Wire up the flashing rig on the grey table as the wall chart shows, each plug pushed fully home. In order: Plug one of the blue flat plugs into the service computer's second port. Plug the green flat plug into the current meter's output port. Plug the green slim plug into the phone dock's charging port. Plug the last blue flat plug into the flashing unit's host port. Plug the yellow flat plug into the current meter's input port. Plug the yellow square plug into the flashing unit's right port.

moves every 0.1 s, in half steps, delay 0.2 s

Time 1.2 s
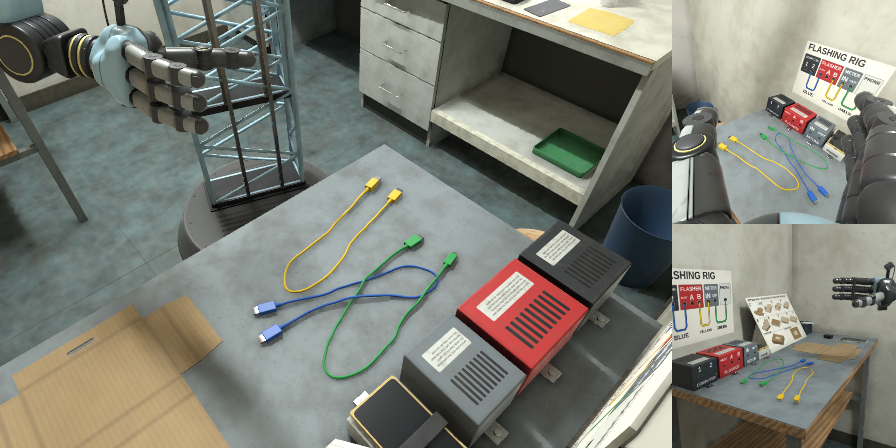C547 R458584400597507479481480404152t500408676i530590678m500590678r470590678e358475455

hold
Ri500503499r500503499
Ri500513494r500513494
Ri500520490r500520490
Ri500527483r500527483
Ri500521485r500521485
Ri500513490r500513490
Ri500507494r500507494
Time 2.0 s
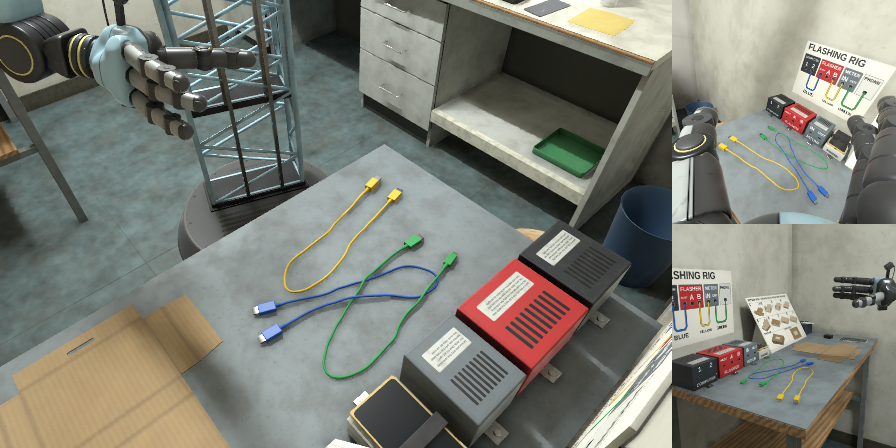C547 R458584400597507479481480404152t500407676i530615665m500590678r470615665e358475455

hold
hold
Rt500504500m500497500
R501502497t500507500i500502498m500493500r500502498
R500502496t500510500m500490500
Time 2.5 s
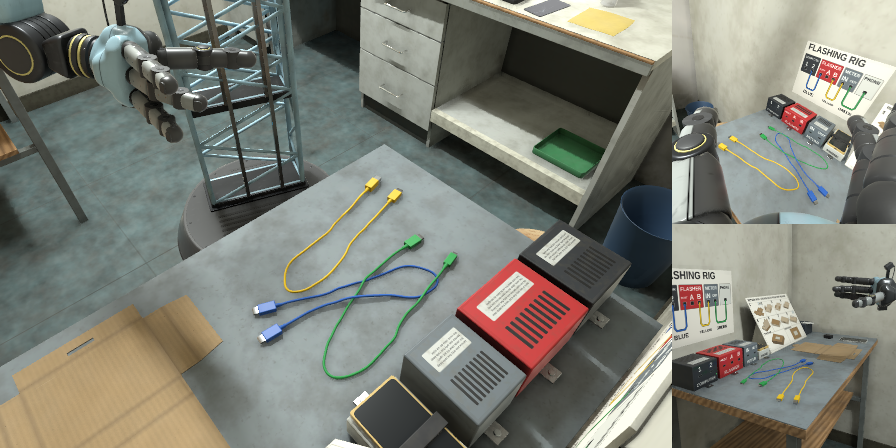C547 R458584400597507479481480404152t500408676i530622659m500590678r470622659e358476455

Rt500510499m500490499
Rt500509499m500490499
Rt500508500m500490500
Rt500507500m500490500
Rt500506500m500490500
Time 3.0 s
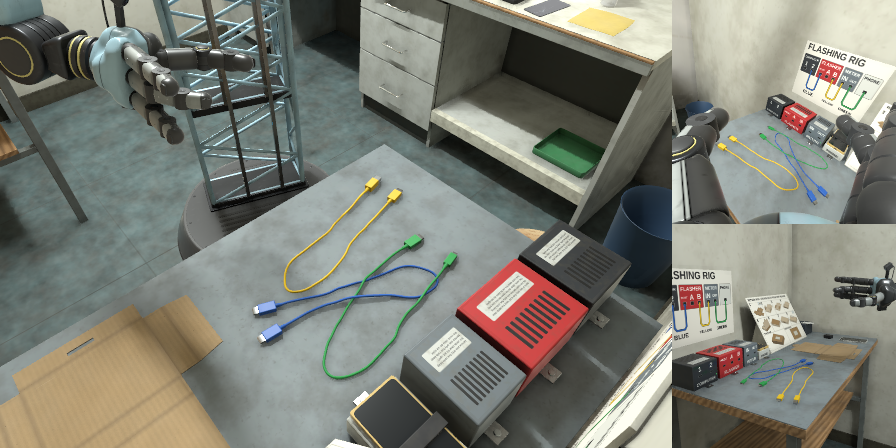C547 R458584400597507479481480404129t500422676i530622660m500574678r470622660e358476454

Rt500507500m500489500
R503502501t500507500m500489500
R504504500501498502500t500508499m500489500
R505508502501496504500t500509499m500489500
R507510502502494506500t500509500m500489498
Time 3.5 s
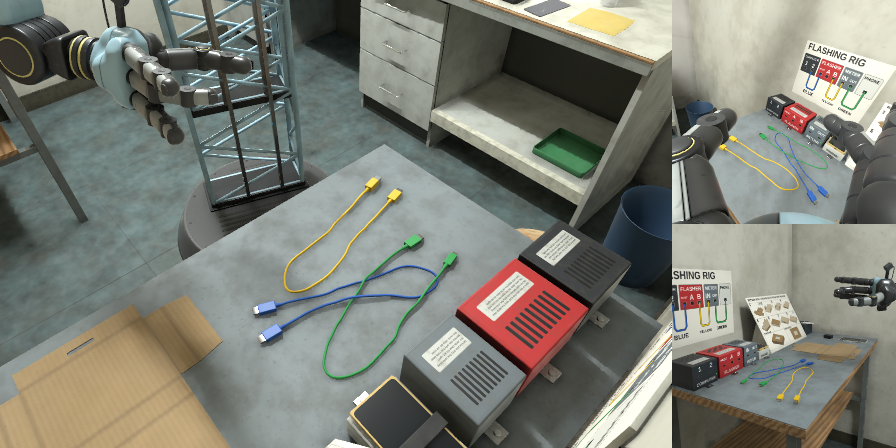C547 R459585400597507479481480404103t500432676i530622660m500557678r470622660e358476454

R510514503504492505500t500509500m500489492
R510518503505490507500t500509500m500489487
R511520502504488509500t500509500m500490485
R512522504504488511500t500509499m500491490
R513526506504486511500t500510494m500491496
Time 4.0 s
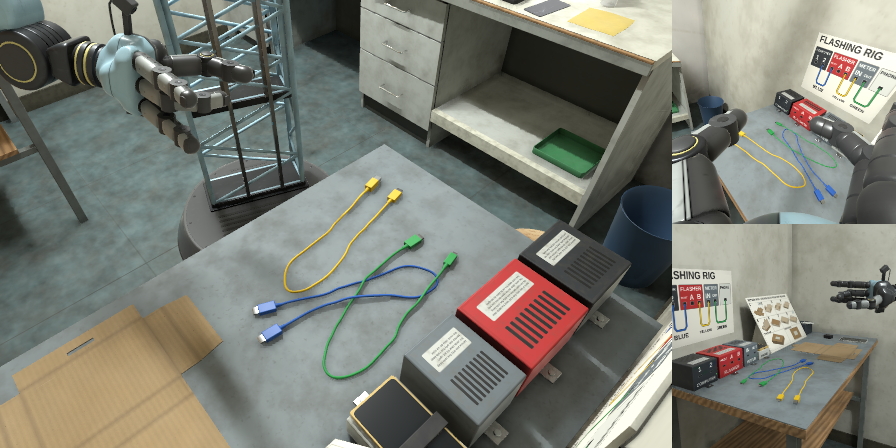C547 R461589401598513486489482402071t500444676i530622660m500538667r470622660e361476451

R512530504505486513500t500511489m500490499
R513532501506484515500t500511485m500494500
R513532501506484517500t500510487m500494499e535494474
R511534502505482519500t500509493m500496500e538494475
R509536501506482521500t500507497e543494473
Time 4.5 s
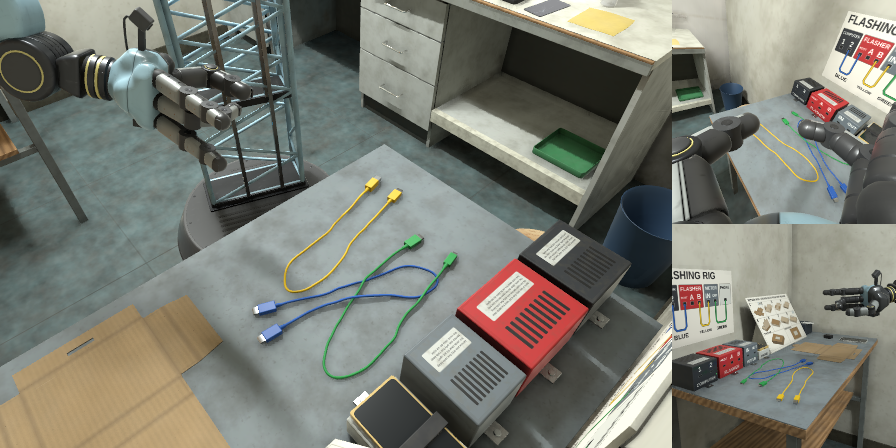C547 R464596402597524500503486401041t500462663i530622660m500526660r470622660e369475445

R508538499504482522500t500506500
R509538496505482524500t500505501
R504540494503482526500t500506501e555492471
R504540492503482526500t500502499i500502498m500496498r500502498e555492471
R502538489502482527500t500501500i500503497m500500499r500503497e558492472
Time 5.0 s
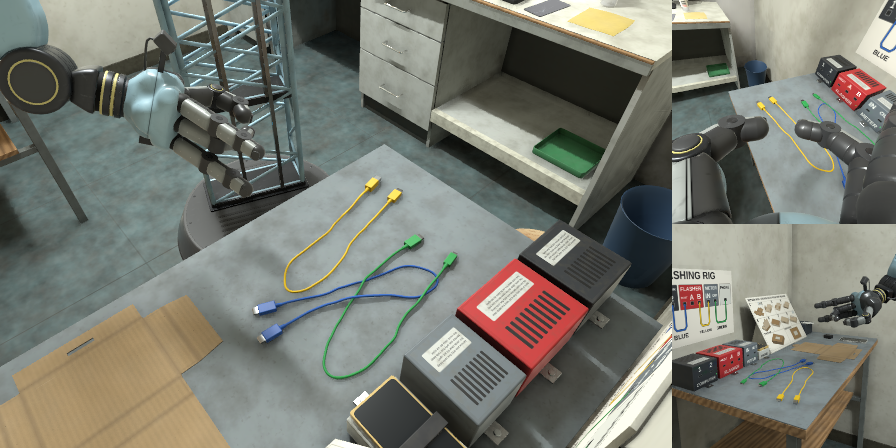C547 R466607402590541516521493403027t500472658i530622660m500522660r470622660e380474437

R503536484500482528500m500499500e563490474
R501536480499482530500t500502500i500505496m500502501r500505496e566490475
R498534477499484530500e566490477
R498530471497484531500i500503497r500503497e567490479
R496528467494486530500e568490481
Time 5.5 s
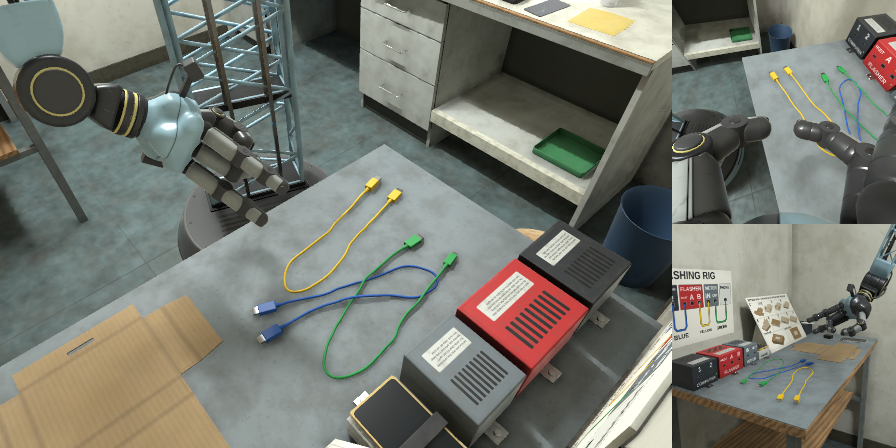C547 R466617399573561530537501407024t500474658i530623658m500521660r470623658e395473430

R499524462492486531500e571490484
R500520460492486531500e570490487
R503516456490486531500e570490489
R501512452490488529500e569490491
R505508451487490528500e568490494
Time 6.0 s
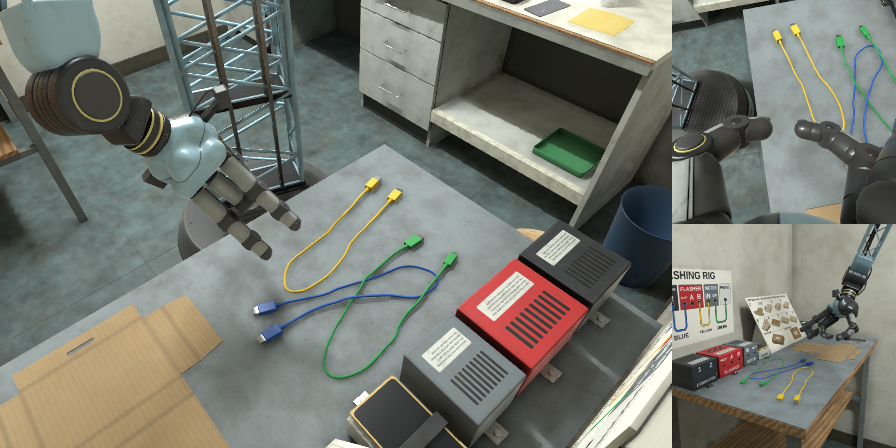C547 R465624390553577534547507412023t500475658i530625657m500522660r470625657e412471425

R506504447486490526500e567490496
R509498445486490525500e565490497
R512496446486490525500e564492500
R514494446483490523500e560492501
R516492445482492522500e558492502
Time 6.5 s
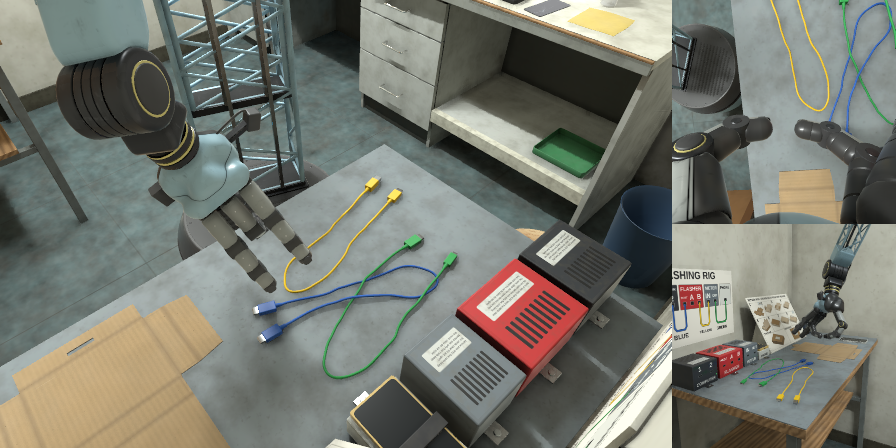C547 R465626375528592529553510416023t500475658i530625657m500522660r470625657e428470423

R516488447484492519500e555492505
R520486450485492516500e551494506
R521484454485494516500e547494506
R521482454484494515500
R523482457485494512500
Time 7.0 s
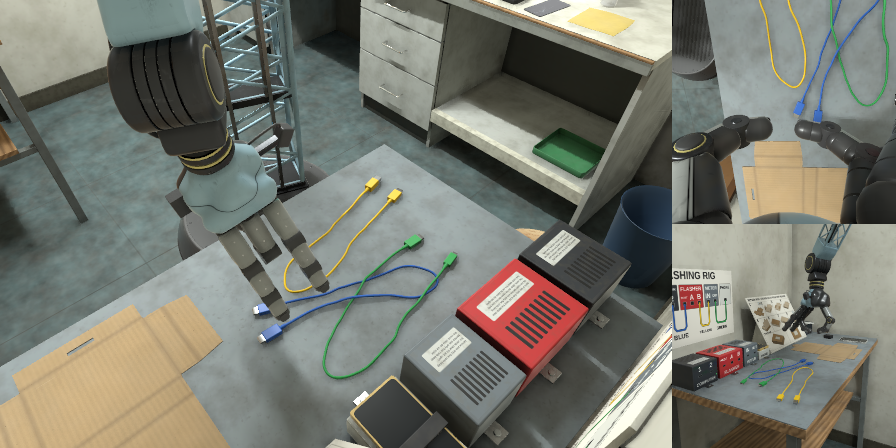C547 R469623361510598517558508419023t500475658i530625657m500522660r470625657e442469424

R522482462486494509500
R519482465486496509500e531494508
R517484470488496509500e526496505
R516488475490496508500e523498504
R516490479493498505500e521498505
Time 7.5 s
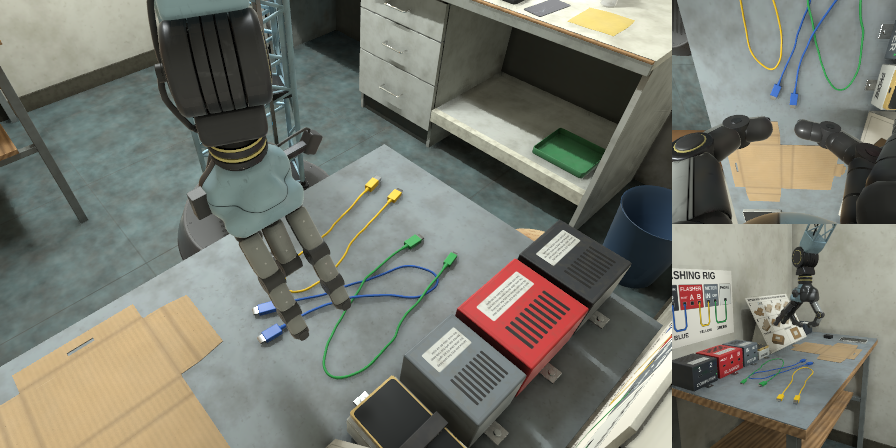C547 R474619350500600505561504421023t500475658i530625657m500522660r470625657e452467425

R511492485495498504500e517498504
R507492489494498502500
R504496494
R501498497498500501500
hold
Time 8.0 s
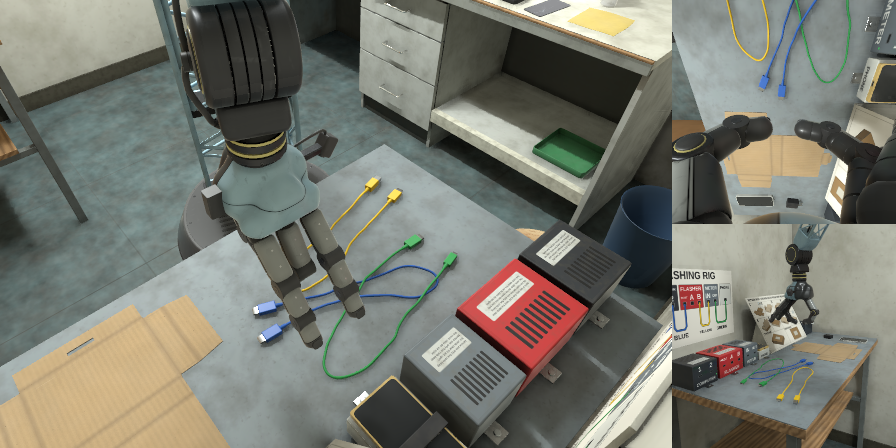C547 R478616346497600499562502422023t500475658i530625657m500522660r470625657e457467426

hold
hold
R501526502
R501554502
R501580502
R500588500
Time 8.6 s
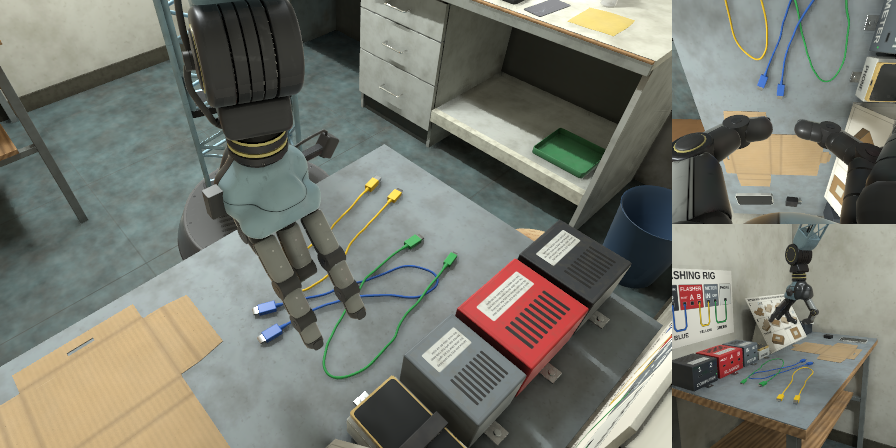C547 R478618346496600499562502422023t500475658i530625657m500522660r470625657e457467426

R500594500
R499592498
R502584499
R503572501
R503558501
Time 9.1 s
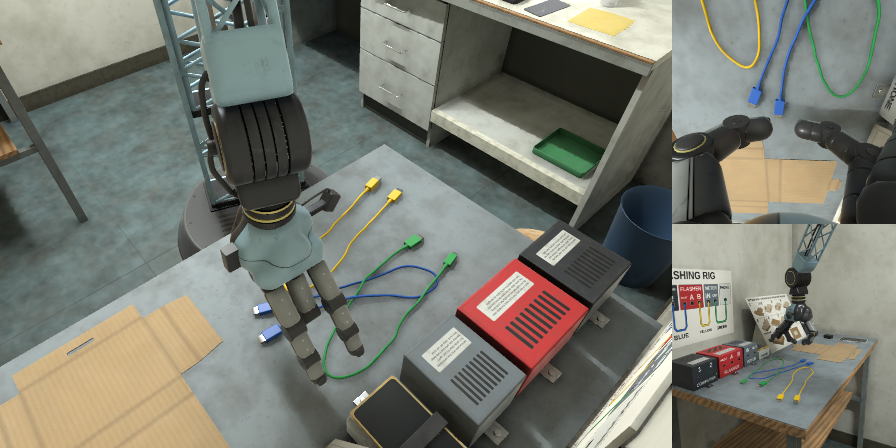C547 R478641346496600500562502422023t500475658i530625657m500522660r470625657e460483417

R499542498
R499522498
hold
hold
hold
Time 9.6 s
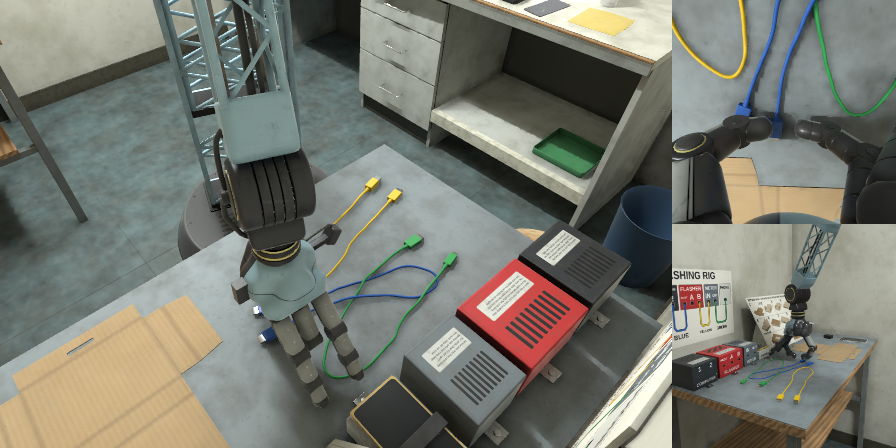C547 R478655345496600499562502422023t500475658i530625657m500522660r470625657e461493413

R489506498
R479510495500502500500
R482508496
R491504499
R499506503
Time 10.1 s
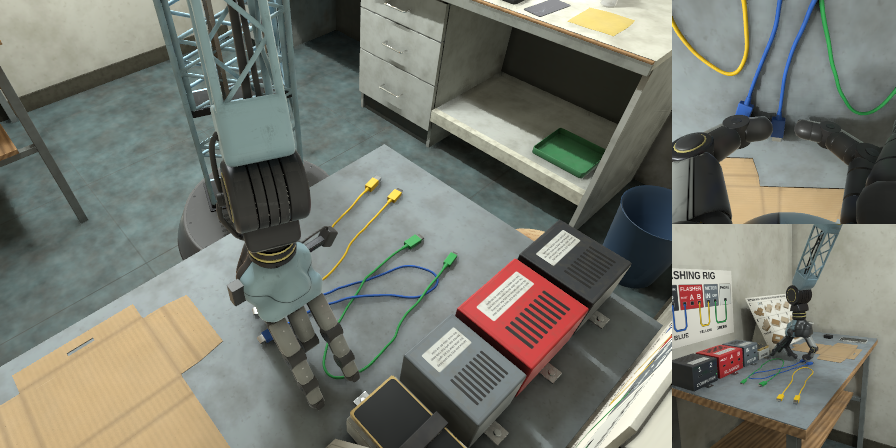C547 R476656345496600499562502422023t500475658i530625657m500522660r470625657e460494413

R499512503
R499512498
R502506495
R505502492
R508500488
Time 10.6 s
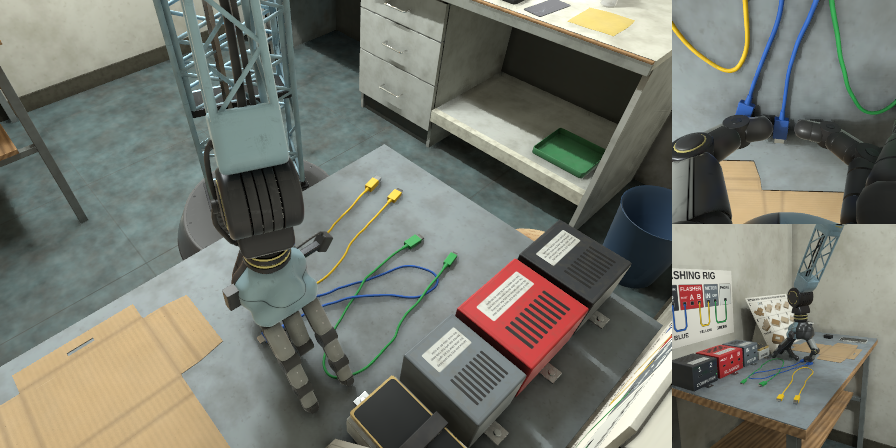C547 R475658345496600499562502421023t500475658i530625657m500522660r470625657e460496412

R509500484
R511500483
R512500481
R514498480
R508500488
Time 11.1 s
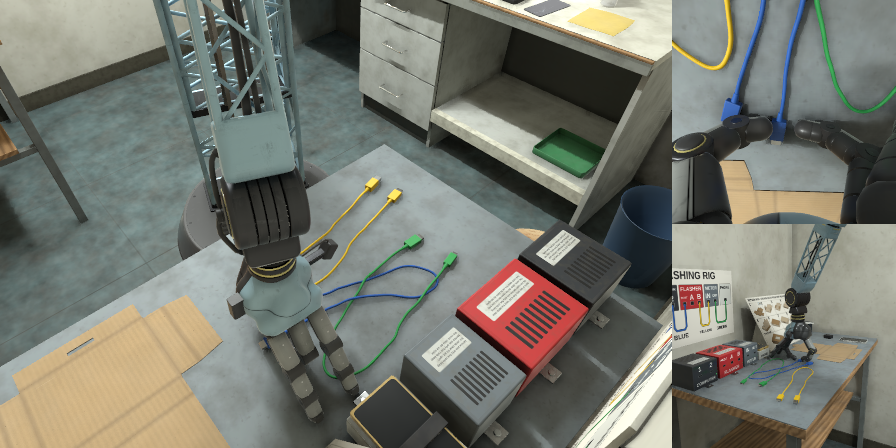C547 R477658342496600499562502421023t500475658i530625657m500522660r470625657e461498412

hold
hold
hold
hold
R501498504497496499500
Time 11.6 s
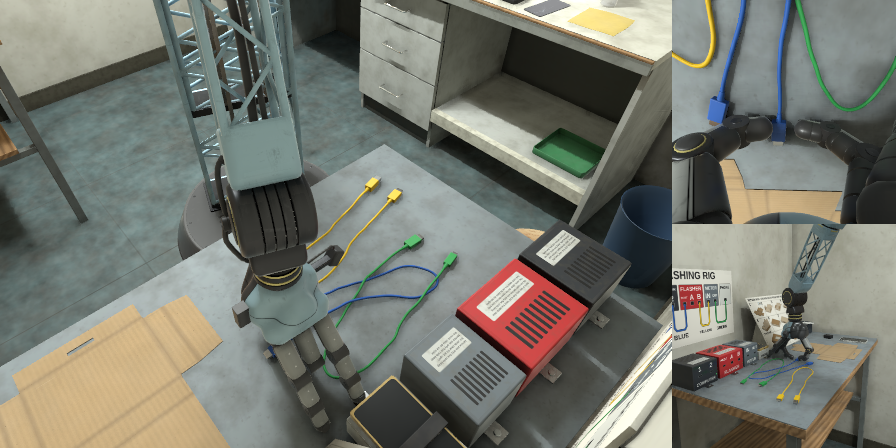C547 R479658339496600499562502421023t500475658i530625657m500522660r470625657e461500411

R501496508492492496500
R498498511492490495500
R498504507494492496500
R499508503
R500508500
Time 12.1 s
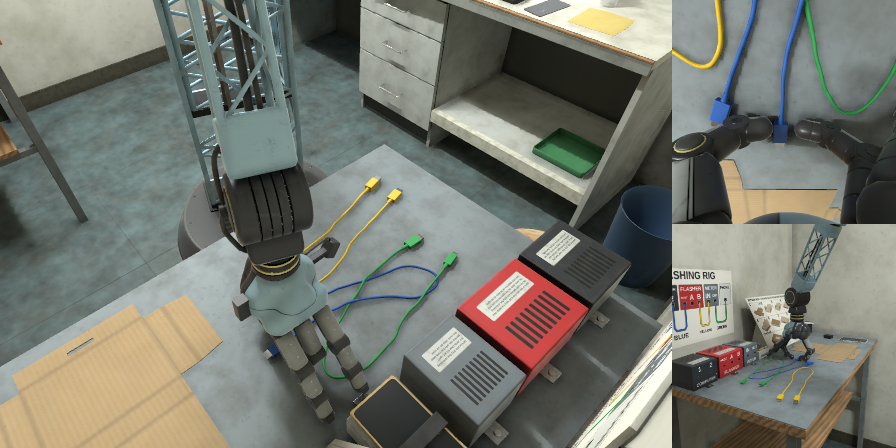C547 R479658341499600495566497425023t500475658i530625657m500522660r470625657e460497412

R501506502
R500508500
R500500500t500500501
hold
hold
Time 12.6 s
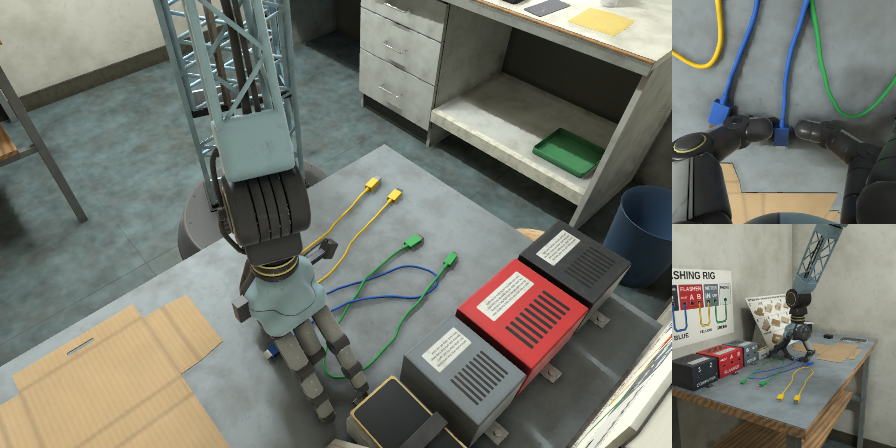C547 R479659341499600494566496425023t500476657i530625657m500522660r470625657e459498411

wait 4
R501504502500496500500t500503500m500496500
R501506502500492500500t500505500m500495500
Rm500495500
R500504500499498498500m500495500
Rt500499501m500499500
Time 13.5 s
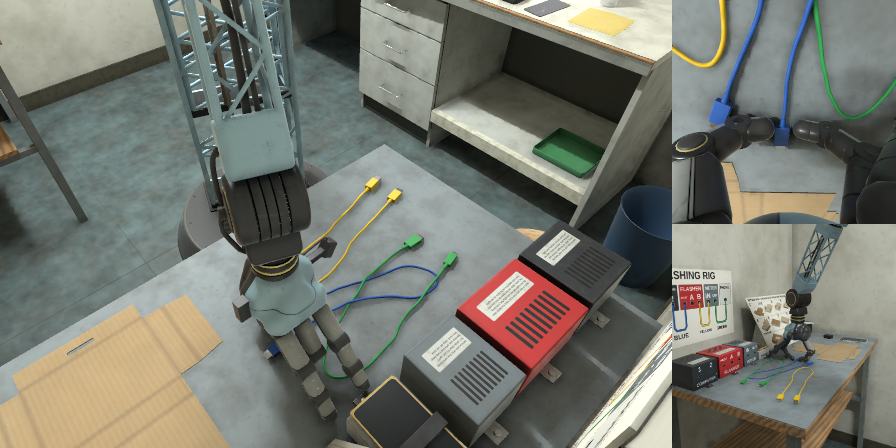C547 R479659341499600494568496427018t500478657i530625657m500519660r470625657e459497411

Rt500503498i500497503m500491495r500497503
Rt500509495i500493506m500482489r500493506
Rt500513492i500493506m500476484r500493506
Ri500492506m500478487r500492506
Rt500515492i500492506m500476486r500492506
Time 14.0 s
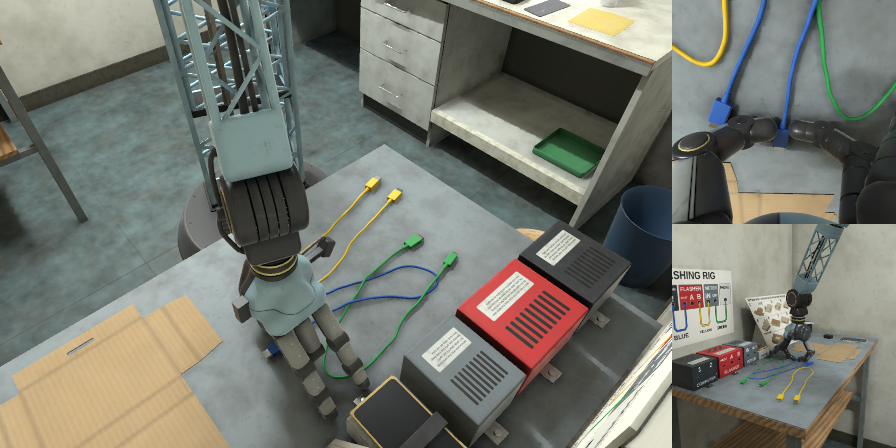C547 R479659341500600494569496428011t500481656i530622659m500515659r470622659e458497411

Ri500492506r500492506
Ri500492505r500492505
R500504500i500492505r500492505
Ri500492505r500492505
Rt500516492i500492505m500475484r500492505
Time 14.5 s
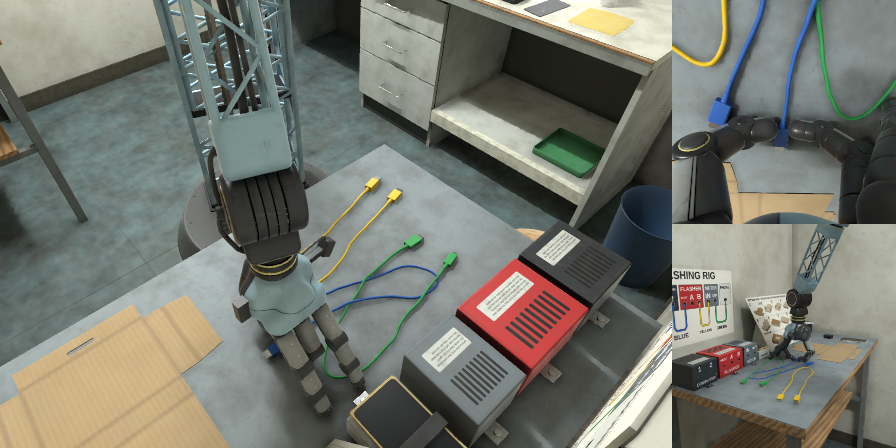C547 R479659341500600494569495428010t500481657i530614665m500514659r470612667e458497411

Ri500507495r500507495
Ri500514489r500514489
Ri500514489r500514489
Ri500512489r500513489
Ri500504496r500506495
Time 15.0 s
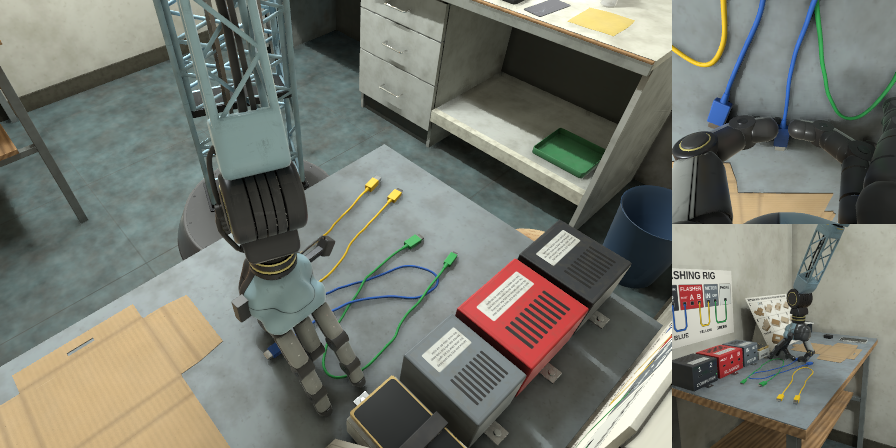C547 R479659341501600493569495428010t500481657i530618662m500515660r470615665e458497411

hold
hold
hold
hold
hold
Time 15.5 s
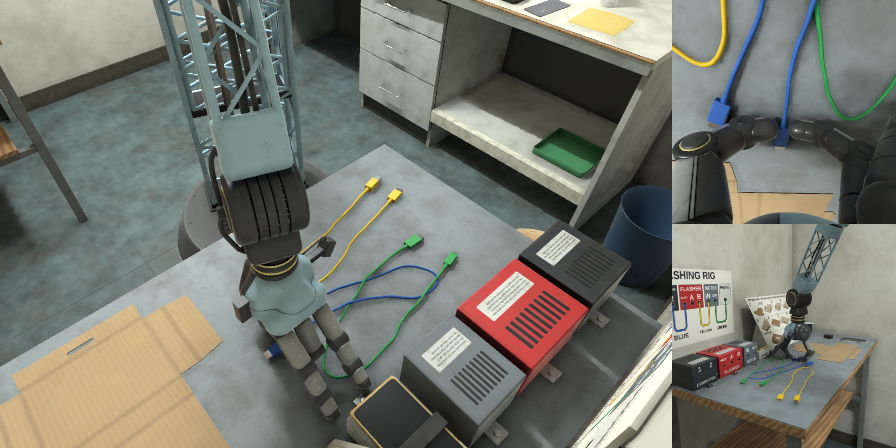C547 R479659341500600494569496428010t500481657i530624657m500515660r470626656e458497411

R501482502
R503458503
R516430509497496499500
R526420518493492498500
R534420522484486497500
R534430523477480496500
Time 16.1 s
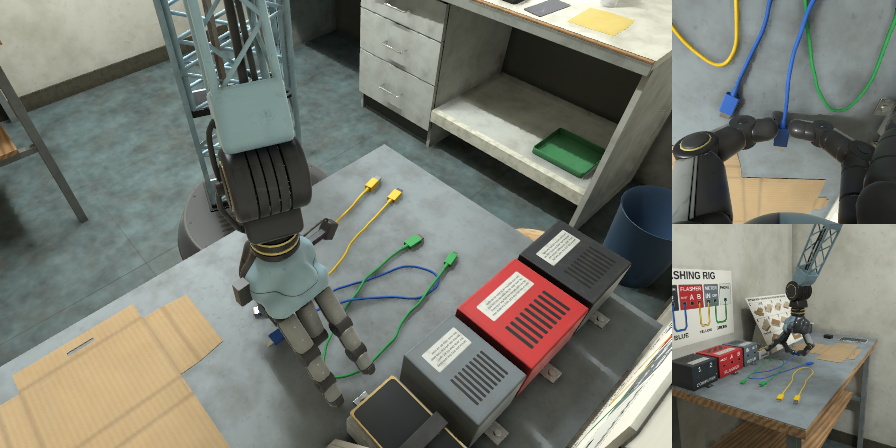C547 R481649342501600493570494429010t500481658i530624658m500515660r470626656e458490414

R530440523473478495500
R529446521471476496500
R534450522471474498500
R537454525472474500500
R540462528472474500500
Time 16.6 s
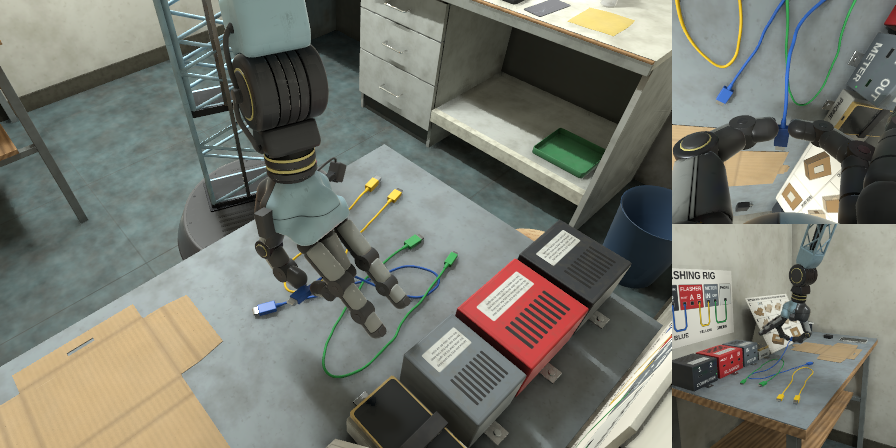C547 R489632347508595471582477447010t500482658i530624658m500515660r470626656e462470425

R545466530475472501500
R549474533475472503500
R551478532476472505500
R555486537479470508500
R556492537482468509500
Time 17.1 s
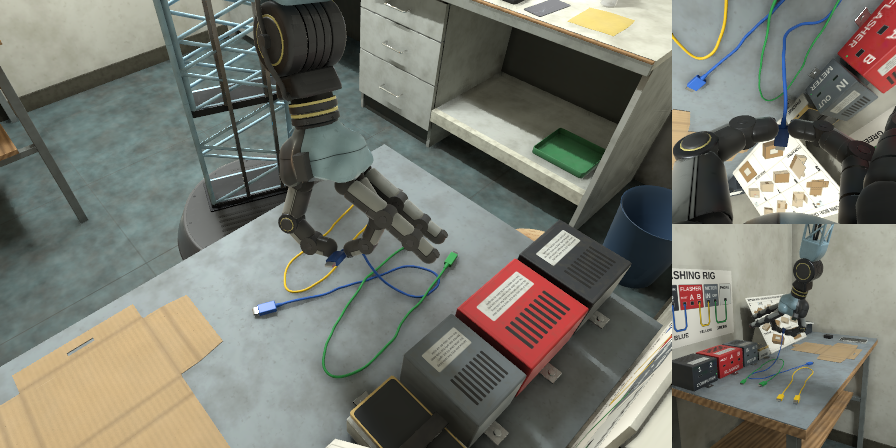C547 R501623355517586452592468476010t500482658i530624658m500515660r470626656e476460437

R559498538485466512500
R561502537490466512500
R561502537493466515500
R556502535498468518500
R558502534503468518500
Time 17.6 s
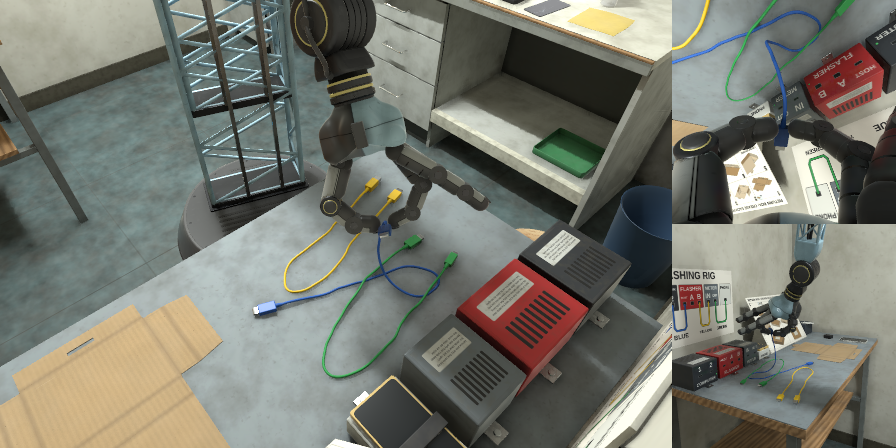C547 R517621364525581448597476509010t500482658i530624658m500515660r470626656e494459447

R559502531507468519500
R558502530511468519500
R556502530513470519500
R554504531515472518500
R554508529518472519500
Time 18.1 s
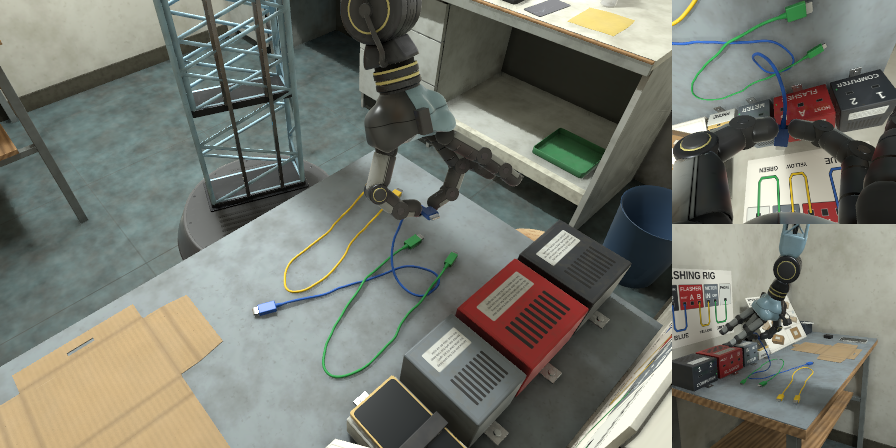C547 R532622373524588459593492536010t500482658i530624658m500515660r470626656e498458451

R552514525520474520500
R551522522522476519500
R550532520524476519500
R548542519525476516500
R546556515525476516500
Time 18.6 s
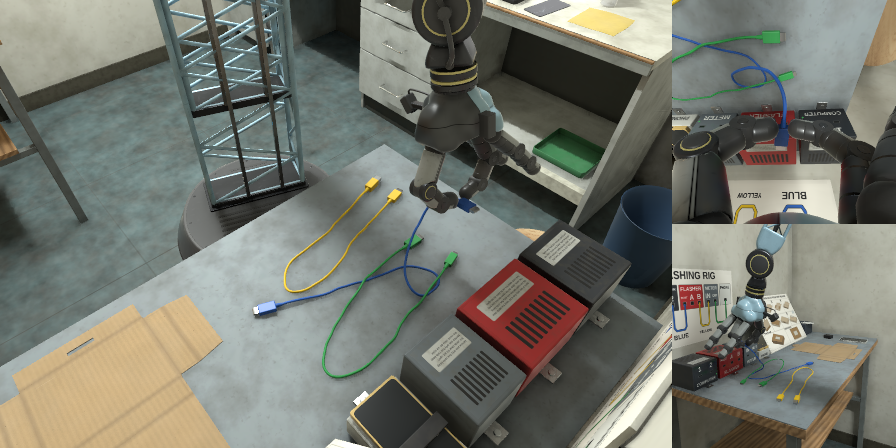C547 R544625381516596476583500555010t500482658i530624658m500514660r470626656e485462439

R544568509521478516500
R546574504514486510500
R545572496505496502500
R537554484
R528534479
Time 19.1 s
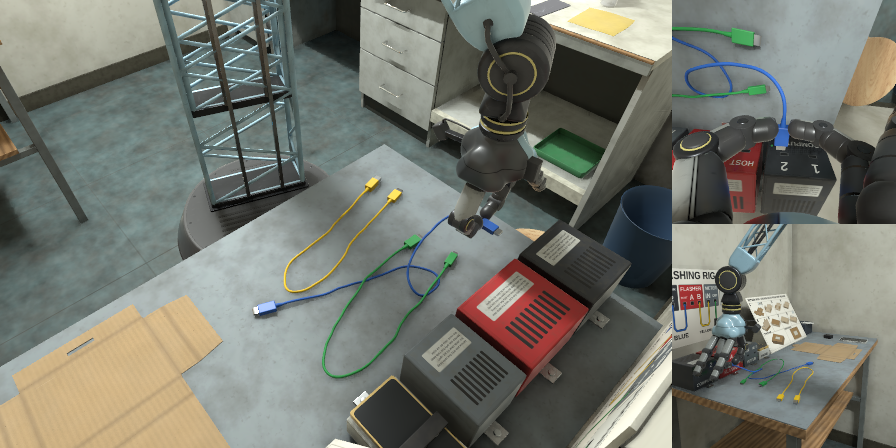C547 R557642384504600497571499571010t500482658i530624658m500514660r470626656e485485424

R515514482
R506504493
hold
hold
hold
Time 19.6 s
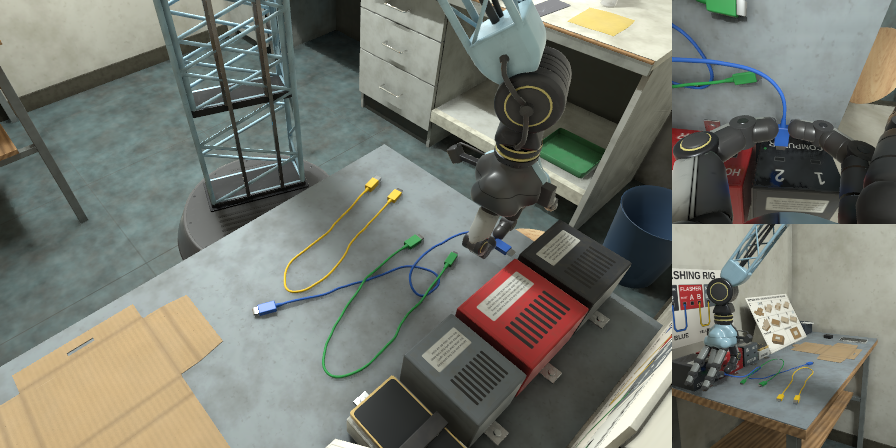C547 R562649381504600497571499570010t500482658i530624658m500514660r470626656e490496422

R504498494500502500500
R511496489
R515498488500502500500
R511500489
R506500493
R504500494
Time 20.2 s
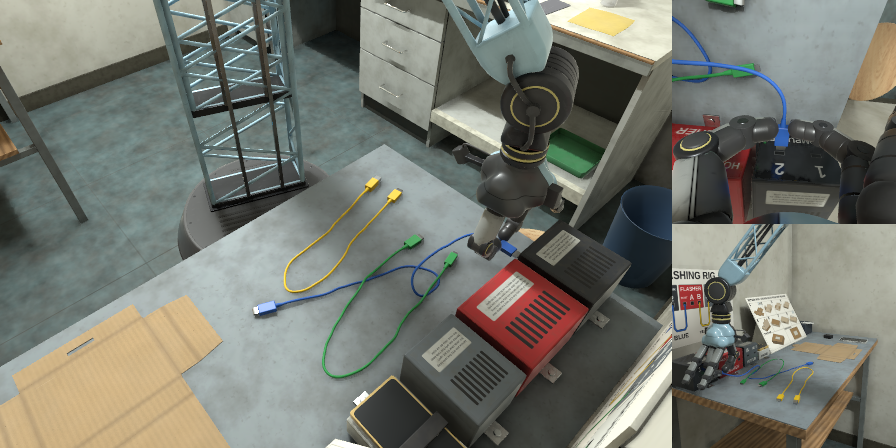C547 R564648379504600497572499569010t500482658i530624658m500514660r470626656e491497422

R507500495
R507500495
hold
R503498497500500500500
hold
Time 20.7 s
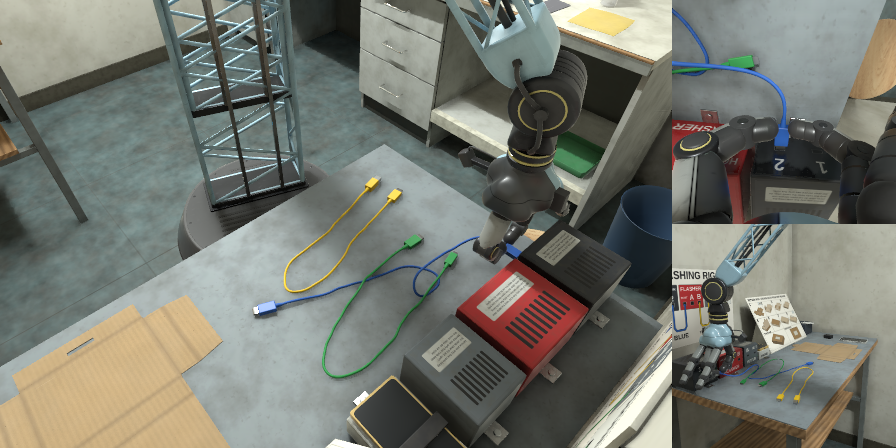C547 R566649378504600497572499569010t500482658i530624658m500514660r470626656e492499422

R503498497
hold
hold
R502498495
R505498492500498500500
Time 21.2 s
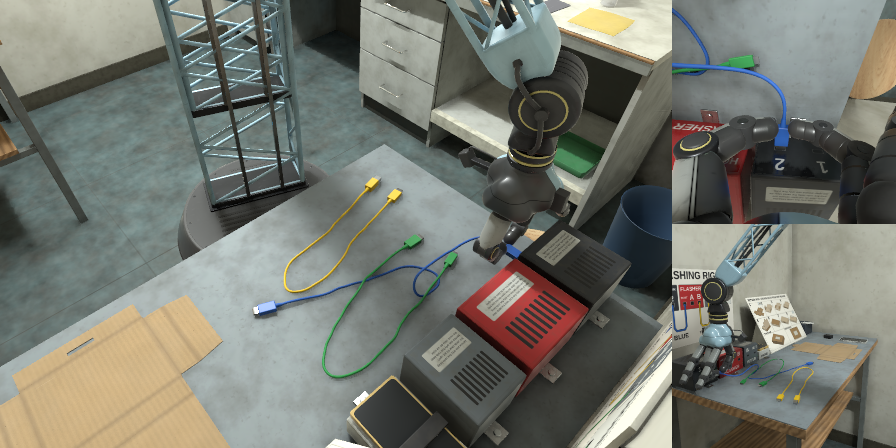C547 R566649377504600497572499569010t500482658i530624658m500514660r470626656e492499422

R507498491
R510498488500498500500
hold
hold
hold
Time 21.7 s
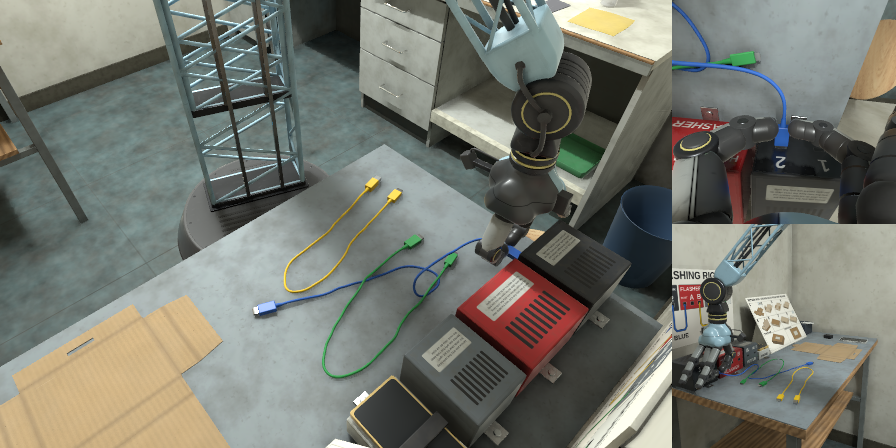C547 R566649376503600497571499570010t500482658i530624658m500514660r470626656e492500421

hold
Rt500509496i500502498m500485492
Rt500501500i500501500m500498500
Rt500499500m500501500
hold
Rt500498500i500501500
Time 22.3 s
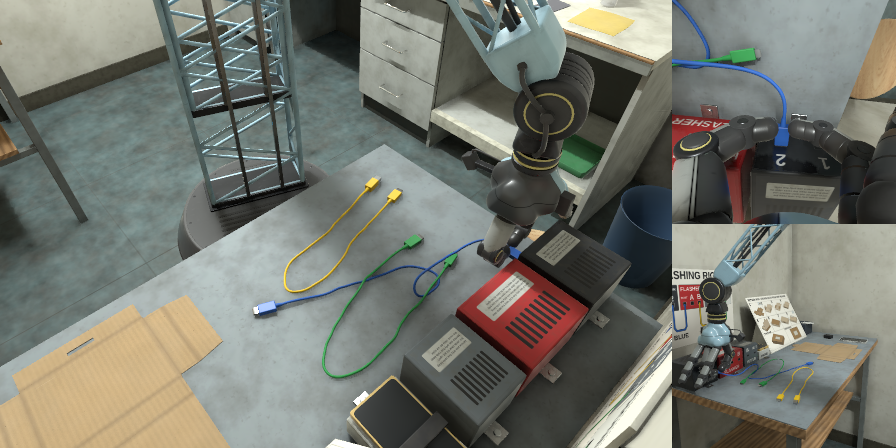C547 R567648376503600497571499570010t500481658i530624658m500515661r470626656e492500421

Rm500501500
Rt500497500m500503500
Rt500499500
Rm500503500
Ri500501499m500501500r500499501
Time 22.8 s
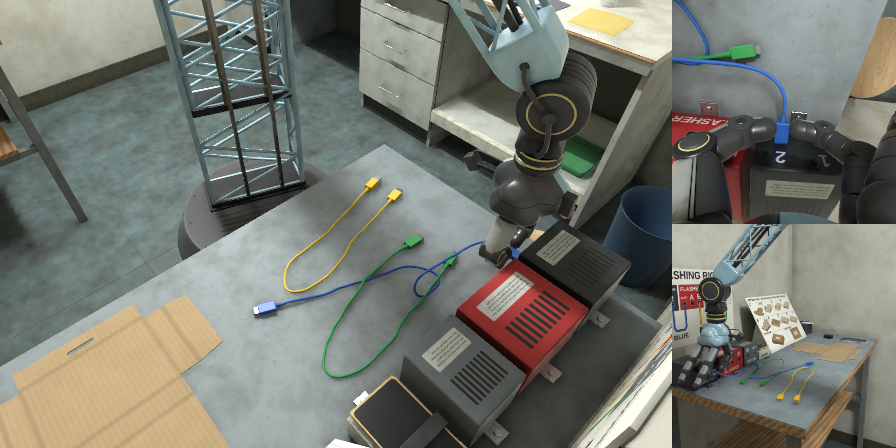C547 R567648375504600497571499570014t500479658i530624658m500516660r470626656e492501421

R498500501496500495500
R497500503487500483500
R493500509480500475500i500502498
R490502512476502470500
R492506512477502472500
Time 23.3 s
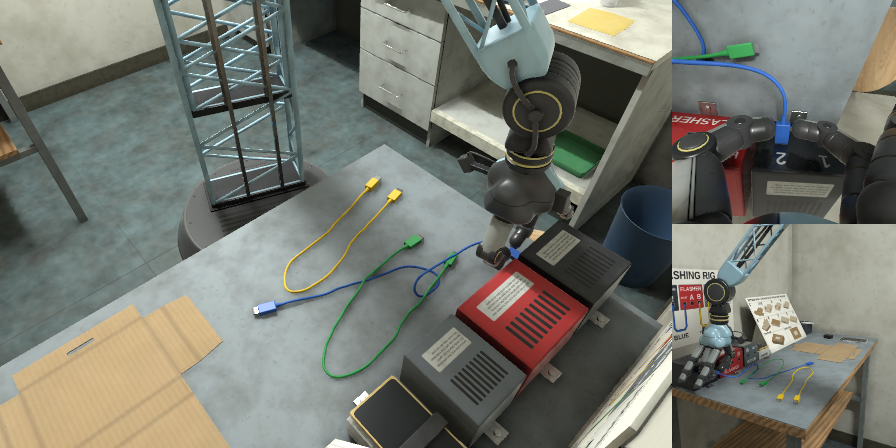C547 R567649376511599491571498570017t500479658i530623659m500519660r470625657e491498422

R495510508480500475500i500503497
R498512507481500477500
R497508503485502484500
hold
hold
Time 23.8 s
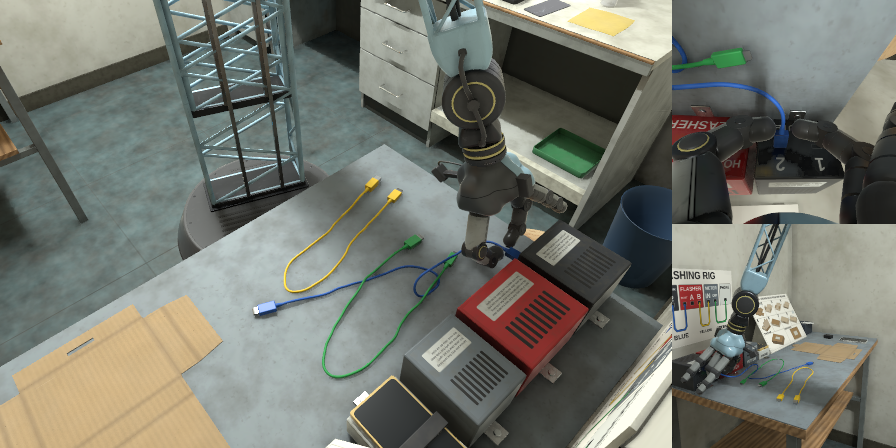C547 R566651378532591474571495570017t500479658i530622659m500519660r470625657e500487432

hold
Rt500501500i500502498m500499500
R500500500500498500500t500504500m500495500
Rt500505500m500494500
R500500496i500503497
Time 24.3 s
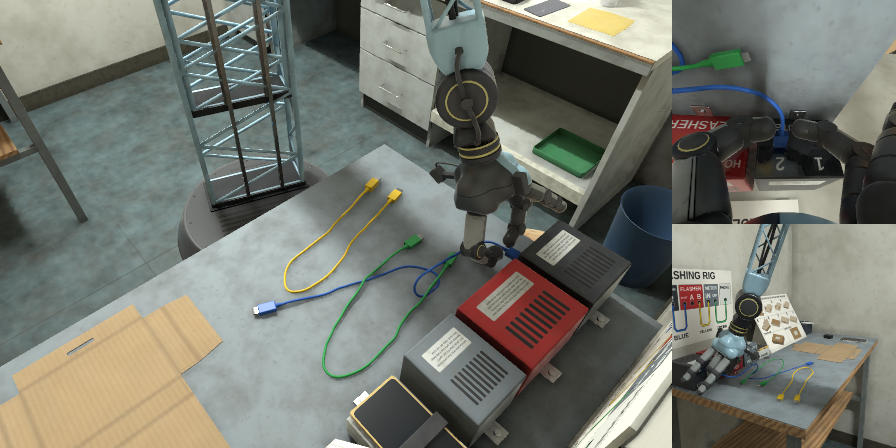C547 R566651377533590472572495570016t500479658i530622660m500518660r470625657e505486435

R506500493t500501499i500503497m500497498r500499501
R507500491t500504498i500500499m500492496r500494505
R507498491t500503498i500495504m500494496r500493506
R511498489500500500500t500504499i500493505m500493497r500492506
R514498486i500494504r500492506
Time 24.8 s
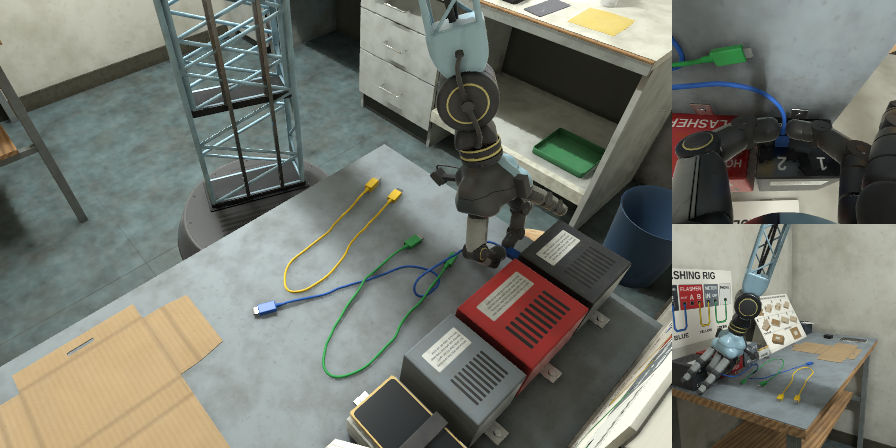C547 R566651376533590473571495570005t500484657i530618663m500512659r470622660e504487434

R500502500i500497502r500492506
R500498500r500492505
Ri500502499r500492505
Rr500492505
Rm500493497r500492505
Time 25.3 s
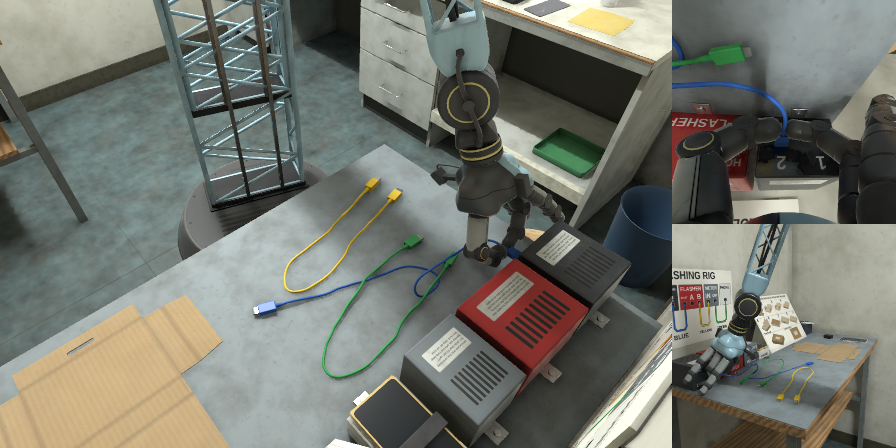C547 R567651376533590472571495570003t500485656i530606672m500511659r470609669e504487434

Rr500492505
Rr500494503
R500500500t500502499i500502499m500495497r500499500
R497498503t500497500i500506495m500502499r500513492
R492490507500498500500t500492502i500510493m500509501r500521487
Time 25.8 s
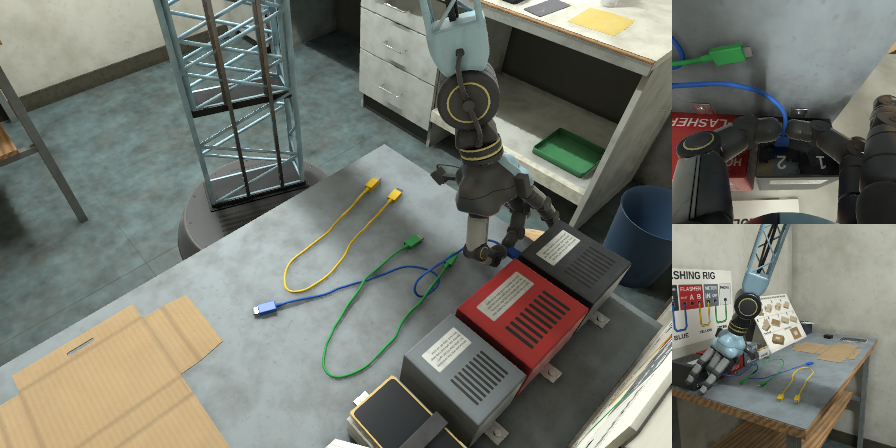C547 R566651376533590472571495570003t500485657i530608670m500511659r470598675e504487434

R487480511501494502500t500492501i500510492m500510501r500520486
R480470514501486502500t500493501m500509501r500514489
R474466516500476504500i500506495m500504500r500508493
R465466515500468506500t500498500i500506495
R464468513499464509500
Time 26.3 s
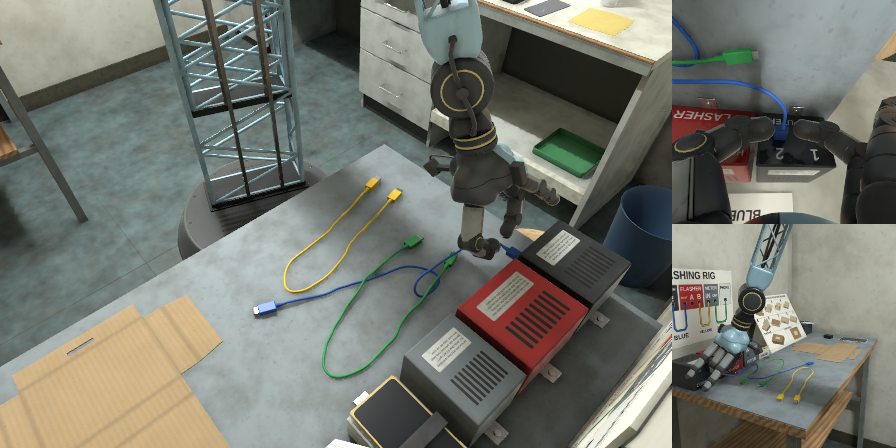C547 R563646379534591475566496575022t500477658i530614666m500521660r470622659e500482434

R463472510497462510500
R465476509495462510500i500505496
R464480507495462510500i500505496
R466484506495462510500i500505496
R466490506495462510500i500505496
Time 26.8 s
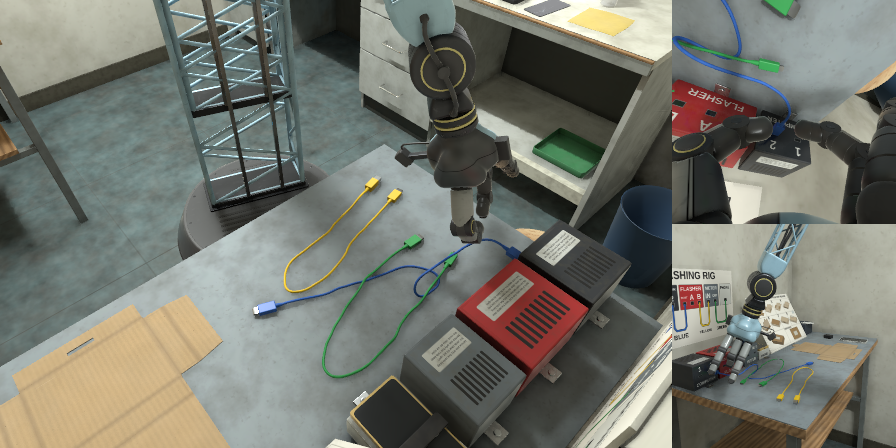C547 R554639382533593482539504592023t500475658i530618663m500522660r470625657e477478425

R467496508496464512500i500505496
R466500506497464514500
R468504506497464514500
R467508504499464513500
R470510505499464513500
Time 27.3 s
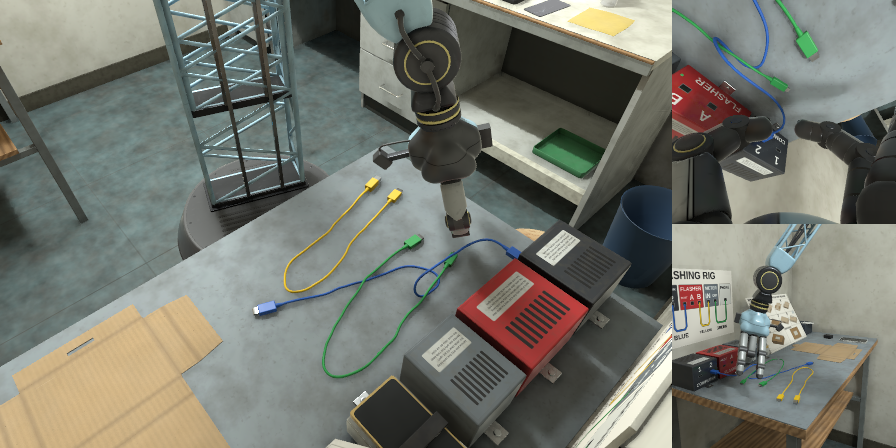C547 R545637384527596488504511599024t500475658i530624658m500522660r470625657e459481418

R472512504500464513500
R474516505501462515500
R472520504501464515500
R474520505503464514500
R472524506506464515500
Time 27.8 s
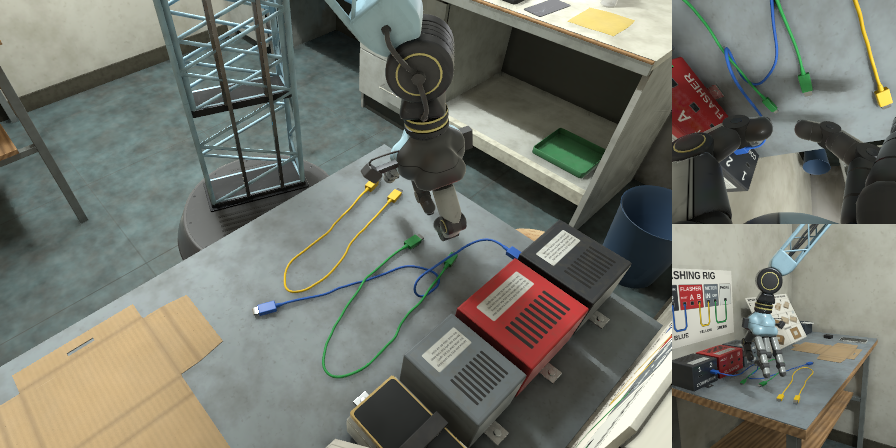C547 R537640385518598495469510595024t500475658i530625657m500522660r470625657e449488414

R474526503506464517500
R475530503506466515500
R478534504505470513500
R481540501504478511500
R488542502503486507500
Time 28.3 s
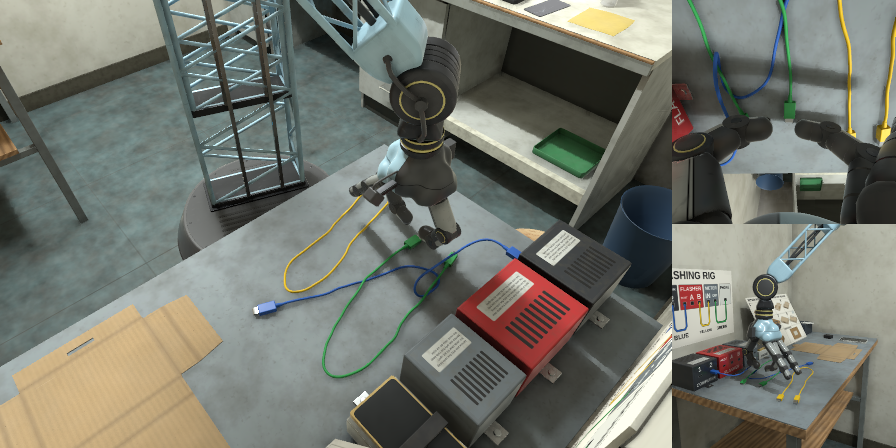C547 R530647387505600504440500580024t500475658i530625657m500522660r470625657e446498410

R496532501501494504500
hold
hold
R499498498
hold
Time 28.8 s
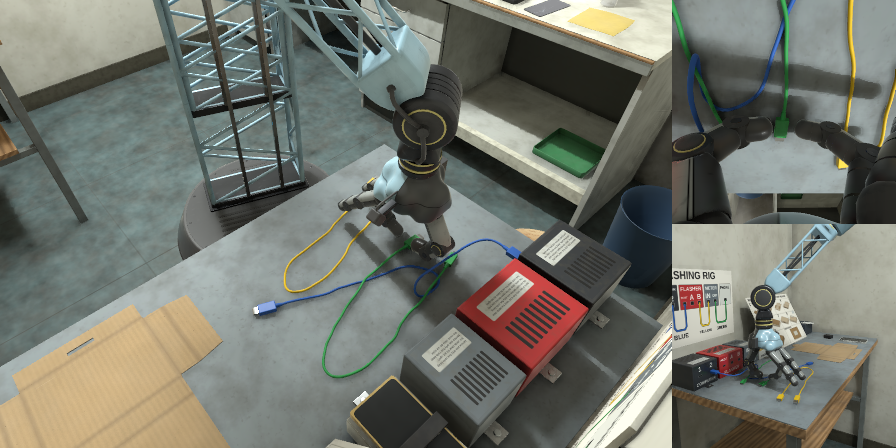C547 R527655387500600506433496574024t500475658i530625657m500522660r470625657e449505408

R500506500
R501516502500504500500
R501520502
R501518502
R501512502e497512497
R501508502
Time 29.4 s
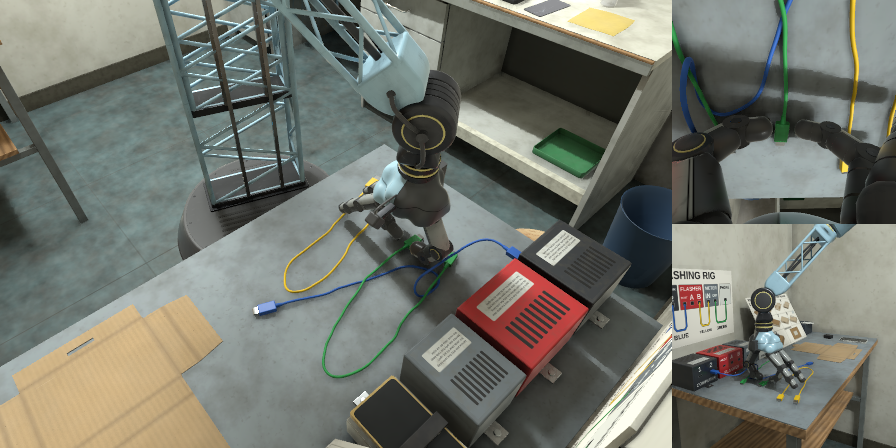C547 R527657387500600506434495575024t500475658i530625657m500522660r470625657e449506408

hold
R500502500
hold
Rt500500501
hold
Rt500503501m500497501
R500504500t500504500m500495500
R499504503500500500500t500504500m500495500
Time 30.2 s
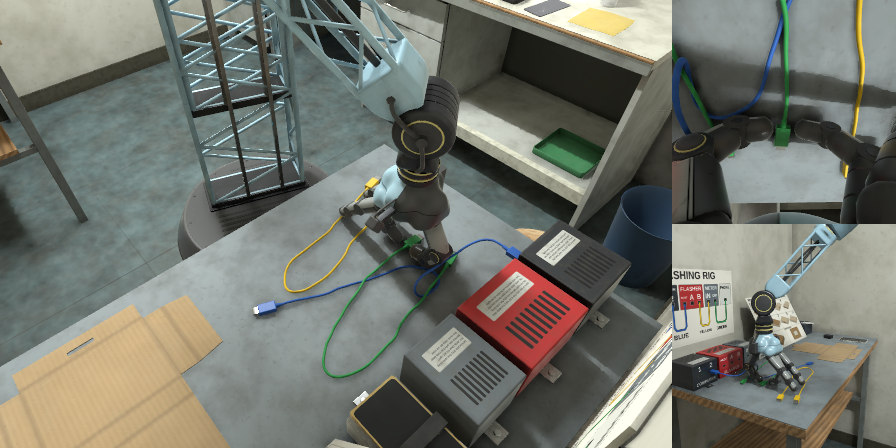C547 R528659387500600506434496575023t500476657i530625657m500522660r470625657e449508407

R499504503t500503501m500495500
Rt500503501m500495500
Rt500498500m500499499
Rt500504497i500496503m500490494r500496504
Rt500510494i500493506m500481488r500493506
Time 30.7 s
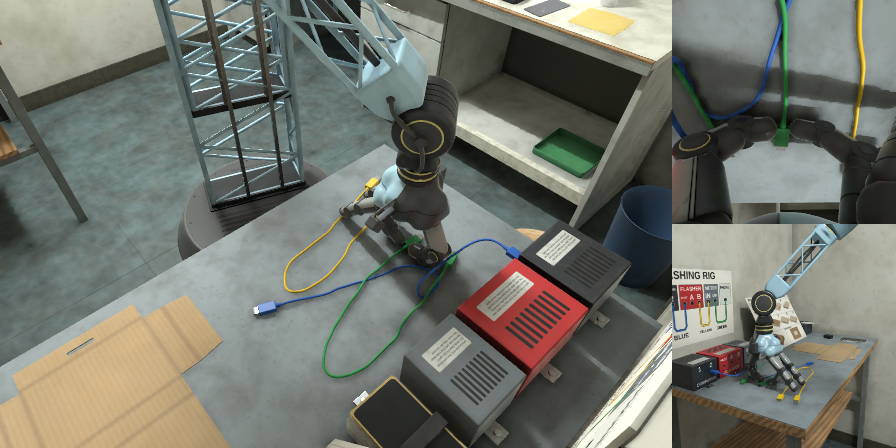C547 R528659387501600505434496575013t500480658i530625657m500516661r470625657e449508407

Rt500515492i500493506m500476484r500493506
Ri500492506m500476486r500492506
Rt500515493i500492506r500492506
Ri500492506m500476485r500492506
Rt500515492i500492505r500492505
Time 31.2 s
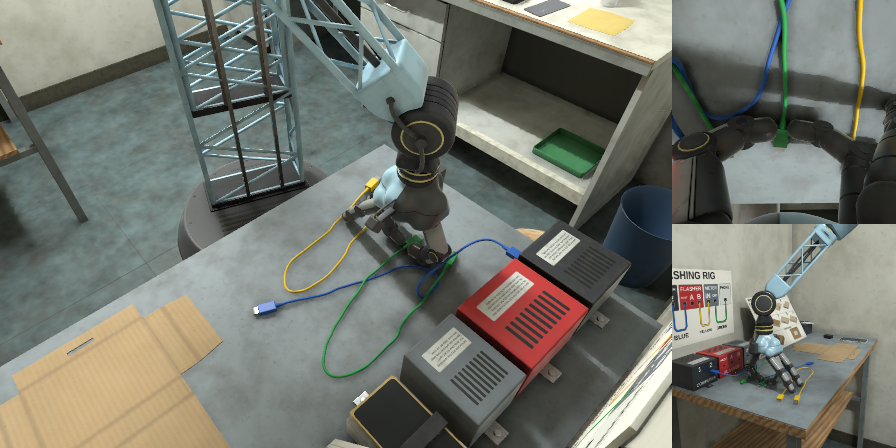C547 R528659387500600506434496575010t500480656i530616664m500514659r470616664e449508407

Ri500492505r500492505
Ri500499501r500499501
Ri500512491r500514489
Ri500514489
Ri500513488r500514489
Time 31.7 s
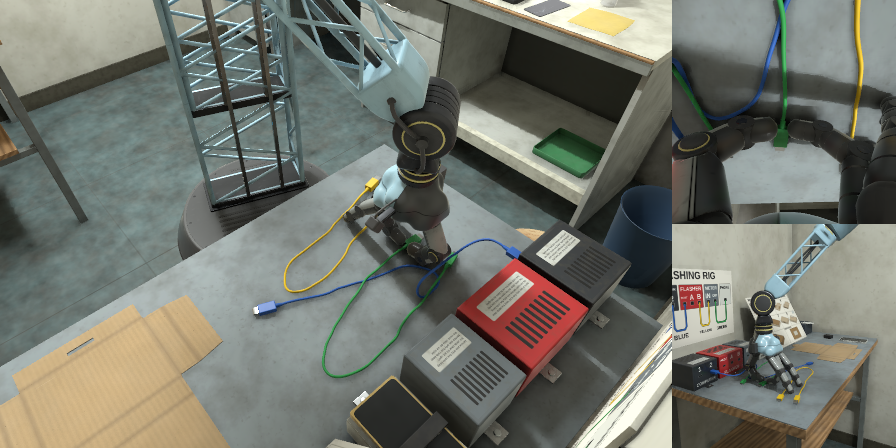C547 R527659387500600506435495575010t500481657i530614666m500514660r470611668e449508407

Ri500507494
Ri500501499
Rr500499501
hold
hold
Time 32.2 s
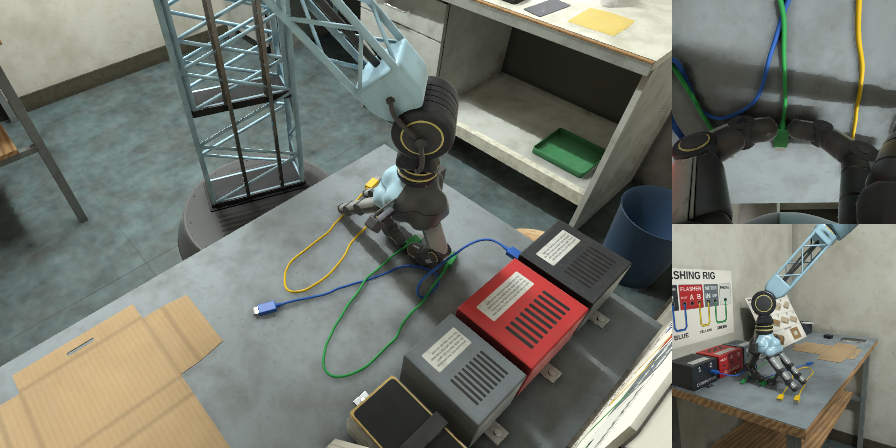C547 R527659387500600506434496575010t500481657i530627655m500514660r470626656e449508407

hold
R499480498
R499456496
R493436494494506496500
R488434492486512492500
R486442490481516488500
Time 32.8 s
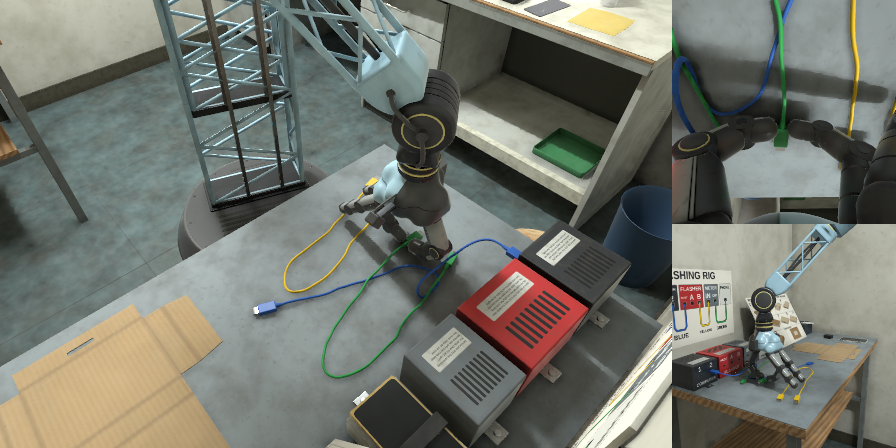C547 R528655387500600506434496575010t500481657i530625657m500514660r470626656e448505408

R488454492475520486500e502414533
R489464493477520483500e516418537
R492468495479520484500e539418541
R491472493480518486500e545428541
R492476495482516487500e519454527
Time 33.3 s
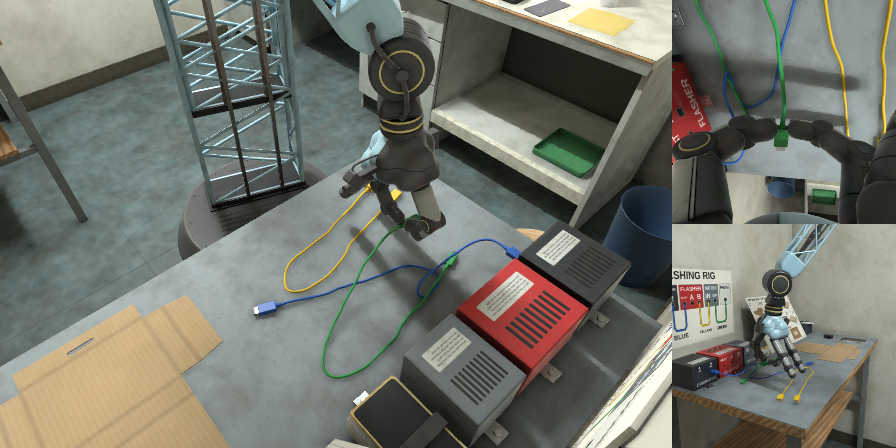C547 R525641384511599487447517583010t500481657i530625657m500514660r470626656e448483416

R492480496487516488500e477484507
R491478493486518486500e444504493
R489474489484522485500e427516487
R491472486482524481500
R489472481483528478500
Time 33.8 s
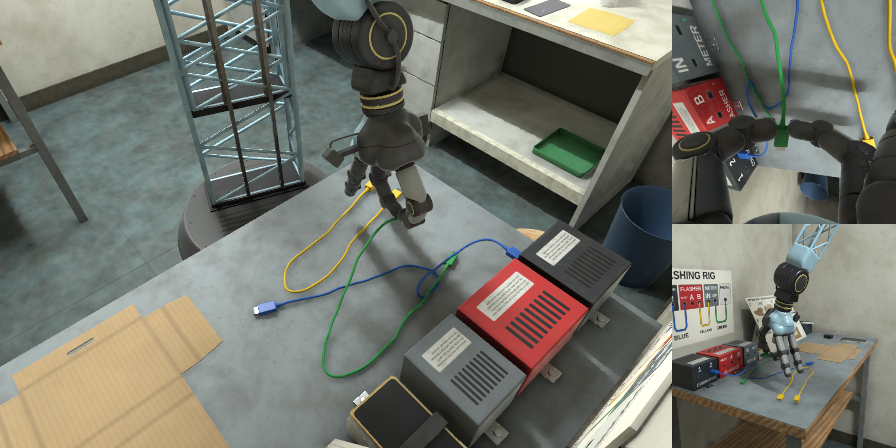C547 R523635382520593470464535587010t500481657i530625657m500514660r470626656e447474420

R485474476485530478500
R484476470490532478500
R485478465493532477500
R485486459499534479500
R483494455504534482500
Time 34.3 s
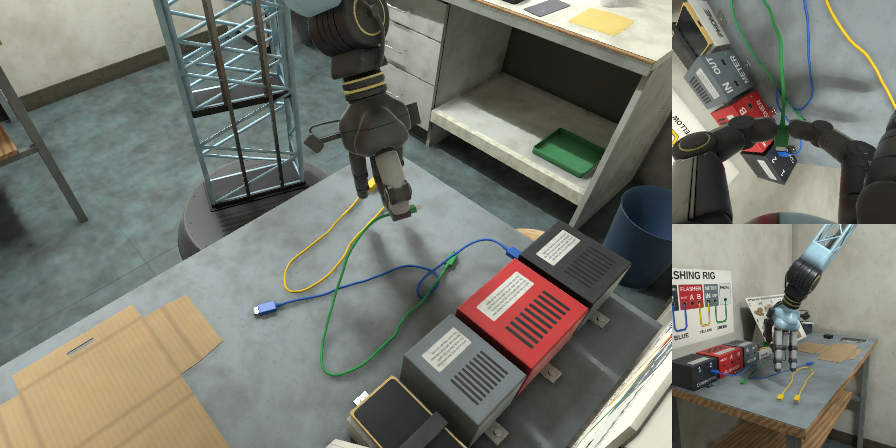C547 R520627376525585453494550587010t500481657i530625657m500514660r470626656e427481417

R487500454509534484500e469528492
R486502452513532484500
R487506454519532489500
R488510456522530492500
R491514459526528495500
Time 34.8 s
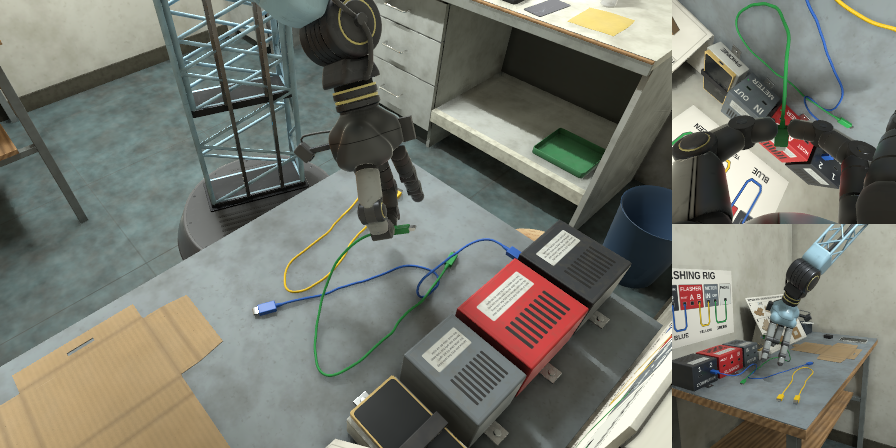C547 R516626365524583450529543586010t500481657i530625657m500514660r470626656e417488415

R492516460528526496500e521510492
R492520460530526500500e512528487
R493526464530526501500
R496528467531524503500e516552479
R498530471532524505500e521560477
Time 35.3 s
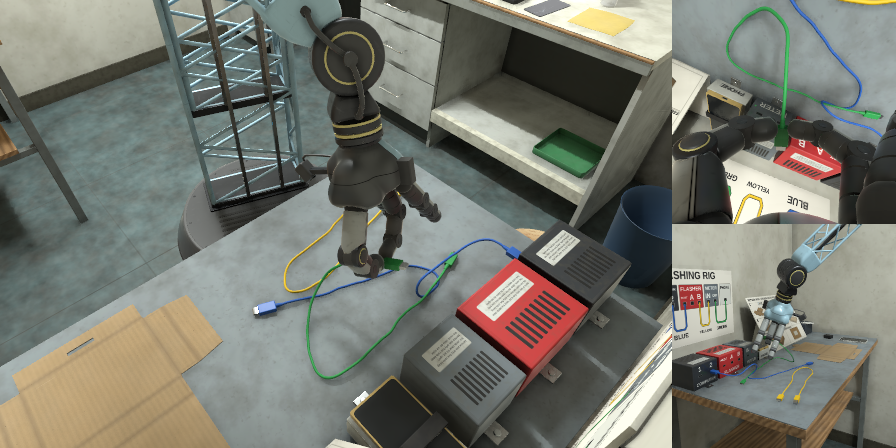C547 R513630354517592465552521582010t500481657i530625657m500514660r470626656e421491413

R500536472533524507500e527572475
R500544472531522508500
R501550468522516507500
R501552463515512505500
R510544464
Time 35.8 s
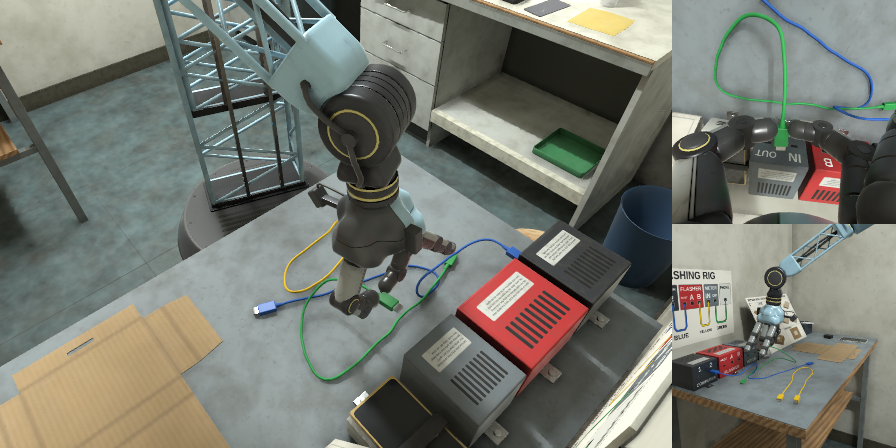C547 R513639346507599491569502573010t500481657i530625657m500514660r470626656e427508407

R518532468
R515516482498500501500
hold
hold
hold
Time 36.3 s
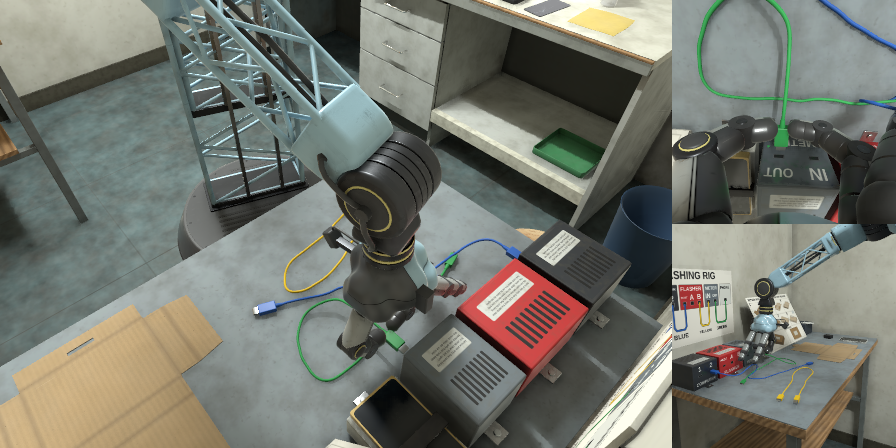C547 R515649338505600498573498569010t500481657i530625657m500514660r470626656e435522405

hold
R504498494498500501500
R507498489
R509498490499500503500
R505500492
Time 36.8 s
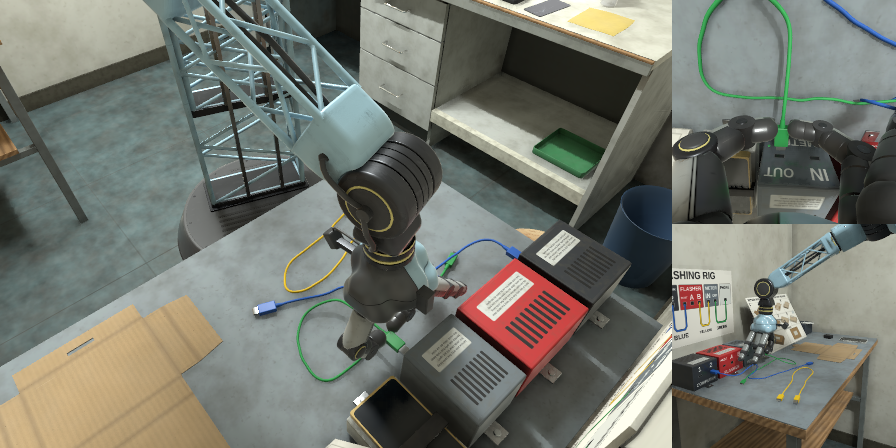C547 R515649338504600497573499569010t500481657i530625657m500514660r470626656e436521405

R504500494
R502500495
hold
hold
hold
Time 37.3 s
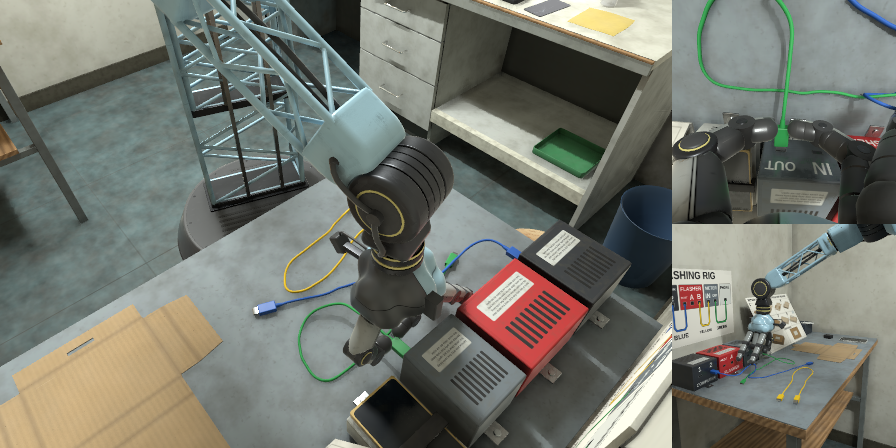C547 R517649336503600496573500569010t500481657i530625657m500514660r470626656e438523404

R503500497
R504500494500498500500
R506500493500496500500
R509498490499496498500
R509498490
R508498493
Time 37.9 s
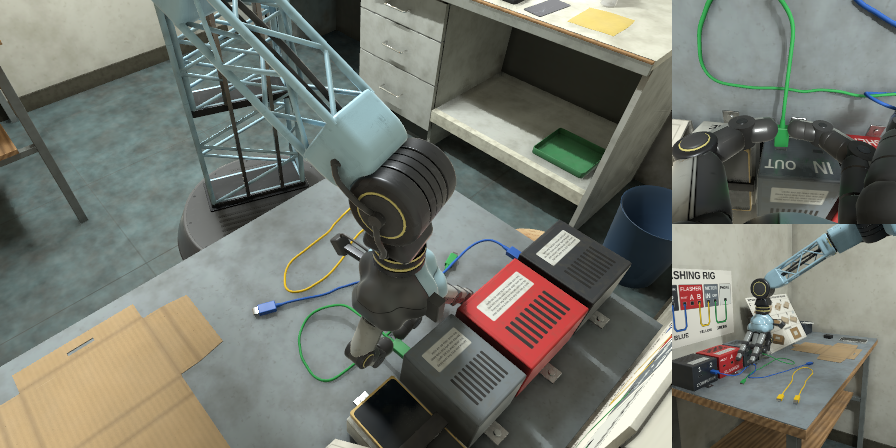C547 R517649335503600497572500570010t500481657i530625657m500514660r470626656e439523404

R501500502
R499500503
hold
hold
hold
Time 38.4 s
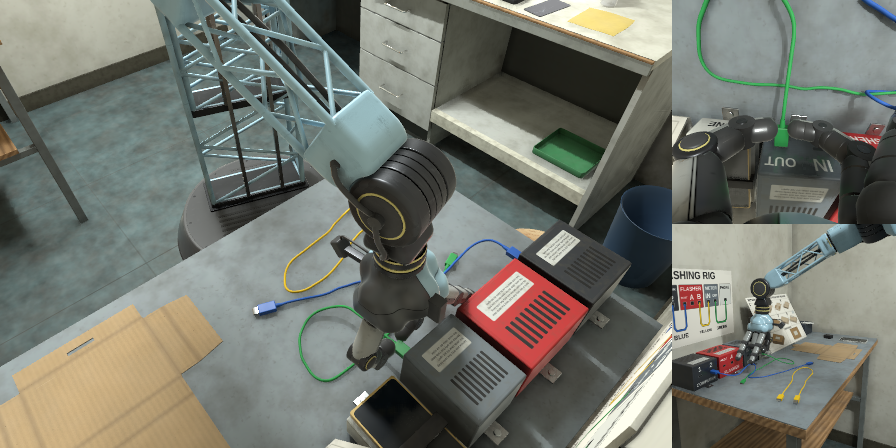C547 R518649335504600496571500570010t500481657i530625657m500514660r470626656e439523404

hold
Rt500499501i500501499m500505501r500499501
Rt500498501m500506500
Rm500507500
Rt500498501
R498500501497500497500t500499500m500501500
R497498503489502487500m500499500
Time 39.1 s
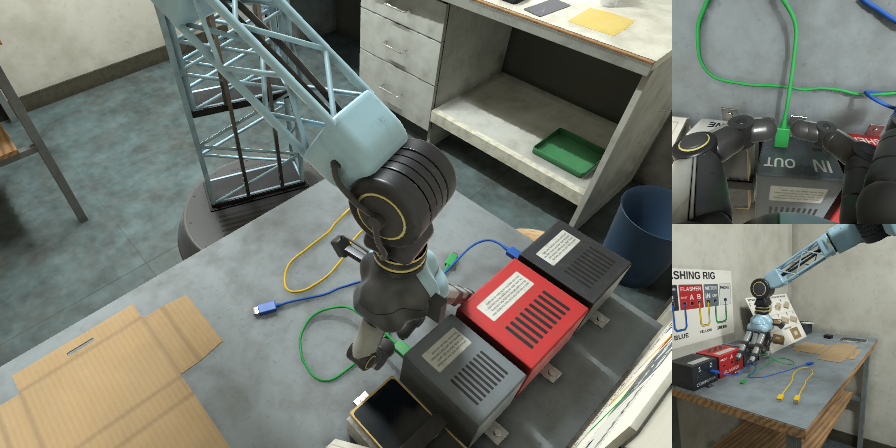C547 R518649335504600496571500570016t500480658i530624658m500519660r470625657e439523404

R494498507481502477500m500498500
R488502509479502472500
R489506511478502470500
R493510509478502470500
R496510508479500474500e456486508
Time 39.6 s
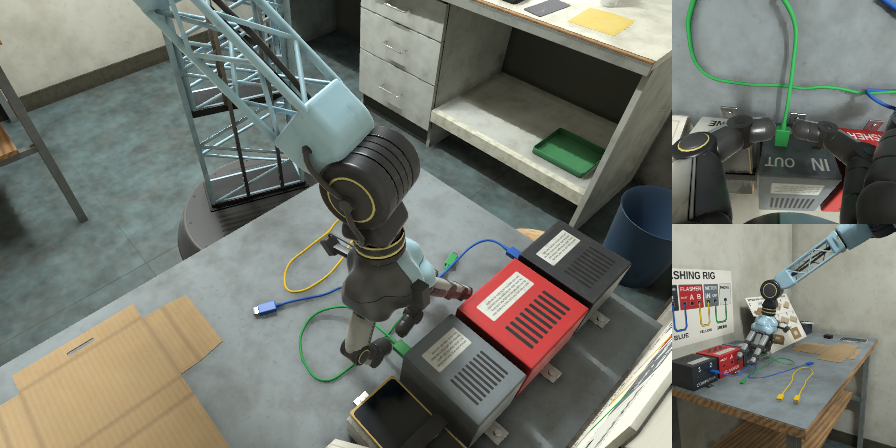C547 R517649336517597485572498570017t500479658i530624658m500519660r470625657e429518405

Re476494505
R499502503
R501500502499500498500
hold
hold
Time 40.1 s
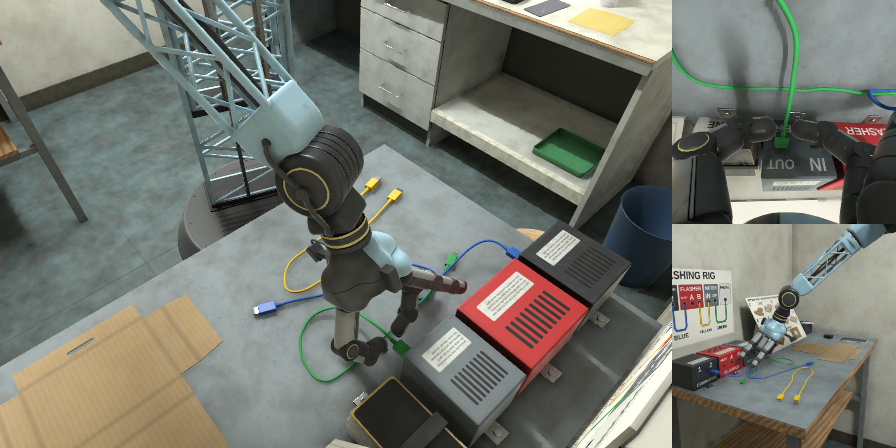C547 R516651337532591473572495569016t500479658i530624658m500519660r470625657e421514407

hold
Rt500501500i500501499
R501500497t500504500m500496500
R502502495t500505500
R505502492i500501499m500495500
R507500491t500501499m500497498r500499501
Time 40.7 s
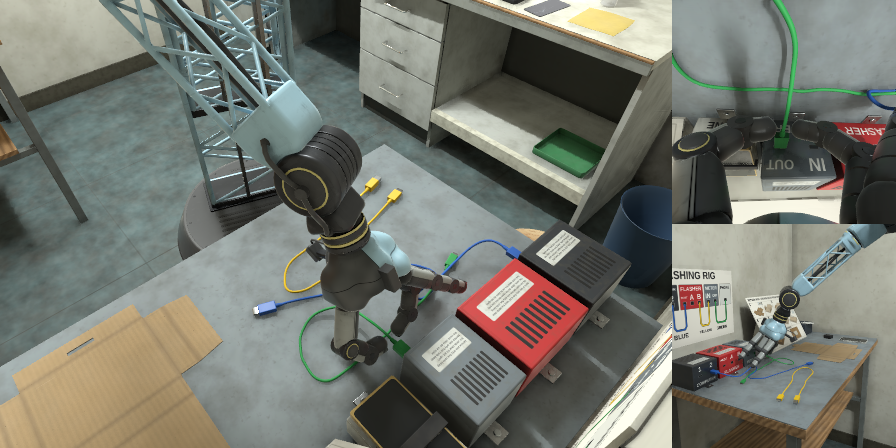C547 R516651337533590473572495569015t500480658i530624658m500518660r470625657e420514407

R507498491t500499500m500500501r500499500
R507498491t500500499m500498500
R507498491t500504498i500498501m500493497r500498502
R508498488t500507496i500494505m500487493r500496503
R510500486t500507497i500492507r500494505
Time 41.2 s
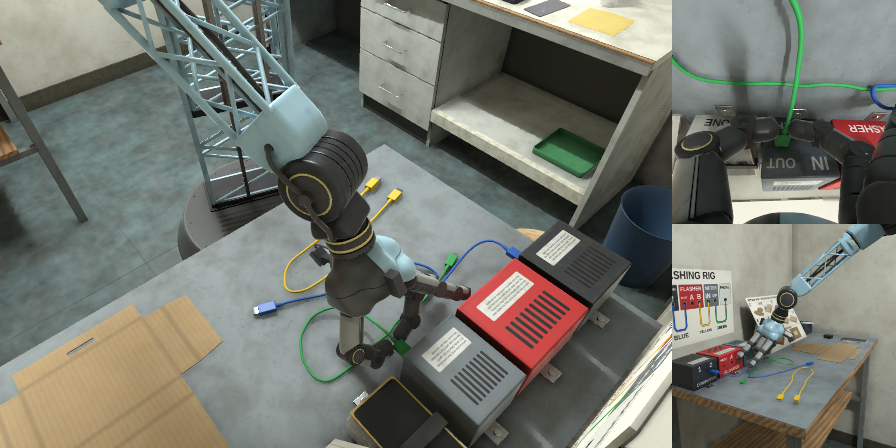C547 R518651335533590473572495569009t500483657i530623659m500514660r470621660e421516406

R500500500i500493505m500488495r500492506
Ri500495504r500492506
Ri500495503r500494504
R503500497t500506498i500494504m500490496r500495503
hold
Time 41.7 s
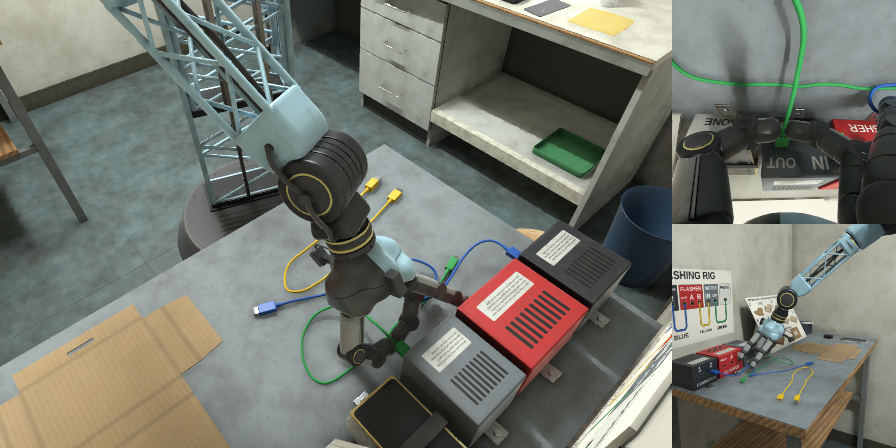C547 R518651335533590472572495569001t500485656i530612668m500510657r470612667e422516406

Ri500495503m500490495r500495503
Rt500506497m500490495r500494503
Rt500504498m500493497r500494503
Rt500503499i500497501m500495498r500495503
Rt500502500m500497499r500494503
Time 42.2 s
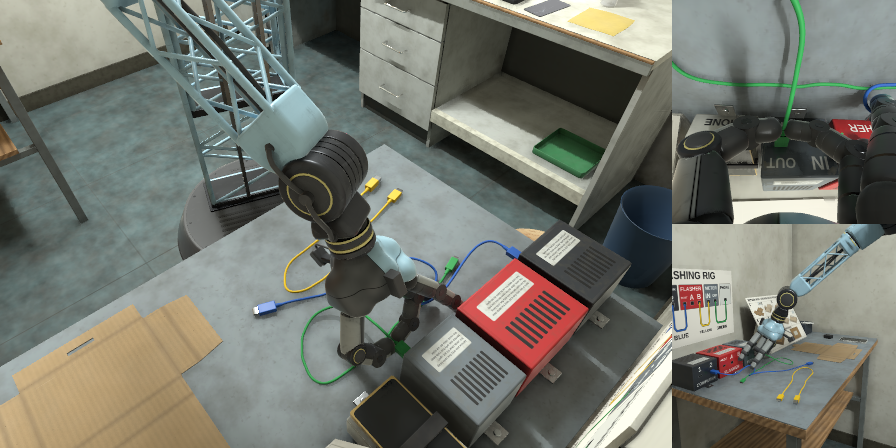C547 R518651335533590473572495569001t500485656i530604672m500510658r470605672e422516406

R500500500r500496502
Ri500497501m500497499r500499500
Ri500498501r500499500
hold
R500500500
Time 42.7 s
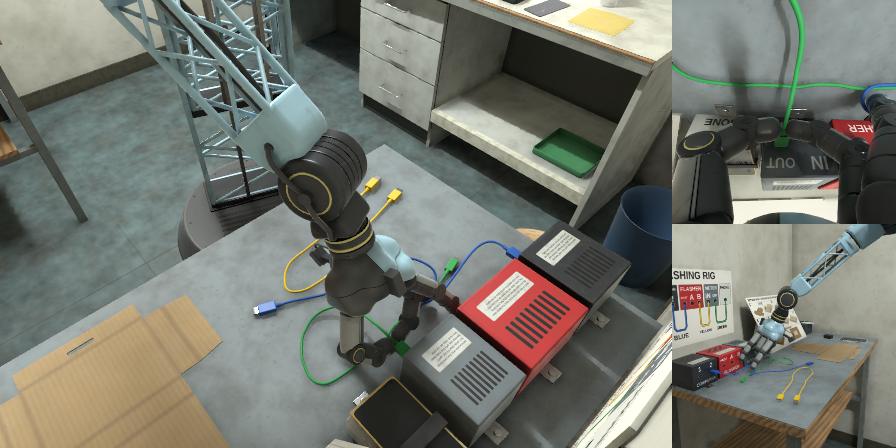C547 R518651335533590473572495570003t500485657i530601673m500511659r470600674e422515406

Rr500501500
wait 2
Ri500501499r500500499
Rt500499500i500508496m500500499r500504498
Rt500495500i500516490m500505500r500516490
Rt500493501i500521485m500508501r500516490
Rt500493501i500514489m500508501r500515489
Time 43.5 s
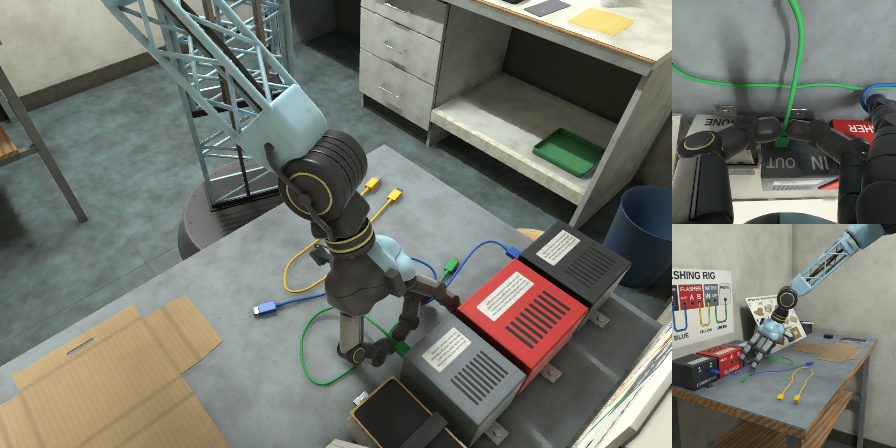C547 R518651335533590473572495569003t500485657i530603672m500511659r470601673e422515407

Ri500509492m500505501r500511491
Rt500498500
hold
R499496503
R493482509503498501500i500501500r500501499
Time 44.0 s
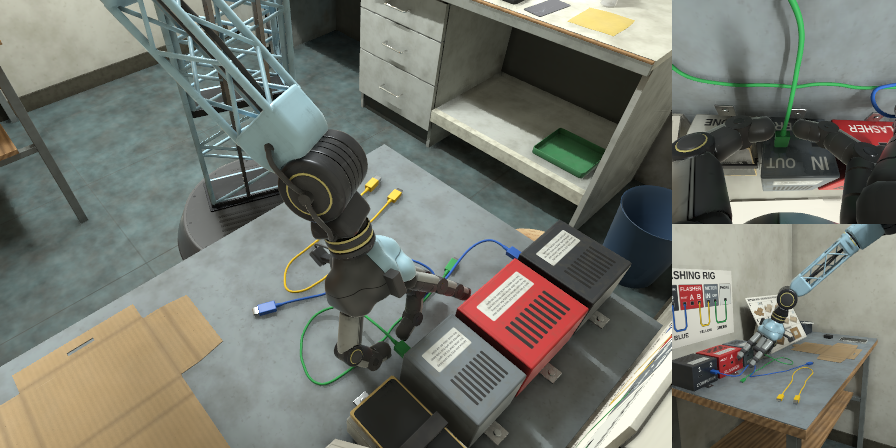C547 R518651335533590473572495569019t500478658i530623658m500520660r470623658e422515406

R492466518504496505500
R508458538507496508500
R535458559511496511500
R561464571513494512500e544464503
R579472575513494512500e559478499
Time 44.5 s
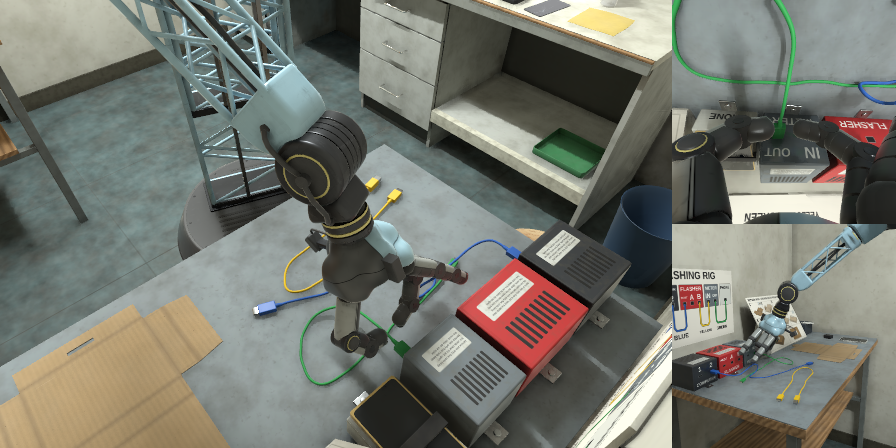C547 R517645339531592476571495571020t500477657i530625656m500520660r470624657e421510408

R591488571513494512500e575496495
R598502562511494513500e587512493
R596516552511494513500
R583526539511496511500
R556536524507498506500
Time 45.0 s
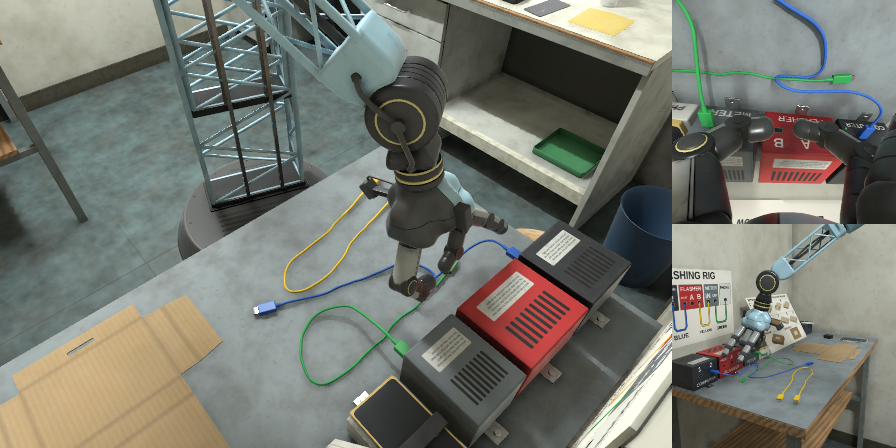C547 R537640357522597487567495574020t500477657i530625657m500520660r470625657e437505407

R529542510
R512546504
R506546500e511538494
R503542501
R495532504500500500500
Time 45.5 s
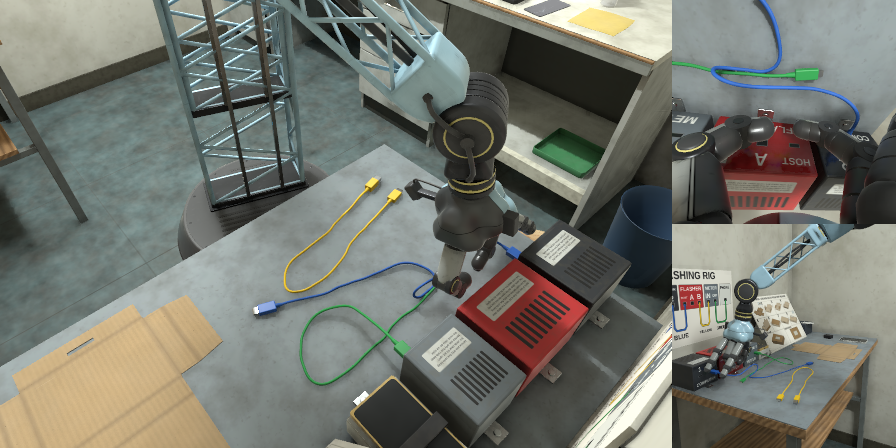C547 R550649363517598492566495575020t500477657i530625657m500520660r470625657e452514406

R489516517
R481504530
R474496546
R468496557e481462505
R464498558e481464505
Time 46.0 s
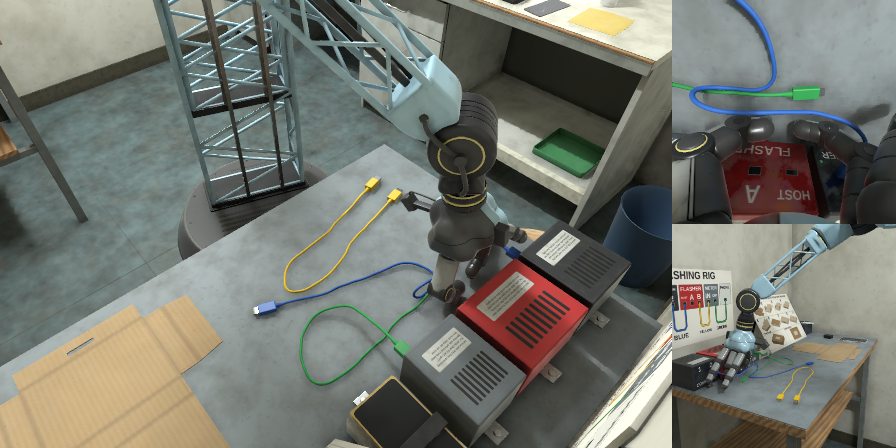C547 R549656367517598492566495575020t500477657i530625657m500520660r470625657e452517406

R464500558e483464506
R464500558e488464507
R463502561e490466508
R464504558e492468507
R466504551
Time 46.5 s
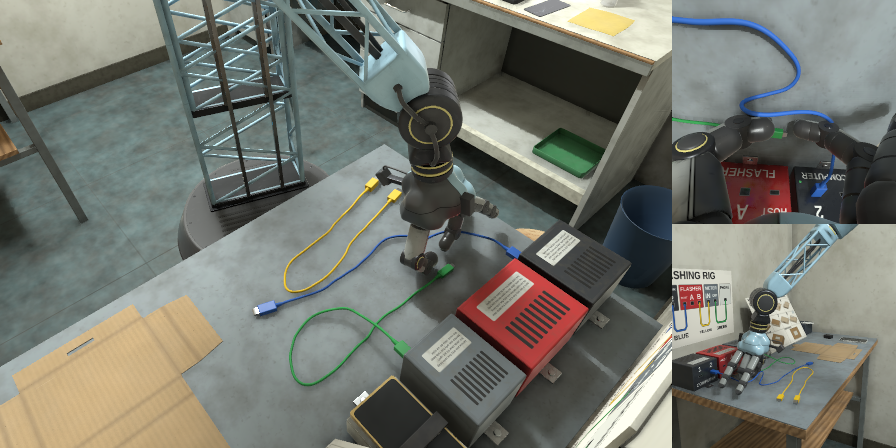C547 R540656381517598491566495575020t500477657i530625657m500520660r470625657e448506408

R473500542
R479494529
R495474508
R505456490
R514442480e479478508
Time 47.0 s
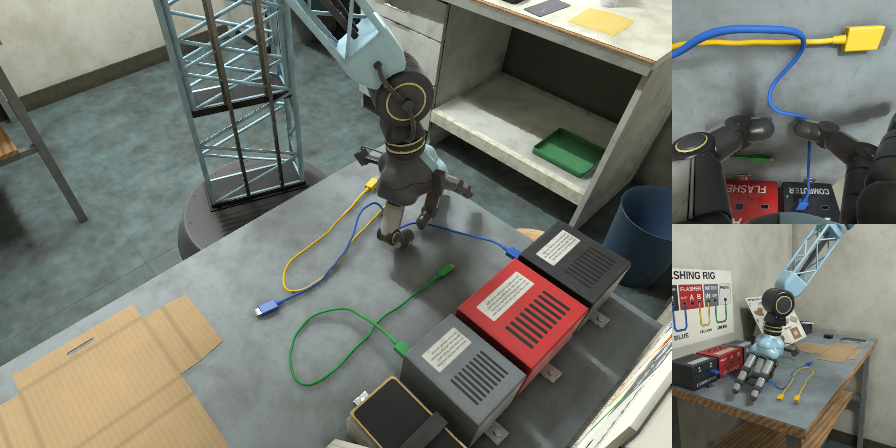C547 R532656393517598491566495575020t500477657i530625657m500520660r470625657e447498410

R516442479
R514452480
R511466483
R508484493
hold
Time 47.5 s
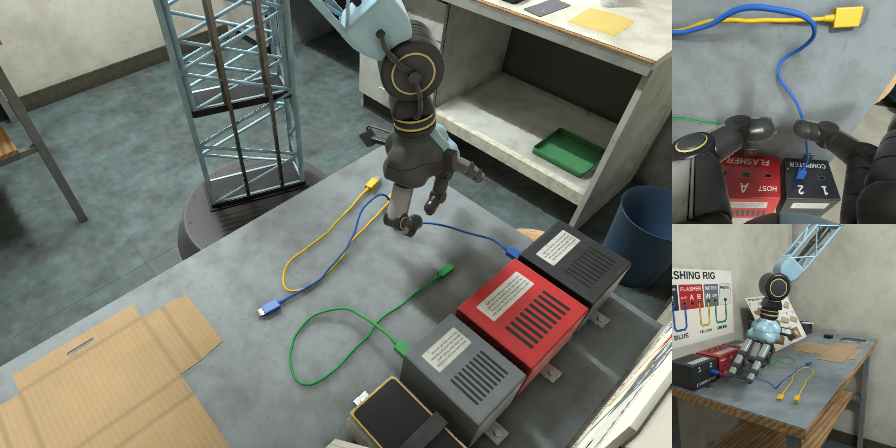C547 R534643389517598492566495575020t500477657i530625657m500520660r470625657e443492412

hold
R500500500
R500502494
R507510467
R511518445500496500500
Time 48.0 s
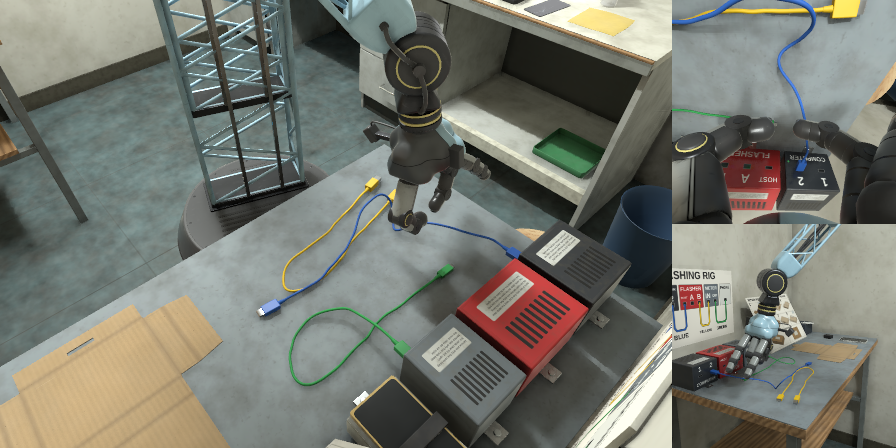C547 R535641388517598492566495575020t500477657i530625657m500520660r470625657e443492412

R511516449501484502500e487552481
R506510470501472502500
R501504487501466502500
R502502493501462502500
R500502496501462504500
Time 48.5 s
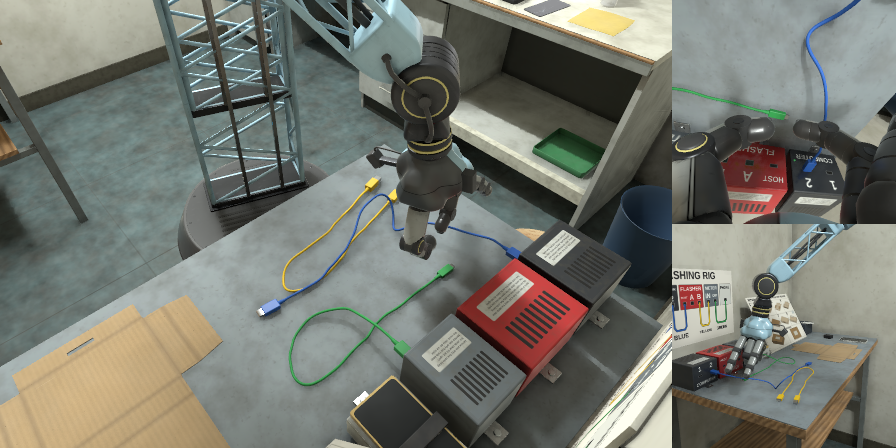C547 R537644379517598495555495583020t500477658i530625657m500520660r470625657e441502408

R500502496500462504500
R502502495500462504500e493530494
R503502497501462504500
R500502496501462504500
R500502496500462504500
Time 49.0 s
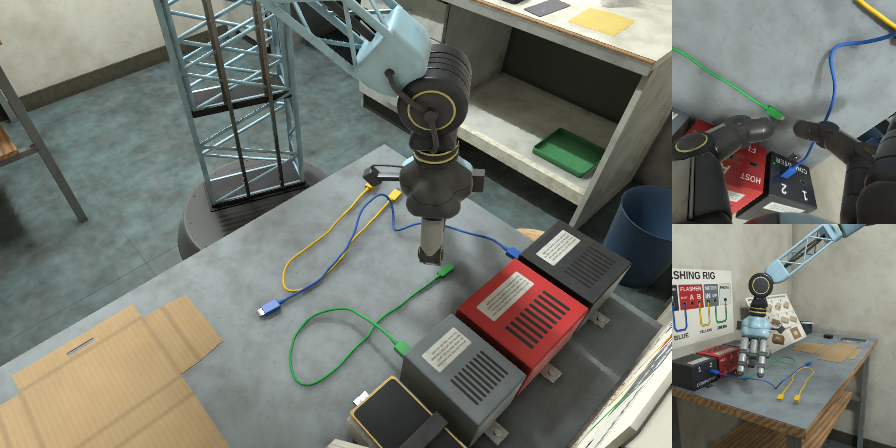C547 R538645378514599501523496597020t500477658i530625657m500520660r470625657e438509407

R503502497500462504500
R503502497499462503500
R501502497499462503500
R500502496497462503500e505520496
R503502497498462505500
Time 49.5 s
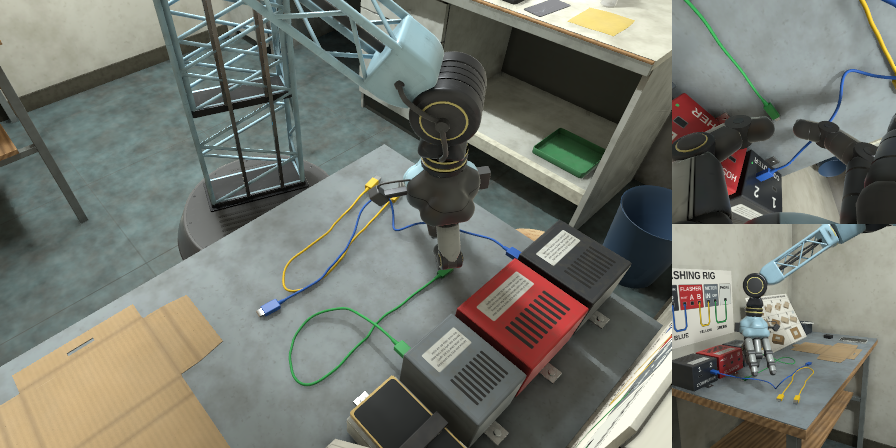C547 R538645377510599505487496599020t500477658i530625657m500520660r470625657e439515406

R501502497500462504500
R503500497499462503500
R501502497497462503500
R501502497497460503500
R502506493497464503500
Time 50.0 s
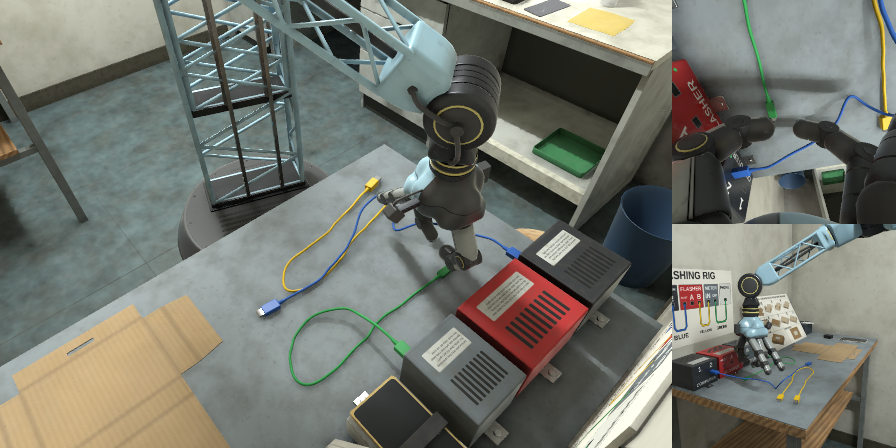C547 R538646376504600506454496589020t500477658i530625657m500520660r470625657e441519405

R503516480497472503500e512524498
R503530473499482503500
R504542482500492500500
R504542492
R502526499
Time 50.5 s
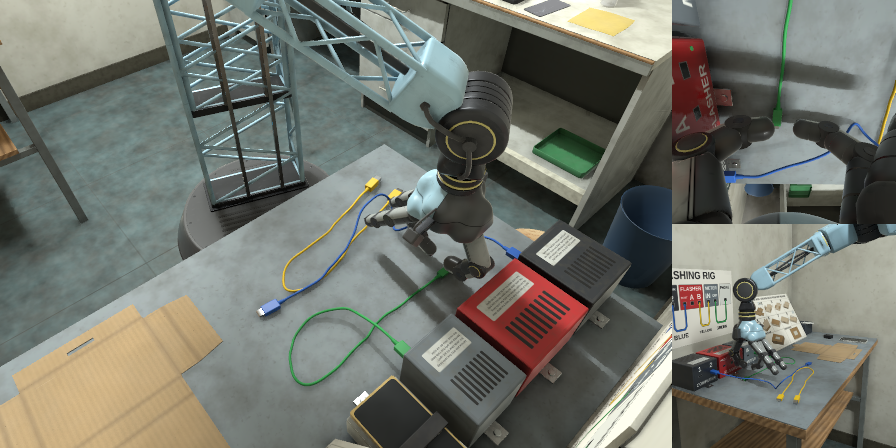C547 R539650371500600506433496574020t500477658i530625657m500520660r470625657e444523404

R500508500498500501500
hold
hold
R502508499
R504516499
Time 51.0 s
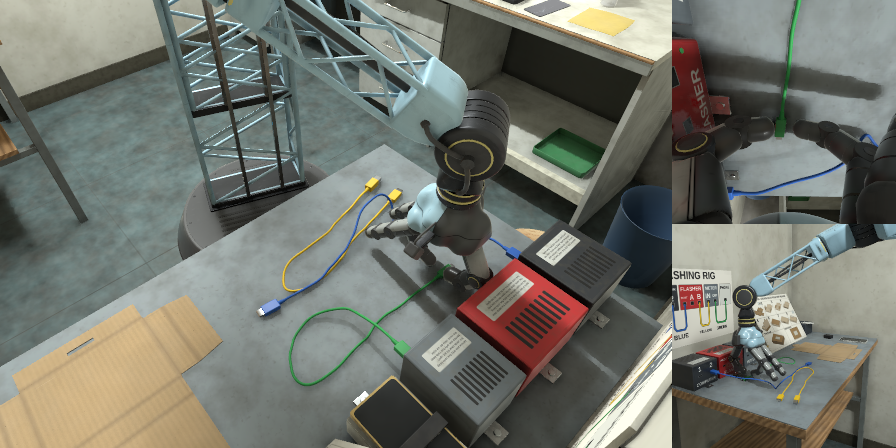C547 R539655371500600505432497574020t500477658i530625657m500520660r470625657e446527404

R504518499
R502514499
R498508501
R498506501
R500504500
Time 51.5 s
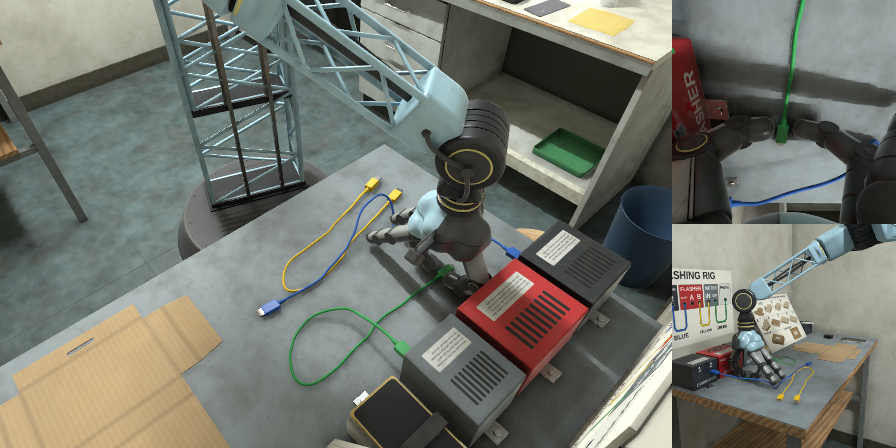C547 R540658371500600505432497574020t500477657i530625657m500520660r470625657e447529404

hold
hold
R500502500t500500501
hold
hold
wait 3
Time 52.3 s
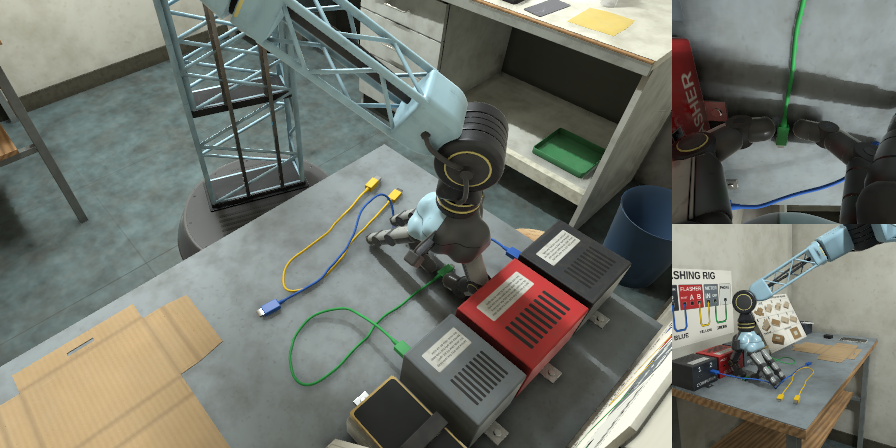C547 R540659371501600505432497574019t500478657i530625657m500520660r470625657e448530404

R498504501500502500500t500503501m500496500
R498506501t500504501m500495500
Rm500495500
Rt500503501m500495500
Rt500503501m500495500
Rt500500499m500496498r500499501
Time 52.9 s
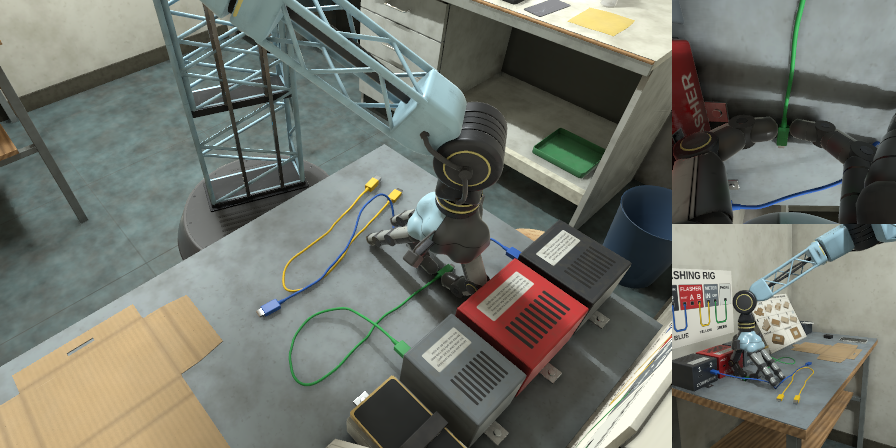C547 R540659371501600504433497574011t500481657i530625657m500516660r470625657e447529404

Rt500506496i500496503m500487492r500494505
Rt500512492i500493506m500479486r500493506
Rt500514492i500493506m500478485r500492506
Rt500515492i500492506m500476485r500492506
Ri500492506r500492506
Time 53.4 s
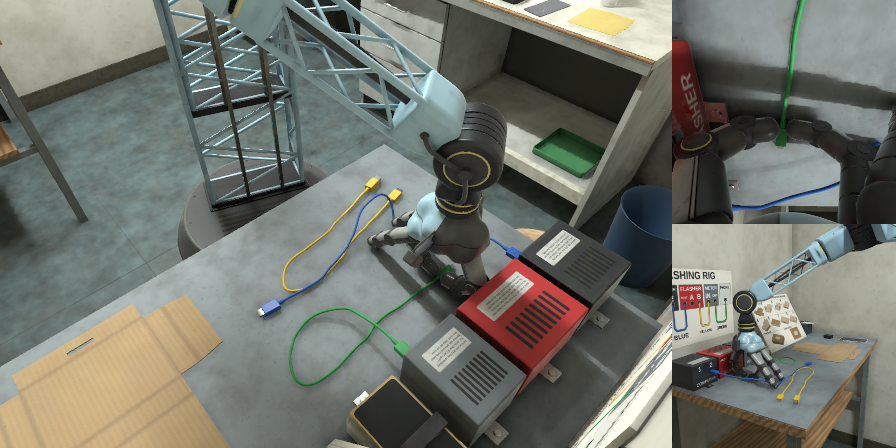C547 R539659371501600504433497574007t500483656i530621660m500513659r470620661e447530404

Ri500492506r500492506
Rt500516492i500492506m500475484r500492505
R500506500499500498500r500492505
Rt500516491i500492505r500492505
Ri500503497r500504497
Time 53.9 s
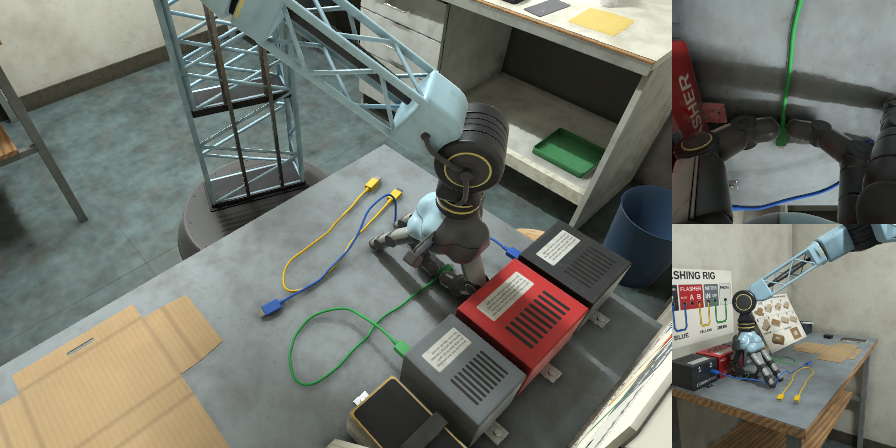C547 R539659371500600505433496574006t500483657i530615665m500512660r470614665e448530404

Ri500513489r500511492
R500506500
Ri500507494m500474483r500508493
Ri500502498
Ri500499501r500503497
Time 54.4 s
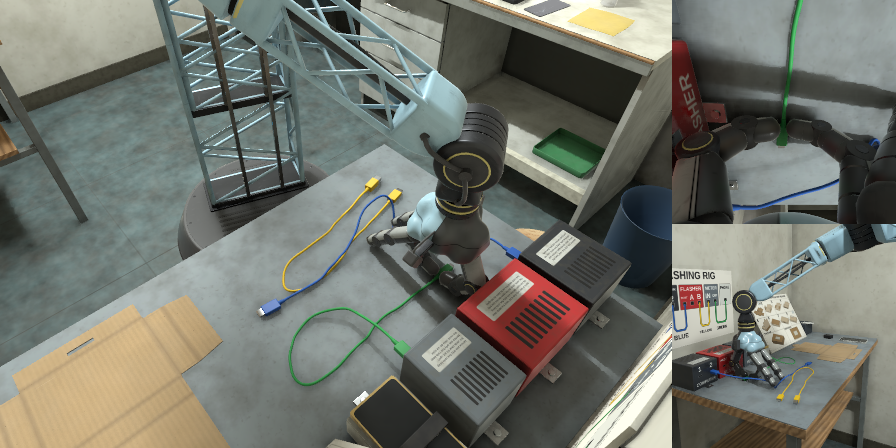C547 R539659371501600505433496574006t500484657i530624657m500513660r470623659e447530404

Rr500505495
hold
hold
hold
R498484501e489496500
R496462500500500500500
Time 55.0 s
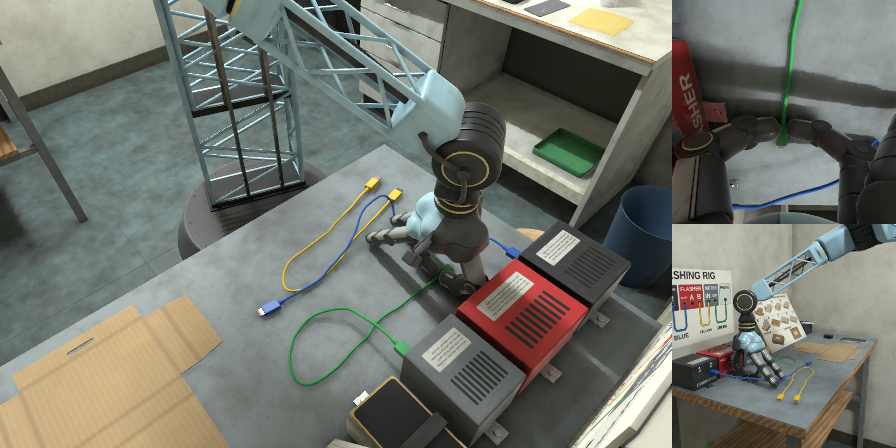C547 R539659371501600505433497574006t500484657i530625657m500513660r470624657e447530404

R489438498495504498500
R483430500489510493500
R479436501483516489500
R479448501477520485500e449426513
R479454501477522483500
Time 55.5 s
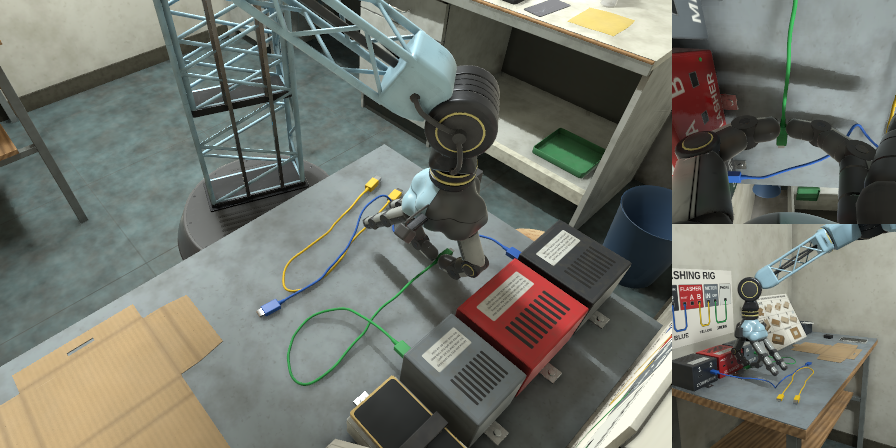C547 R537647371504600499437504577006t500484657i530625657m500512660r470624657e442520405

R477458502476522481500
R478460500476522481500
R480462499478524481500
R478464498480524482500e466458517
R476466494482526481500
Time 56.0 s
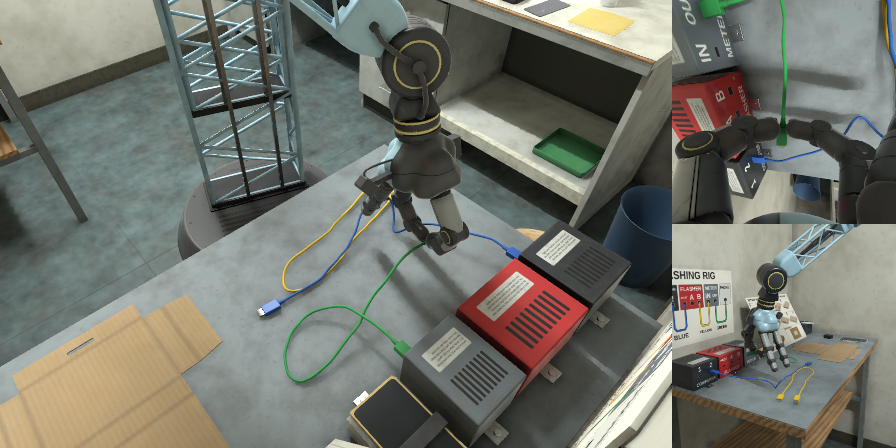C547 R532635370517595475456530585006t500483657i530625657m500512660r470624657e431500409

R472468489484528480500
R471472485484528480500
R469478480486528480500
R467484474490530480500e434536501
R464488466495532481500
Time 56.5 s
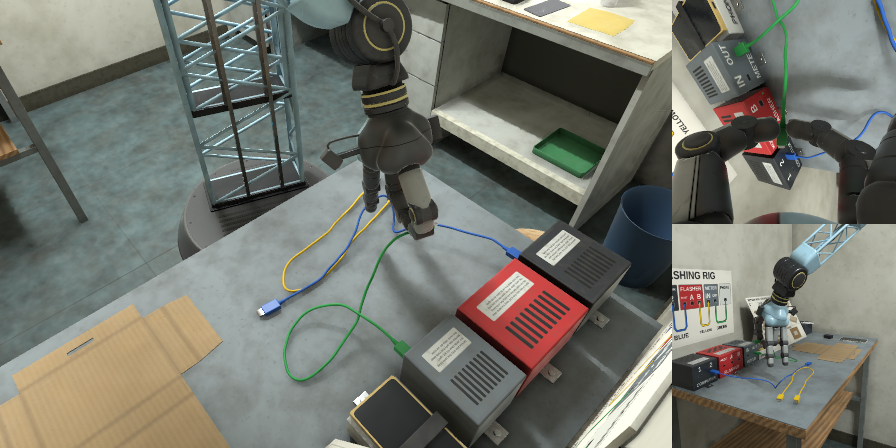C547 R525627367525586456484549586006t500483657i530625657m500512660r470624657e420494412

R463494465497532482500
R464500462502534482500
R464504462506534483500
R466506459511532485500e473526502
R466508459517530487500e479520501
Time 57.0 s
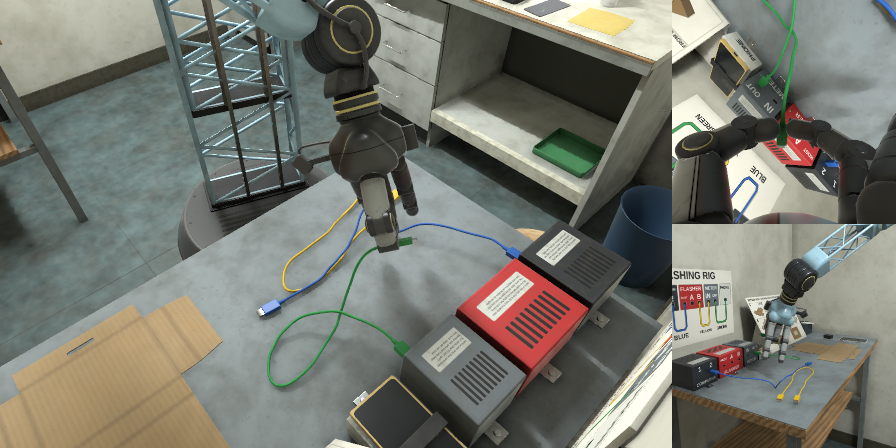C547 R516625358524581447519550585006t500483657i530625657m500512660r470624657e406503413

R471512462520528490500e491514499
R473516461523528493500e501508497
R473518461526528495500e509512495
R475520462526526497500e508520493
R476524464527524498500e511530489
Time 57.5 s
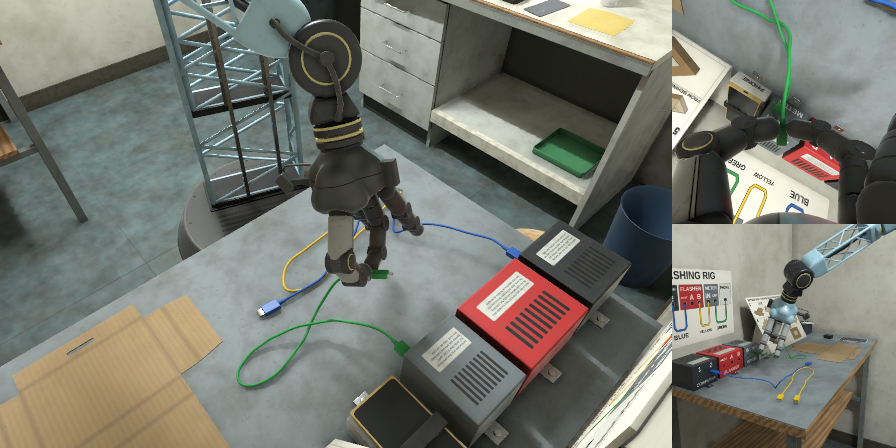C547 R508628348519588456546532583006t500483657i530625657m500512660r470624657e401507413

R478528465530524500500
R479530467530524501500
R480532469530522501500
R481534467531522503500
R483540466529520504500
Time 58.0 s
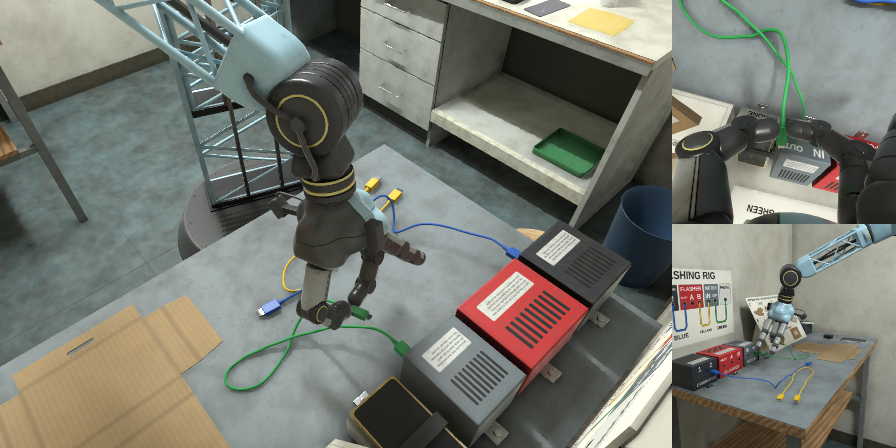C547 R502635339512597477564510576006t500483658i530625657m500512660r470624657e405515410

R490548461523516504500e545570483
R496552455514510503500
R507542457505506502500
R518526463
R516512479
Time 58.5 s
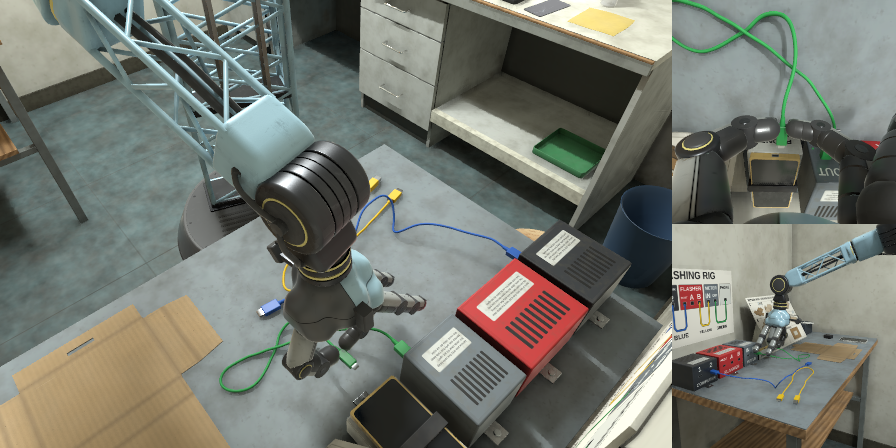C547 R499647329508600497574497567006t500483658i530625657m500512660r470624657e415532406

R505504492
hold
hold
hold
hold
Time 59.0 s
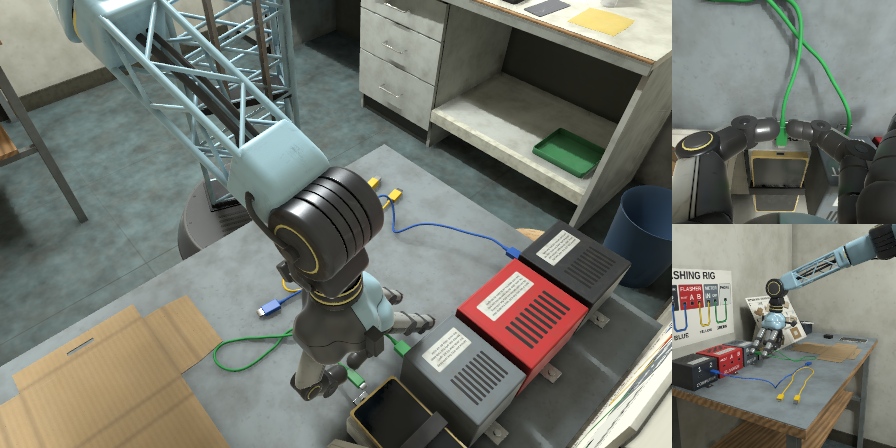C547 R501649325507600496574497567006t500483658i530625657m500512660r470624657e422536405

R501498497501498504500
R504498492505494507500
R505496490506492511500
R505496490504494511500
R507496491
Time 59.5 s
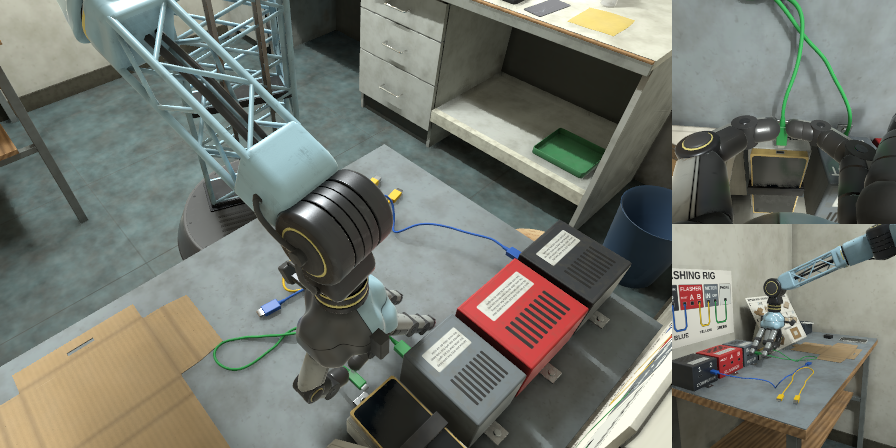C547 R501649324504600498573498569006t500483658i530625657m500512660r470624657e424537404

R506500493
R504500494
R504500494500498500500
R506500493500496500500
R508500493
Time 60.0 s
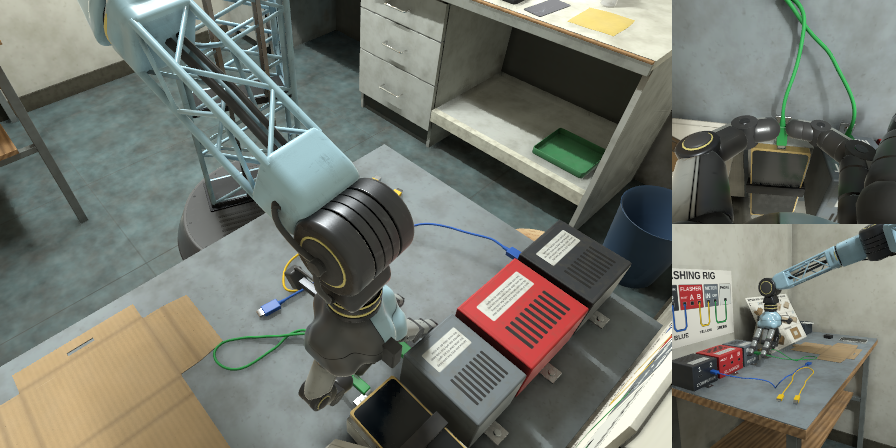C547 R503649322500600499571500570006t500483658i530625657m500512660r470624657e431538404

R510498492
R500500500
Rr500505495
hold
Rr500505495
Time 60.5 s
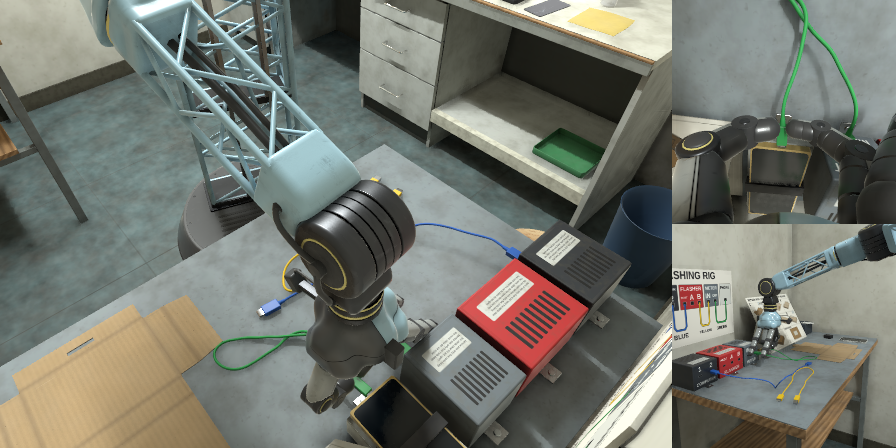C547 R503649322500600499570500572006t500483658i530625657m500512660r470625657e432538404

Rr500505495
Rr500505495
Rt500511494m500483490r500502498
R501498502t500503499m500495498r500498502
Rt500499500m500501500r500497503
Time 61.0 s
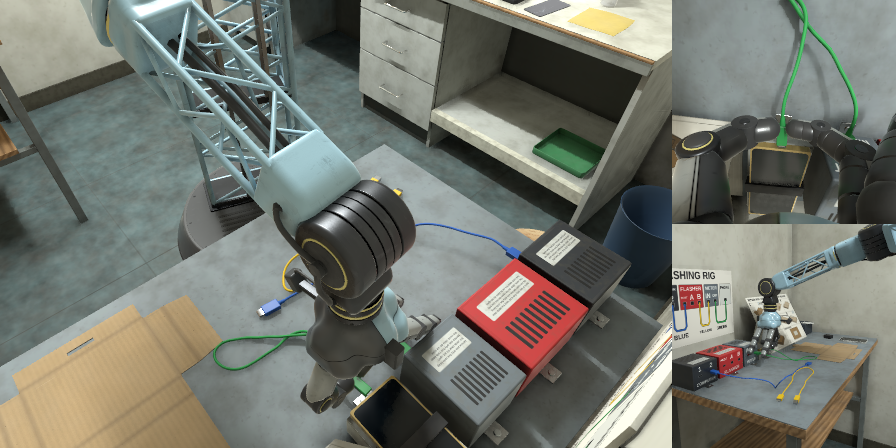C547 R503649322500600499570500571006t500483658i530625657m500512660r470631651e432538404

hold
Rt500499500
Rt500498500m500501500
Rt500497500m500503500
hold
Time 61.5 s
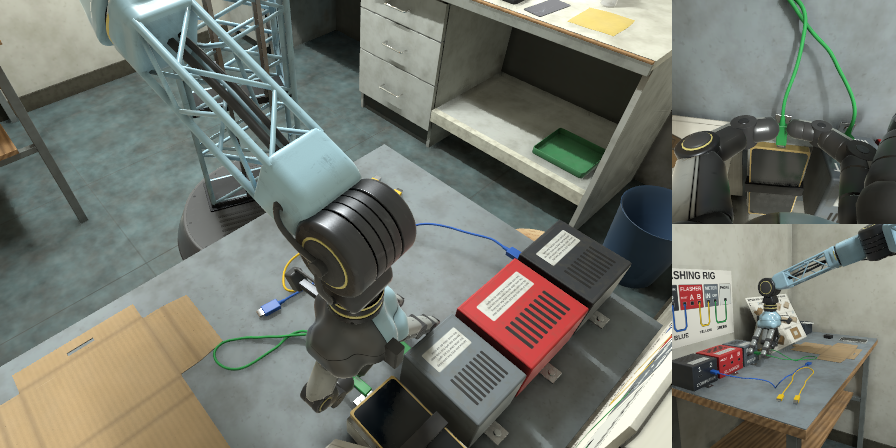C547 R503649322500600499570500571007t500483658i530625657m500513660r470628654e432538404

Rt500499500m500503500r500499501
R500500500r500498502
R498500501500500496500t500501500
R497500503496502482500r500498502
R491500505493504469500r500499501
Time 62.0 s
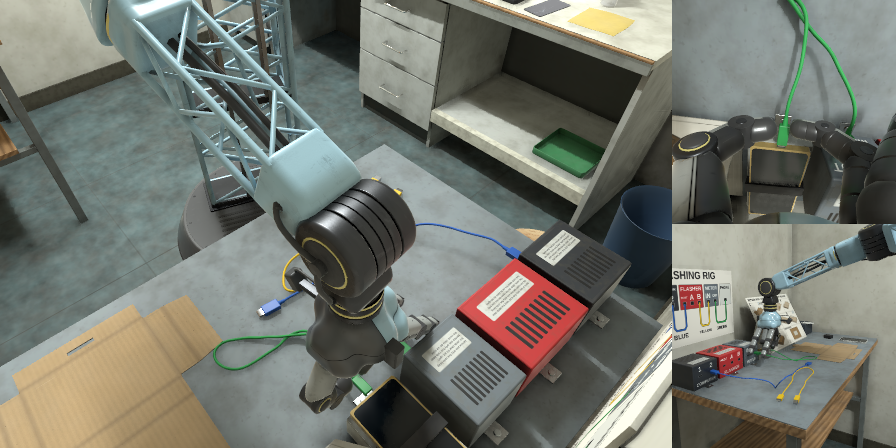C547 R503649322500600499570500571013t500480658i530625657m500517660r470627655e432538404

R486502509492504460500
R490506512491504459500
R493512511492504460500e392546530
R496512508493504464500
R497508503496502478500
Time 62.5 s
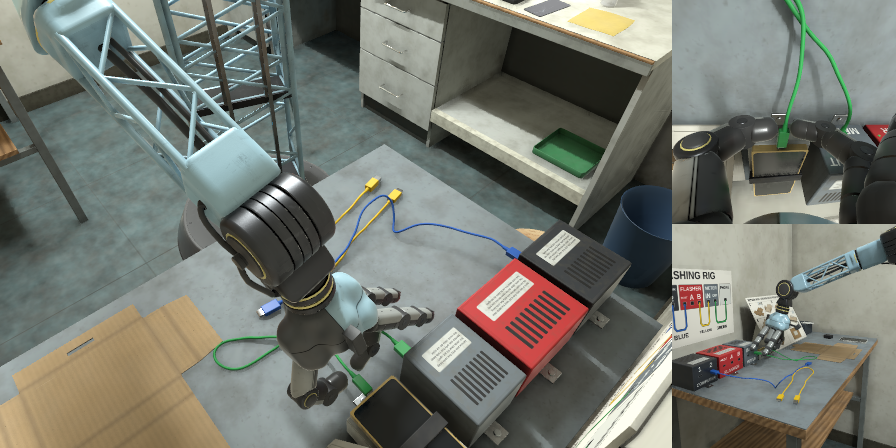C547 R502649324528596492570485570013t500481658i530625657m500517660r470625656e411540407

hold
hold
hold
hold
Rt500501500m500499500
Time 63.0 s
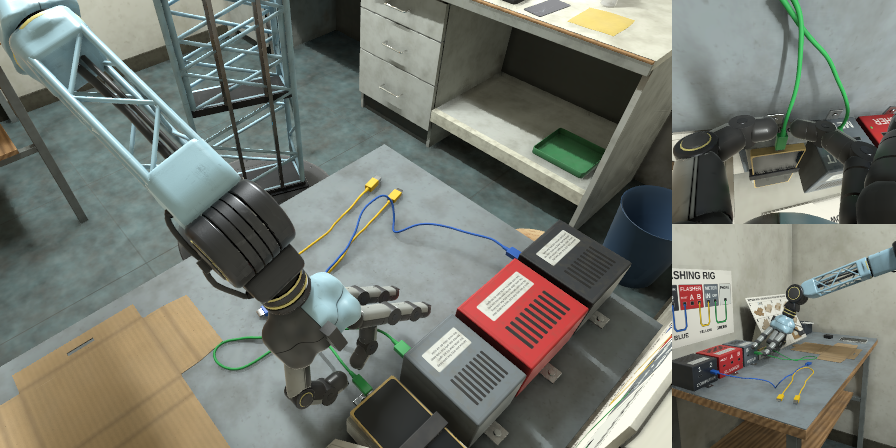C547 R502651325540591490569478569013t500481658i530625657m500517660r470625656e400547410

R502500499499502498500t500504500m500496500
R503500497t500502499i500499501m500496498r500498501
R505500496t500499500i500499500m500499500r500499500
R508500493t500502500m500498500
R509500490t500504498i500499500m500494497r500498502
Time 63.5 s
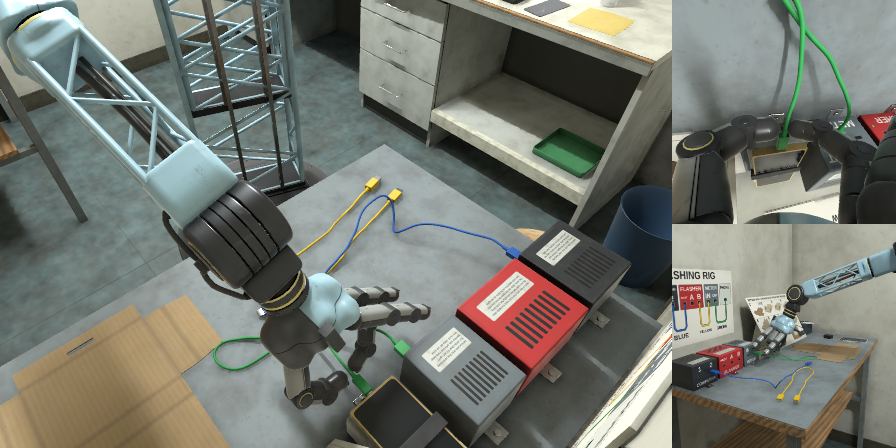C547 R502651324541591489569477569007t500483658i530624657m500514660r470624658e399547410

R507500491t500500501i500503497m500499500r500501500
R507498491t500501500i500505495m500498500
R511498489t500502499i500504497m500495498r500496503
R512500487t500505497i500499501m500491496r500493506
R510500488i500494504r500493506
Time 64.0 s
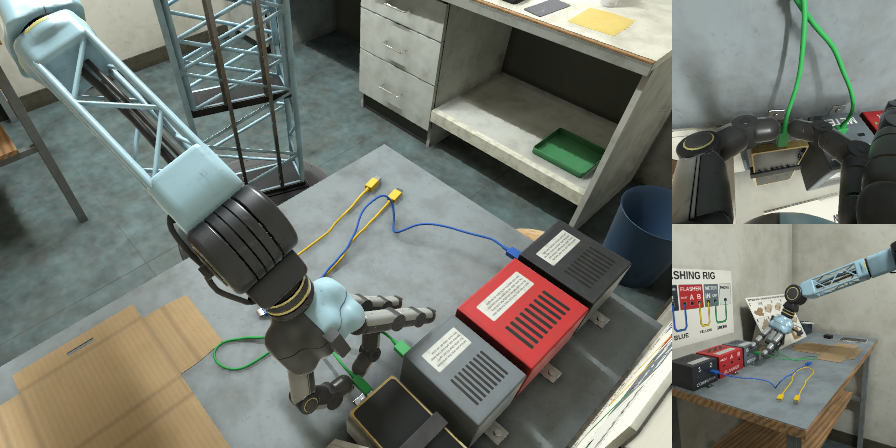C547 R504651322541591489569477569007t500484658i530619662m500514660r470625657e402548410

Ri500491507r500492506
R505500496t500504498i500492506m500492496
Rt500503499i500492505m500493497r500492506
Ri500495503r500492506
Rm500494497r500495504
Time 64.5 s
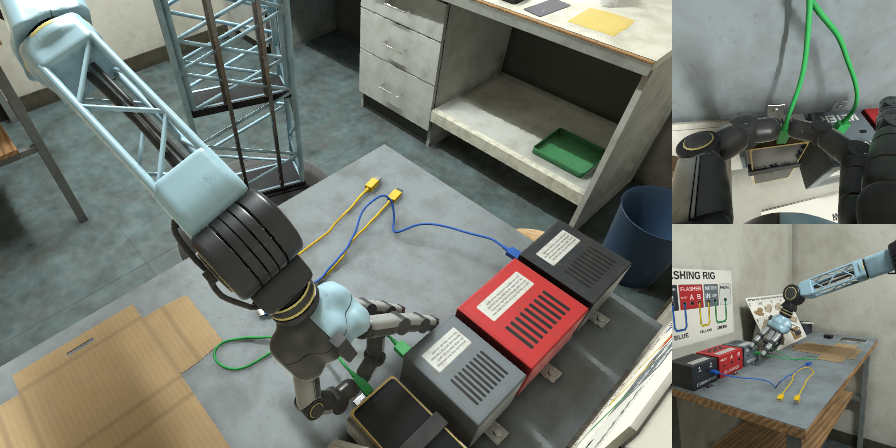C547 R505650321541591489568477570006t500484657i530611668m500513660r470619662e404549409

R499502498t500502499i500502499m500497498r500497502
R495502504t500500499i500503499m500499500r500500499
R491502510t500499500m500499500
R488502513m500499499r500501500
R488500513t500499500m500500499r500501500
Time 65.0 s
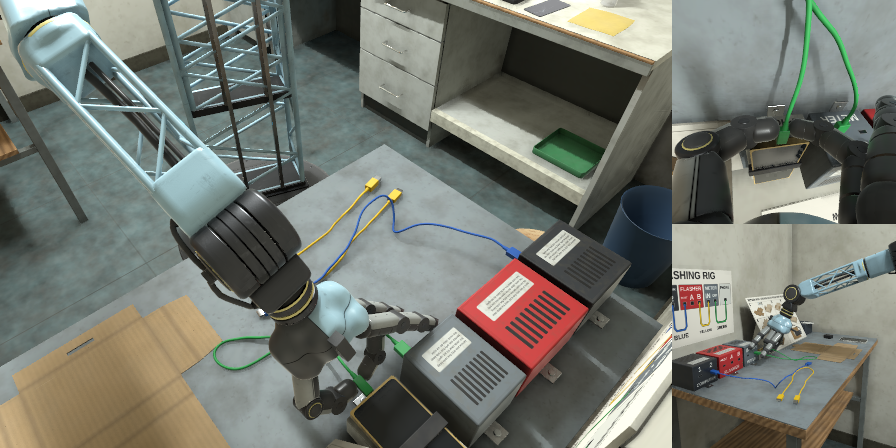C547 R505651321541590489568477569010t500483657i530610669m500515662r470618662e403548409

R487500511
R493500509i500505496m500502499r500501499
R495500504r500503497
Ri500513490r500508493
Rr500508493
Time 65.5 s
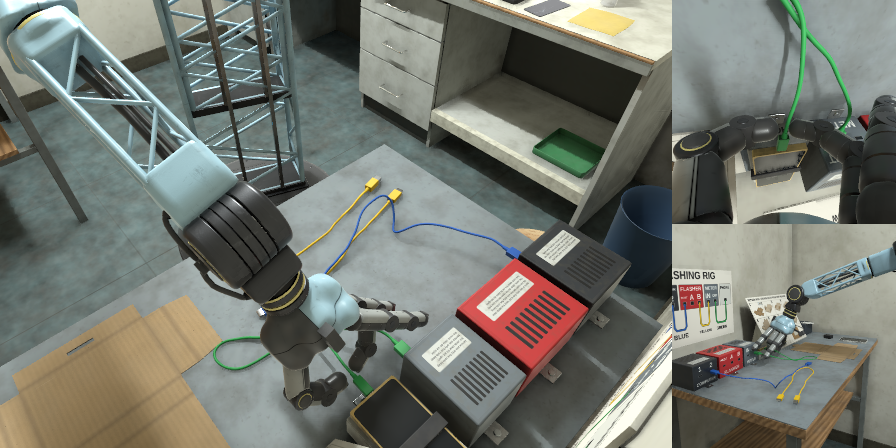C547 R502651324541591489569477569011t500482657i530609670m500516660r470618663e400546410

Rt500501500i500514488m500499500r500506494
R502500499t500504500i500508493m500496500
R504500499m500495500
R505500496t500504500m500495500e506508498
R506500493t500504501m500495500e509508496
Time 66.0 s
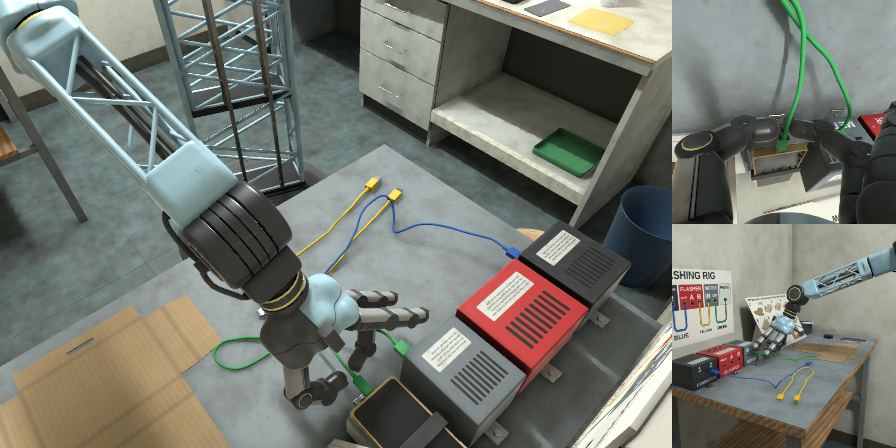C547 R502651324541591489569477569008t500484657i530621660m500514660r470620661e400547410

R507500491m500495500e513506495
R509498490t500500499m500497499e513504495
R512500491t500507495i500499501m500486492r500503498e515506494
R513498489t500513492i500495504m500478485r500499501e514502497
R515496488t500516490i500492507m500474482r500495504e519504493
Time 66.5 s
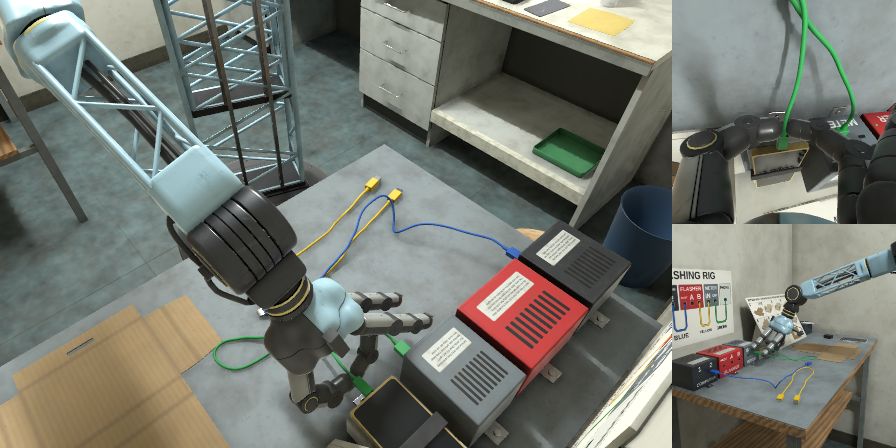C547 R503651323540591489569477569002t500486658i530623659m500511661r470619662e401548410

R500500500500500500500t500515491i500492506m500475483r500492506
R501498502t500514492i500492506r500492506
Ri500492505r500493505
Ri500492505m500476484r500493504
Ri500492505
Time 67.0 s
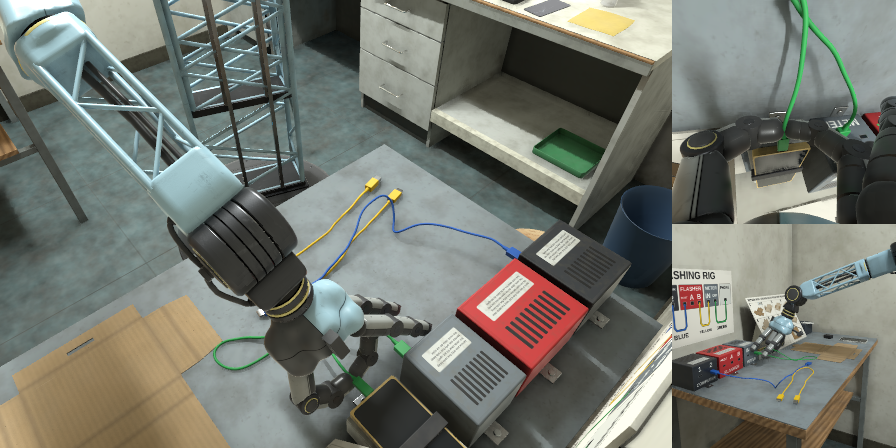C547 R503652323540591489569477568000t500488656i530612667m500509659r470612667e402548410

Ri500492504r500496503
R500500500500500500500i500494503r500493504
Ri500495502r500495503
Ri500495502r500500499
Ri500495502r500499500
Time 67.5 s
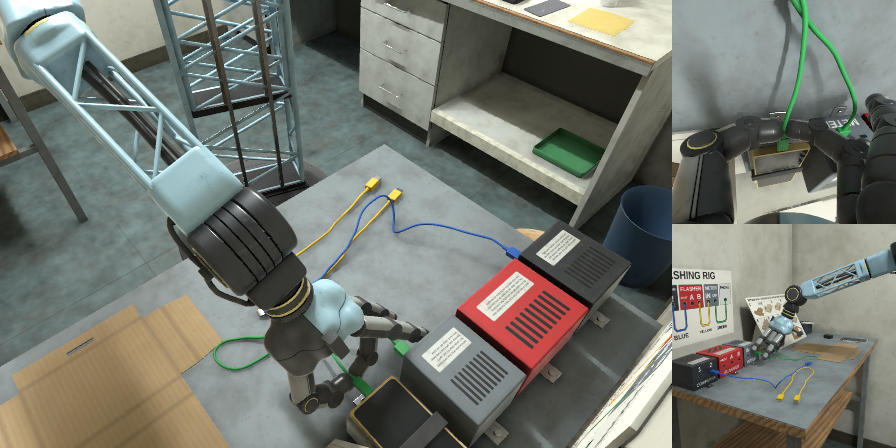C547 R503652323540591489570477568000t500488656i530600674m500509659r470602674e402548410

hold
Rt500510494i500503499m500481487r500502499
Rt500500498i500515492m500495495r500513492
Rt500490502i500525484m500509500r500520486
Rt500488503i500523484m500513501r500519486
Rt500488503m500513502
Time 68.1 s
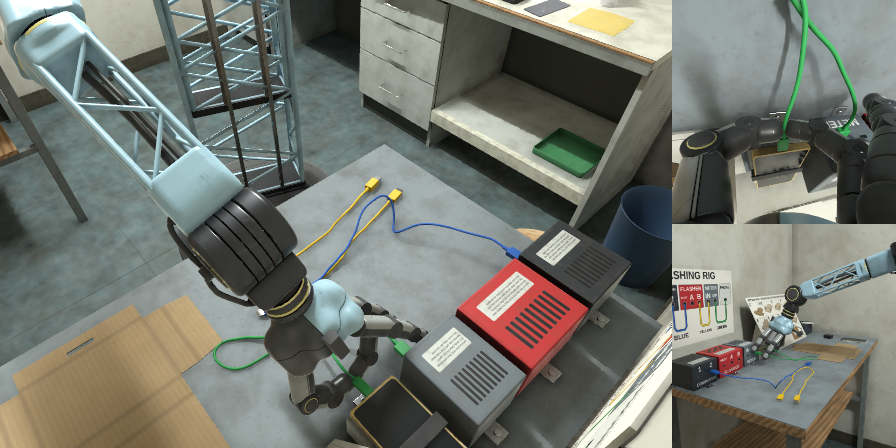C547 R503652323540591489569477568000t500487656i530601673m500510659r470605671e402548410

Rt500494501i500507495m500507501
Rm500502500
Rr500501499
R496488508t500501500m500499500
R491474516498504501500t500501500i500502498
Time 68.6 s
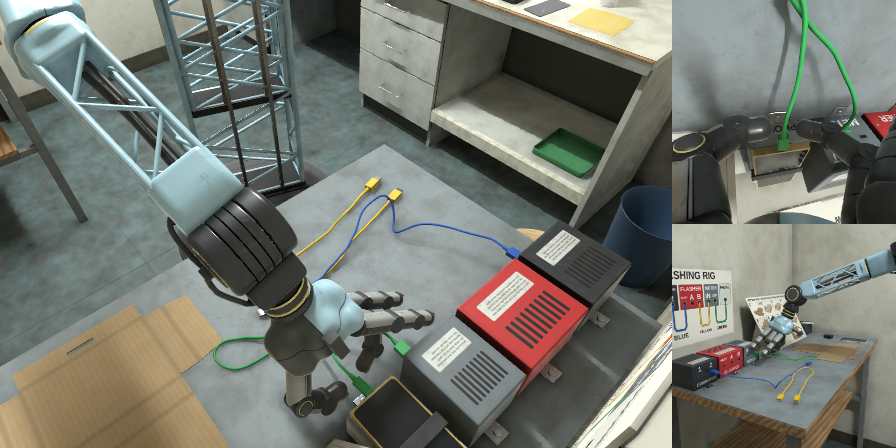C547 R503652323540591489569477568024t500475658i530625657m500523660r470624658e402548410

R484466521497514503500
R479468525496524506500
R481470529495530508500e481418507
R480472533496536508500
R480476533498538505500
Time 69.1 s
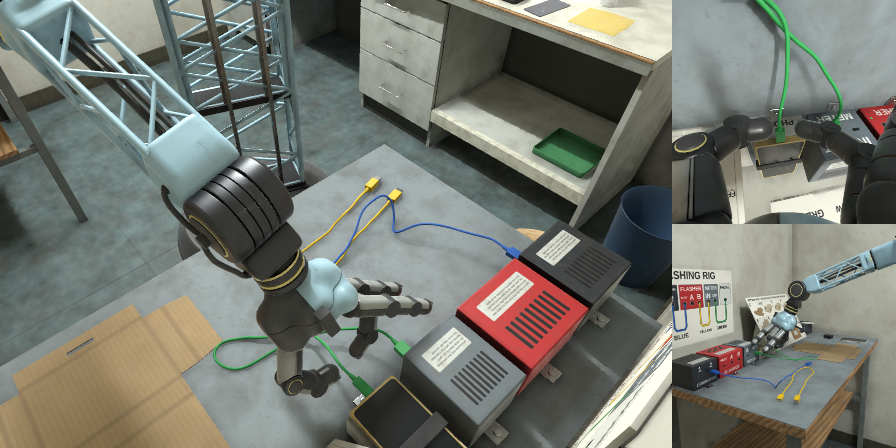C547 R500646326537591483576480562023t500476658i530623659m500522660r470625657e397537411

R480478531498538505500
R481480529500540504500e513428506
R481480529503540501500
R480484527504540500500
R480488527504540500500
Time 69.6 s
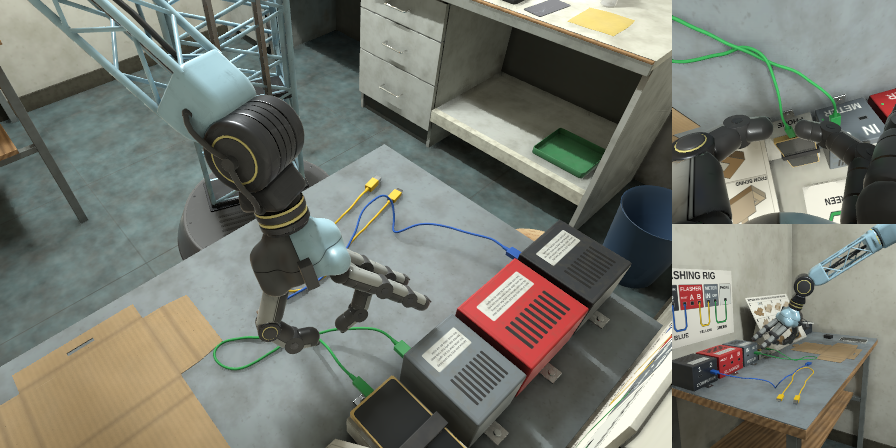C547 R495639334524592470593486533023t500476658i530623659m500522660r470625657e397515413

R481492529506538500500e504474505
R479498529507538497500e496484506
R478500527507538497500e496486506
R480504527507538497500e499492503
R482508526509538496500e498498501
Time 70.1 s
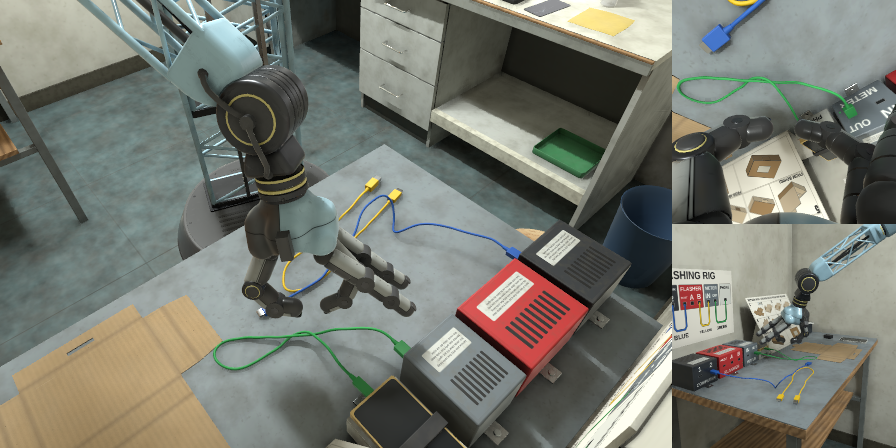C547 R489637341514593467599484497023t500476658i530623659m500522660r470625657e398506414

R478512525512538498500e498500501
R478516525514538497500e497508499
R481518524514536497500
R482520522514536497500
R482522522516536498500
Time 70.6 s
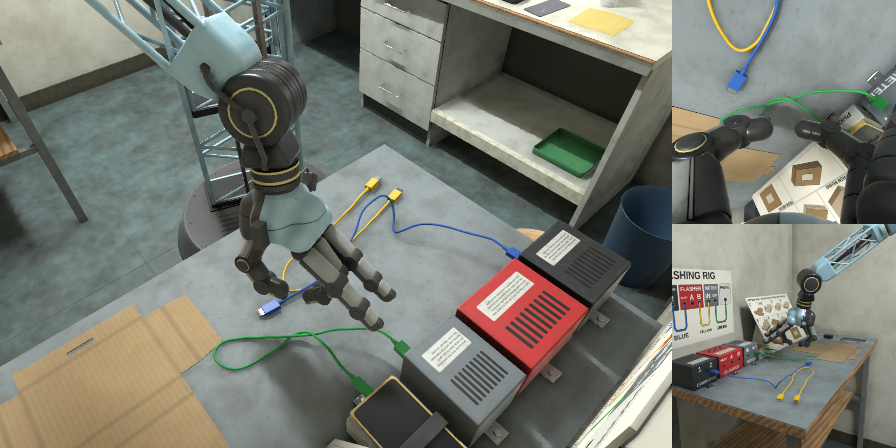C547 R483639348506596472591483462023t500476658i530623659m500522660r470625657e397506415

R481524524516536498500e497520497
R479526525517536500500e494526496
R481530522517534500500
R484534519517530500500
R489538515513522500500
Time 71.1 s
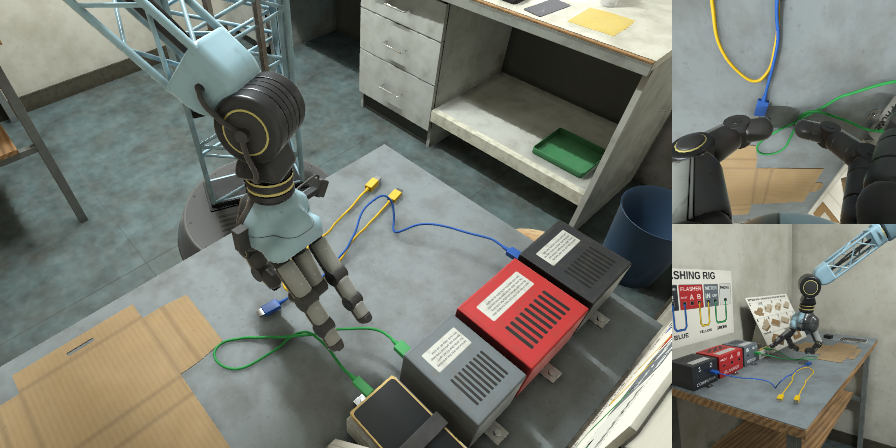C547 R478645354501599484573489432023t500476658i530623659m500522660r470625657e396510414

R495540508508512499500
R497528503504506499500
R501512502
hold
hold
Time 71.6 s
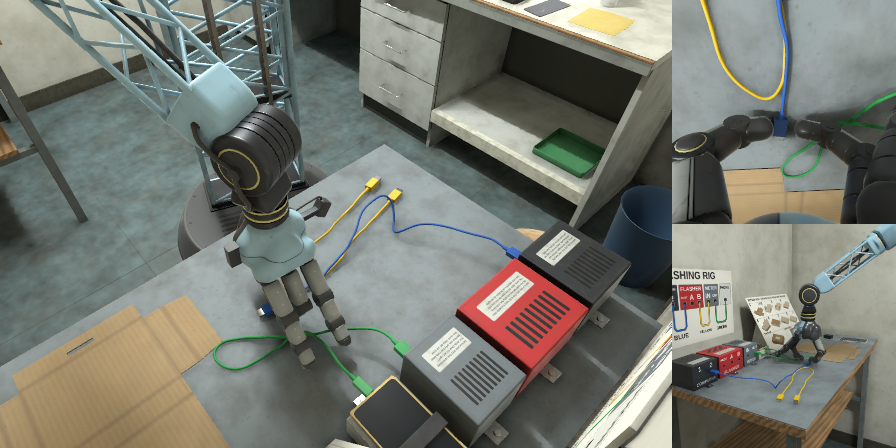C547 R475654358499600494560496420023t500476658i530623659m500522660r470625657e397517412

R499508498
R497516499e499516498
R498518501e497516499
R500516500e501514497
R500510500
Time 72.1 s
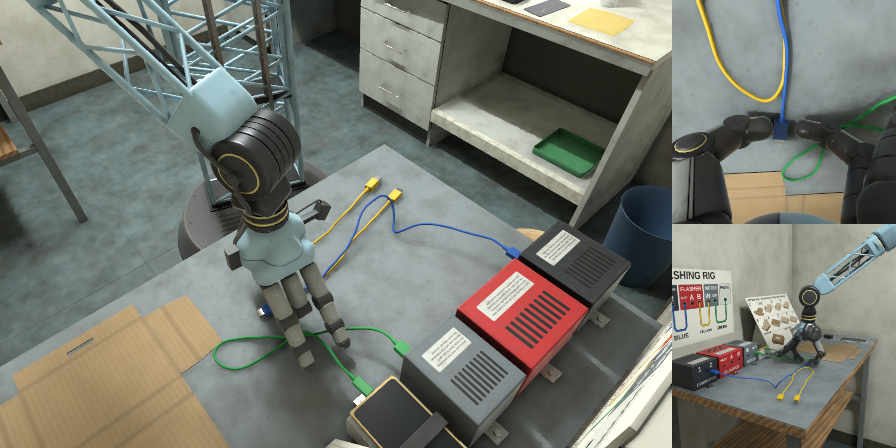C547 R475656358499600494559496420023t500476658i530623659m500522660r470625657e397518412

R500508500
hold
hold
Rt500503500i500502498m500497500
R502504499t500504500m500495500
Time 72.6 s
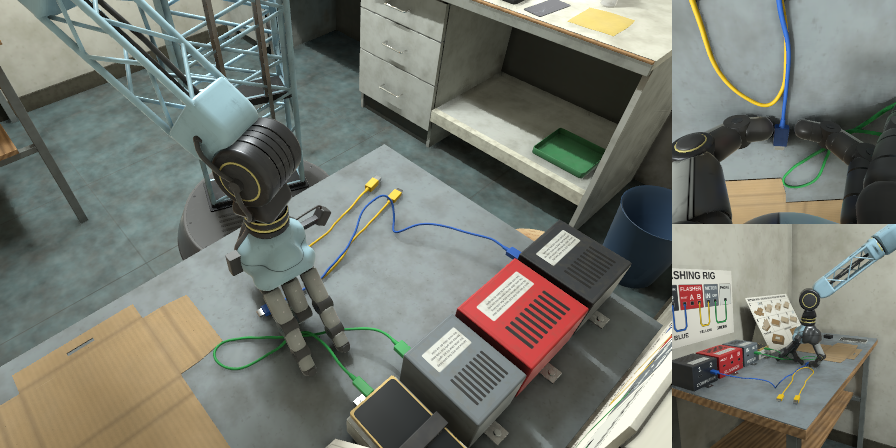C547 R475659358499600494559496420023t500476657i530623659m500522660r470625657e397520412

Rm500495500
Rt500503501i500502498m500495500
Rt500503501m500495500
Rt500501500m500495498r500499501
Rt500507496i500499500m500485492r500495504
Rt500514492i500496504m500477485r500493506
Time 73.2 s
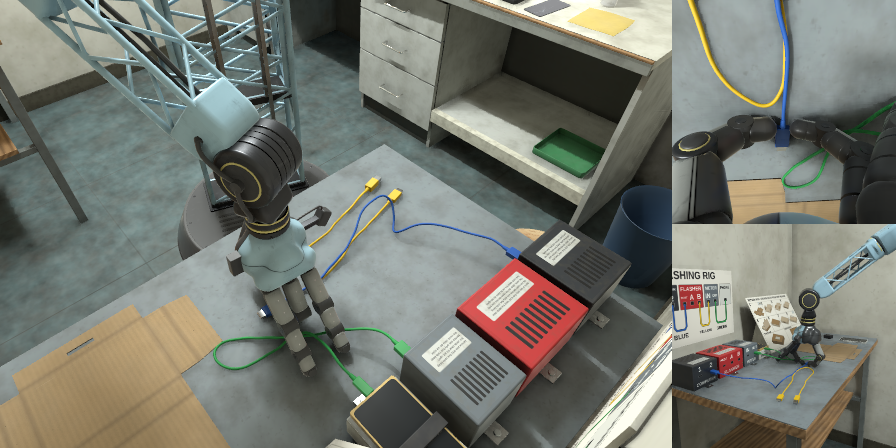C547 R475659358499600494559496420013t500480658i530622659m500516661r470625657e398520412

Rt500515492i500493506m500475484r500493506
Rt500516492i500493505r500492506
Ri500493505r500492506
Rt500516491i500493505m500475484r500492506
Ri500492505r500492505
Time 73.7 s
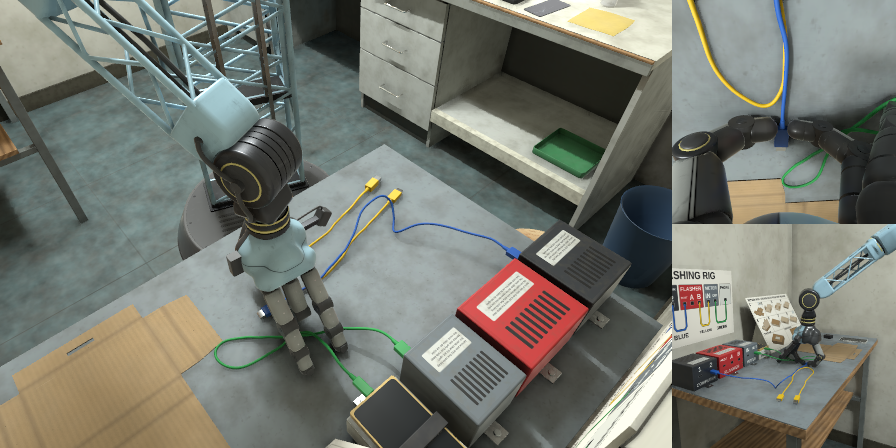C547 R475659357499600494559496420010t500481657i530615665m500514659r470616664e398520412

R498504501501498502500t500516491i500492505r500492505
hold
Ri500492505r500492505
Ri500507495r500507495
Ri500514489r500514489
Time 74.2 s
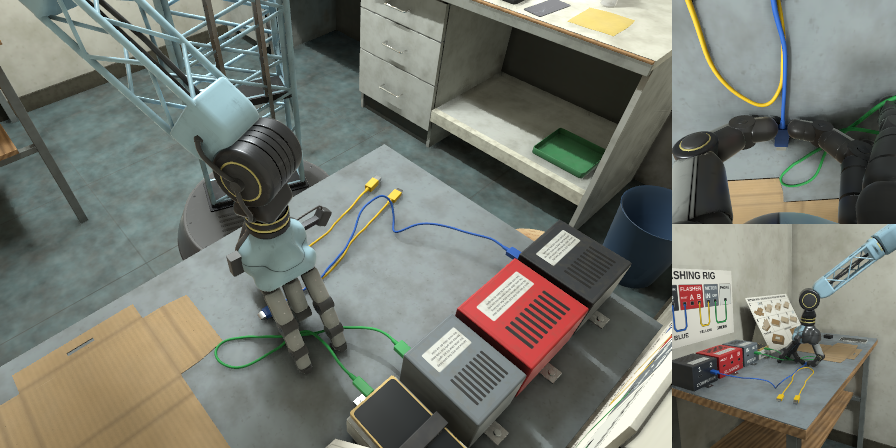C547 R475659357500600493560495420010t500481658i530612667m500514660r470609669e397520412

Ri500514489r500514489
Ri500511490m500474483r500513489
Ri500504496r500506495
Ri500501499
Ri500499501
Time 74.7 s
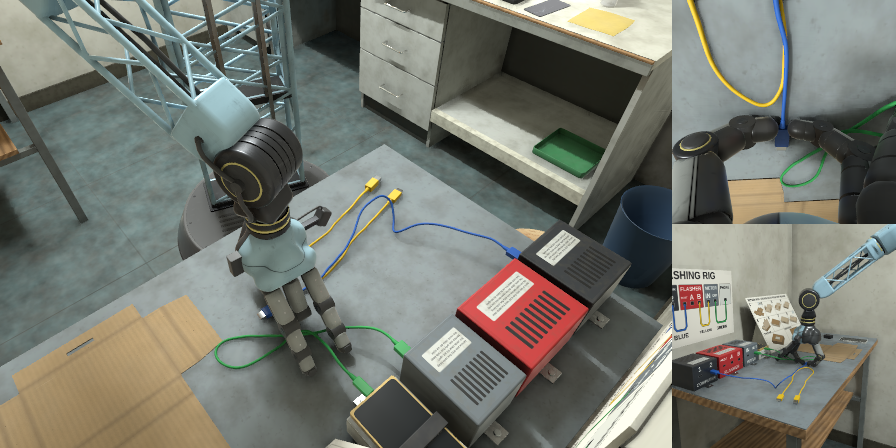C547 R475659357499600494560496420010t500481658i530624658m500514660r470621660e398520412

hold
hold
hold
R500482500
R504456499e494472507
R516430492e500460506
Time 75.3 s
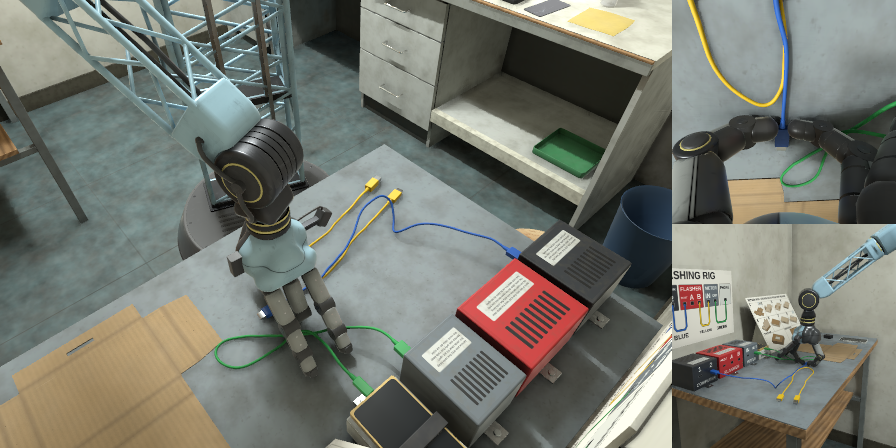C547 R475659357499600494560496420010t500481658i530626656m500514660r470626656e398520412

R531418486e512456504
R548410480e524454502
R558406478500500500500e530460500
R557414475493492498500e525456504
R551426477483482496500e515456507
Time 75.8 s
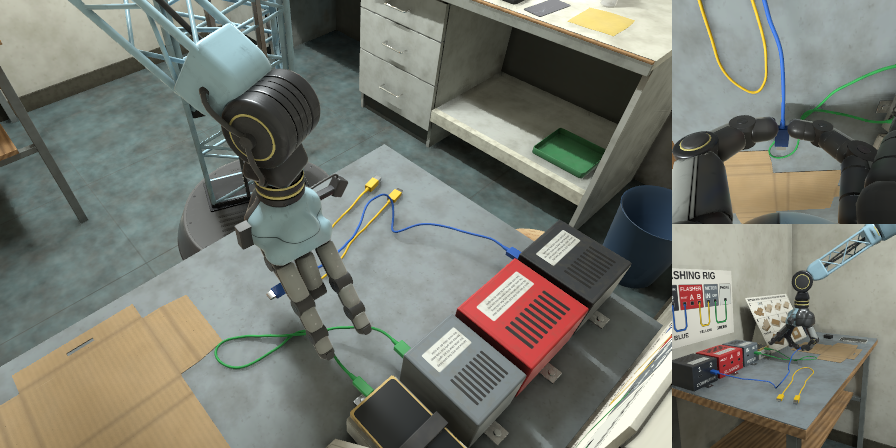C547 R483639354499600494560496420010t500481658i530626656m500514660r470626656e400510413

R548440484477474496500e506456511
R543450490474472495500
R545460494474470495500
R545468496473470497500
R549472501474470499500e513474506
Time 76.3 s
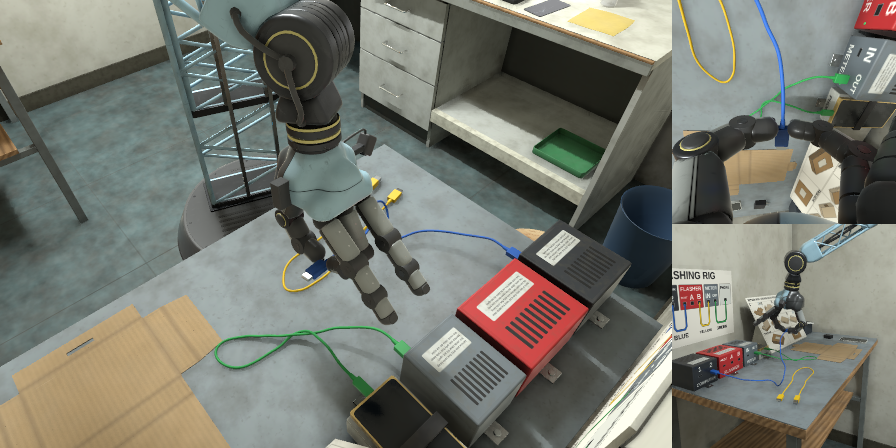C547 R496622349506597478573481435010t500481658i530626656m500514660r470626656e404499414

R553476504476470498500
R553482506478468500500
R555486505480466503500
R560490505481466505500e529496493
R560492507483466506500e531500493
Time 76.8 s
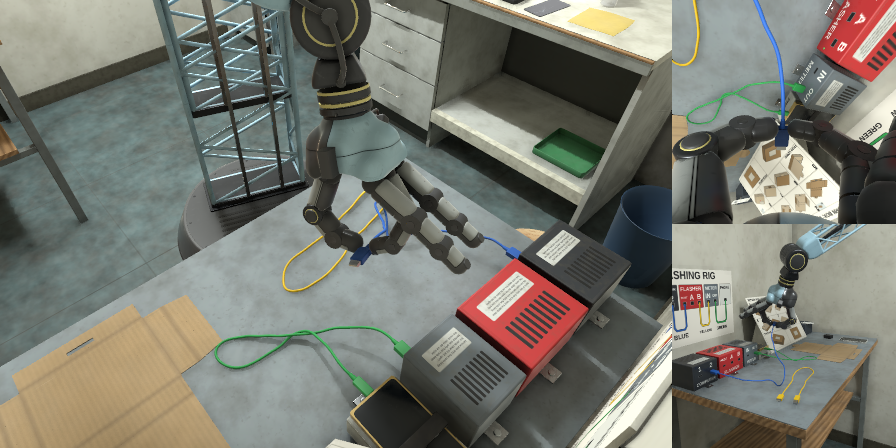C547 R509616349515591460588470464010t500481658i530626656m500514660r470626656e408492416

R559496508486466509500e536498493
R559496510489466511500e542498493
R561502515494464513500e544500492
R558508519497464514500e548502491
R555518522499466515500e550508490
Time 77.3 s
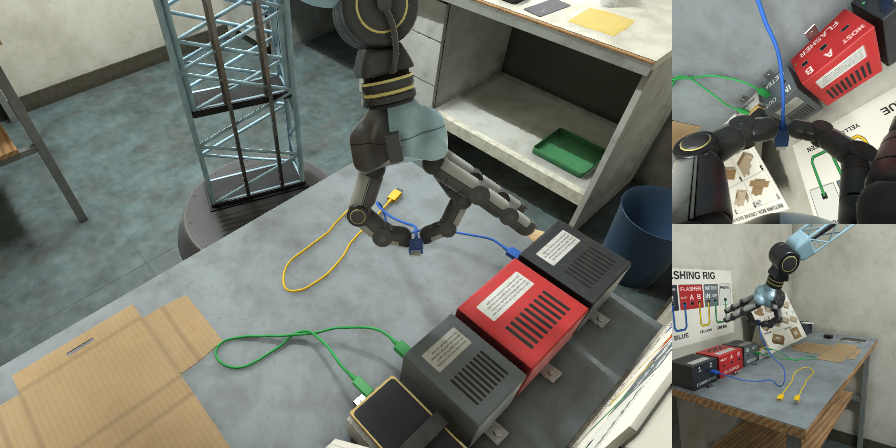C547 R526614351521587455597474497010t500481658i530626656m500514660r470626656e417491414

R549526522504466516500e547514489
R541536523508466516500e543522488
R534538522511468517500e537530486
R529542526513468517500e533536486
R525542527513468517500e530542484
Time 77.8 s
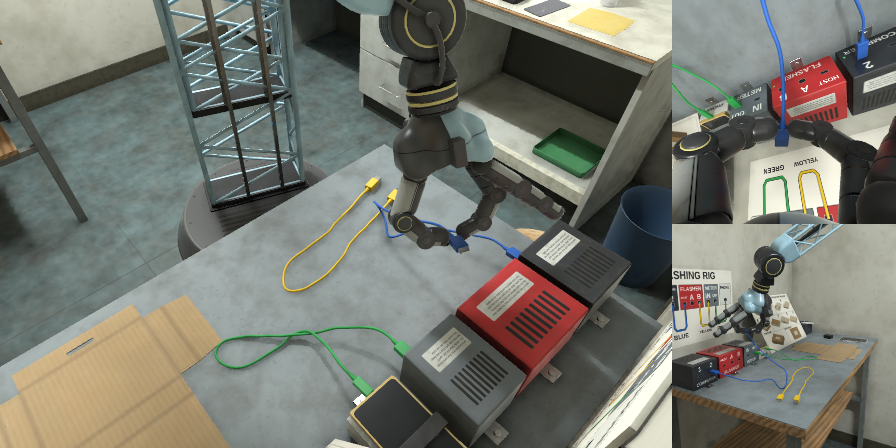C547 R538621357522591464595488528010t500481658i530626656m500514660r470626656e430494412

R521544526517470517500e528552483
R518548525519472516500e528558483
R521552526521472516500e532566484
R522554530521472516500
R524560530518476513500
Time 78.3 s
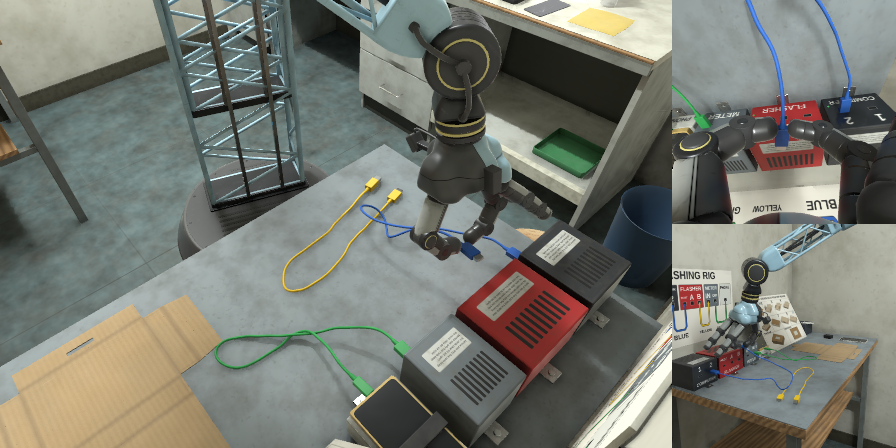C547 R544633365514597483585496552010t500481658i530626656m500514660r470626656e438506407

R525562527514482508500
R523554511508490504500
R521538494e526542497
R514520493500500500500
R505506496
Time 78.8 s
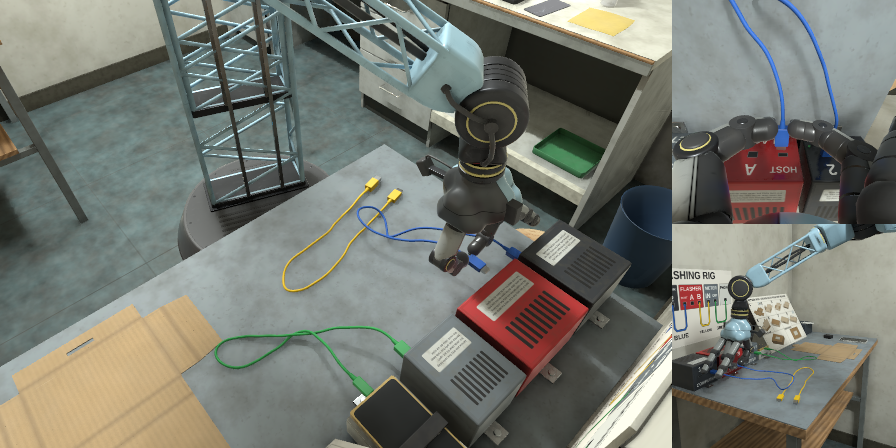C547 R550648370508600497576496565010t500481658i530626656m500514660r470626656e448521405

hold
hold
R500500500
hold
hold
R502498495498496501500
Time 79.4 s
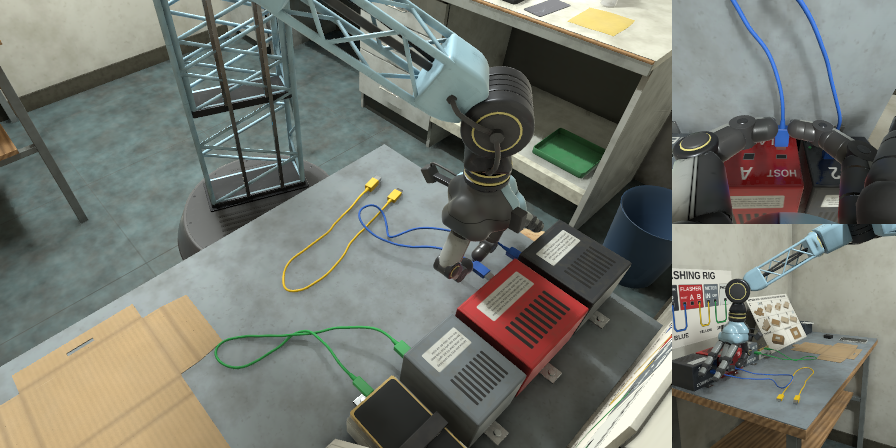C547 R551649370508600497576496565010t500481658i530626656m500514660r470626656e450524405

R505496490497494499500
R505496492499494498500
R503498497
R504500499500500500500
R506500498
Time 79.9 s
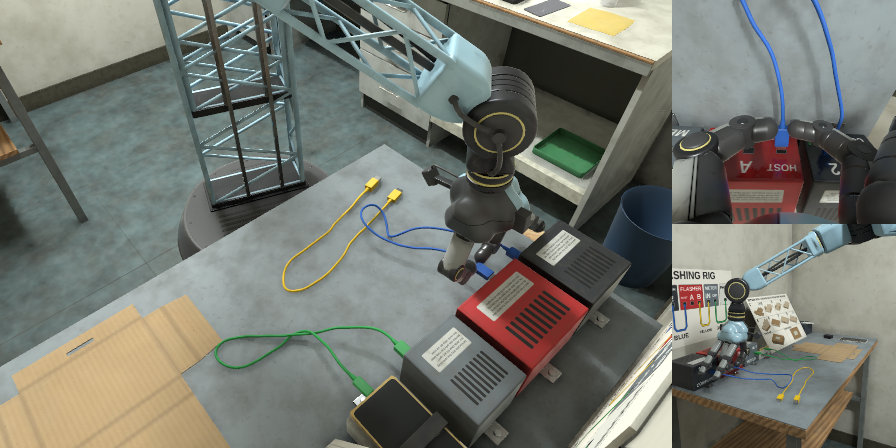C547 R552649368509600497573496568010t500481658i530626656m500514660r470626656e450525405

R507500495
R504500494
R503500497
hold
hold
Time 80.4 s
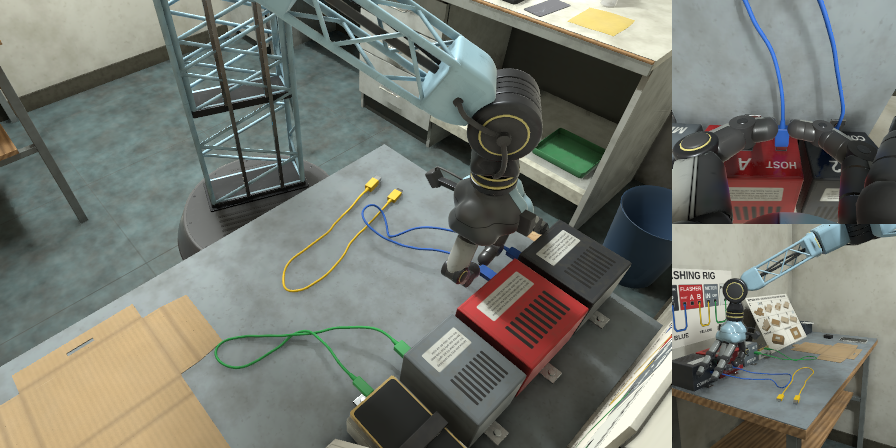C547 R553649367508600497574496568010t500481658i530626656m500514660r470626656e452525405

R502498499500498500500
R503498497500496500500
R506498493500496500500
R507500491500496500500
R509498490
hold
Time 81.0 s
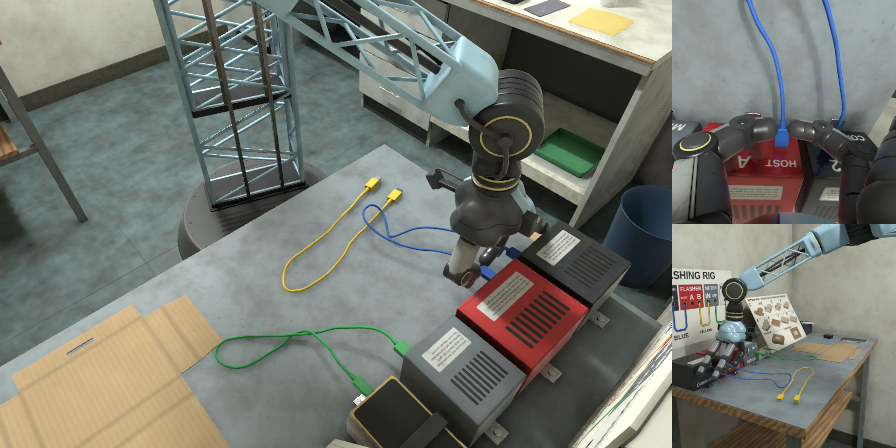C547 R554649367508600497572496569010t500481658i530626656m500514660r470626656e452526405

hold
R498500501
R499500503
hold
hold
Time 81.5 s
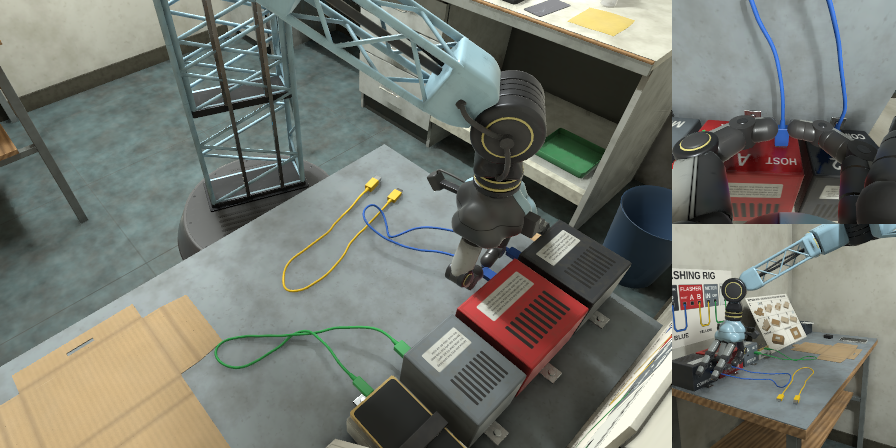C547 R554649366509600497572496570010t500481658i530626656m500514660r470626656e452526405

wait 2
R501500502500500500500t500508496m500486493
Rt500500499m500499500
Rt500499500m500501500
Rt500499500
Rt500499500m500501500
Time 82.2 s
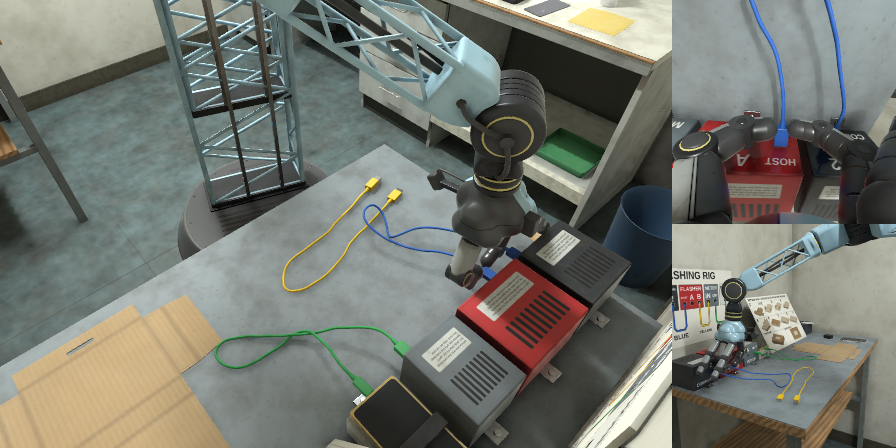C547 R554649366509600497572496570011t500480658i530626656m500514660r470626656e452526405

Rt500499500m500501500
Rt500497500m500502500
Rm500503500
Rm500502500
Rt500501500
R498498501497500497500i500499501r500499501
R494498502493500492500t500502500
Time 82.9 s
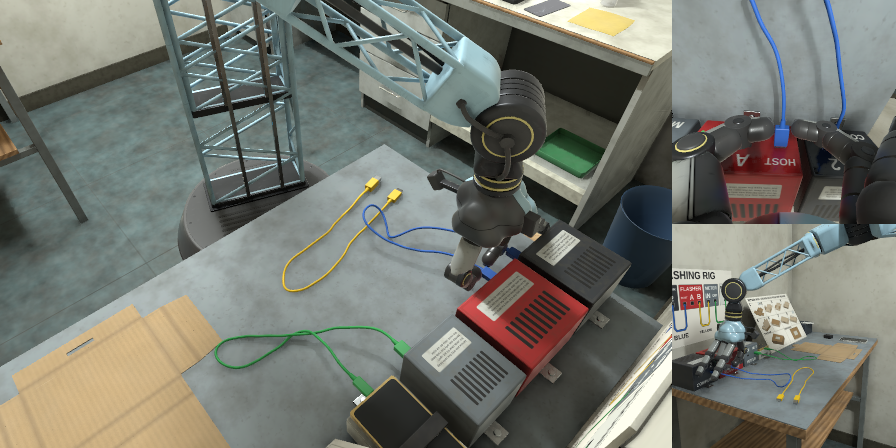C547 R554649366509600497572496570018t500477658i530626656m500518661r470626656e452526405

R492500507489502489500
R491504510489502487500
R492508507489500487500
R495510504489500487500
R497510503492500490500
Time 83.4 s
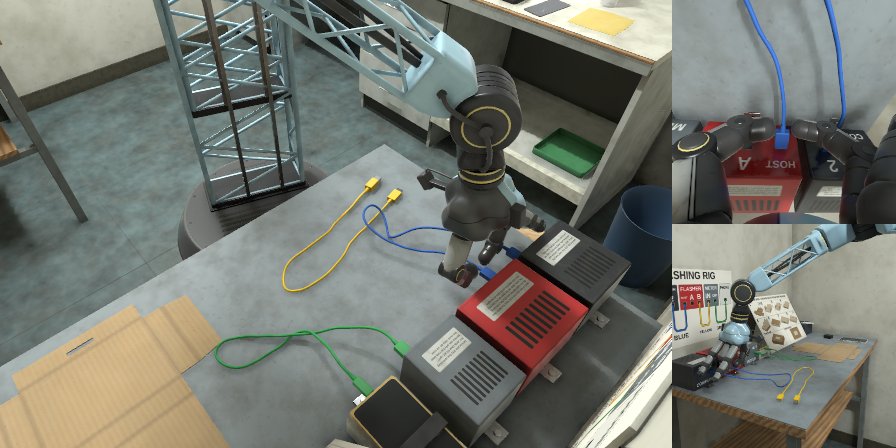C547 R553649367516598489572496569016t500479658i530625657m500518661r470625657e448522405

R497506503
hold
hold
hold
R504500499t500503500m500496499
R506500498499500498500t500505500m500495499
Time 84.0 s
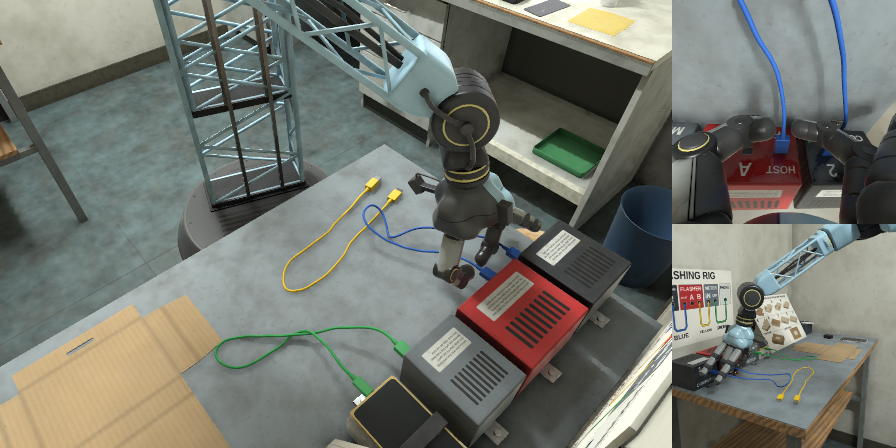C547 R552651368522596485572495570016t500479658i530625657m500518661r470625657e444520405

R509500495
R508500493t500501499m500498499
R510498492t500503498i500497502m500493497r500497503
R510498492t500506496i500493506m500489494r500493506
R511498489i500493506r500492506
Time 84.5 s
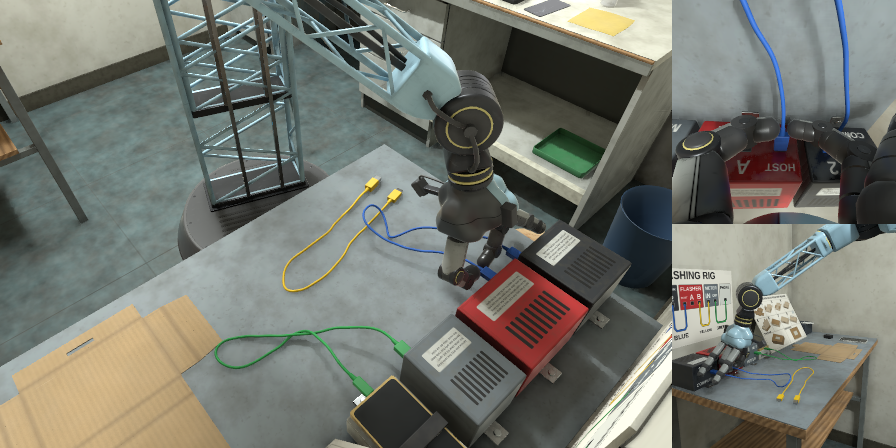C547 R554651367522596485572495570007t500483657i530625657m500513659r470625657e445521405

R512500487i500492506r500492506
R514500486t500505498i500492506m500492496r500492506
R500498500i500492506m500493497r500492505
Ri500492505r500492505
R502500499i500492505r500492505
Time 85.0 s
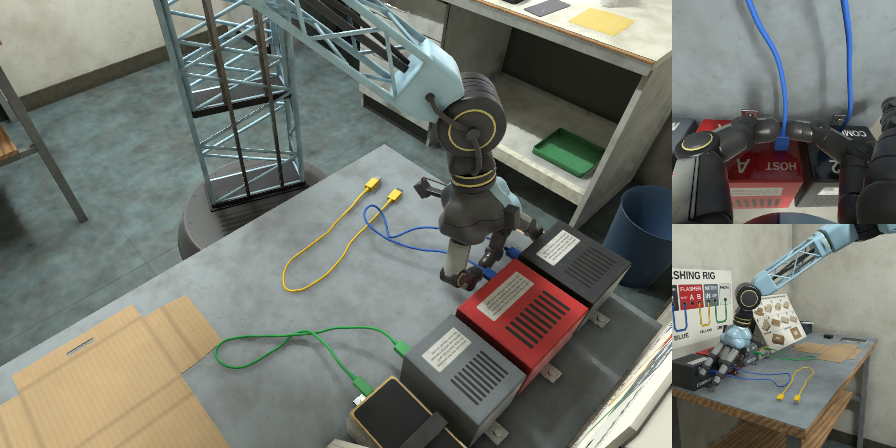C547 R555651366522596484572494569004t500484656i530613666m500511658r470613666e446522405

Ri500494504m500492497r500492505
Ri500493504r500492505
Ri500496502r500493503
R502498499t500504499i500499500m500494497r500498501
R499498503t500499500i500510494m500501499r500506497
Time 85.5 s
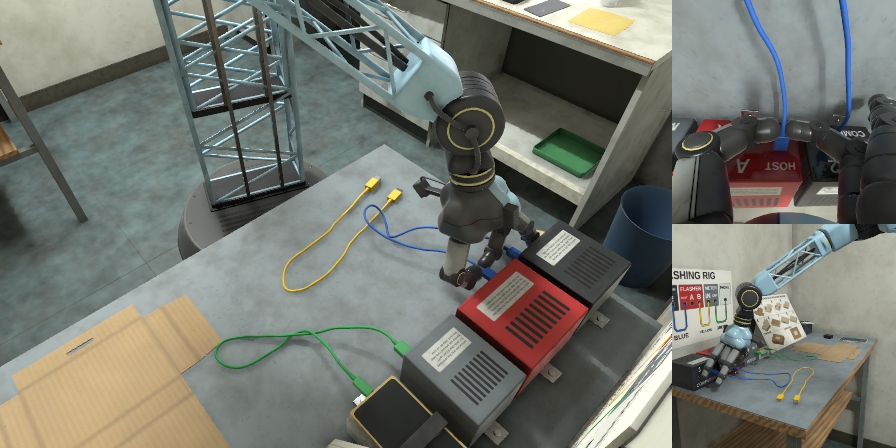C547 R554651366523596484572494570003t500484656i530602674m500510659r470601674e446521405

R495492508t500494501i500516490m500508500r500519488
R490480512501496502500t500492502i500516489m500511501r500516489
R484466519498488501500t500493501i500512491m500510502r500514490
R478458525496478501500t500496500i500509492r500510491e463464505
R474458533496470501500e457468505
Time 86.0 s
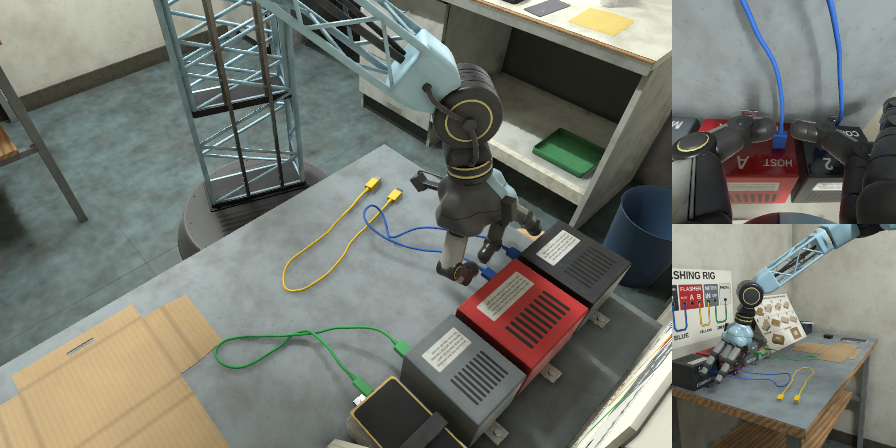C547 R553649368522596485571495570014t500480658i530615665m500517659r470614665e445519405

R473460536494466502500i500503497e455470506
R474464540494462502500i500503497r500503497
R476470539495462504500r500503497
R478476538493462505500r500503497
R480484537494462507500i500503497r500503497
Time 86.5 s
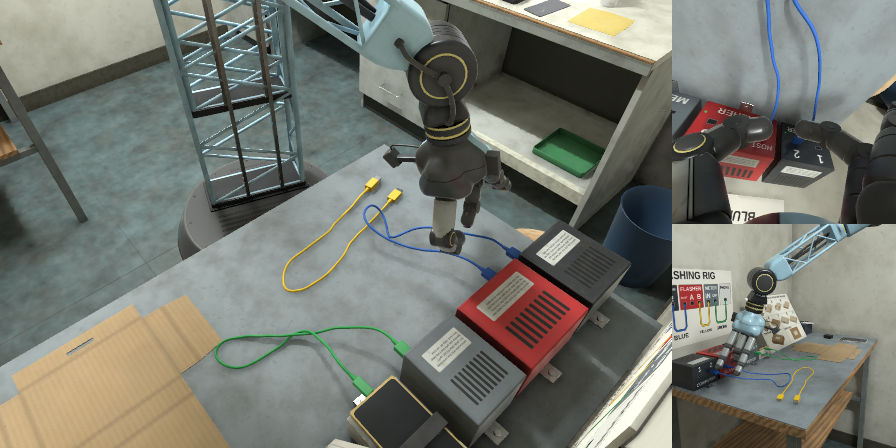C547 R546637377526596487546500589024t500476657i530621661m500522660r470619662e434509407

R480486537494462507500r500506494e481486505
R477490536496462508500i500503497e478490504
R477494534496464508500i500503497e482490504
R479496536496464508500i500503497e489490504
R482498537496462508500i500507494e491492504
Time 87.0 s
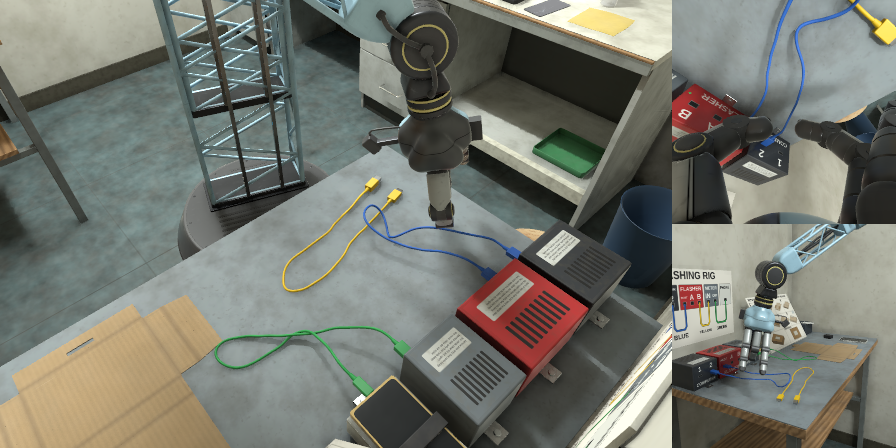C547 R540634387524597490513507599024t500475658i530618662m500522660r470618662e429504408

R481498535497462510500e493492503
R478502534498462511500i500507493e496496501
R478504534500464511500i500503497e498498501
R480506533500464511500i500502498
R481510535500464511500i500503497
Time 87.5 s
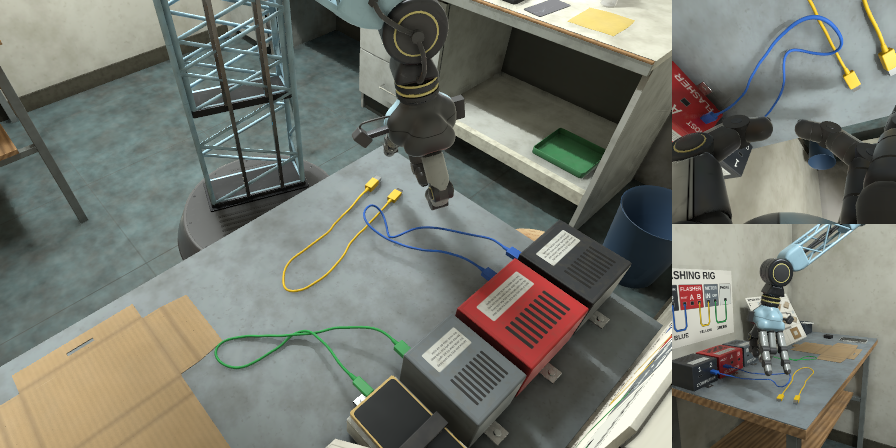C547 R535634396519598494478510597024t500475658i530623659m500522660r470619662e426501409

R483514534502462512500i500504496e503510497
R482516532504462511500e502518495
R481520530504464511500e504518494
R481524530505464513500
R482530532507464512500
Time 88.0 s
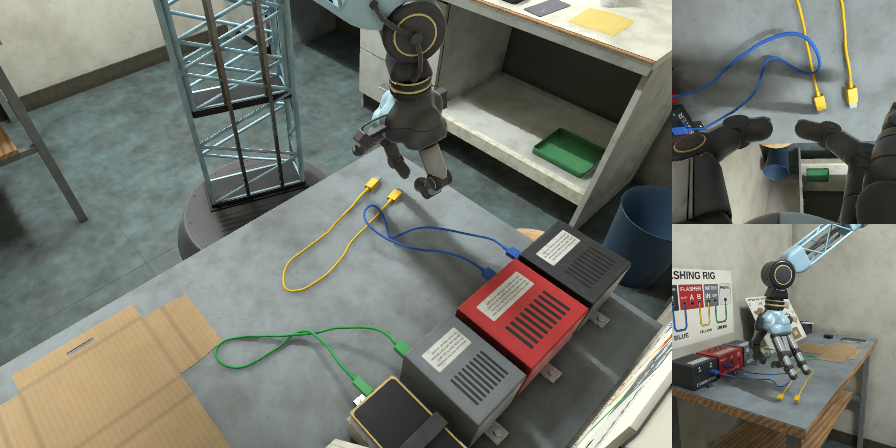C547 R530637405511599500446506584024t500475658i530622660m500522660r470619662e427502409

R483536530507464512500
R483540528507466512500
R484544525509468512500e522540490
R488546519508476510500e520542490
R494546513504484505500e521538492
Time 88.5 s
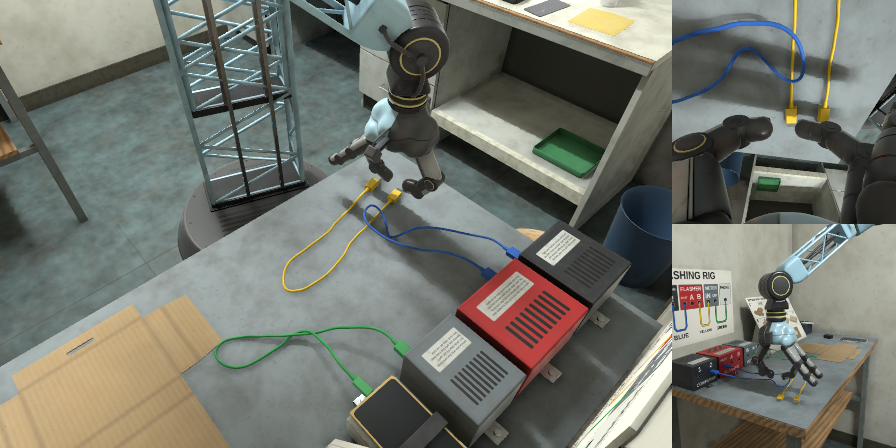C547 R524646413499600507422494562024t500475658i530622660m500522660r470619662e432508407

R498536505501492504500e515524494
Re507514497
R499504498
hold
hold
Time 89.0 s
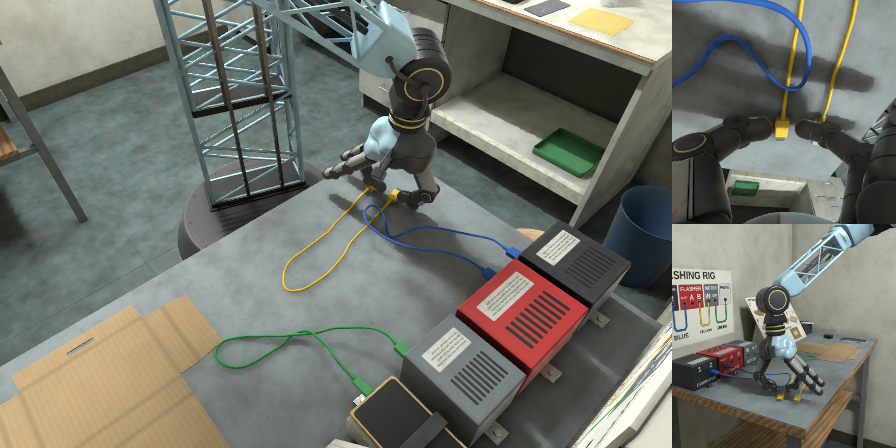C547 R523654415493599510416489553024t500475658i530622660m500522660r470619662e435516405

R503504507497500499500
R505508513
R504508511
R501508504
R500510500
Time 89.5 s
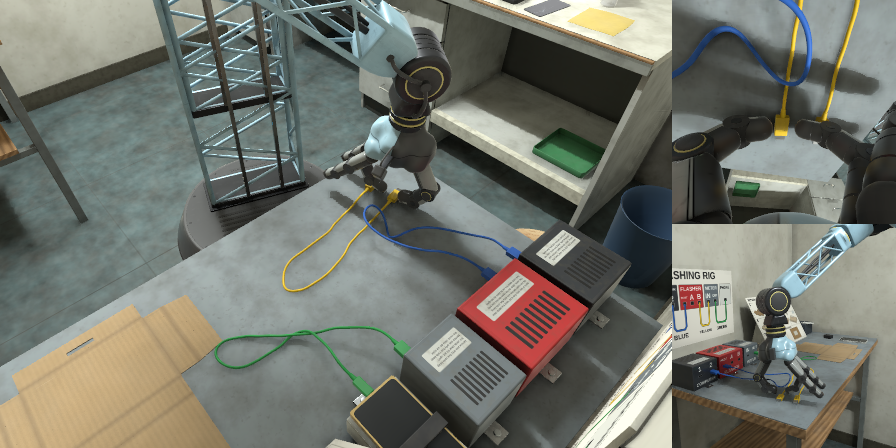C547 R524656417494599509416490553024t500475658i530622660m500522660r470619662e436516405

R500512500
R502508499
R503504497
R509502495
R514502491
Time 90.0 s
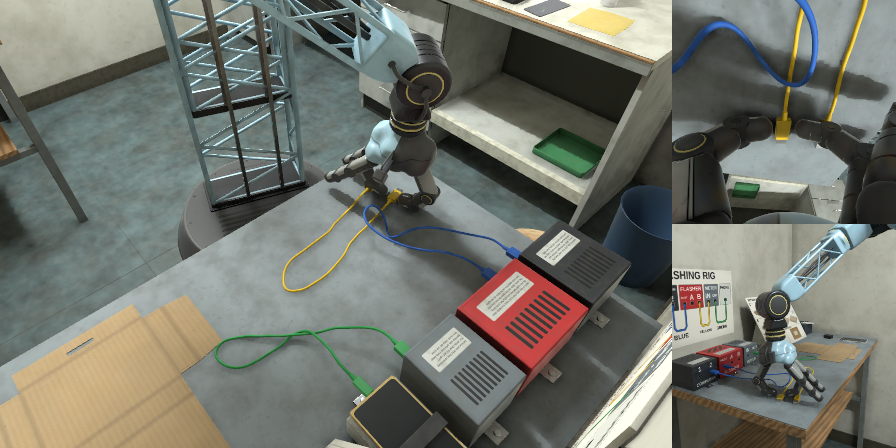C547 R524658417494599509416490553024t500475658i530622660m500522660r470619662e437518405

R517502487
R517500487
R512500491
hold
hold
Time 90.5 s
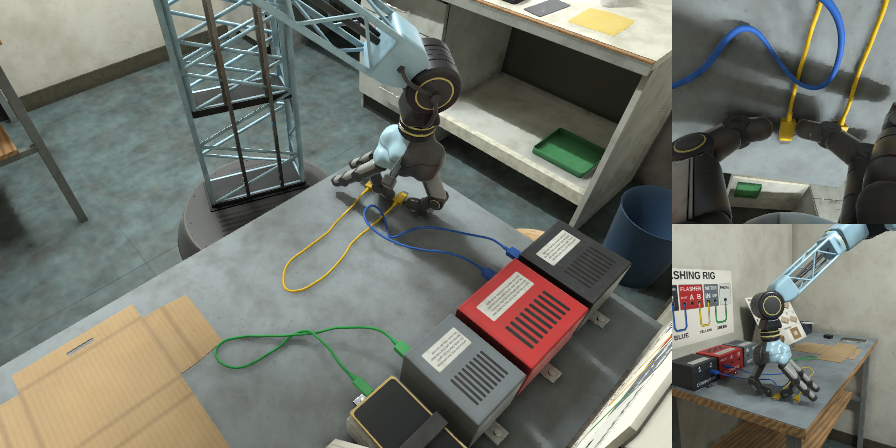C547 R528658414494599509416490553024t500475658i530622660m500522660r470619662e440519405

hold
hold
R490500497495508493500e477496500
R482500496491516488500e460490502
R482502498492512490500
R494506500
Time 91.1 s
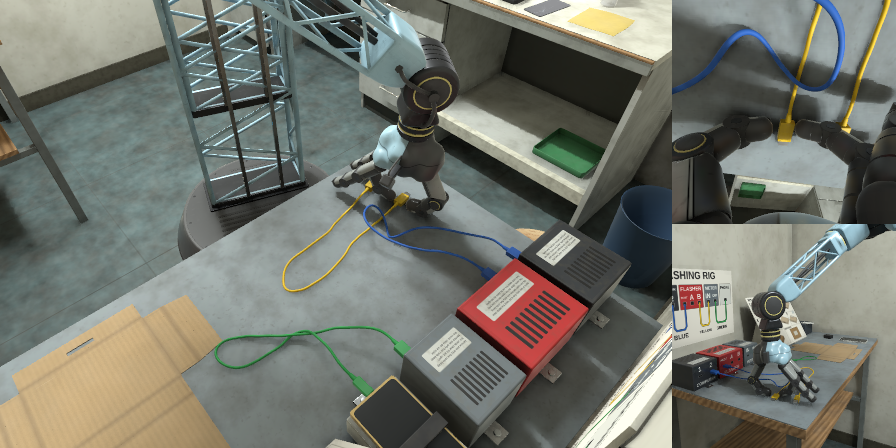C547 R527658414497600507418494557024t500475658i530622660m500522660r470619662e439519405

hold
hold
R500502500t500500501
hold
Rt500501501i500503497m500498500
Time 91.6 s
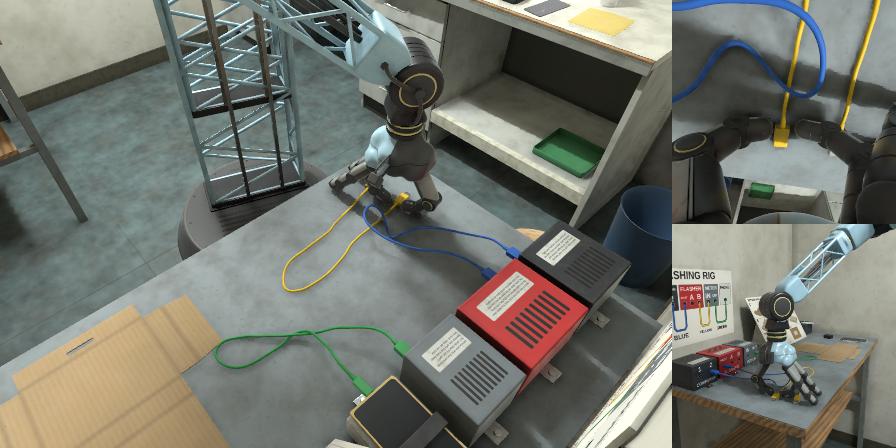C547 R526659413500600504420498560023t500476657i530622660m500522660r470619662e435518405

R500502500500502500500t500504501m500495500
R501504502
Rt500504500m500495500
Rt500503500m500495500
Rt500498500m500499500
Rt500504498i500502498m500491495r500504497
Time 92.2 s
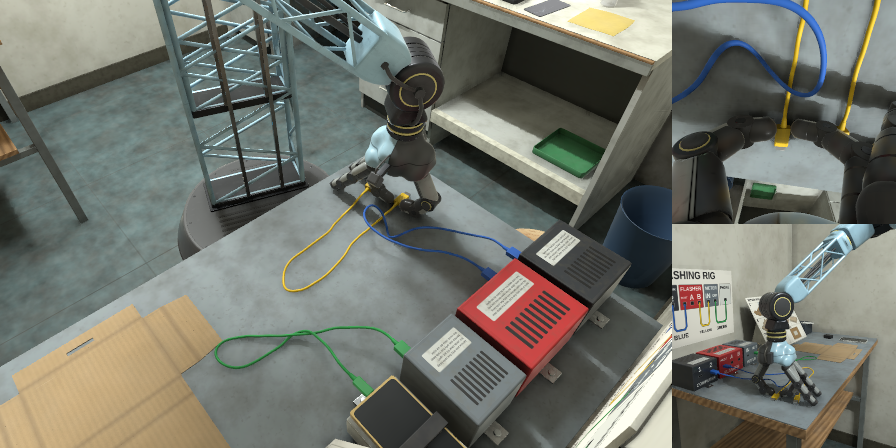C547 R526659413501600504420498561014t500480657i530621660m500517660r470619662e435517405

Rt500510494i500498501m500483489r500501500
Rt500514492i500495504m500477485r500496503
Ri500493505m500479487r500492506
Rt500515492i500492506m500477486r500492506
Ri500493506r500494504
R502504499499500498500t500515492i500494505m500476486
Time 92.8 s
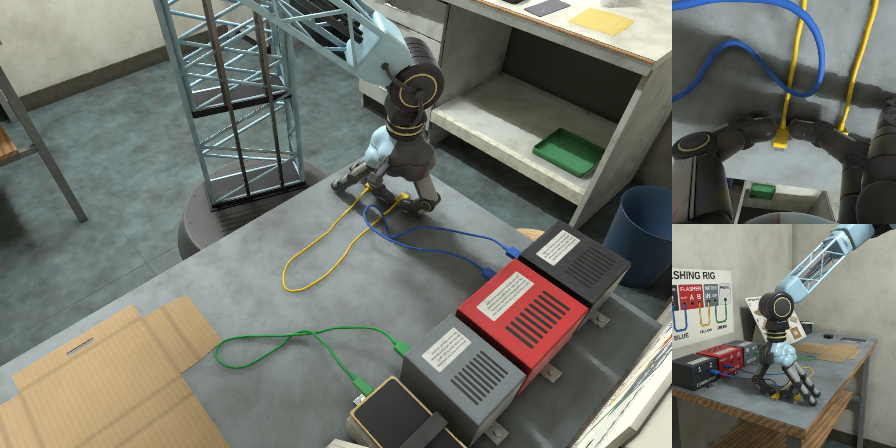C547 R525659414500600504421497561011t500481656i530617664m500515659r470615665e436518405

Rt500515492i500494504r500496502
hold
R503504497i500506496r500505496
Ri500510492r500510492
Ri500511491m500476484
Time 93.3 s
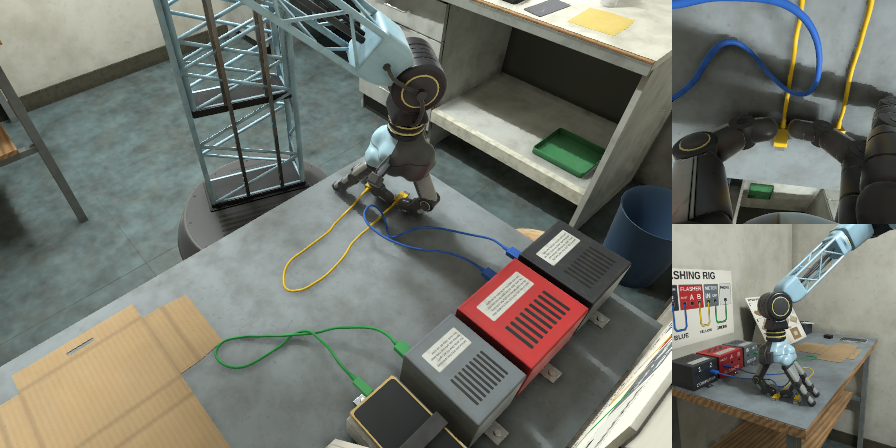C547 R525659414498600506420495560010t500481657i530612667m500514660r470610669e436518405

Ri500509492r500510492
Ri500502499r500510492
Ri500497502r500509492
Ri500497503r500501499
hold
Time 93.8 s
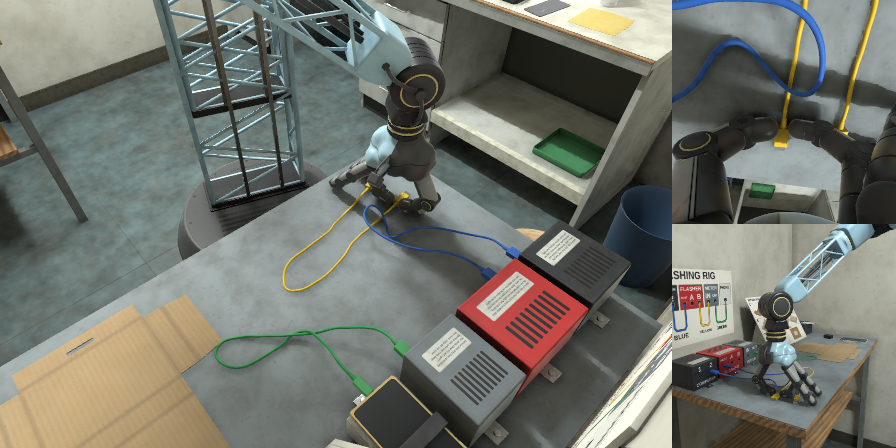C547 R526659414500600505420497560010t500481657i530622659m500515660r470618663e436518405

hold
hold
R500480500
R497456499500502500500e485468506
R494432496497504497500e474452510
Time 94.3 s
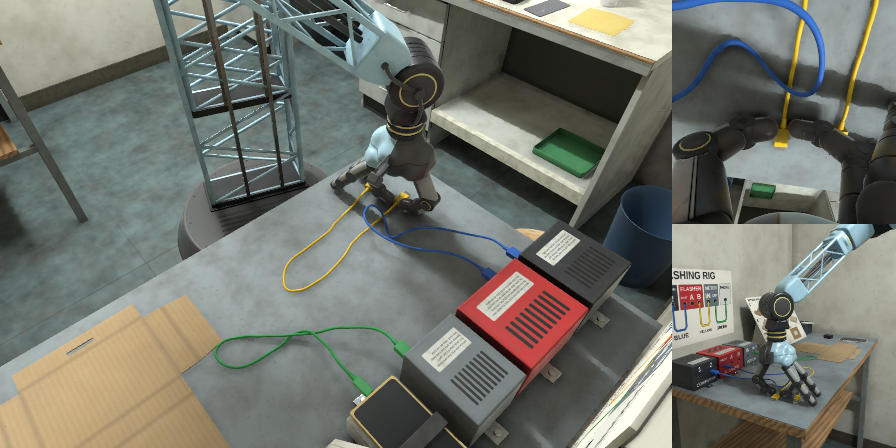C547 R526659414500600505420497561010t500481657i530619662m500515660r470616664e436518405

R489422493494508496500e467440514
R488426490486514490500e465430520
R486440492479520484500e462432523
R488450490478524481500e459442522
R487458483478526481500e462458518
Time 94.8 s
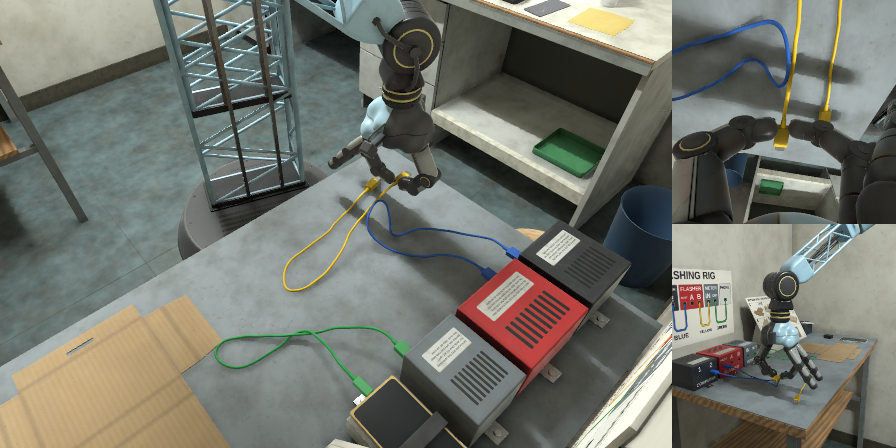C547 R524643412504600499424504565010t500481657i530619662m500515660r470616665e429504408

R491468476478526481500e460476513
R491474471478526481500e456496508
R492478467480528480500
R491482465482528479500
R494486462483528478500
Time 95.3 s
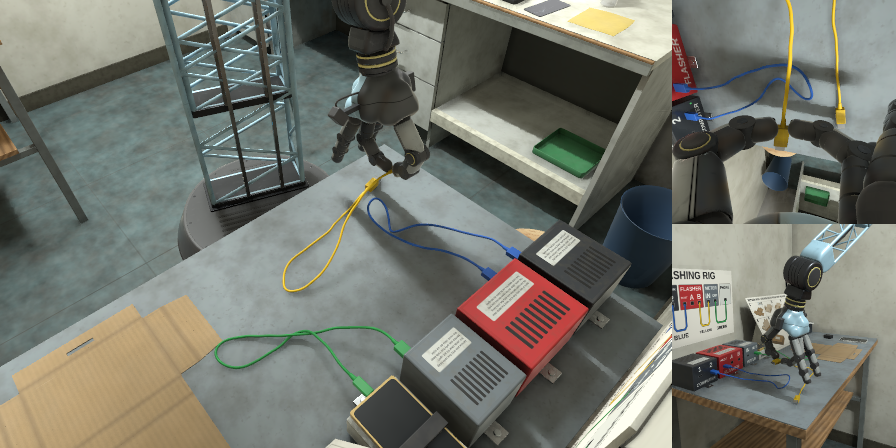C547 R522633406518595476444530577010t500481657i530619662m500515660r470616665e418495412

R493490460485530478500e445550497
R495492457490532478500e447562496
R496492455492532479500
R497494452495532481500
R497496452499534479500
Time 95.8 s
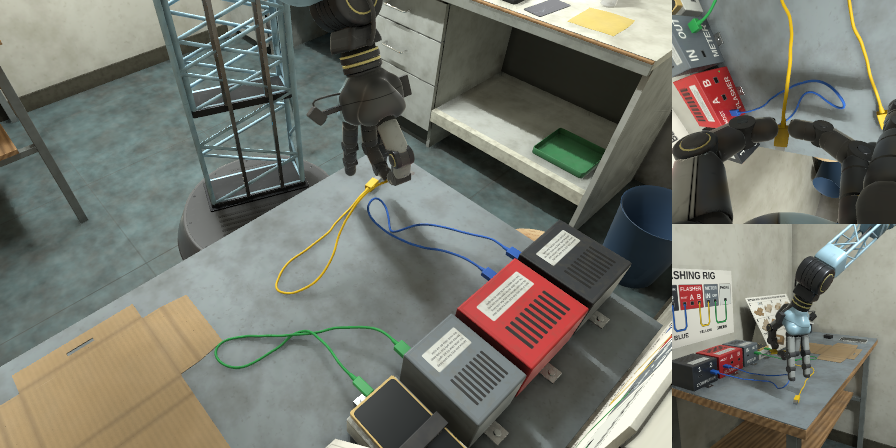C547 R520629396527587458474548584010t500481657i530619662m500515660r470616665e406505412

R495498453503534480500e468548501
R494496451508534482500e473540502
R497496448511532485500e487528500
R497498448515532488500e493520498
R497500448518532491500e503514497
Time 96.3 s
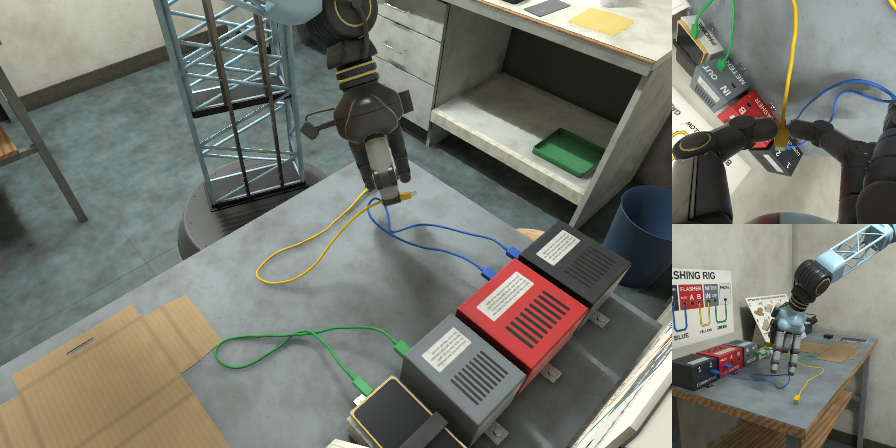C547 R519627383527583451509548587010t500481657i530619662m500515660r470616665e398517412

R496502450521532492500e505512496
R500508453524530495500e519510493
R500512453525530499500e526510490
R500518455526528501500e536516487
R502524459525528504500e539524485
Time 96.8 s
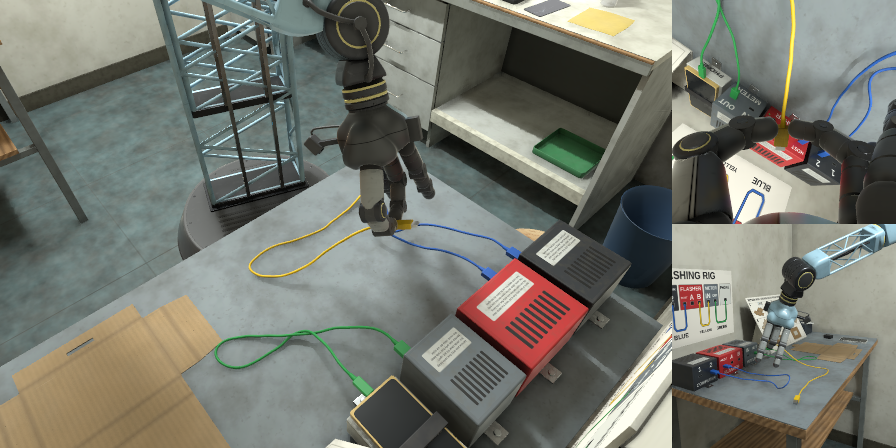C547 R519628370521589459538531587010t500481657i530619662m500515660r470615665e399521411

R500530461526528507500e543532484
R503536467527528509500
R504540464527526509500
R504546464525524510500
R510548458519520510500e567548486
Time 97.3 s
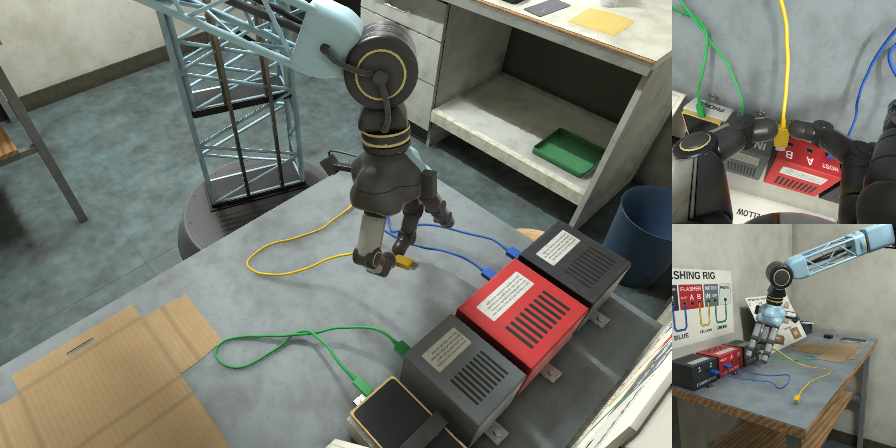C547 R519635359509597478559513579010t500481657i530619662m500514660r470615665e409527407

R519550454512514508500e568550487
R526542456506508504500
R525530463
R515510477
R506504493
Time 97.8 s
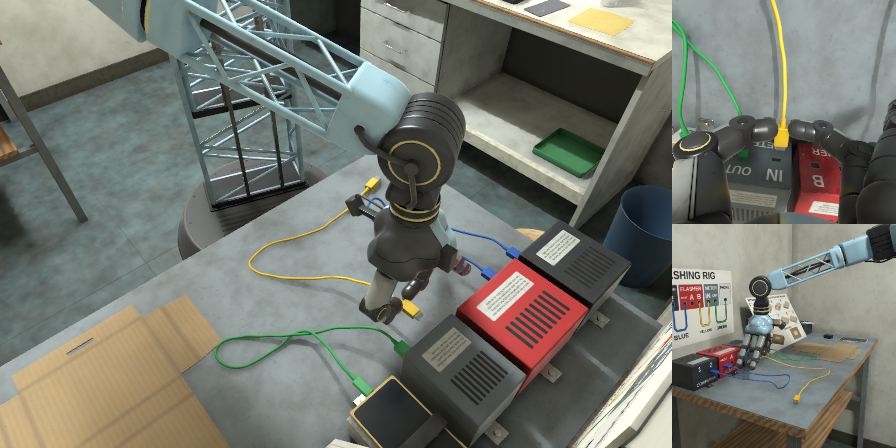C547 R522648349499600494570505571010t500481657i530619662m500514660r470615665e426539404

hold
hold
R503498497499502503500
R505496492500504504500
R507496491
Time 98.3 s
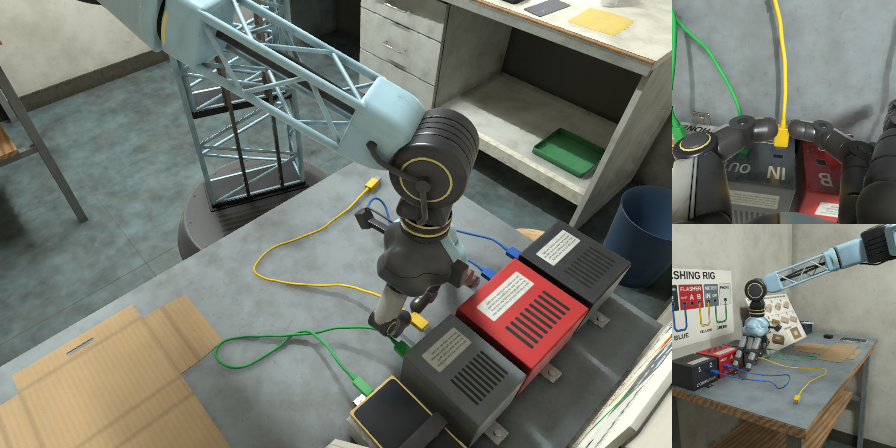C547 R524649346499600493571505571010t500481657i530619662m500514660r470615665e430541404

R505498492
R504500494
R507500495
hold
hold
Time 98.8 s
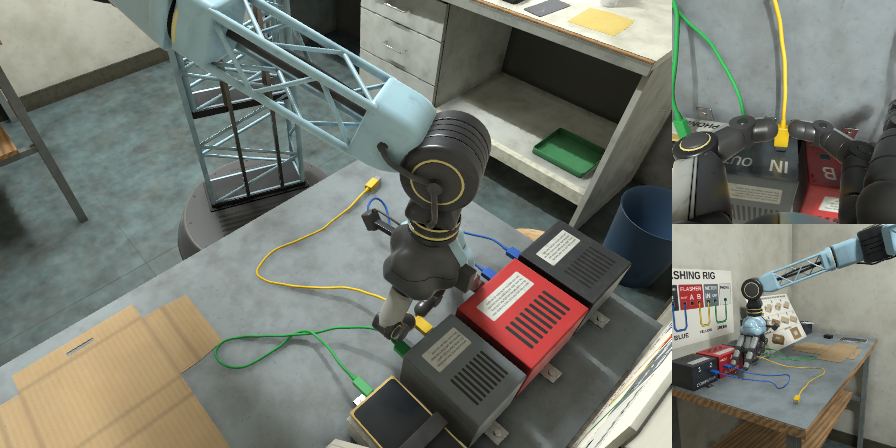C547 R526649344497600493572507569010t500481657i530619662m500514660r470615665e433540404

hold
hold
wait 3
R499498498
R500498496500498500500
R504500492500496500500
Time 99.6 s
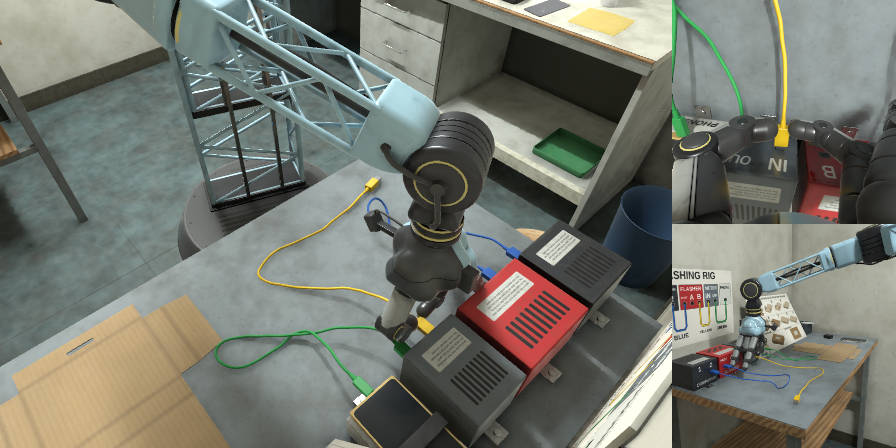C547 R526649344497600493572507569010t500481657i530619662m500514660r470616665e434540404

R507500491
R507500491
R500500500
hold
hold
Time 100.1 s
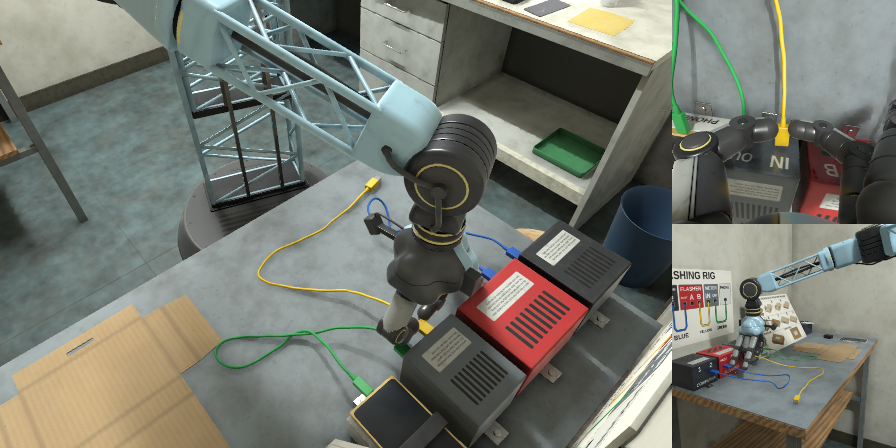C547 R526649343497600493570507571010t500482657i530619662m500514660r470616665e435541404

hold
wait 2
Rt500513492i500498502m500478486r500499500
R501500502t500506497i500499501m500489495r500501500
Rt500499500i500500499m500499500r500501499
Ri500501499m500501500
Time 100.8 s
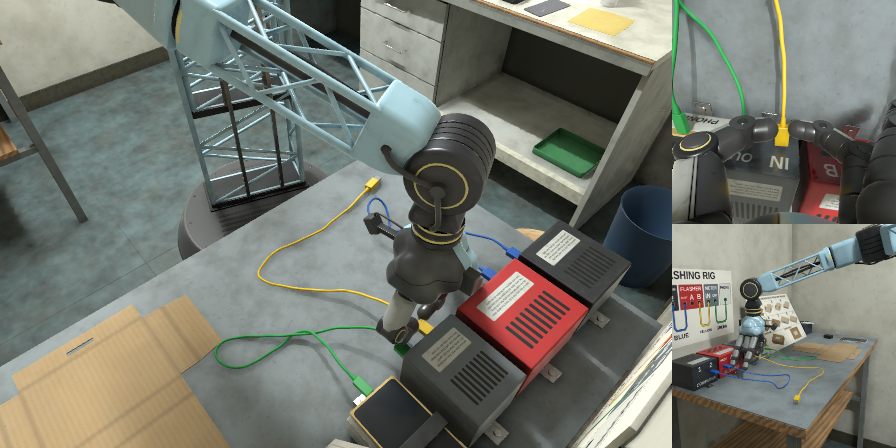C547 R526649343497600493570507571010t500482657i530618663m500514660r470613667e435540404

Rt500499500
Rt500499500m500501500
Rt500497500m500502500
hold
Rt500498500
R498500501494500500500t500501500i500505496m500502499r500505496
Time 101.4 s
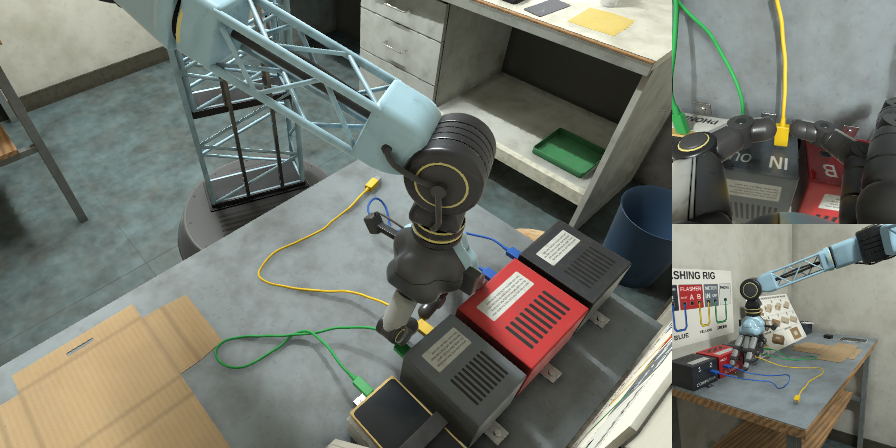C547 R526649343497600493570507571014t500479657i530616665m500517660r470615665e435540404

R495500504484500497500i500508493m500501500r500507495
R493500509477498496500i500505496m500501500r500507494
R490502512475498496500i500505496r500504496
R492508512475498496500i500505496r500503497e469482503
R496512508477498496500r500505496e477492502
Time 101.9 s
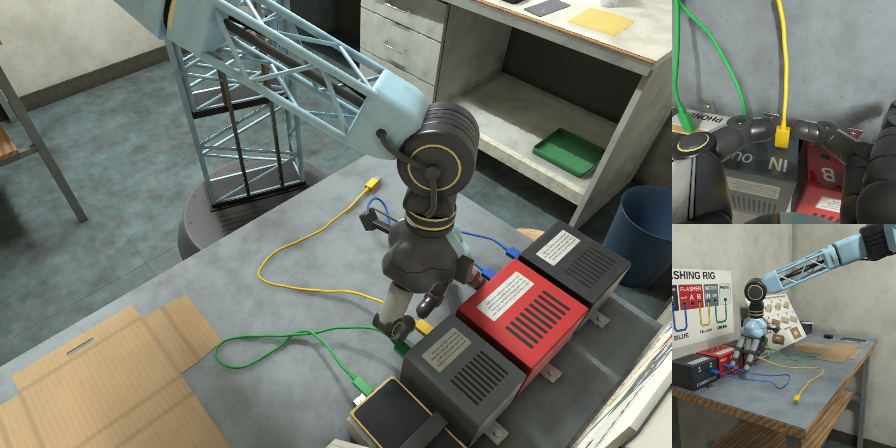C547 R525649344499598481570514570016t500479657i530620661m500518660r470621660e431537404

R498510505483498496500r500503497
Rr500504497
R498500501498500501500
hold
R500500500
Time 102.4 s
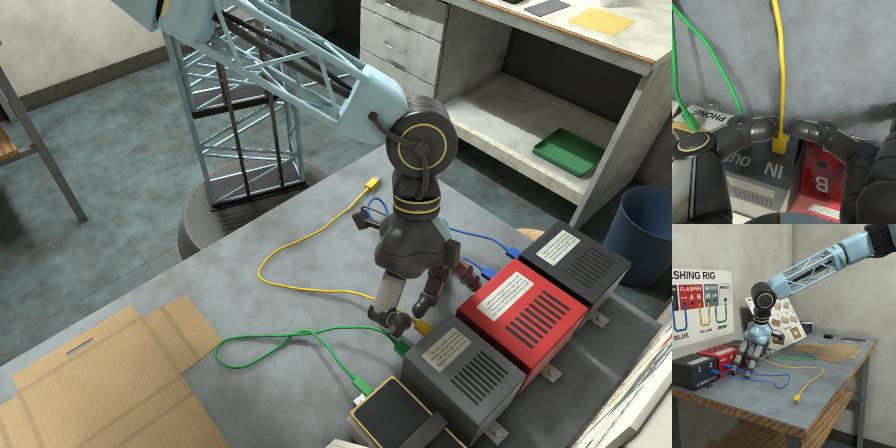C547 R525651345502594467570522568016t500479657i530625657m500518660r470625657e426534404

Rm500499500
R502500499t500504501m500496500
R503500497t500505501m500495500
R504500494
R506498493t500502499i500499501m500496498r500500499
R508498493t500505497i500495504m500492496r500497503
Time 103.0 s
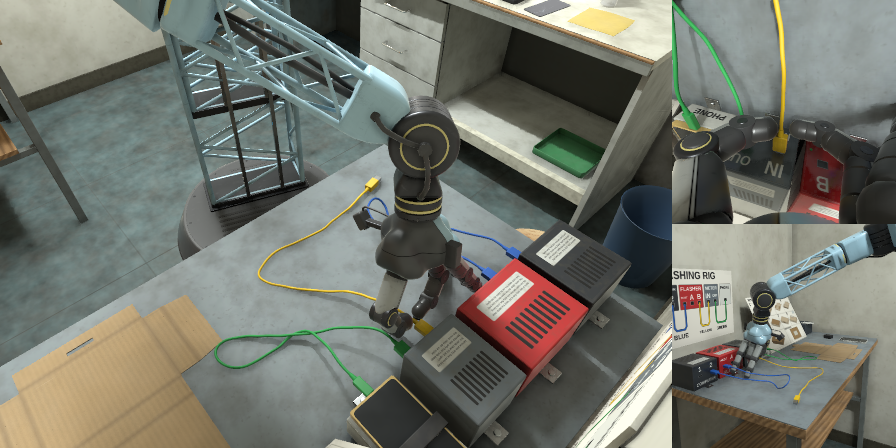C547 R525651345501594467570523568010t500482658i530625657m500515660r470624658e427534404

R507498491t500507496i500493506m500489494r500493506
R509500490t500506497i500493506m500492496r500492507
R513500489t500502499i500492506m500497499r500490507
R515500488t500502500i500492506m500498500r500492506
R515500488t500501500i500492506r500498502
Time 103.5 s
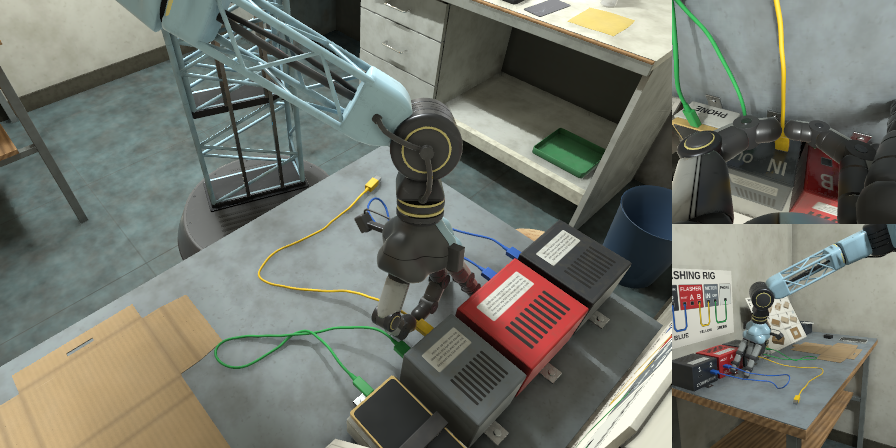C547 R525651343501594467570522568001t500485656i530620661m500510658r470617664e428534404

R500500500i500492506m500499500r500503497
Ri500492506r500505496
Ri500494504r500506496
Ri500496503
hold
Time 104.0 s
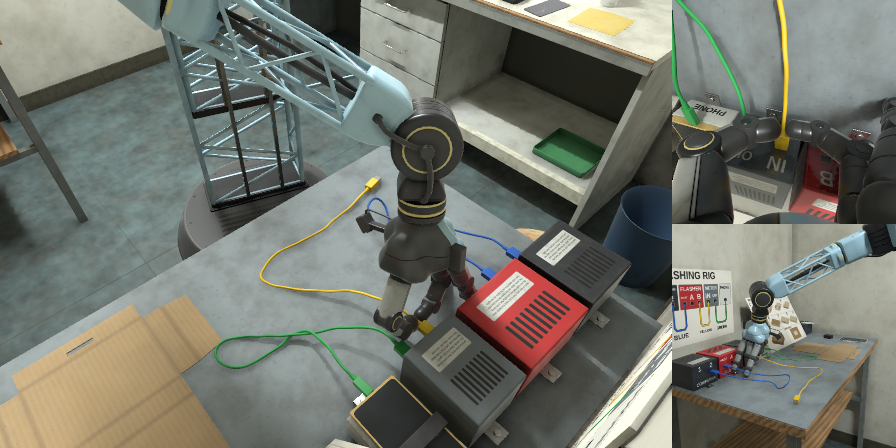C547 R526650343502595468570522568003t500485657i530615665m500511659r470607671e428533404

R501504497
R500504500t500501500i500497502r500503498
R499502503t500498500i500502499m500502500r500505496
R496496508498498501500t500494501i500506495m500507501r500509492
R490482512498496501500t500492501i500508494m500509501r500510491
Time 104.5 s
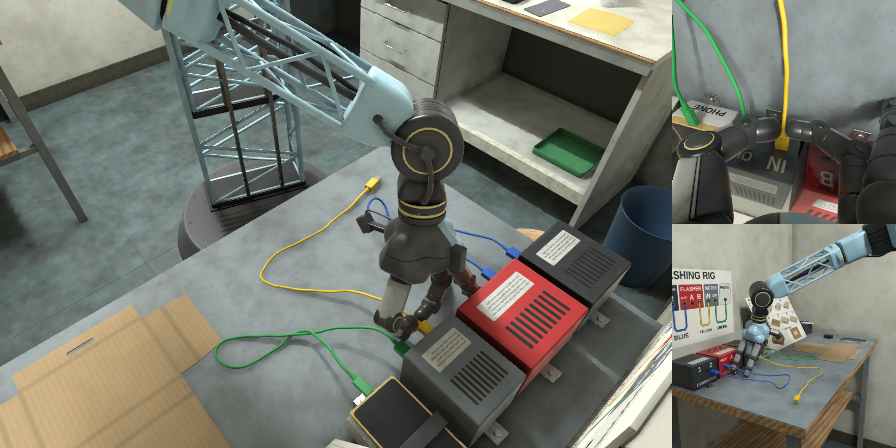C547 R526650343502595468570521568003t500485657i530615665m500511659r470613667e428534404

R480464516495490498500i500508493e460468507
R474444521491482493500e434456512
R470432528488474490500i500503497m500502500e417448518
R475430541486468490500e415446523
R482438556485464493500e422452525
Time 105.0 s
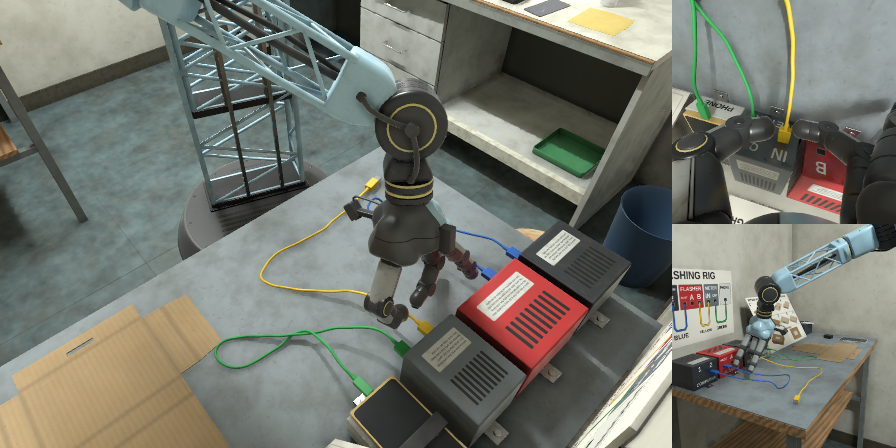C547 R522643346507593465566523572019t500478658i530622659m500520660r470624657e420527405

R488446564482464498500i500504496e441450524
R490452570482466503500e451452523
R491460574481466507500e463458520
R489468574480468510500
R493478577483468513500
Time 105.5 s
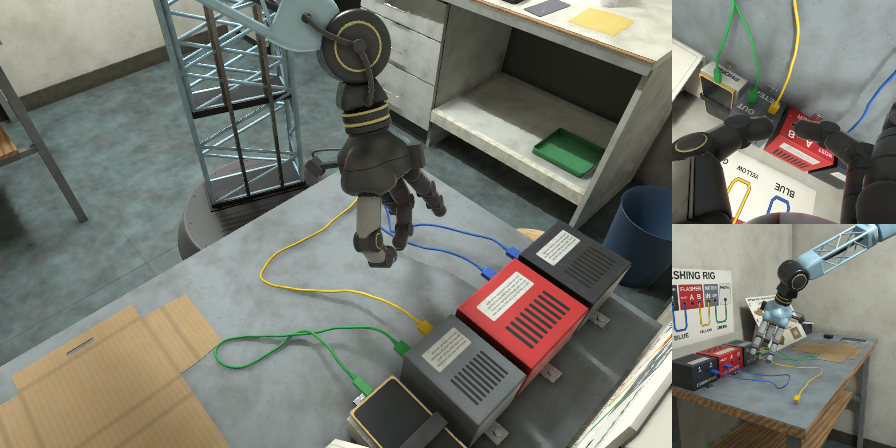C547 R518627360522587455542533585021t500477658i530622659m500521660r470625657e402514412

R496484581485468516500e502458510
R496490581487466518500e510462509
R495498579492466518500e514462508
R494500575496466518500e516458509
R497504572501466519500e520456508
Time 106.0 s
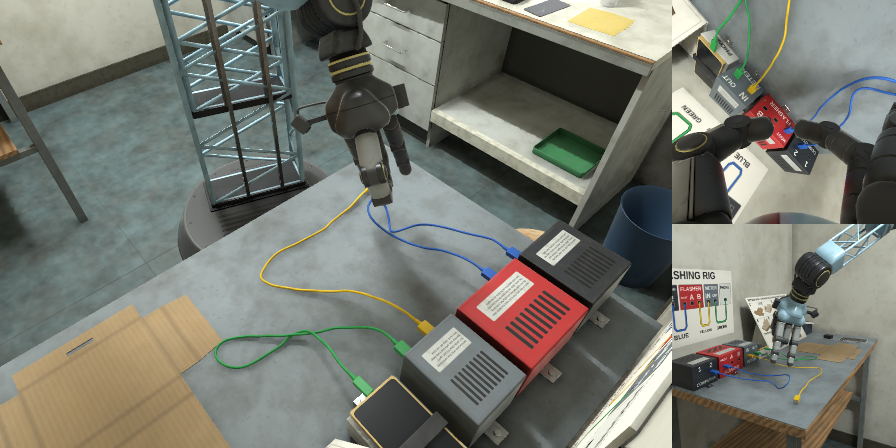C547 R516621381527582450511549586021t500477658i530622659m500521660r470625657e399503415

R496508568504464518500
R495514562510464515500
R495522555515466516500
R496526551516466515500e533460509
R496530546520468514500e537462508
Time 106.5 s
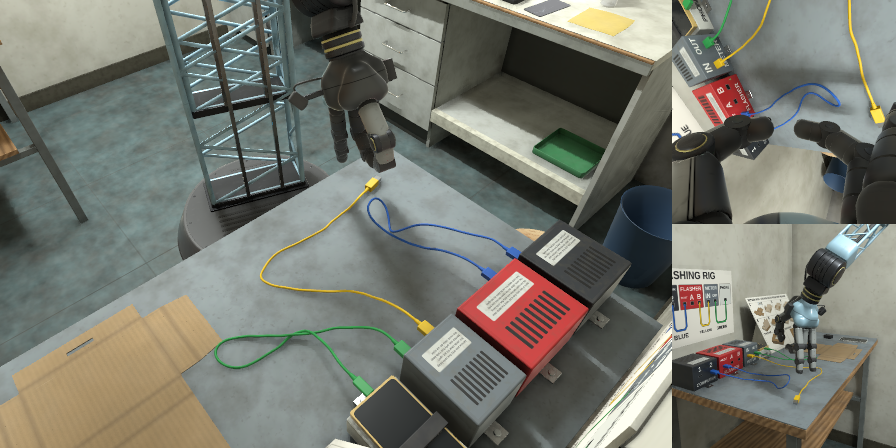C547 R514623400529586459475548584021t500477658i530622659m500521660r470625657e404492417

R494534541524468512500e545462507
R498534535526470512500e555466503
R501538532526472512500e555480499
R499536526526474512500e544498492
R499534520525476510500e510534481
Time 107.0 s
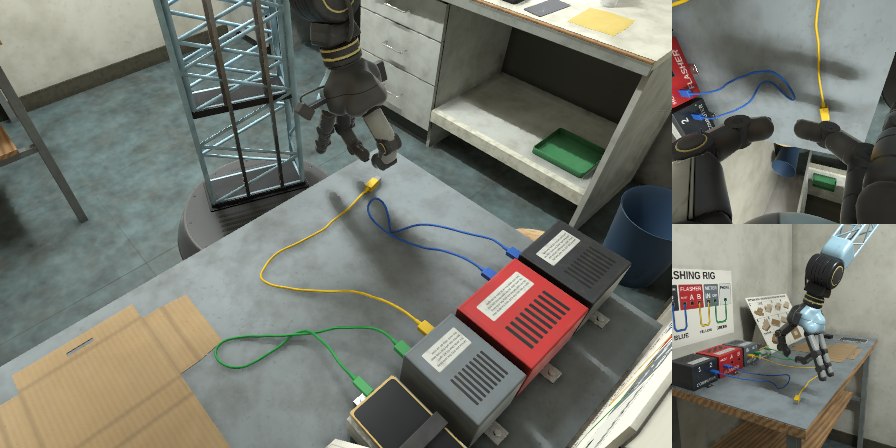C547 R513631411527594480449532580021t500477658i530622659m500521660r470625656e415483419

R499538520525476510500e487568471
R498544524528476511500e481590467
R501548525528476511500e487596466
R504550522527478509500e488604468
R501550515519484506500e491590476
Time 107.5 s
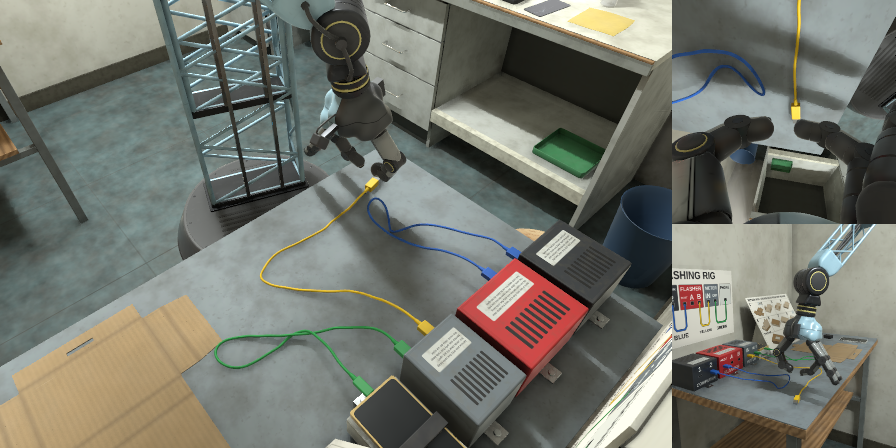C547 R512642419517598509427506569021t500477658i530622659m500521660r470625657e417493414

R500546506510492503500e503564484
R501528504503496503500e505530492
hold
R500502500
hold
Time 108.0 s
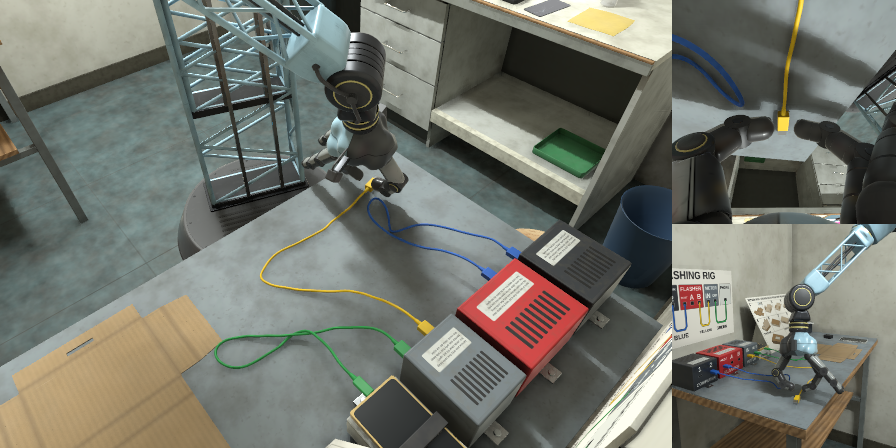C547 R512653423510596525419493559021t500477658i530622659m500521660r470625656e417512408

hold
hold
R499502503
R500508504499502498500
R500514504
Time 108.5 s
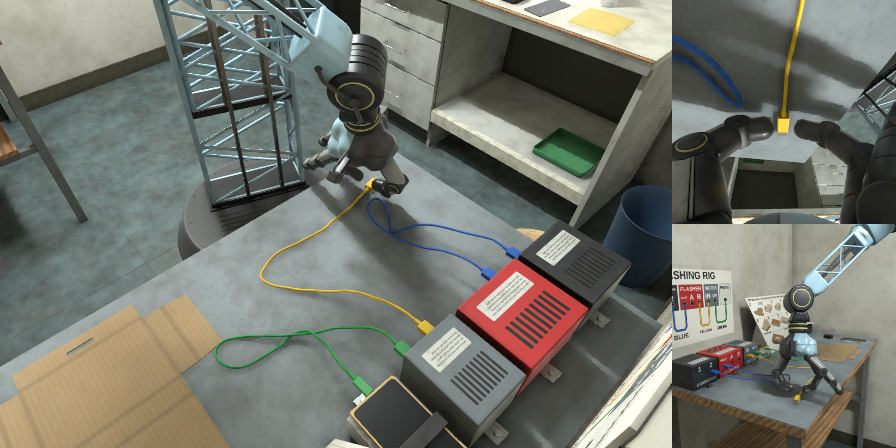C547 R512653423510596525419493559021t500477658i530622659m500521660r470625656e417513408

R498518501
R500518500
R500514500
R499508503
R499506503
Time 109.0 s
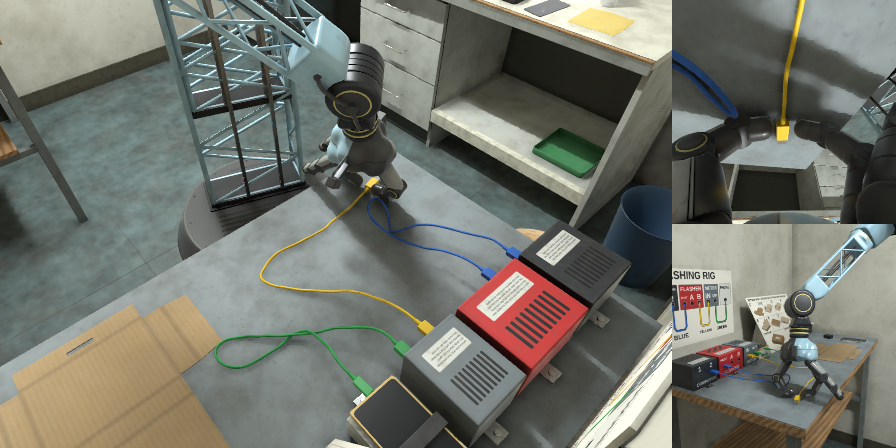C547 R512657424511596525420494559021t500477658i530622659m500521660r470625656e418515408

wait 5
R500502500
hold
hold
Rt500503500i500503497m500497500
R498504501500498500500t500505500m500495500
Rm500495500
Ri500503497m500495500
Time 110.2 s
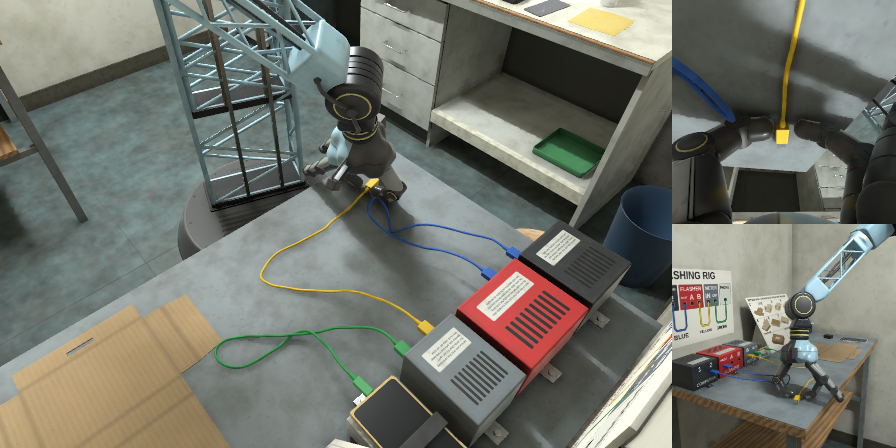C547 R512658424511596525420494559020t500477658i530622659m500521660r470625656e418515407

Rt500503501m500495500
Rt500501499i500503497m500495497r500499501
Rt500506496i500500499m500486492r500495504
Rt500512492i500497503m500478485r500493506
Rt500513492i500494505m500478485r500492506
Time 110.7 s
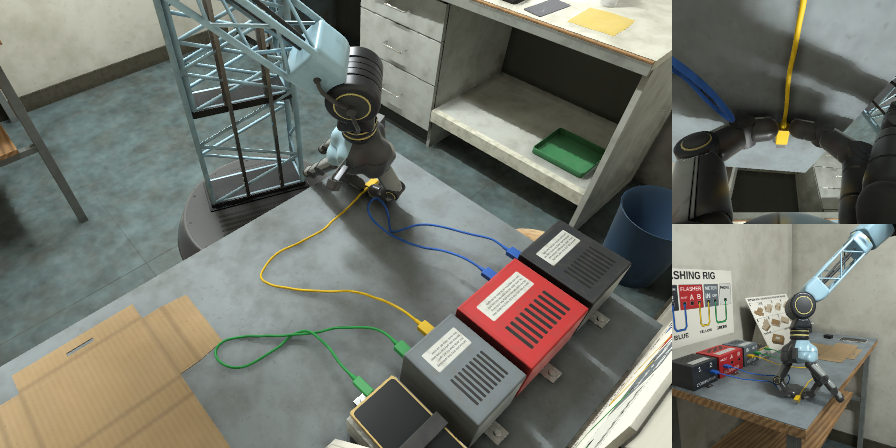C547 R512659424511596524419494559010t500481657i530620661m500515660r470624657e418515407

Rt500515492i500494505m500477485r500492506
Rt500514493i500493505m500478487r500492506
Ri500495504r500492505
Rt500515492i500496503m500476485r500492505
Rr500492505
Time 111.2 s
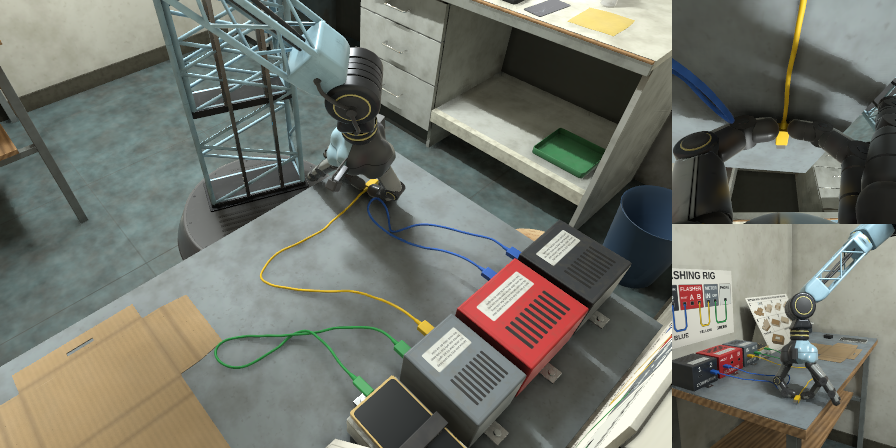C547 R512659424511596525419494559008t500482657i530611668m500514659r470612666e418516407

Ri500506496r500507496
Ri500506496r500514490
Ri500506496r500514490
Ri500506496r500512491
Ri500505496
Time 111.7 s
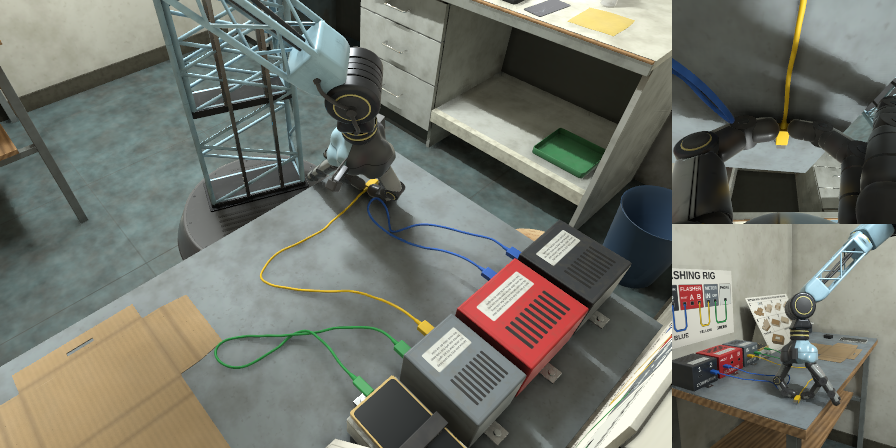C547 R512659424511596525419494559008t500483657i530613667m500514659r470616664e418516407

Ri500506495r500505496
Ri500508493
hold
hold
hold
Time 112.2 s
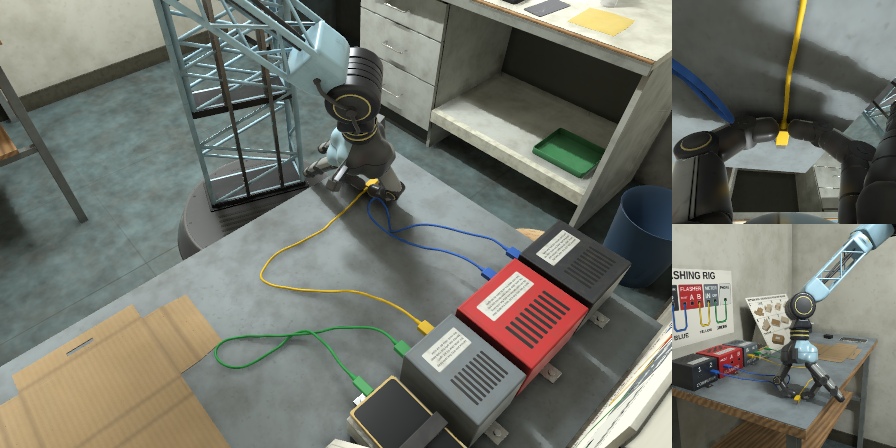C547 R512659424511596525419494559008t500483657i530622660m500514659r470626656e418516407

R500480500
R499454498
R497430493496504500500e480446516
R495422487492510496500
R494432485485516495500
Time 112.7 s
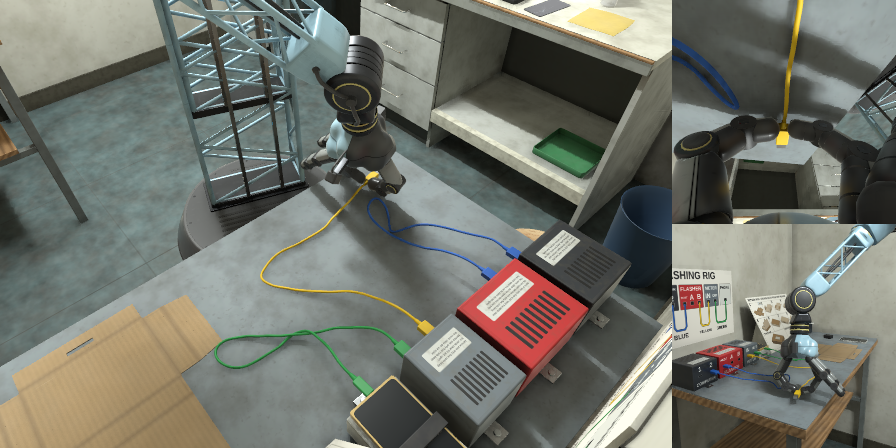C547 R512653423511596524419494559008t500483657i530624657m500514660r470626656e417512408

R494448485478522491500
R498460490475524490500e514408531
R498466490475524490500e518422530
R498472488478524491500e497456520
R501474485478524491500e467496508
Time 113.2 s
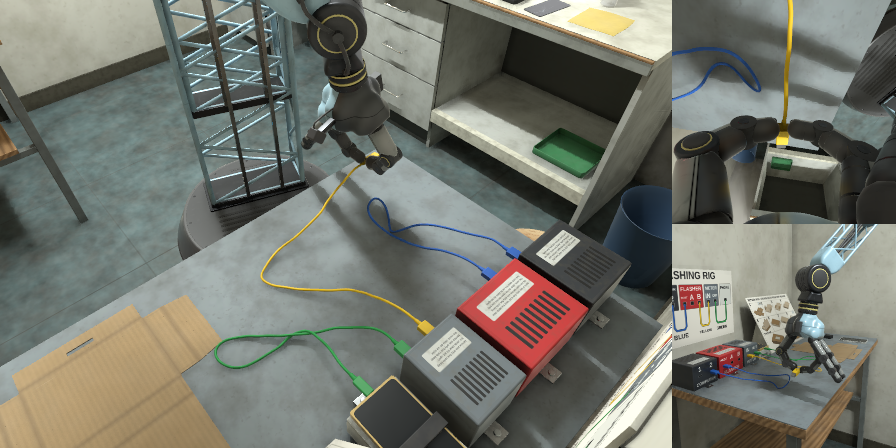C547 R511638420520598505431510572008t500483657i530624657m500514660r470626656e415490415

R500476478477528489500e456516502
R505478473476530488500e470512500
R508480471478530487500
R510482471480532486500
R507484467482534485500
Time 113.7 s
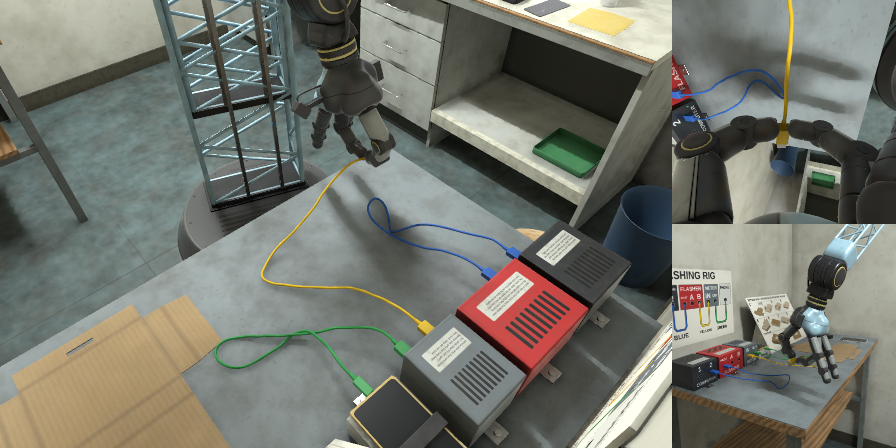C547 R512631413527594479452532582008t500483657i530624657m500514660r470626656e410487418

R510486464484534485500
R514490463487534483500e475568486
R515494460489536483500e475570484
R514496456494536483500e482564485
R515496456499534481500
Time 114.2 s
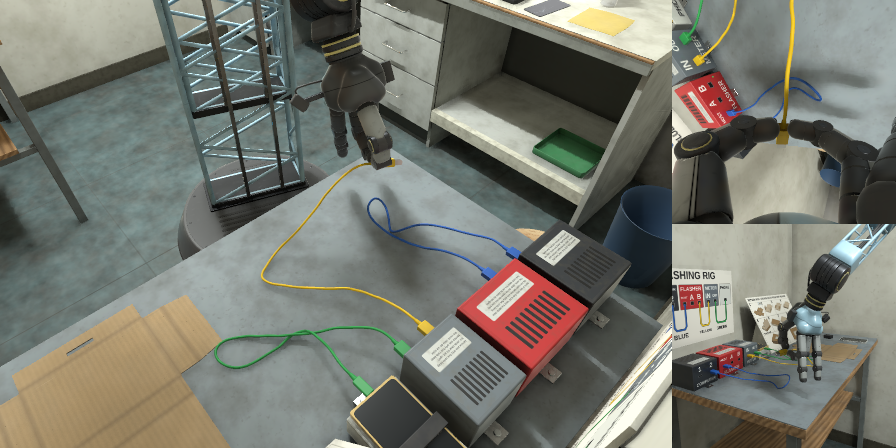C547 R515627404529586459484547587008t500483657i530624657m500514660r470626656e402499415

R517496453504534482500
R516494451508534482500
R518494451513532482500e488536496
R518494451516530481500e487534499
R516496451519530482500e493528498
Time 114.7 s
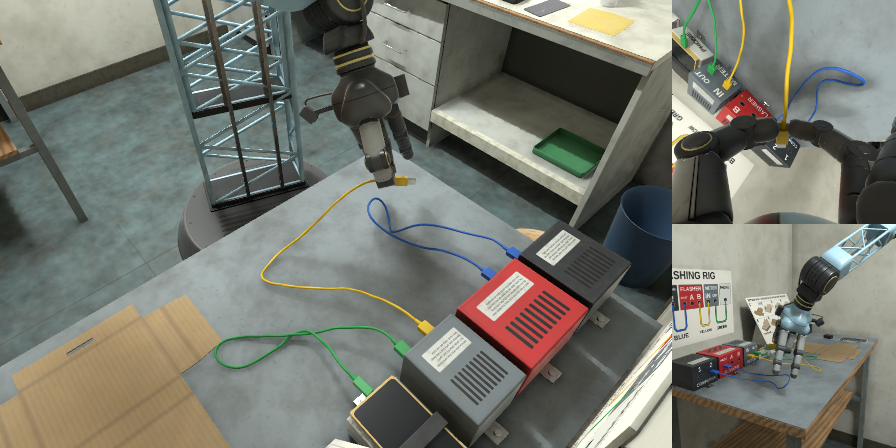C547 R519626391528583452519544588008t500483657i530624657m500514660r470626656e399512413

R517498449520530486500e500522496
R519502448524528489500e506524493
R518508446524528491500
R518516446524528491500
R520528450524530495500e533532486
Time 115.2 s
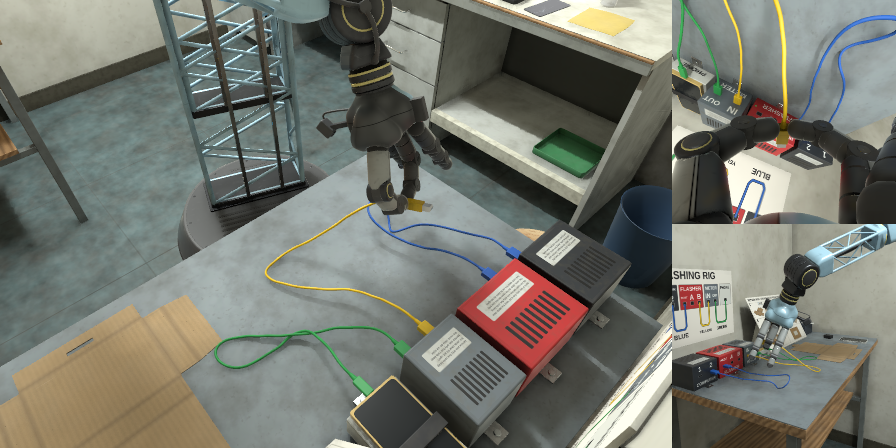C547 R524626380528587460545525586008t500483657i530624657m500514660r470626656e398519412

R515542454525530499500e539544483
R512556459525530504500e549548482
R511566462518526504500e549548484
R514574463510516503500e548552486
R516566462505508502500e539550490
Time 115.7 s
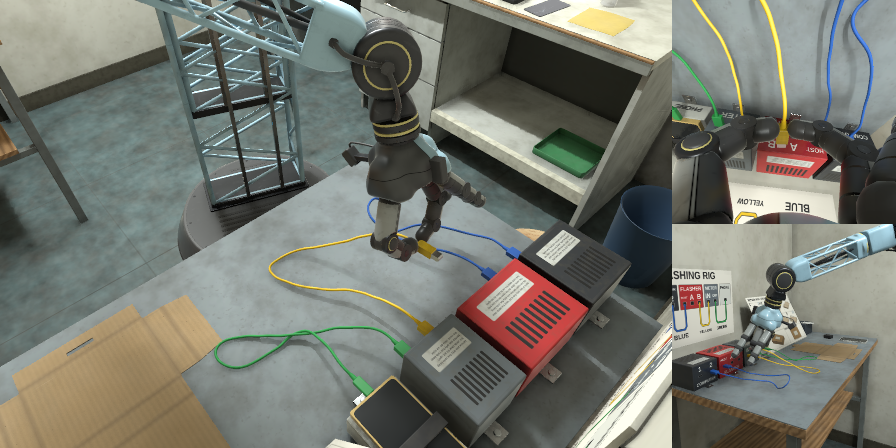C547 R528636366520595475569504572008t500483657i530624657m500514660r470626656e407529408

R523546464e538540492
R522524475
R511512489
R501502497497500499500
hold
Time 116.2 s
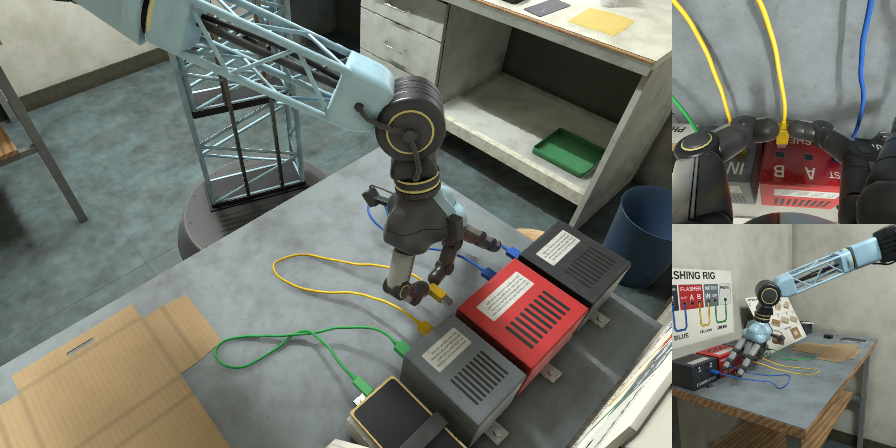C547 R533649358517596479573502568008t500483657i530624657m500514660r470626656e418540405

hold
hold
R502500499
R505500496497500499500
R508500493497500497500
R508498493497500497500
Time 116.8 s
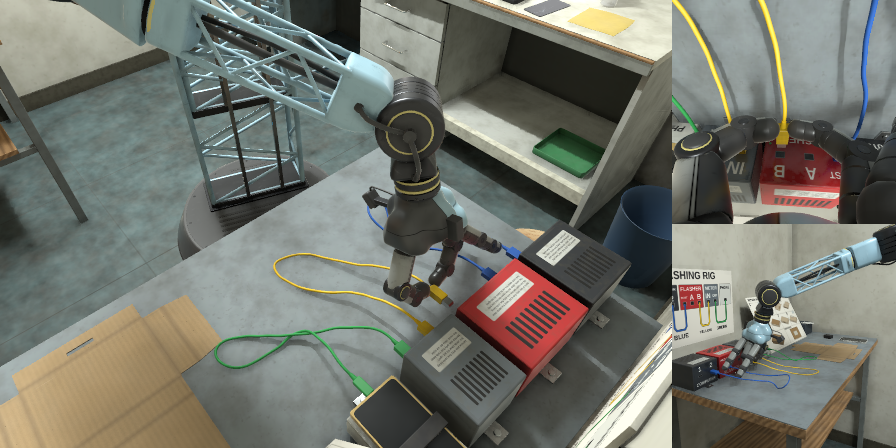C547 R533649358518596478573502568008t500483657i530624657m500514660r470626656e418540405

R505498492497500497500
R507500491
R507502491
R508500493
R506498493
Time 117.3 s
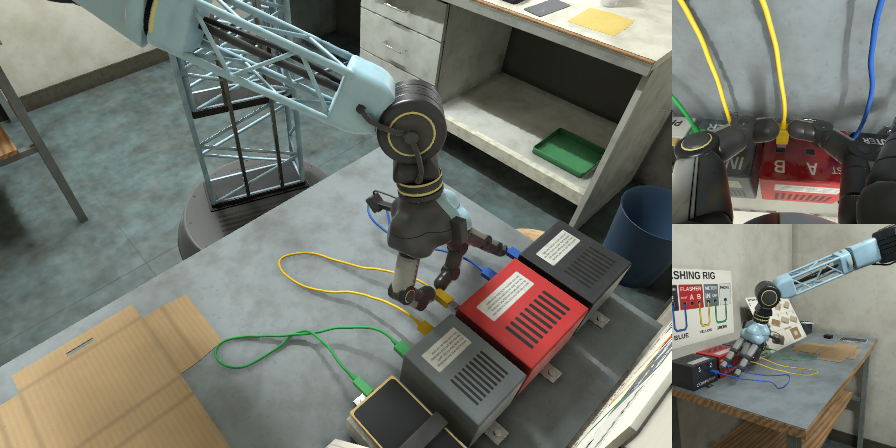C547 R535649356520595475573502568008t500483657i530624657m500514660r470626656e419540405

R504498494
R504500494
R505500496
R503500497
R505500496e498510501
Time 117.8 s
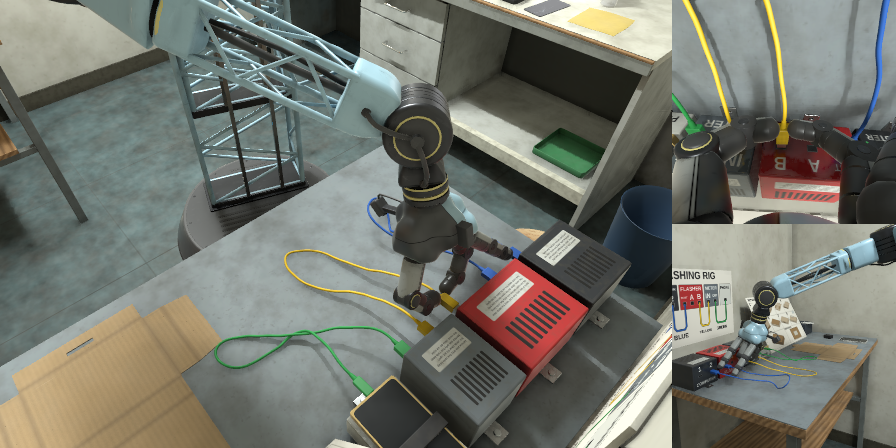C547 R537649354520595475573502568008t500483657i530624657m500514660r470626656e421540405

R506500493500498500500e503510501
R509500490
R512498487
R498504505
R496500506
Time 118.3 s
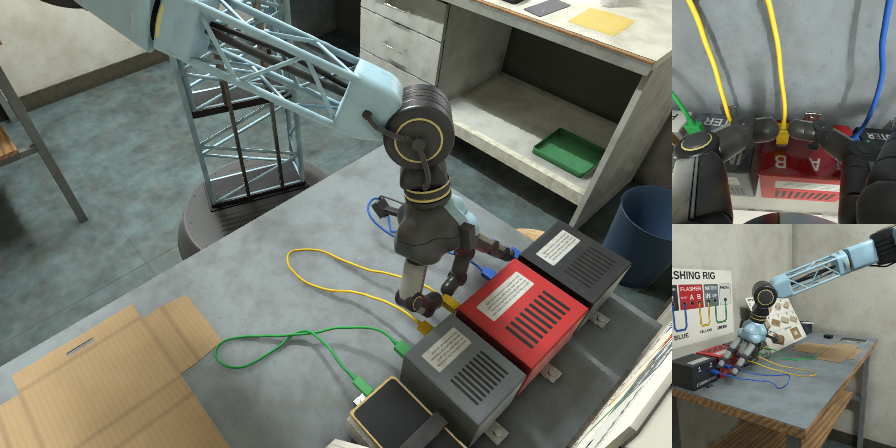C547 R537649353520595476573502568008t500483657i530624657m500514660r470626656e421541405

hold
hold
hold
hold
R498500505
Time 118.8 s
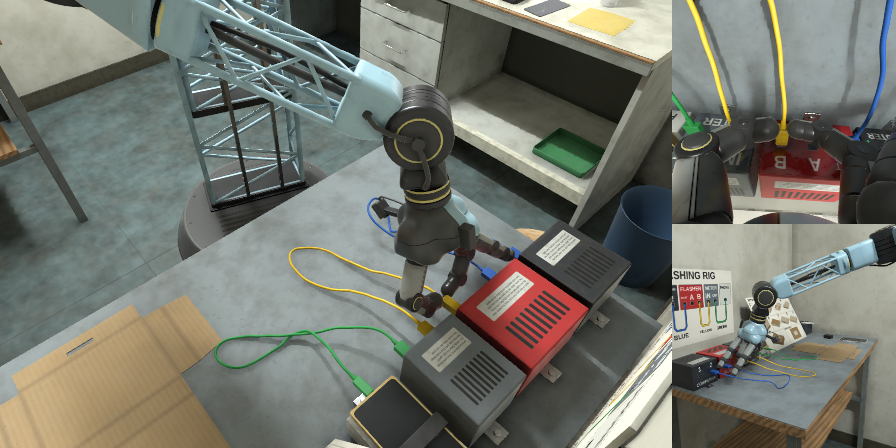C547 R537649353520595475573502568008t500483657i530624657m500514660r470626656e421541405

R495500508
R490500512
R488500513
R491500510
R492500507
R490500508
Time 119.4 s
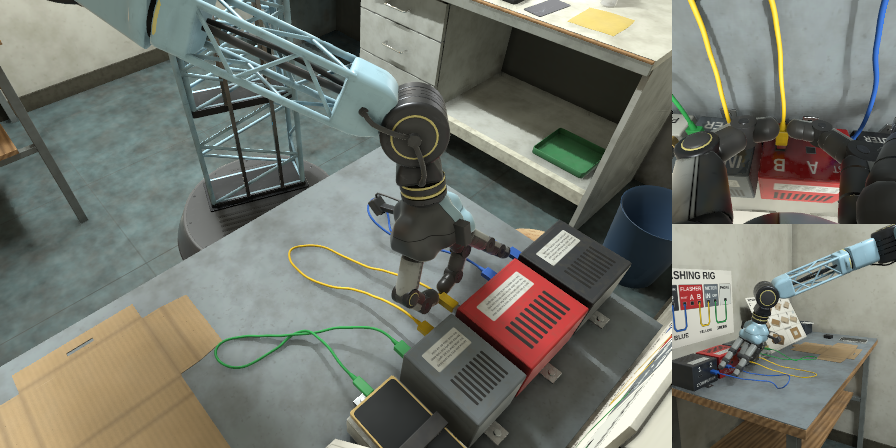C547 R536649355520595475573502568007t500483658i530624657m500513660r470626656e420540405

R491498510
R494500507
R499500503
hold
hold
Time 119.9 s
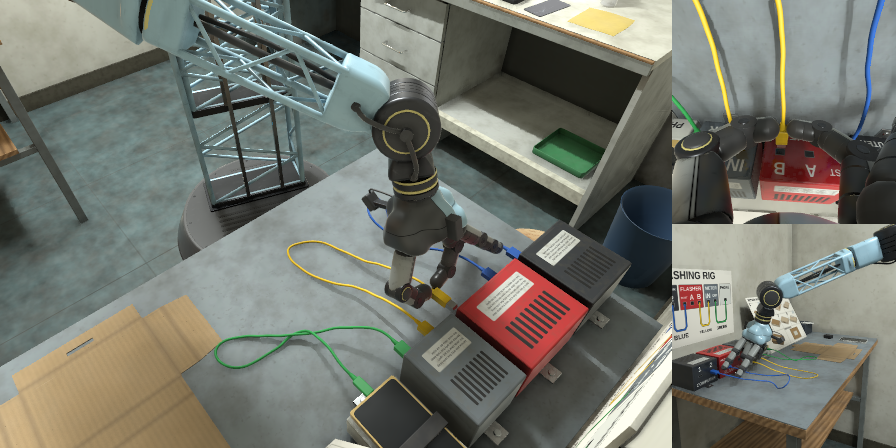C547 R533649357520595475573502568007t500483658i530624657m500513660r470626656e417539405

hold
hold
R503500497496502500500
R507500495493504498500e505506496
R509500495491504499500
R508500493
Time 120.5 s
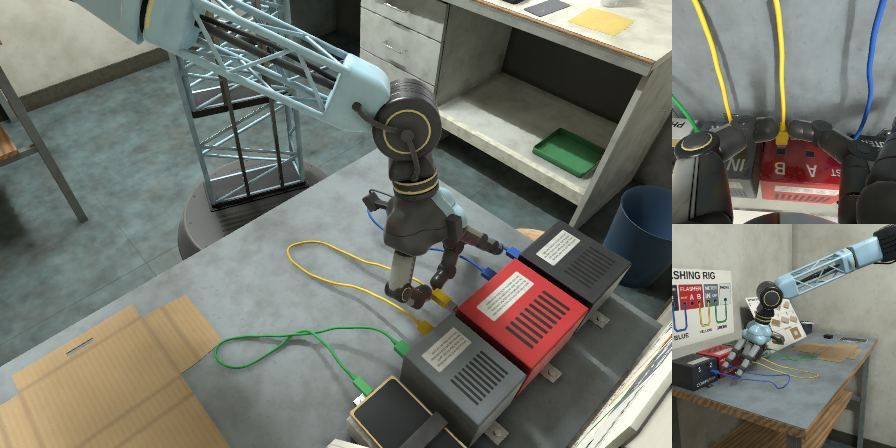C547 R534650356520594473574503568007t500483658i530624657m500513660r470626656e418539405

R508498493497502499500
R506500493
R506500493
R504498494
R505498496
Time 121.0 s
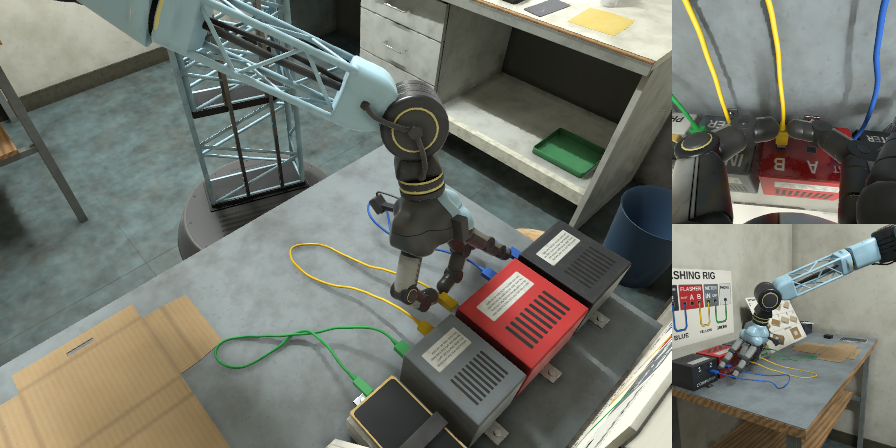C547 R536650355520593470575505566007t500483658i530624657m500513660r470626656e419540405

R505500496
R506500493500498500500
R508500493
R509500490500498500500
R509500490
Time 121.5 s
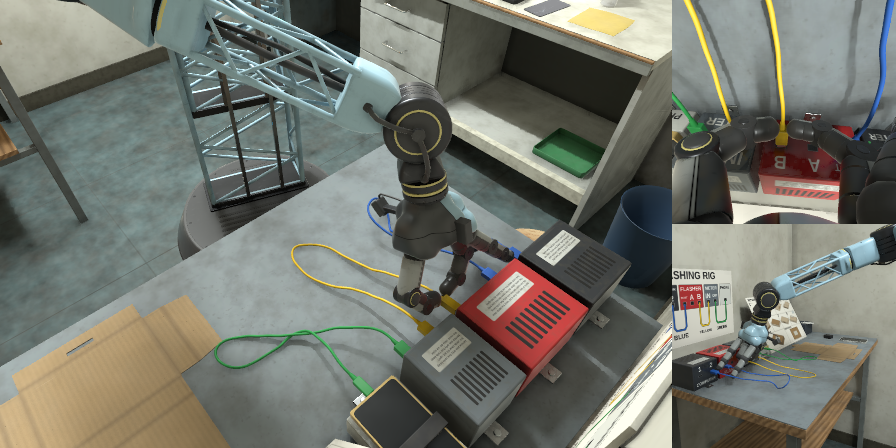C547 R537649353520593470575505566007t500483658i530624657m500513660r470626656e421540405

R511500489
R501500502
hold
R499502503
hold
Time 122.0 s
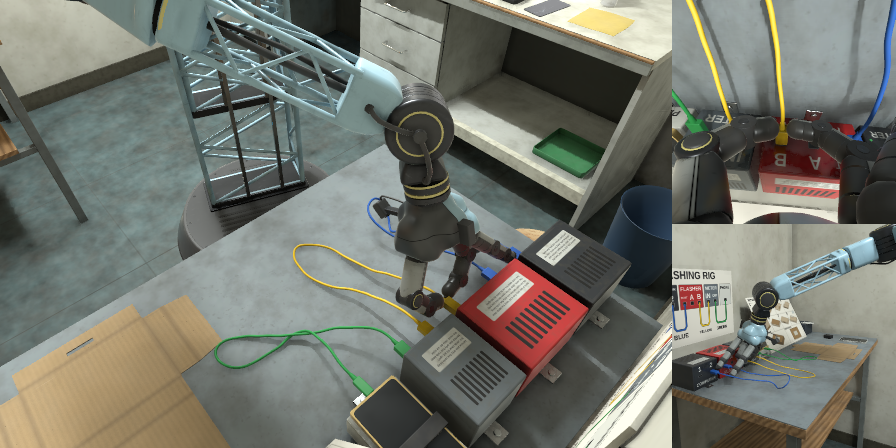C547 R537649353521593470574505567007t500482658i530624657m500513660r470626656e421539405

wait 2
Rt500509495i500501499m500486492
Rt500501500i500501500m500498500
Rt500499500m500501500
Ri500499501
Rt500498500m500502500
Rm500502500
Rt500495500i500501499m500504500
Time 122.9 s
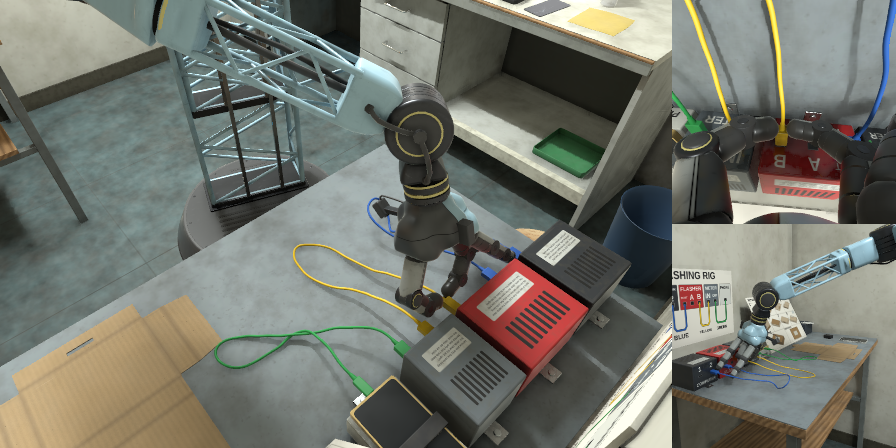C547 R537650353520593470574505567009t500482658i530625657m500513660r470626656e421539405

hold
Rt500498500i500502498m500503500r500499500
hold
R498500501501498504500t500501500
R497500503505498509500i500503497m500501500r500504496
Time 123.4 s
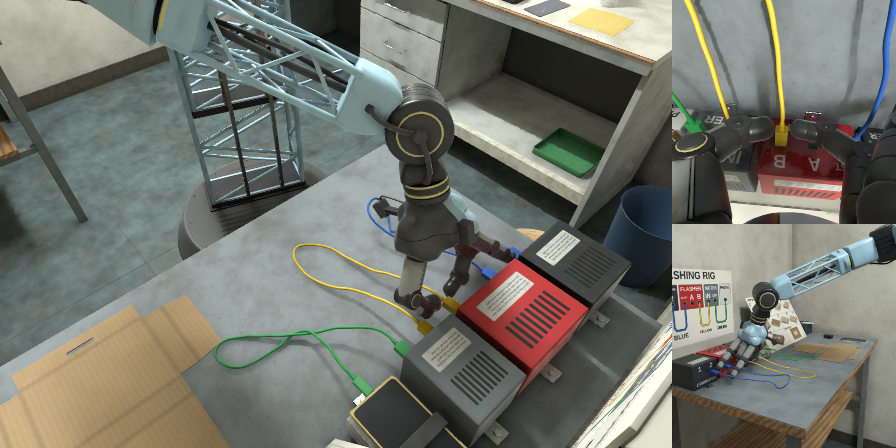C547 R537650353520593470574505567017t500477658i530623659m500518660r470625657e421539405

R496500506509498512500t500501500r500503497
R493500509512498515500r500503497
R492502507512498515500
R495504504510500515500r500503497
R496506501509500512500r500503497
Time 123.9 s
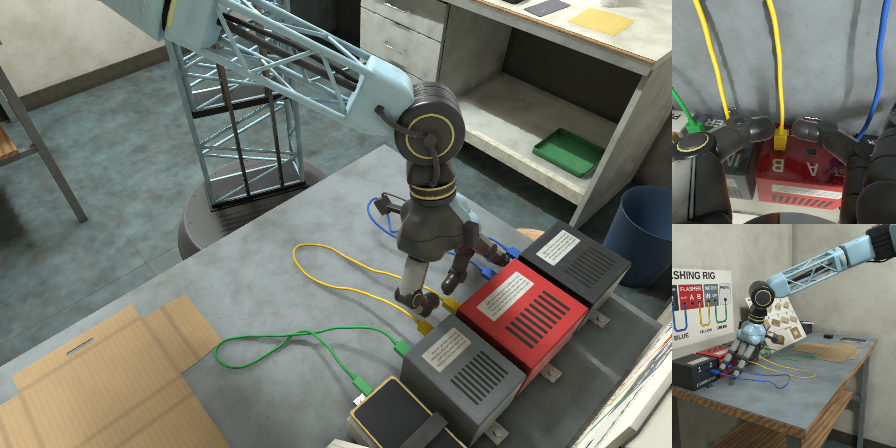C547 R536650354514596476572507569017t500478658i530622659m500519660r470619662e426538404

R500502500505500507500r500506494
hold
Rr500508493
Rr500507494
R498500501t500503500i500502498m500497500r500505495
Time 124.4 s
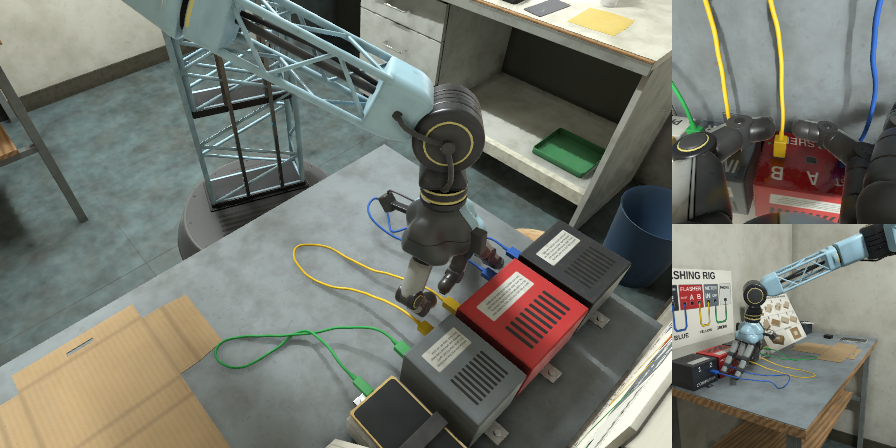C547 R535651355506598482571509569017t500478658i530622659m500519660r470619662e431537404

R495502504t500505500m500495500r500502498
R495502504t500505500
Rt500504500m500496500e497504499
Rt500500499m500498499
Rt500504497i500500499m500493496r500495504
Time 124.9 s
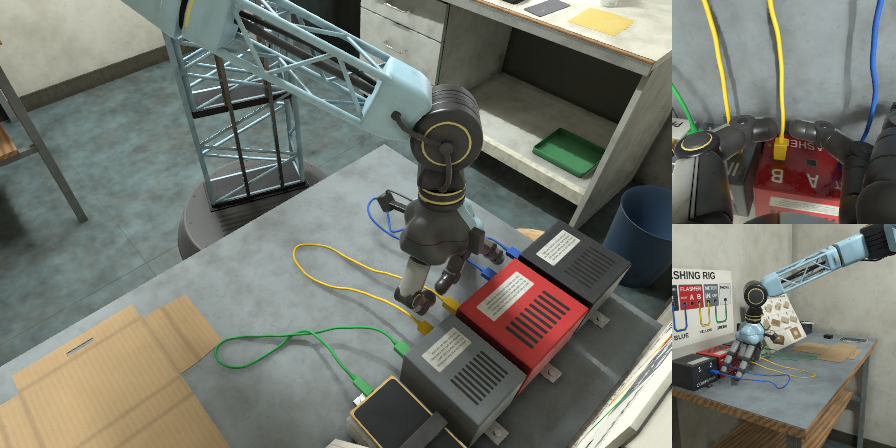C547 R535651355506598482572509569010t500482658i530622660m500515660r470625657e431537404

Rt500502500i500503497m500499500r500500499
Ri500505495r500503497
Ri500506495
Rr500502499
Ri500505495r500501500
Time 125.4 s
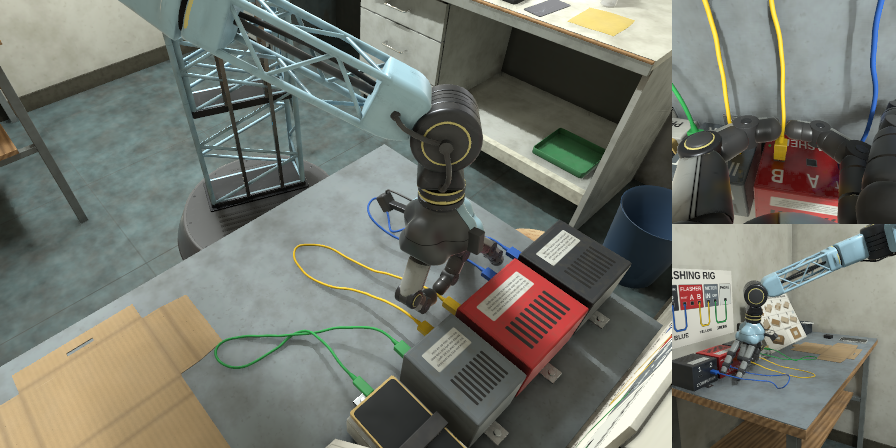C547 R535651355506598482572509569003t500485658i530620661m500512659r470624657e430537404

Ri500504496
Ri500504496
Ri500505495r500501498
Ri500505495
Rr500504496
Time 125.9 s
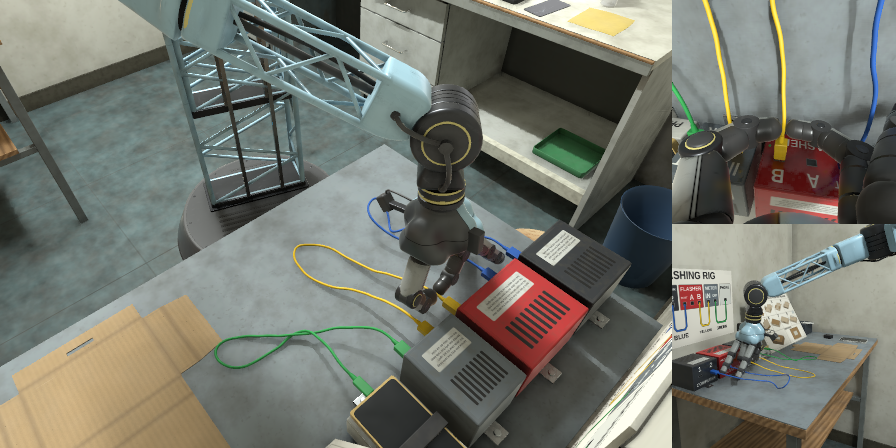C547 R535651355506598482572509569004t500485658i530623659m500512660r470625656e430537404

hold
hold
R499500498r500503497
R502500495
R505500492
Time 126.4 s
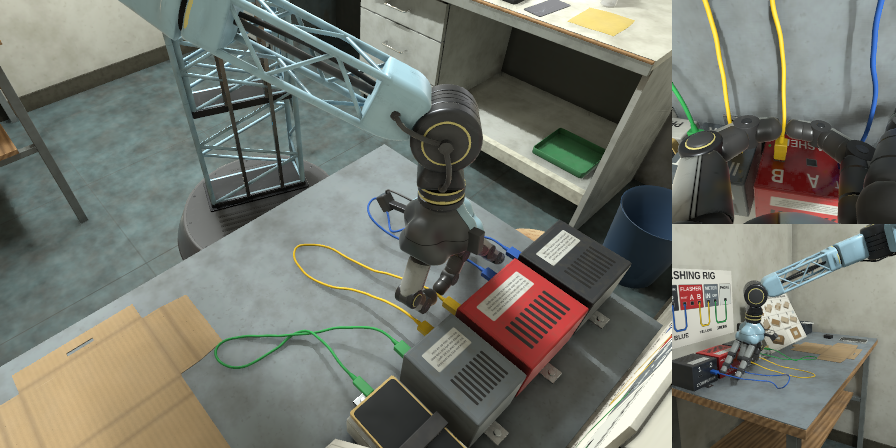C547 R535651355506598482572509569004t500485658i530625657m500512660r470626656e430537404

R507498491
R507498491
R507498491
R508500493
R510500492500498500500
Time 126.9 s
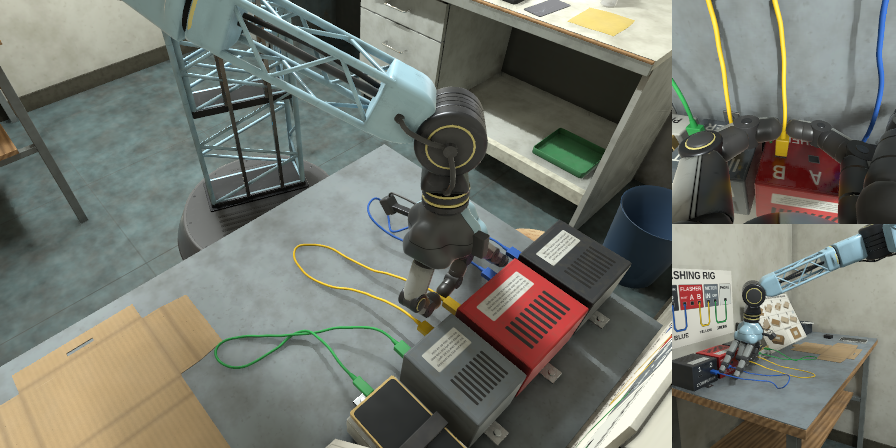C547 R536651354506598482572509569004t500485658i530625657m500512660r470626656e432538404

R512500491
R514500491
R513500489
R511500485e513512500
R500500500
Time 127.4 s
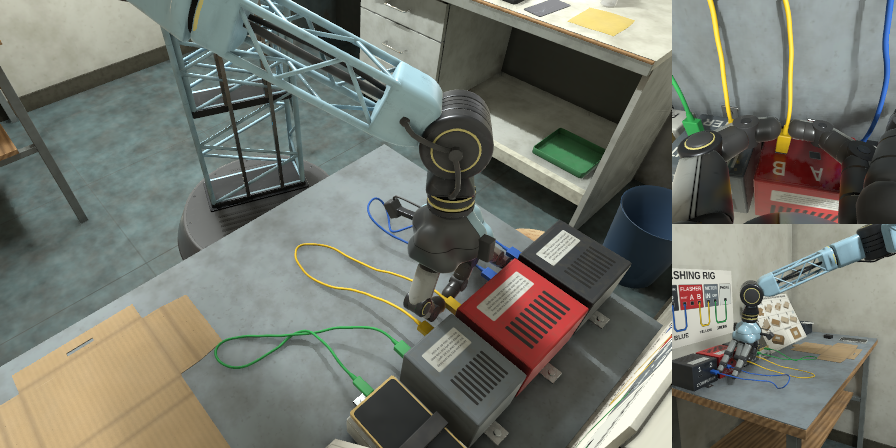C547 R537651352506598482571509570006t500485658i530625657m500514660r470626656e434538404

hold
hold
hold
hold
hold
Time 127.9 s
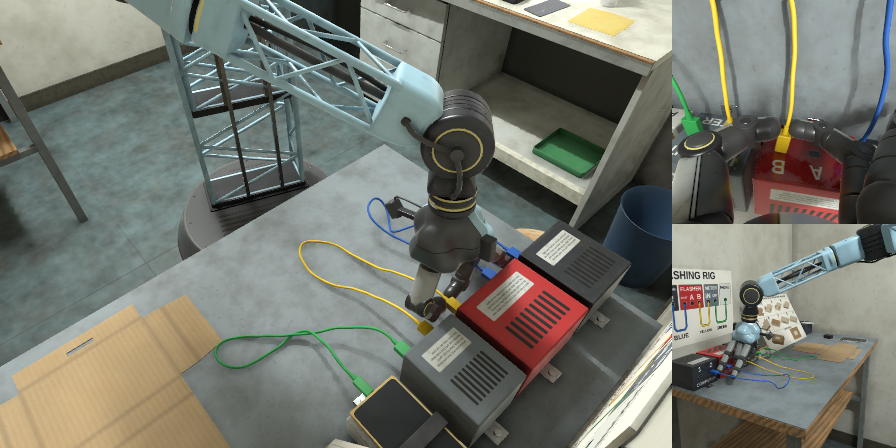C547 R538651352506598481571509570007t500484659i530625657m500515660r470626656e434539404

R499500496
R498500494
R499500492
R501500491
R503500490
R502500489
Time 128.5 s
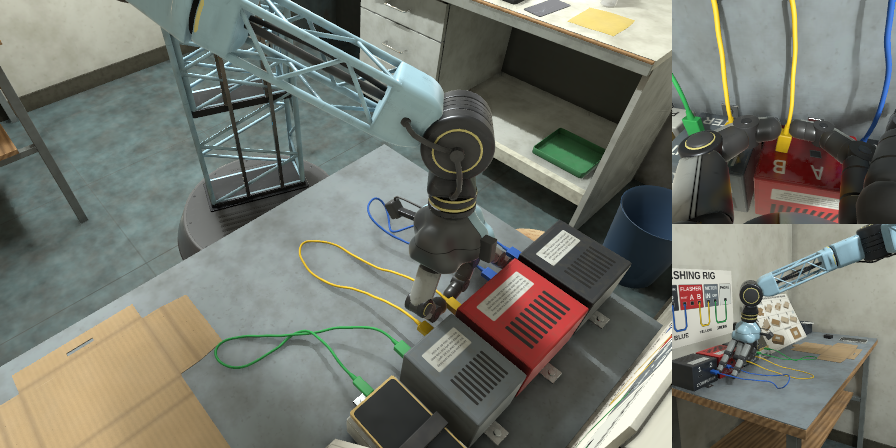C547 R538651352506598482571509570007t500485658i530625657m500515660r470626656e434539404

hold
hold
hold
R500500494i500502498m500498500r500501499
R497498499i500501500m500499500r500501500
R493486503t500499500m500501500
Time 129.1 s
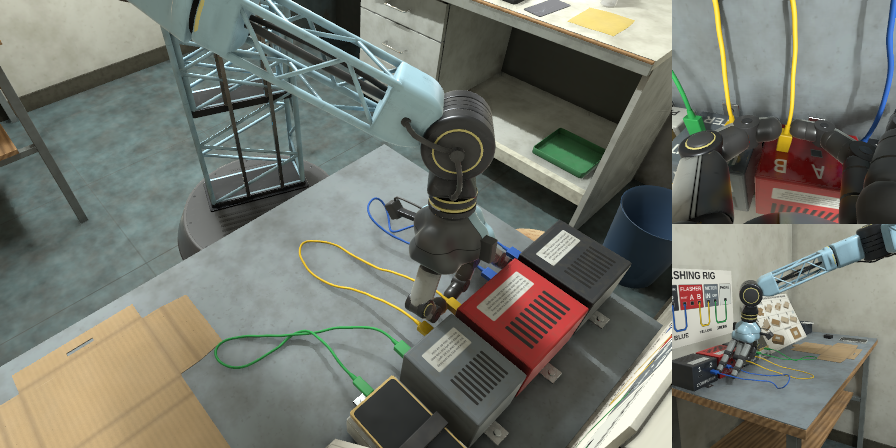C547 R538651351506598481571509570007t500485658i530625657m500516661r470626656e434538404

R486472509499502496500
R478452521494502489500t500498500i500501500m500501500r500501500
R471440530489502481500t500496500m500502500e414454511
R466434534482504475500t500493500m500505500r500499501e396454518
R463436539481504471500t500492500m500506499e383466524
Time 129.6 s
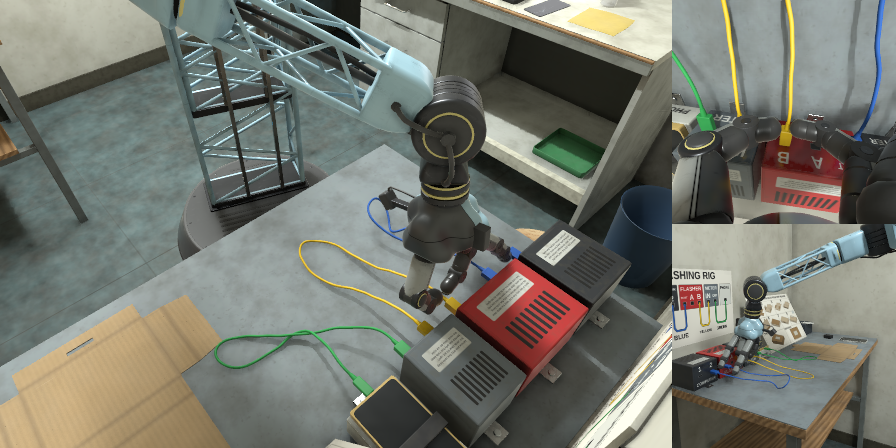C547 R535645353509597479572508569009t500484658i530626656m500517661r470626656e428533404

R460440547481504471500m500504499e383472531
R456448553483504472500e383490535
R459456550489502481500e408492532
R468460540493500488500e435488526
R483478523e465492515
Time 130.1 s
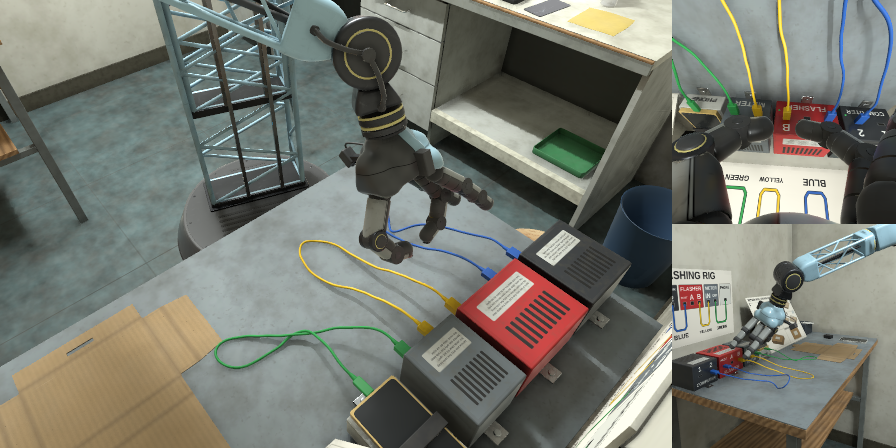C547 R526629364530588463576502565023t500476658i530624658m500523660r470625657e399525411

hold
hold
hold
hold
hold
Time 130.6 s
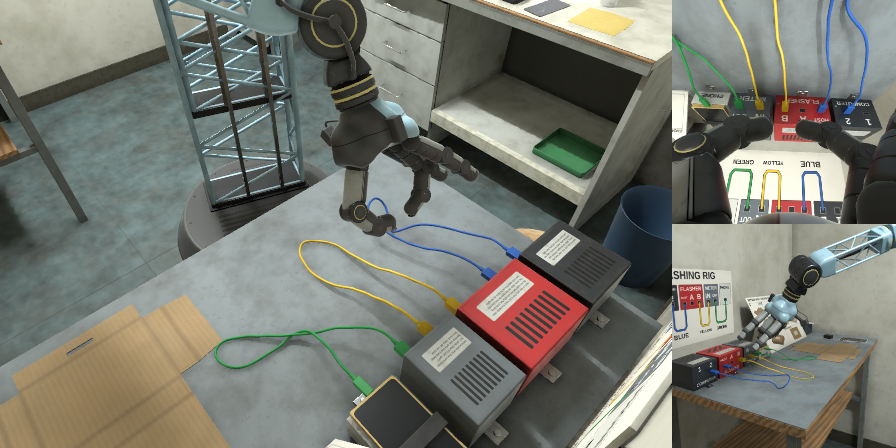C547 R521623369535585460576500565024t500476658i530624658m500523660r470625657e390523414

hold
hold
hold
hold
hold
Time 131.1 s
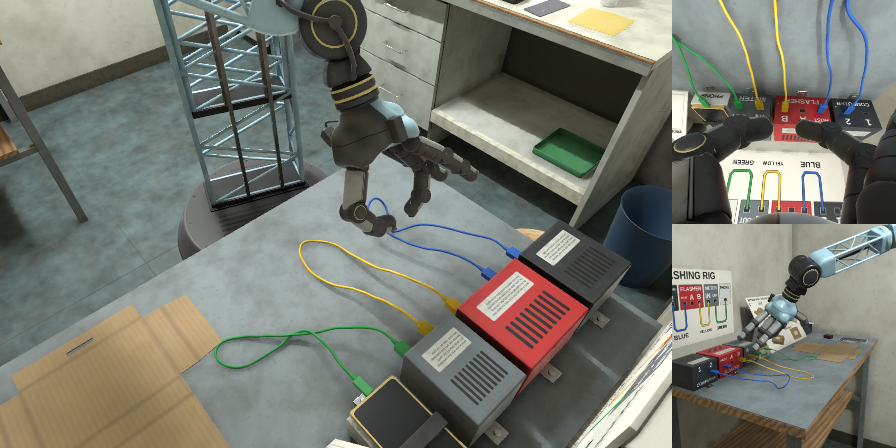C547 R521623369535585460576500565024t500476658i530624658m500523660r470625657e390523414

hold
hold
hold
hold
hold
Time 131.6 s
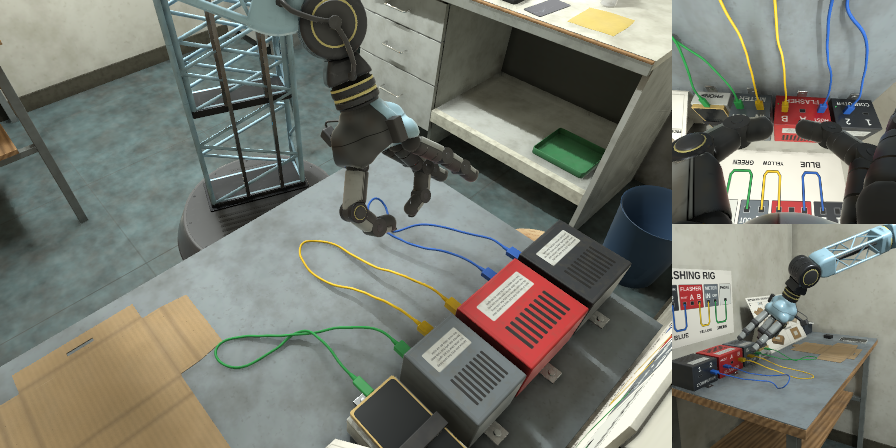C547 R521623369535585460576500565024t500476658i530624658m500523660r470625657e390523414

done
